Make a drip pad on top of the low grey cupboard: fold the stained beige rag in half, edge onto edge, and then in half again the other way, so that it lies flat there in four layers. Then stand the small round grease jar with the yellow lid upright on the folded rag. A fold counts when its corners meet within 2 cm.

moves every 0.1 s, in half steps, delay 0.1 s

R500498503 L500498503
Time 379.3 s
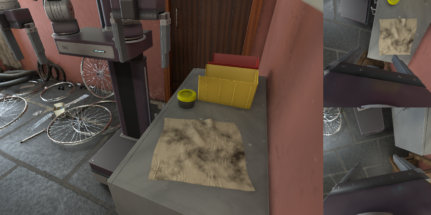C534 R387547401500600500591500459110e380460461 L484541366500600500591500458110e469458427

R500502503 L500502503
R500514503e500514500 L498512504e500514500
R498528504e500530500 L497526503e500530500
R497540503e500542500 L499540501e500542500
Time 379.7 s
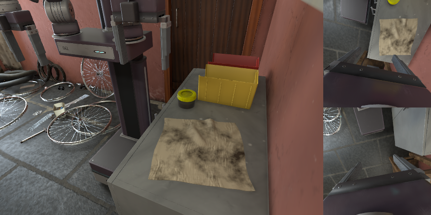C534 R387552401500600500591500459110e380463461 L484545366500600500591500459110e469461426

R499550501e500544497 L499550501e501544499
R500550503e500544497 L500548503e501542499
R500542503e500542500 L500542503e500542500
R500538503e500542500 L498538504e500542500
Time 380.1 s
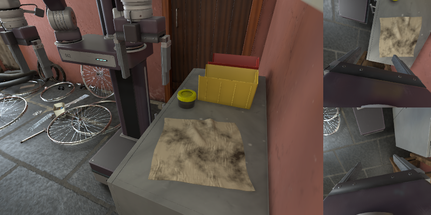C534 R387561401500600500591500459110e380473461 L484554366500600500591500459110e469470426

R498538504e500542500 L498538504e500542500
R497538503e500542500 L498538504e500542500
R499540501e500542500 L500540503e500542500
R500540503e500542500 L499540501e500542500
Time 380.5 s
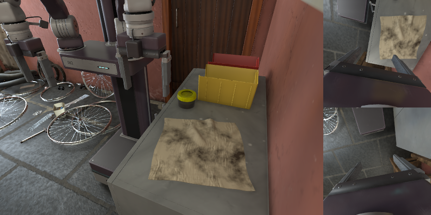C534 R387570401500600500591500459110e380482461 L484563366500600500591500459110e469479426

R500540503e500542500 L499538501e500542500
R500538503e500542500 L500536503e500542500
R500534503e500540503 L498532504e500540503
R499524501e500536503 L498522504e500536503
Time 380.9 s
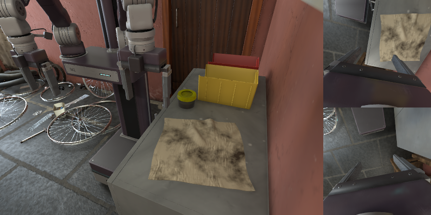C534 R387579401500600500591500459110e380490461 L484572366500600500591500459110e469488426

L499508501
hold
L500500503
hold
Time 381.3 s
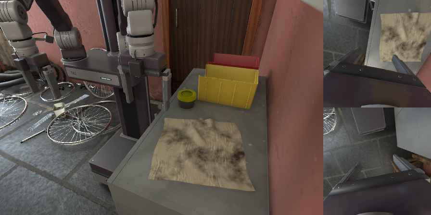C534 R387580401500600500591500459110e380493461 L484573366500600500591500459110e469491426

hold
hold
R501500501493486501489 L501500501500492500500
R504502499487472503478 L507504502500484500500
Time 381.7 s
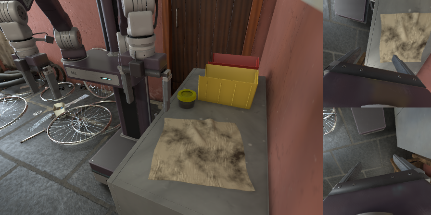C534 R387580400499600497594499465110e380492462 L485573366500600500593500462110e469491426

R514502498484466503500 L513510502500482500500
R523502496484464503471 L518514500499482499500
R534502494484464500500 L523518499499480499500
R544504493483464499489 L528522499500480500500
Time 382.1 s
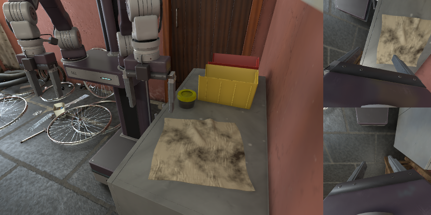C534 R393581399500599486600498491066e381490466 L489577366500600500597500476110e471492425

R554504492483466499500 L533524498500482500500
R563506492485466498489 L536526498499482501500
R568506493486466496500 L538530498500480500500
R573506492485466495494 L541530498499480499500
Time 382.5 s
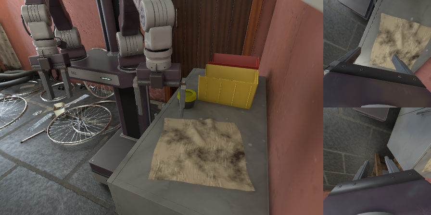C534 R405582397505597476599498513055e385489468 L496583365499600500599501488110e475495422

R579508489483464493500 L543532497499482499500
R583510491485464492500 L543534497499482499500
R584510489485466492500 L546534497499480499500
R584508489486466491500 L547534496499480499500
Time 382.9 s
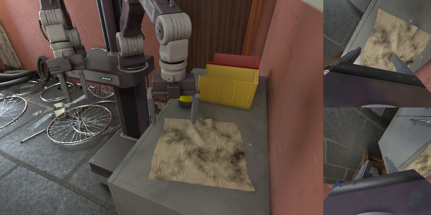C534 R423584395517593469592497538049e389490468 L505590364500600500600500502110e480499418

R586508491486464491500 L544534496500482500500
R586510491487464488500 L543534497500482500500
R584510492488466487500 L543534497499480499500
R580510491488466487500 L540534497499480499500
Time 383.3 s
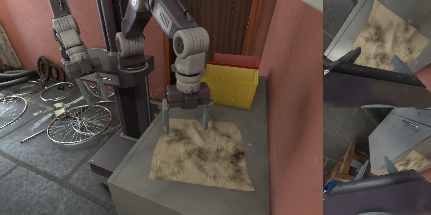C534 R441587392531589466579495561049e394494464 L515598363500600500599500516110e487506415

R577510493488464487500 L536532498499482499500
R573510494490464485500 L533530498499482499500
R564510494491466484500 L530526498499480499500
R554510498491468484500 L524522500500482500500
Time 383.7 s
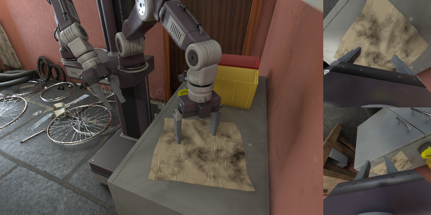C534 R457590391548583470560494580049e398499459 L523605362500600500595500530110e491512412

R531506499495480488500 L513512499500490500500
R510500499498492494500
hold
hold
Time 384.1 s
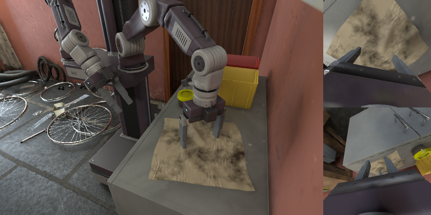C534 R461591391554580473552493585049e399501456 L524607362500600500594500535110e493514411

R500498503
hold
hold
hold
hold
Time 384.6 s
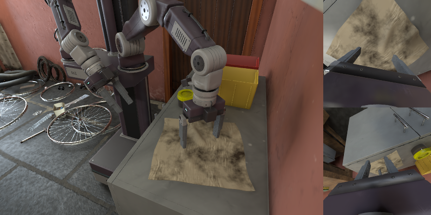C534 R461591391554580473552493585049e399502456 L524607362500600500594500534110e493514411

hold
R497498503 L498496504
R497498505
L498496504
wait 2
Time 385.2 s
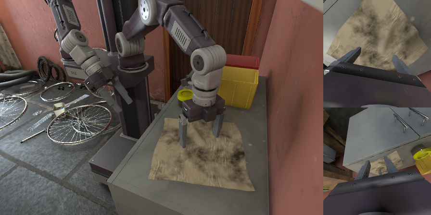C534 R461590391554580473552493585049e398501457 L524606362500600500594500534110e492513412

L499498501
L499502501
L499508501500498500500
L500510503
L501510501
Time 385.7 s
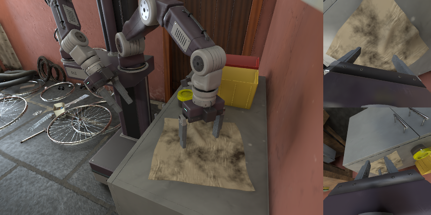C534 R461590391554580473552493585049e398501457 L524608362500600500594500535110e493514411

L500510503
L499508501
L499508501
L500510500
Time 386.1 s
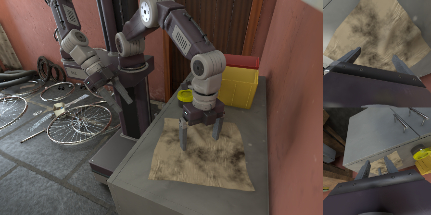C534 R461590391554580473552493585049e398501457 L524611362500600500594500535110e493515411

L501510501
L500508503
L500508503
L499510501
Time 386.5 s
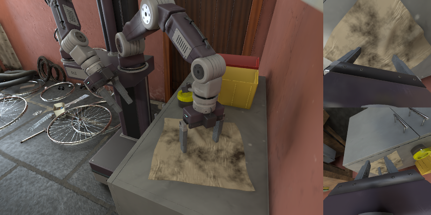C534 R461590391554580473552493585049e398501457 L525613362500600500594500535110e494516410

L499510501
L499510501
L499498501
hold
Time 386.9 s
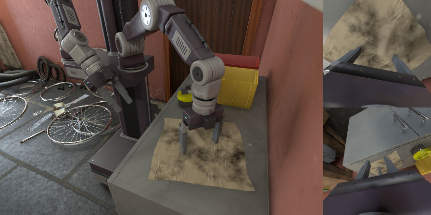C534 R461590391554580473552493585049e398501457 L525614362500600500594500535110e494517410

hold
hold
hold
hold
hold
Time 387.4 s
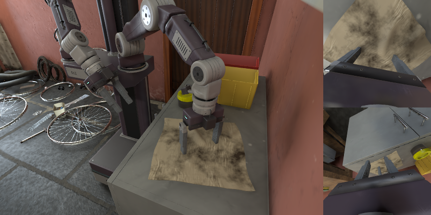C534 R461590391554580473552493585049e398501457 L525614362500600500594500535110e494517410

L499500501
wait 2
L489502521500508500500
L479504537500516500500
L476504540500524500500
L480504534501528501500
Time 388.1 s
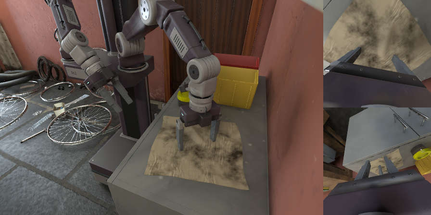C534 R461590391554580473552493585049e398501457 L521614367500600499597500523110e492512413

L487506522503530500500
L494506511501530499500
L495506507501520501500
hold
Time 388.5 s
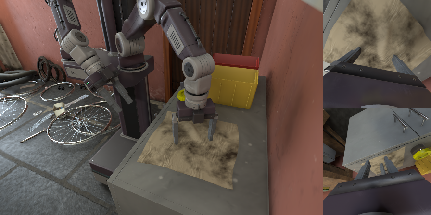C534 R461590391554580473552493585049e399501457 L520614369500600500600500506110e491510414

hold
hold
L498482504
L500460503500498500497
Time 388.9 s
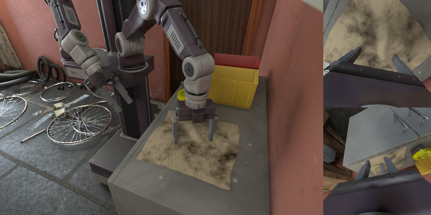C534 R461591391554580473552493585049e399501457 L520611370500600500600500506110e491509414

R503496500497502497500 L503458497493488498500
R507496499495502494500 L507474493487476498482
R516498497493502493500 L516484491485470498500
R523504493495502494500 L523488487483468496485
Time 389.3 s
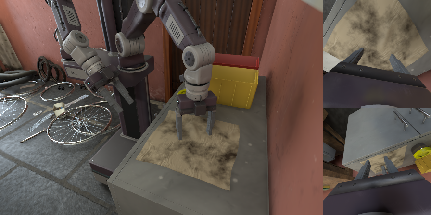C534 R463590390557577470553494585049e399501457 L522606368502600493598499521092e490505418

R530508492495504497500 L531490483483468496500
R536510492495504497500 L535490482485468495484
R542514493 L539490481483468493500
R545516490497502500500 L541490480485468492488
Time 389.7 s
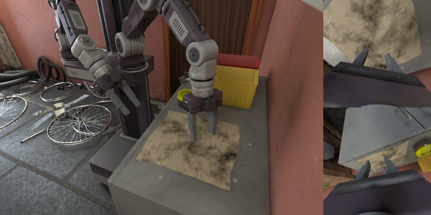C534 R472594388557575467555495584049e403505455 L531605363510598481589500546050e492504420

R546518489 L542492478486468491500
R547520490497502503500 L542494478485470489500
R547520490498502504500 L542496478485470489500
R547520493500502506500 L541498483487468488500
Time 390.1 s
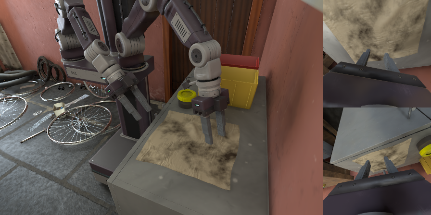C534 R482598385555576465556498583049e410513453 L540604359522594475576500565049e493505419

R544522493501502507500 L539500484488468487500
R539522492502502509500 L533502486488468487500
R534522494504504510500 L528504489488468487500
R527520497504504507500 L522506491491470487500
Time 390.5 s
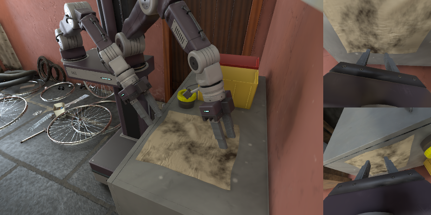C534 R490603384549580466557500582049e418523452 L547605356535590474561500580049e492507417

R513512499501502504500 L512502495495480491500
R503502500
R500496503500500500500 L500496503
hold
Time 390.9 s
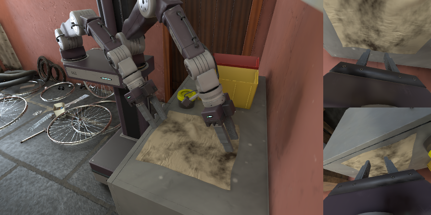C534 R492604384547582466558500581049e419527451 L549605355540588475553499585049e492508415

hold
R499500501
hold
hold
hold
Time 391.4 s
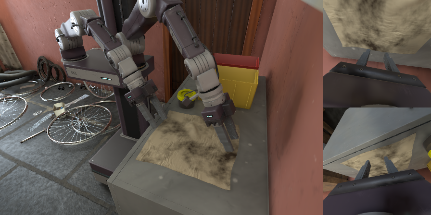C534 R492604383547582466558500581049e420527451 L549605355540588475553499585049e492508415

R493514495499490499500 L504514502496494498500
R489532491499480499500 L510528502493488495500
R491534492500484500500 L506530500
R495524497 L500520500
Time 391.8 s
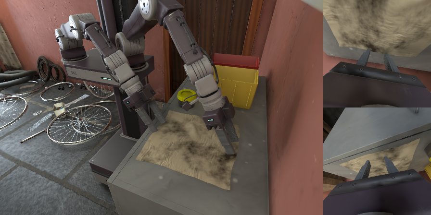C534 R491610382550581471550500587049e418532448 L550611355543587475549501587049e493511414

R497514503 L499512501
R498510504 L500510503
R496506504 L503506500
R493502504 L506502500
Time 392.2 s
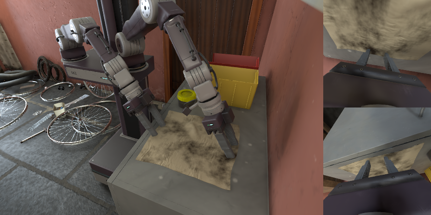C534 R490612382550581471550500587049e418533448 L550612355543587475549501587049e493513413

R493502504
hold
hold
R497502503500500500490 L500502500500500500490
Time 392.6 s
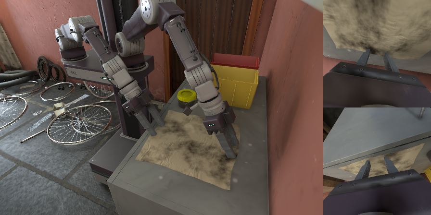C534 R490612382551581471550500587049e418532448 L551612355543587475549500587049e493513413

R497502503500500500490 L500502500500500500490
R497502503501500501490 L499502501500500500490
R499502501501500501490 L499502501500500500490
R499502501500500500490 L499502501500500500490
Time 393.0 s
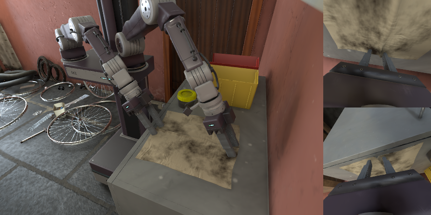C534 R490612382551581471550500587032e418532448 L551612355544587475549500587039e493513412

R497502503500500500490 L499502501500500500490
R497502503500500500490 L499502501500500500490
R497502503501500501490 L499502501499500501490
R497502503501500501490 L499502501499500501490
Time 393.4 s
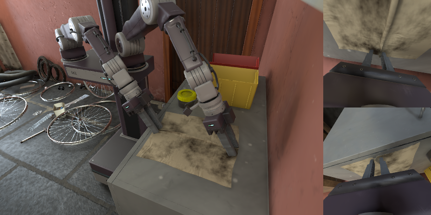C534 R490612382551581471550500587009e418532448 L551612355544587475549501587019e493513413

R499502501500500500494 L500502500500500500490
R499502501500500500495 L500502500500500500490
L499502501500500500491
L499502501500500500495
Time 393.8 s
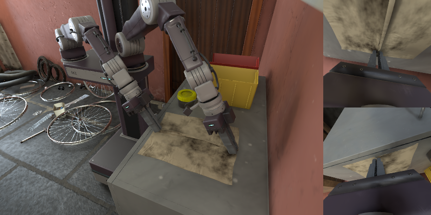C534 R490612382551581471550500587003e418532448 L551612354544586475549501587009e493513413

R497502503
R497502503500500500490
hold
hold
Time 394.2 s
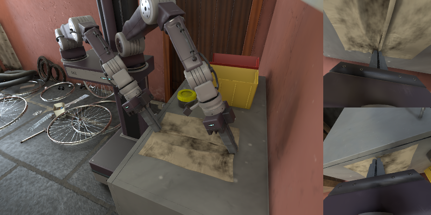C534 R490612382551581471550500587003e418532448 L551612354544586475549501587004e493513413

L501502501500500500490
hold
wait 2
L499502501
hold
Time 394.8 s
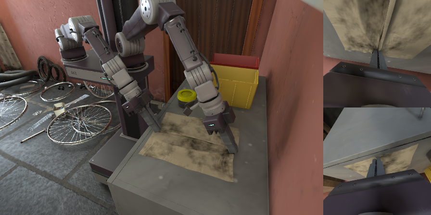C534 R490612382551581471550500587003e418532448 L551612354544586475549501587003e493513413

hold
R501472504504502502500 L501474501503502500500
R506444510507504499500 L507444502
R516422518512506495500 L513422502503506497500
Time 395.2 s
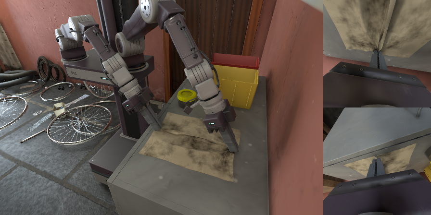C534 R491607383551582472551498586003e418529449 L552607354543587476549500587003e493510414

R527418527518508490500 L517416504503512495500
R536424535524510484500 L521424503503514495500
R544436538528512480500 L525436502505516493500
R549448540528514478500 L527446500503518492500
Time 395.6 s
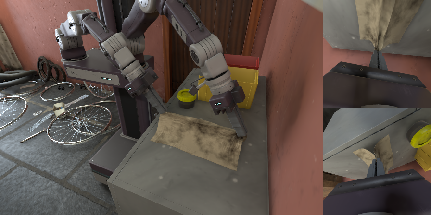C534 R500590390558579482557476579003e418527450 L557590355544586473559494580003e492505419

R549454540528514478500 L527452503503518492500
R549458540527514476500 L525458504503518492500
R549464540527514476500 L524462506503518492500
R550468538526514475500 L527466506505518490500
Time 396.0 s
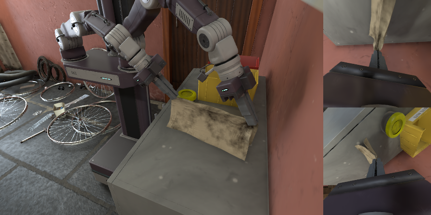C534 R509582397568573490559455567003e420527451 L562583355545584470568489573003e493503422

R551470540526512475500 L527468506503518489500
R552472537524514473500 L525472507503518489500
R552476537524514473500 L524474508503518489500
R552478537521514473500 L522478507503518489500
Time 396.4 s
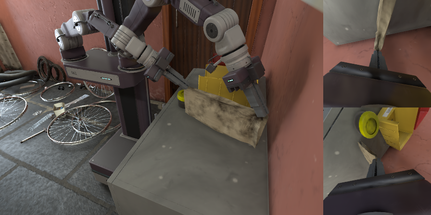C534 R522576406581559495553431548003e422527454 L568576357548581466577481561003e494502425

R548484533520516474500 L517484504505518488500
R527498519515512481500 L502500496510514481500
R500516500509508489500 L485514486513510475500
R473532481502504496500 L465530472514506474500
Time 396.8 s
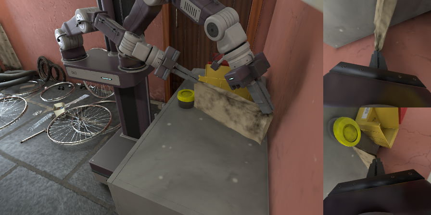C534 R528576409586550493548421538003e423526456 L569577356554577466579468553003e493501424

R454544469499500501500 L452542467516502475500
R447548464497498505500 L450548464514500477500
R448550463497498505500 L450546464511500477500
R450550464496498504500 L450546464511502477500
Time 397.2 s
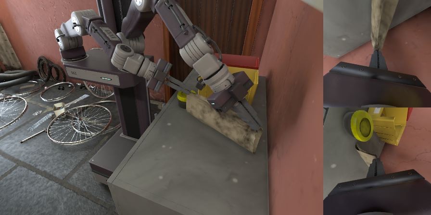C534 R517588400585552493550423540003e420528451 L557588347568569474571448547003e486506414

R450550467496500504500 L450548464511502479500
R450550467497500505500 L451550466511500482500
R448554466497500505500 L451550466511500482500
R448550466 L448548466511500482500
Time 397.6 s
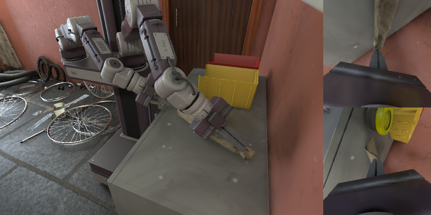C534 R506599392584554492552426542003e416534446 L547599339576561480563435541003e480517403

R450546464497500503500 L448546466509502484500
R450538464 L448538466506502489500
R448532466 L450530467503500492500
R450522467499502501500 L451522466503500495500
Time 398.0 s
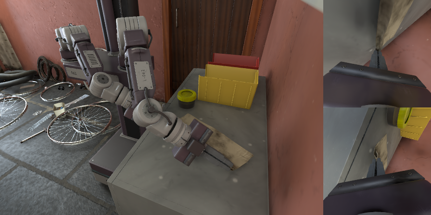C534 R497606385583555491553426543003e411541440 L537607332581556483558428538003e472531395

R455516470499500501513 L457516469503500497513
R473508484 L473508484
hold
L500498503
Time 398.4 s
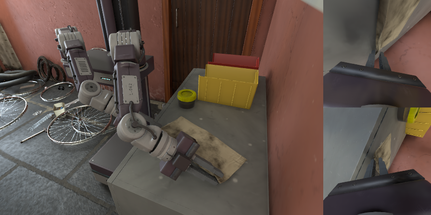C534 R491609380583555491553427543016e407544438 L531609328582555484557427537016e469537393

hold
hold
hold
R481492490 L482490489
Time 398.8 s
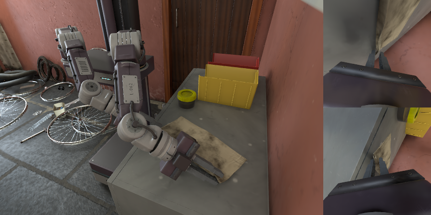C534 R491609380583555491553427543016e407544438 L531609328581556483557427537016e469537393

R463482477 L464482478
R456468472 L458468473
R463460477 L464460484499496501500
R478466490494500500500 L481466512498484507500
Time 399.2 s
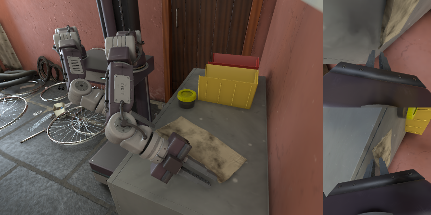C534 R483602374583555491553427543016e403543436 L523603323581556485557428539016e464539392

R491480502492500499504 L498478540496472514510
R498486507489500499500 L505484554496466517500
R498488510489500499511 L506486558497464518524
R498488513487500501500 L504488558497466518500
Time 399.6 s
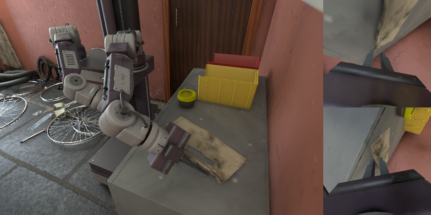C534 R482600375583554486553431549027e402536437 L524600333575566503554436554040e466538393

R499490514487500501506 L504488558495466518514
R500490516487498501500 L505490560493466517500
R500492516486498502506 L504490558493466517514
R500492516484496503500 L502492557495466518500
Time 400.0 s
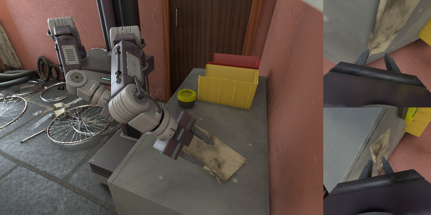C534 R482598378583553482553437556039e403529440 L525598345563575517547446570068e471532395

R500496516486496505506 L501494552492466518514
R502496517486496505500 L501496552492466518500
R503496519484496506506 L501496550491466516514
R502496520484494506500 L500496548489466518500
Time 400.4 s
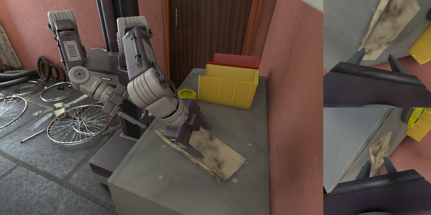C534 R483598381581554478553446565051e404524442 L525598355548584525534456583096e476526398

R503498519483494507507 L500498545489468518514
R503500519483494507500 L499500541488468516500
R503498519482492510500 L498500537488468516500
R502500517482490510500 L497502532486468518500
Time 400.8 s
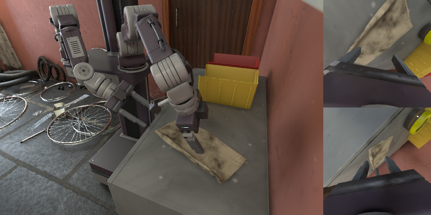C534 R484598384579556476553456573058e405520445 L525598362533591526520466592110e482520402

R502500517482490510500 L497504530485468516500
R502502517484492512500 L494506524484468515500
R502502517484490512500 L493506517482468513500
R502502514484490512500 L494508511482468513500
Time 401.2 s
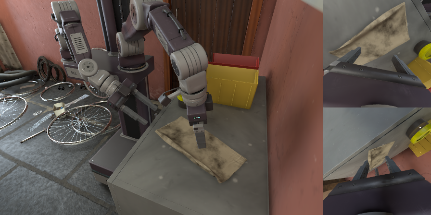C534 R484599387576559474550472582058e407518447 L525600367515597520497481598110e486514407

R502504514485490513500 L494510505482470513500
R501506513485490516500 L490514498481470512500
R501506510485488516500 L489514488478470511500
R499504508485488513500 L487516479480470510500
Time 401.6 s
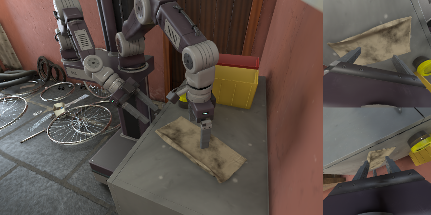C534 R485600389572564473546485588058e408516449 L523603366505599509479492597110e490512411

R498504507487490512500 L489516475480472507500
R498504504492494509500 L493510483487482503500
L498502494494494502500
hold
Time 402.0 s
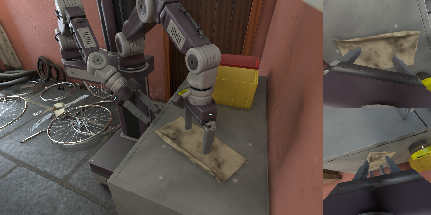C534 R485601390569567473542494590058e409516450 L522606362500600500466500594110e491512412

hold
hold
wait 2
L501518513500498500500
L501536523500496500500
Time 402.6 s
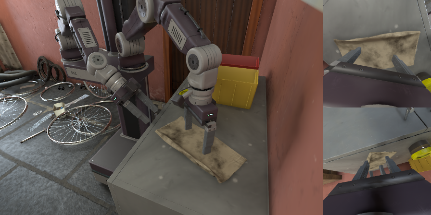C534 R485601390569567473542493590058e409516450 L522609364500600500465500594110e491512412

R500498503 L502532517500496500500
L501520507
L500512503
L497508503500502500500
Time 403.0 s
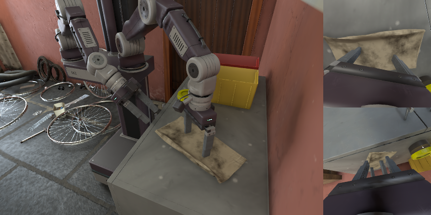C534 R485601390569567473542493590058e409516450 L522613365500600500464500593110e492513412

L491502505500516500500
L482500510500530500500
L479500513500538500500
L479500513500540500500
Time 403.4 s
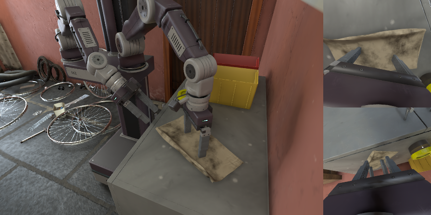C534 R485601390569567473542493590058e409516450 L520613366500600500481500598110e491511412

L479500513500538500500
L478500511500538500500
L479500513500540500500
L479500513500540500500
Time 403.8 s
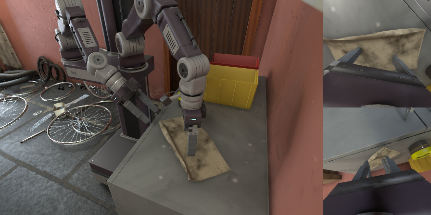C534 R485601390569567473542493590058e409516450 L515613369500600500513500599110e489508413

L479500513500538500500
L479500513500538500500
L479500513500540500500
L479500513500540500500
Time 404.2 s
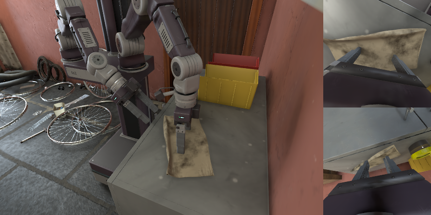C534 R485601390569567473542493590058e409516450 L512613371501600500537500593110e487506415

L479500513500538500500
L479500513501538501500
L478500511501540501500
L480500510500536500500
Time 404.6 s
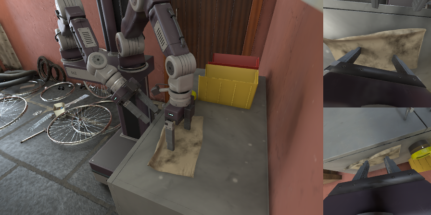C534 R485601390569567473542493590058e409516450 L508613373500600500561500579110e485504416

L488500508500522500500
L494500505
L499500501500502500500
L499500501
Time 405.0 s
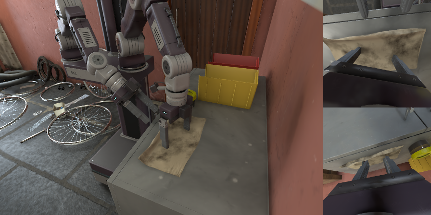C534 R485601390569567473542493590058e409516450 L506613373500600500569500572110e484503416

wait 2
L499482501
R500498500 L500464500500498500490
R506494495499500501500 L509456495497492497482
R518492487498502504500 L520462490495484494460
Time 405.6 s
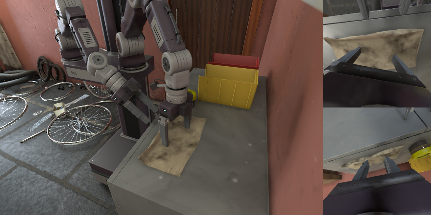C534 R485601389569567473542493590058e410516450 L506609373501600500568500573108e483500418

R531498475498502510500 L535474485493476493465
R540506464498502513500 L545486481492474491500
R538516461500502516500 L544500480494472490500
R527522468503502519500 L535508485494474490500
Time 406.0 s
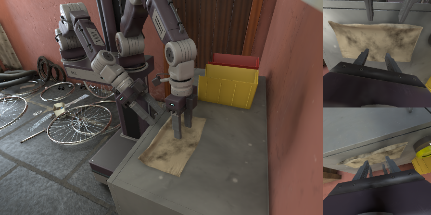C534 R492601383564572472543497590058e415527448 L514605370507600495555500584058e484501419

R508516479502504514500 L517506493496484493500
hold
R499496501
hold
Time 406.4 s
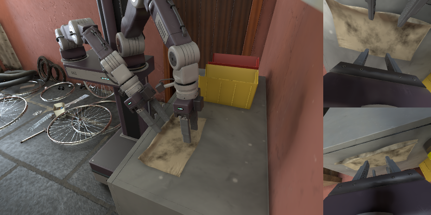C534 R495604379557577472545500589058e418534447 L518606368511599494546500589058e484502418

hold
hold
hold
hold
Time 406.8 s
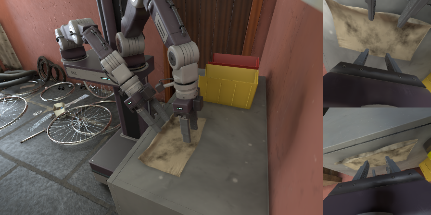C534 R495604379557577472545500589058e418534447 L518606368511599494546500589058e484502418

R500514500496494493500 L500516503499498499500
R503530497492488488500 L501532504499496499500
R500534497495492491500 L500532503
R499524499 L500522500
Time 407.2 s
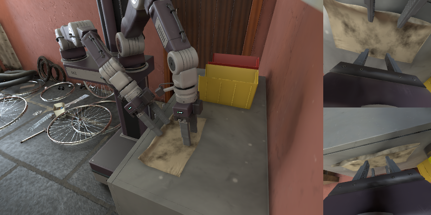C534 R496610378563573472540500592058e417537445 L518612368512599494545500589058e485504416

R497516503499500499500 L499514501
R498510504 L499508501
R498504504 L499504501
hold
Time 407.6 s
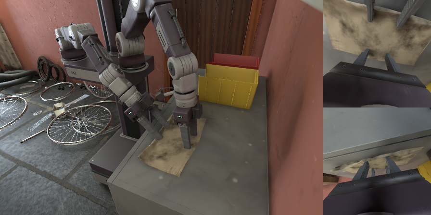C534 R496611378563572472540501592058e417538445 L518613368512599494545500589058e486505415

hold
R499502501500500500490 L499504501500500500490
R497502503500500500490 L499504501500500500490
R497502503500500500490 L499504501500500500490
R499502501501500501490 L499504501500500500490
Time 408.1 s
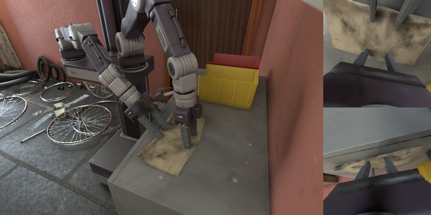C534 R495611379564572472540501592048e417538445 L518613368512599494545500589049e486505415

R499502501501500501490 L500504503500500500490
R500502503500500500490 L500504503500500500490
R498502504500500500490 L499504501500500500490
R498502504500500500490 L499504501500500500490
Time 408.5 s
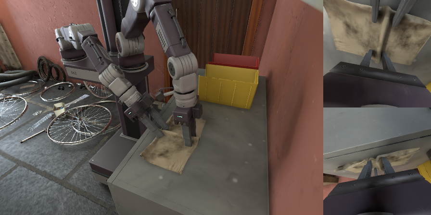C534 R496611379564572472540500592028e417538445 L518613368512599494545500589029e486505415

R499502501501500501490 L499504501500500500490
R499502501501500501490 L499504501500500500490
R499502501500500500491 L499504501500500500490
R497502503500500500491 L499504501500500500492
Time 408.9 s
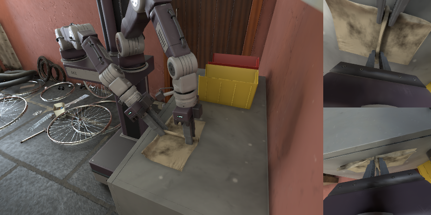C534 R496611378563572472540500592009e417539445 L518613368512599494545500589009e486505415

R497502503500500500495 L499504501500500500495
hold
hold
hold
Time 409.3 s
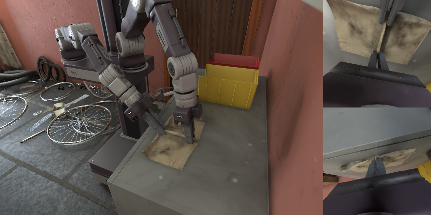C534 R495611378564572472540500592007e417538445 L518613368512599494545500589008e486505415

R502474506504500502500 L501476504
R506446510508502501500 L507448507500502503500
R516424518511506498500 L513424512497506503500
R522420528516508494500 L522418518497510503500
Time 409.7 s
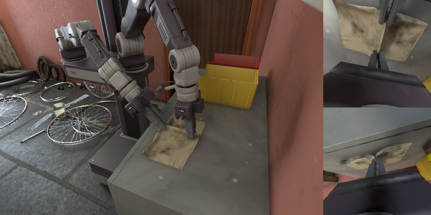C534 R498600381564573475543494590007e417534446 L520602369511599492547502588008e485500420

R532424536522512491500 L530424524496512504500
R542432541528516489500 L535434528494516505500
R546444542529516485500 L538444531494516505500
R544450544529516485500 L538450531494516505500
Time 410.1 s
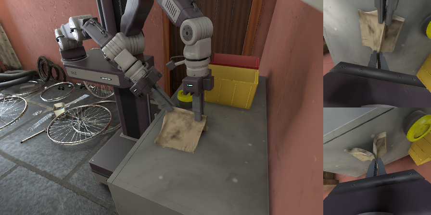C534 R506588388567572481550476583007e419531449 L527590374506599487556507583008e487495429

R545456545528516483500 L538454531494516505500
R545460545528518483500 L536460532496516504500
R545464545528516480500 L538466533496516504500
R547468544527516479500 L539468532496516504500
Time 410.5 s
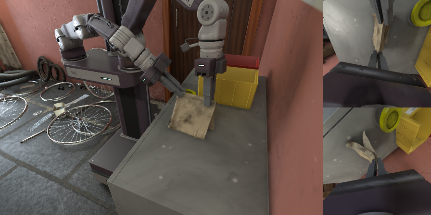C534 R517579398574566487556450567007e422530452 L536580382500598482566513574008e490493434

R548472545525516480500 L539472532496516504500
R548474545524516479500 L541474534497518503500
R547476544523516477500 L538478533500518500500
R540484539521516479500 L532484530503516497500
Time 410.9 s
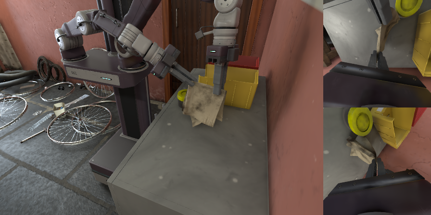C534 R528574407582556488554432549006e424526456 L545576389496598481575515565008e495495437

R520498522515512484500 L513498515511512488500
R494514500507506493500 L490514495518506478500
R473528481501502499500 L472528477521504473500
R461538471497500503500 L462536469523502472500
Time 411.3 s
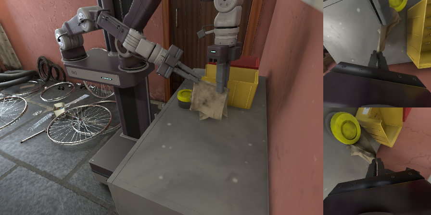C534 R527578407584553487553427543006e424525457 L543579387510599494579496561008e492494435

R455542468497500505500 L457540466523500472500
R455542468497500505500 L455540465522500470500
R454544466497500505500 L455542465520500471500
R454546466497500505500 L454544466520500474500
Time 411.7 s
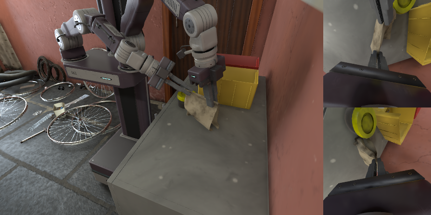C534 R519586400582556486555430545006e421527453 L535587381529595508576472559008e484496424

R455550468496500504500 L455548468518500476500
R455554468496500504500 L458552468517500477500
R457554469 L459554469514500480500
R458554468498500504500 L459554469514500480500
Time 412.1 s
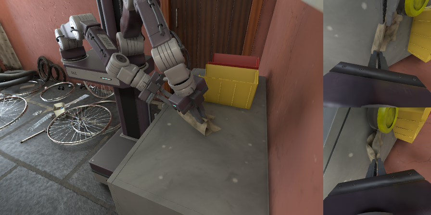C534 R509599391580557485557432547006e418532448 L525600372546586522568450553008e478506411

R457550469497500505500 L457548466515500481500
R455544468 L455542465514500482500
R453534465497500503500 L454534466509500486500
R453526465 L454526466506500489500
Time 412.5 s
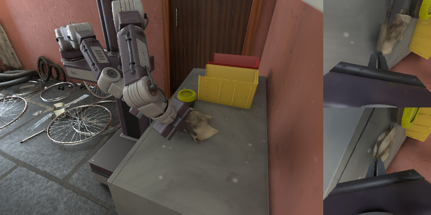C534 R499608383579559484559435548006e414539443 L515609364556577530561437548008e470521399

R454518466 L454518466505500493500
R458510471500500500510 L459510469503500497510
R477500486 L478502485501500499508
R497492500 L497494500
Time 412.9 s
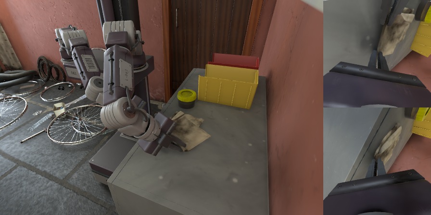C534 R493610378579559485558434548015e410543440 L509611359558575532559434547014e465531394

R501496504
hold
L500498503
hold
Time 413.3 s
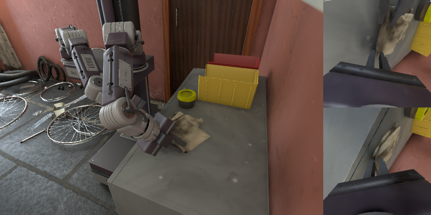C534 R493609378579559484559435548016e410543440 L509611359558575532559434547016e465530394

L500496503
hold
hold
hold
R490496495 L498498504500500500485
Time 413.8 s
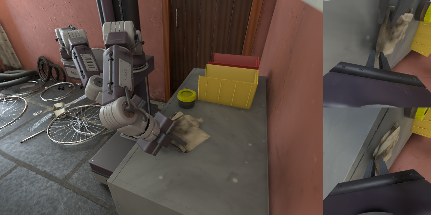C534 R494609378579559484559435548016e410543440 L509610359558575532559435547016e465530395

R481492488
R475488484
R474486486
R470480487
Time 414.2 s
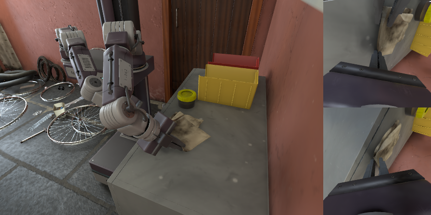C534 R489608375579559484559435548016e408543438 L509610359558575532559435547002e465530395

R468472491
R466466495 L500494503
R464464502499500501504 L500490503499500501500
R468464509491496508500 L503474503492490509500
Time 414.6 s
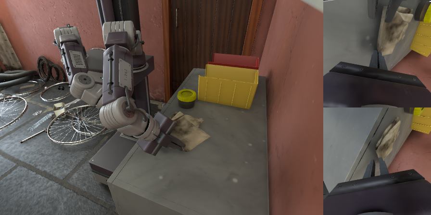C534 R483602373579559484559435548016e404536438 L509610359558575532560435547002e465529395

R469466514484494515510 L504456504486480515500
R476470516479492519500 L505446506485476519500
R482476516479490519505 L504444507483474520500
R484480512481492517500 L507444507482474519500
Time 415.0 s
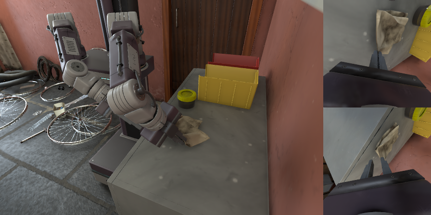C534 R477595375573566479563450560031e403524442 L511600360542585531558449563002e471521399

R487480509479492516505 L505446506481474517500
R490478509481492514500 L504448507481474517500
R490478509482492513506 L502448509481472517500
R491478508484494512500 L502448509481472514500
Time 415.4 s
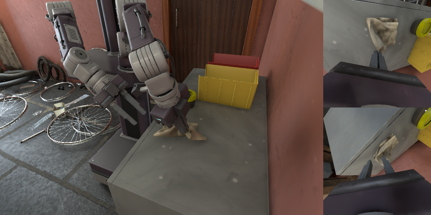C534 R475591377567570474563466569042e403516446 L512589361525594524550466580002e477513405

R493476507484494509506 L502450509481474514500
R494476508485494508500 L501454510479474516500
R494476508487496506505 L501454510479474516500
R495476507487496506500 L502452509479474513500
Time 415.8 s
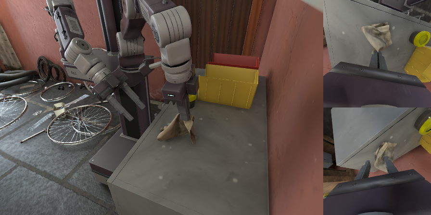C534 R474587378564570468562477575053e403511450 L512579362511599513536484592002e480505412

R497476505487496506505 L502454509479472513500
R495480507488496508500 L502454509479472513500
R497480505490496506500 L502454509480472510500
R498482507490494506500 L501452510480470507500
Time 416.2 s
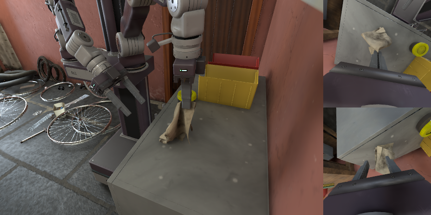C534 R473583378561571464561486578058e402507453 L513571363502600501519499598002e482498421

R498482507491496505500 L501452510483468505500
R500484506491496505500 L502454509483468502500
R500484506493496504500 L502454509484468500500
R498486504494498505500 L502454509486466499500
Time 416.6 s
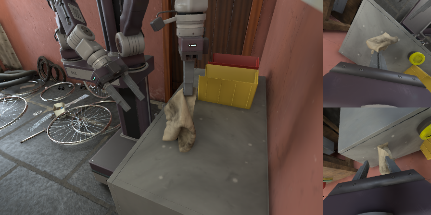C534 R473579379560570462559494581058e402505455 L513561365500599487496513599002e480492429

R498488504494498505500 L501456507487466498500
R501490504494498502500 L501458507487466498500
R501490504496498501500 L501460507489466497500
R500492506497498503500 L501462507492466497500
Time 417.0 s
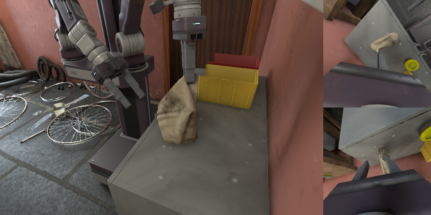C534 R473577380559570460558499582058e402503457 L514552366506598479471522593002e476487436

L500464506495466497500
R500498503 L500476503496478498500
hold
hold
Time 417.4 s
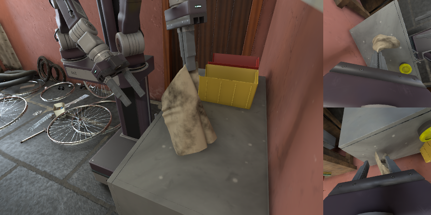C534 R474576380558571460557500582058e403503457 L514546367512596477454526585002e474486438

hold
L498498504
R497498503
hold
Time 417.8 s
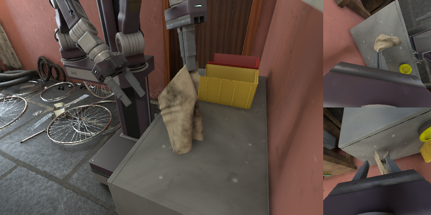C534 R474576380558571460557500582058e403503457 L514546367512596476455526585002e474486438

hold
hold
hold
L499498501
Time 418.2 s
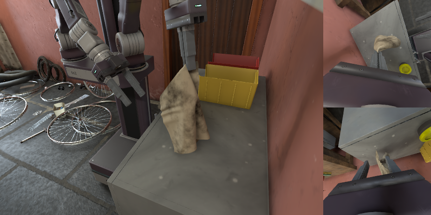C534 R474576380558571460557500582058e403503457 L514546367512597477455526585002e474486438

hold
hold
hold
hold
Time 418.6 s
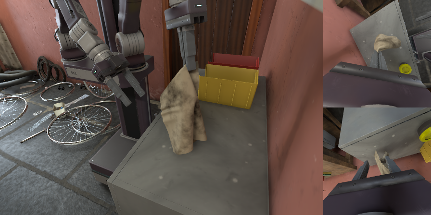C534 R474576380558571460557500582058e403503457 L514546367512597477455526585002e474486438

hold
hold
hold
hold
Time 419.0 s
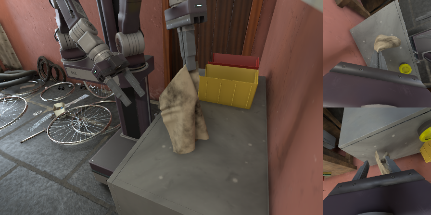C534 R474576380558571460557500582058e403503457 L514546367512597477455526585002e474486438

hold
hold
hold
hold
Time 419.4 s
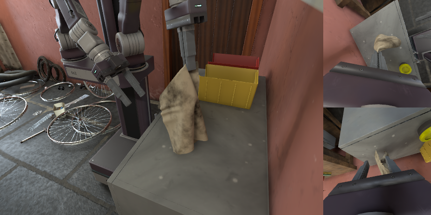C534 R474576380558571460557500582058e403503457 L514546367512597477455526585002e474486438

hold
hold
hold
hold
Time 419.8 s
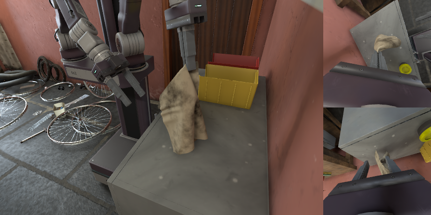C534 R474576380558571460557500582058e403503457 L514546367512597477455526585002e474486438

hold
hold
hold
hold
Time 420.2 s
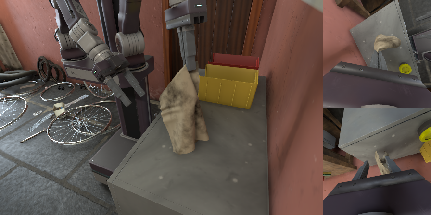C534 R474576380558571460557500582058e403503457 L514546367512597477455526585002e474486438

hold
hold
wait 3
R499500501499500499497 L497496503500498500500
R500506497496496496500 L493480507500490500500
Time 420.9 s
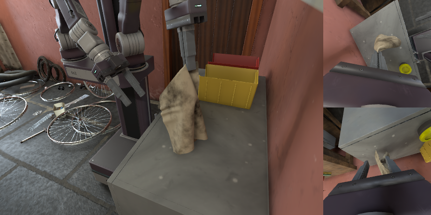C534 R474577380559570460557500582055e402503457 L514546367512597477453526585002e474486438

R502510493495494494496 L487460512500482500500
R502512490495494491500 L482452516500480500500
R502512490494494490497 L479454519500480500500
R502512490494494490500 L478458520500478500500
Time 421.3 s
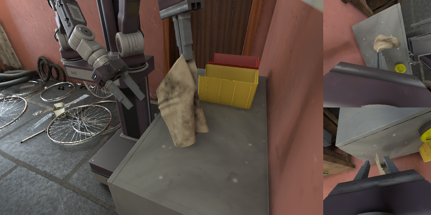C534 R475580378565565460553500585049e402505454 L511537370515596479442526577002e472485440

R503510489494496490500 L478458520500478500500
R505508490495496491500 L476460524501480499500
R506508492493496493496 L473462524501480501500
R505506490493496493500 L472464525501480501500
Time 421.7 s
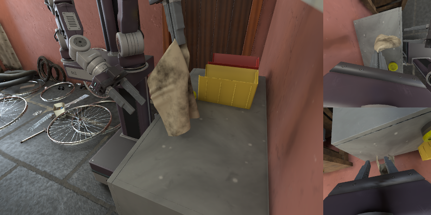C534 R476582375569560459550500586045e402508451 L506529374518596481432527568002e469484442

R503508492495496491500 L472468525500482500500
L481480517500488500500
hold
hold
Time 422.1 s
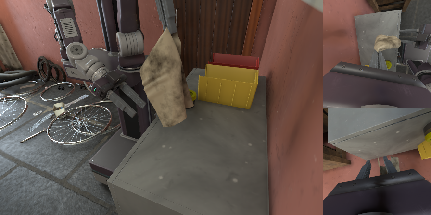C534 R476583374572556459549500587045e402511450 L502525377520597483426526562002e467483444

R501498501
hold
hold
hold
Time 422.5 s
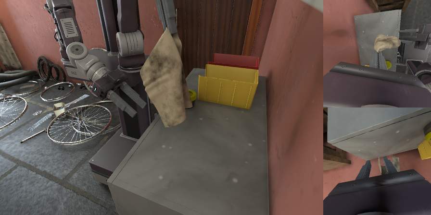C534 R476583374572556459549500587045e402511450 L503525377520597483426526562002e467483444

hold
hold
hold
hold
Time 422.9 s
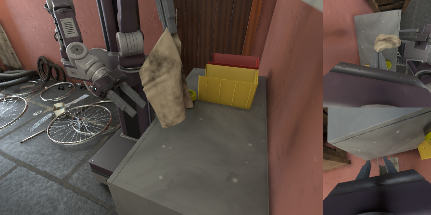C534 R476583374572556459549500587045e402511450 L503525377520597483426526562002e467483444

hold
hold
hold
hold
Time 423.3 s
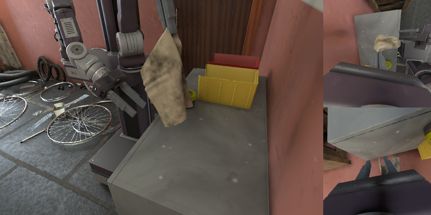C534 R476583374572556459549500587045e402511450 L503525377520597483426526562002e467483444

hold
hold
hold
hold
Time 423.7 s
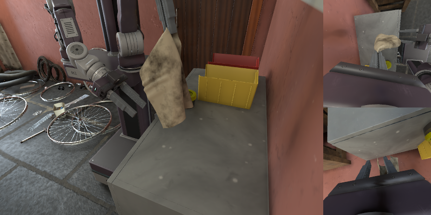C534 R476583374572556459549500587045e402511450 L503525377520597483426526562002e467483444

hold
hold
hold
hold
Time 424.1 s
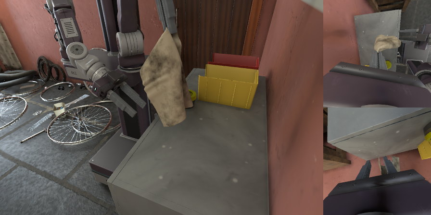C534 R476583374572556459549500587045e402511450 L503525377520597483426526562002e467483444

hold
hold
hold
hold
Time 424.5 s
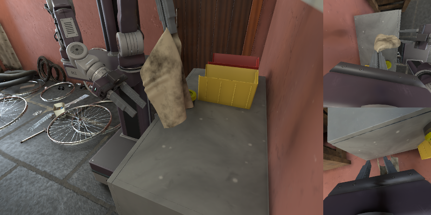C534 R476583374572556459549500587045e402511450 L503525377520597483426526562002e467483444

hold
hold
hold
hold
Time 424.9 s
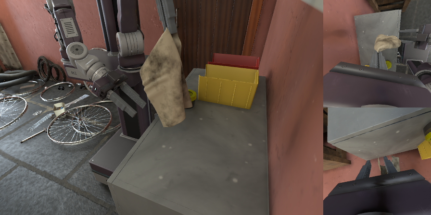C534 R476583374572556459549500587045e402511450 L503525377520597483426526562002e467483444

hold
hold
hold
hold
hold
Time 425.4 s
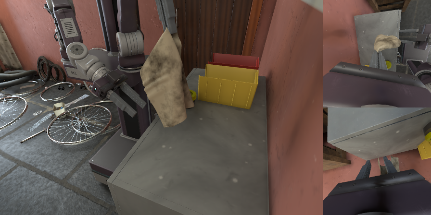C534 R476583374572556459549500587045e402511450 L503525377520597483426526562002e467483444

hold
hold
hold
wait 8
R519508488495500491497
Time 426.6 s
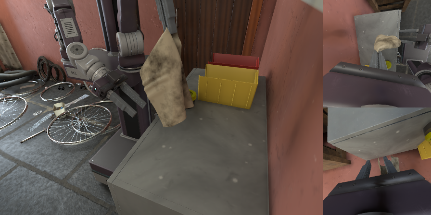C534 R476583374572556459549500587045e402511450 L503525377520597483426526562002e467483444

R540516475491500484495
R549520467491502484500
R550516466492502488500
R551512470494500490500
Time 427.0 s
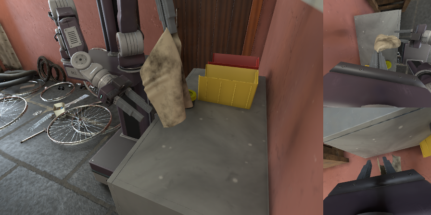C534 R485586369577547457549500587040e407522445 L503525377520597483426526562002e467483444

R553508472495500491496
R553508469
R550506472497502497500
R531502483
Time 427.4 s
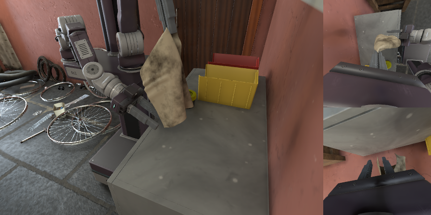C534 R496589362579543456549500587036e412536442 L503525377520597483426526562002e467483444

R510498494
R500496500499500499500
R500498503499500499464
hold
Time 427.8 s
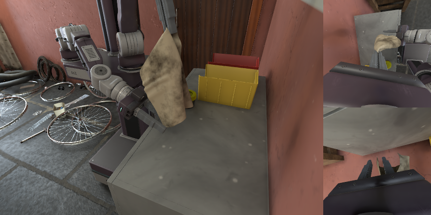C534 R499589361579542455549500587032e413539442 L502525377520597483426526562002e467483444

hold
hold
hold
hold
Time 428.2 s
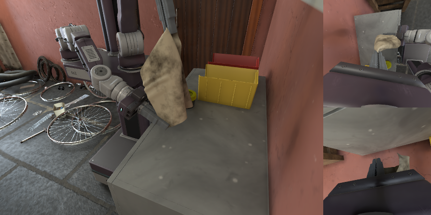C534 R499589361579542455550500587002e413539442 L503525377520597483426526562002e467483444

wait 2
R483486502488494508500 L513500494499506496500
R469476501476486516500 L528504483496514493500
R463470501473484518500 L535506477498516491500
R465470499473484518500 L536506474498516491500
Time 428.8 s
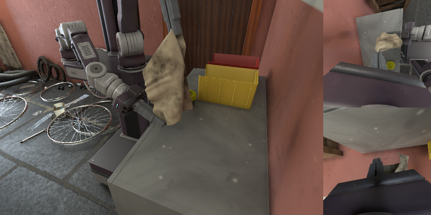C534 R493585360579543455541519589002e410533442 L508527373522595480433530568002e469484442

R467468499472484520500 L537506472496516490500
R469466498471484518500 L536508471494516490500
R473464500471484518500 L534510469495518491500
R475464498473486518500 L537510467495518491500
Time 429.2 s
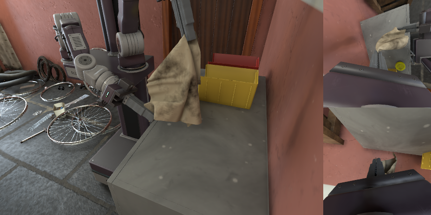C534 R487577359578544455526542587002e406526442 L516529366525593475444535575002e472485438

R476462497473486518500 L540512464495516488500
R480460496472484520500 L539512463495516488500
R483458496472484520500 L538512461494516490500
R486454496472486520500 L539514460494516490500
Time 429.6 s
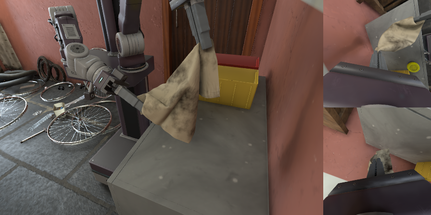C534 R484570358577546455512559580002e404521444 L524532359528591469455541579002e476488433

R486454496472486520500 L539516457494516490500
R488454495472486520500 L537516454494516490500
R490454495473486518500 L536518450492516491500
R490450495472486517500 L536520447491516490500
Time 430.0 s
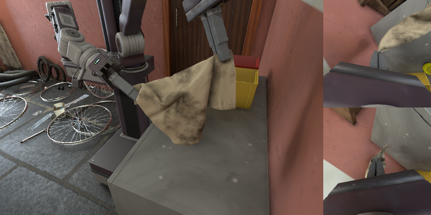C534 R482561356575547453494575566002e402518445 L532536348530588462468546582002e481493427

R492448497471486518500 L537522446491516490500
R493448498471486518500 L536524444491516490500
R493448498472486520500 L535524443491516490500
R493450498473488518500 L532522445492514491500
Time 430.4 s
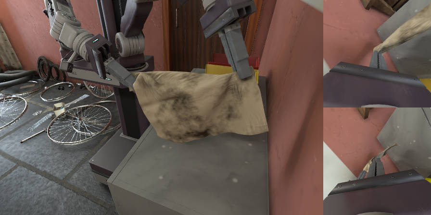C534 R480550355573547451477585548002e402516446 L540542336531583454481553583002e486501420

R494468500482492510500 L520514466495508494500
L509502489
hold
R497496505
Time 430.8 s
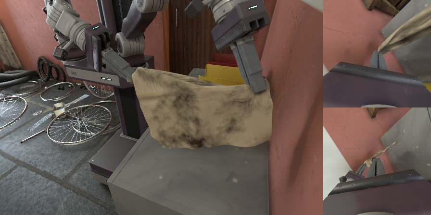C534 R480546355573547450471587540002e402515446 L543544331531582451485555582002e489505417

L500498503499500499500
hold
hold
R496498504
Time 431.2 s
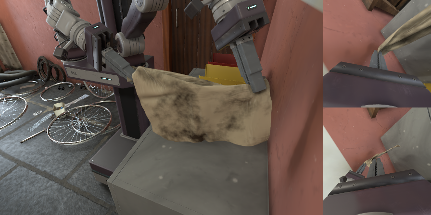C534 R480546355573547450471587540002e402515446 L543544331531582451486555582002e489505417

hold
hold
hold
hold
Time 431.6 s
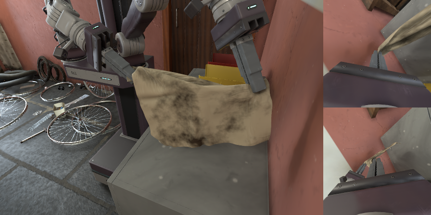C534 R480546355573547450471587540002e402515446 L543544331531582451486555582002e489505417

hold
hold
hold
hold
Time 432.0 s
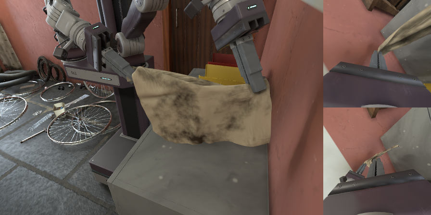C534 R480546355573547450471587540002e402515446 L543544331531582451486555582002e489505417

hold
hold
hold
hold
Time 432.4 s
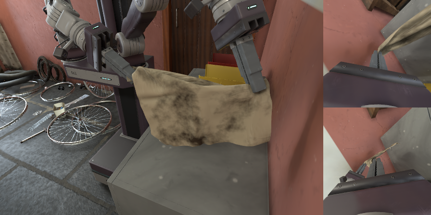C534 R480546355573547450471587540002e402515446 L543544331531582451486555582002e489505417

hold
hold
hold
hold
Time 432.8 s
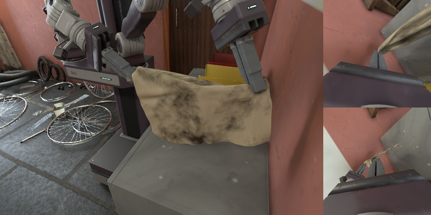C534 R480546355573547450471587540002e402515446 L543544331531582451486555582002e489505417

hold
hold
hold
hold
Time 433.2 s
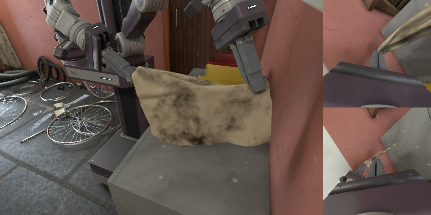C534 R480546355573547450471587540002e402515446 L543544331531582451486555582002e489505417

hold
hold
hold
R506526500 L505524503500500503500
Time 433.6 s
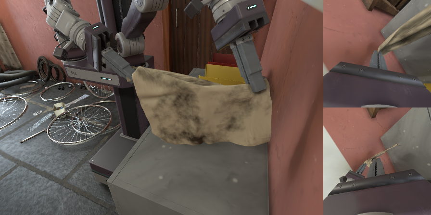C534 R480547354573547450472587540002e402515446 L543544331531582451486555582002e489505417

R516554497501500499500 L511552503502502506500
R520568493 L515566508505504506500
R519568494 L513568515508502509500
R511564501 L510566526512500511500
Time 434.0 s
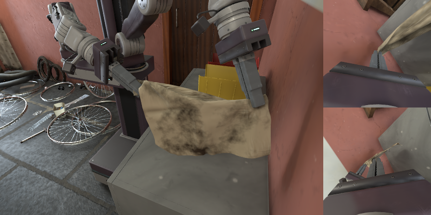C534 R484559353573547450472587540002e405522444 L546557332525585454485551585002e492508416

R506558510501500501500 L512560538516500512500
R505548527505496506500 L512550553519498512500
R510538542508492509500 L515540565520494514500
R510528550506490510500 L513532572522494513500
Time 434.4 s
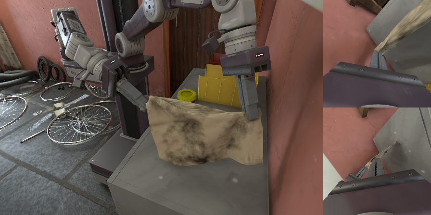C534 R486570357572551454468585542002e406523444 L549568342518592465479538590002e497513415

R511526552508490512500 L513532572521494511500
R511524552508490512500 L510534569518494511500
R510524550506490510500 L509538567514494509500
R510522550506488510500 L505540565511494509500
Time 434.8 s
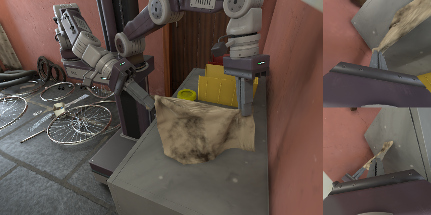C534 R489575367571559461458580543002e408520447 L551576356511597478473525593002e501513418

R510520550506488510500 L503538564509494508500
R510520547504490510500 L505540563508492506500
R509520546504490510500 L503542561508492506500
R510518545504488507500 L502546560509492508500
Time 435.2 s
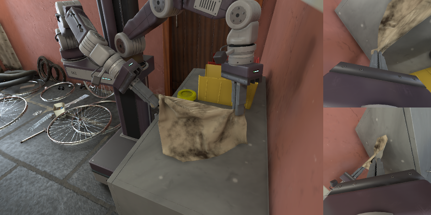C534 R492580378569566470448574542002e410518449 L553587370506599485466516593002e502509423

R509516543504488507500 L501548555511492506500
R510516542504488507500 L502550554512492505500
R509514540502488506500 L503550551514492506500
R509512537501488504500 L501554550514490506500
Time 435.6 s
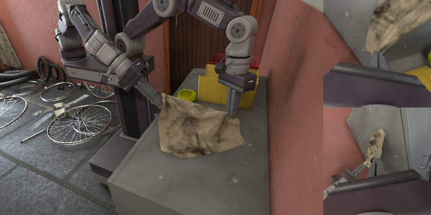C534 R494584385568569476442571539002e411517451 L553596380502600493461508592002e505511425

R508508533501490504500 L499552547514490504500
R504504520 L498532528510494502500
R499500508501496501500
L497498503
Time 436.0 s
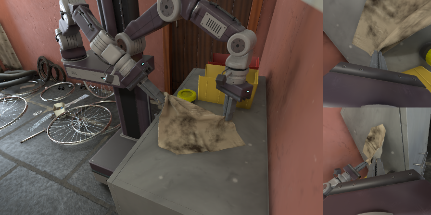C534 R496585389568571480438569537002e412517451 L553604386500600500456500590002e507513424

hold
hold
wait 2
L499498501500500500523
hold
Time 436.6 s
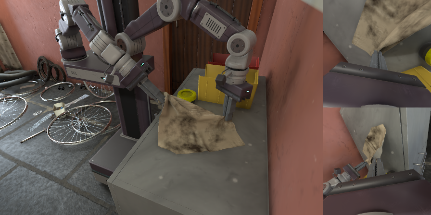C534 R496585389568571481438569537002e412517451 L553604386500600500456500590002e507513424

hold
hold
L499482501500506500500
L499452501500518500500
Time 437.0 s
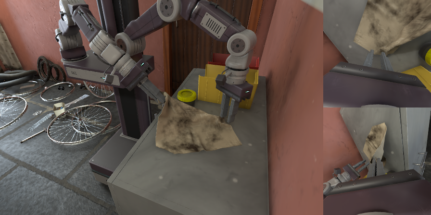C534 R496585389568571481438569537002e412517451 L553603386500600500458500591025e507513424

L496444498500526500510
L492460497501532499500
L489480491500536497515
L484490485500538497500
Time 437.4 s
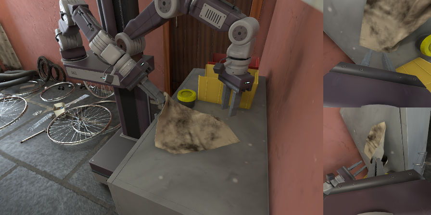C534 R495585389568571481438569537002e412517451 L552594385501600500479500598040e504510425

L480492480500538497503
L478492482500536497500
L478494482500536497503
L478496482500536497500
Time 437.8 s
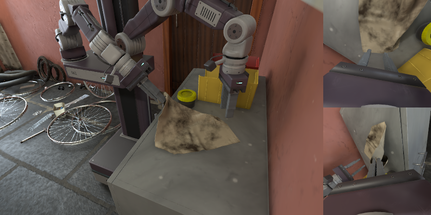C534 R496585389568571481438569537002e412517451 L548593380503600500507500600046e501508423

L479496479500536497500
L479496479500536497500
L477496480499536499500
L476498482499536499500
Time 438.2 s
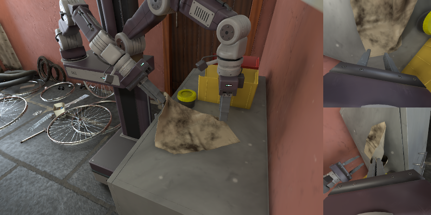C534 R496585389568571481438569537002e412517451 L545593376505600499530500595046e498507422

L477498480499536499503
L477500480499538499500
L477504480499536499500
L477506480499536499500
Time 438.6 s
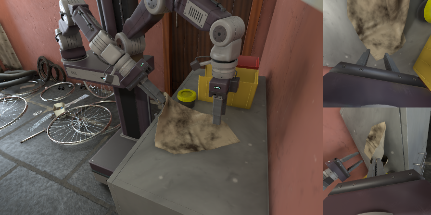C534 R495585389568571481438569537002e412517451 L540593372505600497555500584049e496507420

L478508482496536498500
L478508482496536498500
L478510482497536497500
L478512482499536499500
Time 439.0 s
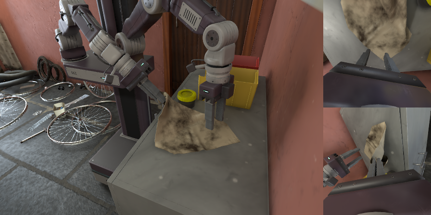C534 R496585389568571481438569537002e412517451 L536595367505600494575500566049e494506419

L478512485497536500500
L480512486497536500500
L481514488497538497500
L484518491499538499500
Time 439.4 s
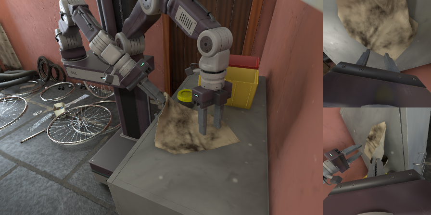C534 R496585389568571481438569537002e412517451 L531598363504600491590500543049e493507417

L486522494500536500500
L488528495500536500500
L489526497500528500500
hold
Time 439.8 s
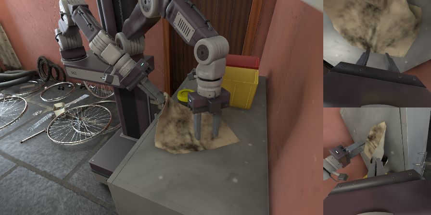C534 R496585389568571481438569537002e412517451 L529605361502600490599500516049e493510415

hold
hold
hold
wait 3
L494504500489500499500
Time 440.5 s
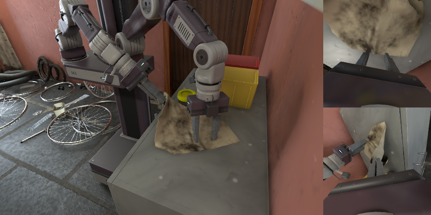C534 R495585389568571481438569537002e412517451 L528605361502600490599500515049e493510415

L490510495476498497500
L489508497472496496500
L490506498472496496500
L490510498473498497500
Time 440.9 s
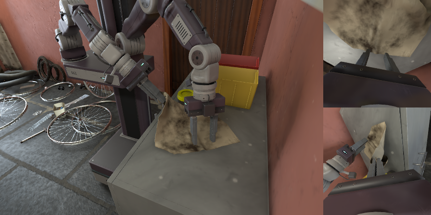C534 R495585389568571481438569537002e412517451 L527607360504597475599500516049e492504420

L492514497479498497500
L497518500487498498500
L499518501
L499514501
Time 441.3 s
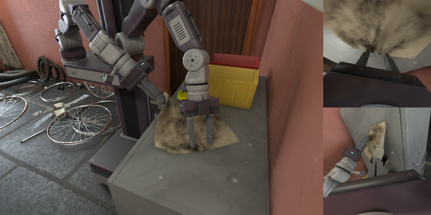C534 R496585389568571481438569537002e412517451 L526611360506593463598500518049e493503421

L499510501
L499504501
L497502503500500500497
hold
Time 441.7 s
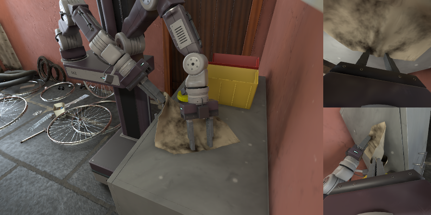C534 R495585389568571481438569537002e412517451 L526613360507592462598500518049e493504421

R499500501 L497502503501500501490
L499502501501500501490
L499502501500500500490
L499502501500500500490
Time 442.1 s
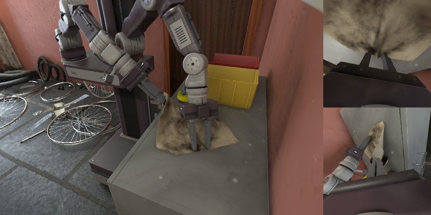C534 R495585389568571481438569537002e412517451 L526613360507592463598500518030e493504421

L496502501500500500490
L496502501501500501490
L497502503501500501490
L499502501500500500492
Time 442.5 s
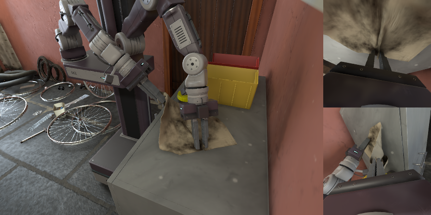C534 R495585389568571481438569537002e412517451 L526613360507593463598500518010e493504421

L499502501500500500495
hold
hold
hold
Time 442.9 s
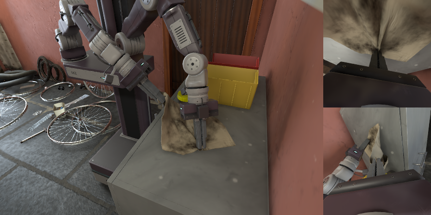C534 R495585389568571481438569537002e412517451 L526613360507592463598500518003e493504421

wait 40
R491502490500506500500 L501472499503492500500
R480504478501514499500 L509444498506480500500
R473508470503518497500 L516426497506474500500
R472512466502520496500 L517426498504470502500
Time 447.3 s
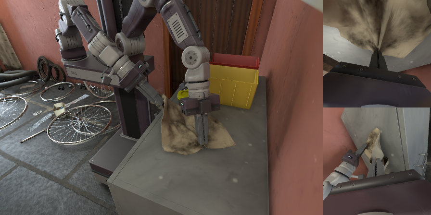C534 R492586384567570475443570544002e411517450 L528601359511594467595500532003e490500423

R473518460503522495500 L523432499503466500500
R473522454503522495500 L526440499503464500500
R473526452503522495500 L528448502500462500500
R472528450503524492500 L532454503499462499500
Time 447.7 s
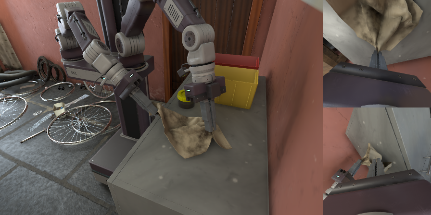C534 R486592374565568466454570554002e410521447 L534589359519594472583500556003e487497425

R472530453503524492500 L532460506497462497500
R472534453502524490500 L532468506497462497500
R472536450501524489500 L531480502496462496500
R475534448501522489500 L526496499496464496500
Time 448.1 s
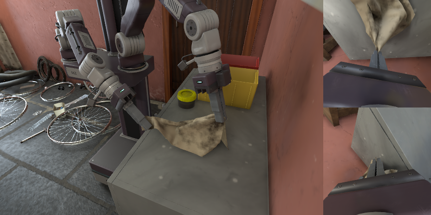C534 R481598364563565458467572562002e409528443 L540584359527593476567500574003e487497425

R478532448501520486500 L519524494495466494500
R480530453500518484500 L516548494496468493500
R485524462499514487500 L511564498496474493500
R490518471499510490500 L507562499496482493500
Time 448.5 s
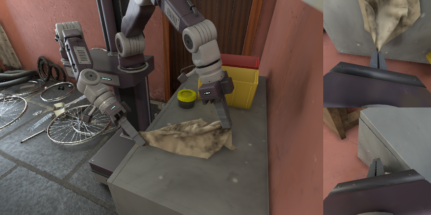C534 R477605354564559450482574565002e407538439 L544593358537591480548499587003e488502419

R495508486 L501540501
hold
hold
hold
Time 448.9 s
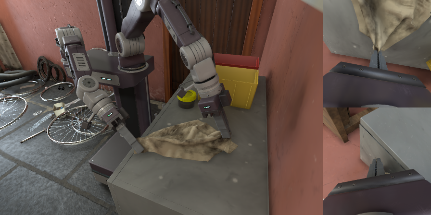C534 R477606352564558449486574566002e407541438 L544598358539590481545499589003e488504417

hold
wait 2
R502462506499498499500 L497464505499498499500
R505424509497496497500 L495432510
R505406514499494499500 L496418514
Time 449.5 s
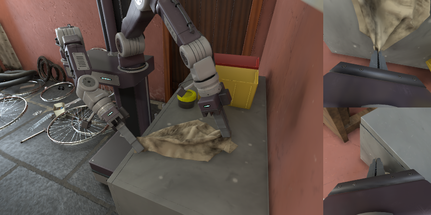C534 R478602351565557449485575565002e406536439 L544594358540590481545499589003e487501420

R507408517500492497500 L500420516499500501500
R510410518500492497500 L503422516
R512410519499492499500 L505424514500498500500
R511410522497492497500 L508426515
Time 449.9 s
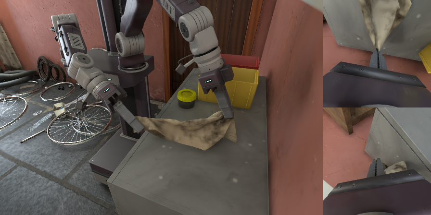C534 R480580355568556453483575563002e405525442 L545575361539590480544500590003e484495426

R514412525497492497500 L512426516499498499500
R515414529497492497500 L513428518499498499500
R517414531497492497500 L516430521499496499500
R518416538500490497500 L518432524499496499500
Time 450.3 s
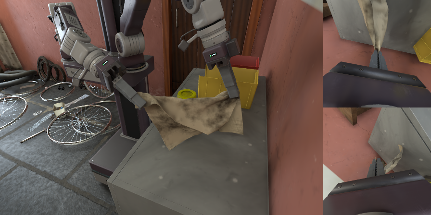C534 R483564360571554455481577561002e404516447 L547562364540589480543501590003e483492430

R520420544500490497500 L521432530500496497500
R524428554500488497500 L525438540500496497500
R527438564503486497500 L527444548500494497500
R530446570503486497500 L528448555500494497500
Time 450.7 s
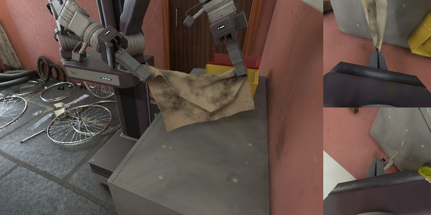C534 R488548369576553461477577560002e404509452 L552548371542589481540501591003e483490434

R532454576503484497500 L530456561500494497500
R535466581506482498500 L533470567499494499500
R536476583506482498500 L533484573499494499500
R537486587506480498500 L532492576500494500500
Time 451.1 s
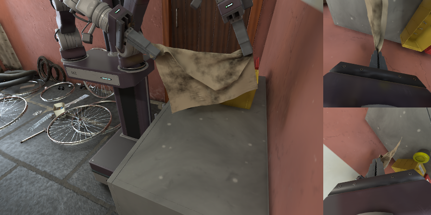C534 R496539388581552473471575559002e404503458 L560540386544588482536501593003e483487441

R537490587507480499500 L532496576501492499500
R537494587507480499500 L534498577501492499500
R535498581507480499500 L531500574
R521496551504486499500 L518498548500496500500
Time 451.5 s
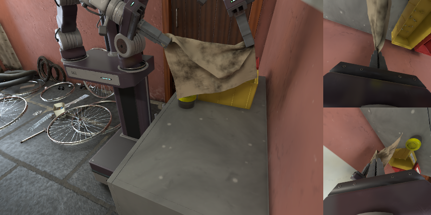C534 R504538406584553487463573558002e406500463 L567540402545588484532501595003e483486448

R506498519 L505498517
hold
hold
hold
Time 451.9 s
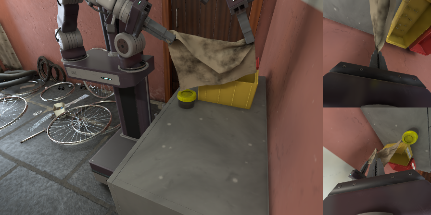C534 R506538408584553490462572558002e407500463 L568540404545588485531501595003e483485448

hold
hold
hold
hold
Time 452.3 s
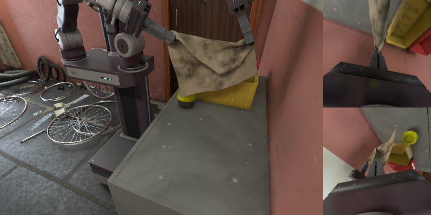C534 R506538408584553490462572558002e407500463 L568540404545588485531501595003e483485448

hold
hold
hold
hold
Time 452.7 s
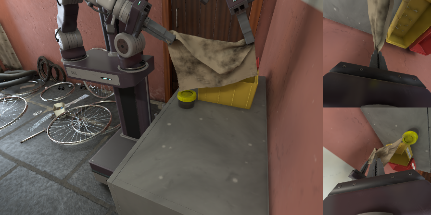C534 R506538408584553490462572558002e407500463 L568540404545588485531501595003e483485448

hold
hold
hold
hold
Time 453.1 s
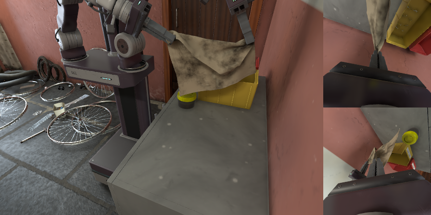C534 R506538408584553490462572558002e407500463 L568540404545588485531501595003e483485448

hold
hold
hold
hold
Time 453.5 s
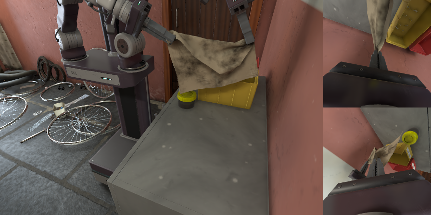C534 R506538408584553490462572558002e407500463 L568540404545588485531501595003e483485448

hold
hold
hold
hold
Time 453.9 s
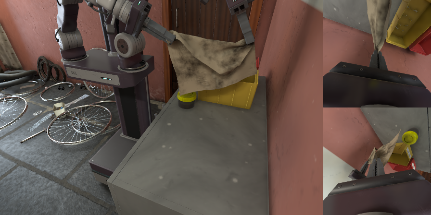C534 R506538408584553490462572558002e407500463 L568540404545588485531501595003e483485448

hold
hold
hold
hold
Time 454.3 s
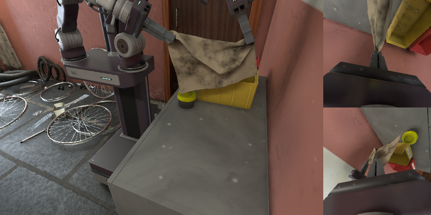C534 R506538408584553490462572558002e407500463 L568540404545588485531501595003e483485448

hold
hold
hold
hold
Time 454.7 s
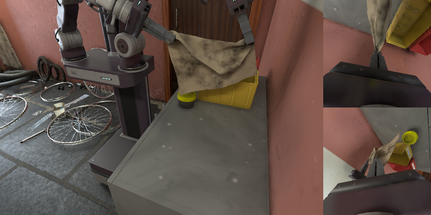C534 R506538408584553490462572558002e407500463 L568540404545588485531501595003e483485448

hold
hold
hold
hold
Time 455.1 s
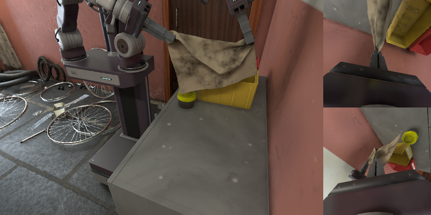C534 R506538408584553490462572558002e407500463 L568540404545588485531501595003e483485448

R496504501 L497502500
R495530497501500504500 L498530494503502503500
R494558490504502510500 L495558488504502504500
R489568478502506511500 L491570478502504506500
R483562469498508510500 L485566468501504504500
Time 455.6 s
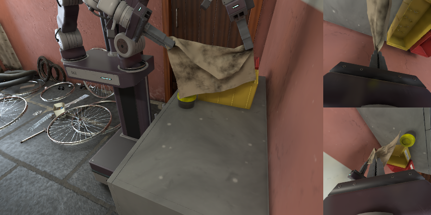C534 R505548405581557489459569560002e408503461 L567551402542590486533500595003e485487446

R474546456498512507500 L476554457501504501500
R466536444498516507500 L470544449500506500500
R463528437497518505500 L469538442
R465530437497518505500 L471538440499504499500
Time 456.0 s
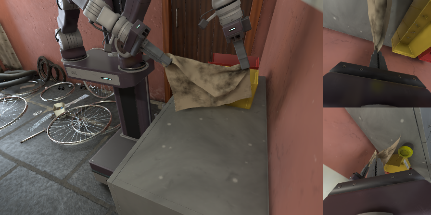C534 R500556396577561482461568562002e408506458 L563560393541590485536500593003e486488441

R467534439497516503500 L469540442
R467540441497516503500 L469542444500502500500
R468544443497516503500 L472542447500502500500
R471548446496514501500 L472542450
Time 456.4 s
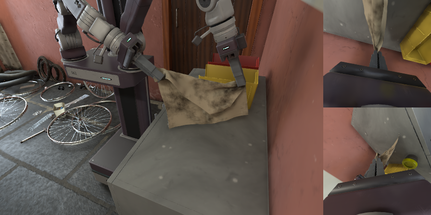C534 R493564383573562472467568565002e407510453 L557570380541590485537499593003e487492434

R470550449497514500500 L473542452499502501500
R469550450497514500500 L473542454
R470552451497514500500 L474540459499502499500
R470554454499516499500 L474540462
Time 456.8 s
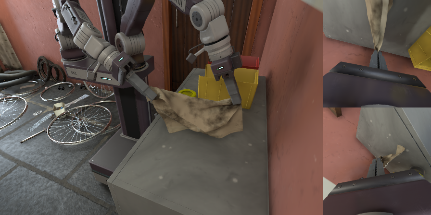C534 R486576370569561462474570567002e407517448 L551580368541590484538499592003e487496427

R473556457500514497500 L474538464499500499500
R473556457499514499500 L475536466
R473556457497514497500 L478536466497500497500
R474556459497514497500 L479536468
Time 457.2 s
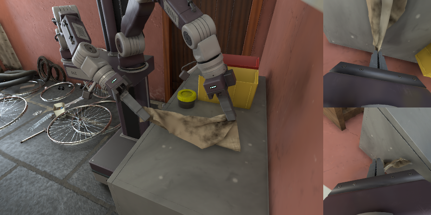C534 R481589360566560455483570569002e407525443 L546589360542589483538499592003e486500420

R473558460496512496500 L479536470
R473556460495512494500 L479534470
R475558460495514494500 L480532472499500499500
R477554465495514494500 L483528475497500497500
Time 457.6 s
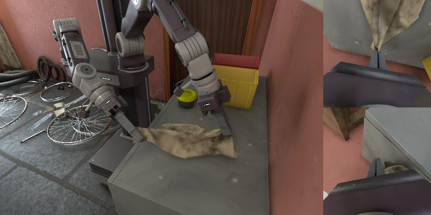C534 R476600352564557449490572568002e406537439 L543596354543589483538499592003e486506414

R484532479 L489516488
R493510495
hold
hold
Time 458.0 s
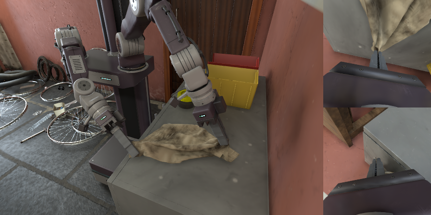C534 R474606347563555445495574567002e406542438 L541599351544588483538499592003e485507413

hold
hold
L499498501
hold
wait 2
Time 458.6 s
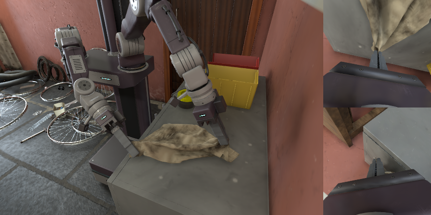C534 R474606348563555445495574567002e406542438 L541599351544588482538500592003e485507413

hold
hold
R500496503
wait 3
R498498504499500499518
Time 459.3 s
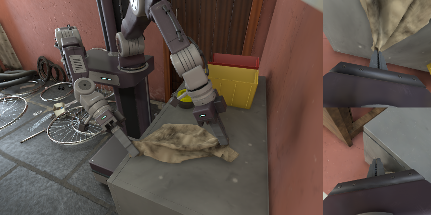C534 R474606348563555445495574567002e406542438 L541599351544588482538500592003e486507413

hold
hold
hold
hold
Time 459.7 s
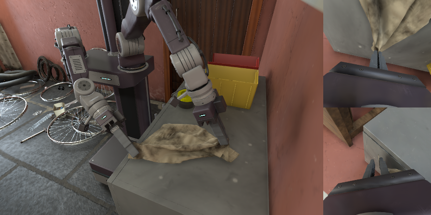C534 R474606348563554445495574567020e406542438 L541599351544588482538500592003e486507413

hold
R483494505
R454488506
R444476512504502499509
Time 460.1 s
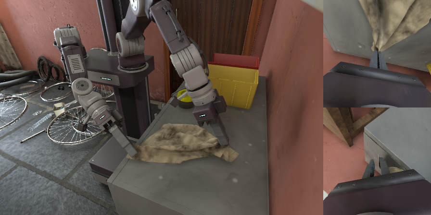C534 R470605348563554445495574567020e403538437 L541599351544588482538500592003e485507413

R459462523513506497500
R481458533523510496514
R496462535529512493500
R504466534533512492504
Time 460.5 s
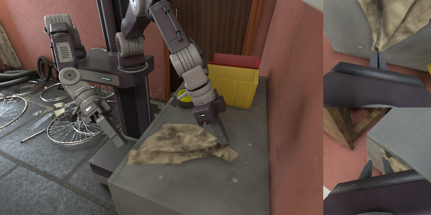C534 R465597353562559449502564577034e401526440 L541599352544588482538500592003e486507413

R505472533533514492500
R508478533533514492503
R512488535532514493500
R518494535532516493503
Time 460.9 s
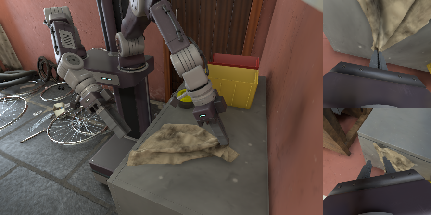C534 R467593360560568459515541590044e401522442 L541599351544588482538500592003e486507413

R526502536532516493500 L500498503
R531508534533516495503
R536510535531518496500
R539514535530518495500
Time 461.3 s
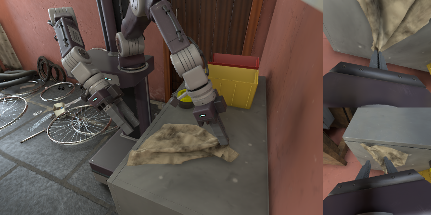C534 R475595367558575468528519594047e405524443 L541599351544588482538500592003e486507413

R546518537530518495500
R549526537526516496500
R550536536520512496500
R540530526513506497503
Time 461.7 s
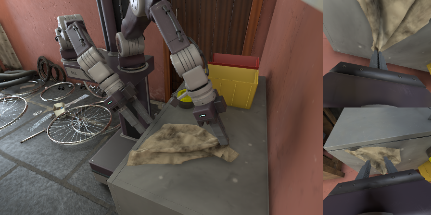C534 R484601373557578475538503593047e411532443 L541599351544588482538500592003e486507413

R518514514
hold
R498498504500500500500
hold
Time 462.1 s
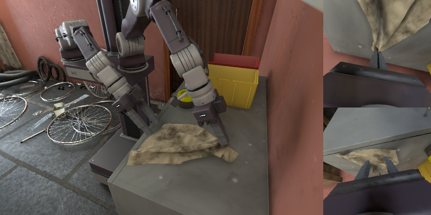C534 R486603375557579476539500592050e413535443 L541599351544588482538500592003e485507413

R500498503
hold
hold
hold
R493508495500514500500
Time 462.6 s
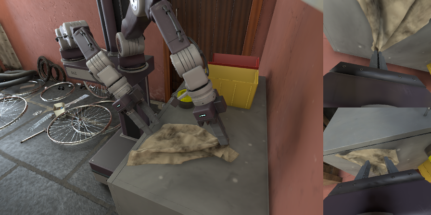C534 R486603375557579476538500592050e413535443 L541599351544588482538500592003e486507413

R491518490500526500500
R491524487500528500500
R492528488500524500500
R495526494500514500500
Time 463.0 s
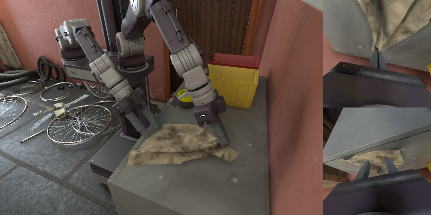C534 R485608371552579467555500584050e414535444 L541599352544588482538500592003e486507413

R496522501
R497516503
R497510503
R496504504
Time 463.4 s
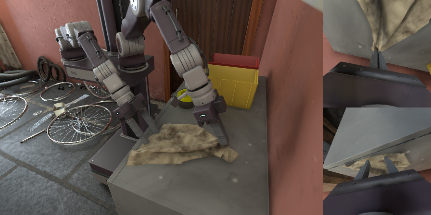C534 R485612371551579465556500583050e415537444 L541599351544588482538500592003e486507413

R494502505500502500497
R495502507
hold
hold
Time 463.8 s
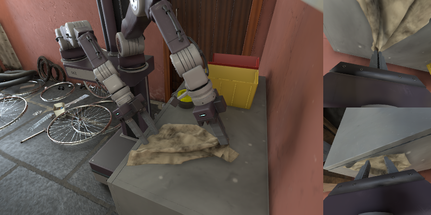C534 R484612371551578465557500582047e415535444 L541599352544588482538500592003e486507413

R498502504500500500490
R498502504500498500490
R498502504500498500490
R497502503501500501490
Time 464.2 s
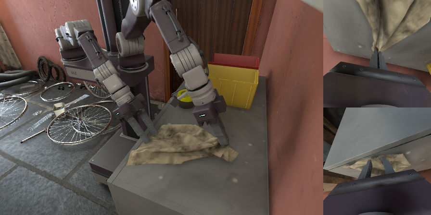C534 R484612372551578465557500582037e415535444 L541599352544588482538500592003e486507413

R497502503501500501490
R498502504500500500490
R498502504500500500490
R498502504500500500490
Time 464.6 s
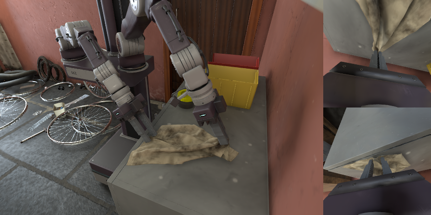C534 R484612372551578465557500582017e415535444 L541599352544588482538500592003e486507413

R497502503500500500491
R497502503500500500493
hold
hold
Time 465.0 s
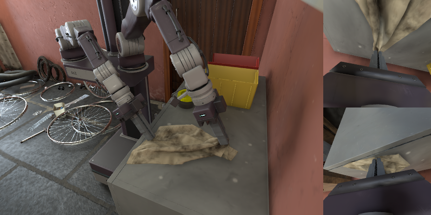C534 R484612371551578464557500582004e415535444 L541599352544588482538500592003e486507413

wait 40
R498480507503500500500 L503490500500502500500
R501454510504500499500 L508480501499504501500
R509434516507502496500 L514470501497506500500
R520428525512506492500 L518464503497510500500
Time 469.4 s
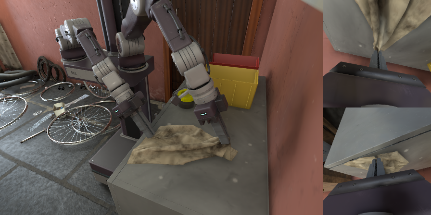C534 R484606372552579466557498582004e414531446 L542597351543588481540500592003e486506414

R532430536518508487500 L525464502496514498500
R541436544522510483500 L534466502496518498500
R548444545524512479500 L535468501496522498500
R554448546524512479500 L534468502493522498500
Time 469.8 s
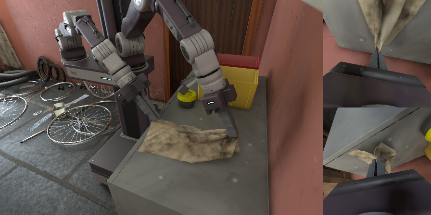C534 R492592380557577473562481576004e415525449 L548590351541588474550502587003e489504418

R554454546525510477500 L532464503493522498500
R555456547525510477500 L531458505496522498500
R557458546524510476500 L531456505496522498500
R558460545521512476500 L529460506496522498500
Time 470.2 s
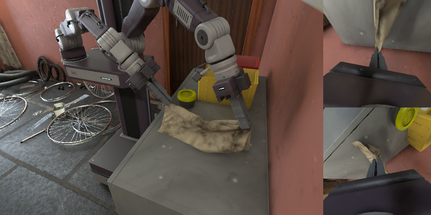C534 R504583389567572481563458565004e418525451 L556582351537586464563505577003e493502423

R561464545521512476500 L529464506496522498500
R561466545523512474500 L529466509496522498500
R561470542521512473500 L528470507497522497500
R560472540520512474500 L525472507499522496500
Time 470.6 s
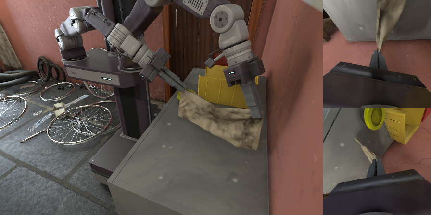C534 R517575398578561486559437550004e421524454 L562575353531585457575506566003e497502426

R557476537518514476500 L521474505502522493500
R550478533515514478500 L517478504503520492500
R529486520509508486500 L510486502503512495500
hold
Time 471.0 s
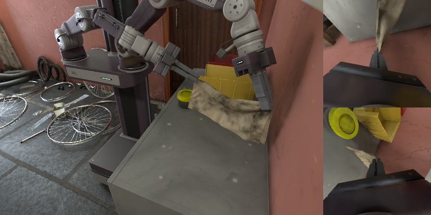C534 R529571406585550485552423536004e424524458 L567570354528584453584502554003e500504427

hold
hold
hold
hold
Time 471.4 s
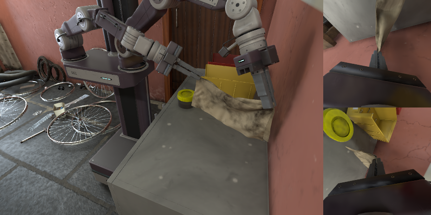C534 R530570406586549485551422536004e424524458 L567570353528584454584501554003e500504427

hold
hold
hold
R496500501
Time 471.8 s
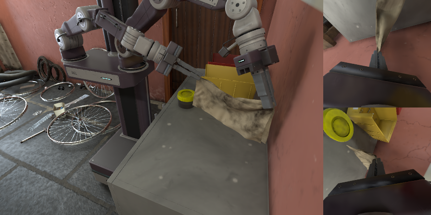C534 R530570406586549485551422536004e424524458 L567570354528584454584501554003e500504427

hold
hold
hold
hold
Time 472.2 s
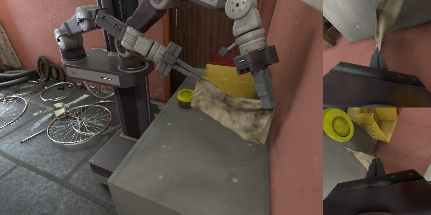C534 R530571405586549485551422536004e424524457 L567570354528584454584501554003e500504427

hold
hold
hold
hold
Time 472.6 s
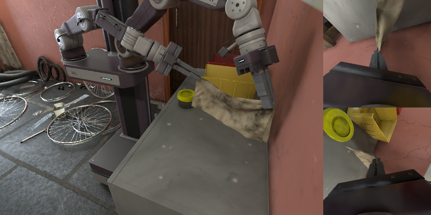C534 R530571405586549485551422536004e424524457 L567570354528584454584501554003e500504427

hold
hold
hold
hold
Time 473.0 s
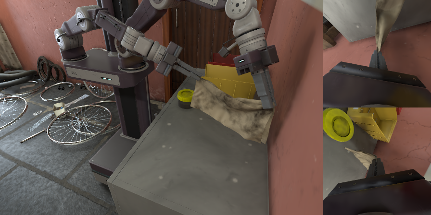C534 R530571405586549485551422536004e424524457 L567570354528584454584501554003e500504427

hold
hold
hold
hold
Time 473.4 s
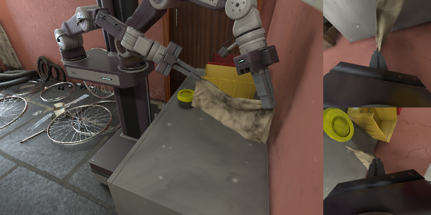C534 R530571405586549485551422536004e424524457 L567570354528584454584501554003e500504427

hold
hold
hold
hold
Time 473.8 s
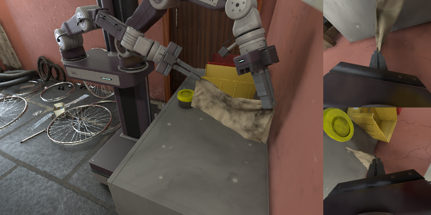C534 R530571405586549485551422536004e424524457 L567570354528584454584501554003e500504427

hold
R485524492 L486526494506500489500
R471550483497498500500 L473554484513500475500
R460556474496498501500 L459558475516500470500
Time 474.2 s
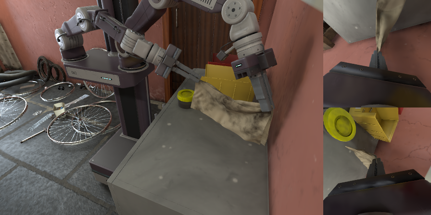C534 R526577403586549485551422537004e423525456 L564577351537583459584489553003e497503425

R457548469496496504500 L451550472517500468500
R452546467495496507500 L449546470520500469500
R450544467495496507500 L448546469520500469500
R451546469497498505500 L450546467517500468500
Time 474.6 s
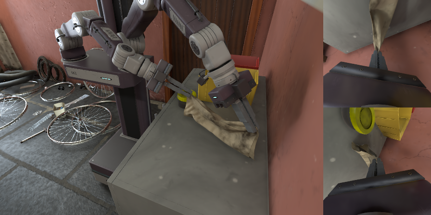C534 R517587395584552486553426541004e420529451 L553588344555578470579463549003e488505416

R450550467497498505500 L451546466516502470500
R450552467497500505500 L452548467516500473500
R450552467497500505500 L452548467514500474500
R451548469497500505500 L450546467513500475500
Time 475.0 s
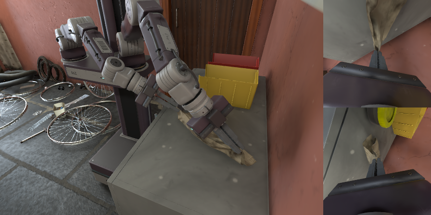C534 R508597389582555485555428543004e416534446 L544597338568570477571445544003e480516404

R450544467496500504500 L448544469513500478500
R448538466 L448538469509500484500
R450532467497500503500 L451530469508500488500
R451524469 L451522469503500492500
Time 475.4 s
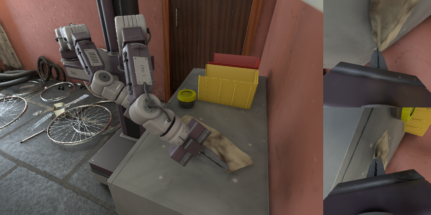C534 R496607380581556484557431545004e411540441 L532607329577561483562432539003e471530395

R455518473499500501512 L456518472502500496513
R470508484 L473508484
L489502497
R500498503
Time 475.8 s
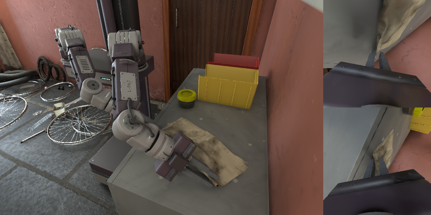C534 R491609376581556484557431545016e408543439 L527609326578560484561431539016e468537393

hold
hold
hold
R481492490 L482490489
R463482479 L464480478
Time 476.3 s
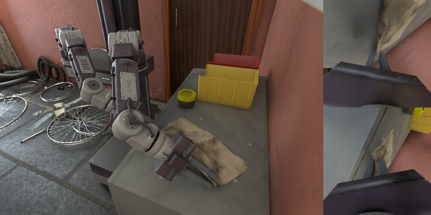C534 R491609376581557484557431545016e407543438 L527609326578560484561431539016e467538393

R456468475 L457468476
R462460478499500501500 L464460487500496500500
R476464492494498505500 L486464518500484506500
R493476504490494506506 L506474549498470510513
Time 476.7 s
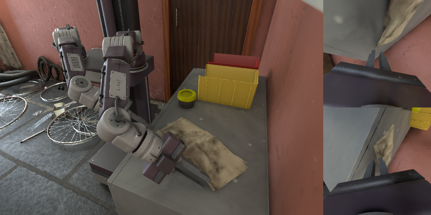C534 R482602371580557483558432545016e403539437 L519602322578561486561432541016e463540392

R501484513488492508500 L516480563498464513500
R501488513488494508512 L515484565496464514528
R499490514488494508500 L513486566496464514500
R500490516488492508507 L510488566496464514514
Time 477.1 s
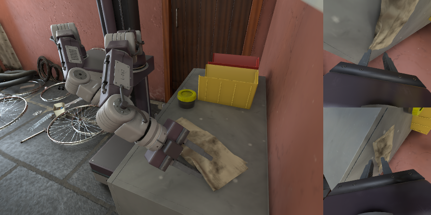C534 R482599373578560482559441555028e404534439 L523599335572569505554439559044e467535393

R500492516487492509500 L510488563495464515500
R502492517485494508506 L511490560495466515514
R503492519487494506500 L511494560493466517500
R503494519488494508506 L508494557493466517513
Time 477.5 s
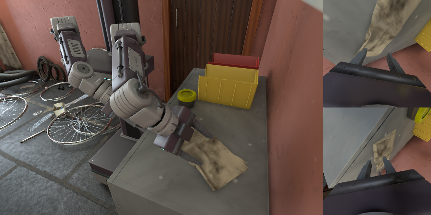C534 R483598375575563480559450563041e405528441 L525597348560577519543448574072e472529396

R503496519487492506500 L507494553492466518500
R503496519487492506506 L507496550491466516514
R503498519488492505500 L506498546491466516500
R503498519488494505505 L503500543488468516511
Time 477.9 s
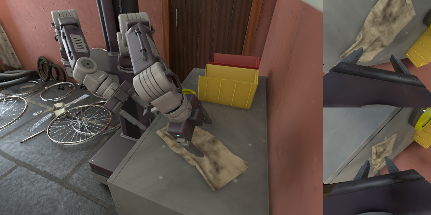C534 R484597379574564478557458571053e406524444 L527597358545586526529458586099e478524399

R503498519487494506500 L503502540488468516500
R503498519487492506500 L501502537486468515500
R503500516487492506500 L500504530485468516500
R500502516486492505500 L498504525485470516500
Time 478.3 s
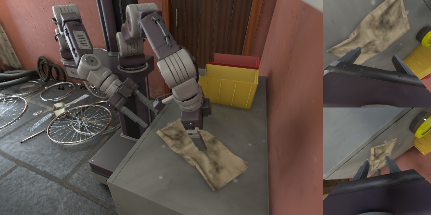C534 R485598382572565476555467576058e408521446 L527598364530592526514468594110e484518404

R500502516486492505500 L497506521484470515500
R502502517487492506500 L496508517482468513500
R502502514487492506500 L494510511482468513500
R501502513486490505500 L491512502481470512500
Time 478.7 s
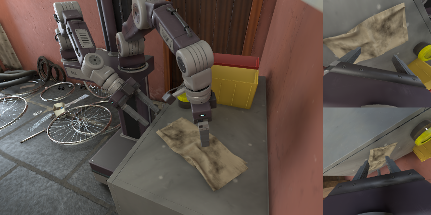C534 R486598385571565473551478583058e409518448 L526600368513597518492483598110e489514409

R499504511486490505500 L489514494481470512500
R498506510486492505500 L485514486480470510500
R498506507486490505500 L483518478478470509500
R497506505487490503500 L483518472480472507500
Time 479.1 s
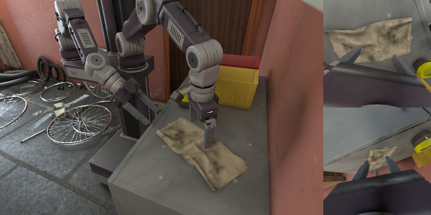C534 R486600386570565471547488588058e409518449 L524603365504600507473494596110e491512412

R497504505491494502500 L488510481487482506500
hold
L499498501
R499498501
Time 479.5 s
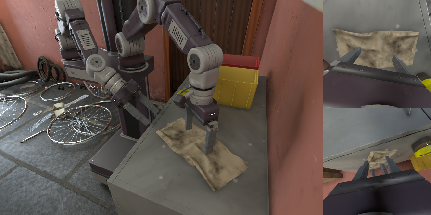C534 R485600386571565471543493590058e409517449 L522606362500600500463500593110e491512412

hold
hold
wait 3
R501498504
hold
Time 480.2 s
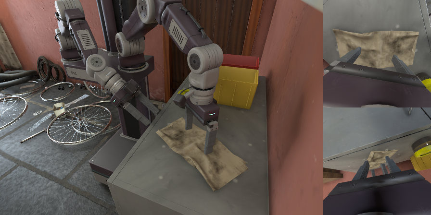C534 R486600386571565471543493590058e409518449 L522606362500600500463500593110e491512412

hold
hold
L496518501
L493538504500504500500
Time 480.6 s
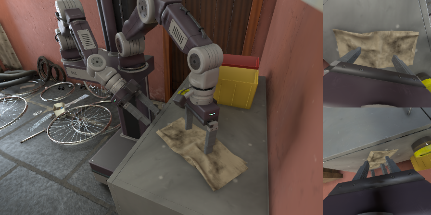C534 R486600387571565471543493590058e409518449 L522607362500600500463500593110e491513412

L494536502
L497520503
L499510501
L498506504499502499500
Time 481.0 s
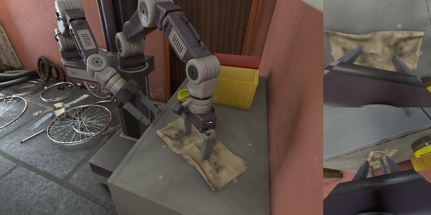C534 R486600386571565471543493590058e409518449 L522613362500600500465500594110e492515410

L493504507499514499500
L485500513500528500500
L482502516500536500500
L483502517500536500500
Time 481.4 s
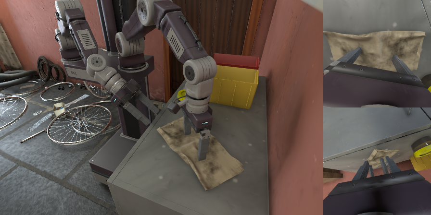C534 R486600387571565471543493590058e409518449 L519613364500600500485500599110e491513411

L483500517500536500500
L482500516500538500500
L481502517500538500500
L481502517500536500500
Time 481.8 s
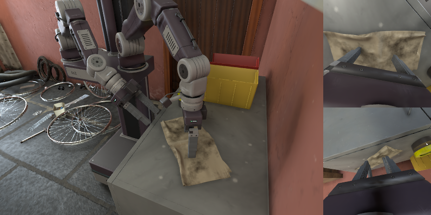C534 R486600387571565471543493590058e409518449 L516614367501600500508500600110e489509413

L481500517500536500500
L482502516500538500500
L483502517500538500500
L483500517501536501500
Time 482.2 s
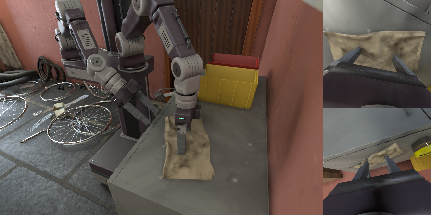C534 R486600387571565471543493590058e409518449 L512613370501600500537500593110e487506414

L482502516501536501500
L482502516500538500500
L481500517500538500500
L482502516500534500500
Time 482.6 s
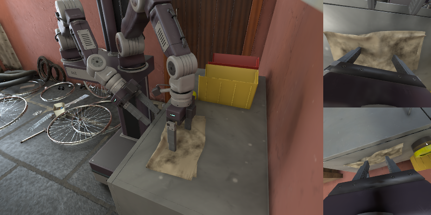C534 R486600387571565471543493590058e409518449 L508613373501600499561500580110e485504416

L488502511501522501500
hold
hold
L515476514500496500490
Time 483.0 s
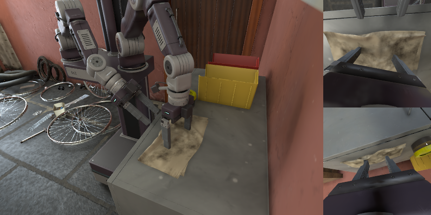C534 R486600387571565471543493590058e409518449 L508613374500600500566500576110e485503416

L534454523500490500490
L552454534499484501460
L563472543499480501460
L566488551499478501460
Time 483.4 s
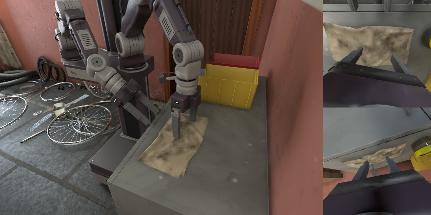C534 R486600387571565471543493590058e409518449 L517606380499600499557501582071e488499423

L565496555499478501460
L560502559497480500466
L554508561497482500460
L547520559499486501460
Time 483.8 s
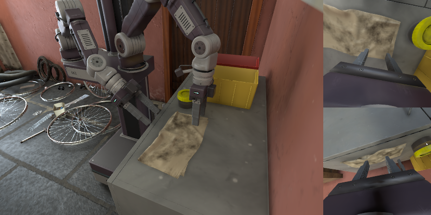C534 R486600387571565471543493590058e409518449 L531607392498600496544504589060e495499429

L539532553500490500460
L522524534500494500468
hold
L499498501500500497500
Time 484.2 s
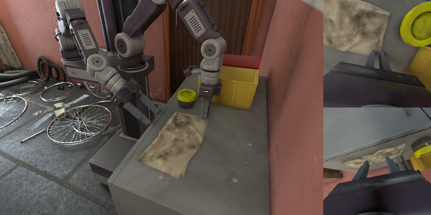C534 R486600387571565471543493590058e409518449 L536611399498600496540505592017e500501432

hold
R499498501
hold
hold
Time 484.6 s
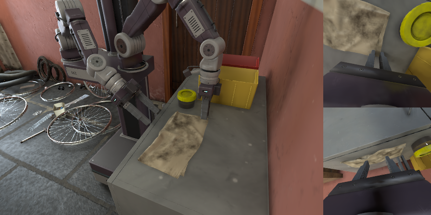C534 R486600387571565471543493590058e409518449 L536611399498600496540504592017e499501432

hold
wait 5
L497506497
L497512497
L497510497
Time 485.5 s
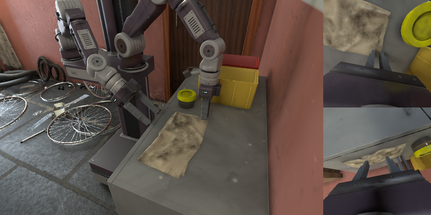C534 R486600387571565471543493590058e409518449 L536613399498600496540504592017e500501431

L497506500
hold
hold
hold
hold
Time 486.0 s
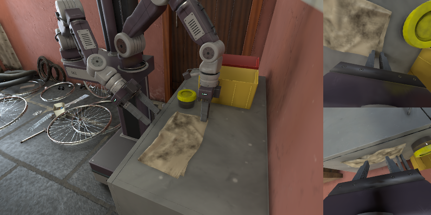C534 R486600387571565471543493590058e409518449 L536613399499600496540504592017e500502431

L499500501
L499500501503500500500
L499502501504500499500
L500502503504500499493
L501502507
L502502509500500500491
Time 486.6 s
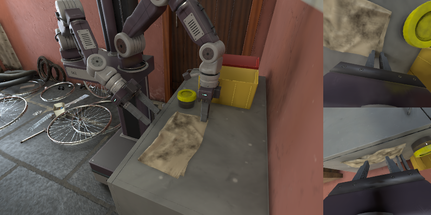C534 R486600387571565471543493590058e409518449 L536613399499600498540502592015e500502430

L502502511500500500496
L504502510
L501502507501500501504
hold
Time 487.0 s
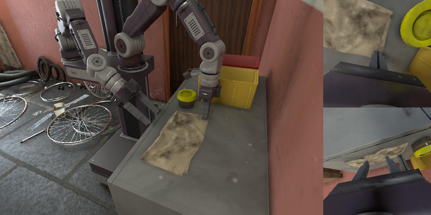C534 R486600387571565471543493590058e409518449 L537613400499600498540502592003e501502431

hold
hold
L499502501501500499497
hold
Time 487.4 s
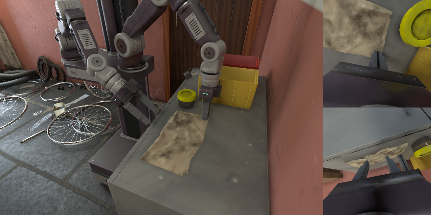C534 R486600387571565471543493590058e409518449 L537613401499600498540502592005e501502431

hold
L499502501500500500507
hold
hold
L499498501
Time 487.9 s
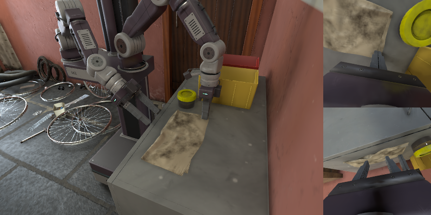C534 R486600387571565471543493590058e409518449 L537613401499600498540502592005e500502431

L499492501500500500511
L499492501497500500500
L500494503496500501500
hold
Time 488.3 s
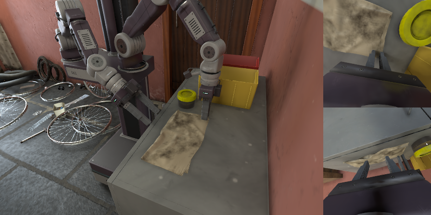C534 R486600387571565471543493590058e409518449 L537613401499600497540503592016e500501432

L500496503499500501500
L499498501
hold
hold
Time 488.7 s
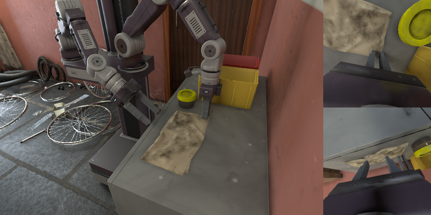C534 R486600387571565471543493590058e409518449 L537612401498600496540504592016e500501432

L499502501
L499506501499500499500
L497506503
hold
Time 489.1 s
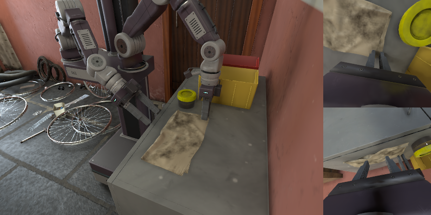C534 R486600387571565471543493590058e409518449 L537613401499600496540505592016e501501432

L499500501
L500500500499500501495
L500500503
L501500504499500501492
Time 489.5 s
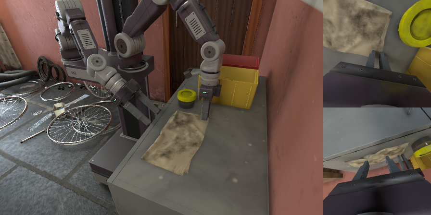C534 R486600387571565471543493590058e409518449 L537613401498600495540505592013e501501432

L501500507496500501500
L501500507496500501500
hold
L500500503499500501500
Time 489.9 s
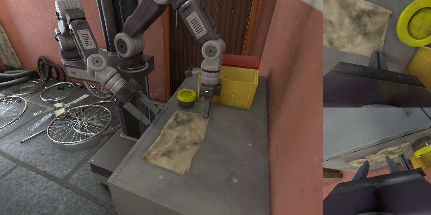C534 R486600387571565471543493590058e409518449 L537613402497600493540508591006e501501433

hold
hold
hold
L497496500
L499492501501500499510
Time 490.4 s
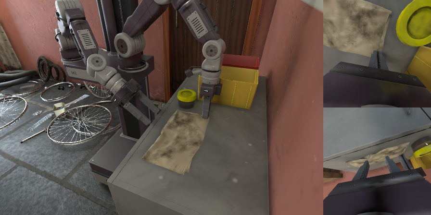C534 R486600387571565471543493590058e409518449 L537613402497600492540508591006e502501434

L499492501503500497500
L499496501506500498500
L500498503
hold
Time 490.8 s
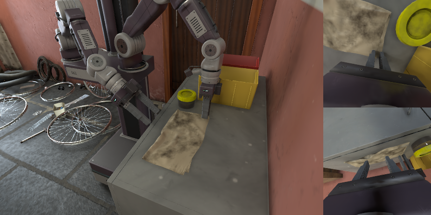C534 R486600387571565471543493590058e409518449 L538613402498600495540505592016e501501433

hold
hold
hold
L489480475500500497510
L478464448501500492527
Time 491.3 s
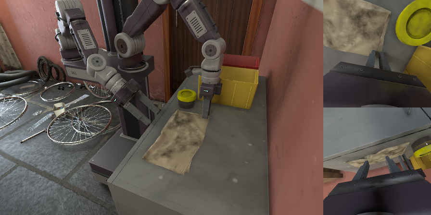C534 R486600387570565471543493590058e409518449 L537611400499600495540505592017e500500432

L469468429501498489500
L467482420499498487516
L467490414499498487500
L467494412497498487517
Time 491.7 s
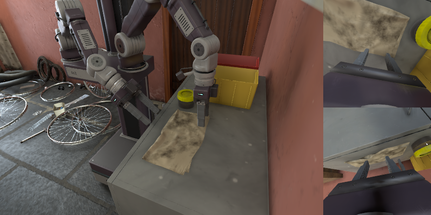C534 R486600387571565471543493590058e409518449 L530606381509600496538500592072e492500425

L468498413495498486500
L468500413495498486515
L468502413494498487500
L470506415494500487503
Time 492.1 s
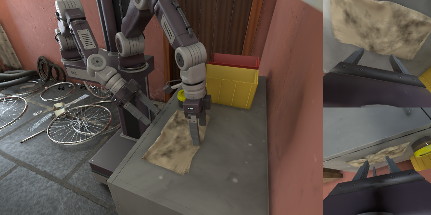C534 R486600386571565471543493590058e409518449 L524607365518598494537499593091e486504415

L469516417495500491500
L470524427498500494500
L481518458497500497500
L494506487
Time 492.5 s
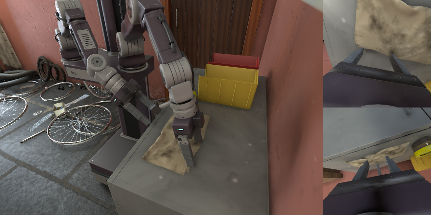C534 R486600386571565471543493590058e409518449 L519611350523597493537498593094e482513407

hold
hold
hold
hold
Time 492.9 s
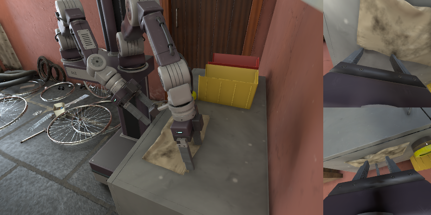C534 R486600386571565471543493590058e409518449 L519611350523597492537499593094e482513407

hold
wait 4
L500496503
hold
hold
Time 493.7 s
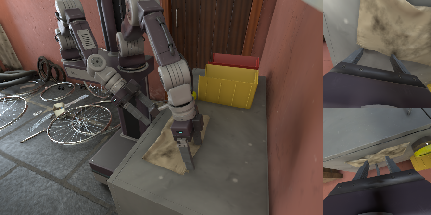C534 R486600386571565471543493590058e409518449 L519611350523597492537499593094e482513407

hold
L500504503
L503510503
L503510503
L501506501
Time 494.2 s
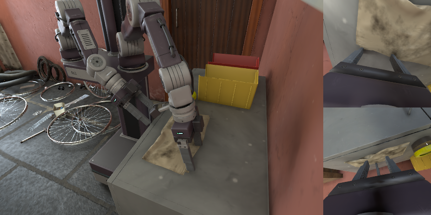C534 R486600386571565471543493590058e409518449 L519613350523597492537499593094e483514406

hold
hold
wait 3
L499502501
L497502500503500500506
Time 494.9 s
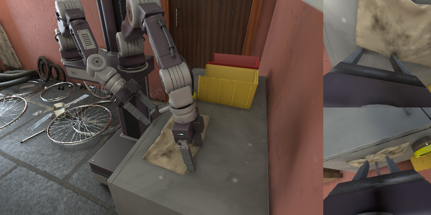C534 R486600387571565471543493590058e409518449 L519613350523597492537499593094e483514406

L497502497
L495502494500500500511
L493502493
L493502493501500499506
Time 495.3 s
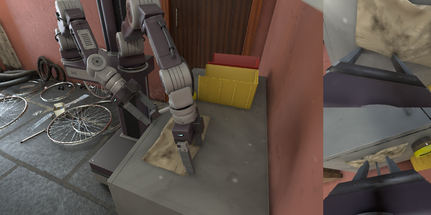C534 R486600387571565471543493590058e409518449 L519613349523597492537499593105e483515405

L495502494
L495502494
hold
hold
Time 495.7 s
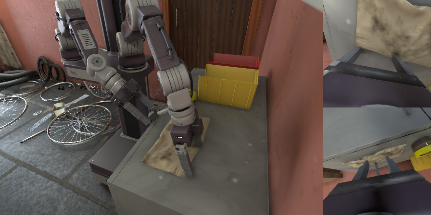C534 R486600387571565471543493590058e409518449 L518613347523597492537499593110e482516405

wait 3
L497496503
L499490501500502500490
L504490496500510500490
L509492492499516501484
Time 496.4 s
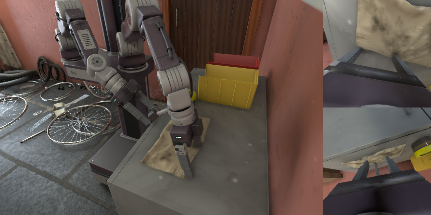C534 R486600386571565471543493590058e409518449 L518612347523597492538499592110e482516405

L506494495499512501500
hold
hold
hold
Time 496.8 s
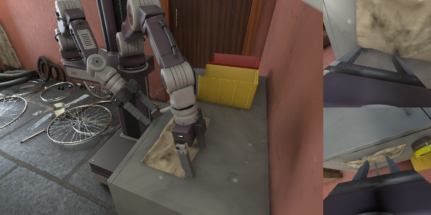C534 R486600386571565471543493590058e409518449 L519611345522597490545499590094e483516405

L500498503
hold
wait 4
L497494521506498510461
L494494538514496522460
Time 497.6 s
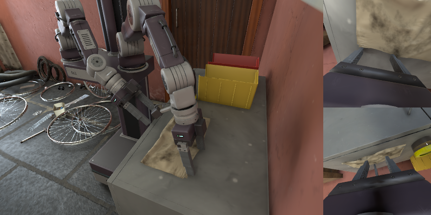C534 R486600386571565471543493590058e409518449 L519611348517598493544499590090e484516405

L492500545517496528460
L492506542517496528460
L496508528512496516466
L497508511
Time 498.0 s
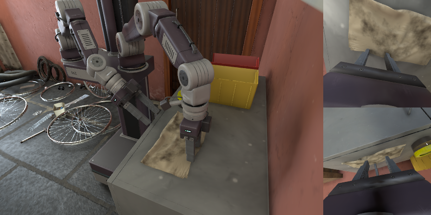C534 R486600386571565471543493590058e409518449 L518612354502600503542497591028e489520405

L497506505501500501500
L497504503
hold
L501500504499500499518
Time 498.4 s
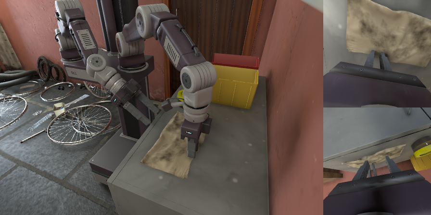C534 R486600387571565471543493590058e409518449 L518613355501600503542496591020e490521405

L504500510497500500500
L506500519499500501532
L507500520499500501500
L507500520499500501518
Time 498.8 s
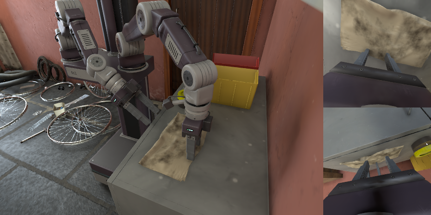C534 R486600387571565471543493590058e409518449 L519613357501600502542498591056e490518407

L509500522
L507500523500500500518
L507500523
L509500522500500500518
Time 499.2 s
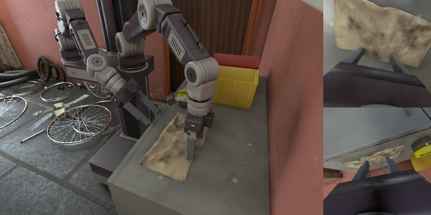C534 R486600387571565471543493590058e409518449 L521613361500600501542499591093e492516410

L509500522
L507500520
L503500513501500499500
hold
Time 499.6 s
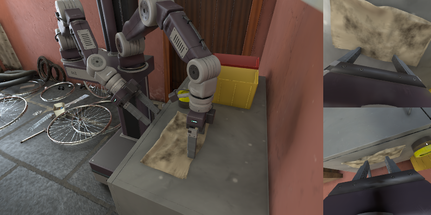C534 R486600387571565471543493590058e409518449 L523613365500600500542500591110e493514411

L500500503
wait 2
L500478503
R503498500 L500460503500500497490
R521496487498500504500 L498456504495500491460
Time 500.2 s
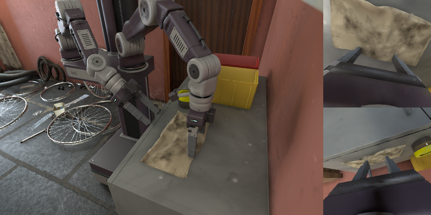C534 R486600386571565471543493590058e410518449 L523609365501600500542499591110e492512413

R543498473498498510500 L495468507492500485460
R553508466498498515500 L495482510493500483460
R550520466499500517500 L494496511494502484488
R534520472498502513500 L495500510495502488500
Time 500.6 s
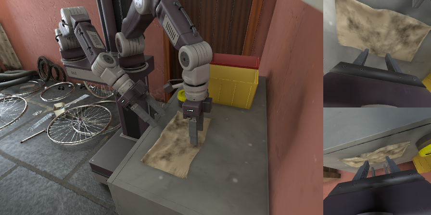C534 R495602381565570471542497591058e416531447 L522605366511599496542500591058e487504417

R514510485498502507500
hold
hold
hold
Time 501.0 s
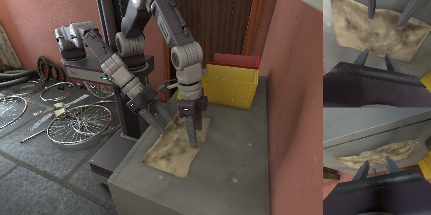C534 R498604378562573471543500590058e418537446 L522606367514599494542499591058e486503417

L499498501
hold
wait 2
R499518508499502499494 L497516503499502499494
R502534511 L497532503497506500500
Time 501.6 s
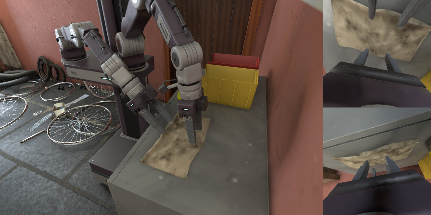C534 R498605378562573470544500590054e418537446 L522607367515599494543500590053e486503417

R502534509500502500500 L497532503
R498524504 L499522501
R497516503 L499514501
R497510503 L497510503
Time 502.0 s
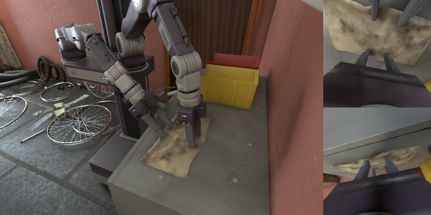C534 R499612379562573469544500590052e419540446 L521613367514599493545500589052e487505415

R497504503
hold
hold
R497504503500500500490 L499502501500500500490
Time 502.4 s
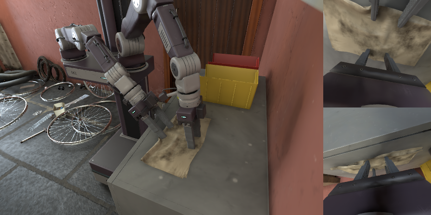C534 R499612379562572469545500590052e419540446 L521613367514599492545500589052e487505415

R497504503500500500490 L499502501500500500490
R497504503501500501490 L499502501500500500490
R499504501501500501490 L499502501500500500490
R498504504500500500490 L499502501500500500490
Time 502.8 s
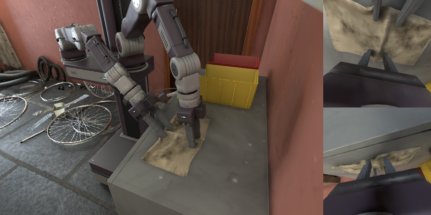C534 R499612379562572469545500589032e419540446 L521613367514599492545500589033e487506415

R498504504500500500490 L499502501500500500490
R498504504501500501490 L499502501500500500490
R497504503501500501490 L499502501500500500490
R499504501501500501490 L499502501500500500490
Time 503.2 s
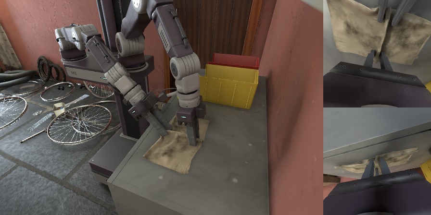C534 R499612379562572469545500589013e419540446 L521613367515599492545500589017e487505415

R497504503500500500494 L499502501500500500492
R497504503500500500494 L500502500500500500493
hold
hold
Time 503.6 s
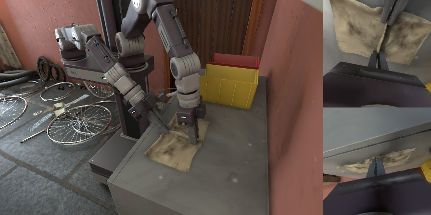C534 R499611379562572469545500589005e419540446 L521613367514599492545500589008e487506415

R498504504
L499502501
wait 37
R500492503 L499492501
R500480503 L497478503
R500464500 L497464503
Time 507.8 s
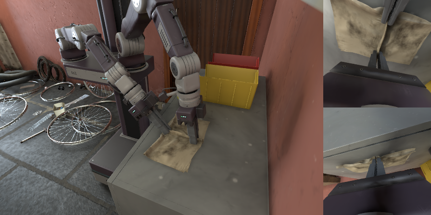C534 R499609379562572469545500589004e419539447 L521611367514599493545500589008e486504416

R499454501 L496454504
R499448501 L497450503
R498454504 L499454501
R499470501 L499472501
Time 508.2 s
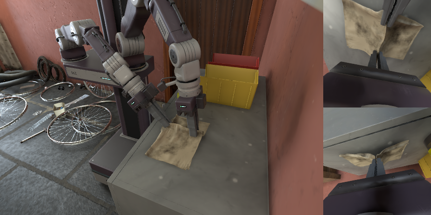C534 R499600378562572469545500589004e418534447 L521602367515599492545500589008e484500419

L499488501
R499498501
hold
hold
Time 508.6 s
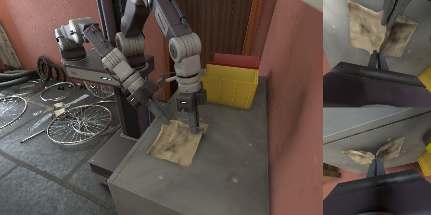C534 R499599378562573469545500589004e418533448 L521601367514599492545500589008e484500420

hold
R505470512506502498500 L508470509499502501500
R514442522513506494500 L516442515497506503500
R522430531517508493500 L522432518494510505500
R528434534520510490500 L526436523494514505500
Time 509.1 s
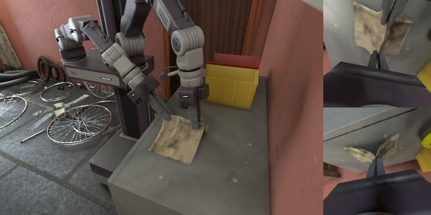C534 R502590382563573473548491587004e419530449 L524591369512599490549503587008e484496425

R533442537523512487500 L531442526494516505500
R537450542526512485500 L532450527493516507500
R537458542528512483500 L531458529493516507500
R540466542527512482500 L532466530493516507500
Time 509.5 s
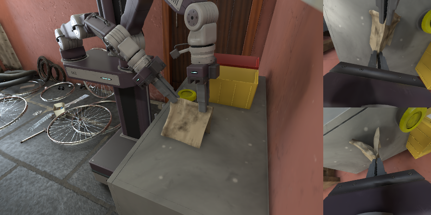C534 R509580389567571479553473580004e421530451 L530582374507598484557509581008e487493432

R540474542525514483500 L532474530493516507500
R540478542524514482500 L532478530494514505500
R540482542525512480500 L534482532496514504500
R540484542524512479500 L534484532496516504500
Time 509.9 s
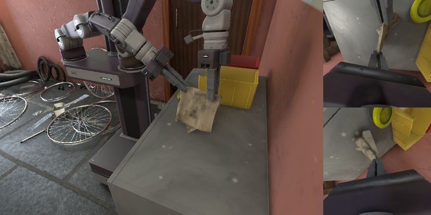C534 R519574398575564485556450566004e423529453 L538576381499598478567517573007e491493436

R540488542523514477500 L532488530497516503500
R540490542523514477500 L531492532499516501500
R540492539523514477500 L531494532501516499500
R536494538520514480500 L528496529504514496500
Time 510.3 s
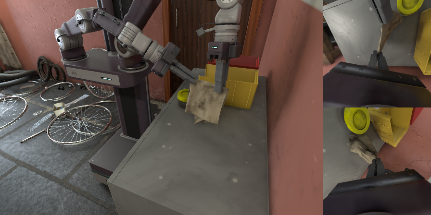C534 R527572406582555487553433552004e424525457 L544574387495597477574519565007e496495438

R520496522512510487500 L516498518504510496500
hold
L497498500
hold
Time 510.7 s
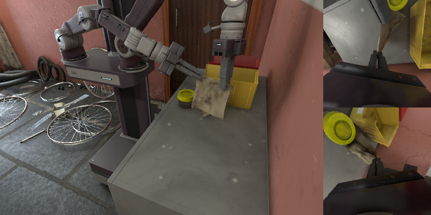C534 R532572410586550486550425544004e425524459 L547574390496598479578516561007e497496438

hold
hold
hold
hold
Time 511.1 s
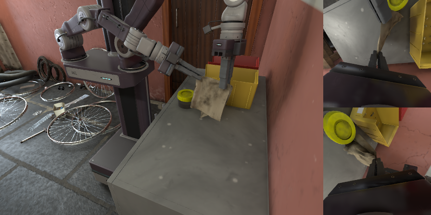C534 R532572410586550486550425544004e425524459 L548574390496598479578516561007e497496438

R496500501
R494500500 L496500498
hold
hold
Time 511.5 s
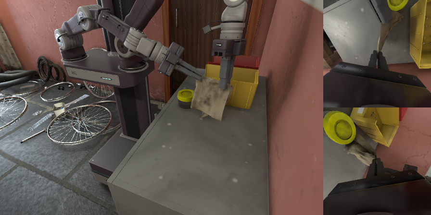C534 R531572409586550486550425544004e425524459 L547574390496598479578516561007e497496438

hold
hold
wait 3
R476498482496496504500 L478496485500494497500
R453496462492492509500 L459494466500488494500
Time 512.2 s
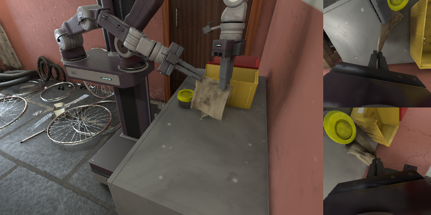C534 R530572408585551487551427545004e424524458 L546574389496598479577516562007e496495438

R441494451491490511500 L449492457500486494500
R441496451489490512500 L449494457502486496500
R445498453487490512500 L451496460502488496500
R445498453487490512500 L453498462502488496500
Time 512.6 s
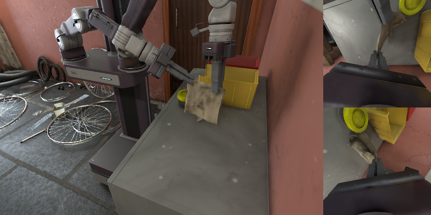C534 R518571397582557488553435555004e420526452 L536573379503598480571512570007e488492436

R443500454485490513500 L451498463503488497500
R440502454484490512500 L449500460503488497500
R440504457484492512495 L447502461501488499500
R442506458484492512500 L447506464501488499500
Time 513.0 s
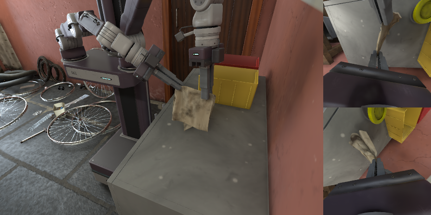C534 R506572387577562487554447565004e415529447 L525574371506598483564509576007e483491432

R442508458482492510500 L448508466503490497500
R443514460481492512500 L452512467503490497500
R455522470476490516500 L463522477503488497500
R474532486473490518500 L478532490503488497500
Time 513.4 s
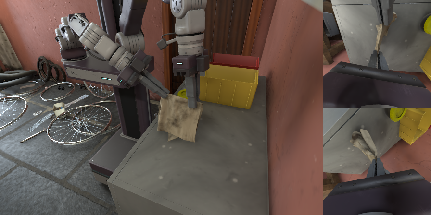C534 R495575378572567483553462576003e411531444 L516577364510599486558505581007e479493427

R498542507475492517500 L501542510503490497500
R516552524479492516500 L520550525503492497500
R521558527481492514500 L525556531503494497500
R519560521481494512500 L522560528503494497500
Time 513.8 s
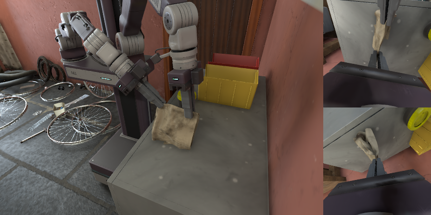C534 R496585380566571477552479583003e415527447 L517586366512599489553502585007e481494425

R512564513481494512500 L517564519501494499500
R506562510482494510500 L512562513501494499500
R504538507488496508500 L505538509
R500512503
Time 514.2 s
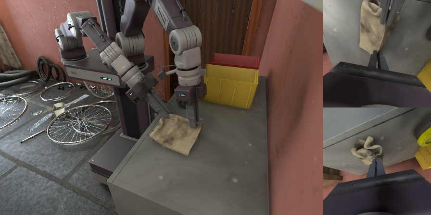C534 R499598382561573470549495587003e418529449 L521600370514599492549500587007e484498422

hold
hold
L499498501
hold
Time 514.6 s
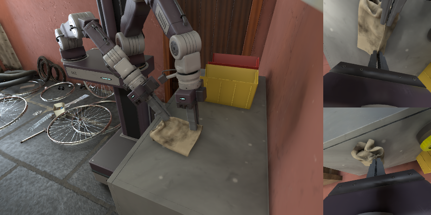C534 R499598382561573470549495587003e418529449 L521600370514599492549500587007e484498422

hold
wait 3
R498498504 L500498503
hold
hold
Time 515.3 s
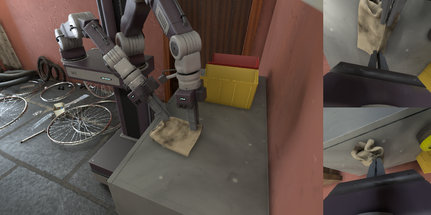C534 R499598382561573470549495587003e418529450 L521600370514599492549500587007e484498422

R500498503
hold
hold
R508466509506502495500 L510464505499502501500
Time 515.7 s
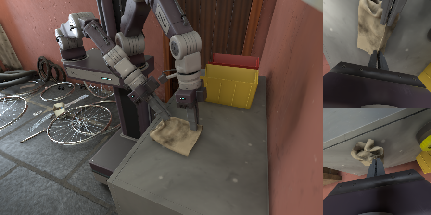C534 R500598383561573470549495587003e418529450 L521600370514599492549500587007e484498422

R520432517513506491500 L521430511496506504500
R531418526519508488500 L529418517493510507500
R539424532523510487500 L534424520491512508500
R543436534526512485500 L538436522491514508500
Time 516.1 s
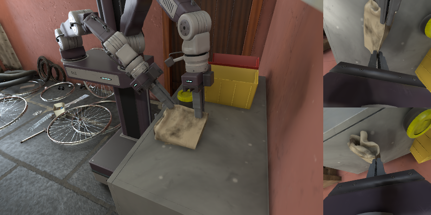C534 R506584387565572476553480582003e419528451 L527585373509599486555507583007e485493429

R546446537528512480500 L538446525493516507500
R544454538528512478500 L535454528494518505500
R542460541528514478500 L532460527494518505500
R540470542528514478500 L531470529494518505500
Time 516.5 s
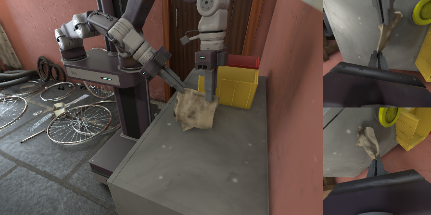C534 R517573396574565484556453568003e422529452 L536574379501598480566515574007e489492435

R539476541525514477500 L529478530494516505500
R537480539525516477500 L529482530496516504500
R533486537525516477500 L525486526499518501500
R524498530521514479500 L514498519506516495500
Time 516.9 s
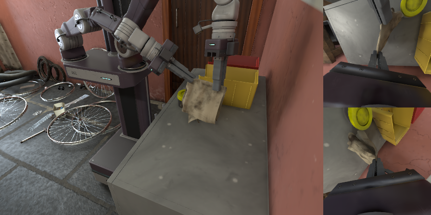C534 R525570404582555487554433551003e423524456 L542571385496597477574518565007e493493438

R510510515517512480500 L502510509512514487500
R489526497511508488500 L484526491518510478500
R470540481 L470540478523504472500
R460546474500500500500 L462546472524500470500
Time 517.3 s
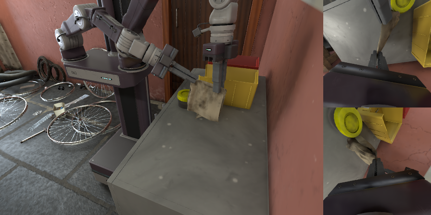C534 R523576402585550486551426544003e421523456 L538578383511599491579496561007e489493434

R458546471499500501500 L459544469524500470500
R458546471498500504500 L459544469522500470500
R458548471498500504500 L457544469522500470500
R455548468497500503500 L455546468522500470500
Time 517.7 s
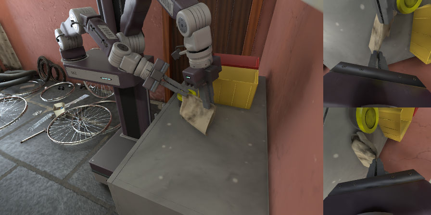C534 R514587395584552485552428546003e419526451 L530588376532594508575469558007e482496423

R451552466 L454548466520500471500
R451552466500500503500 L453550465518500476500
R451550466500500503500 L453550465517500477500
R450548464497500503500 L450548464515500478500
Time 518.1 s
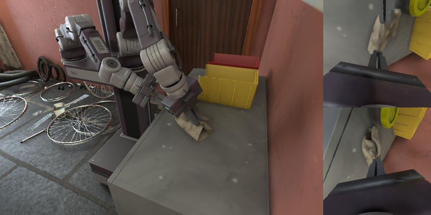C534 R504598387583553485553429546003e415532445 L520599367549584521567448552007e474507409

R447546461 L448544463512502481500
R446540460499500501500 L446538460512502484500
R447532461 L447532461511500485500
R466518477 L466520477508500491500
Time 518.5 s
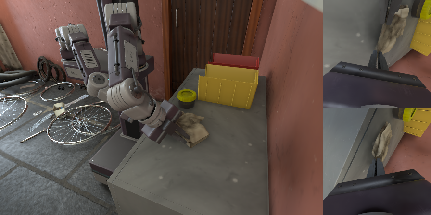C534 R494605379583554485554430547003e409540440 L510606360558576528561436547007e465524397

L488506492
R498498504 L500498503
hold
hold
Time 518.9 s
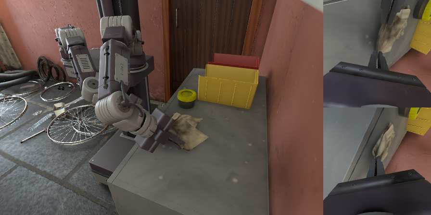C534 R493606378583554485554430547003e409541439 L509607359559575529560435546007e464526396

hold
hold
hold
R516480521502500496500 L516480521497496508500
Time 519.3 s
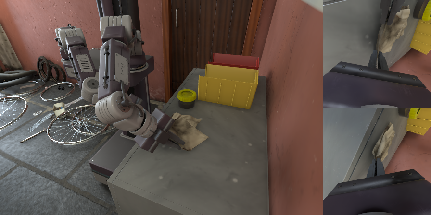C534 R493606378583553485554430547003e408541439 L509607359559576529561435546007e464526396

R533464537503498492500 L532462539495492518500
R542454548503498492500 L540454548492492524500
R544452547505498493500 L541456546492492524500
R543450542505496493500 L541458544493492522500
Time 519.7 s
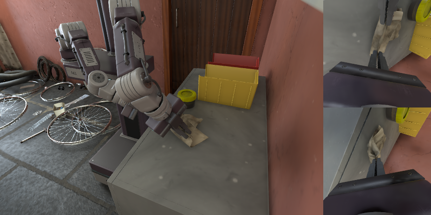C534 R502597387586549487549426545003e412534443 L517598368544586527567449553007e473512404

R543450539505496493500 L541462544496494522500
R544448538505496493500 L543464542496494522500
R546446540504496496500 L546464542496494520500
R546446537504496496500 L550464541496494520500
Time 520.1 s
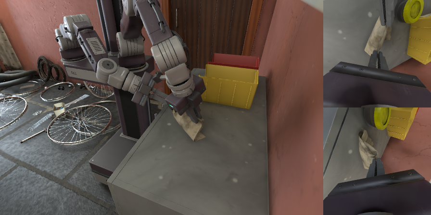C534 R512586395588547491546423544003e415529447 L527591376528592525572462558007e481505413

R546446534504496496500 L549466540497494518500
R546446531503496497500 L547468538497496518500
R546444531503496497500 L543470537495496518500
R545444532504498496500 L537470539493496517500
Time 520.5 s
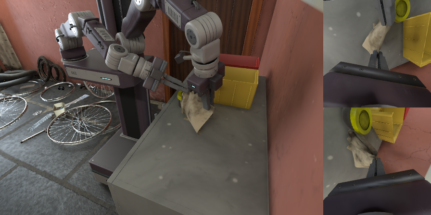C534 R522575401589546495543421543003e419528451 L537585384514596522575475561007e490504419

R545444532503498495500 L529470541491498516500
R545444532505498493500 L523470541489498518500
R545444532505500490500 L522472540488496519500
R545442532505504488500 L520474538486496520500
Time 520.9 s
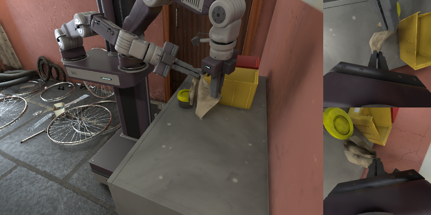C534 R532563408591541496539417540003e423529454 L543579393500599514576491564007e496502426

R541444531505506485500 L516476534486496518500
R523462520 L509484522491496511500
R505486509502502496500
R497498500
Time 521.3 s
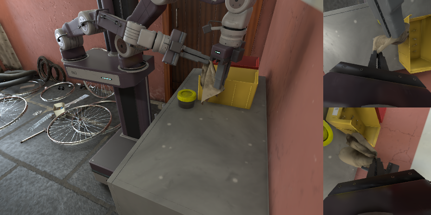C534 R537557411593536495536414538003e425528457 L545576396493599508575500566007e500501431

hold
hold
hold
hold
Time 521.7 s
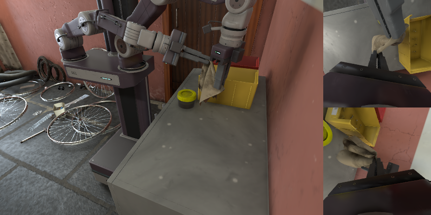C534 R537557411593536495536414537003e425528457 L545576396493599508575500566007e499501431

hold
hold
L496500501
R493498501
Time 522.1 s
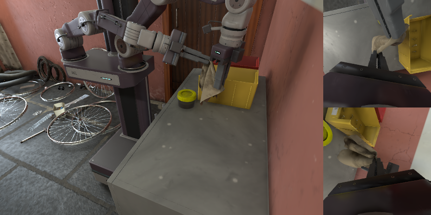C534 R537557411593536495536414537003e425528457 L544576396493599508575500566007e499501431

L497500500
R496498501
hold
R497500503
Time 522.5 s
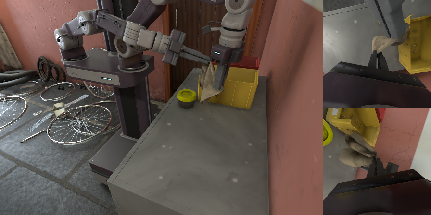C534 R537557411593536495536414537003e425528457 L544577396493599508575499566007e499501430

hold
hold
hold
hold
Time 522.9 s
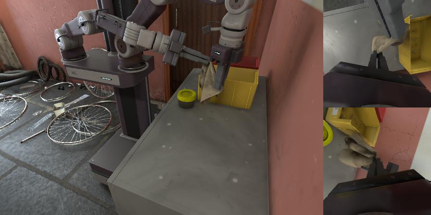C534 R537557411593536495536414538003e425528457 L544577396493599508575500566007e499501430

hold
hold
hold
hold
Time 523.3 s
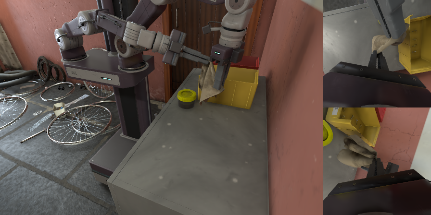C534 R537557411593536495536414537003e425528457 L544577396493599508575500566007e499501430

hold
hold
hold
hold
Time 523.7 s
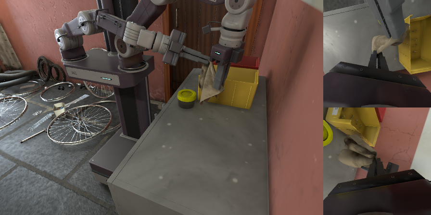C534 R537557411593536495536414537003e425528457 L544577396493599508575500566007e499501430

hold
hold
hold
hold
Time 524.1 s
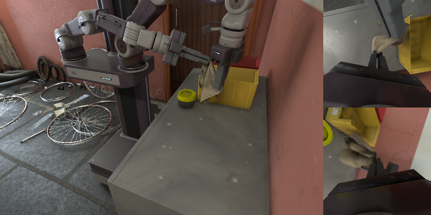C534 R537557411593536495536414537003e425528457 L544577396493599508575500566007e499501430

hold
hold
hold
hold
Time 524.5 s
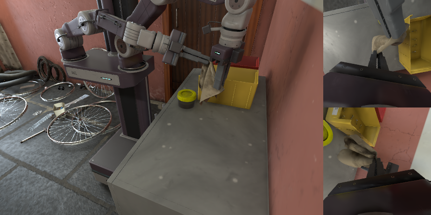C534 R537557411593536495536414537003e425528457 L544577396493599508575500566007e499501430

hold
hold
hold
hold
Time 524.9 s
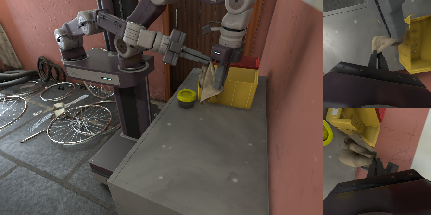C534 R537557411593536495536414537003e425528457 L544577396493599508575500566007e499501430

hold
R486512499495502507500 L501482489484502500500
R476528494489504515500 L506464476469504498500
R469534493488506519500 L506456471462504496500
R467540490489506521500 L502464469465504496500
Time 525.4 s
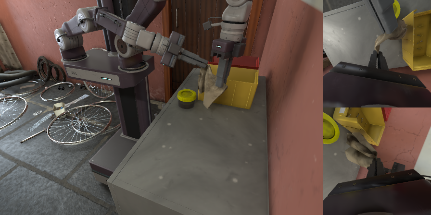C534 R533562409589544490544420541003e424524458 L546571392494599491576510564007e497497435

R463548482492504515500 L486494467479504492500
R459556475494502508500 L472528466497504484500
R455558468497502505500 L460546464511502477500
R452554467498500504500 L454550466519500473500
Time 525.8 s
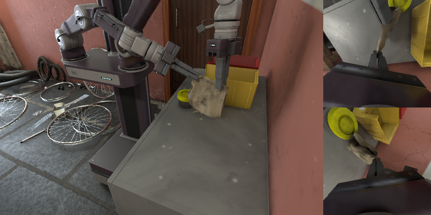C534 R524575403585550486551426544003e422523456 L540576384507599488579502561007e491493435

R454550469 L455548468523500472500
R458548471498500504500 L458544471523500472500
R459546469 L458542471522500470500
R458544471497500503500 L459542469522500470500
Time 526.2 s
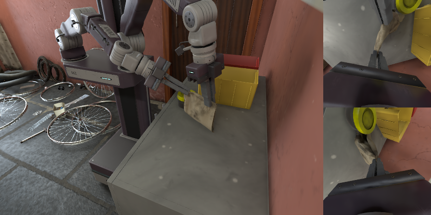C534 R517584397584552486552428545003e419526452 L532585378525597502577478560007e483495426

R455546470 L458544468522500470500
R455546468497500503500 L455544468520500471500
R454548466 L452546467518500476500
R452548467 L454548466517500477500
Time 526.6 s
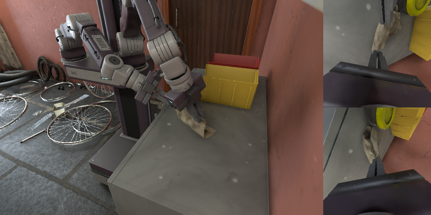C534 R506596389584553485553429547003e416531446 L522596369546587518570452553007e476504412

R450548464499500501500 L453546465514500480500
R448544463 L448542463514500482500
R447538461498500504500 L447536461512500484500
R448532463 L448532463511502485500
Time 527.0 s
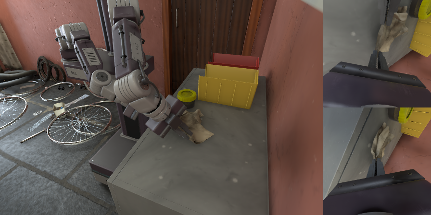C534 R497604381583554485554430547003e411539441 L512604362556579526563439548007e467519399

R467518478 L467518478
R488504495 L489504494502500496500
hold
L501498504499500501500
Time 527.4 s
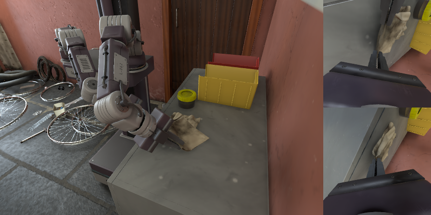C534 R493607378583554485554431547003e409542439 L508607358560575529560435546007e464526396

hold
hold
L499498501
hold
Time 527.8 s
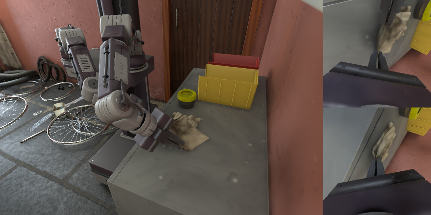C534 R493607378583554485554431547003e409542439 L508607358559576528561435546007e464526396

R501498504
R503496503
hold
R500498503499500499500
R498498504
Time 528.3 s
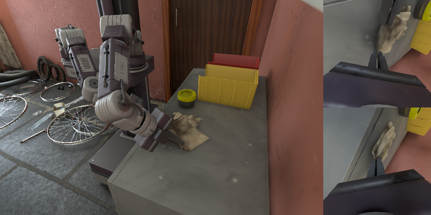C534 R493606378583554485554431547003e409542439 L508607358559576528561435546007e464526396

hold
hold
hold
R501496504500500500515 L501496504500500500511
R502494506 L502492506
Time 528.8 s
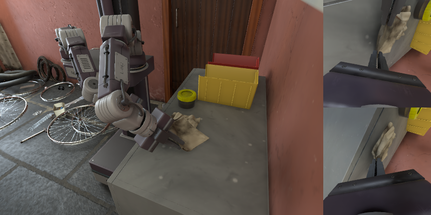C534 R493606378583554485554430547011e409542439 L508607359559576528561435546007e464526396

R502494506
R500496506 L501496504
hold
hold
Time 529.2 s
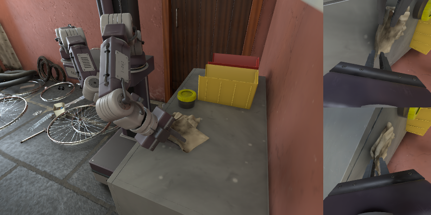C534 R494606379583554485554430547018e409541439 L509607359559576528561435546018e464525396

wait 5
L500496503
hold
hold
hold
R482492489 L484492491
R466484477 L467484478
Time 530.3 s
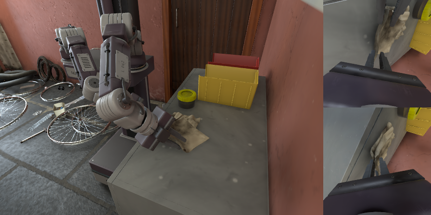C534 R493605378583554485554430547018e408541439 L508606358559576528561435546018e464526396

R458470471 L459470472
R459460472 L462460475500496500500
R465464475494502502500 L479466495499484501500
R467478478490504504503 L498480515496472504503
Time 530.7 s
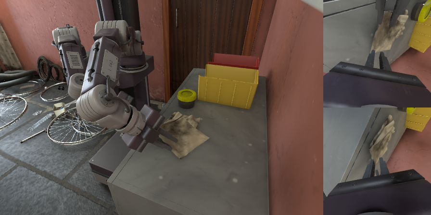C534 R484599371582554484555431548018e403539437 L501599353557576531558436549018e461531394

R470486481487506503500 L508486527493464504500
R470488481487504503505 L507488532493464504505
R468488483487504503500 L505490536493464504500
R470490484487504503500 L506490537491464505500
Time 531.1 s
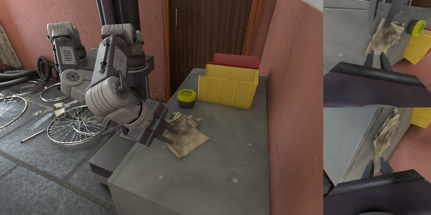C534 R477596366580554475558438553023e401534437 L502597360544580541543441568023e465531394

R472492487487504506500 L509492540490464504500
R474494489487504506505 L510494545490464504505
R474494491487502506500 L510496545488466505500
R475494493485502508500 L510496545487466503500
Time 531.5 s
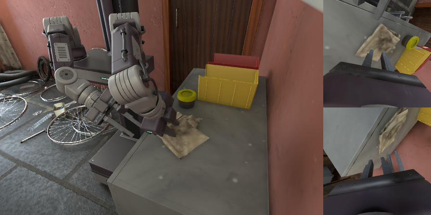C534 R472595363577555468562446557028e399529438 L505596368530585544525449582028e471522398

R478496493485502508500 L510496545486466502500
R479498495487502509505 L509498546486466502505
R480498496487500509500 L509498546486466502500
R483498499487500509500 L509498543486466502503
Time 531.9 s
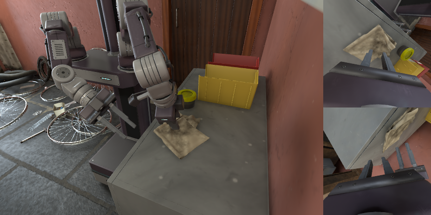C534 R468595361574556462565455561033e398525439 L507597377520589541507457590033e476512405

R484500500485500510500 L510500542484466500500
R486500502487500512500 L510502542483468499500
R487500503488500511500 L507502542483468499500
R489500502488500511503 L508500539485466498500
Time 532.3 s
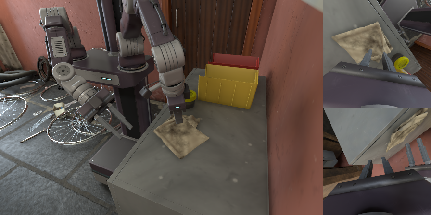C534 R465595361569558456568468566033e398522441 L509597386510594533481470593036e480503414

R491502505489500512500 L508502539485466498500
R493502507488498513500 L508504536485468495500
R494502508488498513500 L505504533485468495500
R497504511489498512500 L505502530485468495500
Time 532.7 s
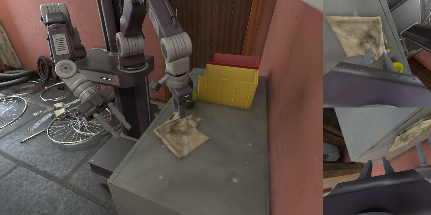C534 R463597362564560452570480569036e399519443 L510599393506597523457481589036e481497422

R501504513489498512500 L505504527486466494500
R502504511491500514500 L504504526488466492500
R503504513491500514500 L503506521488466492500
R506504516491498514500 L502506517488468492500
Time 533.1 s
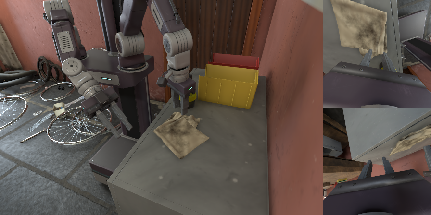C534 R464598364559562449571490570036e402517445 L512600397506598516438491578036e481493428

R510504518491498514500 L498506513489468491500
R510506518492498512500 L497504508489468491500
R506504513 L498502504493480495500
R501500507500500503500
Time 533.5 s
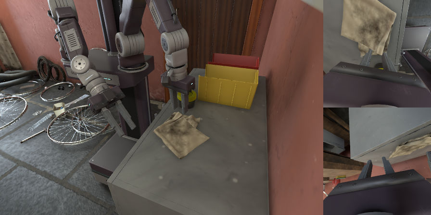C534 R466599367555564446570500571036e404516447 L511601399509599511423500564036e480491431

R499500501 L499498501
hold
hold
hold
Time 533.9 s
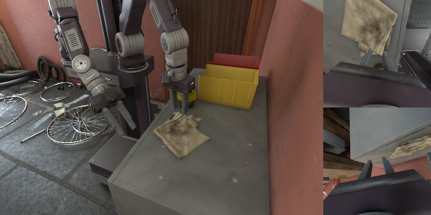C534 R466599367554564446570500571036e404516447 L511601399509599511423500564036e480491431

hold
L499508499496506501524
L499520496494512502500
R500498503 L497532497496510501500
L499536499
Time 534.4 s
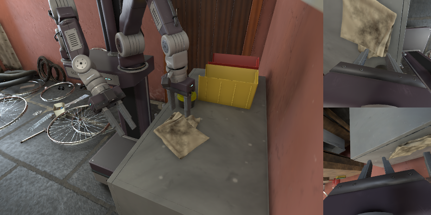C534 R466599367554564446570500571036e405516447 L511607398508599508427501568060e481492430

L499532501499502501500
L499524501
L499512501
hold
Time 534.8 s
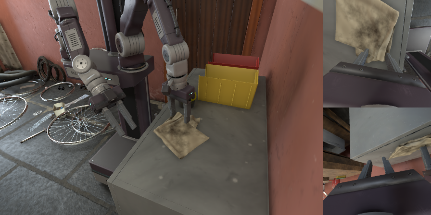C534 R466599367554564446570500571036e405516447 L511611398507599507427500569060e483494427

hold
L499498501500500500490
L499500501500500500490
L499500501500500500490
L500498503500500500490
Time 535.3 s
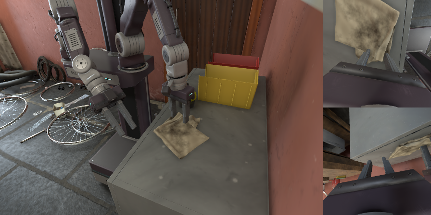C534 R466599367554564446570500571036e405516447 L511611398507599507427500569043e483494427

L500498503500500500490
L499498501499500499490
L499498501499500499490
L499498501500500500490
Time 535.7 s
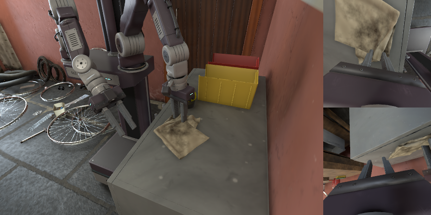C534 R466599367554564446570500571036e405516447 L511611398508599507427501569023e483494427

L499498501500500500490
L499498501500500500490
L499498501500500500494
L500498503500500500495
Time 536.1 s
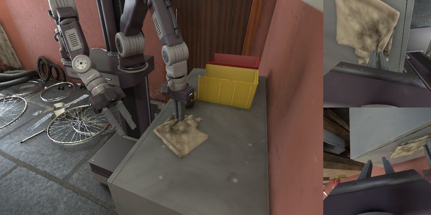C534 R466599367554564446570500571036e405516447 L511611398508599507427500569005e483494427

hold
L499498501
hold
L499498501500500500490
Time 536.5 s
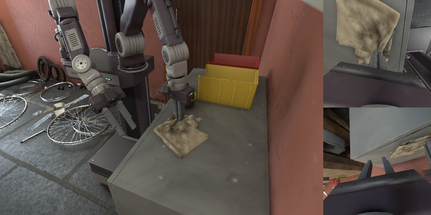C534 R466599367554564446570500571036e405516447 L511611398508599507428500569004e483494427

hold
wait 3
L495466497503508497500
L492432491506518495500
L489418488508524491500
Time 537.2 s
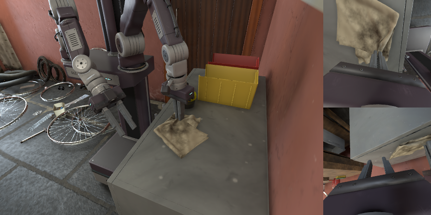C534 R466599367554565446570500571036e405516447 L511607397509599508430500572004e480491429

L488420489509526489500
L487422488511528488500
L485424486511530485500
L484426488511530482500
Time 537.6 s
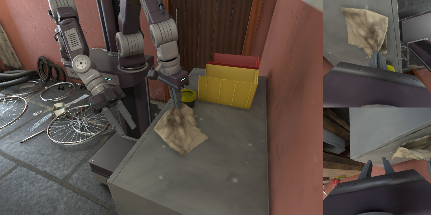C534 R466599367554564446570500571036e405516447 L508590394520597512446501584004e472487435

L484428488511530482500
L484430488508530482500
L484430488508532482500
L482430486507532481500
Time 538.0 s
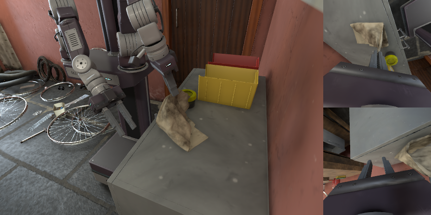C534 R466599367554564446570500571036e405516447 L505573391537592512469500595004e465484440

L482430486505530479500
L482430486505530479500
L484428485503530479500
L484428485501530480500
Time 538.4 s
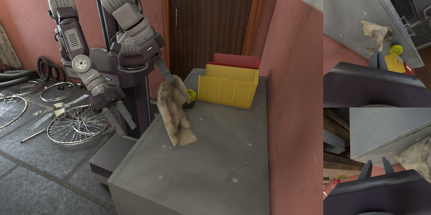C534 R466599367554564446570500571036e405516447 L501560388551586506488500599004e461482445

L484428485501530480500
L483428483500530479500
L483428483497530479500
L483428483497530479500
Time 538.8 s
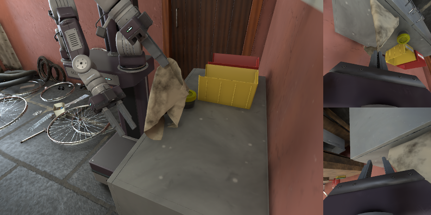C534 R466599367554564446570500571036e405516447 L498543383564576491514500599004e459481452

L483428483497530479500
L481428482496532480500
L483434483494530481500
L489458491495518488500
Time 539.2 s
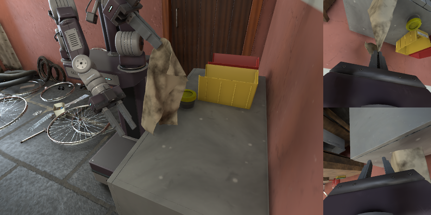C534 R466599367554564446570500571036e405516447 L494528379571566473536500593004e459480459

L495484497
hold
hold
hold
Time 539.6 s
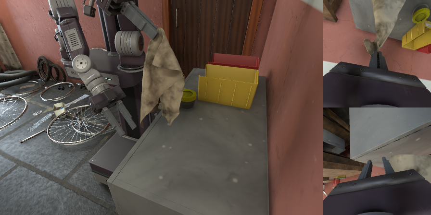C534 R466599367554565446570500571036e405516447 L493526378571564471538500593004e459480460

hold
hold
hold
hold
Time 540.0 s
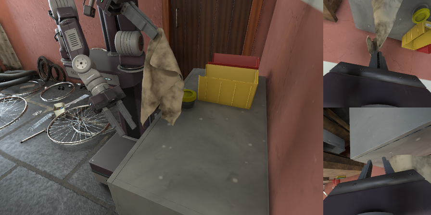C534 R466599367554564446570500571036e405516447 L493526379571564471538500593004e459480460

hold
hold
hold
hold
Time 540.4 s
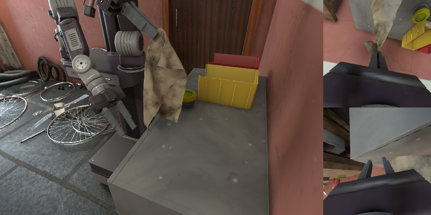C534 R466599367554564446570500571036e405516447 L493526379571564471538500593004e459480460

hold
hold
hold
hold
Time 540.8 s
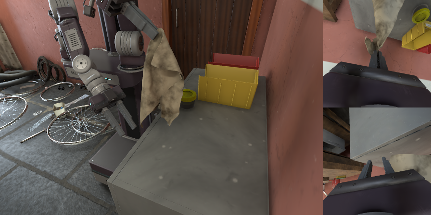C534 R466599367554564446570500571036e405516447 L493526379571564471538500593004e459480460

hold
hold
hold
hold
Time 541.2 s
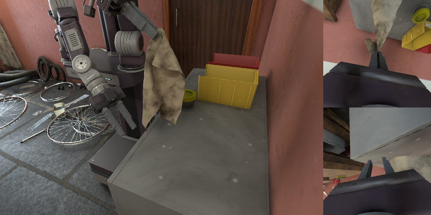C534 R466599367554564446570500571036e405516447 L493526379571564471538500593004e459480460

hold
hold
hold
hold
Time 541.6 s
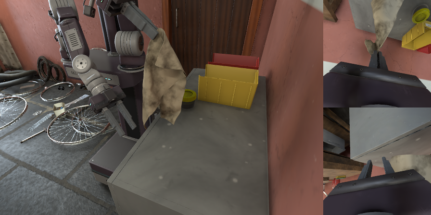C534 R466599367554564446570500571036e405516447 L493526379571564471538500593004e459480460

hold
hold
hold
hold
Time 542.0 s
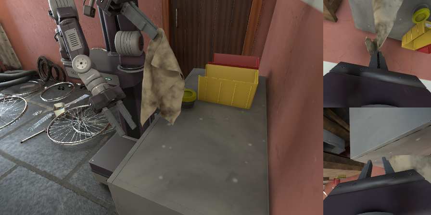C534 R466599367554564446570500571036e405516447 L493526379571564471538500593004e459480460

hold
hold
hold
hold
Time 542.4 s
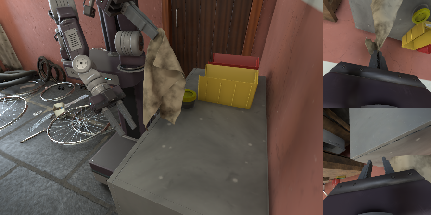C534 R466599367554564446570500571036e405516447 L493526379571564471538500593004e459480460

hold
hold
hold
hold
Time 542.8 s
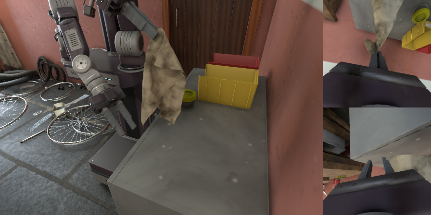C534 R466599367554564446570500571036e405516447 L493526379571564471538500593004e459480460

hold
hold
hold
hold
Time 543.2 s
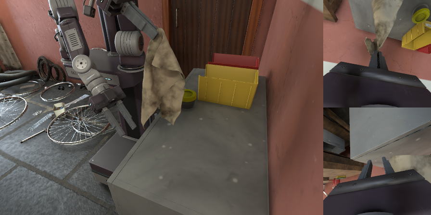C534 R466599367554564446570500571036e405516447 L493526379571564471538500593004e459480460

hold
hold
hold
hold
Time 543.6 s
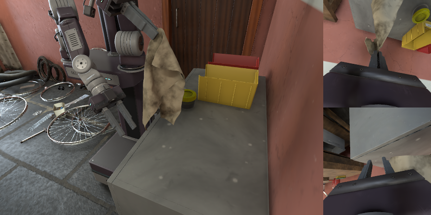C534 R466599367554564446570500571036e405516447 L493526379571564471538500593004e459480460

hold
hold
hold
hold
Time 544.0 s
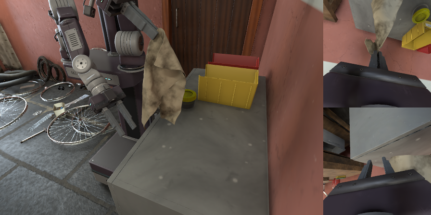C534 R466599367554564446570500571036e405516447 L493526379571564471538500593004e459480460

hold
hold
hold
hold
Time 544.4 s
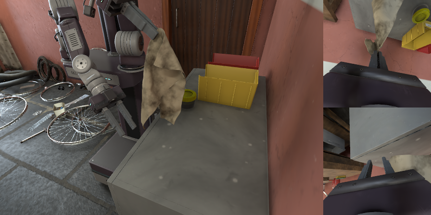C534 R466599367554564446570500571036e405516447 L493526379571564471538500593004e459480460

hold
hold
hold
hold
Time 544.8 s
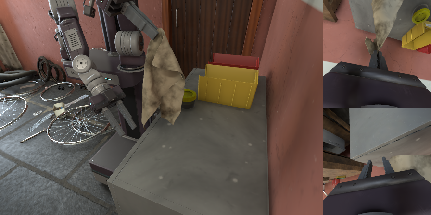C534 R466599367554564446570500571036e405516447 L493526379571564471538500593004e459480460

hold
hold
L505500503500488503500
L511500503500474506500
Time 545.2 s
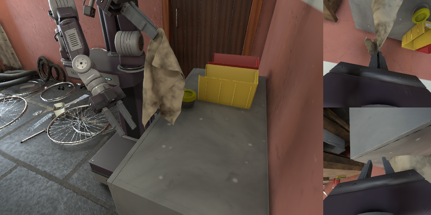C534 R466599367554564446570500571036e405516447 L494527379572565475532500595004e459480459

L513502502497468505500
L511502501497466505500
L511502503497466505500
L512502505497466505500
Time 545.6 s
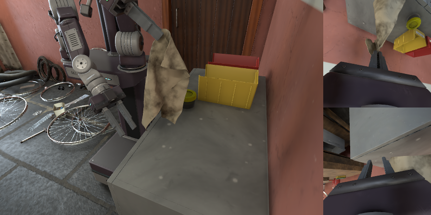C534 R466599367554564446570500571036e405516447 L497528379573568492507503600004e457482448

L512500505494468505500
L511500503494468505500
L512502505496466504500
L512502505496466504500
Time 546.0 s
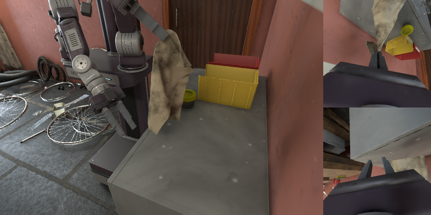C534 R466599367554564446570500571036e405516447 L500528379570571506486506599004e457484439

L513502502496466504500
L513502502496466504500
L512502505494468502500
L512500505494470502500
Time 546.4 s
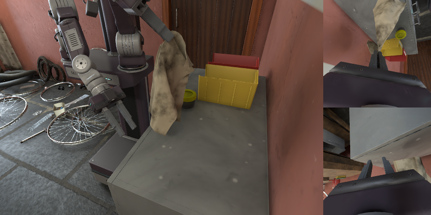C534 R466599366554564446570500571036e405516447 L503529379564574521459509591004e459488429

L507498505496480501500
hold
L498498504
hold
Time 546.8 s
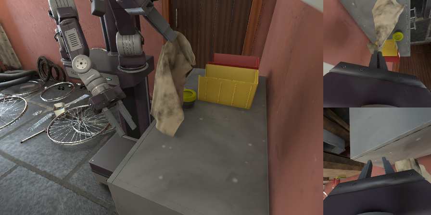C534 R466599367554564446570500571036e405516447 L504529380562574524454510588004e460490426

hold
hold
L500498503
hold
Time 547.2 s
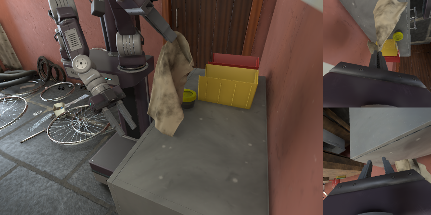C534 R466599367554564446570500571036e405516447 L504529379562574524454510588004e460490426

hold
hold
hold
hold
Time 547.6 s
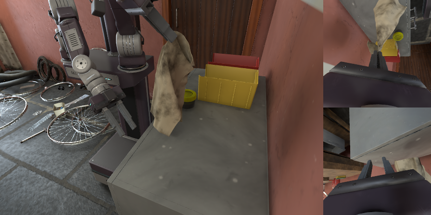C534 R466599367554564446570500571036e405516447 L504529380562574524454510588004e460490426

hold
hold
hold
hold
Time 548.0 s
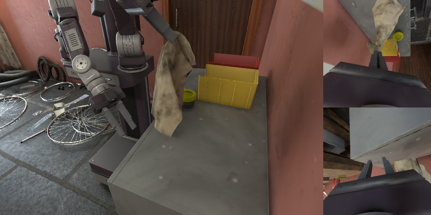C534 R466599367554564446570500571036e405516447 L504529380562574524454510588004e460490426

hold
hold
hold
hold
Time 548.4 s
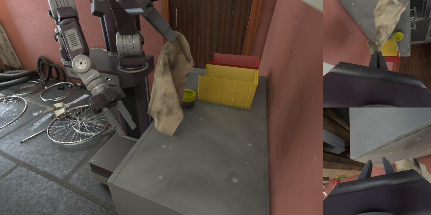C534 R466599367554564446570500571036e405516447 L504529380562574524454510588004e460490426

hold
hold
hold
hold
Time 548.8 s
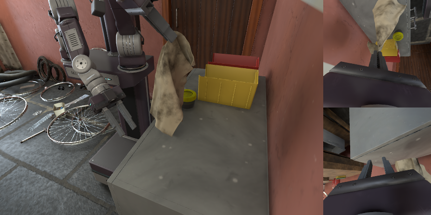C534 R466599367554564446570500571036e405516447 L504529380562574524454510588004e460490426

hold
hold
hold
hold
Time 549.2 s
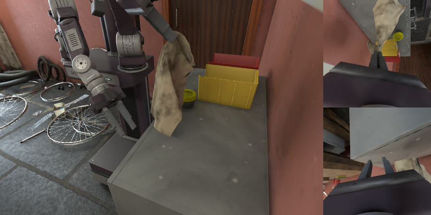C534 R466599367554564446570500571036e405516447 L504529380562574524454510588004e460490426

hold
hold
hold
hold
hold
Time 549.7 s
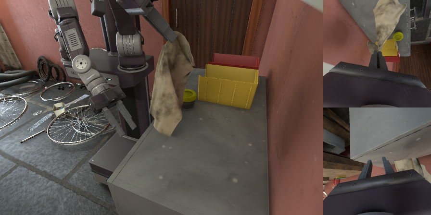C534 R466599367554564446570500571036e405516447 L504529380562574524454510588004e460490426

hold
hold
hold
hold
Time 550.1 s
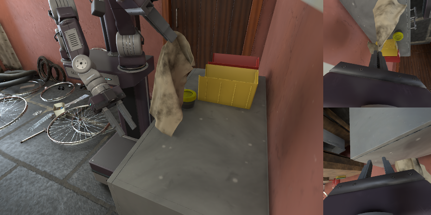C534 R466599367554564446570500571036e405516447 L504529380562574524454510588004e460490426

hold
L510518491501502501500
L524540479504504504500
L533552474504506504500
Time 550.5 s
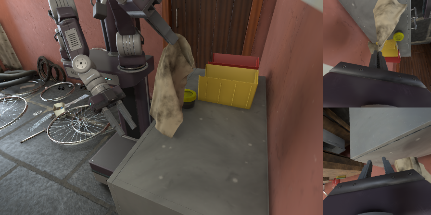C534 R466599367555564446570500571036e405516447 L506533377562575524455508589004e461492423

L536552474502508506500
L533550476501510504500
L531548478501512504500
L534548478501512504500
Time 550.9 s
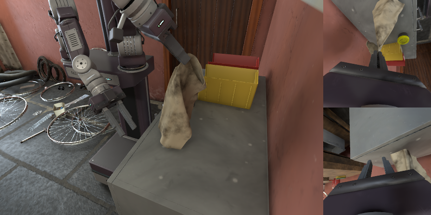C534 R466599367555564446570500571036e405516447 L515546371560577522462504592004e465495420

L535548477501512504500
L535550477500514503500
L537548478500516503500
L537548478500518503500
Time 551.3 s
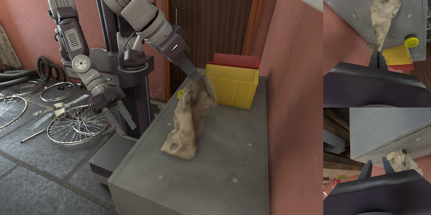C534 R466599366554564446570500571036e405516447 L523557365560578517471502596004e468497417

L537548478501520504500
L537548478500520506500
L538548480498520504500
L537548481498522504500
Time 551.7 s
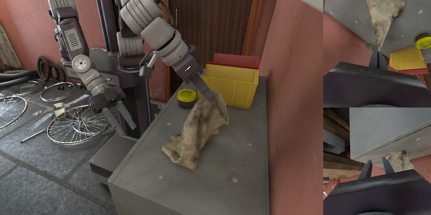C534 R466599367554564446570500571036e405516447 L530567361559580510483500599004e473500415

L536550484498522504500
L536550484500522506500
L536550484500522506500
L535552485500522506500
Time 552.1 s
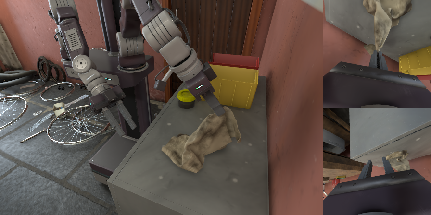C534 R466599367554564446570500571036e405516447 L539580356557582500501500600004e478503414

L533552486498524504500
L533552486498524507500
L533552486499526508500
L533554486501526507500
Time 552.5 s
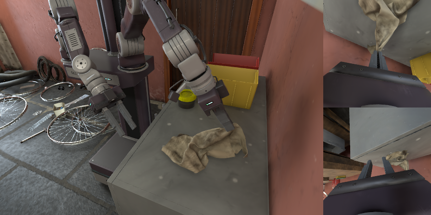C534 R466599367555564446570500571036e404516447 L547592353551585490519500598004e484507412

L529550488500524506500
L517530493498516504500
hold
hold
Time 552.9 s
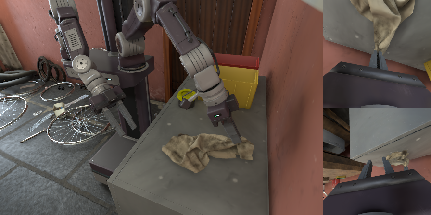C534 R466599366554565446570500571036e404516447 L550598351548587485528501596004e489511412

hold
hold
hold
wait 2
R487498498506506489500 L494472502500502497500
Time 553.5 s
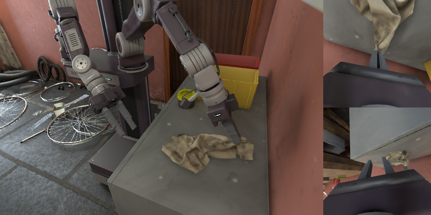C534 R466599367554564446570500571036e405516447 L550598351548587485528501596004e489511412

R476498492514512477500 L490444504500504497500
R472498490519516470500 L484432506499504496500
R474498491519516470503 L481432509500504494500
R475498490520514471500 L481434509500504494500
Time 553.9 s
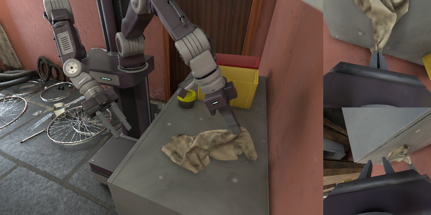C534 R461599364561560448575478562036e400517444 L547585352550585484531500595004e485504416

R477498489520514471500 L478434511499506496500
R477498489521514473500 L475432511499506496500
R476498492521512473500 L474432513499504496500
R478498493520512471500 L471432512498504494500
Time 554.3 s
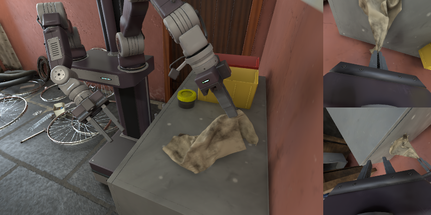C534 R456599361569554451573451547039e395520441 L542569354553583481534500594004e479496422

R479498492520512471500 L469430514498506494500
R479498492523512472500 L465428515498506494500
R479500492523512472503 L462428518500504494500
R482500492523510472500 L461428519500504494500
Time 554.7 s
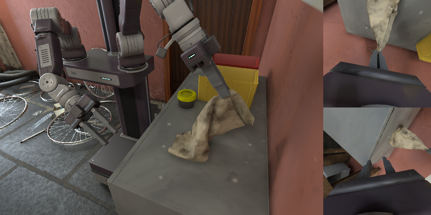C534 R452599359575547454564429531040e390524437 L534554357556580477538499592004e473489430

R482500492523510472504 L458428519498504494500
R483500493524510473500 L455430519498506494500
R483500493526508475500 L453434523498506494500
R483500493524508476500 L452438524498506494500
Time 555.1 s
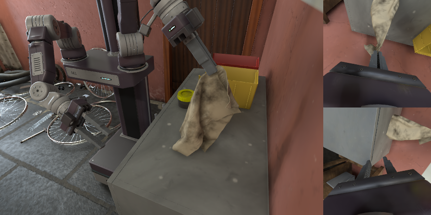C534 R448600357581541457550414512043e386529434 L524540361559576473542500591004e467484439

R483500493525510477500 L450444523499504496500
R485500495528512478503 L449454521499504496500
R486500494531512481500 L449462521497506497500
R488502495531510483500 L449470524497506497500
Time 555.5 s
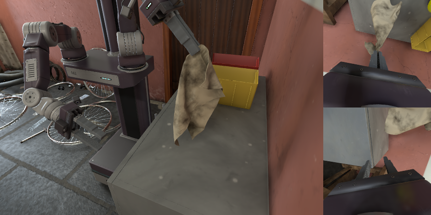C534 R446600355583537458538408492046e383534433 L515532364560574470545500589004e463482448

R488500495531510483500 L448476525499506499500
R486500496531510483500 L446480524499506499500
R486500496532510482500 L446482524499506499500
R489502497531510481503 L448482522499506499500
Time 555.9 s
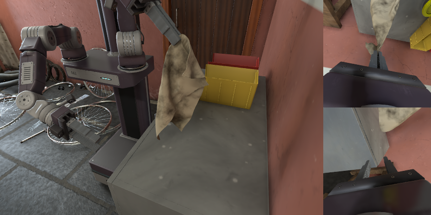C534 R443601354584537461525409468046e381537431 L504527369560572466549500587004e460480456

R490500498528510483500 L450486523
R494498500518506490500 L468492515500502500500
hold
R499500501 L500498503
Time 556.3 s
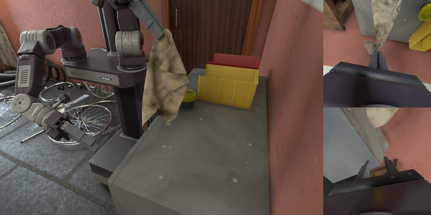C534 R442601353586535462516412454049e380540431 L497526372560572465550500586004e460480459

R499498501
hold
hold
hold
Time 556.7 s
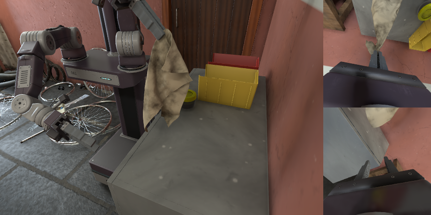C534 R442601353586535462516412455049e379540431 L497525372560572465550500587004e460480459

R500498503
hold
hold
hold
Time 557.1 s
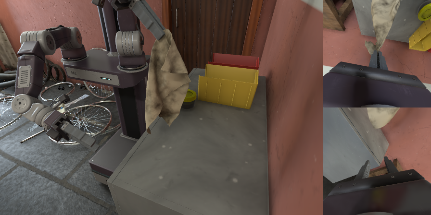C534 R442601353586535462516412455049e380540431 L497526372560572465550500587004e460480459

hold
hold
hold
R496498501513504491500 L478494511499504499500
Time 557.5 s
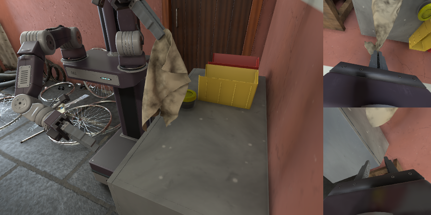C534 R442601353586535462516412455049e380540431 L497526372560572465550500587004e460480459

R492500499525508483500 L456490520499506499500
R490500498531510481500 L448488525499506499500
R493500498531510481500 L448492525501504499500
R496498498529512482500 L450496525501504499500
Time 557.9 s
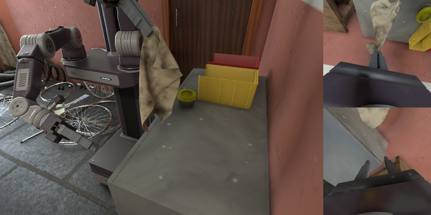C534 R440601353588532464502423437049e378544430 L488524376560571462553500585004e460480464

R496498498529512482500 L453498523500504500500
R497498500531512483500 L455500524500504500500
R499498499532512485500 L455502524499504499500
R499498499532510485500 L456504523499504499500
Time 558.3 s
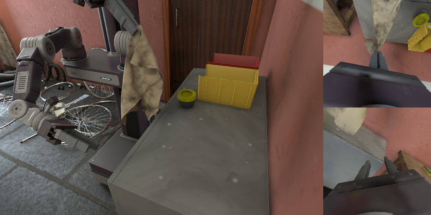C534 R440601352588529463485443419049e378546430 L477524381560570460556500583004e461480466

R497498500532510485500 L460506522500504500500
R497498500532512485500 L462508520
R500496500533512486500 L462510520500502500500
R500496500532510488500 L463512519500504500500
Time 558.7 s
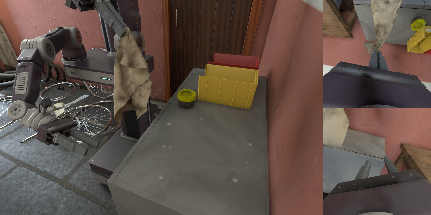C534 R440601351588529463473466410049e377547430 L469526384559569458558500582004e462480467

R499498501532510488500 L465514518
R499498501532512488500 L466514519501504501500
R499498501530512489500 L469514517
R500498503520506493500 L481510512
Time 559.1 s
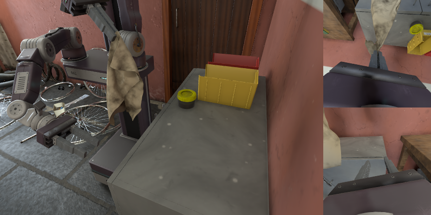C534 R440601351588530463464490407049e377546430 L462530387558570458560499580004e463480466

R500498503
hold
hold
hold
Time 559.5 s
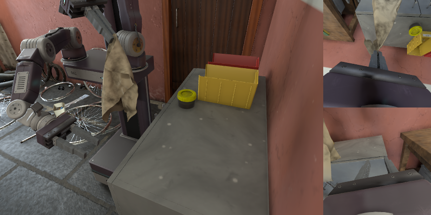C534 R440601351588531463464492407049e377547430 L462530388558570458560499580004e462480466

hold
hold
hold
hold
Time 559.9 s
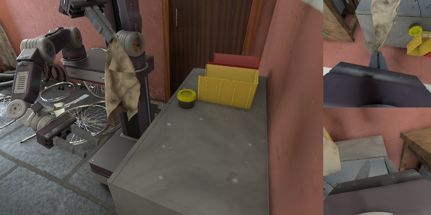C534 R440601351588531463464491407049e377547430 L462530388558570458560499580004e462480466

hold
hold
hold
hold
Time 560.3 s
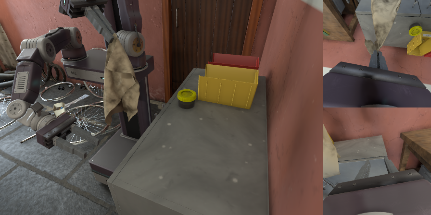C534 R440601351588531463464491407049e377547430 L462530388558570458560499580004e462480466

hold
hold
hold
hold
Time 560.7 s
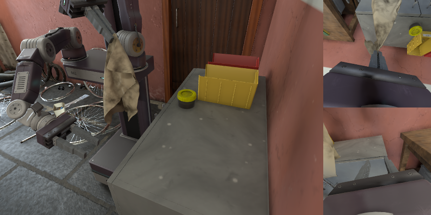C534 R440601351588531463464491407049e377547430 L462530388558570458560499580004e462480466

hold
hold
hold
hold
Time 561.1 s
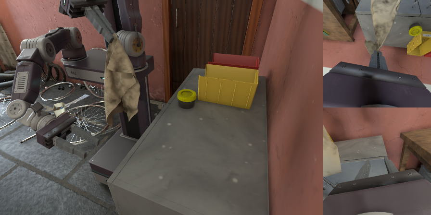C534 R440601351588531463464491407049e377547430 L462530388558570458560499580004e462480466

hold
hold
hold
hold
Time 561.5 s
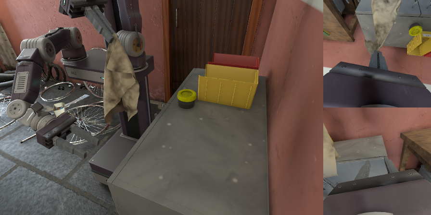C534 R440601351588531463464491407049e377547430 L462530388558570458560499580004e462480466

hold
hold
hold
hold
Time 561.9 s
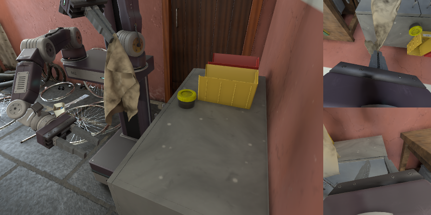C534 R440601351588531463464491407049e377547430 L462530388558570458560499580004e462480466

hold
L495522488501512501500
L492548475505524506500
L495558470509528508500
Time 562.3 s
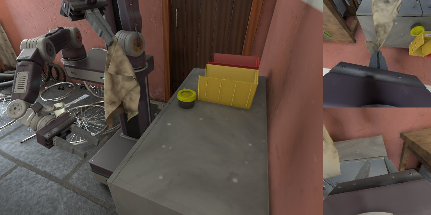C534 R440601351588531463464491407049e377547430 L461535385553571455566499575004e463480466

L498558470508526509500
L500560473508522512500
L506560476508516515500
L514558477509512516500
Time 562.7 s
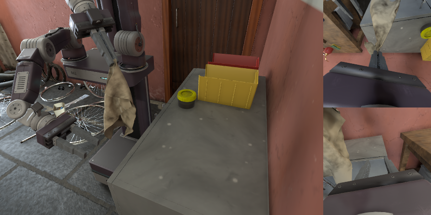C534 R440601351588531463464491407049e377547430 L462550377539579453577500564004e461480466

L521554476509510516500
L528550478510508515500
L533546476510506515500
L537542475510506515500
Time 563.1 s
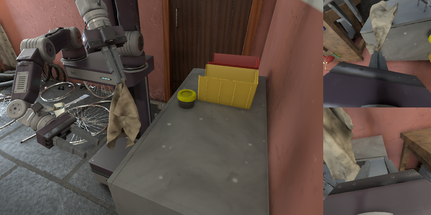C534 R440601351588531463464491407049e377547430 L469561372527587458580504560004e459480461

L540540475509506513500
L541540477508504512500
L542538478506502510500
L544536480504502510500
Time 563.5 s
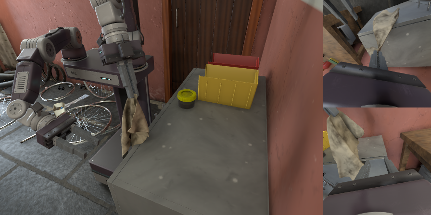C534 R440601351588531463464491407049e377546430 L476569367519591463581507558004e460481451

L547536480502502509500
L549536483501500507500
L549534483501498507500
L551532482500496506500
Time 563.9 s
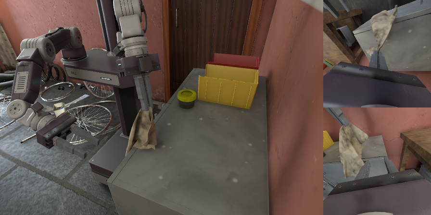C534 R440601351588531463464491407049e377546430 L488578362512593465580512559004e465484441

L552530483500494506500
L552528483500494506500
L553528482500494506500
L555528483500494506500
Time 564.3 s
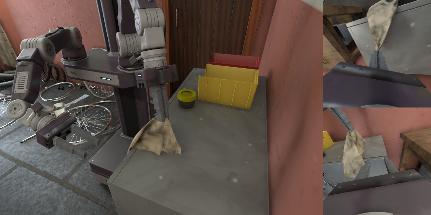C534 R440601351588531463464491407049e377546430 L500585358509594466577515562004e472488433

L556526485498492504500
L556524485497492503500
L556524485497490503500
L557524486497488503500
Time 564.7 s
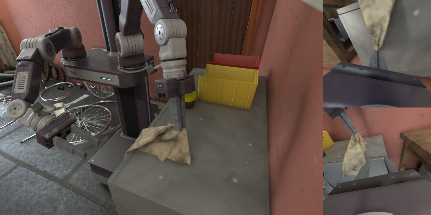C534 R440601351588531463464491407049e377546430 L512591354508594466572518567004e479493426

L559522488497488503500
L560520489496486504500
L560518492494484502500
L563516495494482502500
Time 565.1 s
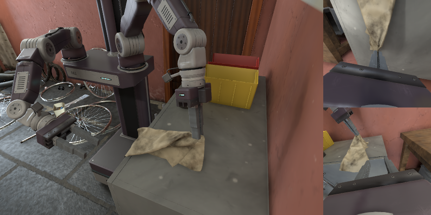C534 R440601351588531463464491407049e377546430 L524595352509593464565522573004e487499422

L558514496494482502500
L537508499496486501500
hold
L500496503
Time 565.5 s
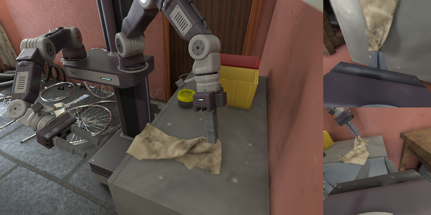C534 R440601351588531463464491407049e377546430 L532598351511592463558524578004e491503421

hold
hold
hold
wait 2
R524486527508502512497
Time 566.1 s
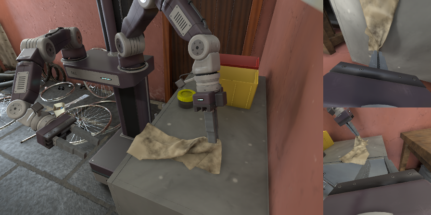C534 R440602351588532463464492407049e377546430 L532598351511592463558524578004e491503421

R551476551514504522500
R564474566517504528500
R564480566517504528495
R563486565518508527500
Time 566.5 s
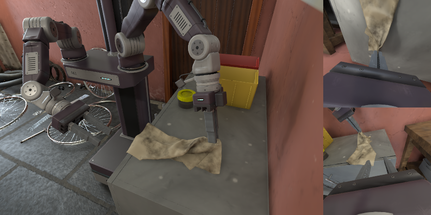C534 R454597364578552465461496408041e387525436 L532598351511592463558524578004e491503421

R563494562518510527497
R564498563517510525500
R567502563517512525500
R567506563516512524500
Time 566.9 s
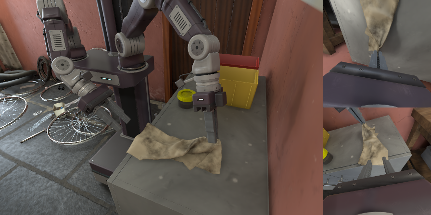C534 R468597377564569466454499411038e400514446 L532598351511592463558524578004e491503421

R567510561514514522500
R563520553513514518500
R555530544510512515497
R532522527505508509497
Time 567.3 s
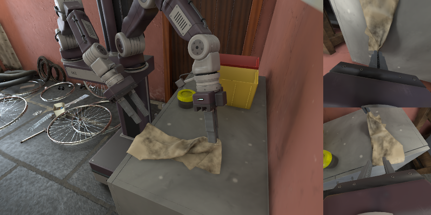C534 R481602387551579467447500416038e411514453 L532597351511592463558524578004e491503421

R509508513503504503497
hold
hold
hold
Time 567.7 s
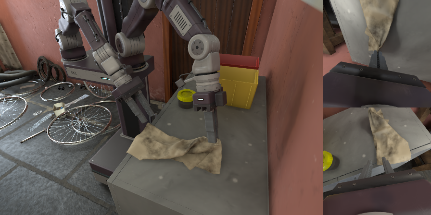C534 R481602388551580467446500416035e413515453 L532597351511592463558524578004e491502421

hold
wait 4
R497500500
hold
hold
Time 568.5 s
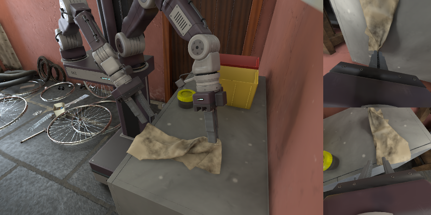C534 R481603388551580467446500416035e413515453 L532597351511592463558524578004e491503421

hold
R501514499500502500500
R504528496500506503500
R506532495500508503500
R506526495501508501500
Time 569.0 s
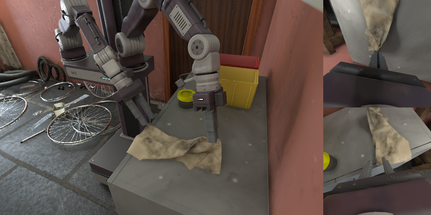C534 R482607387549581466443500418035e415519452 L532597351511592463558524578004e491503421

R500518497
R497510500500502500500
hold
hold
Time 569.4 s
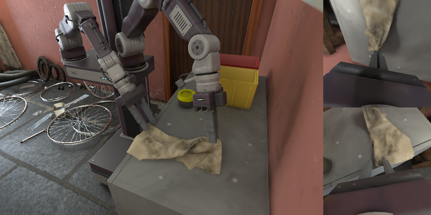C534 R482610386547581465441500419035e416521452 L532597351511592463558524578004e491503421

hold
R499498501500500500465
hold
hold
hold
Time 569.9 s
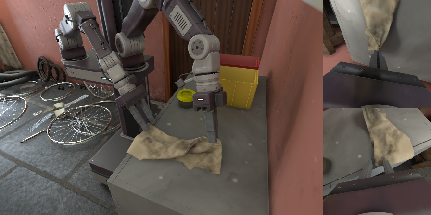C534 R482610386547581465441500419009e416521451 L532597351511592463558524578004e491503421

hold
hold
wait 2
R504468507503500497500 L504486502507502496500
R508436512506500495500 L513474502516502491500
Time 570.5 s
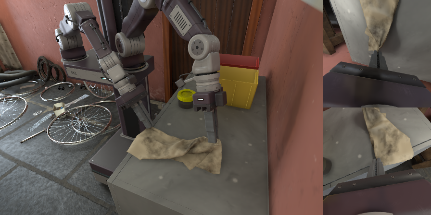C534 R483608386548581466441501419002e415520452 L532597351512593465559522578004e491503421

R515422516509502492500 L521466503521502487500
R522424518512502489500 L525464504519502486500
R530426522516504485500 L531464505515504487500
R538430525519504483500 L535464506512508487500
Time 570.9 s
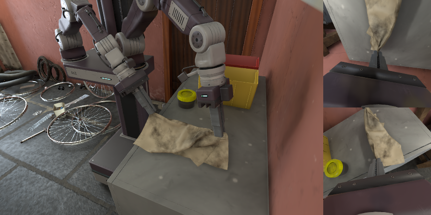C534 R487592390553580472439512421002e413513455 L538589351520595477562506579004e490505418

R548438527522506480500 L539462508506510489500
R554446527525508477500 L543458510502512490500
R558456529527508476500 L545460511498512491500
R558462529526510475500 L542462511495512491500
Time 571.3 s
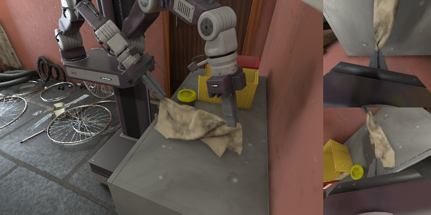C534 R500580396565574484439538431002e415515455 L548581353525594477569500572004e492505419

R558468529523510474500 L542466511493512493500
R558472529523510474500 L542470511493514493500
R559476528524510473500 L543476512493514493500
R559478528524510473500 L543478512493512493500
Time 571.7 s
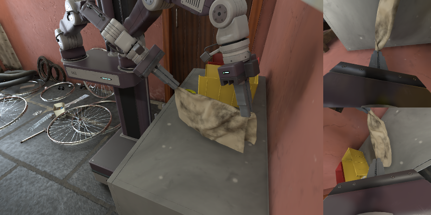C534 R513574402577564491443560444002e417519455 L558575356527591470576499565004e496504423

R558480526524510473500 L542480511493512493500
R558482526523510472500 L542480511493514493500
R558484526521510473500 L542484511493514493500
R554488524520510474500 L539486511495512494500
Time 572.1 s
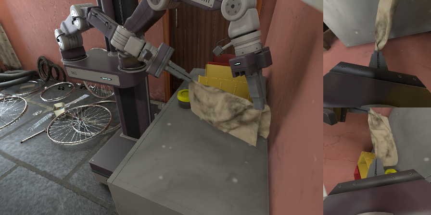C534 R526571407587549494453578460002e421523455 L567572358528589463582498558004e500505426

R532492515512506484500 L524490508496508496500
R509496508505502493500
hold
hold
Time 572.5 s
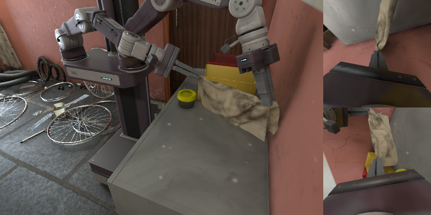C534 R529570409589545494456582464002e423525455 L569571358528588461583498556004e501506427

hold
hold
hold
hold
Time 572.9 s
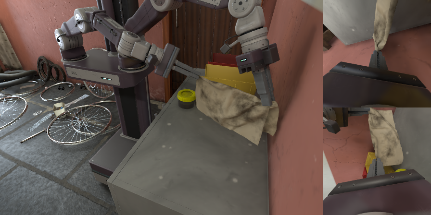C534 R529570409589545494456582464002e423525455 L569571358528588461583498556004e501506427

hold
hold
hold
L497500500
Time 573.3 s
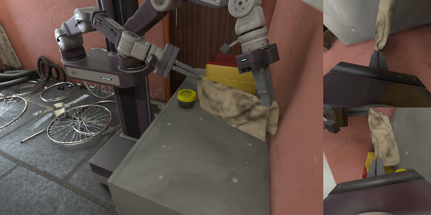C534 R529570409589545494456582464002e423525455 L569571358528588461583498556004e501506427

hold
hold
hold
hold
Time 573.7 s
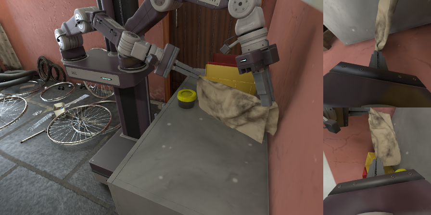C534 R529570408589545494456582464002e423525455 L569571358528588461583498556004e501506427

hold
hold
hold
hold
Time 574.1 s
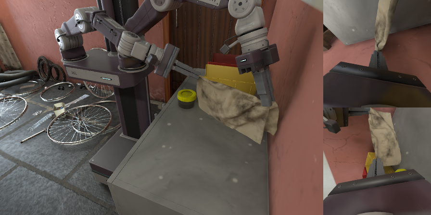C534 R529570409589545494456582464002e423525455 L569571358528588461583498556004e501506427

hold
hold
hold
hold
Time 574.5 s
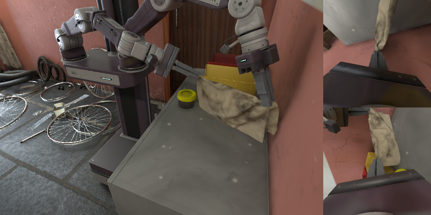C534 R529570409589545494456582464002e423525455 L569571358528588461583498556004e501506427

hold
hold
hold
hold
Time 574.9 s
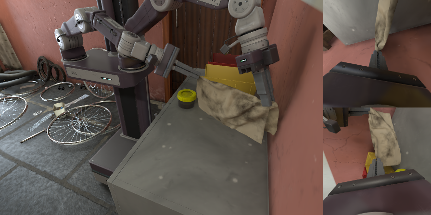C534 R529570409589545494456582464002e423525455 L569571358528588461583498556004e501506427

hold
hold
hold
hold
hold
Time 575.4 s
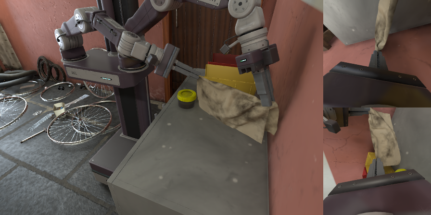C534 R529570408589545494456582464002e423525455 L569571358528588461583498556004e501506427

hold
R487498498 L490498495
R479498495 L484496488
R475498493 L480496483500500500500
R475500493 L480498483
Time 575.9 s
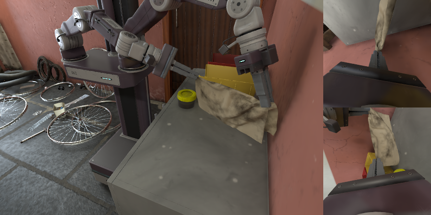C534 R525570407589545494456582464002e421523455 L566571355528588461583498556004e500505426

R475500493 L483500483
R476498494 L484498485
R485498498 L488496489
hold
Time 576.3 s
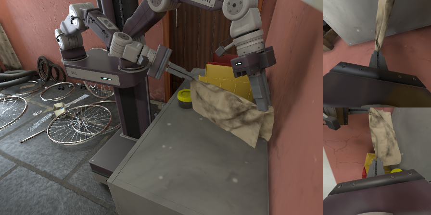C534 R522570405589545494456582464002e419521454 L563571353528588462583498556004e499506424

L499498501
hold
hold
hold
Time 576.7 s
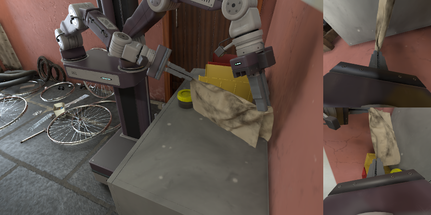C534 R522570405589545494456582464002e419521454 L564571353528588461583498556004e499506424

hold
hold
hold
hold
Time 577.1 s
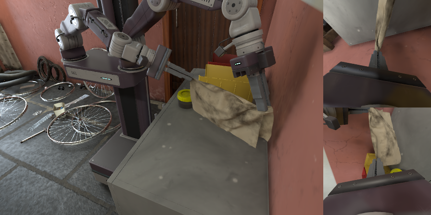C534 R522570405589545494456582464002e419521454 L564571353528588461583498556004e499506424

hold
hold
hold
hold
hold
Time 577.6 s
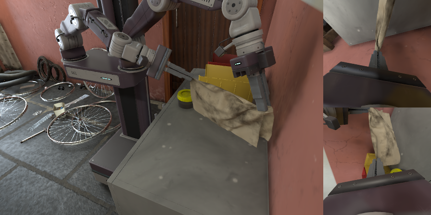C534 R522570405589545494456582464002e419521454 L564571353528588461583498556004e499506424

hold
hold
R468500497491492508500 L480498502501492501500
R440498489482486519500 L463498503504482504500
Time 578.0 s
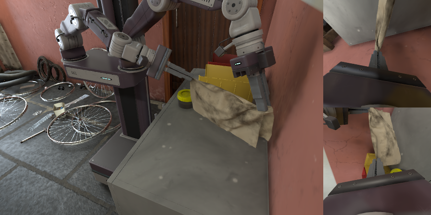C534 R518571404587548495454579458002e418520454 L561571353529588463581499559004e498505424

R429496483477482523500 L454496503507480505500
R432498480476482524500 L459496502507480505500
R440500478475484523500 L463500498504482504500
R446498476475486523500 L468500497504482504500
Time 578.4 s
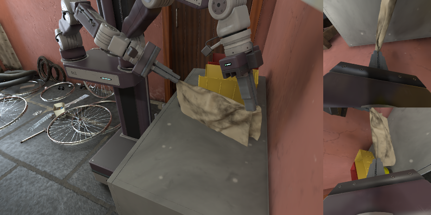C534 R505570399579561495449561440002e413516453 L553571353530591471571499570004e493502422

R452498476473486521500 L470498497504482504500
R454500472472484520500 L473498494502484506500
R459498469472484520500 L478498490502486506500
R464498468473486518500 L484500488501488504500
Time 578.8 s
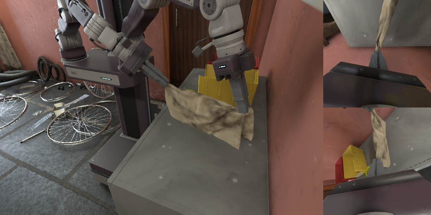C534 R496570393570570490449540424002e411515451 L548571351529593476563500578004e491504419

R469500466472488517500 L485500486500488506500
R471500467469488517500 L485498486498488507500
R472498466468486515500 L487498485497490505500
R472496466468486515500 L488498484495490507500
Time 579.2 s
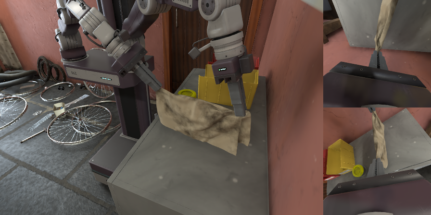C534 R491570386564574481453519414002e410516451 L546571347528593477557503582004e491507416

R474498464469488514500 L487498482494490508500
R474498464469488514500 L487498482493490507500
R474498464468488512500 L488498484491490508500
R475498463467488511500 L488498484491490508500
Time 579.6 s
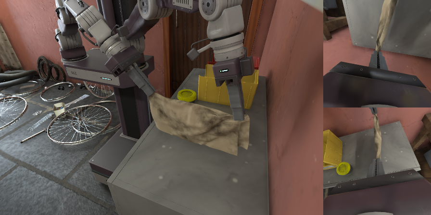C534 R486570377559575470461494408002e409515451 L544571343524594475551510586004e492510414

R474498462467488511500 L488498484491490508500
R475498460467488511500 L487498482491490508500
R476498457467488511500 L487496479490488506500
R474498456467488511500 L487498479490488506500
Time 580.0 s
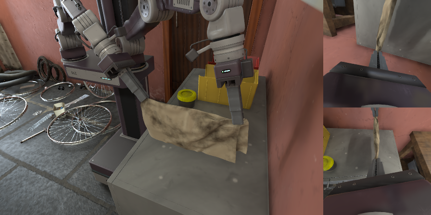C534 R480570367557570456473466410002e407514450 L541571338520593470542519589004e492512413

R474498453467488511500 L487498479488488508500
R476500452467486508500 L489498478488488508500
R479500452466486506500 L489500478488488508500
R479500449466486506500 L489502475487488506500
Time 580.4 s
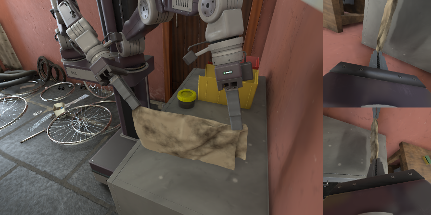C534 R476571357558563447483446417002e405516448 L539571334518592465534528590004e492513412

R476500446466486506500 L489500475487488506500
R476500443466486504500 L487500474486488505500
R478502439466486504500 L488502471484486506500
R481502442467486502500 L489502472484486506500
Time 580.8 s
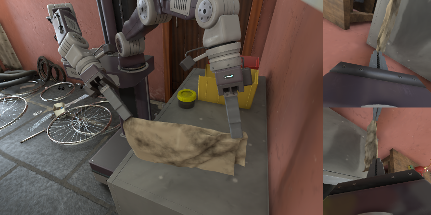C534 R472571344561551440493428431002e403523442 L536572327518589458523538589004e491513411

R489500464479490500500 L494502484490492504500
hold
hold
R500496506499500501500
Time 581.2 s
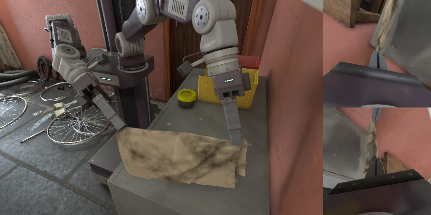C534 R471572339564546438496422438002e402528439 L536573325518587454520542588004e491512411

hold
hold
hold
hold
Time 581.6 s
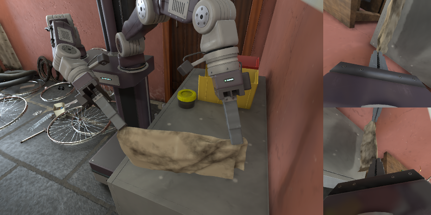C534 R471572339564546438496421438002e402528439 L536573325518587454520542589004e491513411

hold
R500498506 L500496506
R500498506
hold
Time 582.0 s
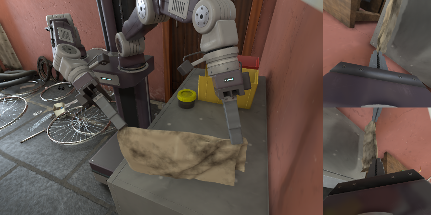C534 R471572340564546438497421438002e402528439 L536573325518587454520542588004e491512411

hold
hold
hold
hold
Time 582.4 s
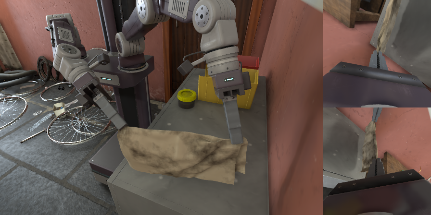C534 R471572340564546438497421438002e402528439 L536573325518587454520542589004e491512411

hold
hold
hold
hold
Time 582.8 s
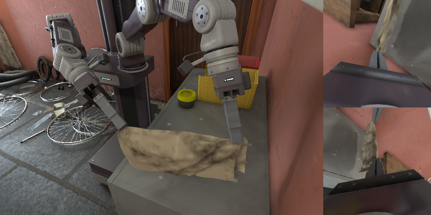C534 R471572340564546438497421438002e402528439 L536573325518587454520542589004e491512411

hold
hold
hold
hold
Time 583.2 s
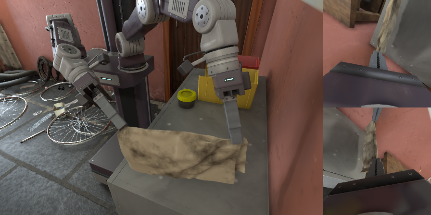C534 R471572340564546438497421438002e402528439 L536573325518587454520542589004e491512411

hold
hold
hold
hold
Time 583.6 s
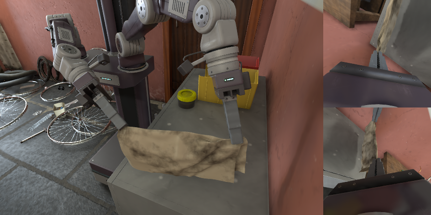C534 R471572340564546438497421438002e402528439 L536573325518587454520542589004e491512411

hold
hold
hold
hold
hold
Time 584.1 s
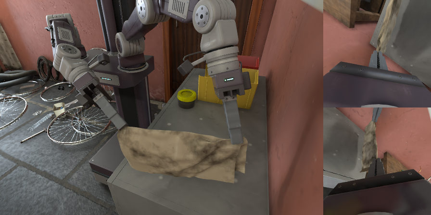C534 R471572340564546438497421438002e402528439 L536573325518587454520542589004e491512411

hold
R501518523504500499500 L503520521497500500500
R506538543511498498500 L506540540496498501500
R511546557517500501500 L509546556494498502500
R513546563518502502500 L512544562496500501500
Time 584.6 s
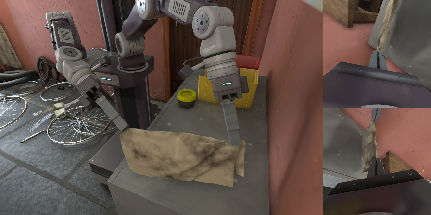C534 R472577345564548441496425434002e403525441 L537578330518586453519544588004e491506416

R513548563518502503500 L513546563494500500500
R512550564518500500500 L512548562493500501500
R510552563517498501500 L509550561491500502500
R513552563517498501500 L509550561490500504500
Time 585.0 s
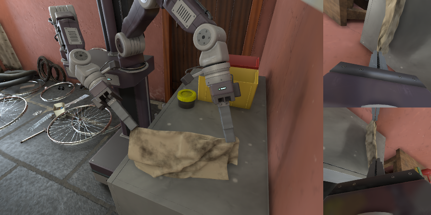C534 R475589359563557448496435424002e405521444 L540590344517583447519550585004e493502423

R512552562514498501500 L511550560488500505500
R512550562513498502500 L512548559487500503500
R513546560513500502500 L512544559489500502500
R513542560511500501500 L513540560489500502500
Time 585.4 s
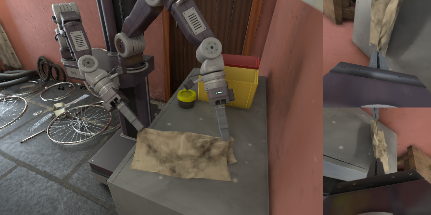C534 R478599369563562454497442419002e408520447 L542600355515580441517556581004e498502428

R515536562510498499500 L514534557486500502500
R515530559507498499500 L515528553486500502500
R515524556506500500500 L515522553487500501500
R513518550 L513516548489500502500
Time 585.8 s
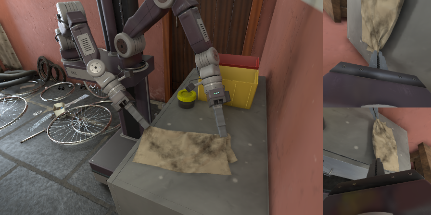C534 R482606381563565458497447415002e412519450 L546607367514574434516564575004e506505434

R505510533 L507508529493500501500
L501500510
hold
R497500500501500499500
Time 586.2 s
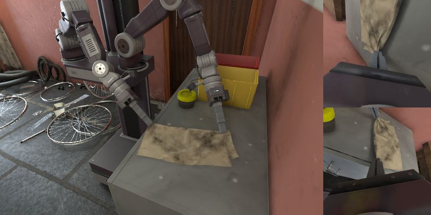C534 R483608387563565458497448415002e413518451 L547609372513571431516567572004e508506436

hold
R499498501
hold
hold
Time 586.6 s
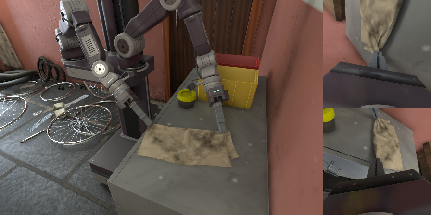C534 R483608387563565458497448414002e413518451 L547609372513571431516567572004e508506436

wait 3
R497500500 L499500499
hold
L497500500
hold
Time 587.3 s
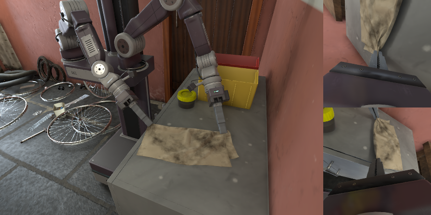C534 R483608387563565458497448414002e413518451 L547609372513571431516567572004e508506436

hold
hold
hold
L499498501500500500510
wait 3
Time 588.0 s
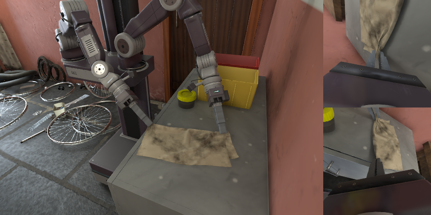C534 R483608387563565458497448414002e413518451 L547609372513571431516567573014e508506436

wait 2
L494478514
L493458528500500500505
R499498501 L501450528509502498500
L511454522519502494513
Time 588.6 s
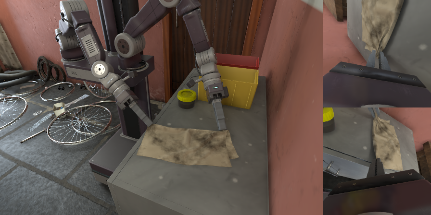C534 R483608387563565458497448414002e413518451 L546604376513572432516567573014e505501439

L522460513527500492500
L525466504530498489511
L527472495531494486500
L525476486528490483512
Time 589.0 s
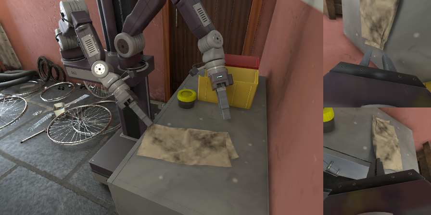C534 R483608386563565458497448414002e413518451 L552596377520584449520547586038e498496438

L521482473525488480500
L515488463521488481500
L509492471514492485500
L503494489
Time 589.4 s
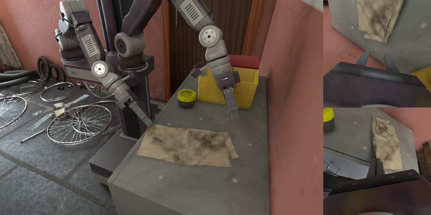C534 R483608386563565458497448414002e413518451 L555593371533587463518532593050e494497431

hold
hold
hold
hold
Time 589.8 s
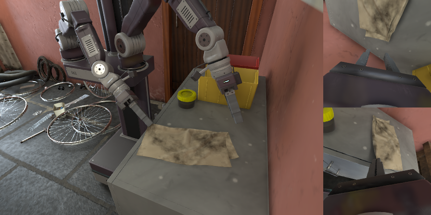C534 R483608386563565458497448414002e413518451 L556593371535587465518531593050e494497431

hold
L495508491505490503508
L491518481514480506516
L490524477519474507500
L490524477519474507507
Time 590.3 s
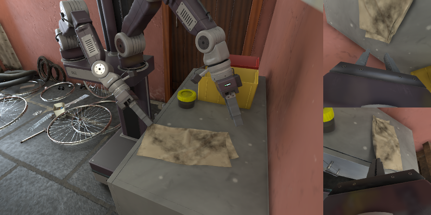C534 R483608386563565458497448414002e413518451 L555596367535591476506523597066e494502424

L491524478517474507500
L491524481517476507500
L490528482516476509500
L491532484516476512500
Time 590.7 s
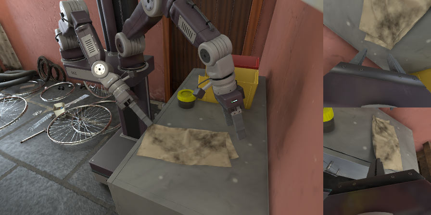C534 R483608386563565458497448414002e413518451 L553601363533594493489512599071e496513414

L492536485515476514500
L492536488513478512500
L493524493507488507500
hold
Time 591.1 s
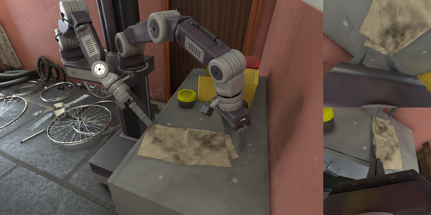C534 R483608386563565458497448414002e413518451 L552609360523597508472499596071e499532406

L498496504500500500500
L498494504
hold
hold
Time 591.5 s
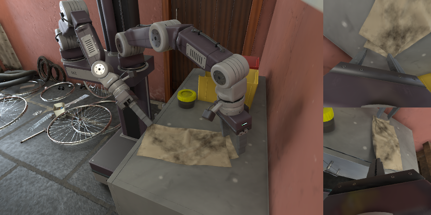C534 R483608386563565458497448414002e413518451 L552609360523597509471498596071e500533406

hold
hold
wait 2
L498498504
hold
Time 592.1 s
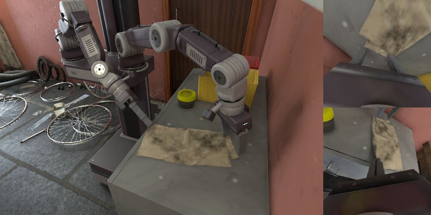C534 R483608386563565458497448414002e413518451 L552609360523597508471498596071e500533406

L498496504
hold
hold
hold
L496510504499498501500
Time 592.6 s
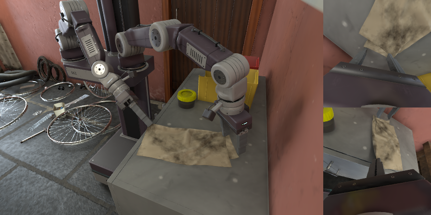C534 R483608386563565458497448414002e413518451 L552609360523597508471498596071e500532406

L493520507
L494518505500498500500
L497510503500498500497
L497506503
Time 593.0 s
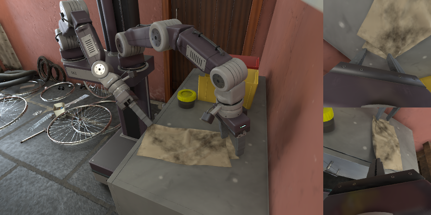C534 R483608386563565458497448414002e413518451 L551613361522597509470498595071e500533406

L498502504
hold
hold
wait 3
L498504504501508499505
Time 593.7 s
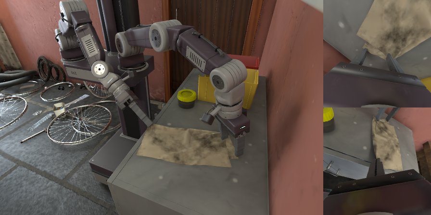C534 R483608386563565458497448414002e413518451 L551613361522597508470499595068e500533406

L498504507501516499510
L495506510501518499500
L497506511500516500504
L497506511501516501500
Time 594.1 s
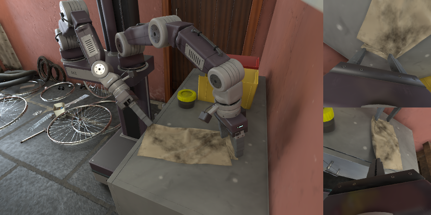C534 R483608386563565458497448414002e413518451 L551613361524597506480499598082e499528408

L498506510503514500505
L498506510503514500500
L497506508500514500506
L495506510501514501500
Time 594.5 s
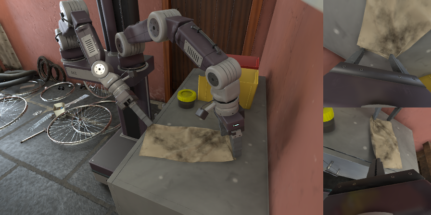C534 R483608386563565458497448414002e413518451 L551613363524597503490499599092e499524409

L498506510501512501500
hold
hold
hold
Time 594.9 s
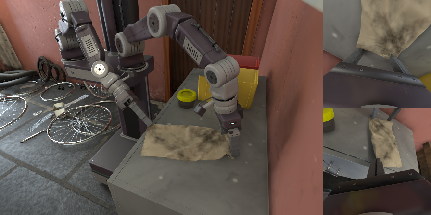C534 R483608386563565458497448414002e413518451 L550613363524597502496499600092e499523410

L498504504
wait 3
L500506506501500499504
L501508507503500500508
L502508509
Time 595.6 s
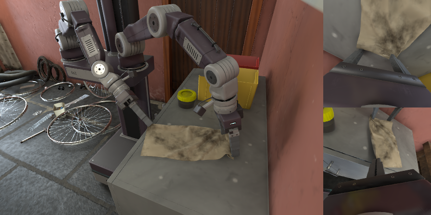C534 R483608387563565458497448414002e413518451 L550613364524597502496499600100e499523410

hold
L502508506
hold
L504502504
L507494505
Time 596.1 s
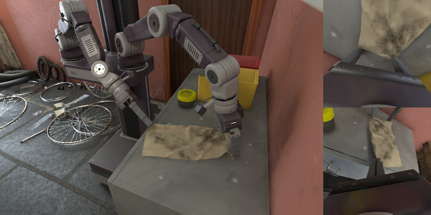C534 R483608386563565458497448414002e413518451 L551613364524597502496499600100e499523410

L513480502
L518466500
L517452501
L514450501
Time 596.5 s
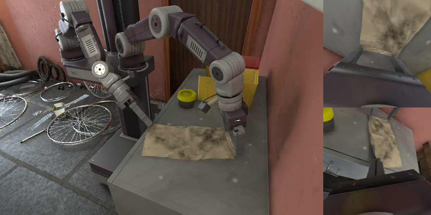C534 R483608386563565459497448414002e413518451 L554608364524597503496498600100e500523411

L507466502
L501488501
hold
L499498501
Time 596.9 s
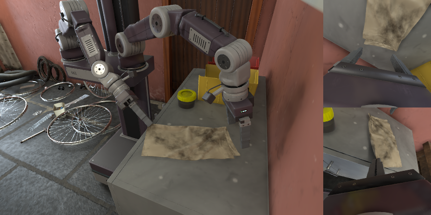C534 R483608386563565458497448414002e413518451 L556603364524597503496498600100e500523411

hold
hold
hold
L474510501499504496504
L449522503499510490508
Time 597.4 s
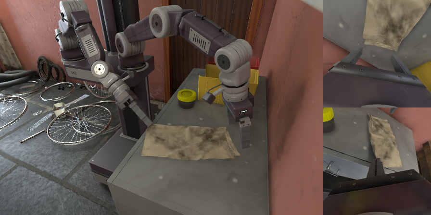C534 R483608386563565458497448414002e413518451 L554604363525597502497498600100e499521411

L436526503499512490500
L440524505501510492500
L463516503500506494500
hold
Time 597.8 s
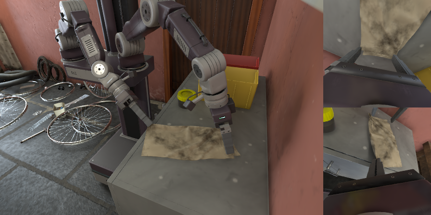C534 R483608386563565458497448414002e413518451 L543609364531595500504498600108e492513411

L499498501
hold
hold
hold
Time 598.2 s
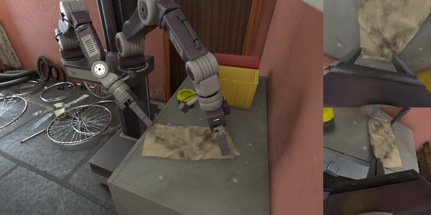C534 R483608386563565458497448414002e413518451 L543609364531595500504498600108e492513411

hold
hold
hold
L500498500
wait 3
L497510503499500501500
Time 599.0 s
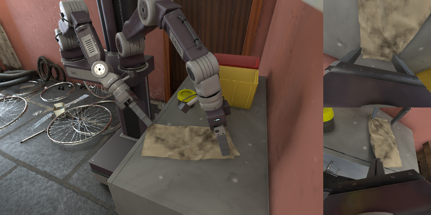C534 R483608386563565458497448414002e413518451 L543609363531595500504498600108e492513411

L496518504
L497518503499502501500
L499514501
hold
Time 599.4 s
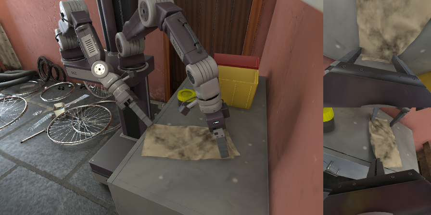C534 R483608386563565458497448414002e413518451 L543613363531595499505499600108e492515411

L499502501500498500500
L501502501500494500500
L504502502500488500500
L505502503500486500500
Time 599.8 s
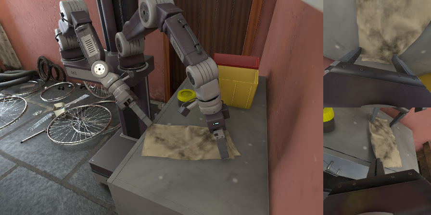C534 R483608386563565458497448414002e413518451 L543613364531595500501499600108e493516410

L507502505500486500497
L507502505500486500490
L507502505500484500490
L505502503500484500509
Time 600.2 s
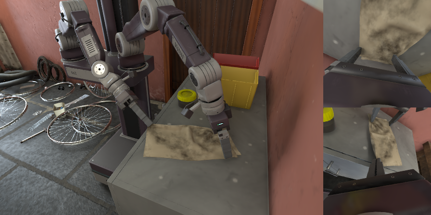C534 R483608386563565458497448414002e413518451 L544613364530595503492499600098e494518409

L505502503500486500500
L507502505500486500500
L505502506500486500500
L504502504500490500500
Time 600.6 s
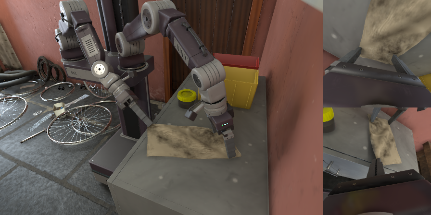C534 R483608386563565458497448414002e413518451 L546613364530595506482499598108e494520408

hold
L500502503
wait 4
L501504504501496499500
L504506504501490499500
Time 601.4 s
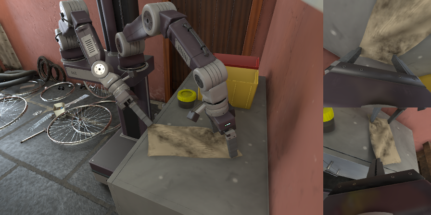C534 R483608386563565458497448414002e413518451 L546613364530595507479499598108e495521408

L505506506500488500500
L505506506500490500500
hold
hold
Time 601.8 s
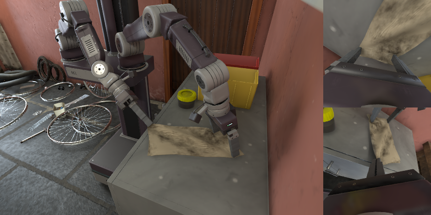C534 R483608386563565458497448414002e413518451 L547613365530595509472499596108e495522408

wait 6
L500500503
L500494503503498500500
L500480503503500500500
L500466500500504500500
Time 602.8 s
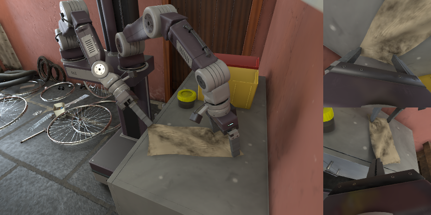C534 R483608386563565458497448414002e413518451 L547612365529595511472498596108e495522408

L509452492499514499500
L519448486499522499500
L515464490499516499500
L504486496
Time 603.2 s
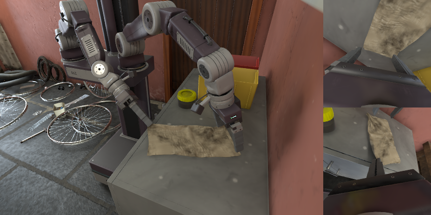C534 R483608386563565458497448414002e413518451 L550603363531595507482499598108e495519409

hold
L499498501500500500500
hold
hold
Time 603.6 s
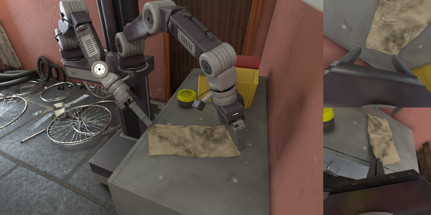C534 R483608386563565458497448414002e413518451 L550602362531595506483499599108e495519409

hold
R497498503500500500511
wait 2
R500500503
hold
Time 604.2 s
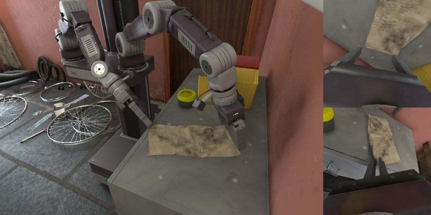C534 R483608386563565459497449414013e412518451 L550602362531595506483499599108e495519409

hold
hold
R484484512 L504492531498506504476
R472472520 L508486563497512505460
R474466515507502496500 L507484574495512507462
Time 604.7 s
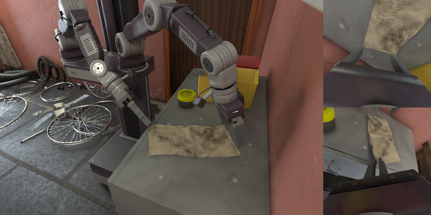C534 R479605388563565459497449414013e411514452 L551601370529596503489500599059e496513414

R484470503515504492503 L505490563498508507482
R491480490522508489503 L503496540500506506500
R495488483529510485497 L500500521501504504491
R493492480532514482500 L499498514
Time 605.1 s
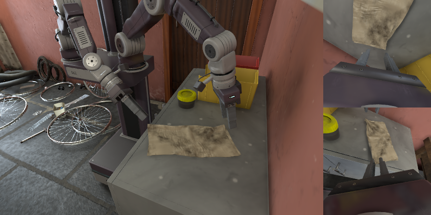C534 R478601386567566466487466407010e407513450 L552600378525597501493500600041e497507420

R490492480531516483493 L499498514501500501490
R490492477529518485500 L499498517500502503500
R493492471528520483500 L499498517500502503488
R497498463521526484500 L500498516500502500500
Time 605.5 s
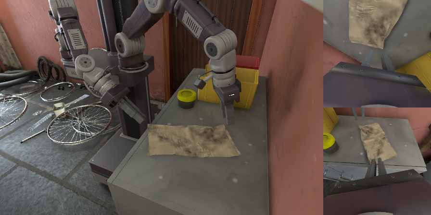C534 R476599380571565471471488405009e404517446 L552600381524597501494500600019e497506422

R497500452514532485500 L500500516500504500490
R503504444508534485500 L500500516
R509506438505534485491 L499502517500502500492
R517510434500534484500 L499502514500502500500
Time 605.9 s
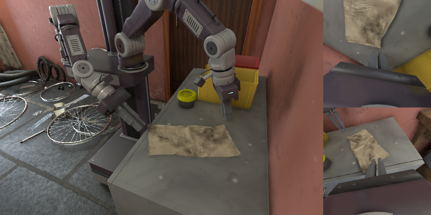C534 R477601369569560460451498413009e405524443 L553601383524597501496500600000e497504424

R516512437495534486500 L499502511500504500500
R508508461495522491500
L498500504
R500496500499502499500
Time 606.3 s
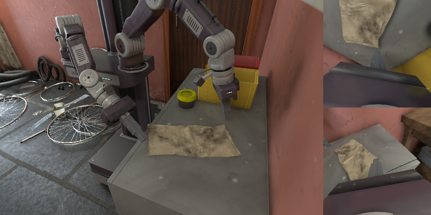C534 R480603360566555448438500421000e408530442 L553602385524597500498500600000e497504425

hold
hold
R499500501
hold
hold
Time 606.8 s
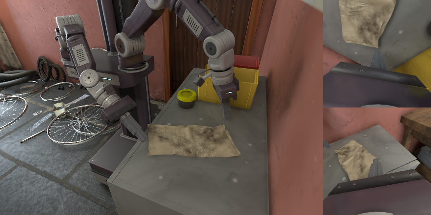C534 R480603360566555448438500422000e408530442 L553602385524597500498500600000e497504424

hold
R522512486500498500500 L495520491
R544526469499496499500 L490540482
R537532472 L491546484501498499500
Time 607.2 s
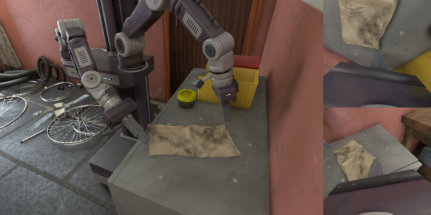C534 R485605357567555449439500421000e410539441 L552606383524597500498500600000e498506422

R513528488 L496538493
R500520500 L497526500499500499500
R497516503 L497516503
L498506504
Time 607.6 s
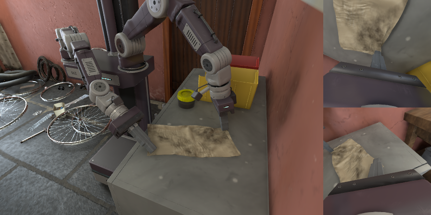C534 R486611355567554449439500420000e411547440 L551612381524597501497500600000e499510420

L500502503
L504504504
L511502506
L515502508
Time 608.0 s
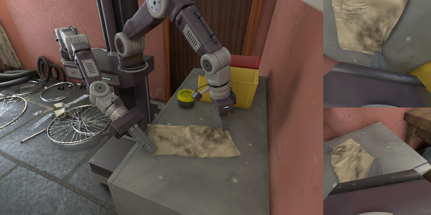C534 R486611355567554449439500421000e411548440 L552612382524597501497500600000e500510420

L516504509
R497502503 L514502509
L514502509
hold
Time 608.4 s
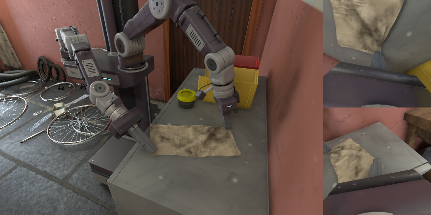C534 R486611355567554449439500420000e411548440 L555612383524597501497500600000e501511421

hold
hold
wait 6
R485474510504502496510 L494474500500492500510
R472448520509504489515 L486448496500484503525
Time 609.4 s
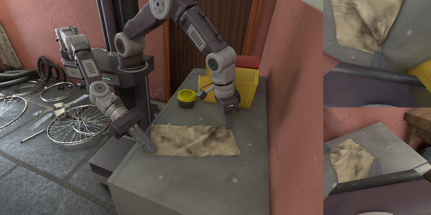C534 R486610356567554449439502421000e411545440 L555611383524597501495500600000e501510421

R459448529514506480500 L476448492500476506500
R454468536519508473513 L467466490500468506520
R454480533520508471500 L465480488500464506500
R457484533522506470508 L464486487498464507515
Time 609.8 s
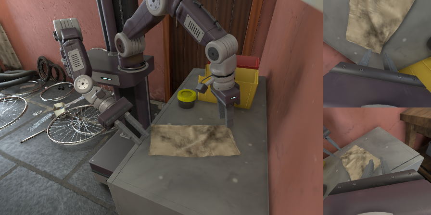C534 R477602361573547451437522426025e405530440 L549603381520598505474500596041e498508420

R457490533522506470500 L465492488498464507500
R460494533522508470507 L464496489497462505513
R463498533523506472500 L462498491497462505500
R464500532523504472506 L465498491497464505512
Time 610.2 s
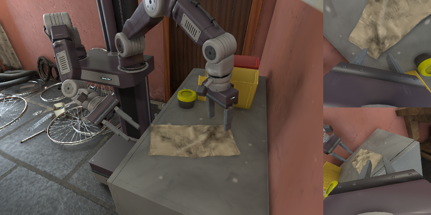C534 R468601369581538455441549436046e399527439 L541602378513599509445500584080e496509418

R464502532524504470500 L465498491497464505500
R467504532524504470505 L465498491497464505511
R470506532524504473500 L465498494494464505500
R471508531526504475504 L465498494494464505507
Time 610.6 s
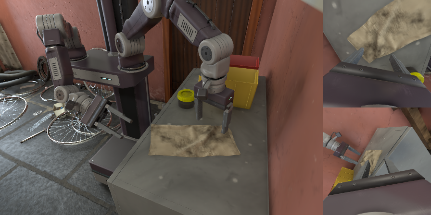C534 R461602375586528458451571449055e393528436 L534602375507599508425500566099e494509417

R474510531526504475500 L466498492496464504500
R477510528527504473500 L469498493496466504505
R480512526527504473500 L471500494494466502500
R482514524527504476504 L472500493494466502503
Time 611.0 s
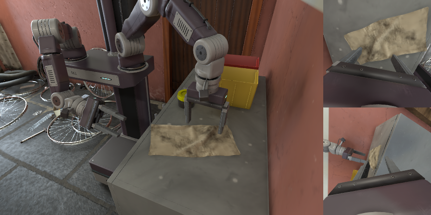C534 R456605380589520459465588467059e390533434 L527602373503600506410500544107e492507417

R483516523527504476500 L475502493494468502500
R485518522528504478500 L475506493494468502500
R487522522528504478500 L476510494496468501500
R487524522528504478500 L478510496496470501503
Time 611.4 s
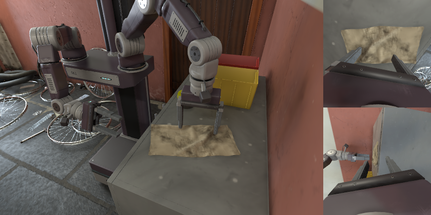C534 R453610385591513460480597487059e387539432 L522604371501600503402500522110e491506417

R490526519528504478500 L479512495496470501500
R493526517528504480500 L482512495496474501500
R498516510518502487500 L490508498497484500500
R498504504
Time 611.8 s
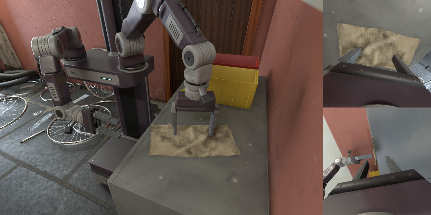C534 R452614387591509460492600504059e387546431 L520607370500600500400500506110e490506416

hold
hold
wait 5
R501498501
hold
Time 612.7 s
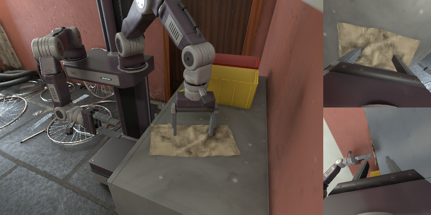C534 R452614387591509460492600504059e387546431 L520607370500600500400500506110e490506416

R500498503
hold
hold
L497514503499498501500
L496528501499496501500
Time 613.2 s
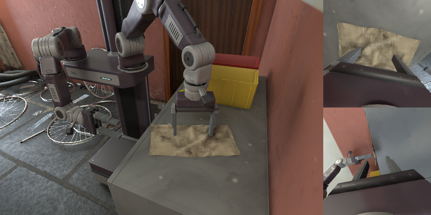C534 R452614387591509460492600504059e387546431 L520608370500600500400500506110e490506416

L496530501
L499522501
L500512503
L499506501499502499500
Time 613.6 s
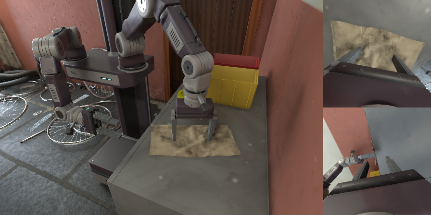C534 R452614387591509460492600504059e387546431 L519613370500600500400500505110e491509415

L496502496499514499500
L491500490500526500500
L489500488500532500500
L489500488500534500500
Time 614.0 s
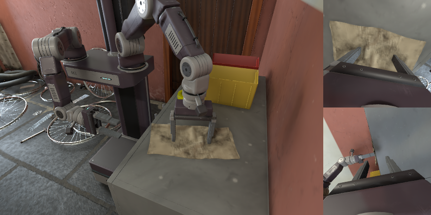C534 R452614387591509460492600504059e387546431 L518613368500600500402500520110e490509413

L489500491500536500500
L489500494499536501500
L489500497499534501500
L489500497500534500500
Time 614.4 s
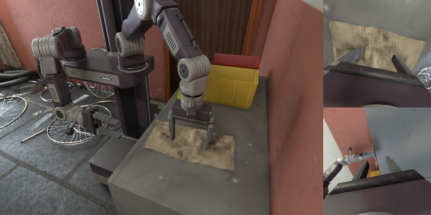C534 R452614387591509460492600504059e387546431 L516613366500600499410500544110e489510412

L490500498500536500500
L489500499500536500500
L489500499500534500500
L487500501500534500500
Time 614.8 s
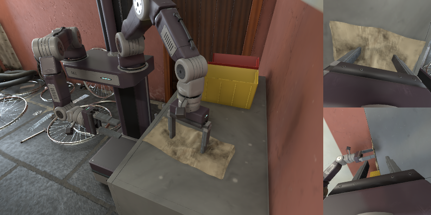C534 R452614387591509460492600504059e387546431 L514613365500600500424500565110e488510412

L489500502500536500500
L489500502500536500500
L488500505500534500500
L487500506500534500500
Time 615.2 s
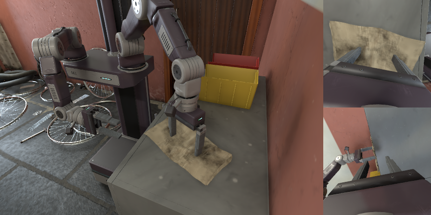C534 R452614387591509460492600504059e387546431 L512613365500600500443500582110e487509412

L487500506500536500500
L485500508500536500500
L484500509500534500500
L482500510500534500500
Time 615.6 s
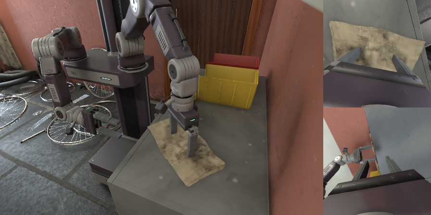C534 R452614387591509460492600504059e387546431 L509613366500600500468500595110e485508412

L482500510500534500500
L480500510500536500500
L477500513500536500500
L477500513499534501500
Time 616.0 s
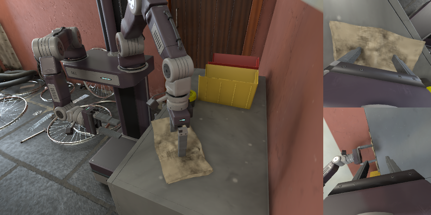C534 R452614387591509460492600504059e387546431 L505613368500600500490500600110e483505413

L475500514499534501500
L471500515501534501500
L468500515500536500500
L465500518500534500500
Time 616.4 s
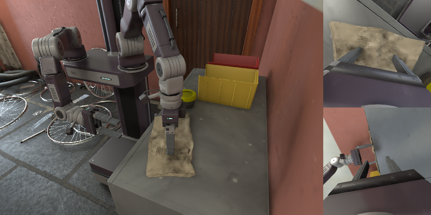C534 R452614387591509460492600504059e387546431 L499613371500600500519500598110e481503414

L460500522500532500500
L458500522500530500500
L455500524499524501500
L453500526500516503500
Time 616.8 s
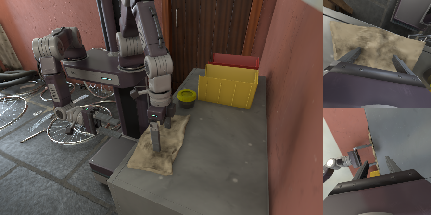C534 R452614387591509460492600504059e387546431 L490613375500600499537500593110e476499417

L453500526501510501500
L456500523500508500500
L471500515
hold
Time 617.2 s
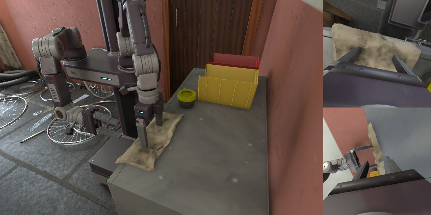C534 R452614387591509460492600503059e387546431 L483613378501600500542500591110e472497418

hold
hold
hold
hold
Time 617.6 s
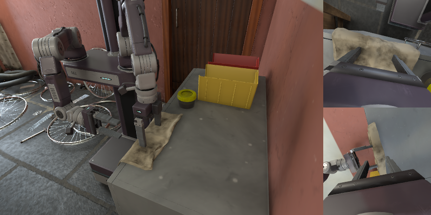C534 R452614387591509460492600504059e387546431 L483613378500600500542500591110e472497418

hold
hold
hold
hold
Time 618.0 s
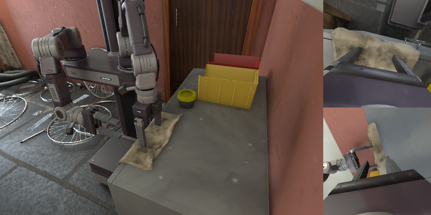C534 R452614387591509460492600504059e387546431 L483613378500600500542500591110e472497418

hold
hold
R515500502499502499500 L501500501
R531504502499502496500 L504500499
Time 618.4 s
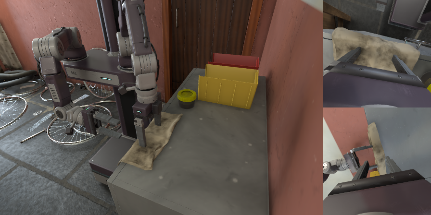C534 R453614387591509459492600503059e388547431 L483613378500600500542500591110e472497418

R538504501498502494500 L507502499
R538504501498502494500 L509502498
R538504498498500494500 L509502498
R539504495498500494500 L510502496
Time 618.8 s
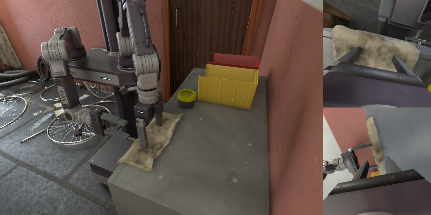C534 R462615387591504459496600502059e394552432 L484614378500600500542500591110e473497418

R536502492498502494500 L510502496
R534502494499500496500 L510502496
R521500497499500499500
L504502499
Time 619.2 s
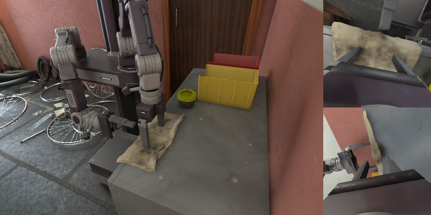C534 R469616385591501459499600501059e399556434 L486614377500600500542500591110e474498418

hold
hold
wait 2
R510496494499500496500
R522494486498500494500
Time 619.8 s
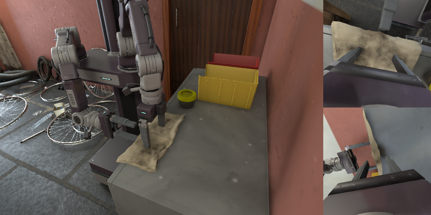C534 R469616384591500459500600500059e399557434 L486614377500600500542500591110e474498418

R526494485498500494500
R522494489496500496491
R513496494
R506496498500502500477
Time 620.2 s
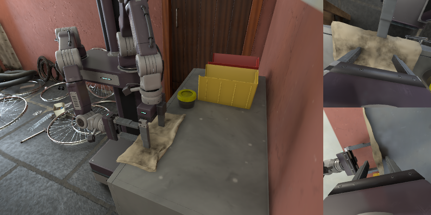C534 R474615382591496459504600498055e401560435 L486614377500600500542500591110e474498418

R501496501
R500494503500500500490
R499492501
R499490501500500500494
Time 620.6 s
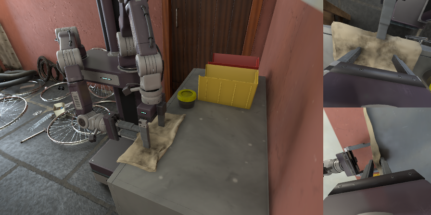C534 R474614382591496458504600498026e402559435 L486614377500600500542500591110e474498418

R499490501
hold
R501496501
hold
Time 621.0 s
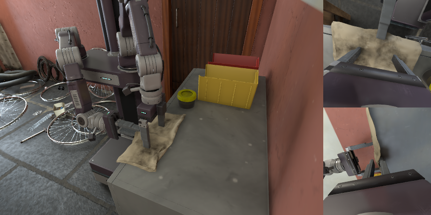C534 R474613382591496458503600498020e402558435 L486614377500600500542500591110e474498418

hold
R499498501
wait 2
R499502501500500500493
R500506503500500500480
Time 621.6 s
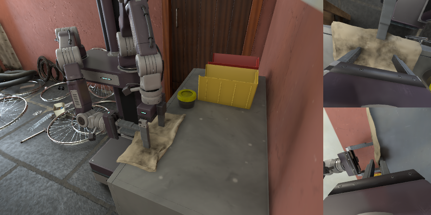C534 R474613382591496458503600498020e402558435 L486614377500600500542500591110e474498418

R500506503
hold
hold
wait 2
L517476493495500491490
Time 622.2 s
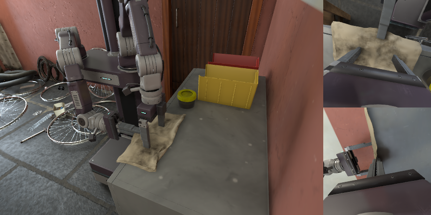C534 R474614382591496458503600498002e402559435 L486614377500600500542500591110e474498418

L538454482491498481490
R499498501 L557466474487498474490
L564490470487500474460
L542502478493500483460
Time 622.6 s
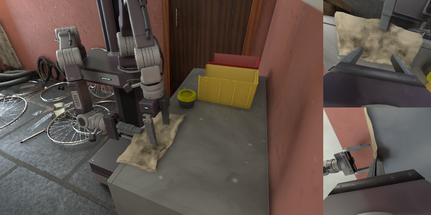C534 R474614382591496458503600498002e402559435 L495608373514599493541500591100e473496420

L516502491496500493460
L503498500499500499485
hold
hold
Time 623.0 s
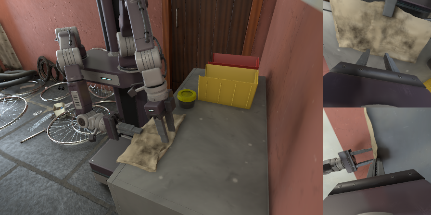C534 R474614382591496458503600498002e402559435 L499608370518598491541500591050e473496419

hold
L498508504
L498518507500500497500
L500520506
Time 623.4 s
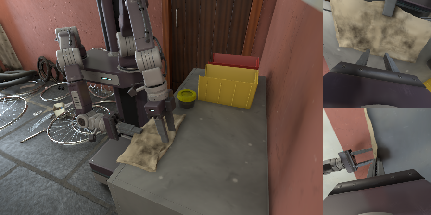C534 R474614382591496458503600499002e402559435 L499610371519598491541500591050e473497418

L501516504
L500512503
L500508503
L500504503
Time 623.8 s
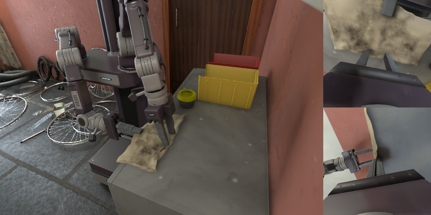C534 R474614382591496458503600498002e402559435 L499613371519598491541500591050e474498417

L500504503500500500490
L500504503500500500490
L500504503500500500490
L500504503500500500490
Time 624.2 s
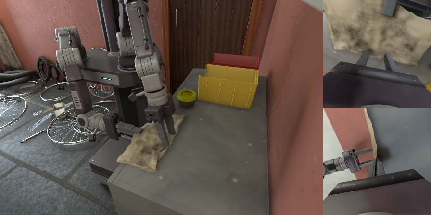C534 R474614382591496458503600498002e402559435 L499613371519598491541500591040e474498417

L499504501500500500490
L499504501500500500490
L500504503500500500490
L500504503501500501490
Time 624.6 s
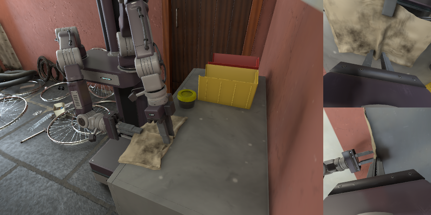C534 R474614382591496458503600498002e402559435 L499613371519598491541500591021e474498417

L500504503503500500490
L499504501501500499491
L499504501500500500495
hold
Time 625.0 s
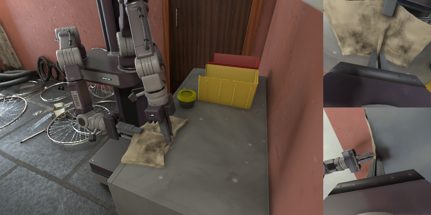C534 R474614382591496458503600498002e402559435 L499613371519598491541500591008e474498417

L500504503500500500500
hold
hold
hold
R500468503501498501500 L500480503
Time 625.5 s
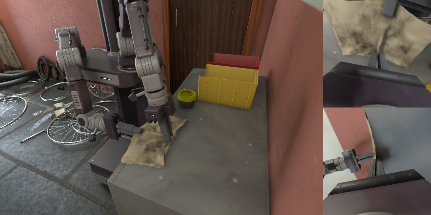C534 R474614382591496458503600498002e402559435 L499613371519598491541500591008e474498417

R501436501501498504500 L500454503
R503420500501500504500 L500436500
R504420499 L501432499
R507422496501498501500 L505430493
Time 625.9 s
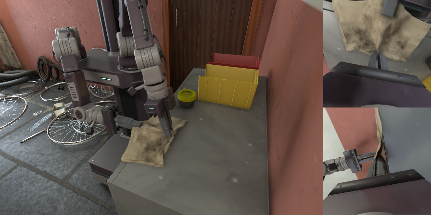C534 R475601381591499458501600500002e402543436 L500603371519598491541500591008e472493423

R509422492 L508430491
R509424484500500503500 L509432484
R510428478 L508432476499500501500
R509432468501502501500 L508434466497500500500
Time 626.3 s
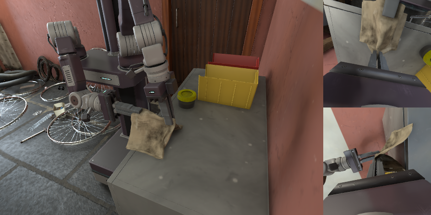C534 R477585378591501459499600500002e401530439 L502589368519598491541500591008e471491427

R508438458 L508440458494500500500
R508450445500504500500 L508454445493500498500
R507462435 L505466434492500499500
R501476429500504500500 L502478426493500501500
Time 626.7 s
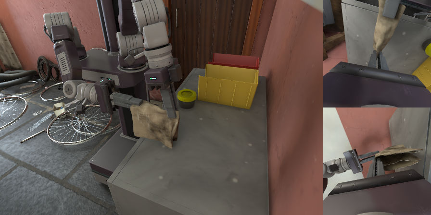C534 R479574368591502458499600501002e400528439 L503578357519597487541503591008e472493423

R497486425 L499486426493500501500
R495490425 L496490426490500501500
R491494430 L493492432490500501500
R493496458499504499500 L494494457
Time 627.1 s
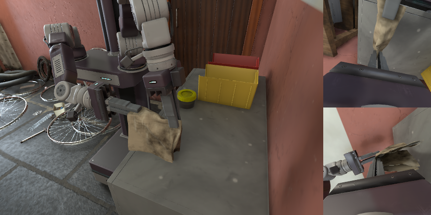C534 R479571352590502457498600501002e398542434 L503575341518597483541509591008e473502413

hold
R500498503
hold
hold
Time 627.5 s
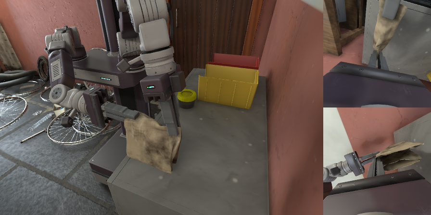C534 R479571348590501455499600501002e398544434 L503575337518596481541510591008e473503412

hold
hold
L500498503
hold
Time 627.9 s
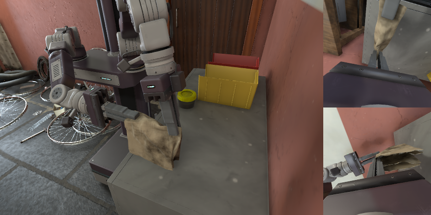C534 R478571348590501455499600501002e398545434 L503575337518596481541510591008e474503412

hold
hold
hold
hold
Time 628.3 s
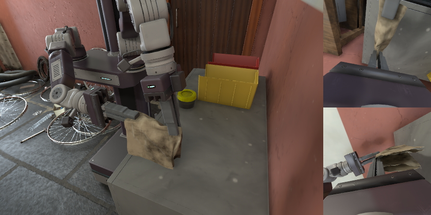C534 R479571348590501455499600501002e398545434 L503575337518596481541510591008e474503412

R498498504
hold
hold
hold
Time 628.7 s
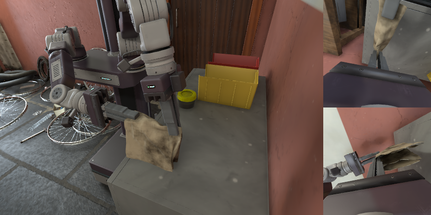C534 R478571348590501455499600501002e398545434 L503575337518596481541510591008e474503412

hold
hold
hold
hold
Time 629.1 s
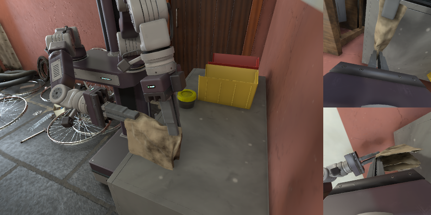C534 R478571348590501455499600501002e398545434 L503575337518596481541510591008e474503412

hold
hold
hold
hold
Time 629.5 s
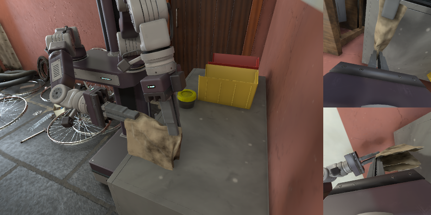C534 R478571348590501455499600501002e398545434 L503575337518596481541510591008e474503412

hold
hold
hold
hold
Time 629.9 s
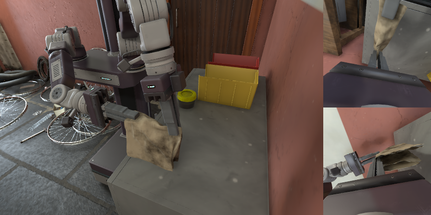C534 R478571348590501455499600501002e398545434 L503575337518596481541510591008e474503412

hold
hold
hold
hold
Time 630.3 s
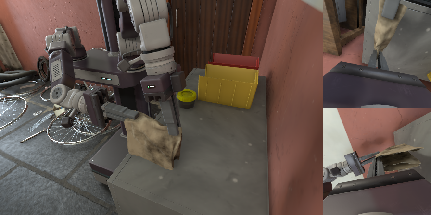C534 R478571348590501455499600501002e398545434 L503575337518596481541510591008e474503412

hold
hold
hold
hold
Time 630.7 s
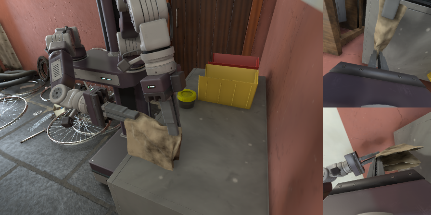C534 R478571348590501455499600501002e398545434 L503575337518596481541510591008e474503412

hold
hold
hold
hold
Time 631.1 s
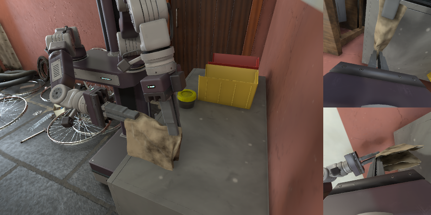C534 R478571348590501455499600501002e398545434 L503575337518596481541510591008e474503412

R498526507488500508500 L500516503487500506500
R499552511475500514500 L502532506475502514500
R507550520469498517500 L507532517469502517500
R514534531468496518500 L514524528469500514500
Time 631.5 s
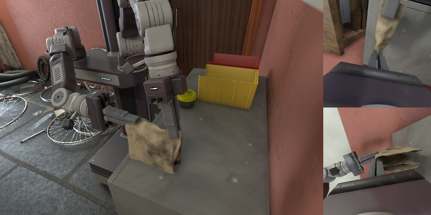C534 R479579350590502456491599486002e399549434 L504580338510594467541526588008e476498418

R519526542469496519500 L517522541471498512500
R520524549469496519500 L520522547474500513500
R522526552466496519500 L524526551477500510500
R522530552466494519500 L524530551480500510500
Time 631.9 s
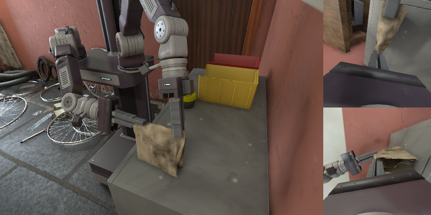C534 R483584358590504457480592467002e402544436 L507585346503587451538544581008e479492428

R524532551466494519500 L521532548483500507500
R523536547466496519500 L520534544484500506500
R520538544468496518500 L517538541487500506500
R516538539466496516500 L518540538488500505500
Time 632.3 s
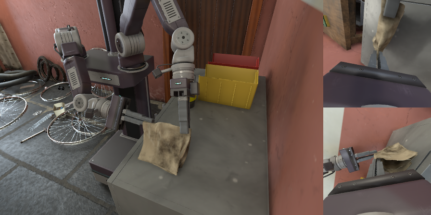C534 R488593369591507459468575442002e406543438 L513594357498580440534557575008e486493431

R516538539465496518500 L516538536490500504500
R515536538465498518500 L515536535491500502500
R515532538468498518500 L515534535493500504500
R515532538468496518500 L515532535494502502500
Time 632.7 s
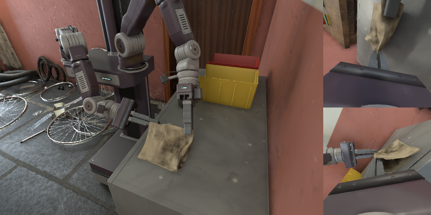C534 R491600375591508458462557427002e410545439 L516601363496576435532562571008e494497432

R516530539466496516500 L516528536496502504500
R517528541466496516500 L516528539496502504500
R521524548466496516500 L519524545494502505500
R521520548468496515500 L521520548494502505500
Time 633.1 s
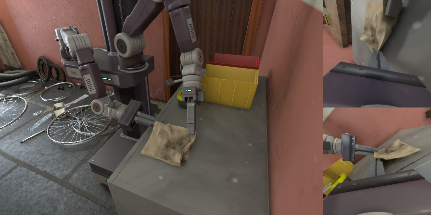C534 R495607384591509459458532415002e414547442 L520608371493573432531566568008e502501434

R514512533480498510500 L515510532
hold
hold
hold
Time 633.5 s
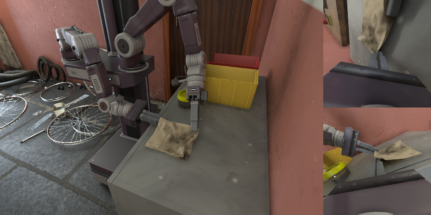C534 R498609389591510459458519411002e417548443 L522610377491571431530568567008e505503437

hold
hold
hold
hold
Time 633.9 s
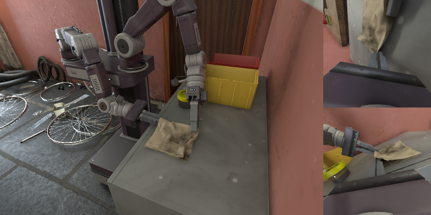C534 R498609389591510459458519411002e417548443 L522610376491572431530568567008e505503437

R497500500
R499500499
hold
hold
hold
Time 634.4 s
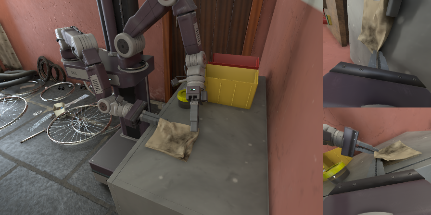C534 R498609389591509459458519411002e417548443 L522610376491572431530568567008e505503437

R499496501499500499510
R500496503499500499509
hold
R497498503
R486496505
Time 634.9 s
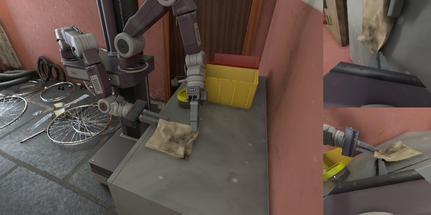C534 R498609389591509459458519411011e417548443 L522610376491572431530568567008e505503437

R475496508
R468496512
R462494518 L497498500500500500512
R455490519 L496496498
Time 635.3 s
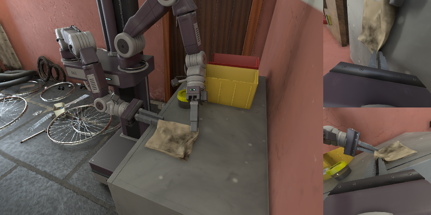C534 R490608392591509459458519411011e414544442 L522610376491572431530568567020e505503437

R447486518 L496492496
R431480516 L496492496
R419474508 L497494500
R412468495 L498486510
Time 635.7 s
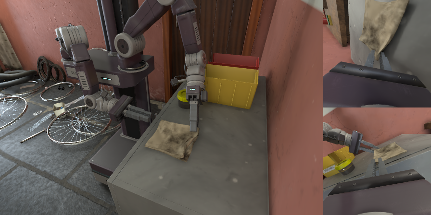C534 R475604394590509458457519412011e407537439 L522609376491572431530568567020e504502436

R413464481 L500472518
R423460467 L501460523
R433460458 L500450521
R449464457 L500440516
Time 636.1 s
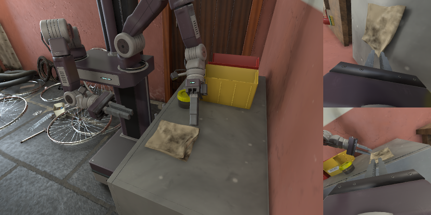C534 R461597388591509459458519411011e394530436 L522601380491572431530568567020e500497441

R464472462 L501436510
R480484478 L501456504
L499482501
hold
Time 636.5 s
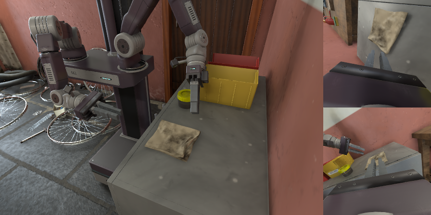C534 R456593383591509459458519411011e389529435 L522592381491572431530568567020e495492445

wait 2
L499498501
hold
L494500490507502499495
L485502468522504494500
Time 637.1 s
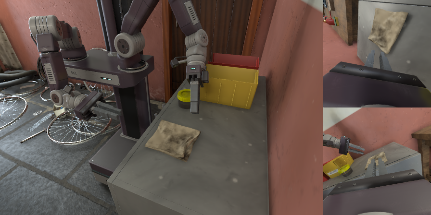C534 R457593383591509459458519411011e389529435 L522593380491573432530567568016e494492444

L475504450532506491494
L473506446533506489500
L475508447535504491500
L476510449535502491500
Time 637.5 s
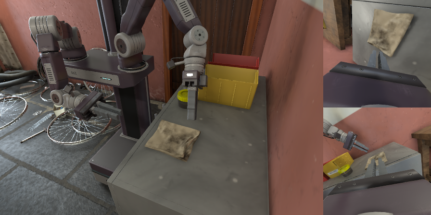C534 R456593383591509459458519411011e389529435 L518594370493586449537549579010e488492435

L477514450535502491497
L477516453534502494500
L478520458534502494495
L480526459534500494500
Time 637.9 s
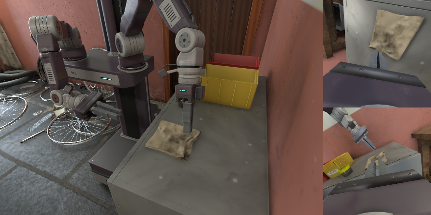C534 R456593383591509459458519411011e389529435 L513598359497596474541525588000e485499421

L484538461533500492500
L489552467529500493500
L493552477519500494500
L499540487
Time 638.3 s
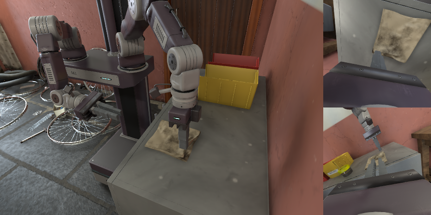C534 R456594383591509459458519411011e389529435 L510607351502600497542502591000e484515406

L502524496
L501514499
L500508500
hold
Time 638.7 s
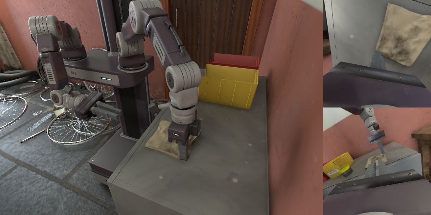C534 R456593383591509459458519411011e389529435 L510613350503600498542500591000e485518404

hold
hold
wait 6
L501492501
L501480501500498500510
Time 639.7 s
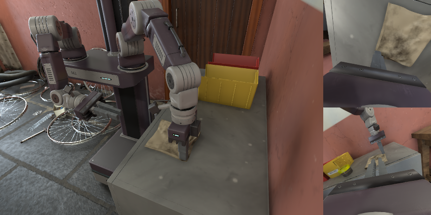C534 R456593383591509459458519411011e389529435 L510612350503600498542500591000e485518404

L502462506500498500506
L503444513500500500510
L505432527
L506434537
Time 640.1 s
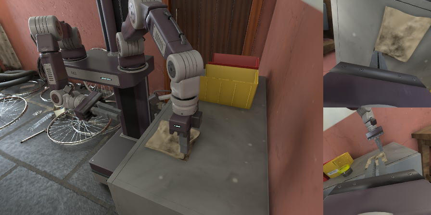C534 R456593383591509459458519411011e389529435 L511602352503600498541500591010e484512408

L504458529
L502484511
hold
hold
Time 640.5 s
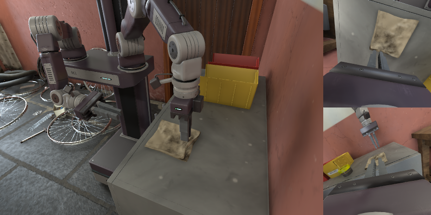C534 R456593383591509459458519411011e389529435 L512597355503600498541500591010e484508411

hold
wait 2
L499498501499456501504
L499498501497410500509
L500498503496392501500
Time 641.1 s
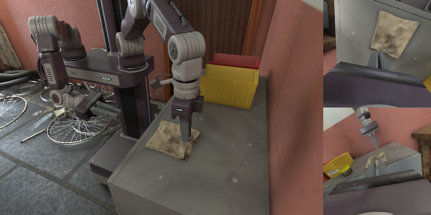C534 R456593383591509459458519411011e389529435 L512597355503600499521501598010e484508411

L498496504496392501512
L498496504497392503500
L499500501497396503500
L495514494500424506500
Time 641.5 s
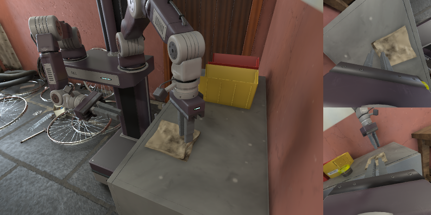C534 R456593383591509459458519411011e389529435 L512597355503600499445503583023e484508411

L492528488502456511500
L492536485503472516500
L492536485500476516500
L490536485500476516500
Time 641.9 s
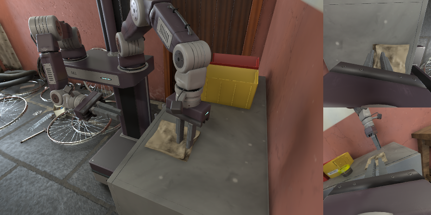C534 R456594383591509459458519411011e389529435 L510604352493600500419494558023e488517406

L491532487502476514500
L493518493501486510500
hold
L499498501
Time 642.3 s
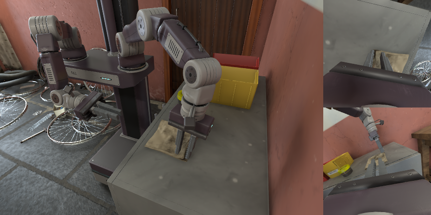C534 R456593383591509459458519411011e389529435 L509609350486599500414487549023e490524404

L500498503499500499500
hold
hold
L499508501
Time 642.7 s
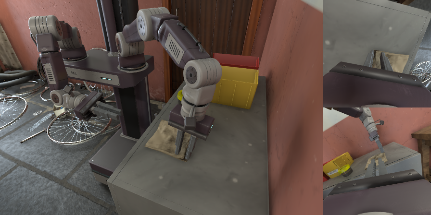C534 R456593383591509459458519411011e389529435 L509609350486599500414488549023e490523404

L499516501
L500518503
L500512503
L500504503
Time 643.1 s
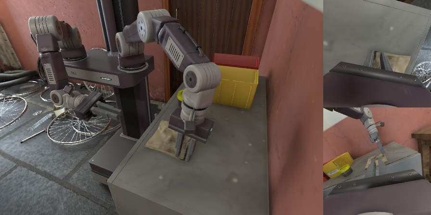C534 R456593383591509459458519411011e389529435 L509613349486599500414488549023e491525404

L500500503500500500495
L501498501501500501500
L503498500502500506494
L503498500502500506500
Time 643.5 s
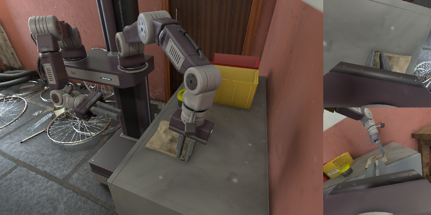C534 R456593383591509459458519411011e389529435 L510613349484599501414486549014e492528403

L503498500502500506500
hold
hold
hold
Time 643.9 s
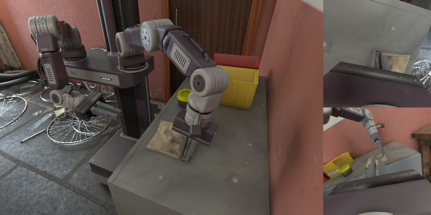C534 R456593383591509459458519411011e389529435 L510613349482598502414483549014e493531402

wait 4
L499490501
L499482501500500500506
L500474503
L498468504500500500520
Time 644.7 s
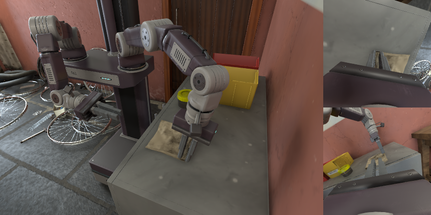C534 R456593383591509459458519411011e389529435 L510610349482598502414483549014e493530403

L498464507
L497466508
L498478507
L498492504
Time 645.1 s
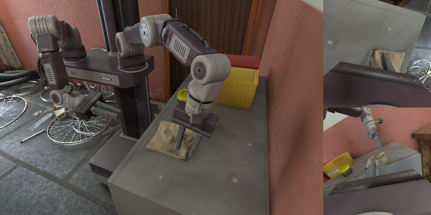C534 R456593383591509459458519411011e389529435 L510604350482598502414483549034e492527404

hold
hold
hold
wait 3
L499498501490544501500
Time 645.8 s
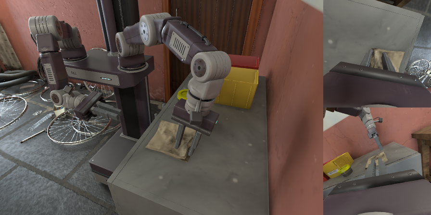C534 R456593383591509459458519411011e389529435 L510604350482598502414483549034e492527404

L499498501483590502500
L498496504480610502500
L498498504479610503500
L500498503479610503500
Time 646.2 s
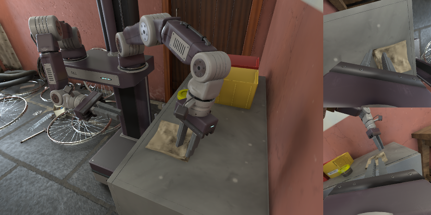C534 R456593383591509459458519411011e389529435 L510604350482598502469492595034e492527404

L500498503479610503500
L498498504479612503500
L498496504479612503500
L498496504480610502500
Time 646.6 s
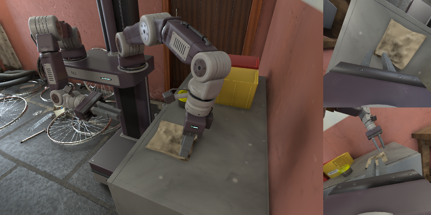C534 R456593383591509459458519411011e389529435 L510604350481598502539505592034e492527404

L500498503479602500500
L504504504478566490500
L508508509477524483500
L509508513476502479500
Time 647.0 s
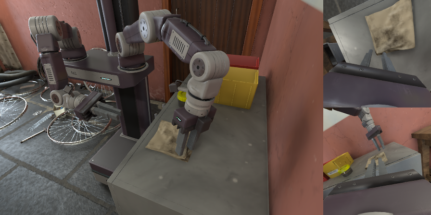C534 R457594383591509459458519411011e389529435 L511605350486599497584514553034e490518407

L510508515476498476500
L509510513476498476500
L509508510476498479500
L507504507485500486500
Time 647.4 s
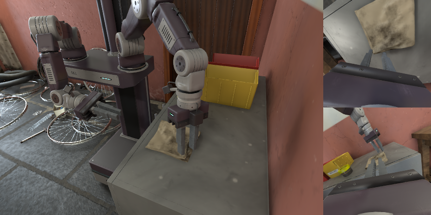C534 R456593383591509459458519411011e389529435 L513607352502598479585509551034e486505414

hold
hold
hold
hold
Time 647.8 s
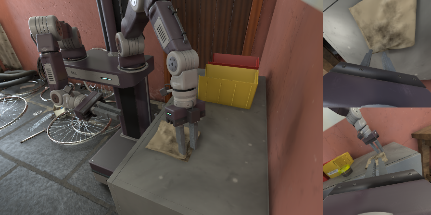C534 R456593383591509459458519411011e389529435 L514608352506597475586508551034e485504415

L498510504
L500522506
L500524503
L500516503
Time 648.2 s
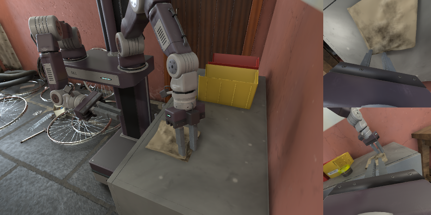C534 R456593383591509459458519411011e389529435 L514612353506597475586507551034e486506414

hold
L500500503500498500500
L500500500500492500500
L500500500500486500500
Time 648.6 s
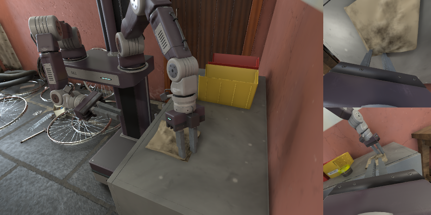C534 R456593383591509459458519411011e389529435 L514612353507597476585507553034e486507413

L503500500500482500500
L503500500499482501500
L503500500499482501500
L503500500500482500500
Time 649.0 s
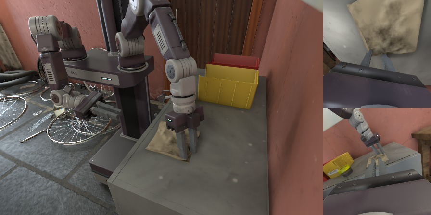C534 R456593383591509459458519411011e389529435 L514612352509597476578508562034e485507413

hold
L500500503500496500500
hold
hold
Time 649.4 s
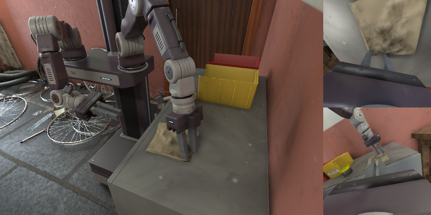C534 R456593383591509459458519411011e389529435 L515612352511597477574508567034e485507413

L499500501
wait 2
L500502500512500505500
L500504500525500510500
L501504499532500512500
L501504501531502510500
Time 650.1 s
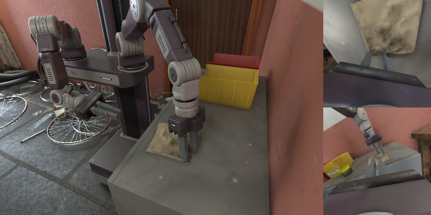C534 R456593383591509459458519411011e389529435 L515613352504600494574501568034e487514408

L500504503519502507500
L500504503507500502500
hold
hold
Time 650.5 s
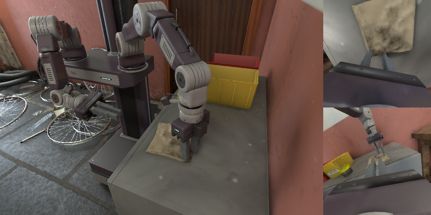C534 R456593383591509459458519411011e389529435 L515613352502600499574499567034e488520405

L500504503
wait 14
L500494503
L500482503
L501462504
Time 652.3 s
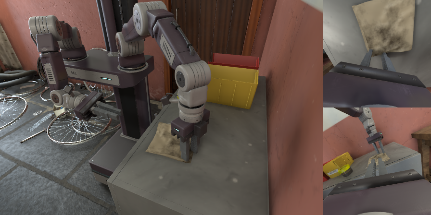C534 R457594383591509459458519411011e389529435 L515611352502600500574498567034e488519405

L501446510500500500511
L504438523
L508442533
L504464526
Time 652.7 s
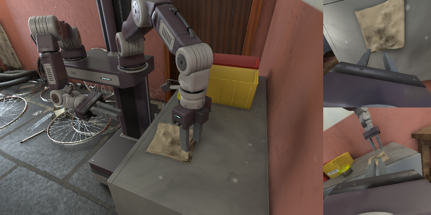C534 R456593383591509459458519411011e389529435 L517599356502600499574499567045e487511410

L501486513
L500498503
hold
hold
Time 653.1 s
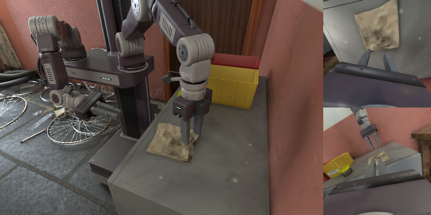C534 R456593383591509459458519411011e389529435 L517599356502600500574499567045e487510411

hold
hold
L501482528499486499512
L507468556499472499524
L506464570497466500500
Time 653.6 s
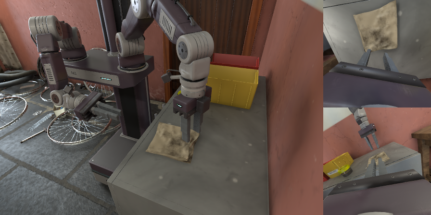C534 R456593383591509459458519411011e389529435 L517596362503600499567499574059e486505415

L506468573497464500520
L504472571500464500500
L506476570500466500508
L506482573500466500500
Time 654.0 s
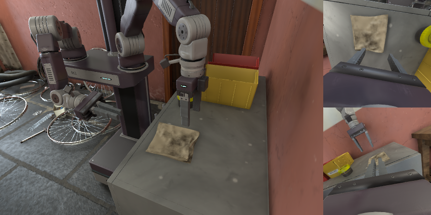C534 R456593383591509459458519411011e389529435 L519589378503600498543500590087e484495426

L503488575501466499508
L503492575501464499500
L501494574501464499507
L500496575501466499500
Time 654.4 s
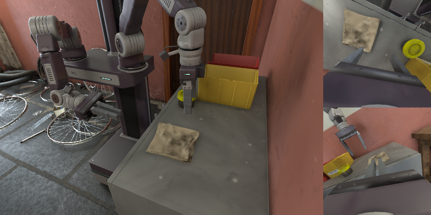C534 R456593383591509459458519411011e389529435 L519588392504600499521500598102e481489436

L500496575501466499506
L500496575501466499500
L500496578501466499500
R499498501 L502498581501466499500
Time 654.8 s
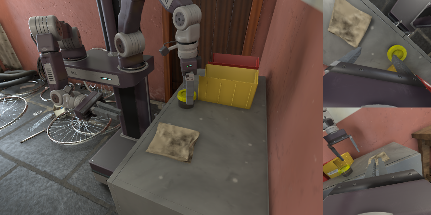C534 R456593383591509459458519411011e389529435 L519588408506600500496500600108e478484445

L503502585500466500500
L506516585500468500500
L508526581503472500500
L505518551503482500500
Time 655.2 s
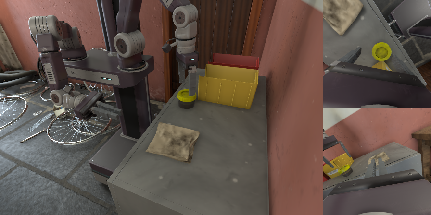C534 R456593383591509459458519411011e389529435 L521592427505600501471500596108e476483452

L502506520
hold
hold
hold
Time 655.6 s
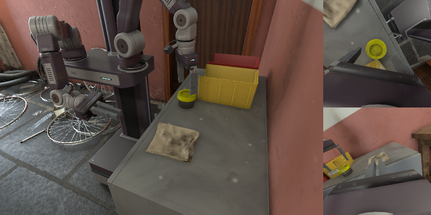C534 R456593383591509459458519411011e389529435 L521592428505600502470500595108e476483453

hold
hold
L499528499
L500560494
L500574494500502500500
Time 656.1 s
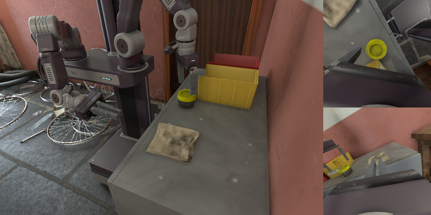C534 R456593383591509459458519411011e389529435 L521596427505600502470500595108e480484450

L500568494
L499540499
L497512500
L499498501
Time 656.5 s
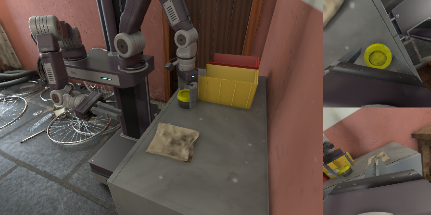C534 R457593383591509459458519411011e389529435 L521608426505600502470500596108e487488445

L499496501500500500493
hold
hold
L499500501499500499493
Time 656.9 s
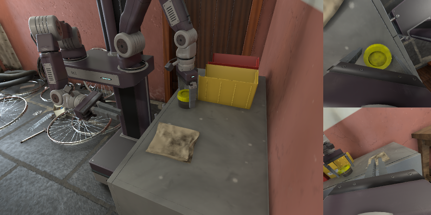C534 R456593383591509459458519411011e389529435 L521608426505600502470499596101e487488445

hold
L499498501500500500493
hold
L499498501500500500493
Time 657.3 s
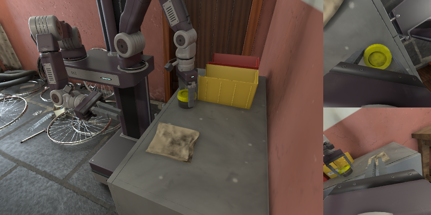C534 R456593383591509459458519411011e389529435 L521608426505600502470500596087e487488445

hold
L499498501500500500493
hold
hold
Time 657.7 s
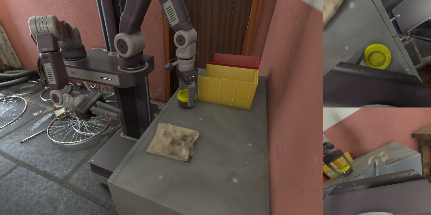C534 R456593383591509459458519411011e389529435 L521608426505600502470500596081e487488445

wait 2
L494472484
L488446465
L478442442
L472452423
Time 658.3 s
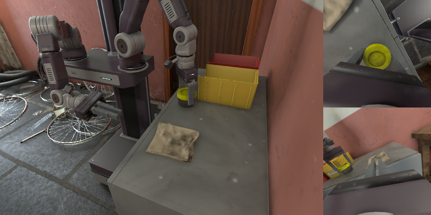C534 R456593383591509459458519411011e389529435 L519600419506600502470500596081e481485446

L468464410
L469476405
L467486403
L466494402
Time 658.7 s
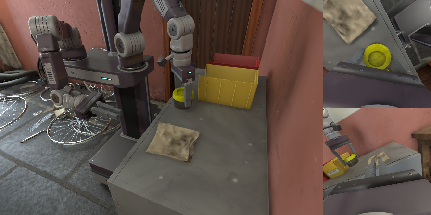C534 R457593383591509459458519411011e389529435 L513594399505600503470499596081e478487438

L465502403
L466510404
L469518407
L472528415
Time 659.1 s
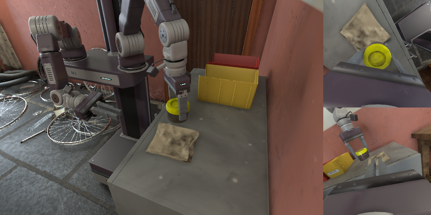C534 R456593383591509459458519411011e389529435 L506596379505600503470499595081e478493425

L478538434
L484542455
L491528478
hold
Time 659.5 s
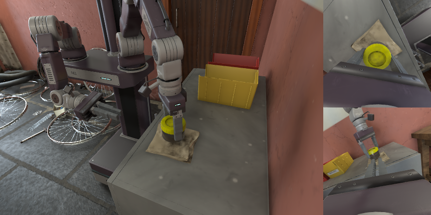C534 R456593383591509459458519411011e389529435 L502604368505600503470499596081e479501416

hold
hold
L500498503
hold
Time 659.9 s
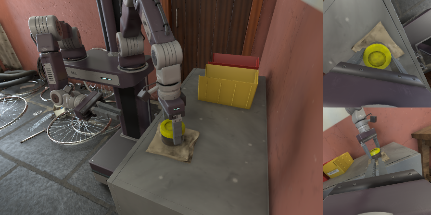C534 R456593383591509459458519411011e389529435 L502604368505600502470500596081e479501416

L500500503
L500504503
L500508503
L500510503
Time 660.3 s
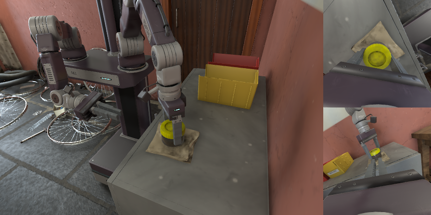C534 R456593383591509459458519411011e389529435 L503606368505600502470500596081e479501416

L499508501
L499508501
L498508504
L500496503
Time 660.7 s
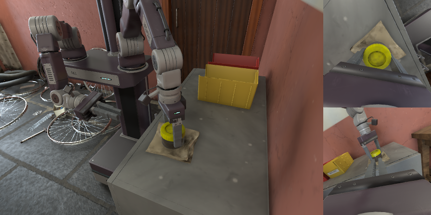C534 R456593383591509459458519411011e389529435 L503607368505600502470500596081e479502415

hold
L499498501
hold
hold
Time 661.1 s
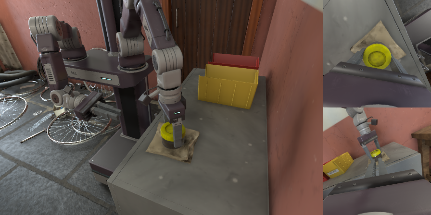C534 R456593383591509459458519411011e389529435 L503607368505600502470500596081e479502415

hold
L500498503500500500530
hold
hold
hold
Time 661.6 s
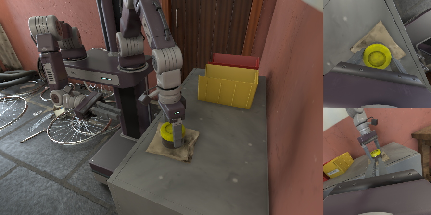C534 R456593383591509459458519411011e389529435 L503607368505600502470500596109e479502415

hold
hold
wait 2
L499474501
L499448501
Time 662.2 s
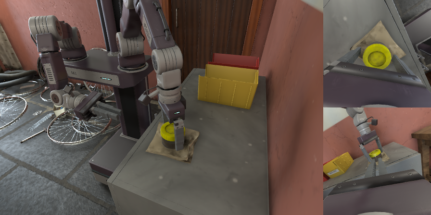C534 R456593383591509459458519411011e389529435 L503605368505600502470500596110e479501416

L498424504
L498412504
L495406510
L492406518
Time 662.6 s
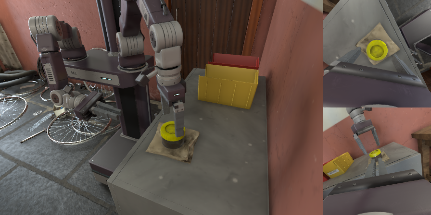C534 R456593383591509459458519411011e389529435 L502588369505600502470500596110e476495422

L487414530
L484428539
L487458528
L494484511
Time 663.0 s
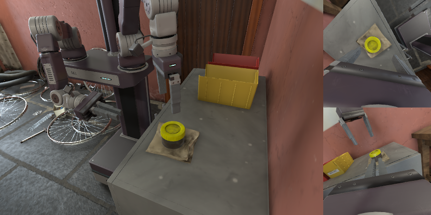C534 R456593383591509459458519411011e389529435 L500573374505600501470500596110e473489431

hold
hold
hold
hold
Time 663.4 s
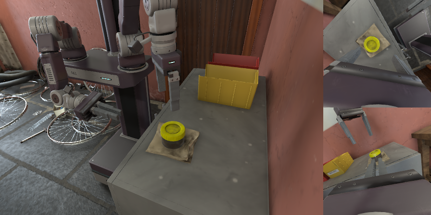C534 R456593383591509459458519411011e389529435 L500573374505600502470500596110e473489430

hold
L500498503
hold
hold
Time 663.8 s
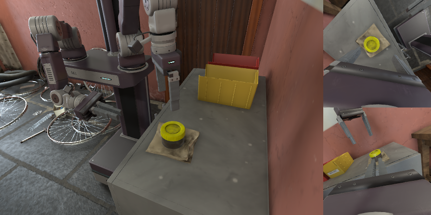C534 R456593383591509459458519411011e389529435 L500573374505600502470500596110e473489430

hold
hold
hold
hold
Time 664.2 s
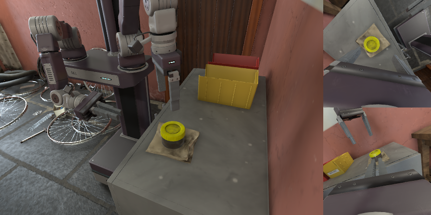C534 R456593383591509459458519411011e389529435 L500573374505600502470500596110e473489430

done
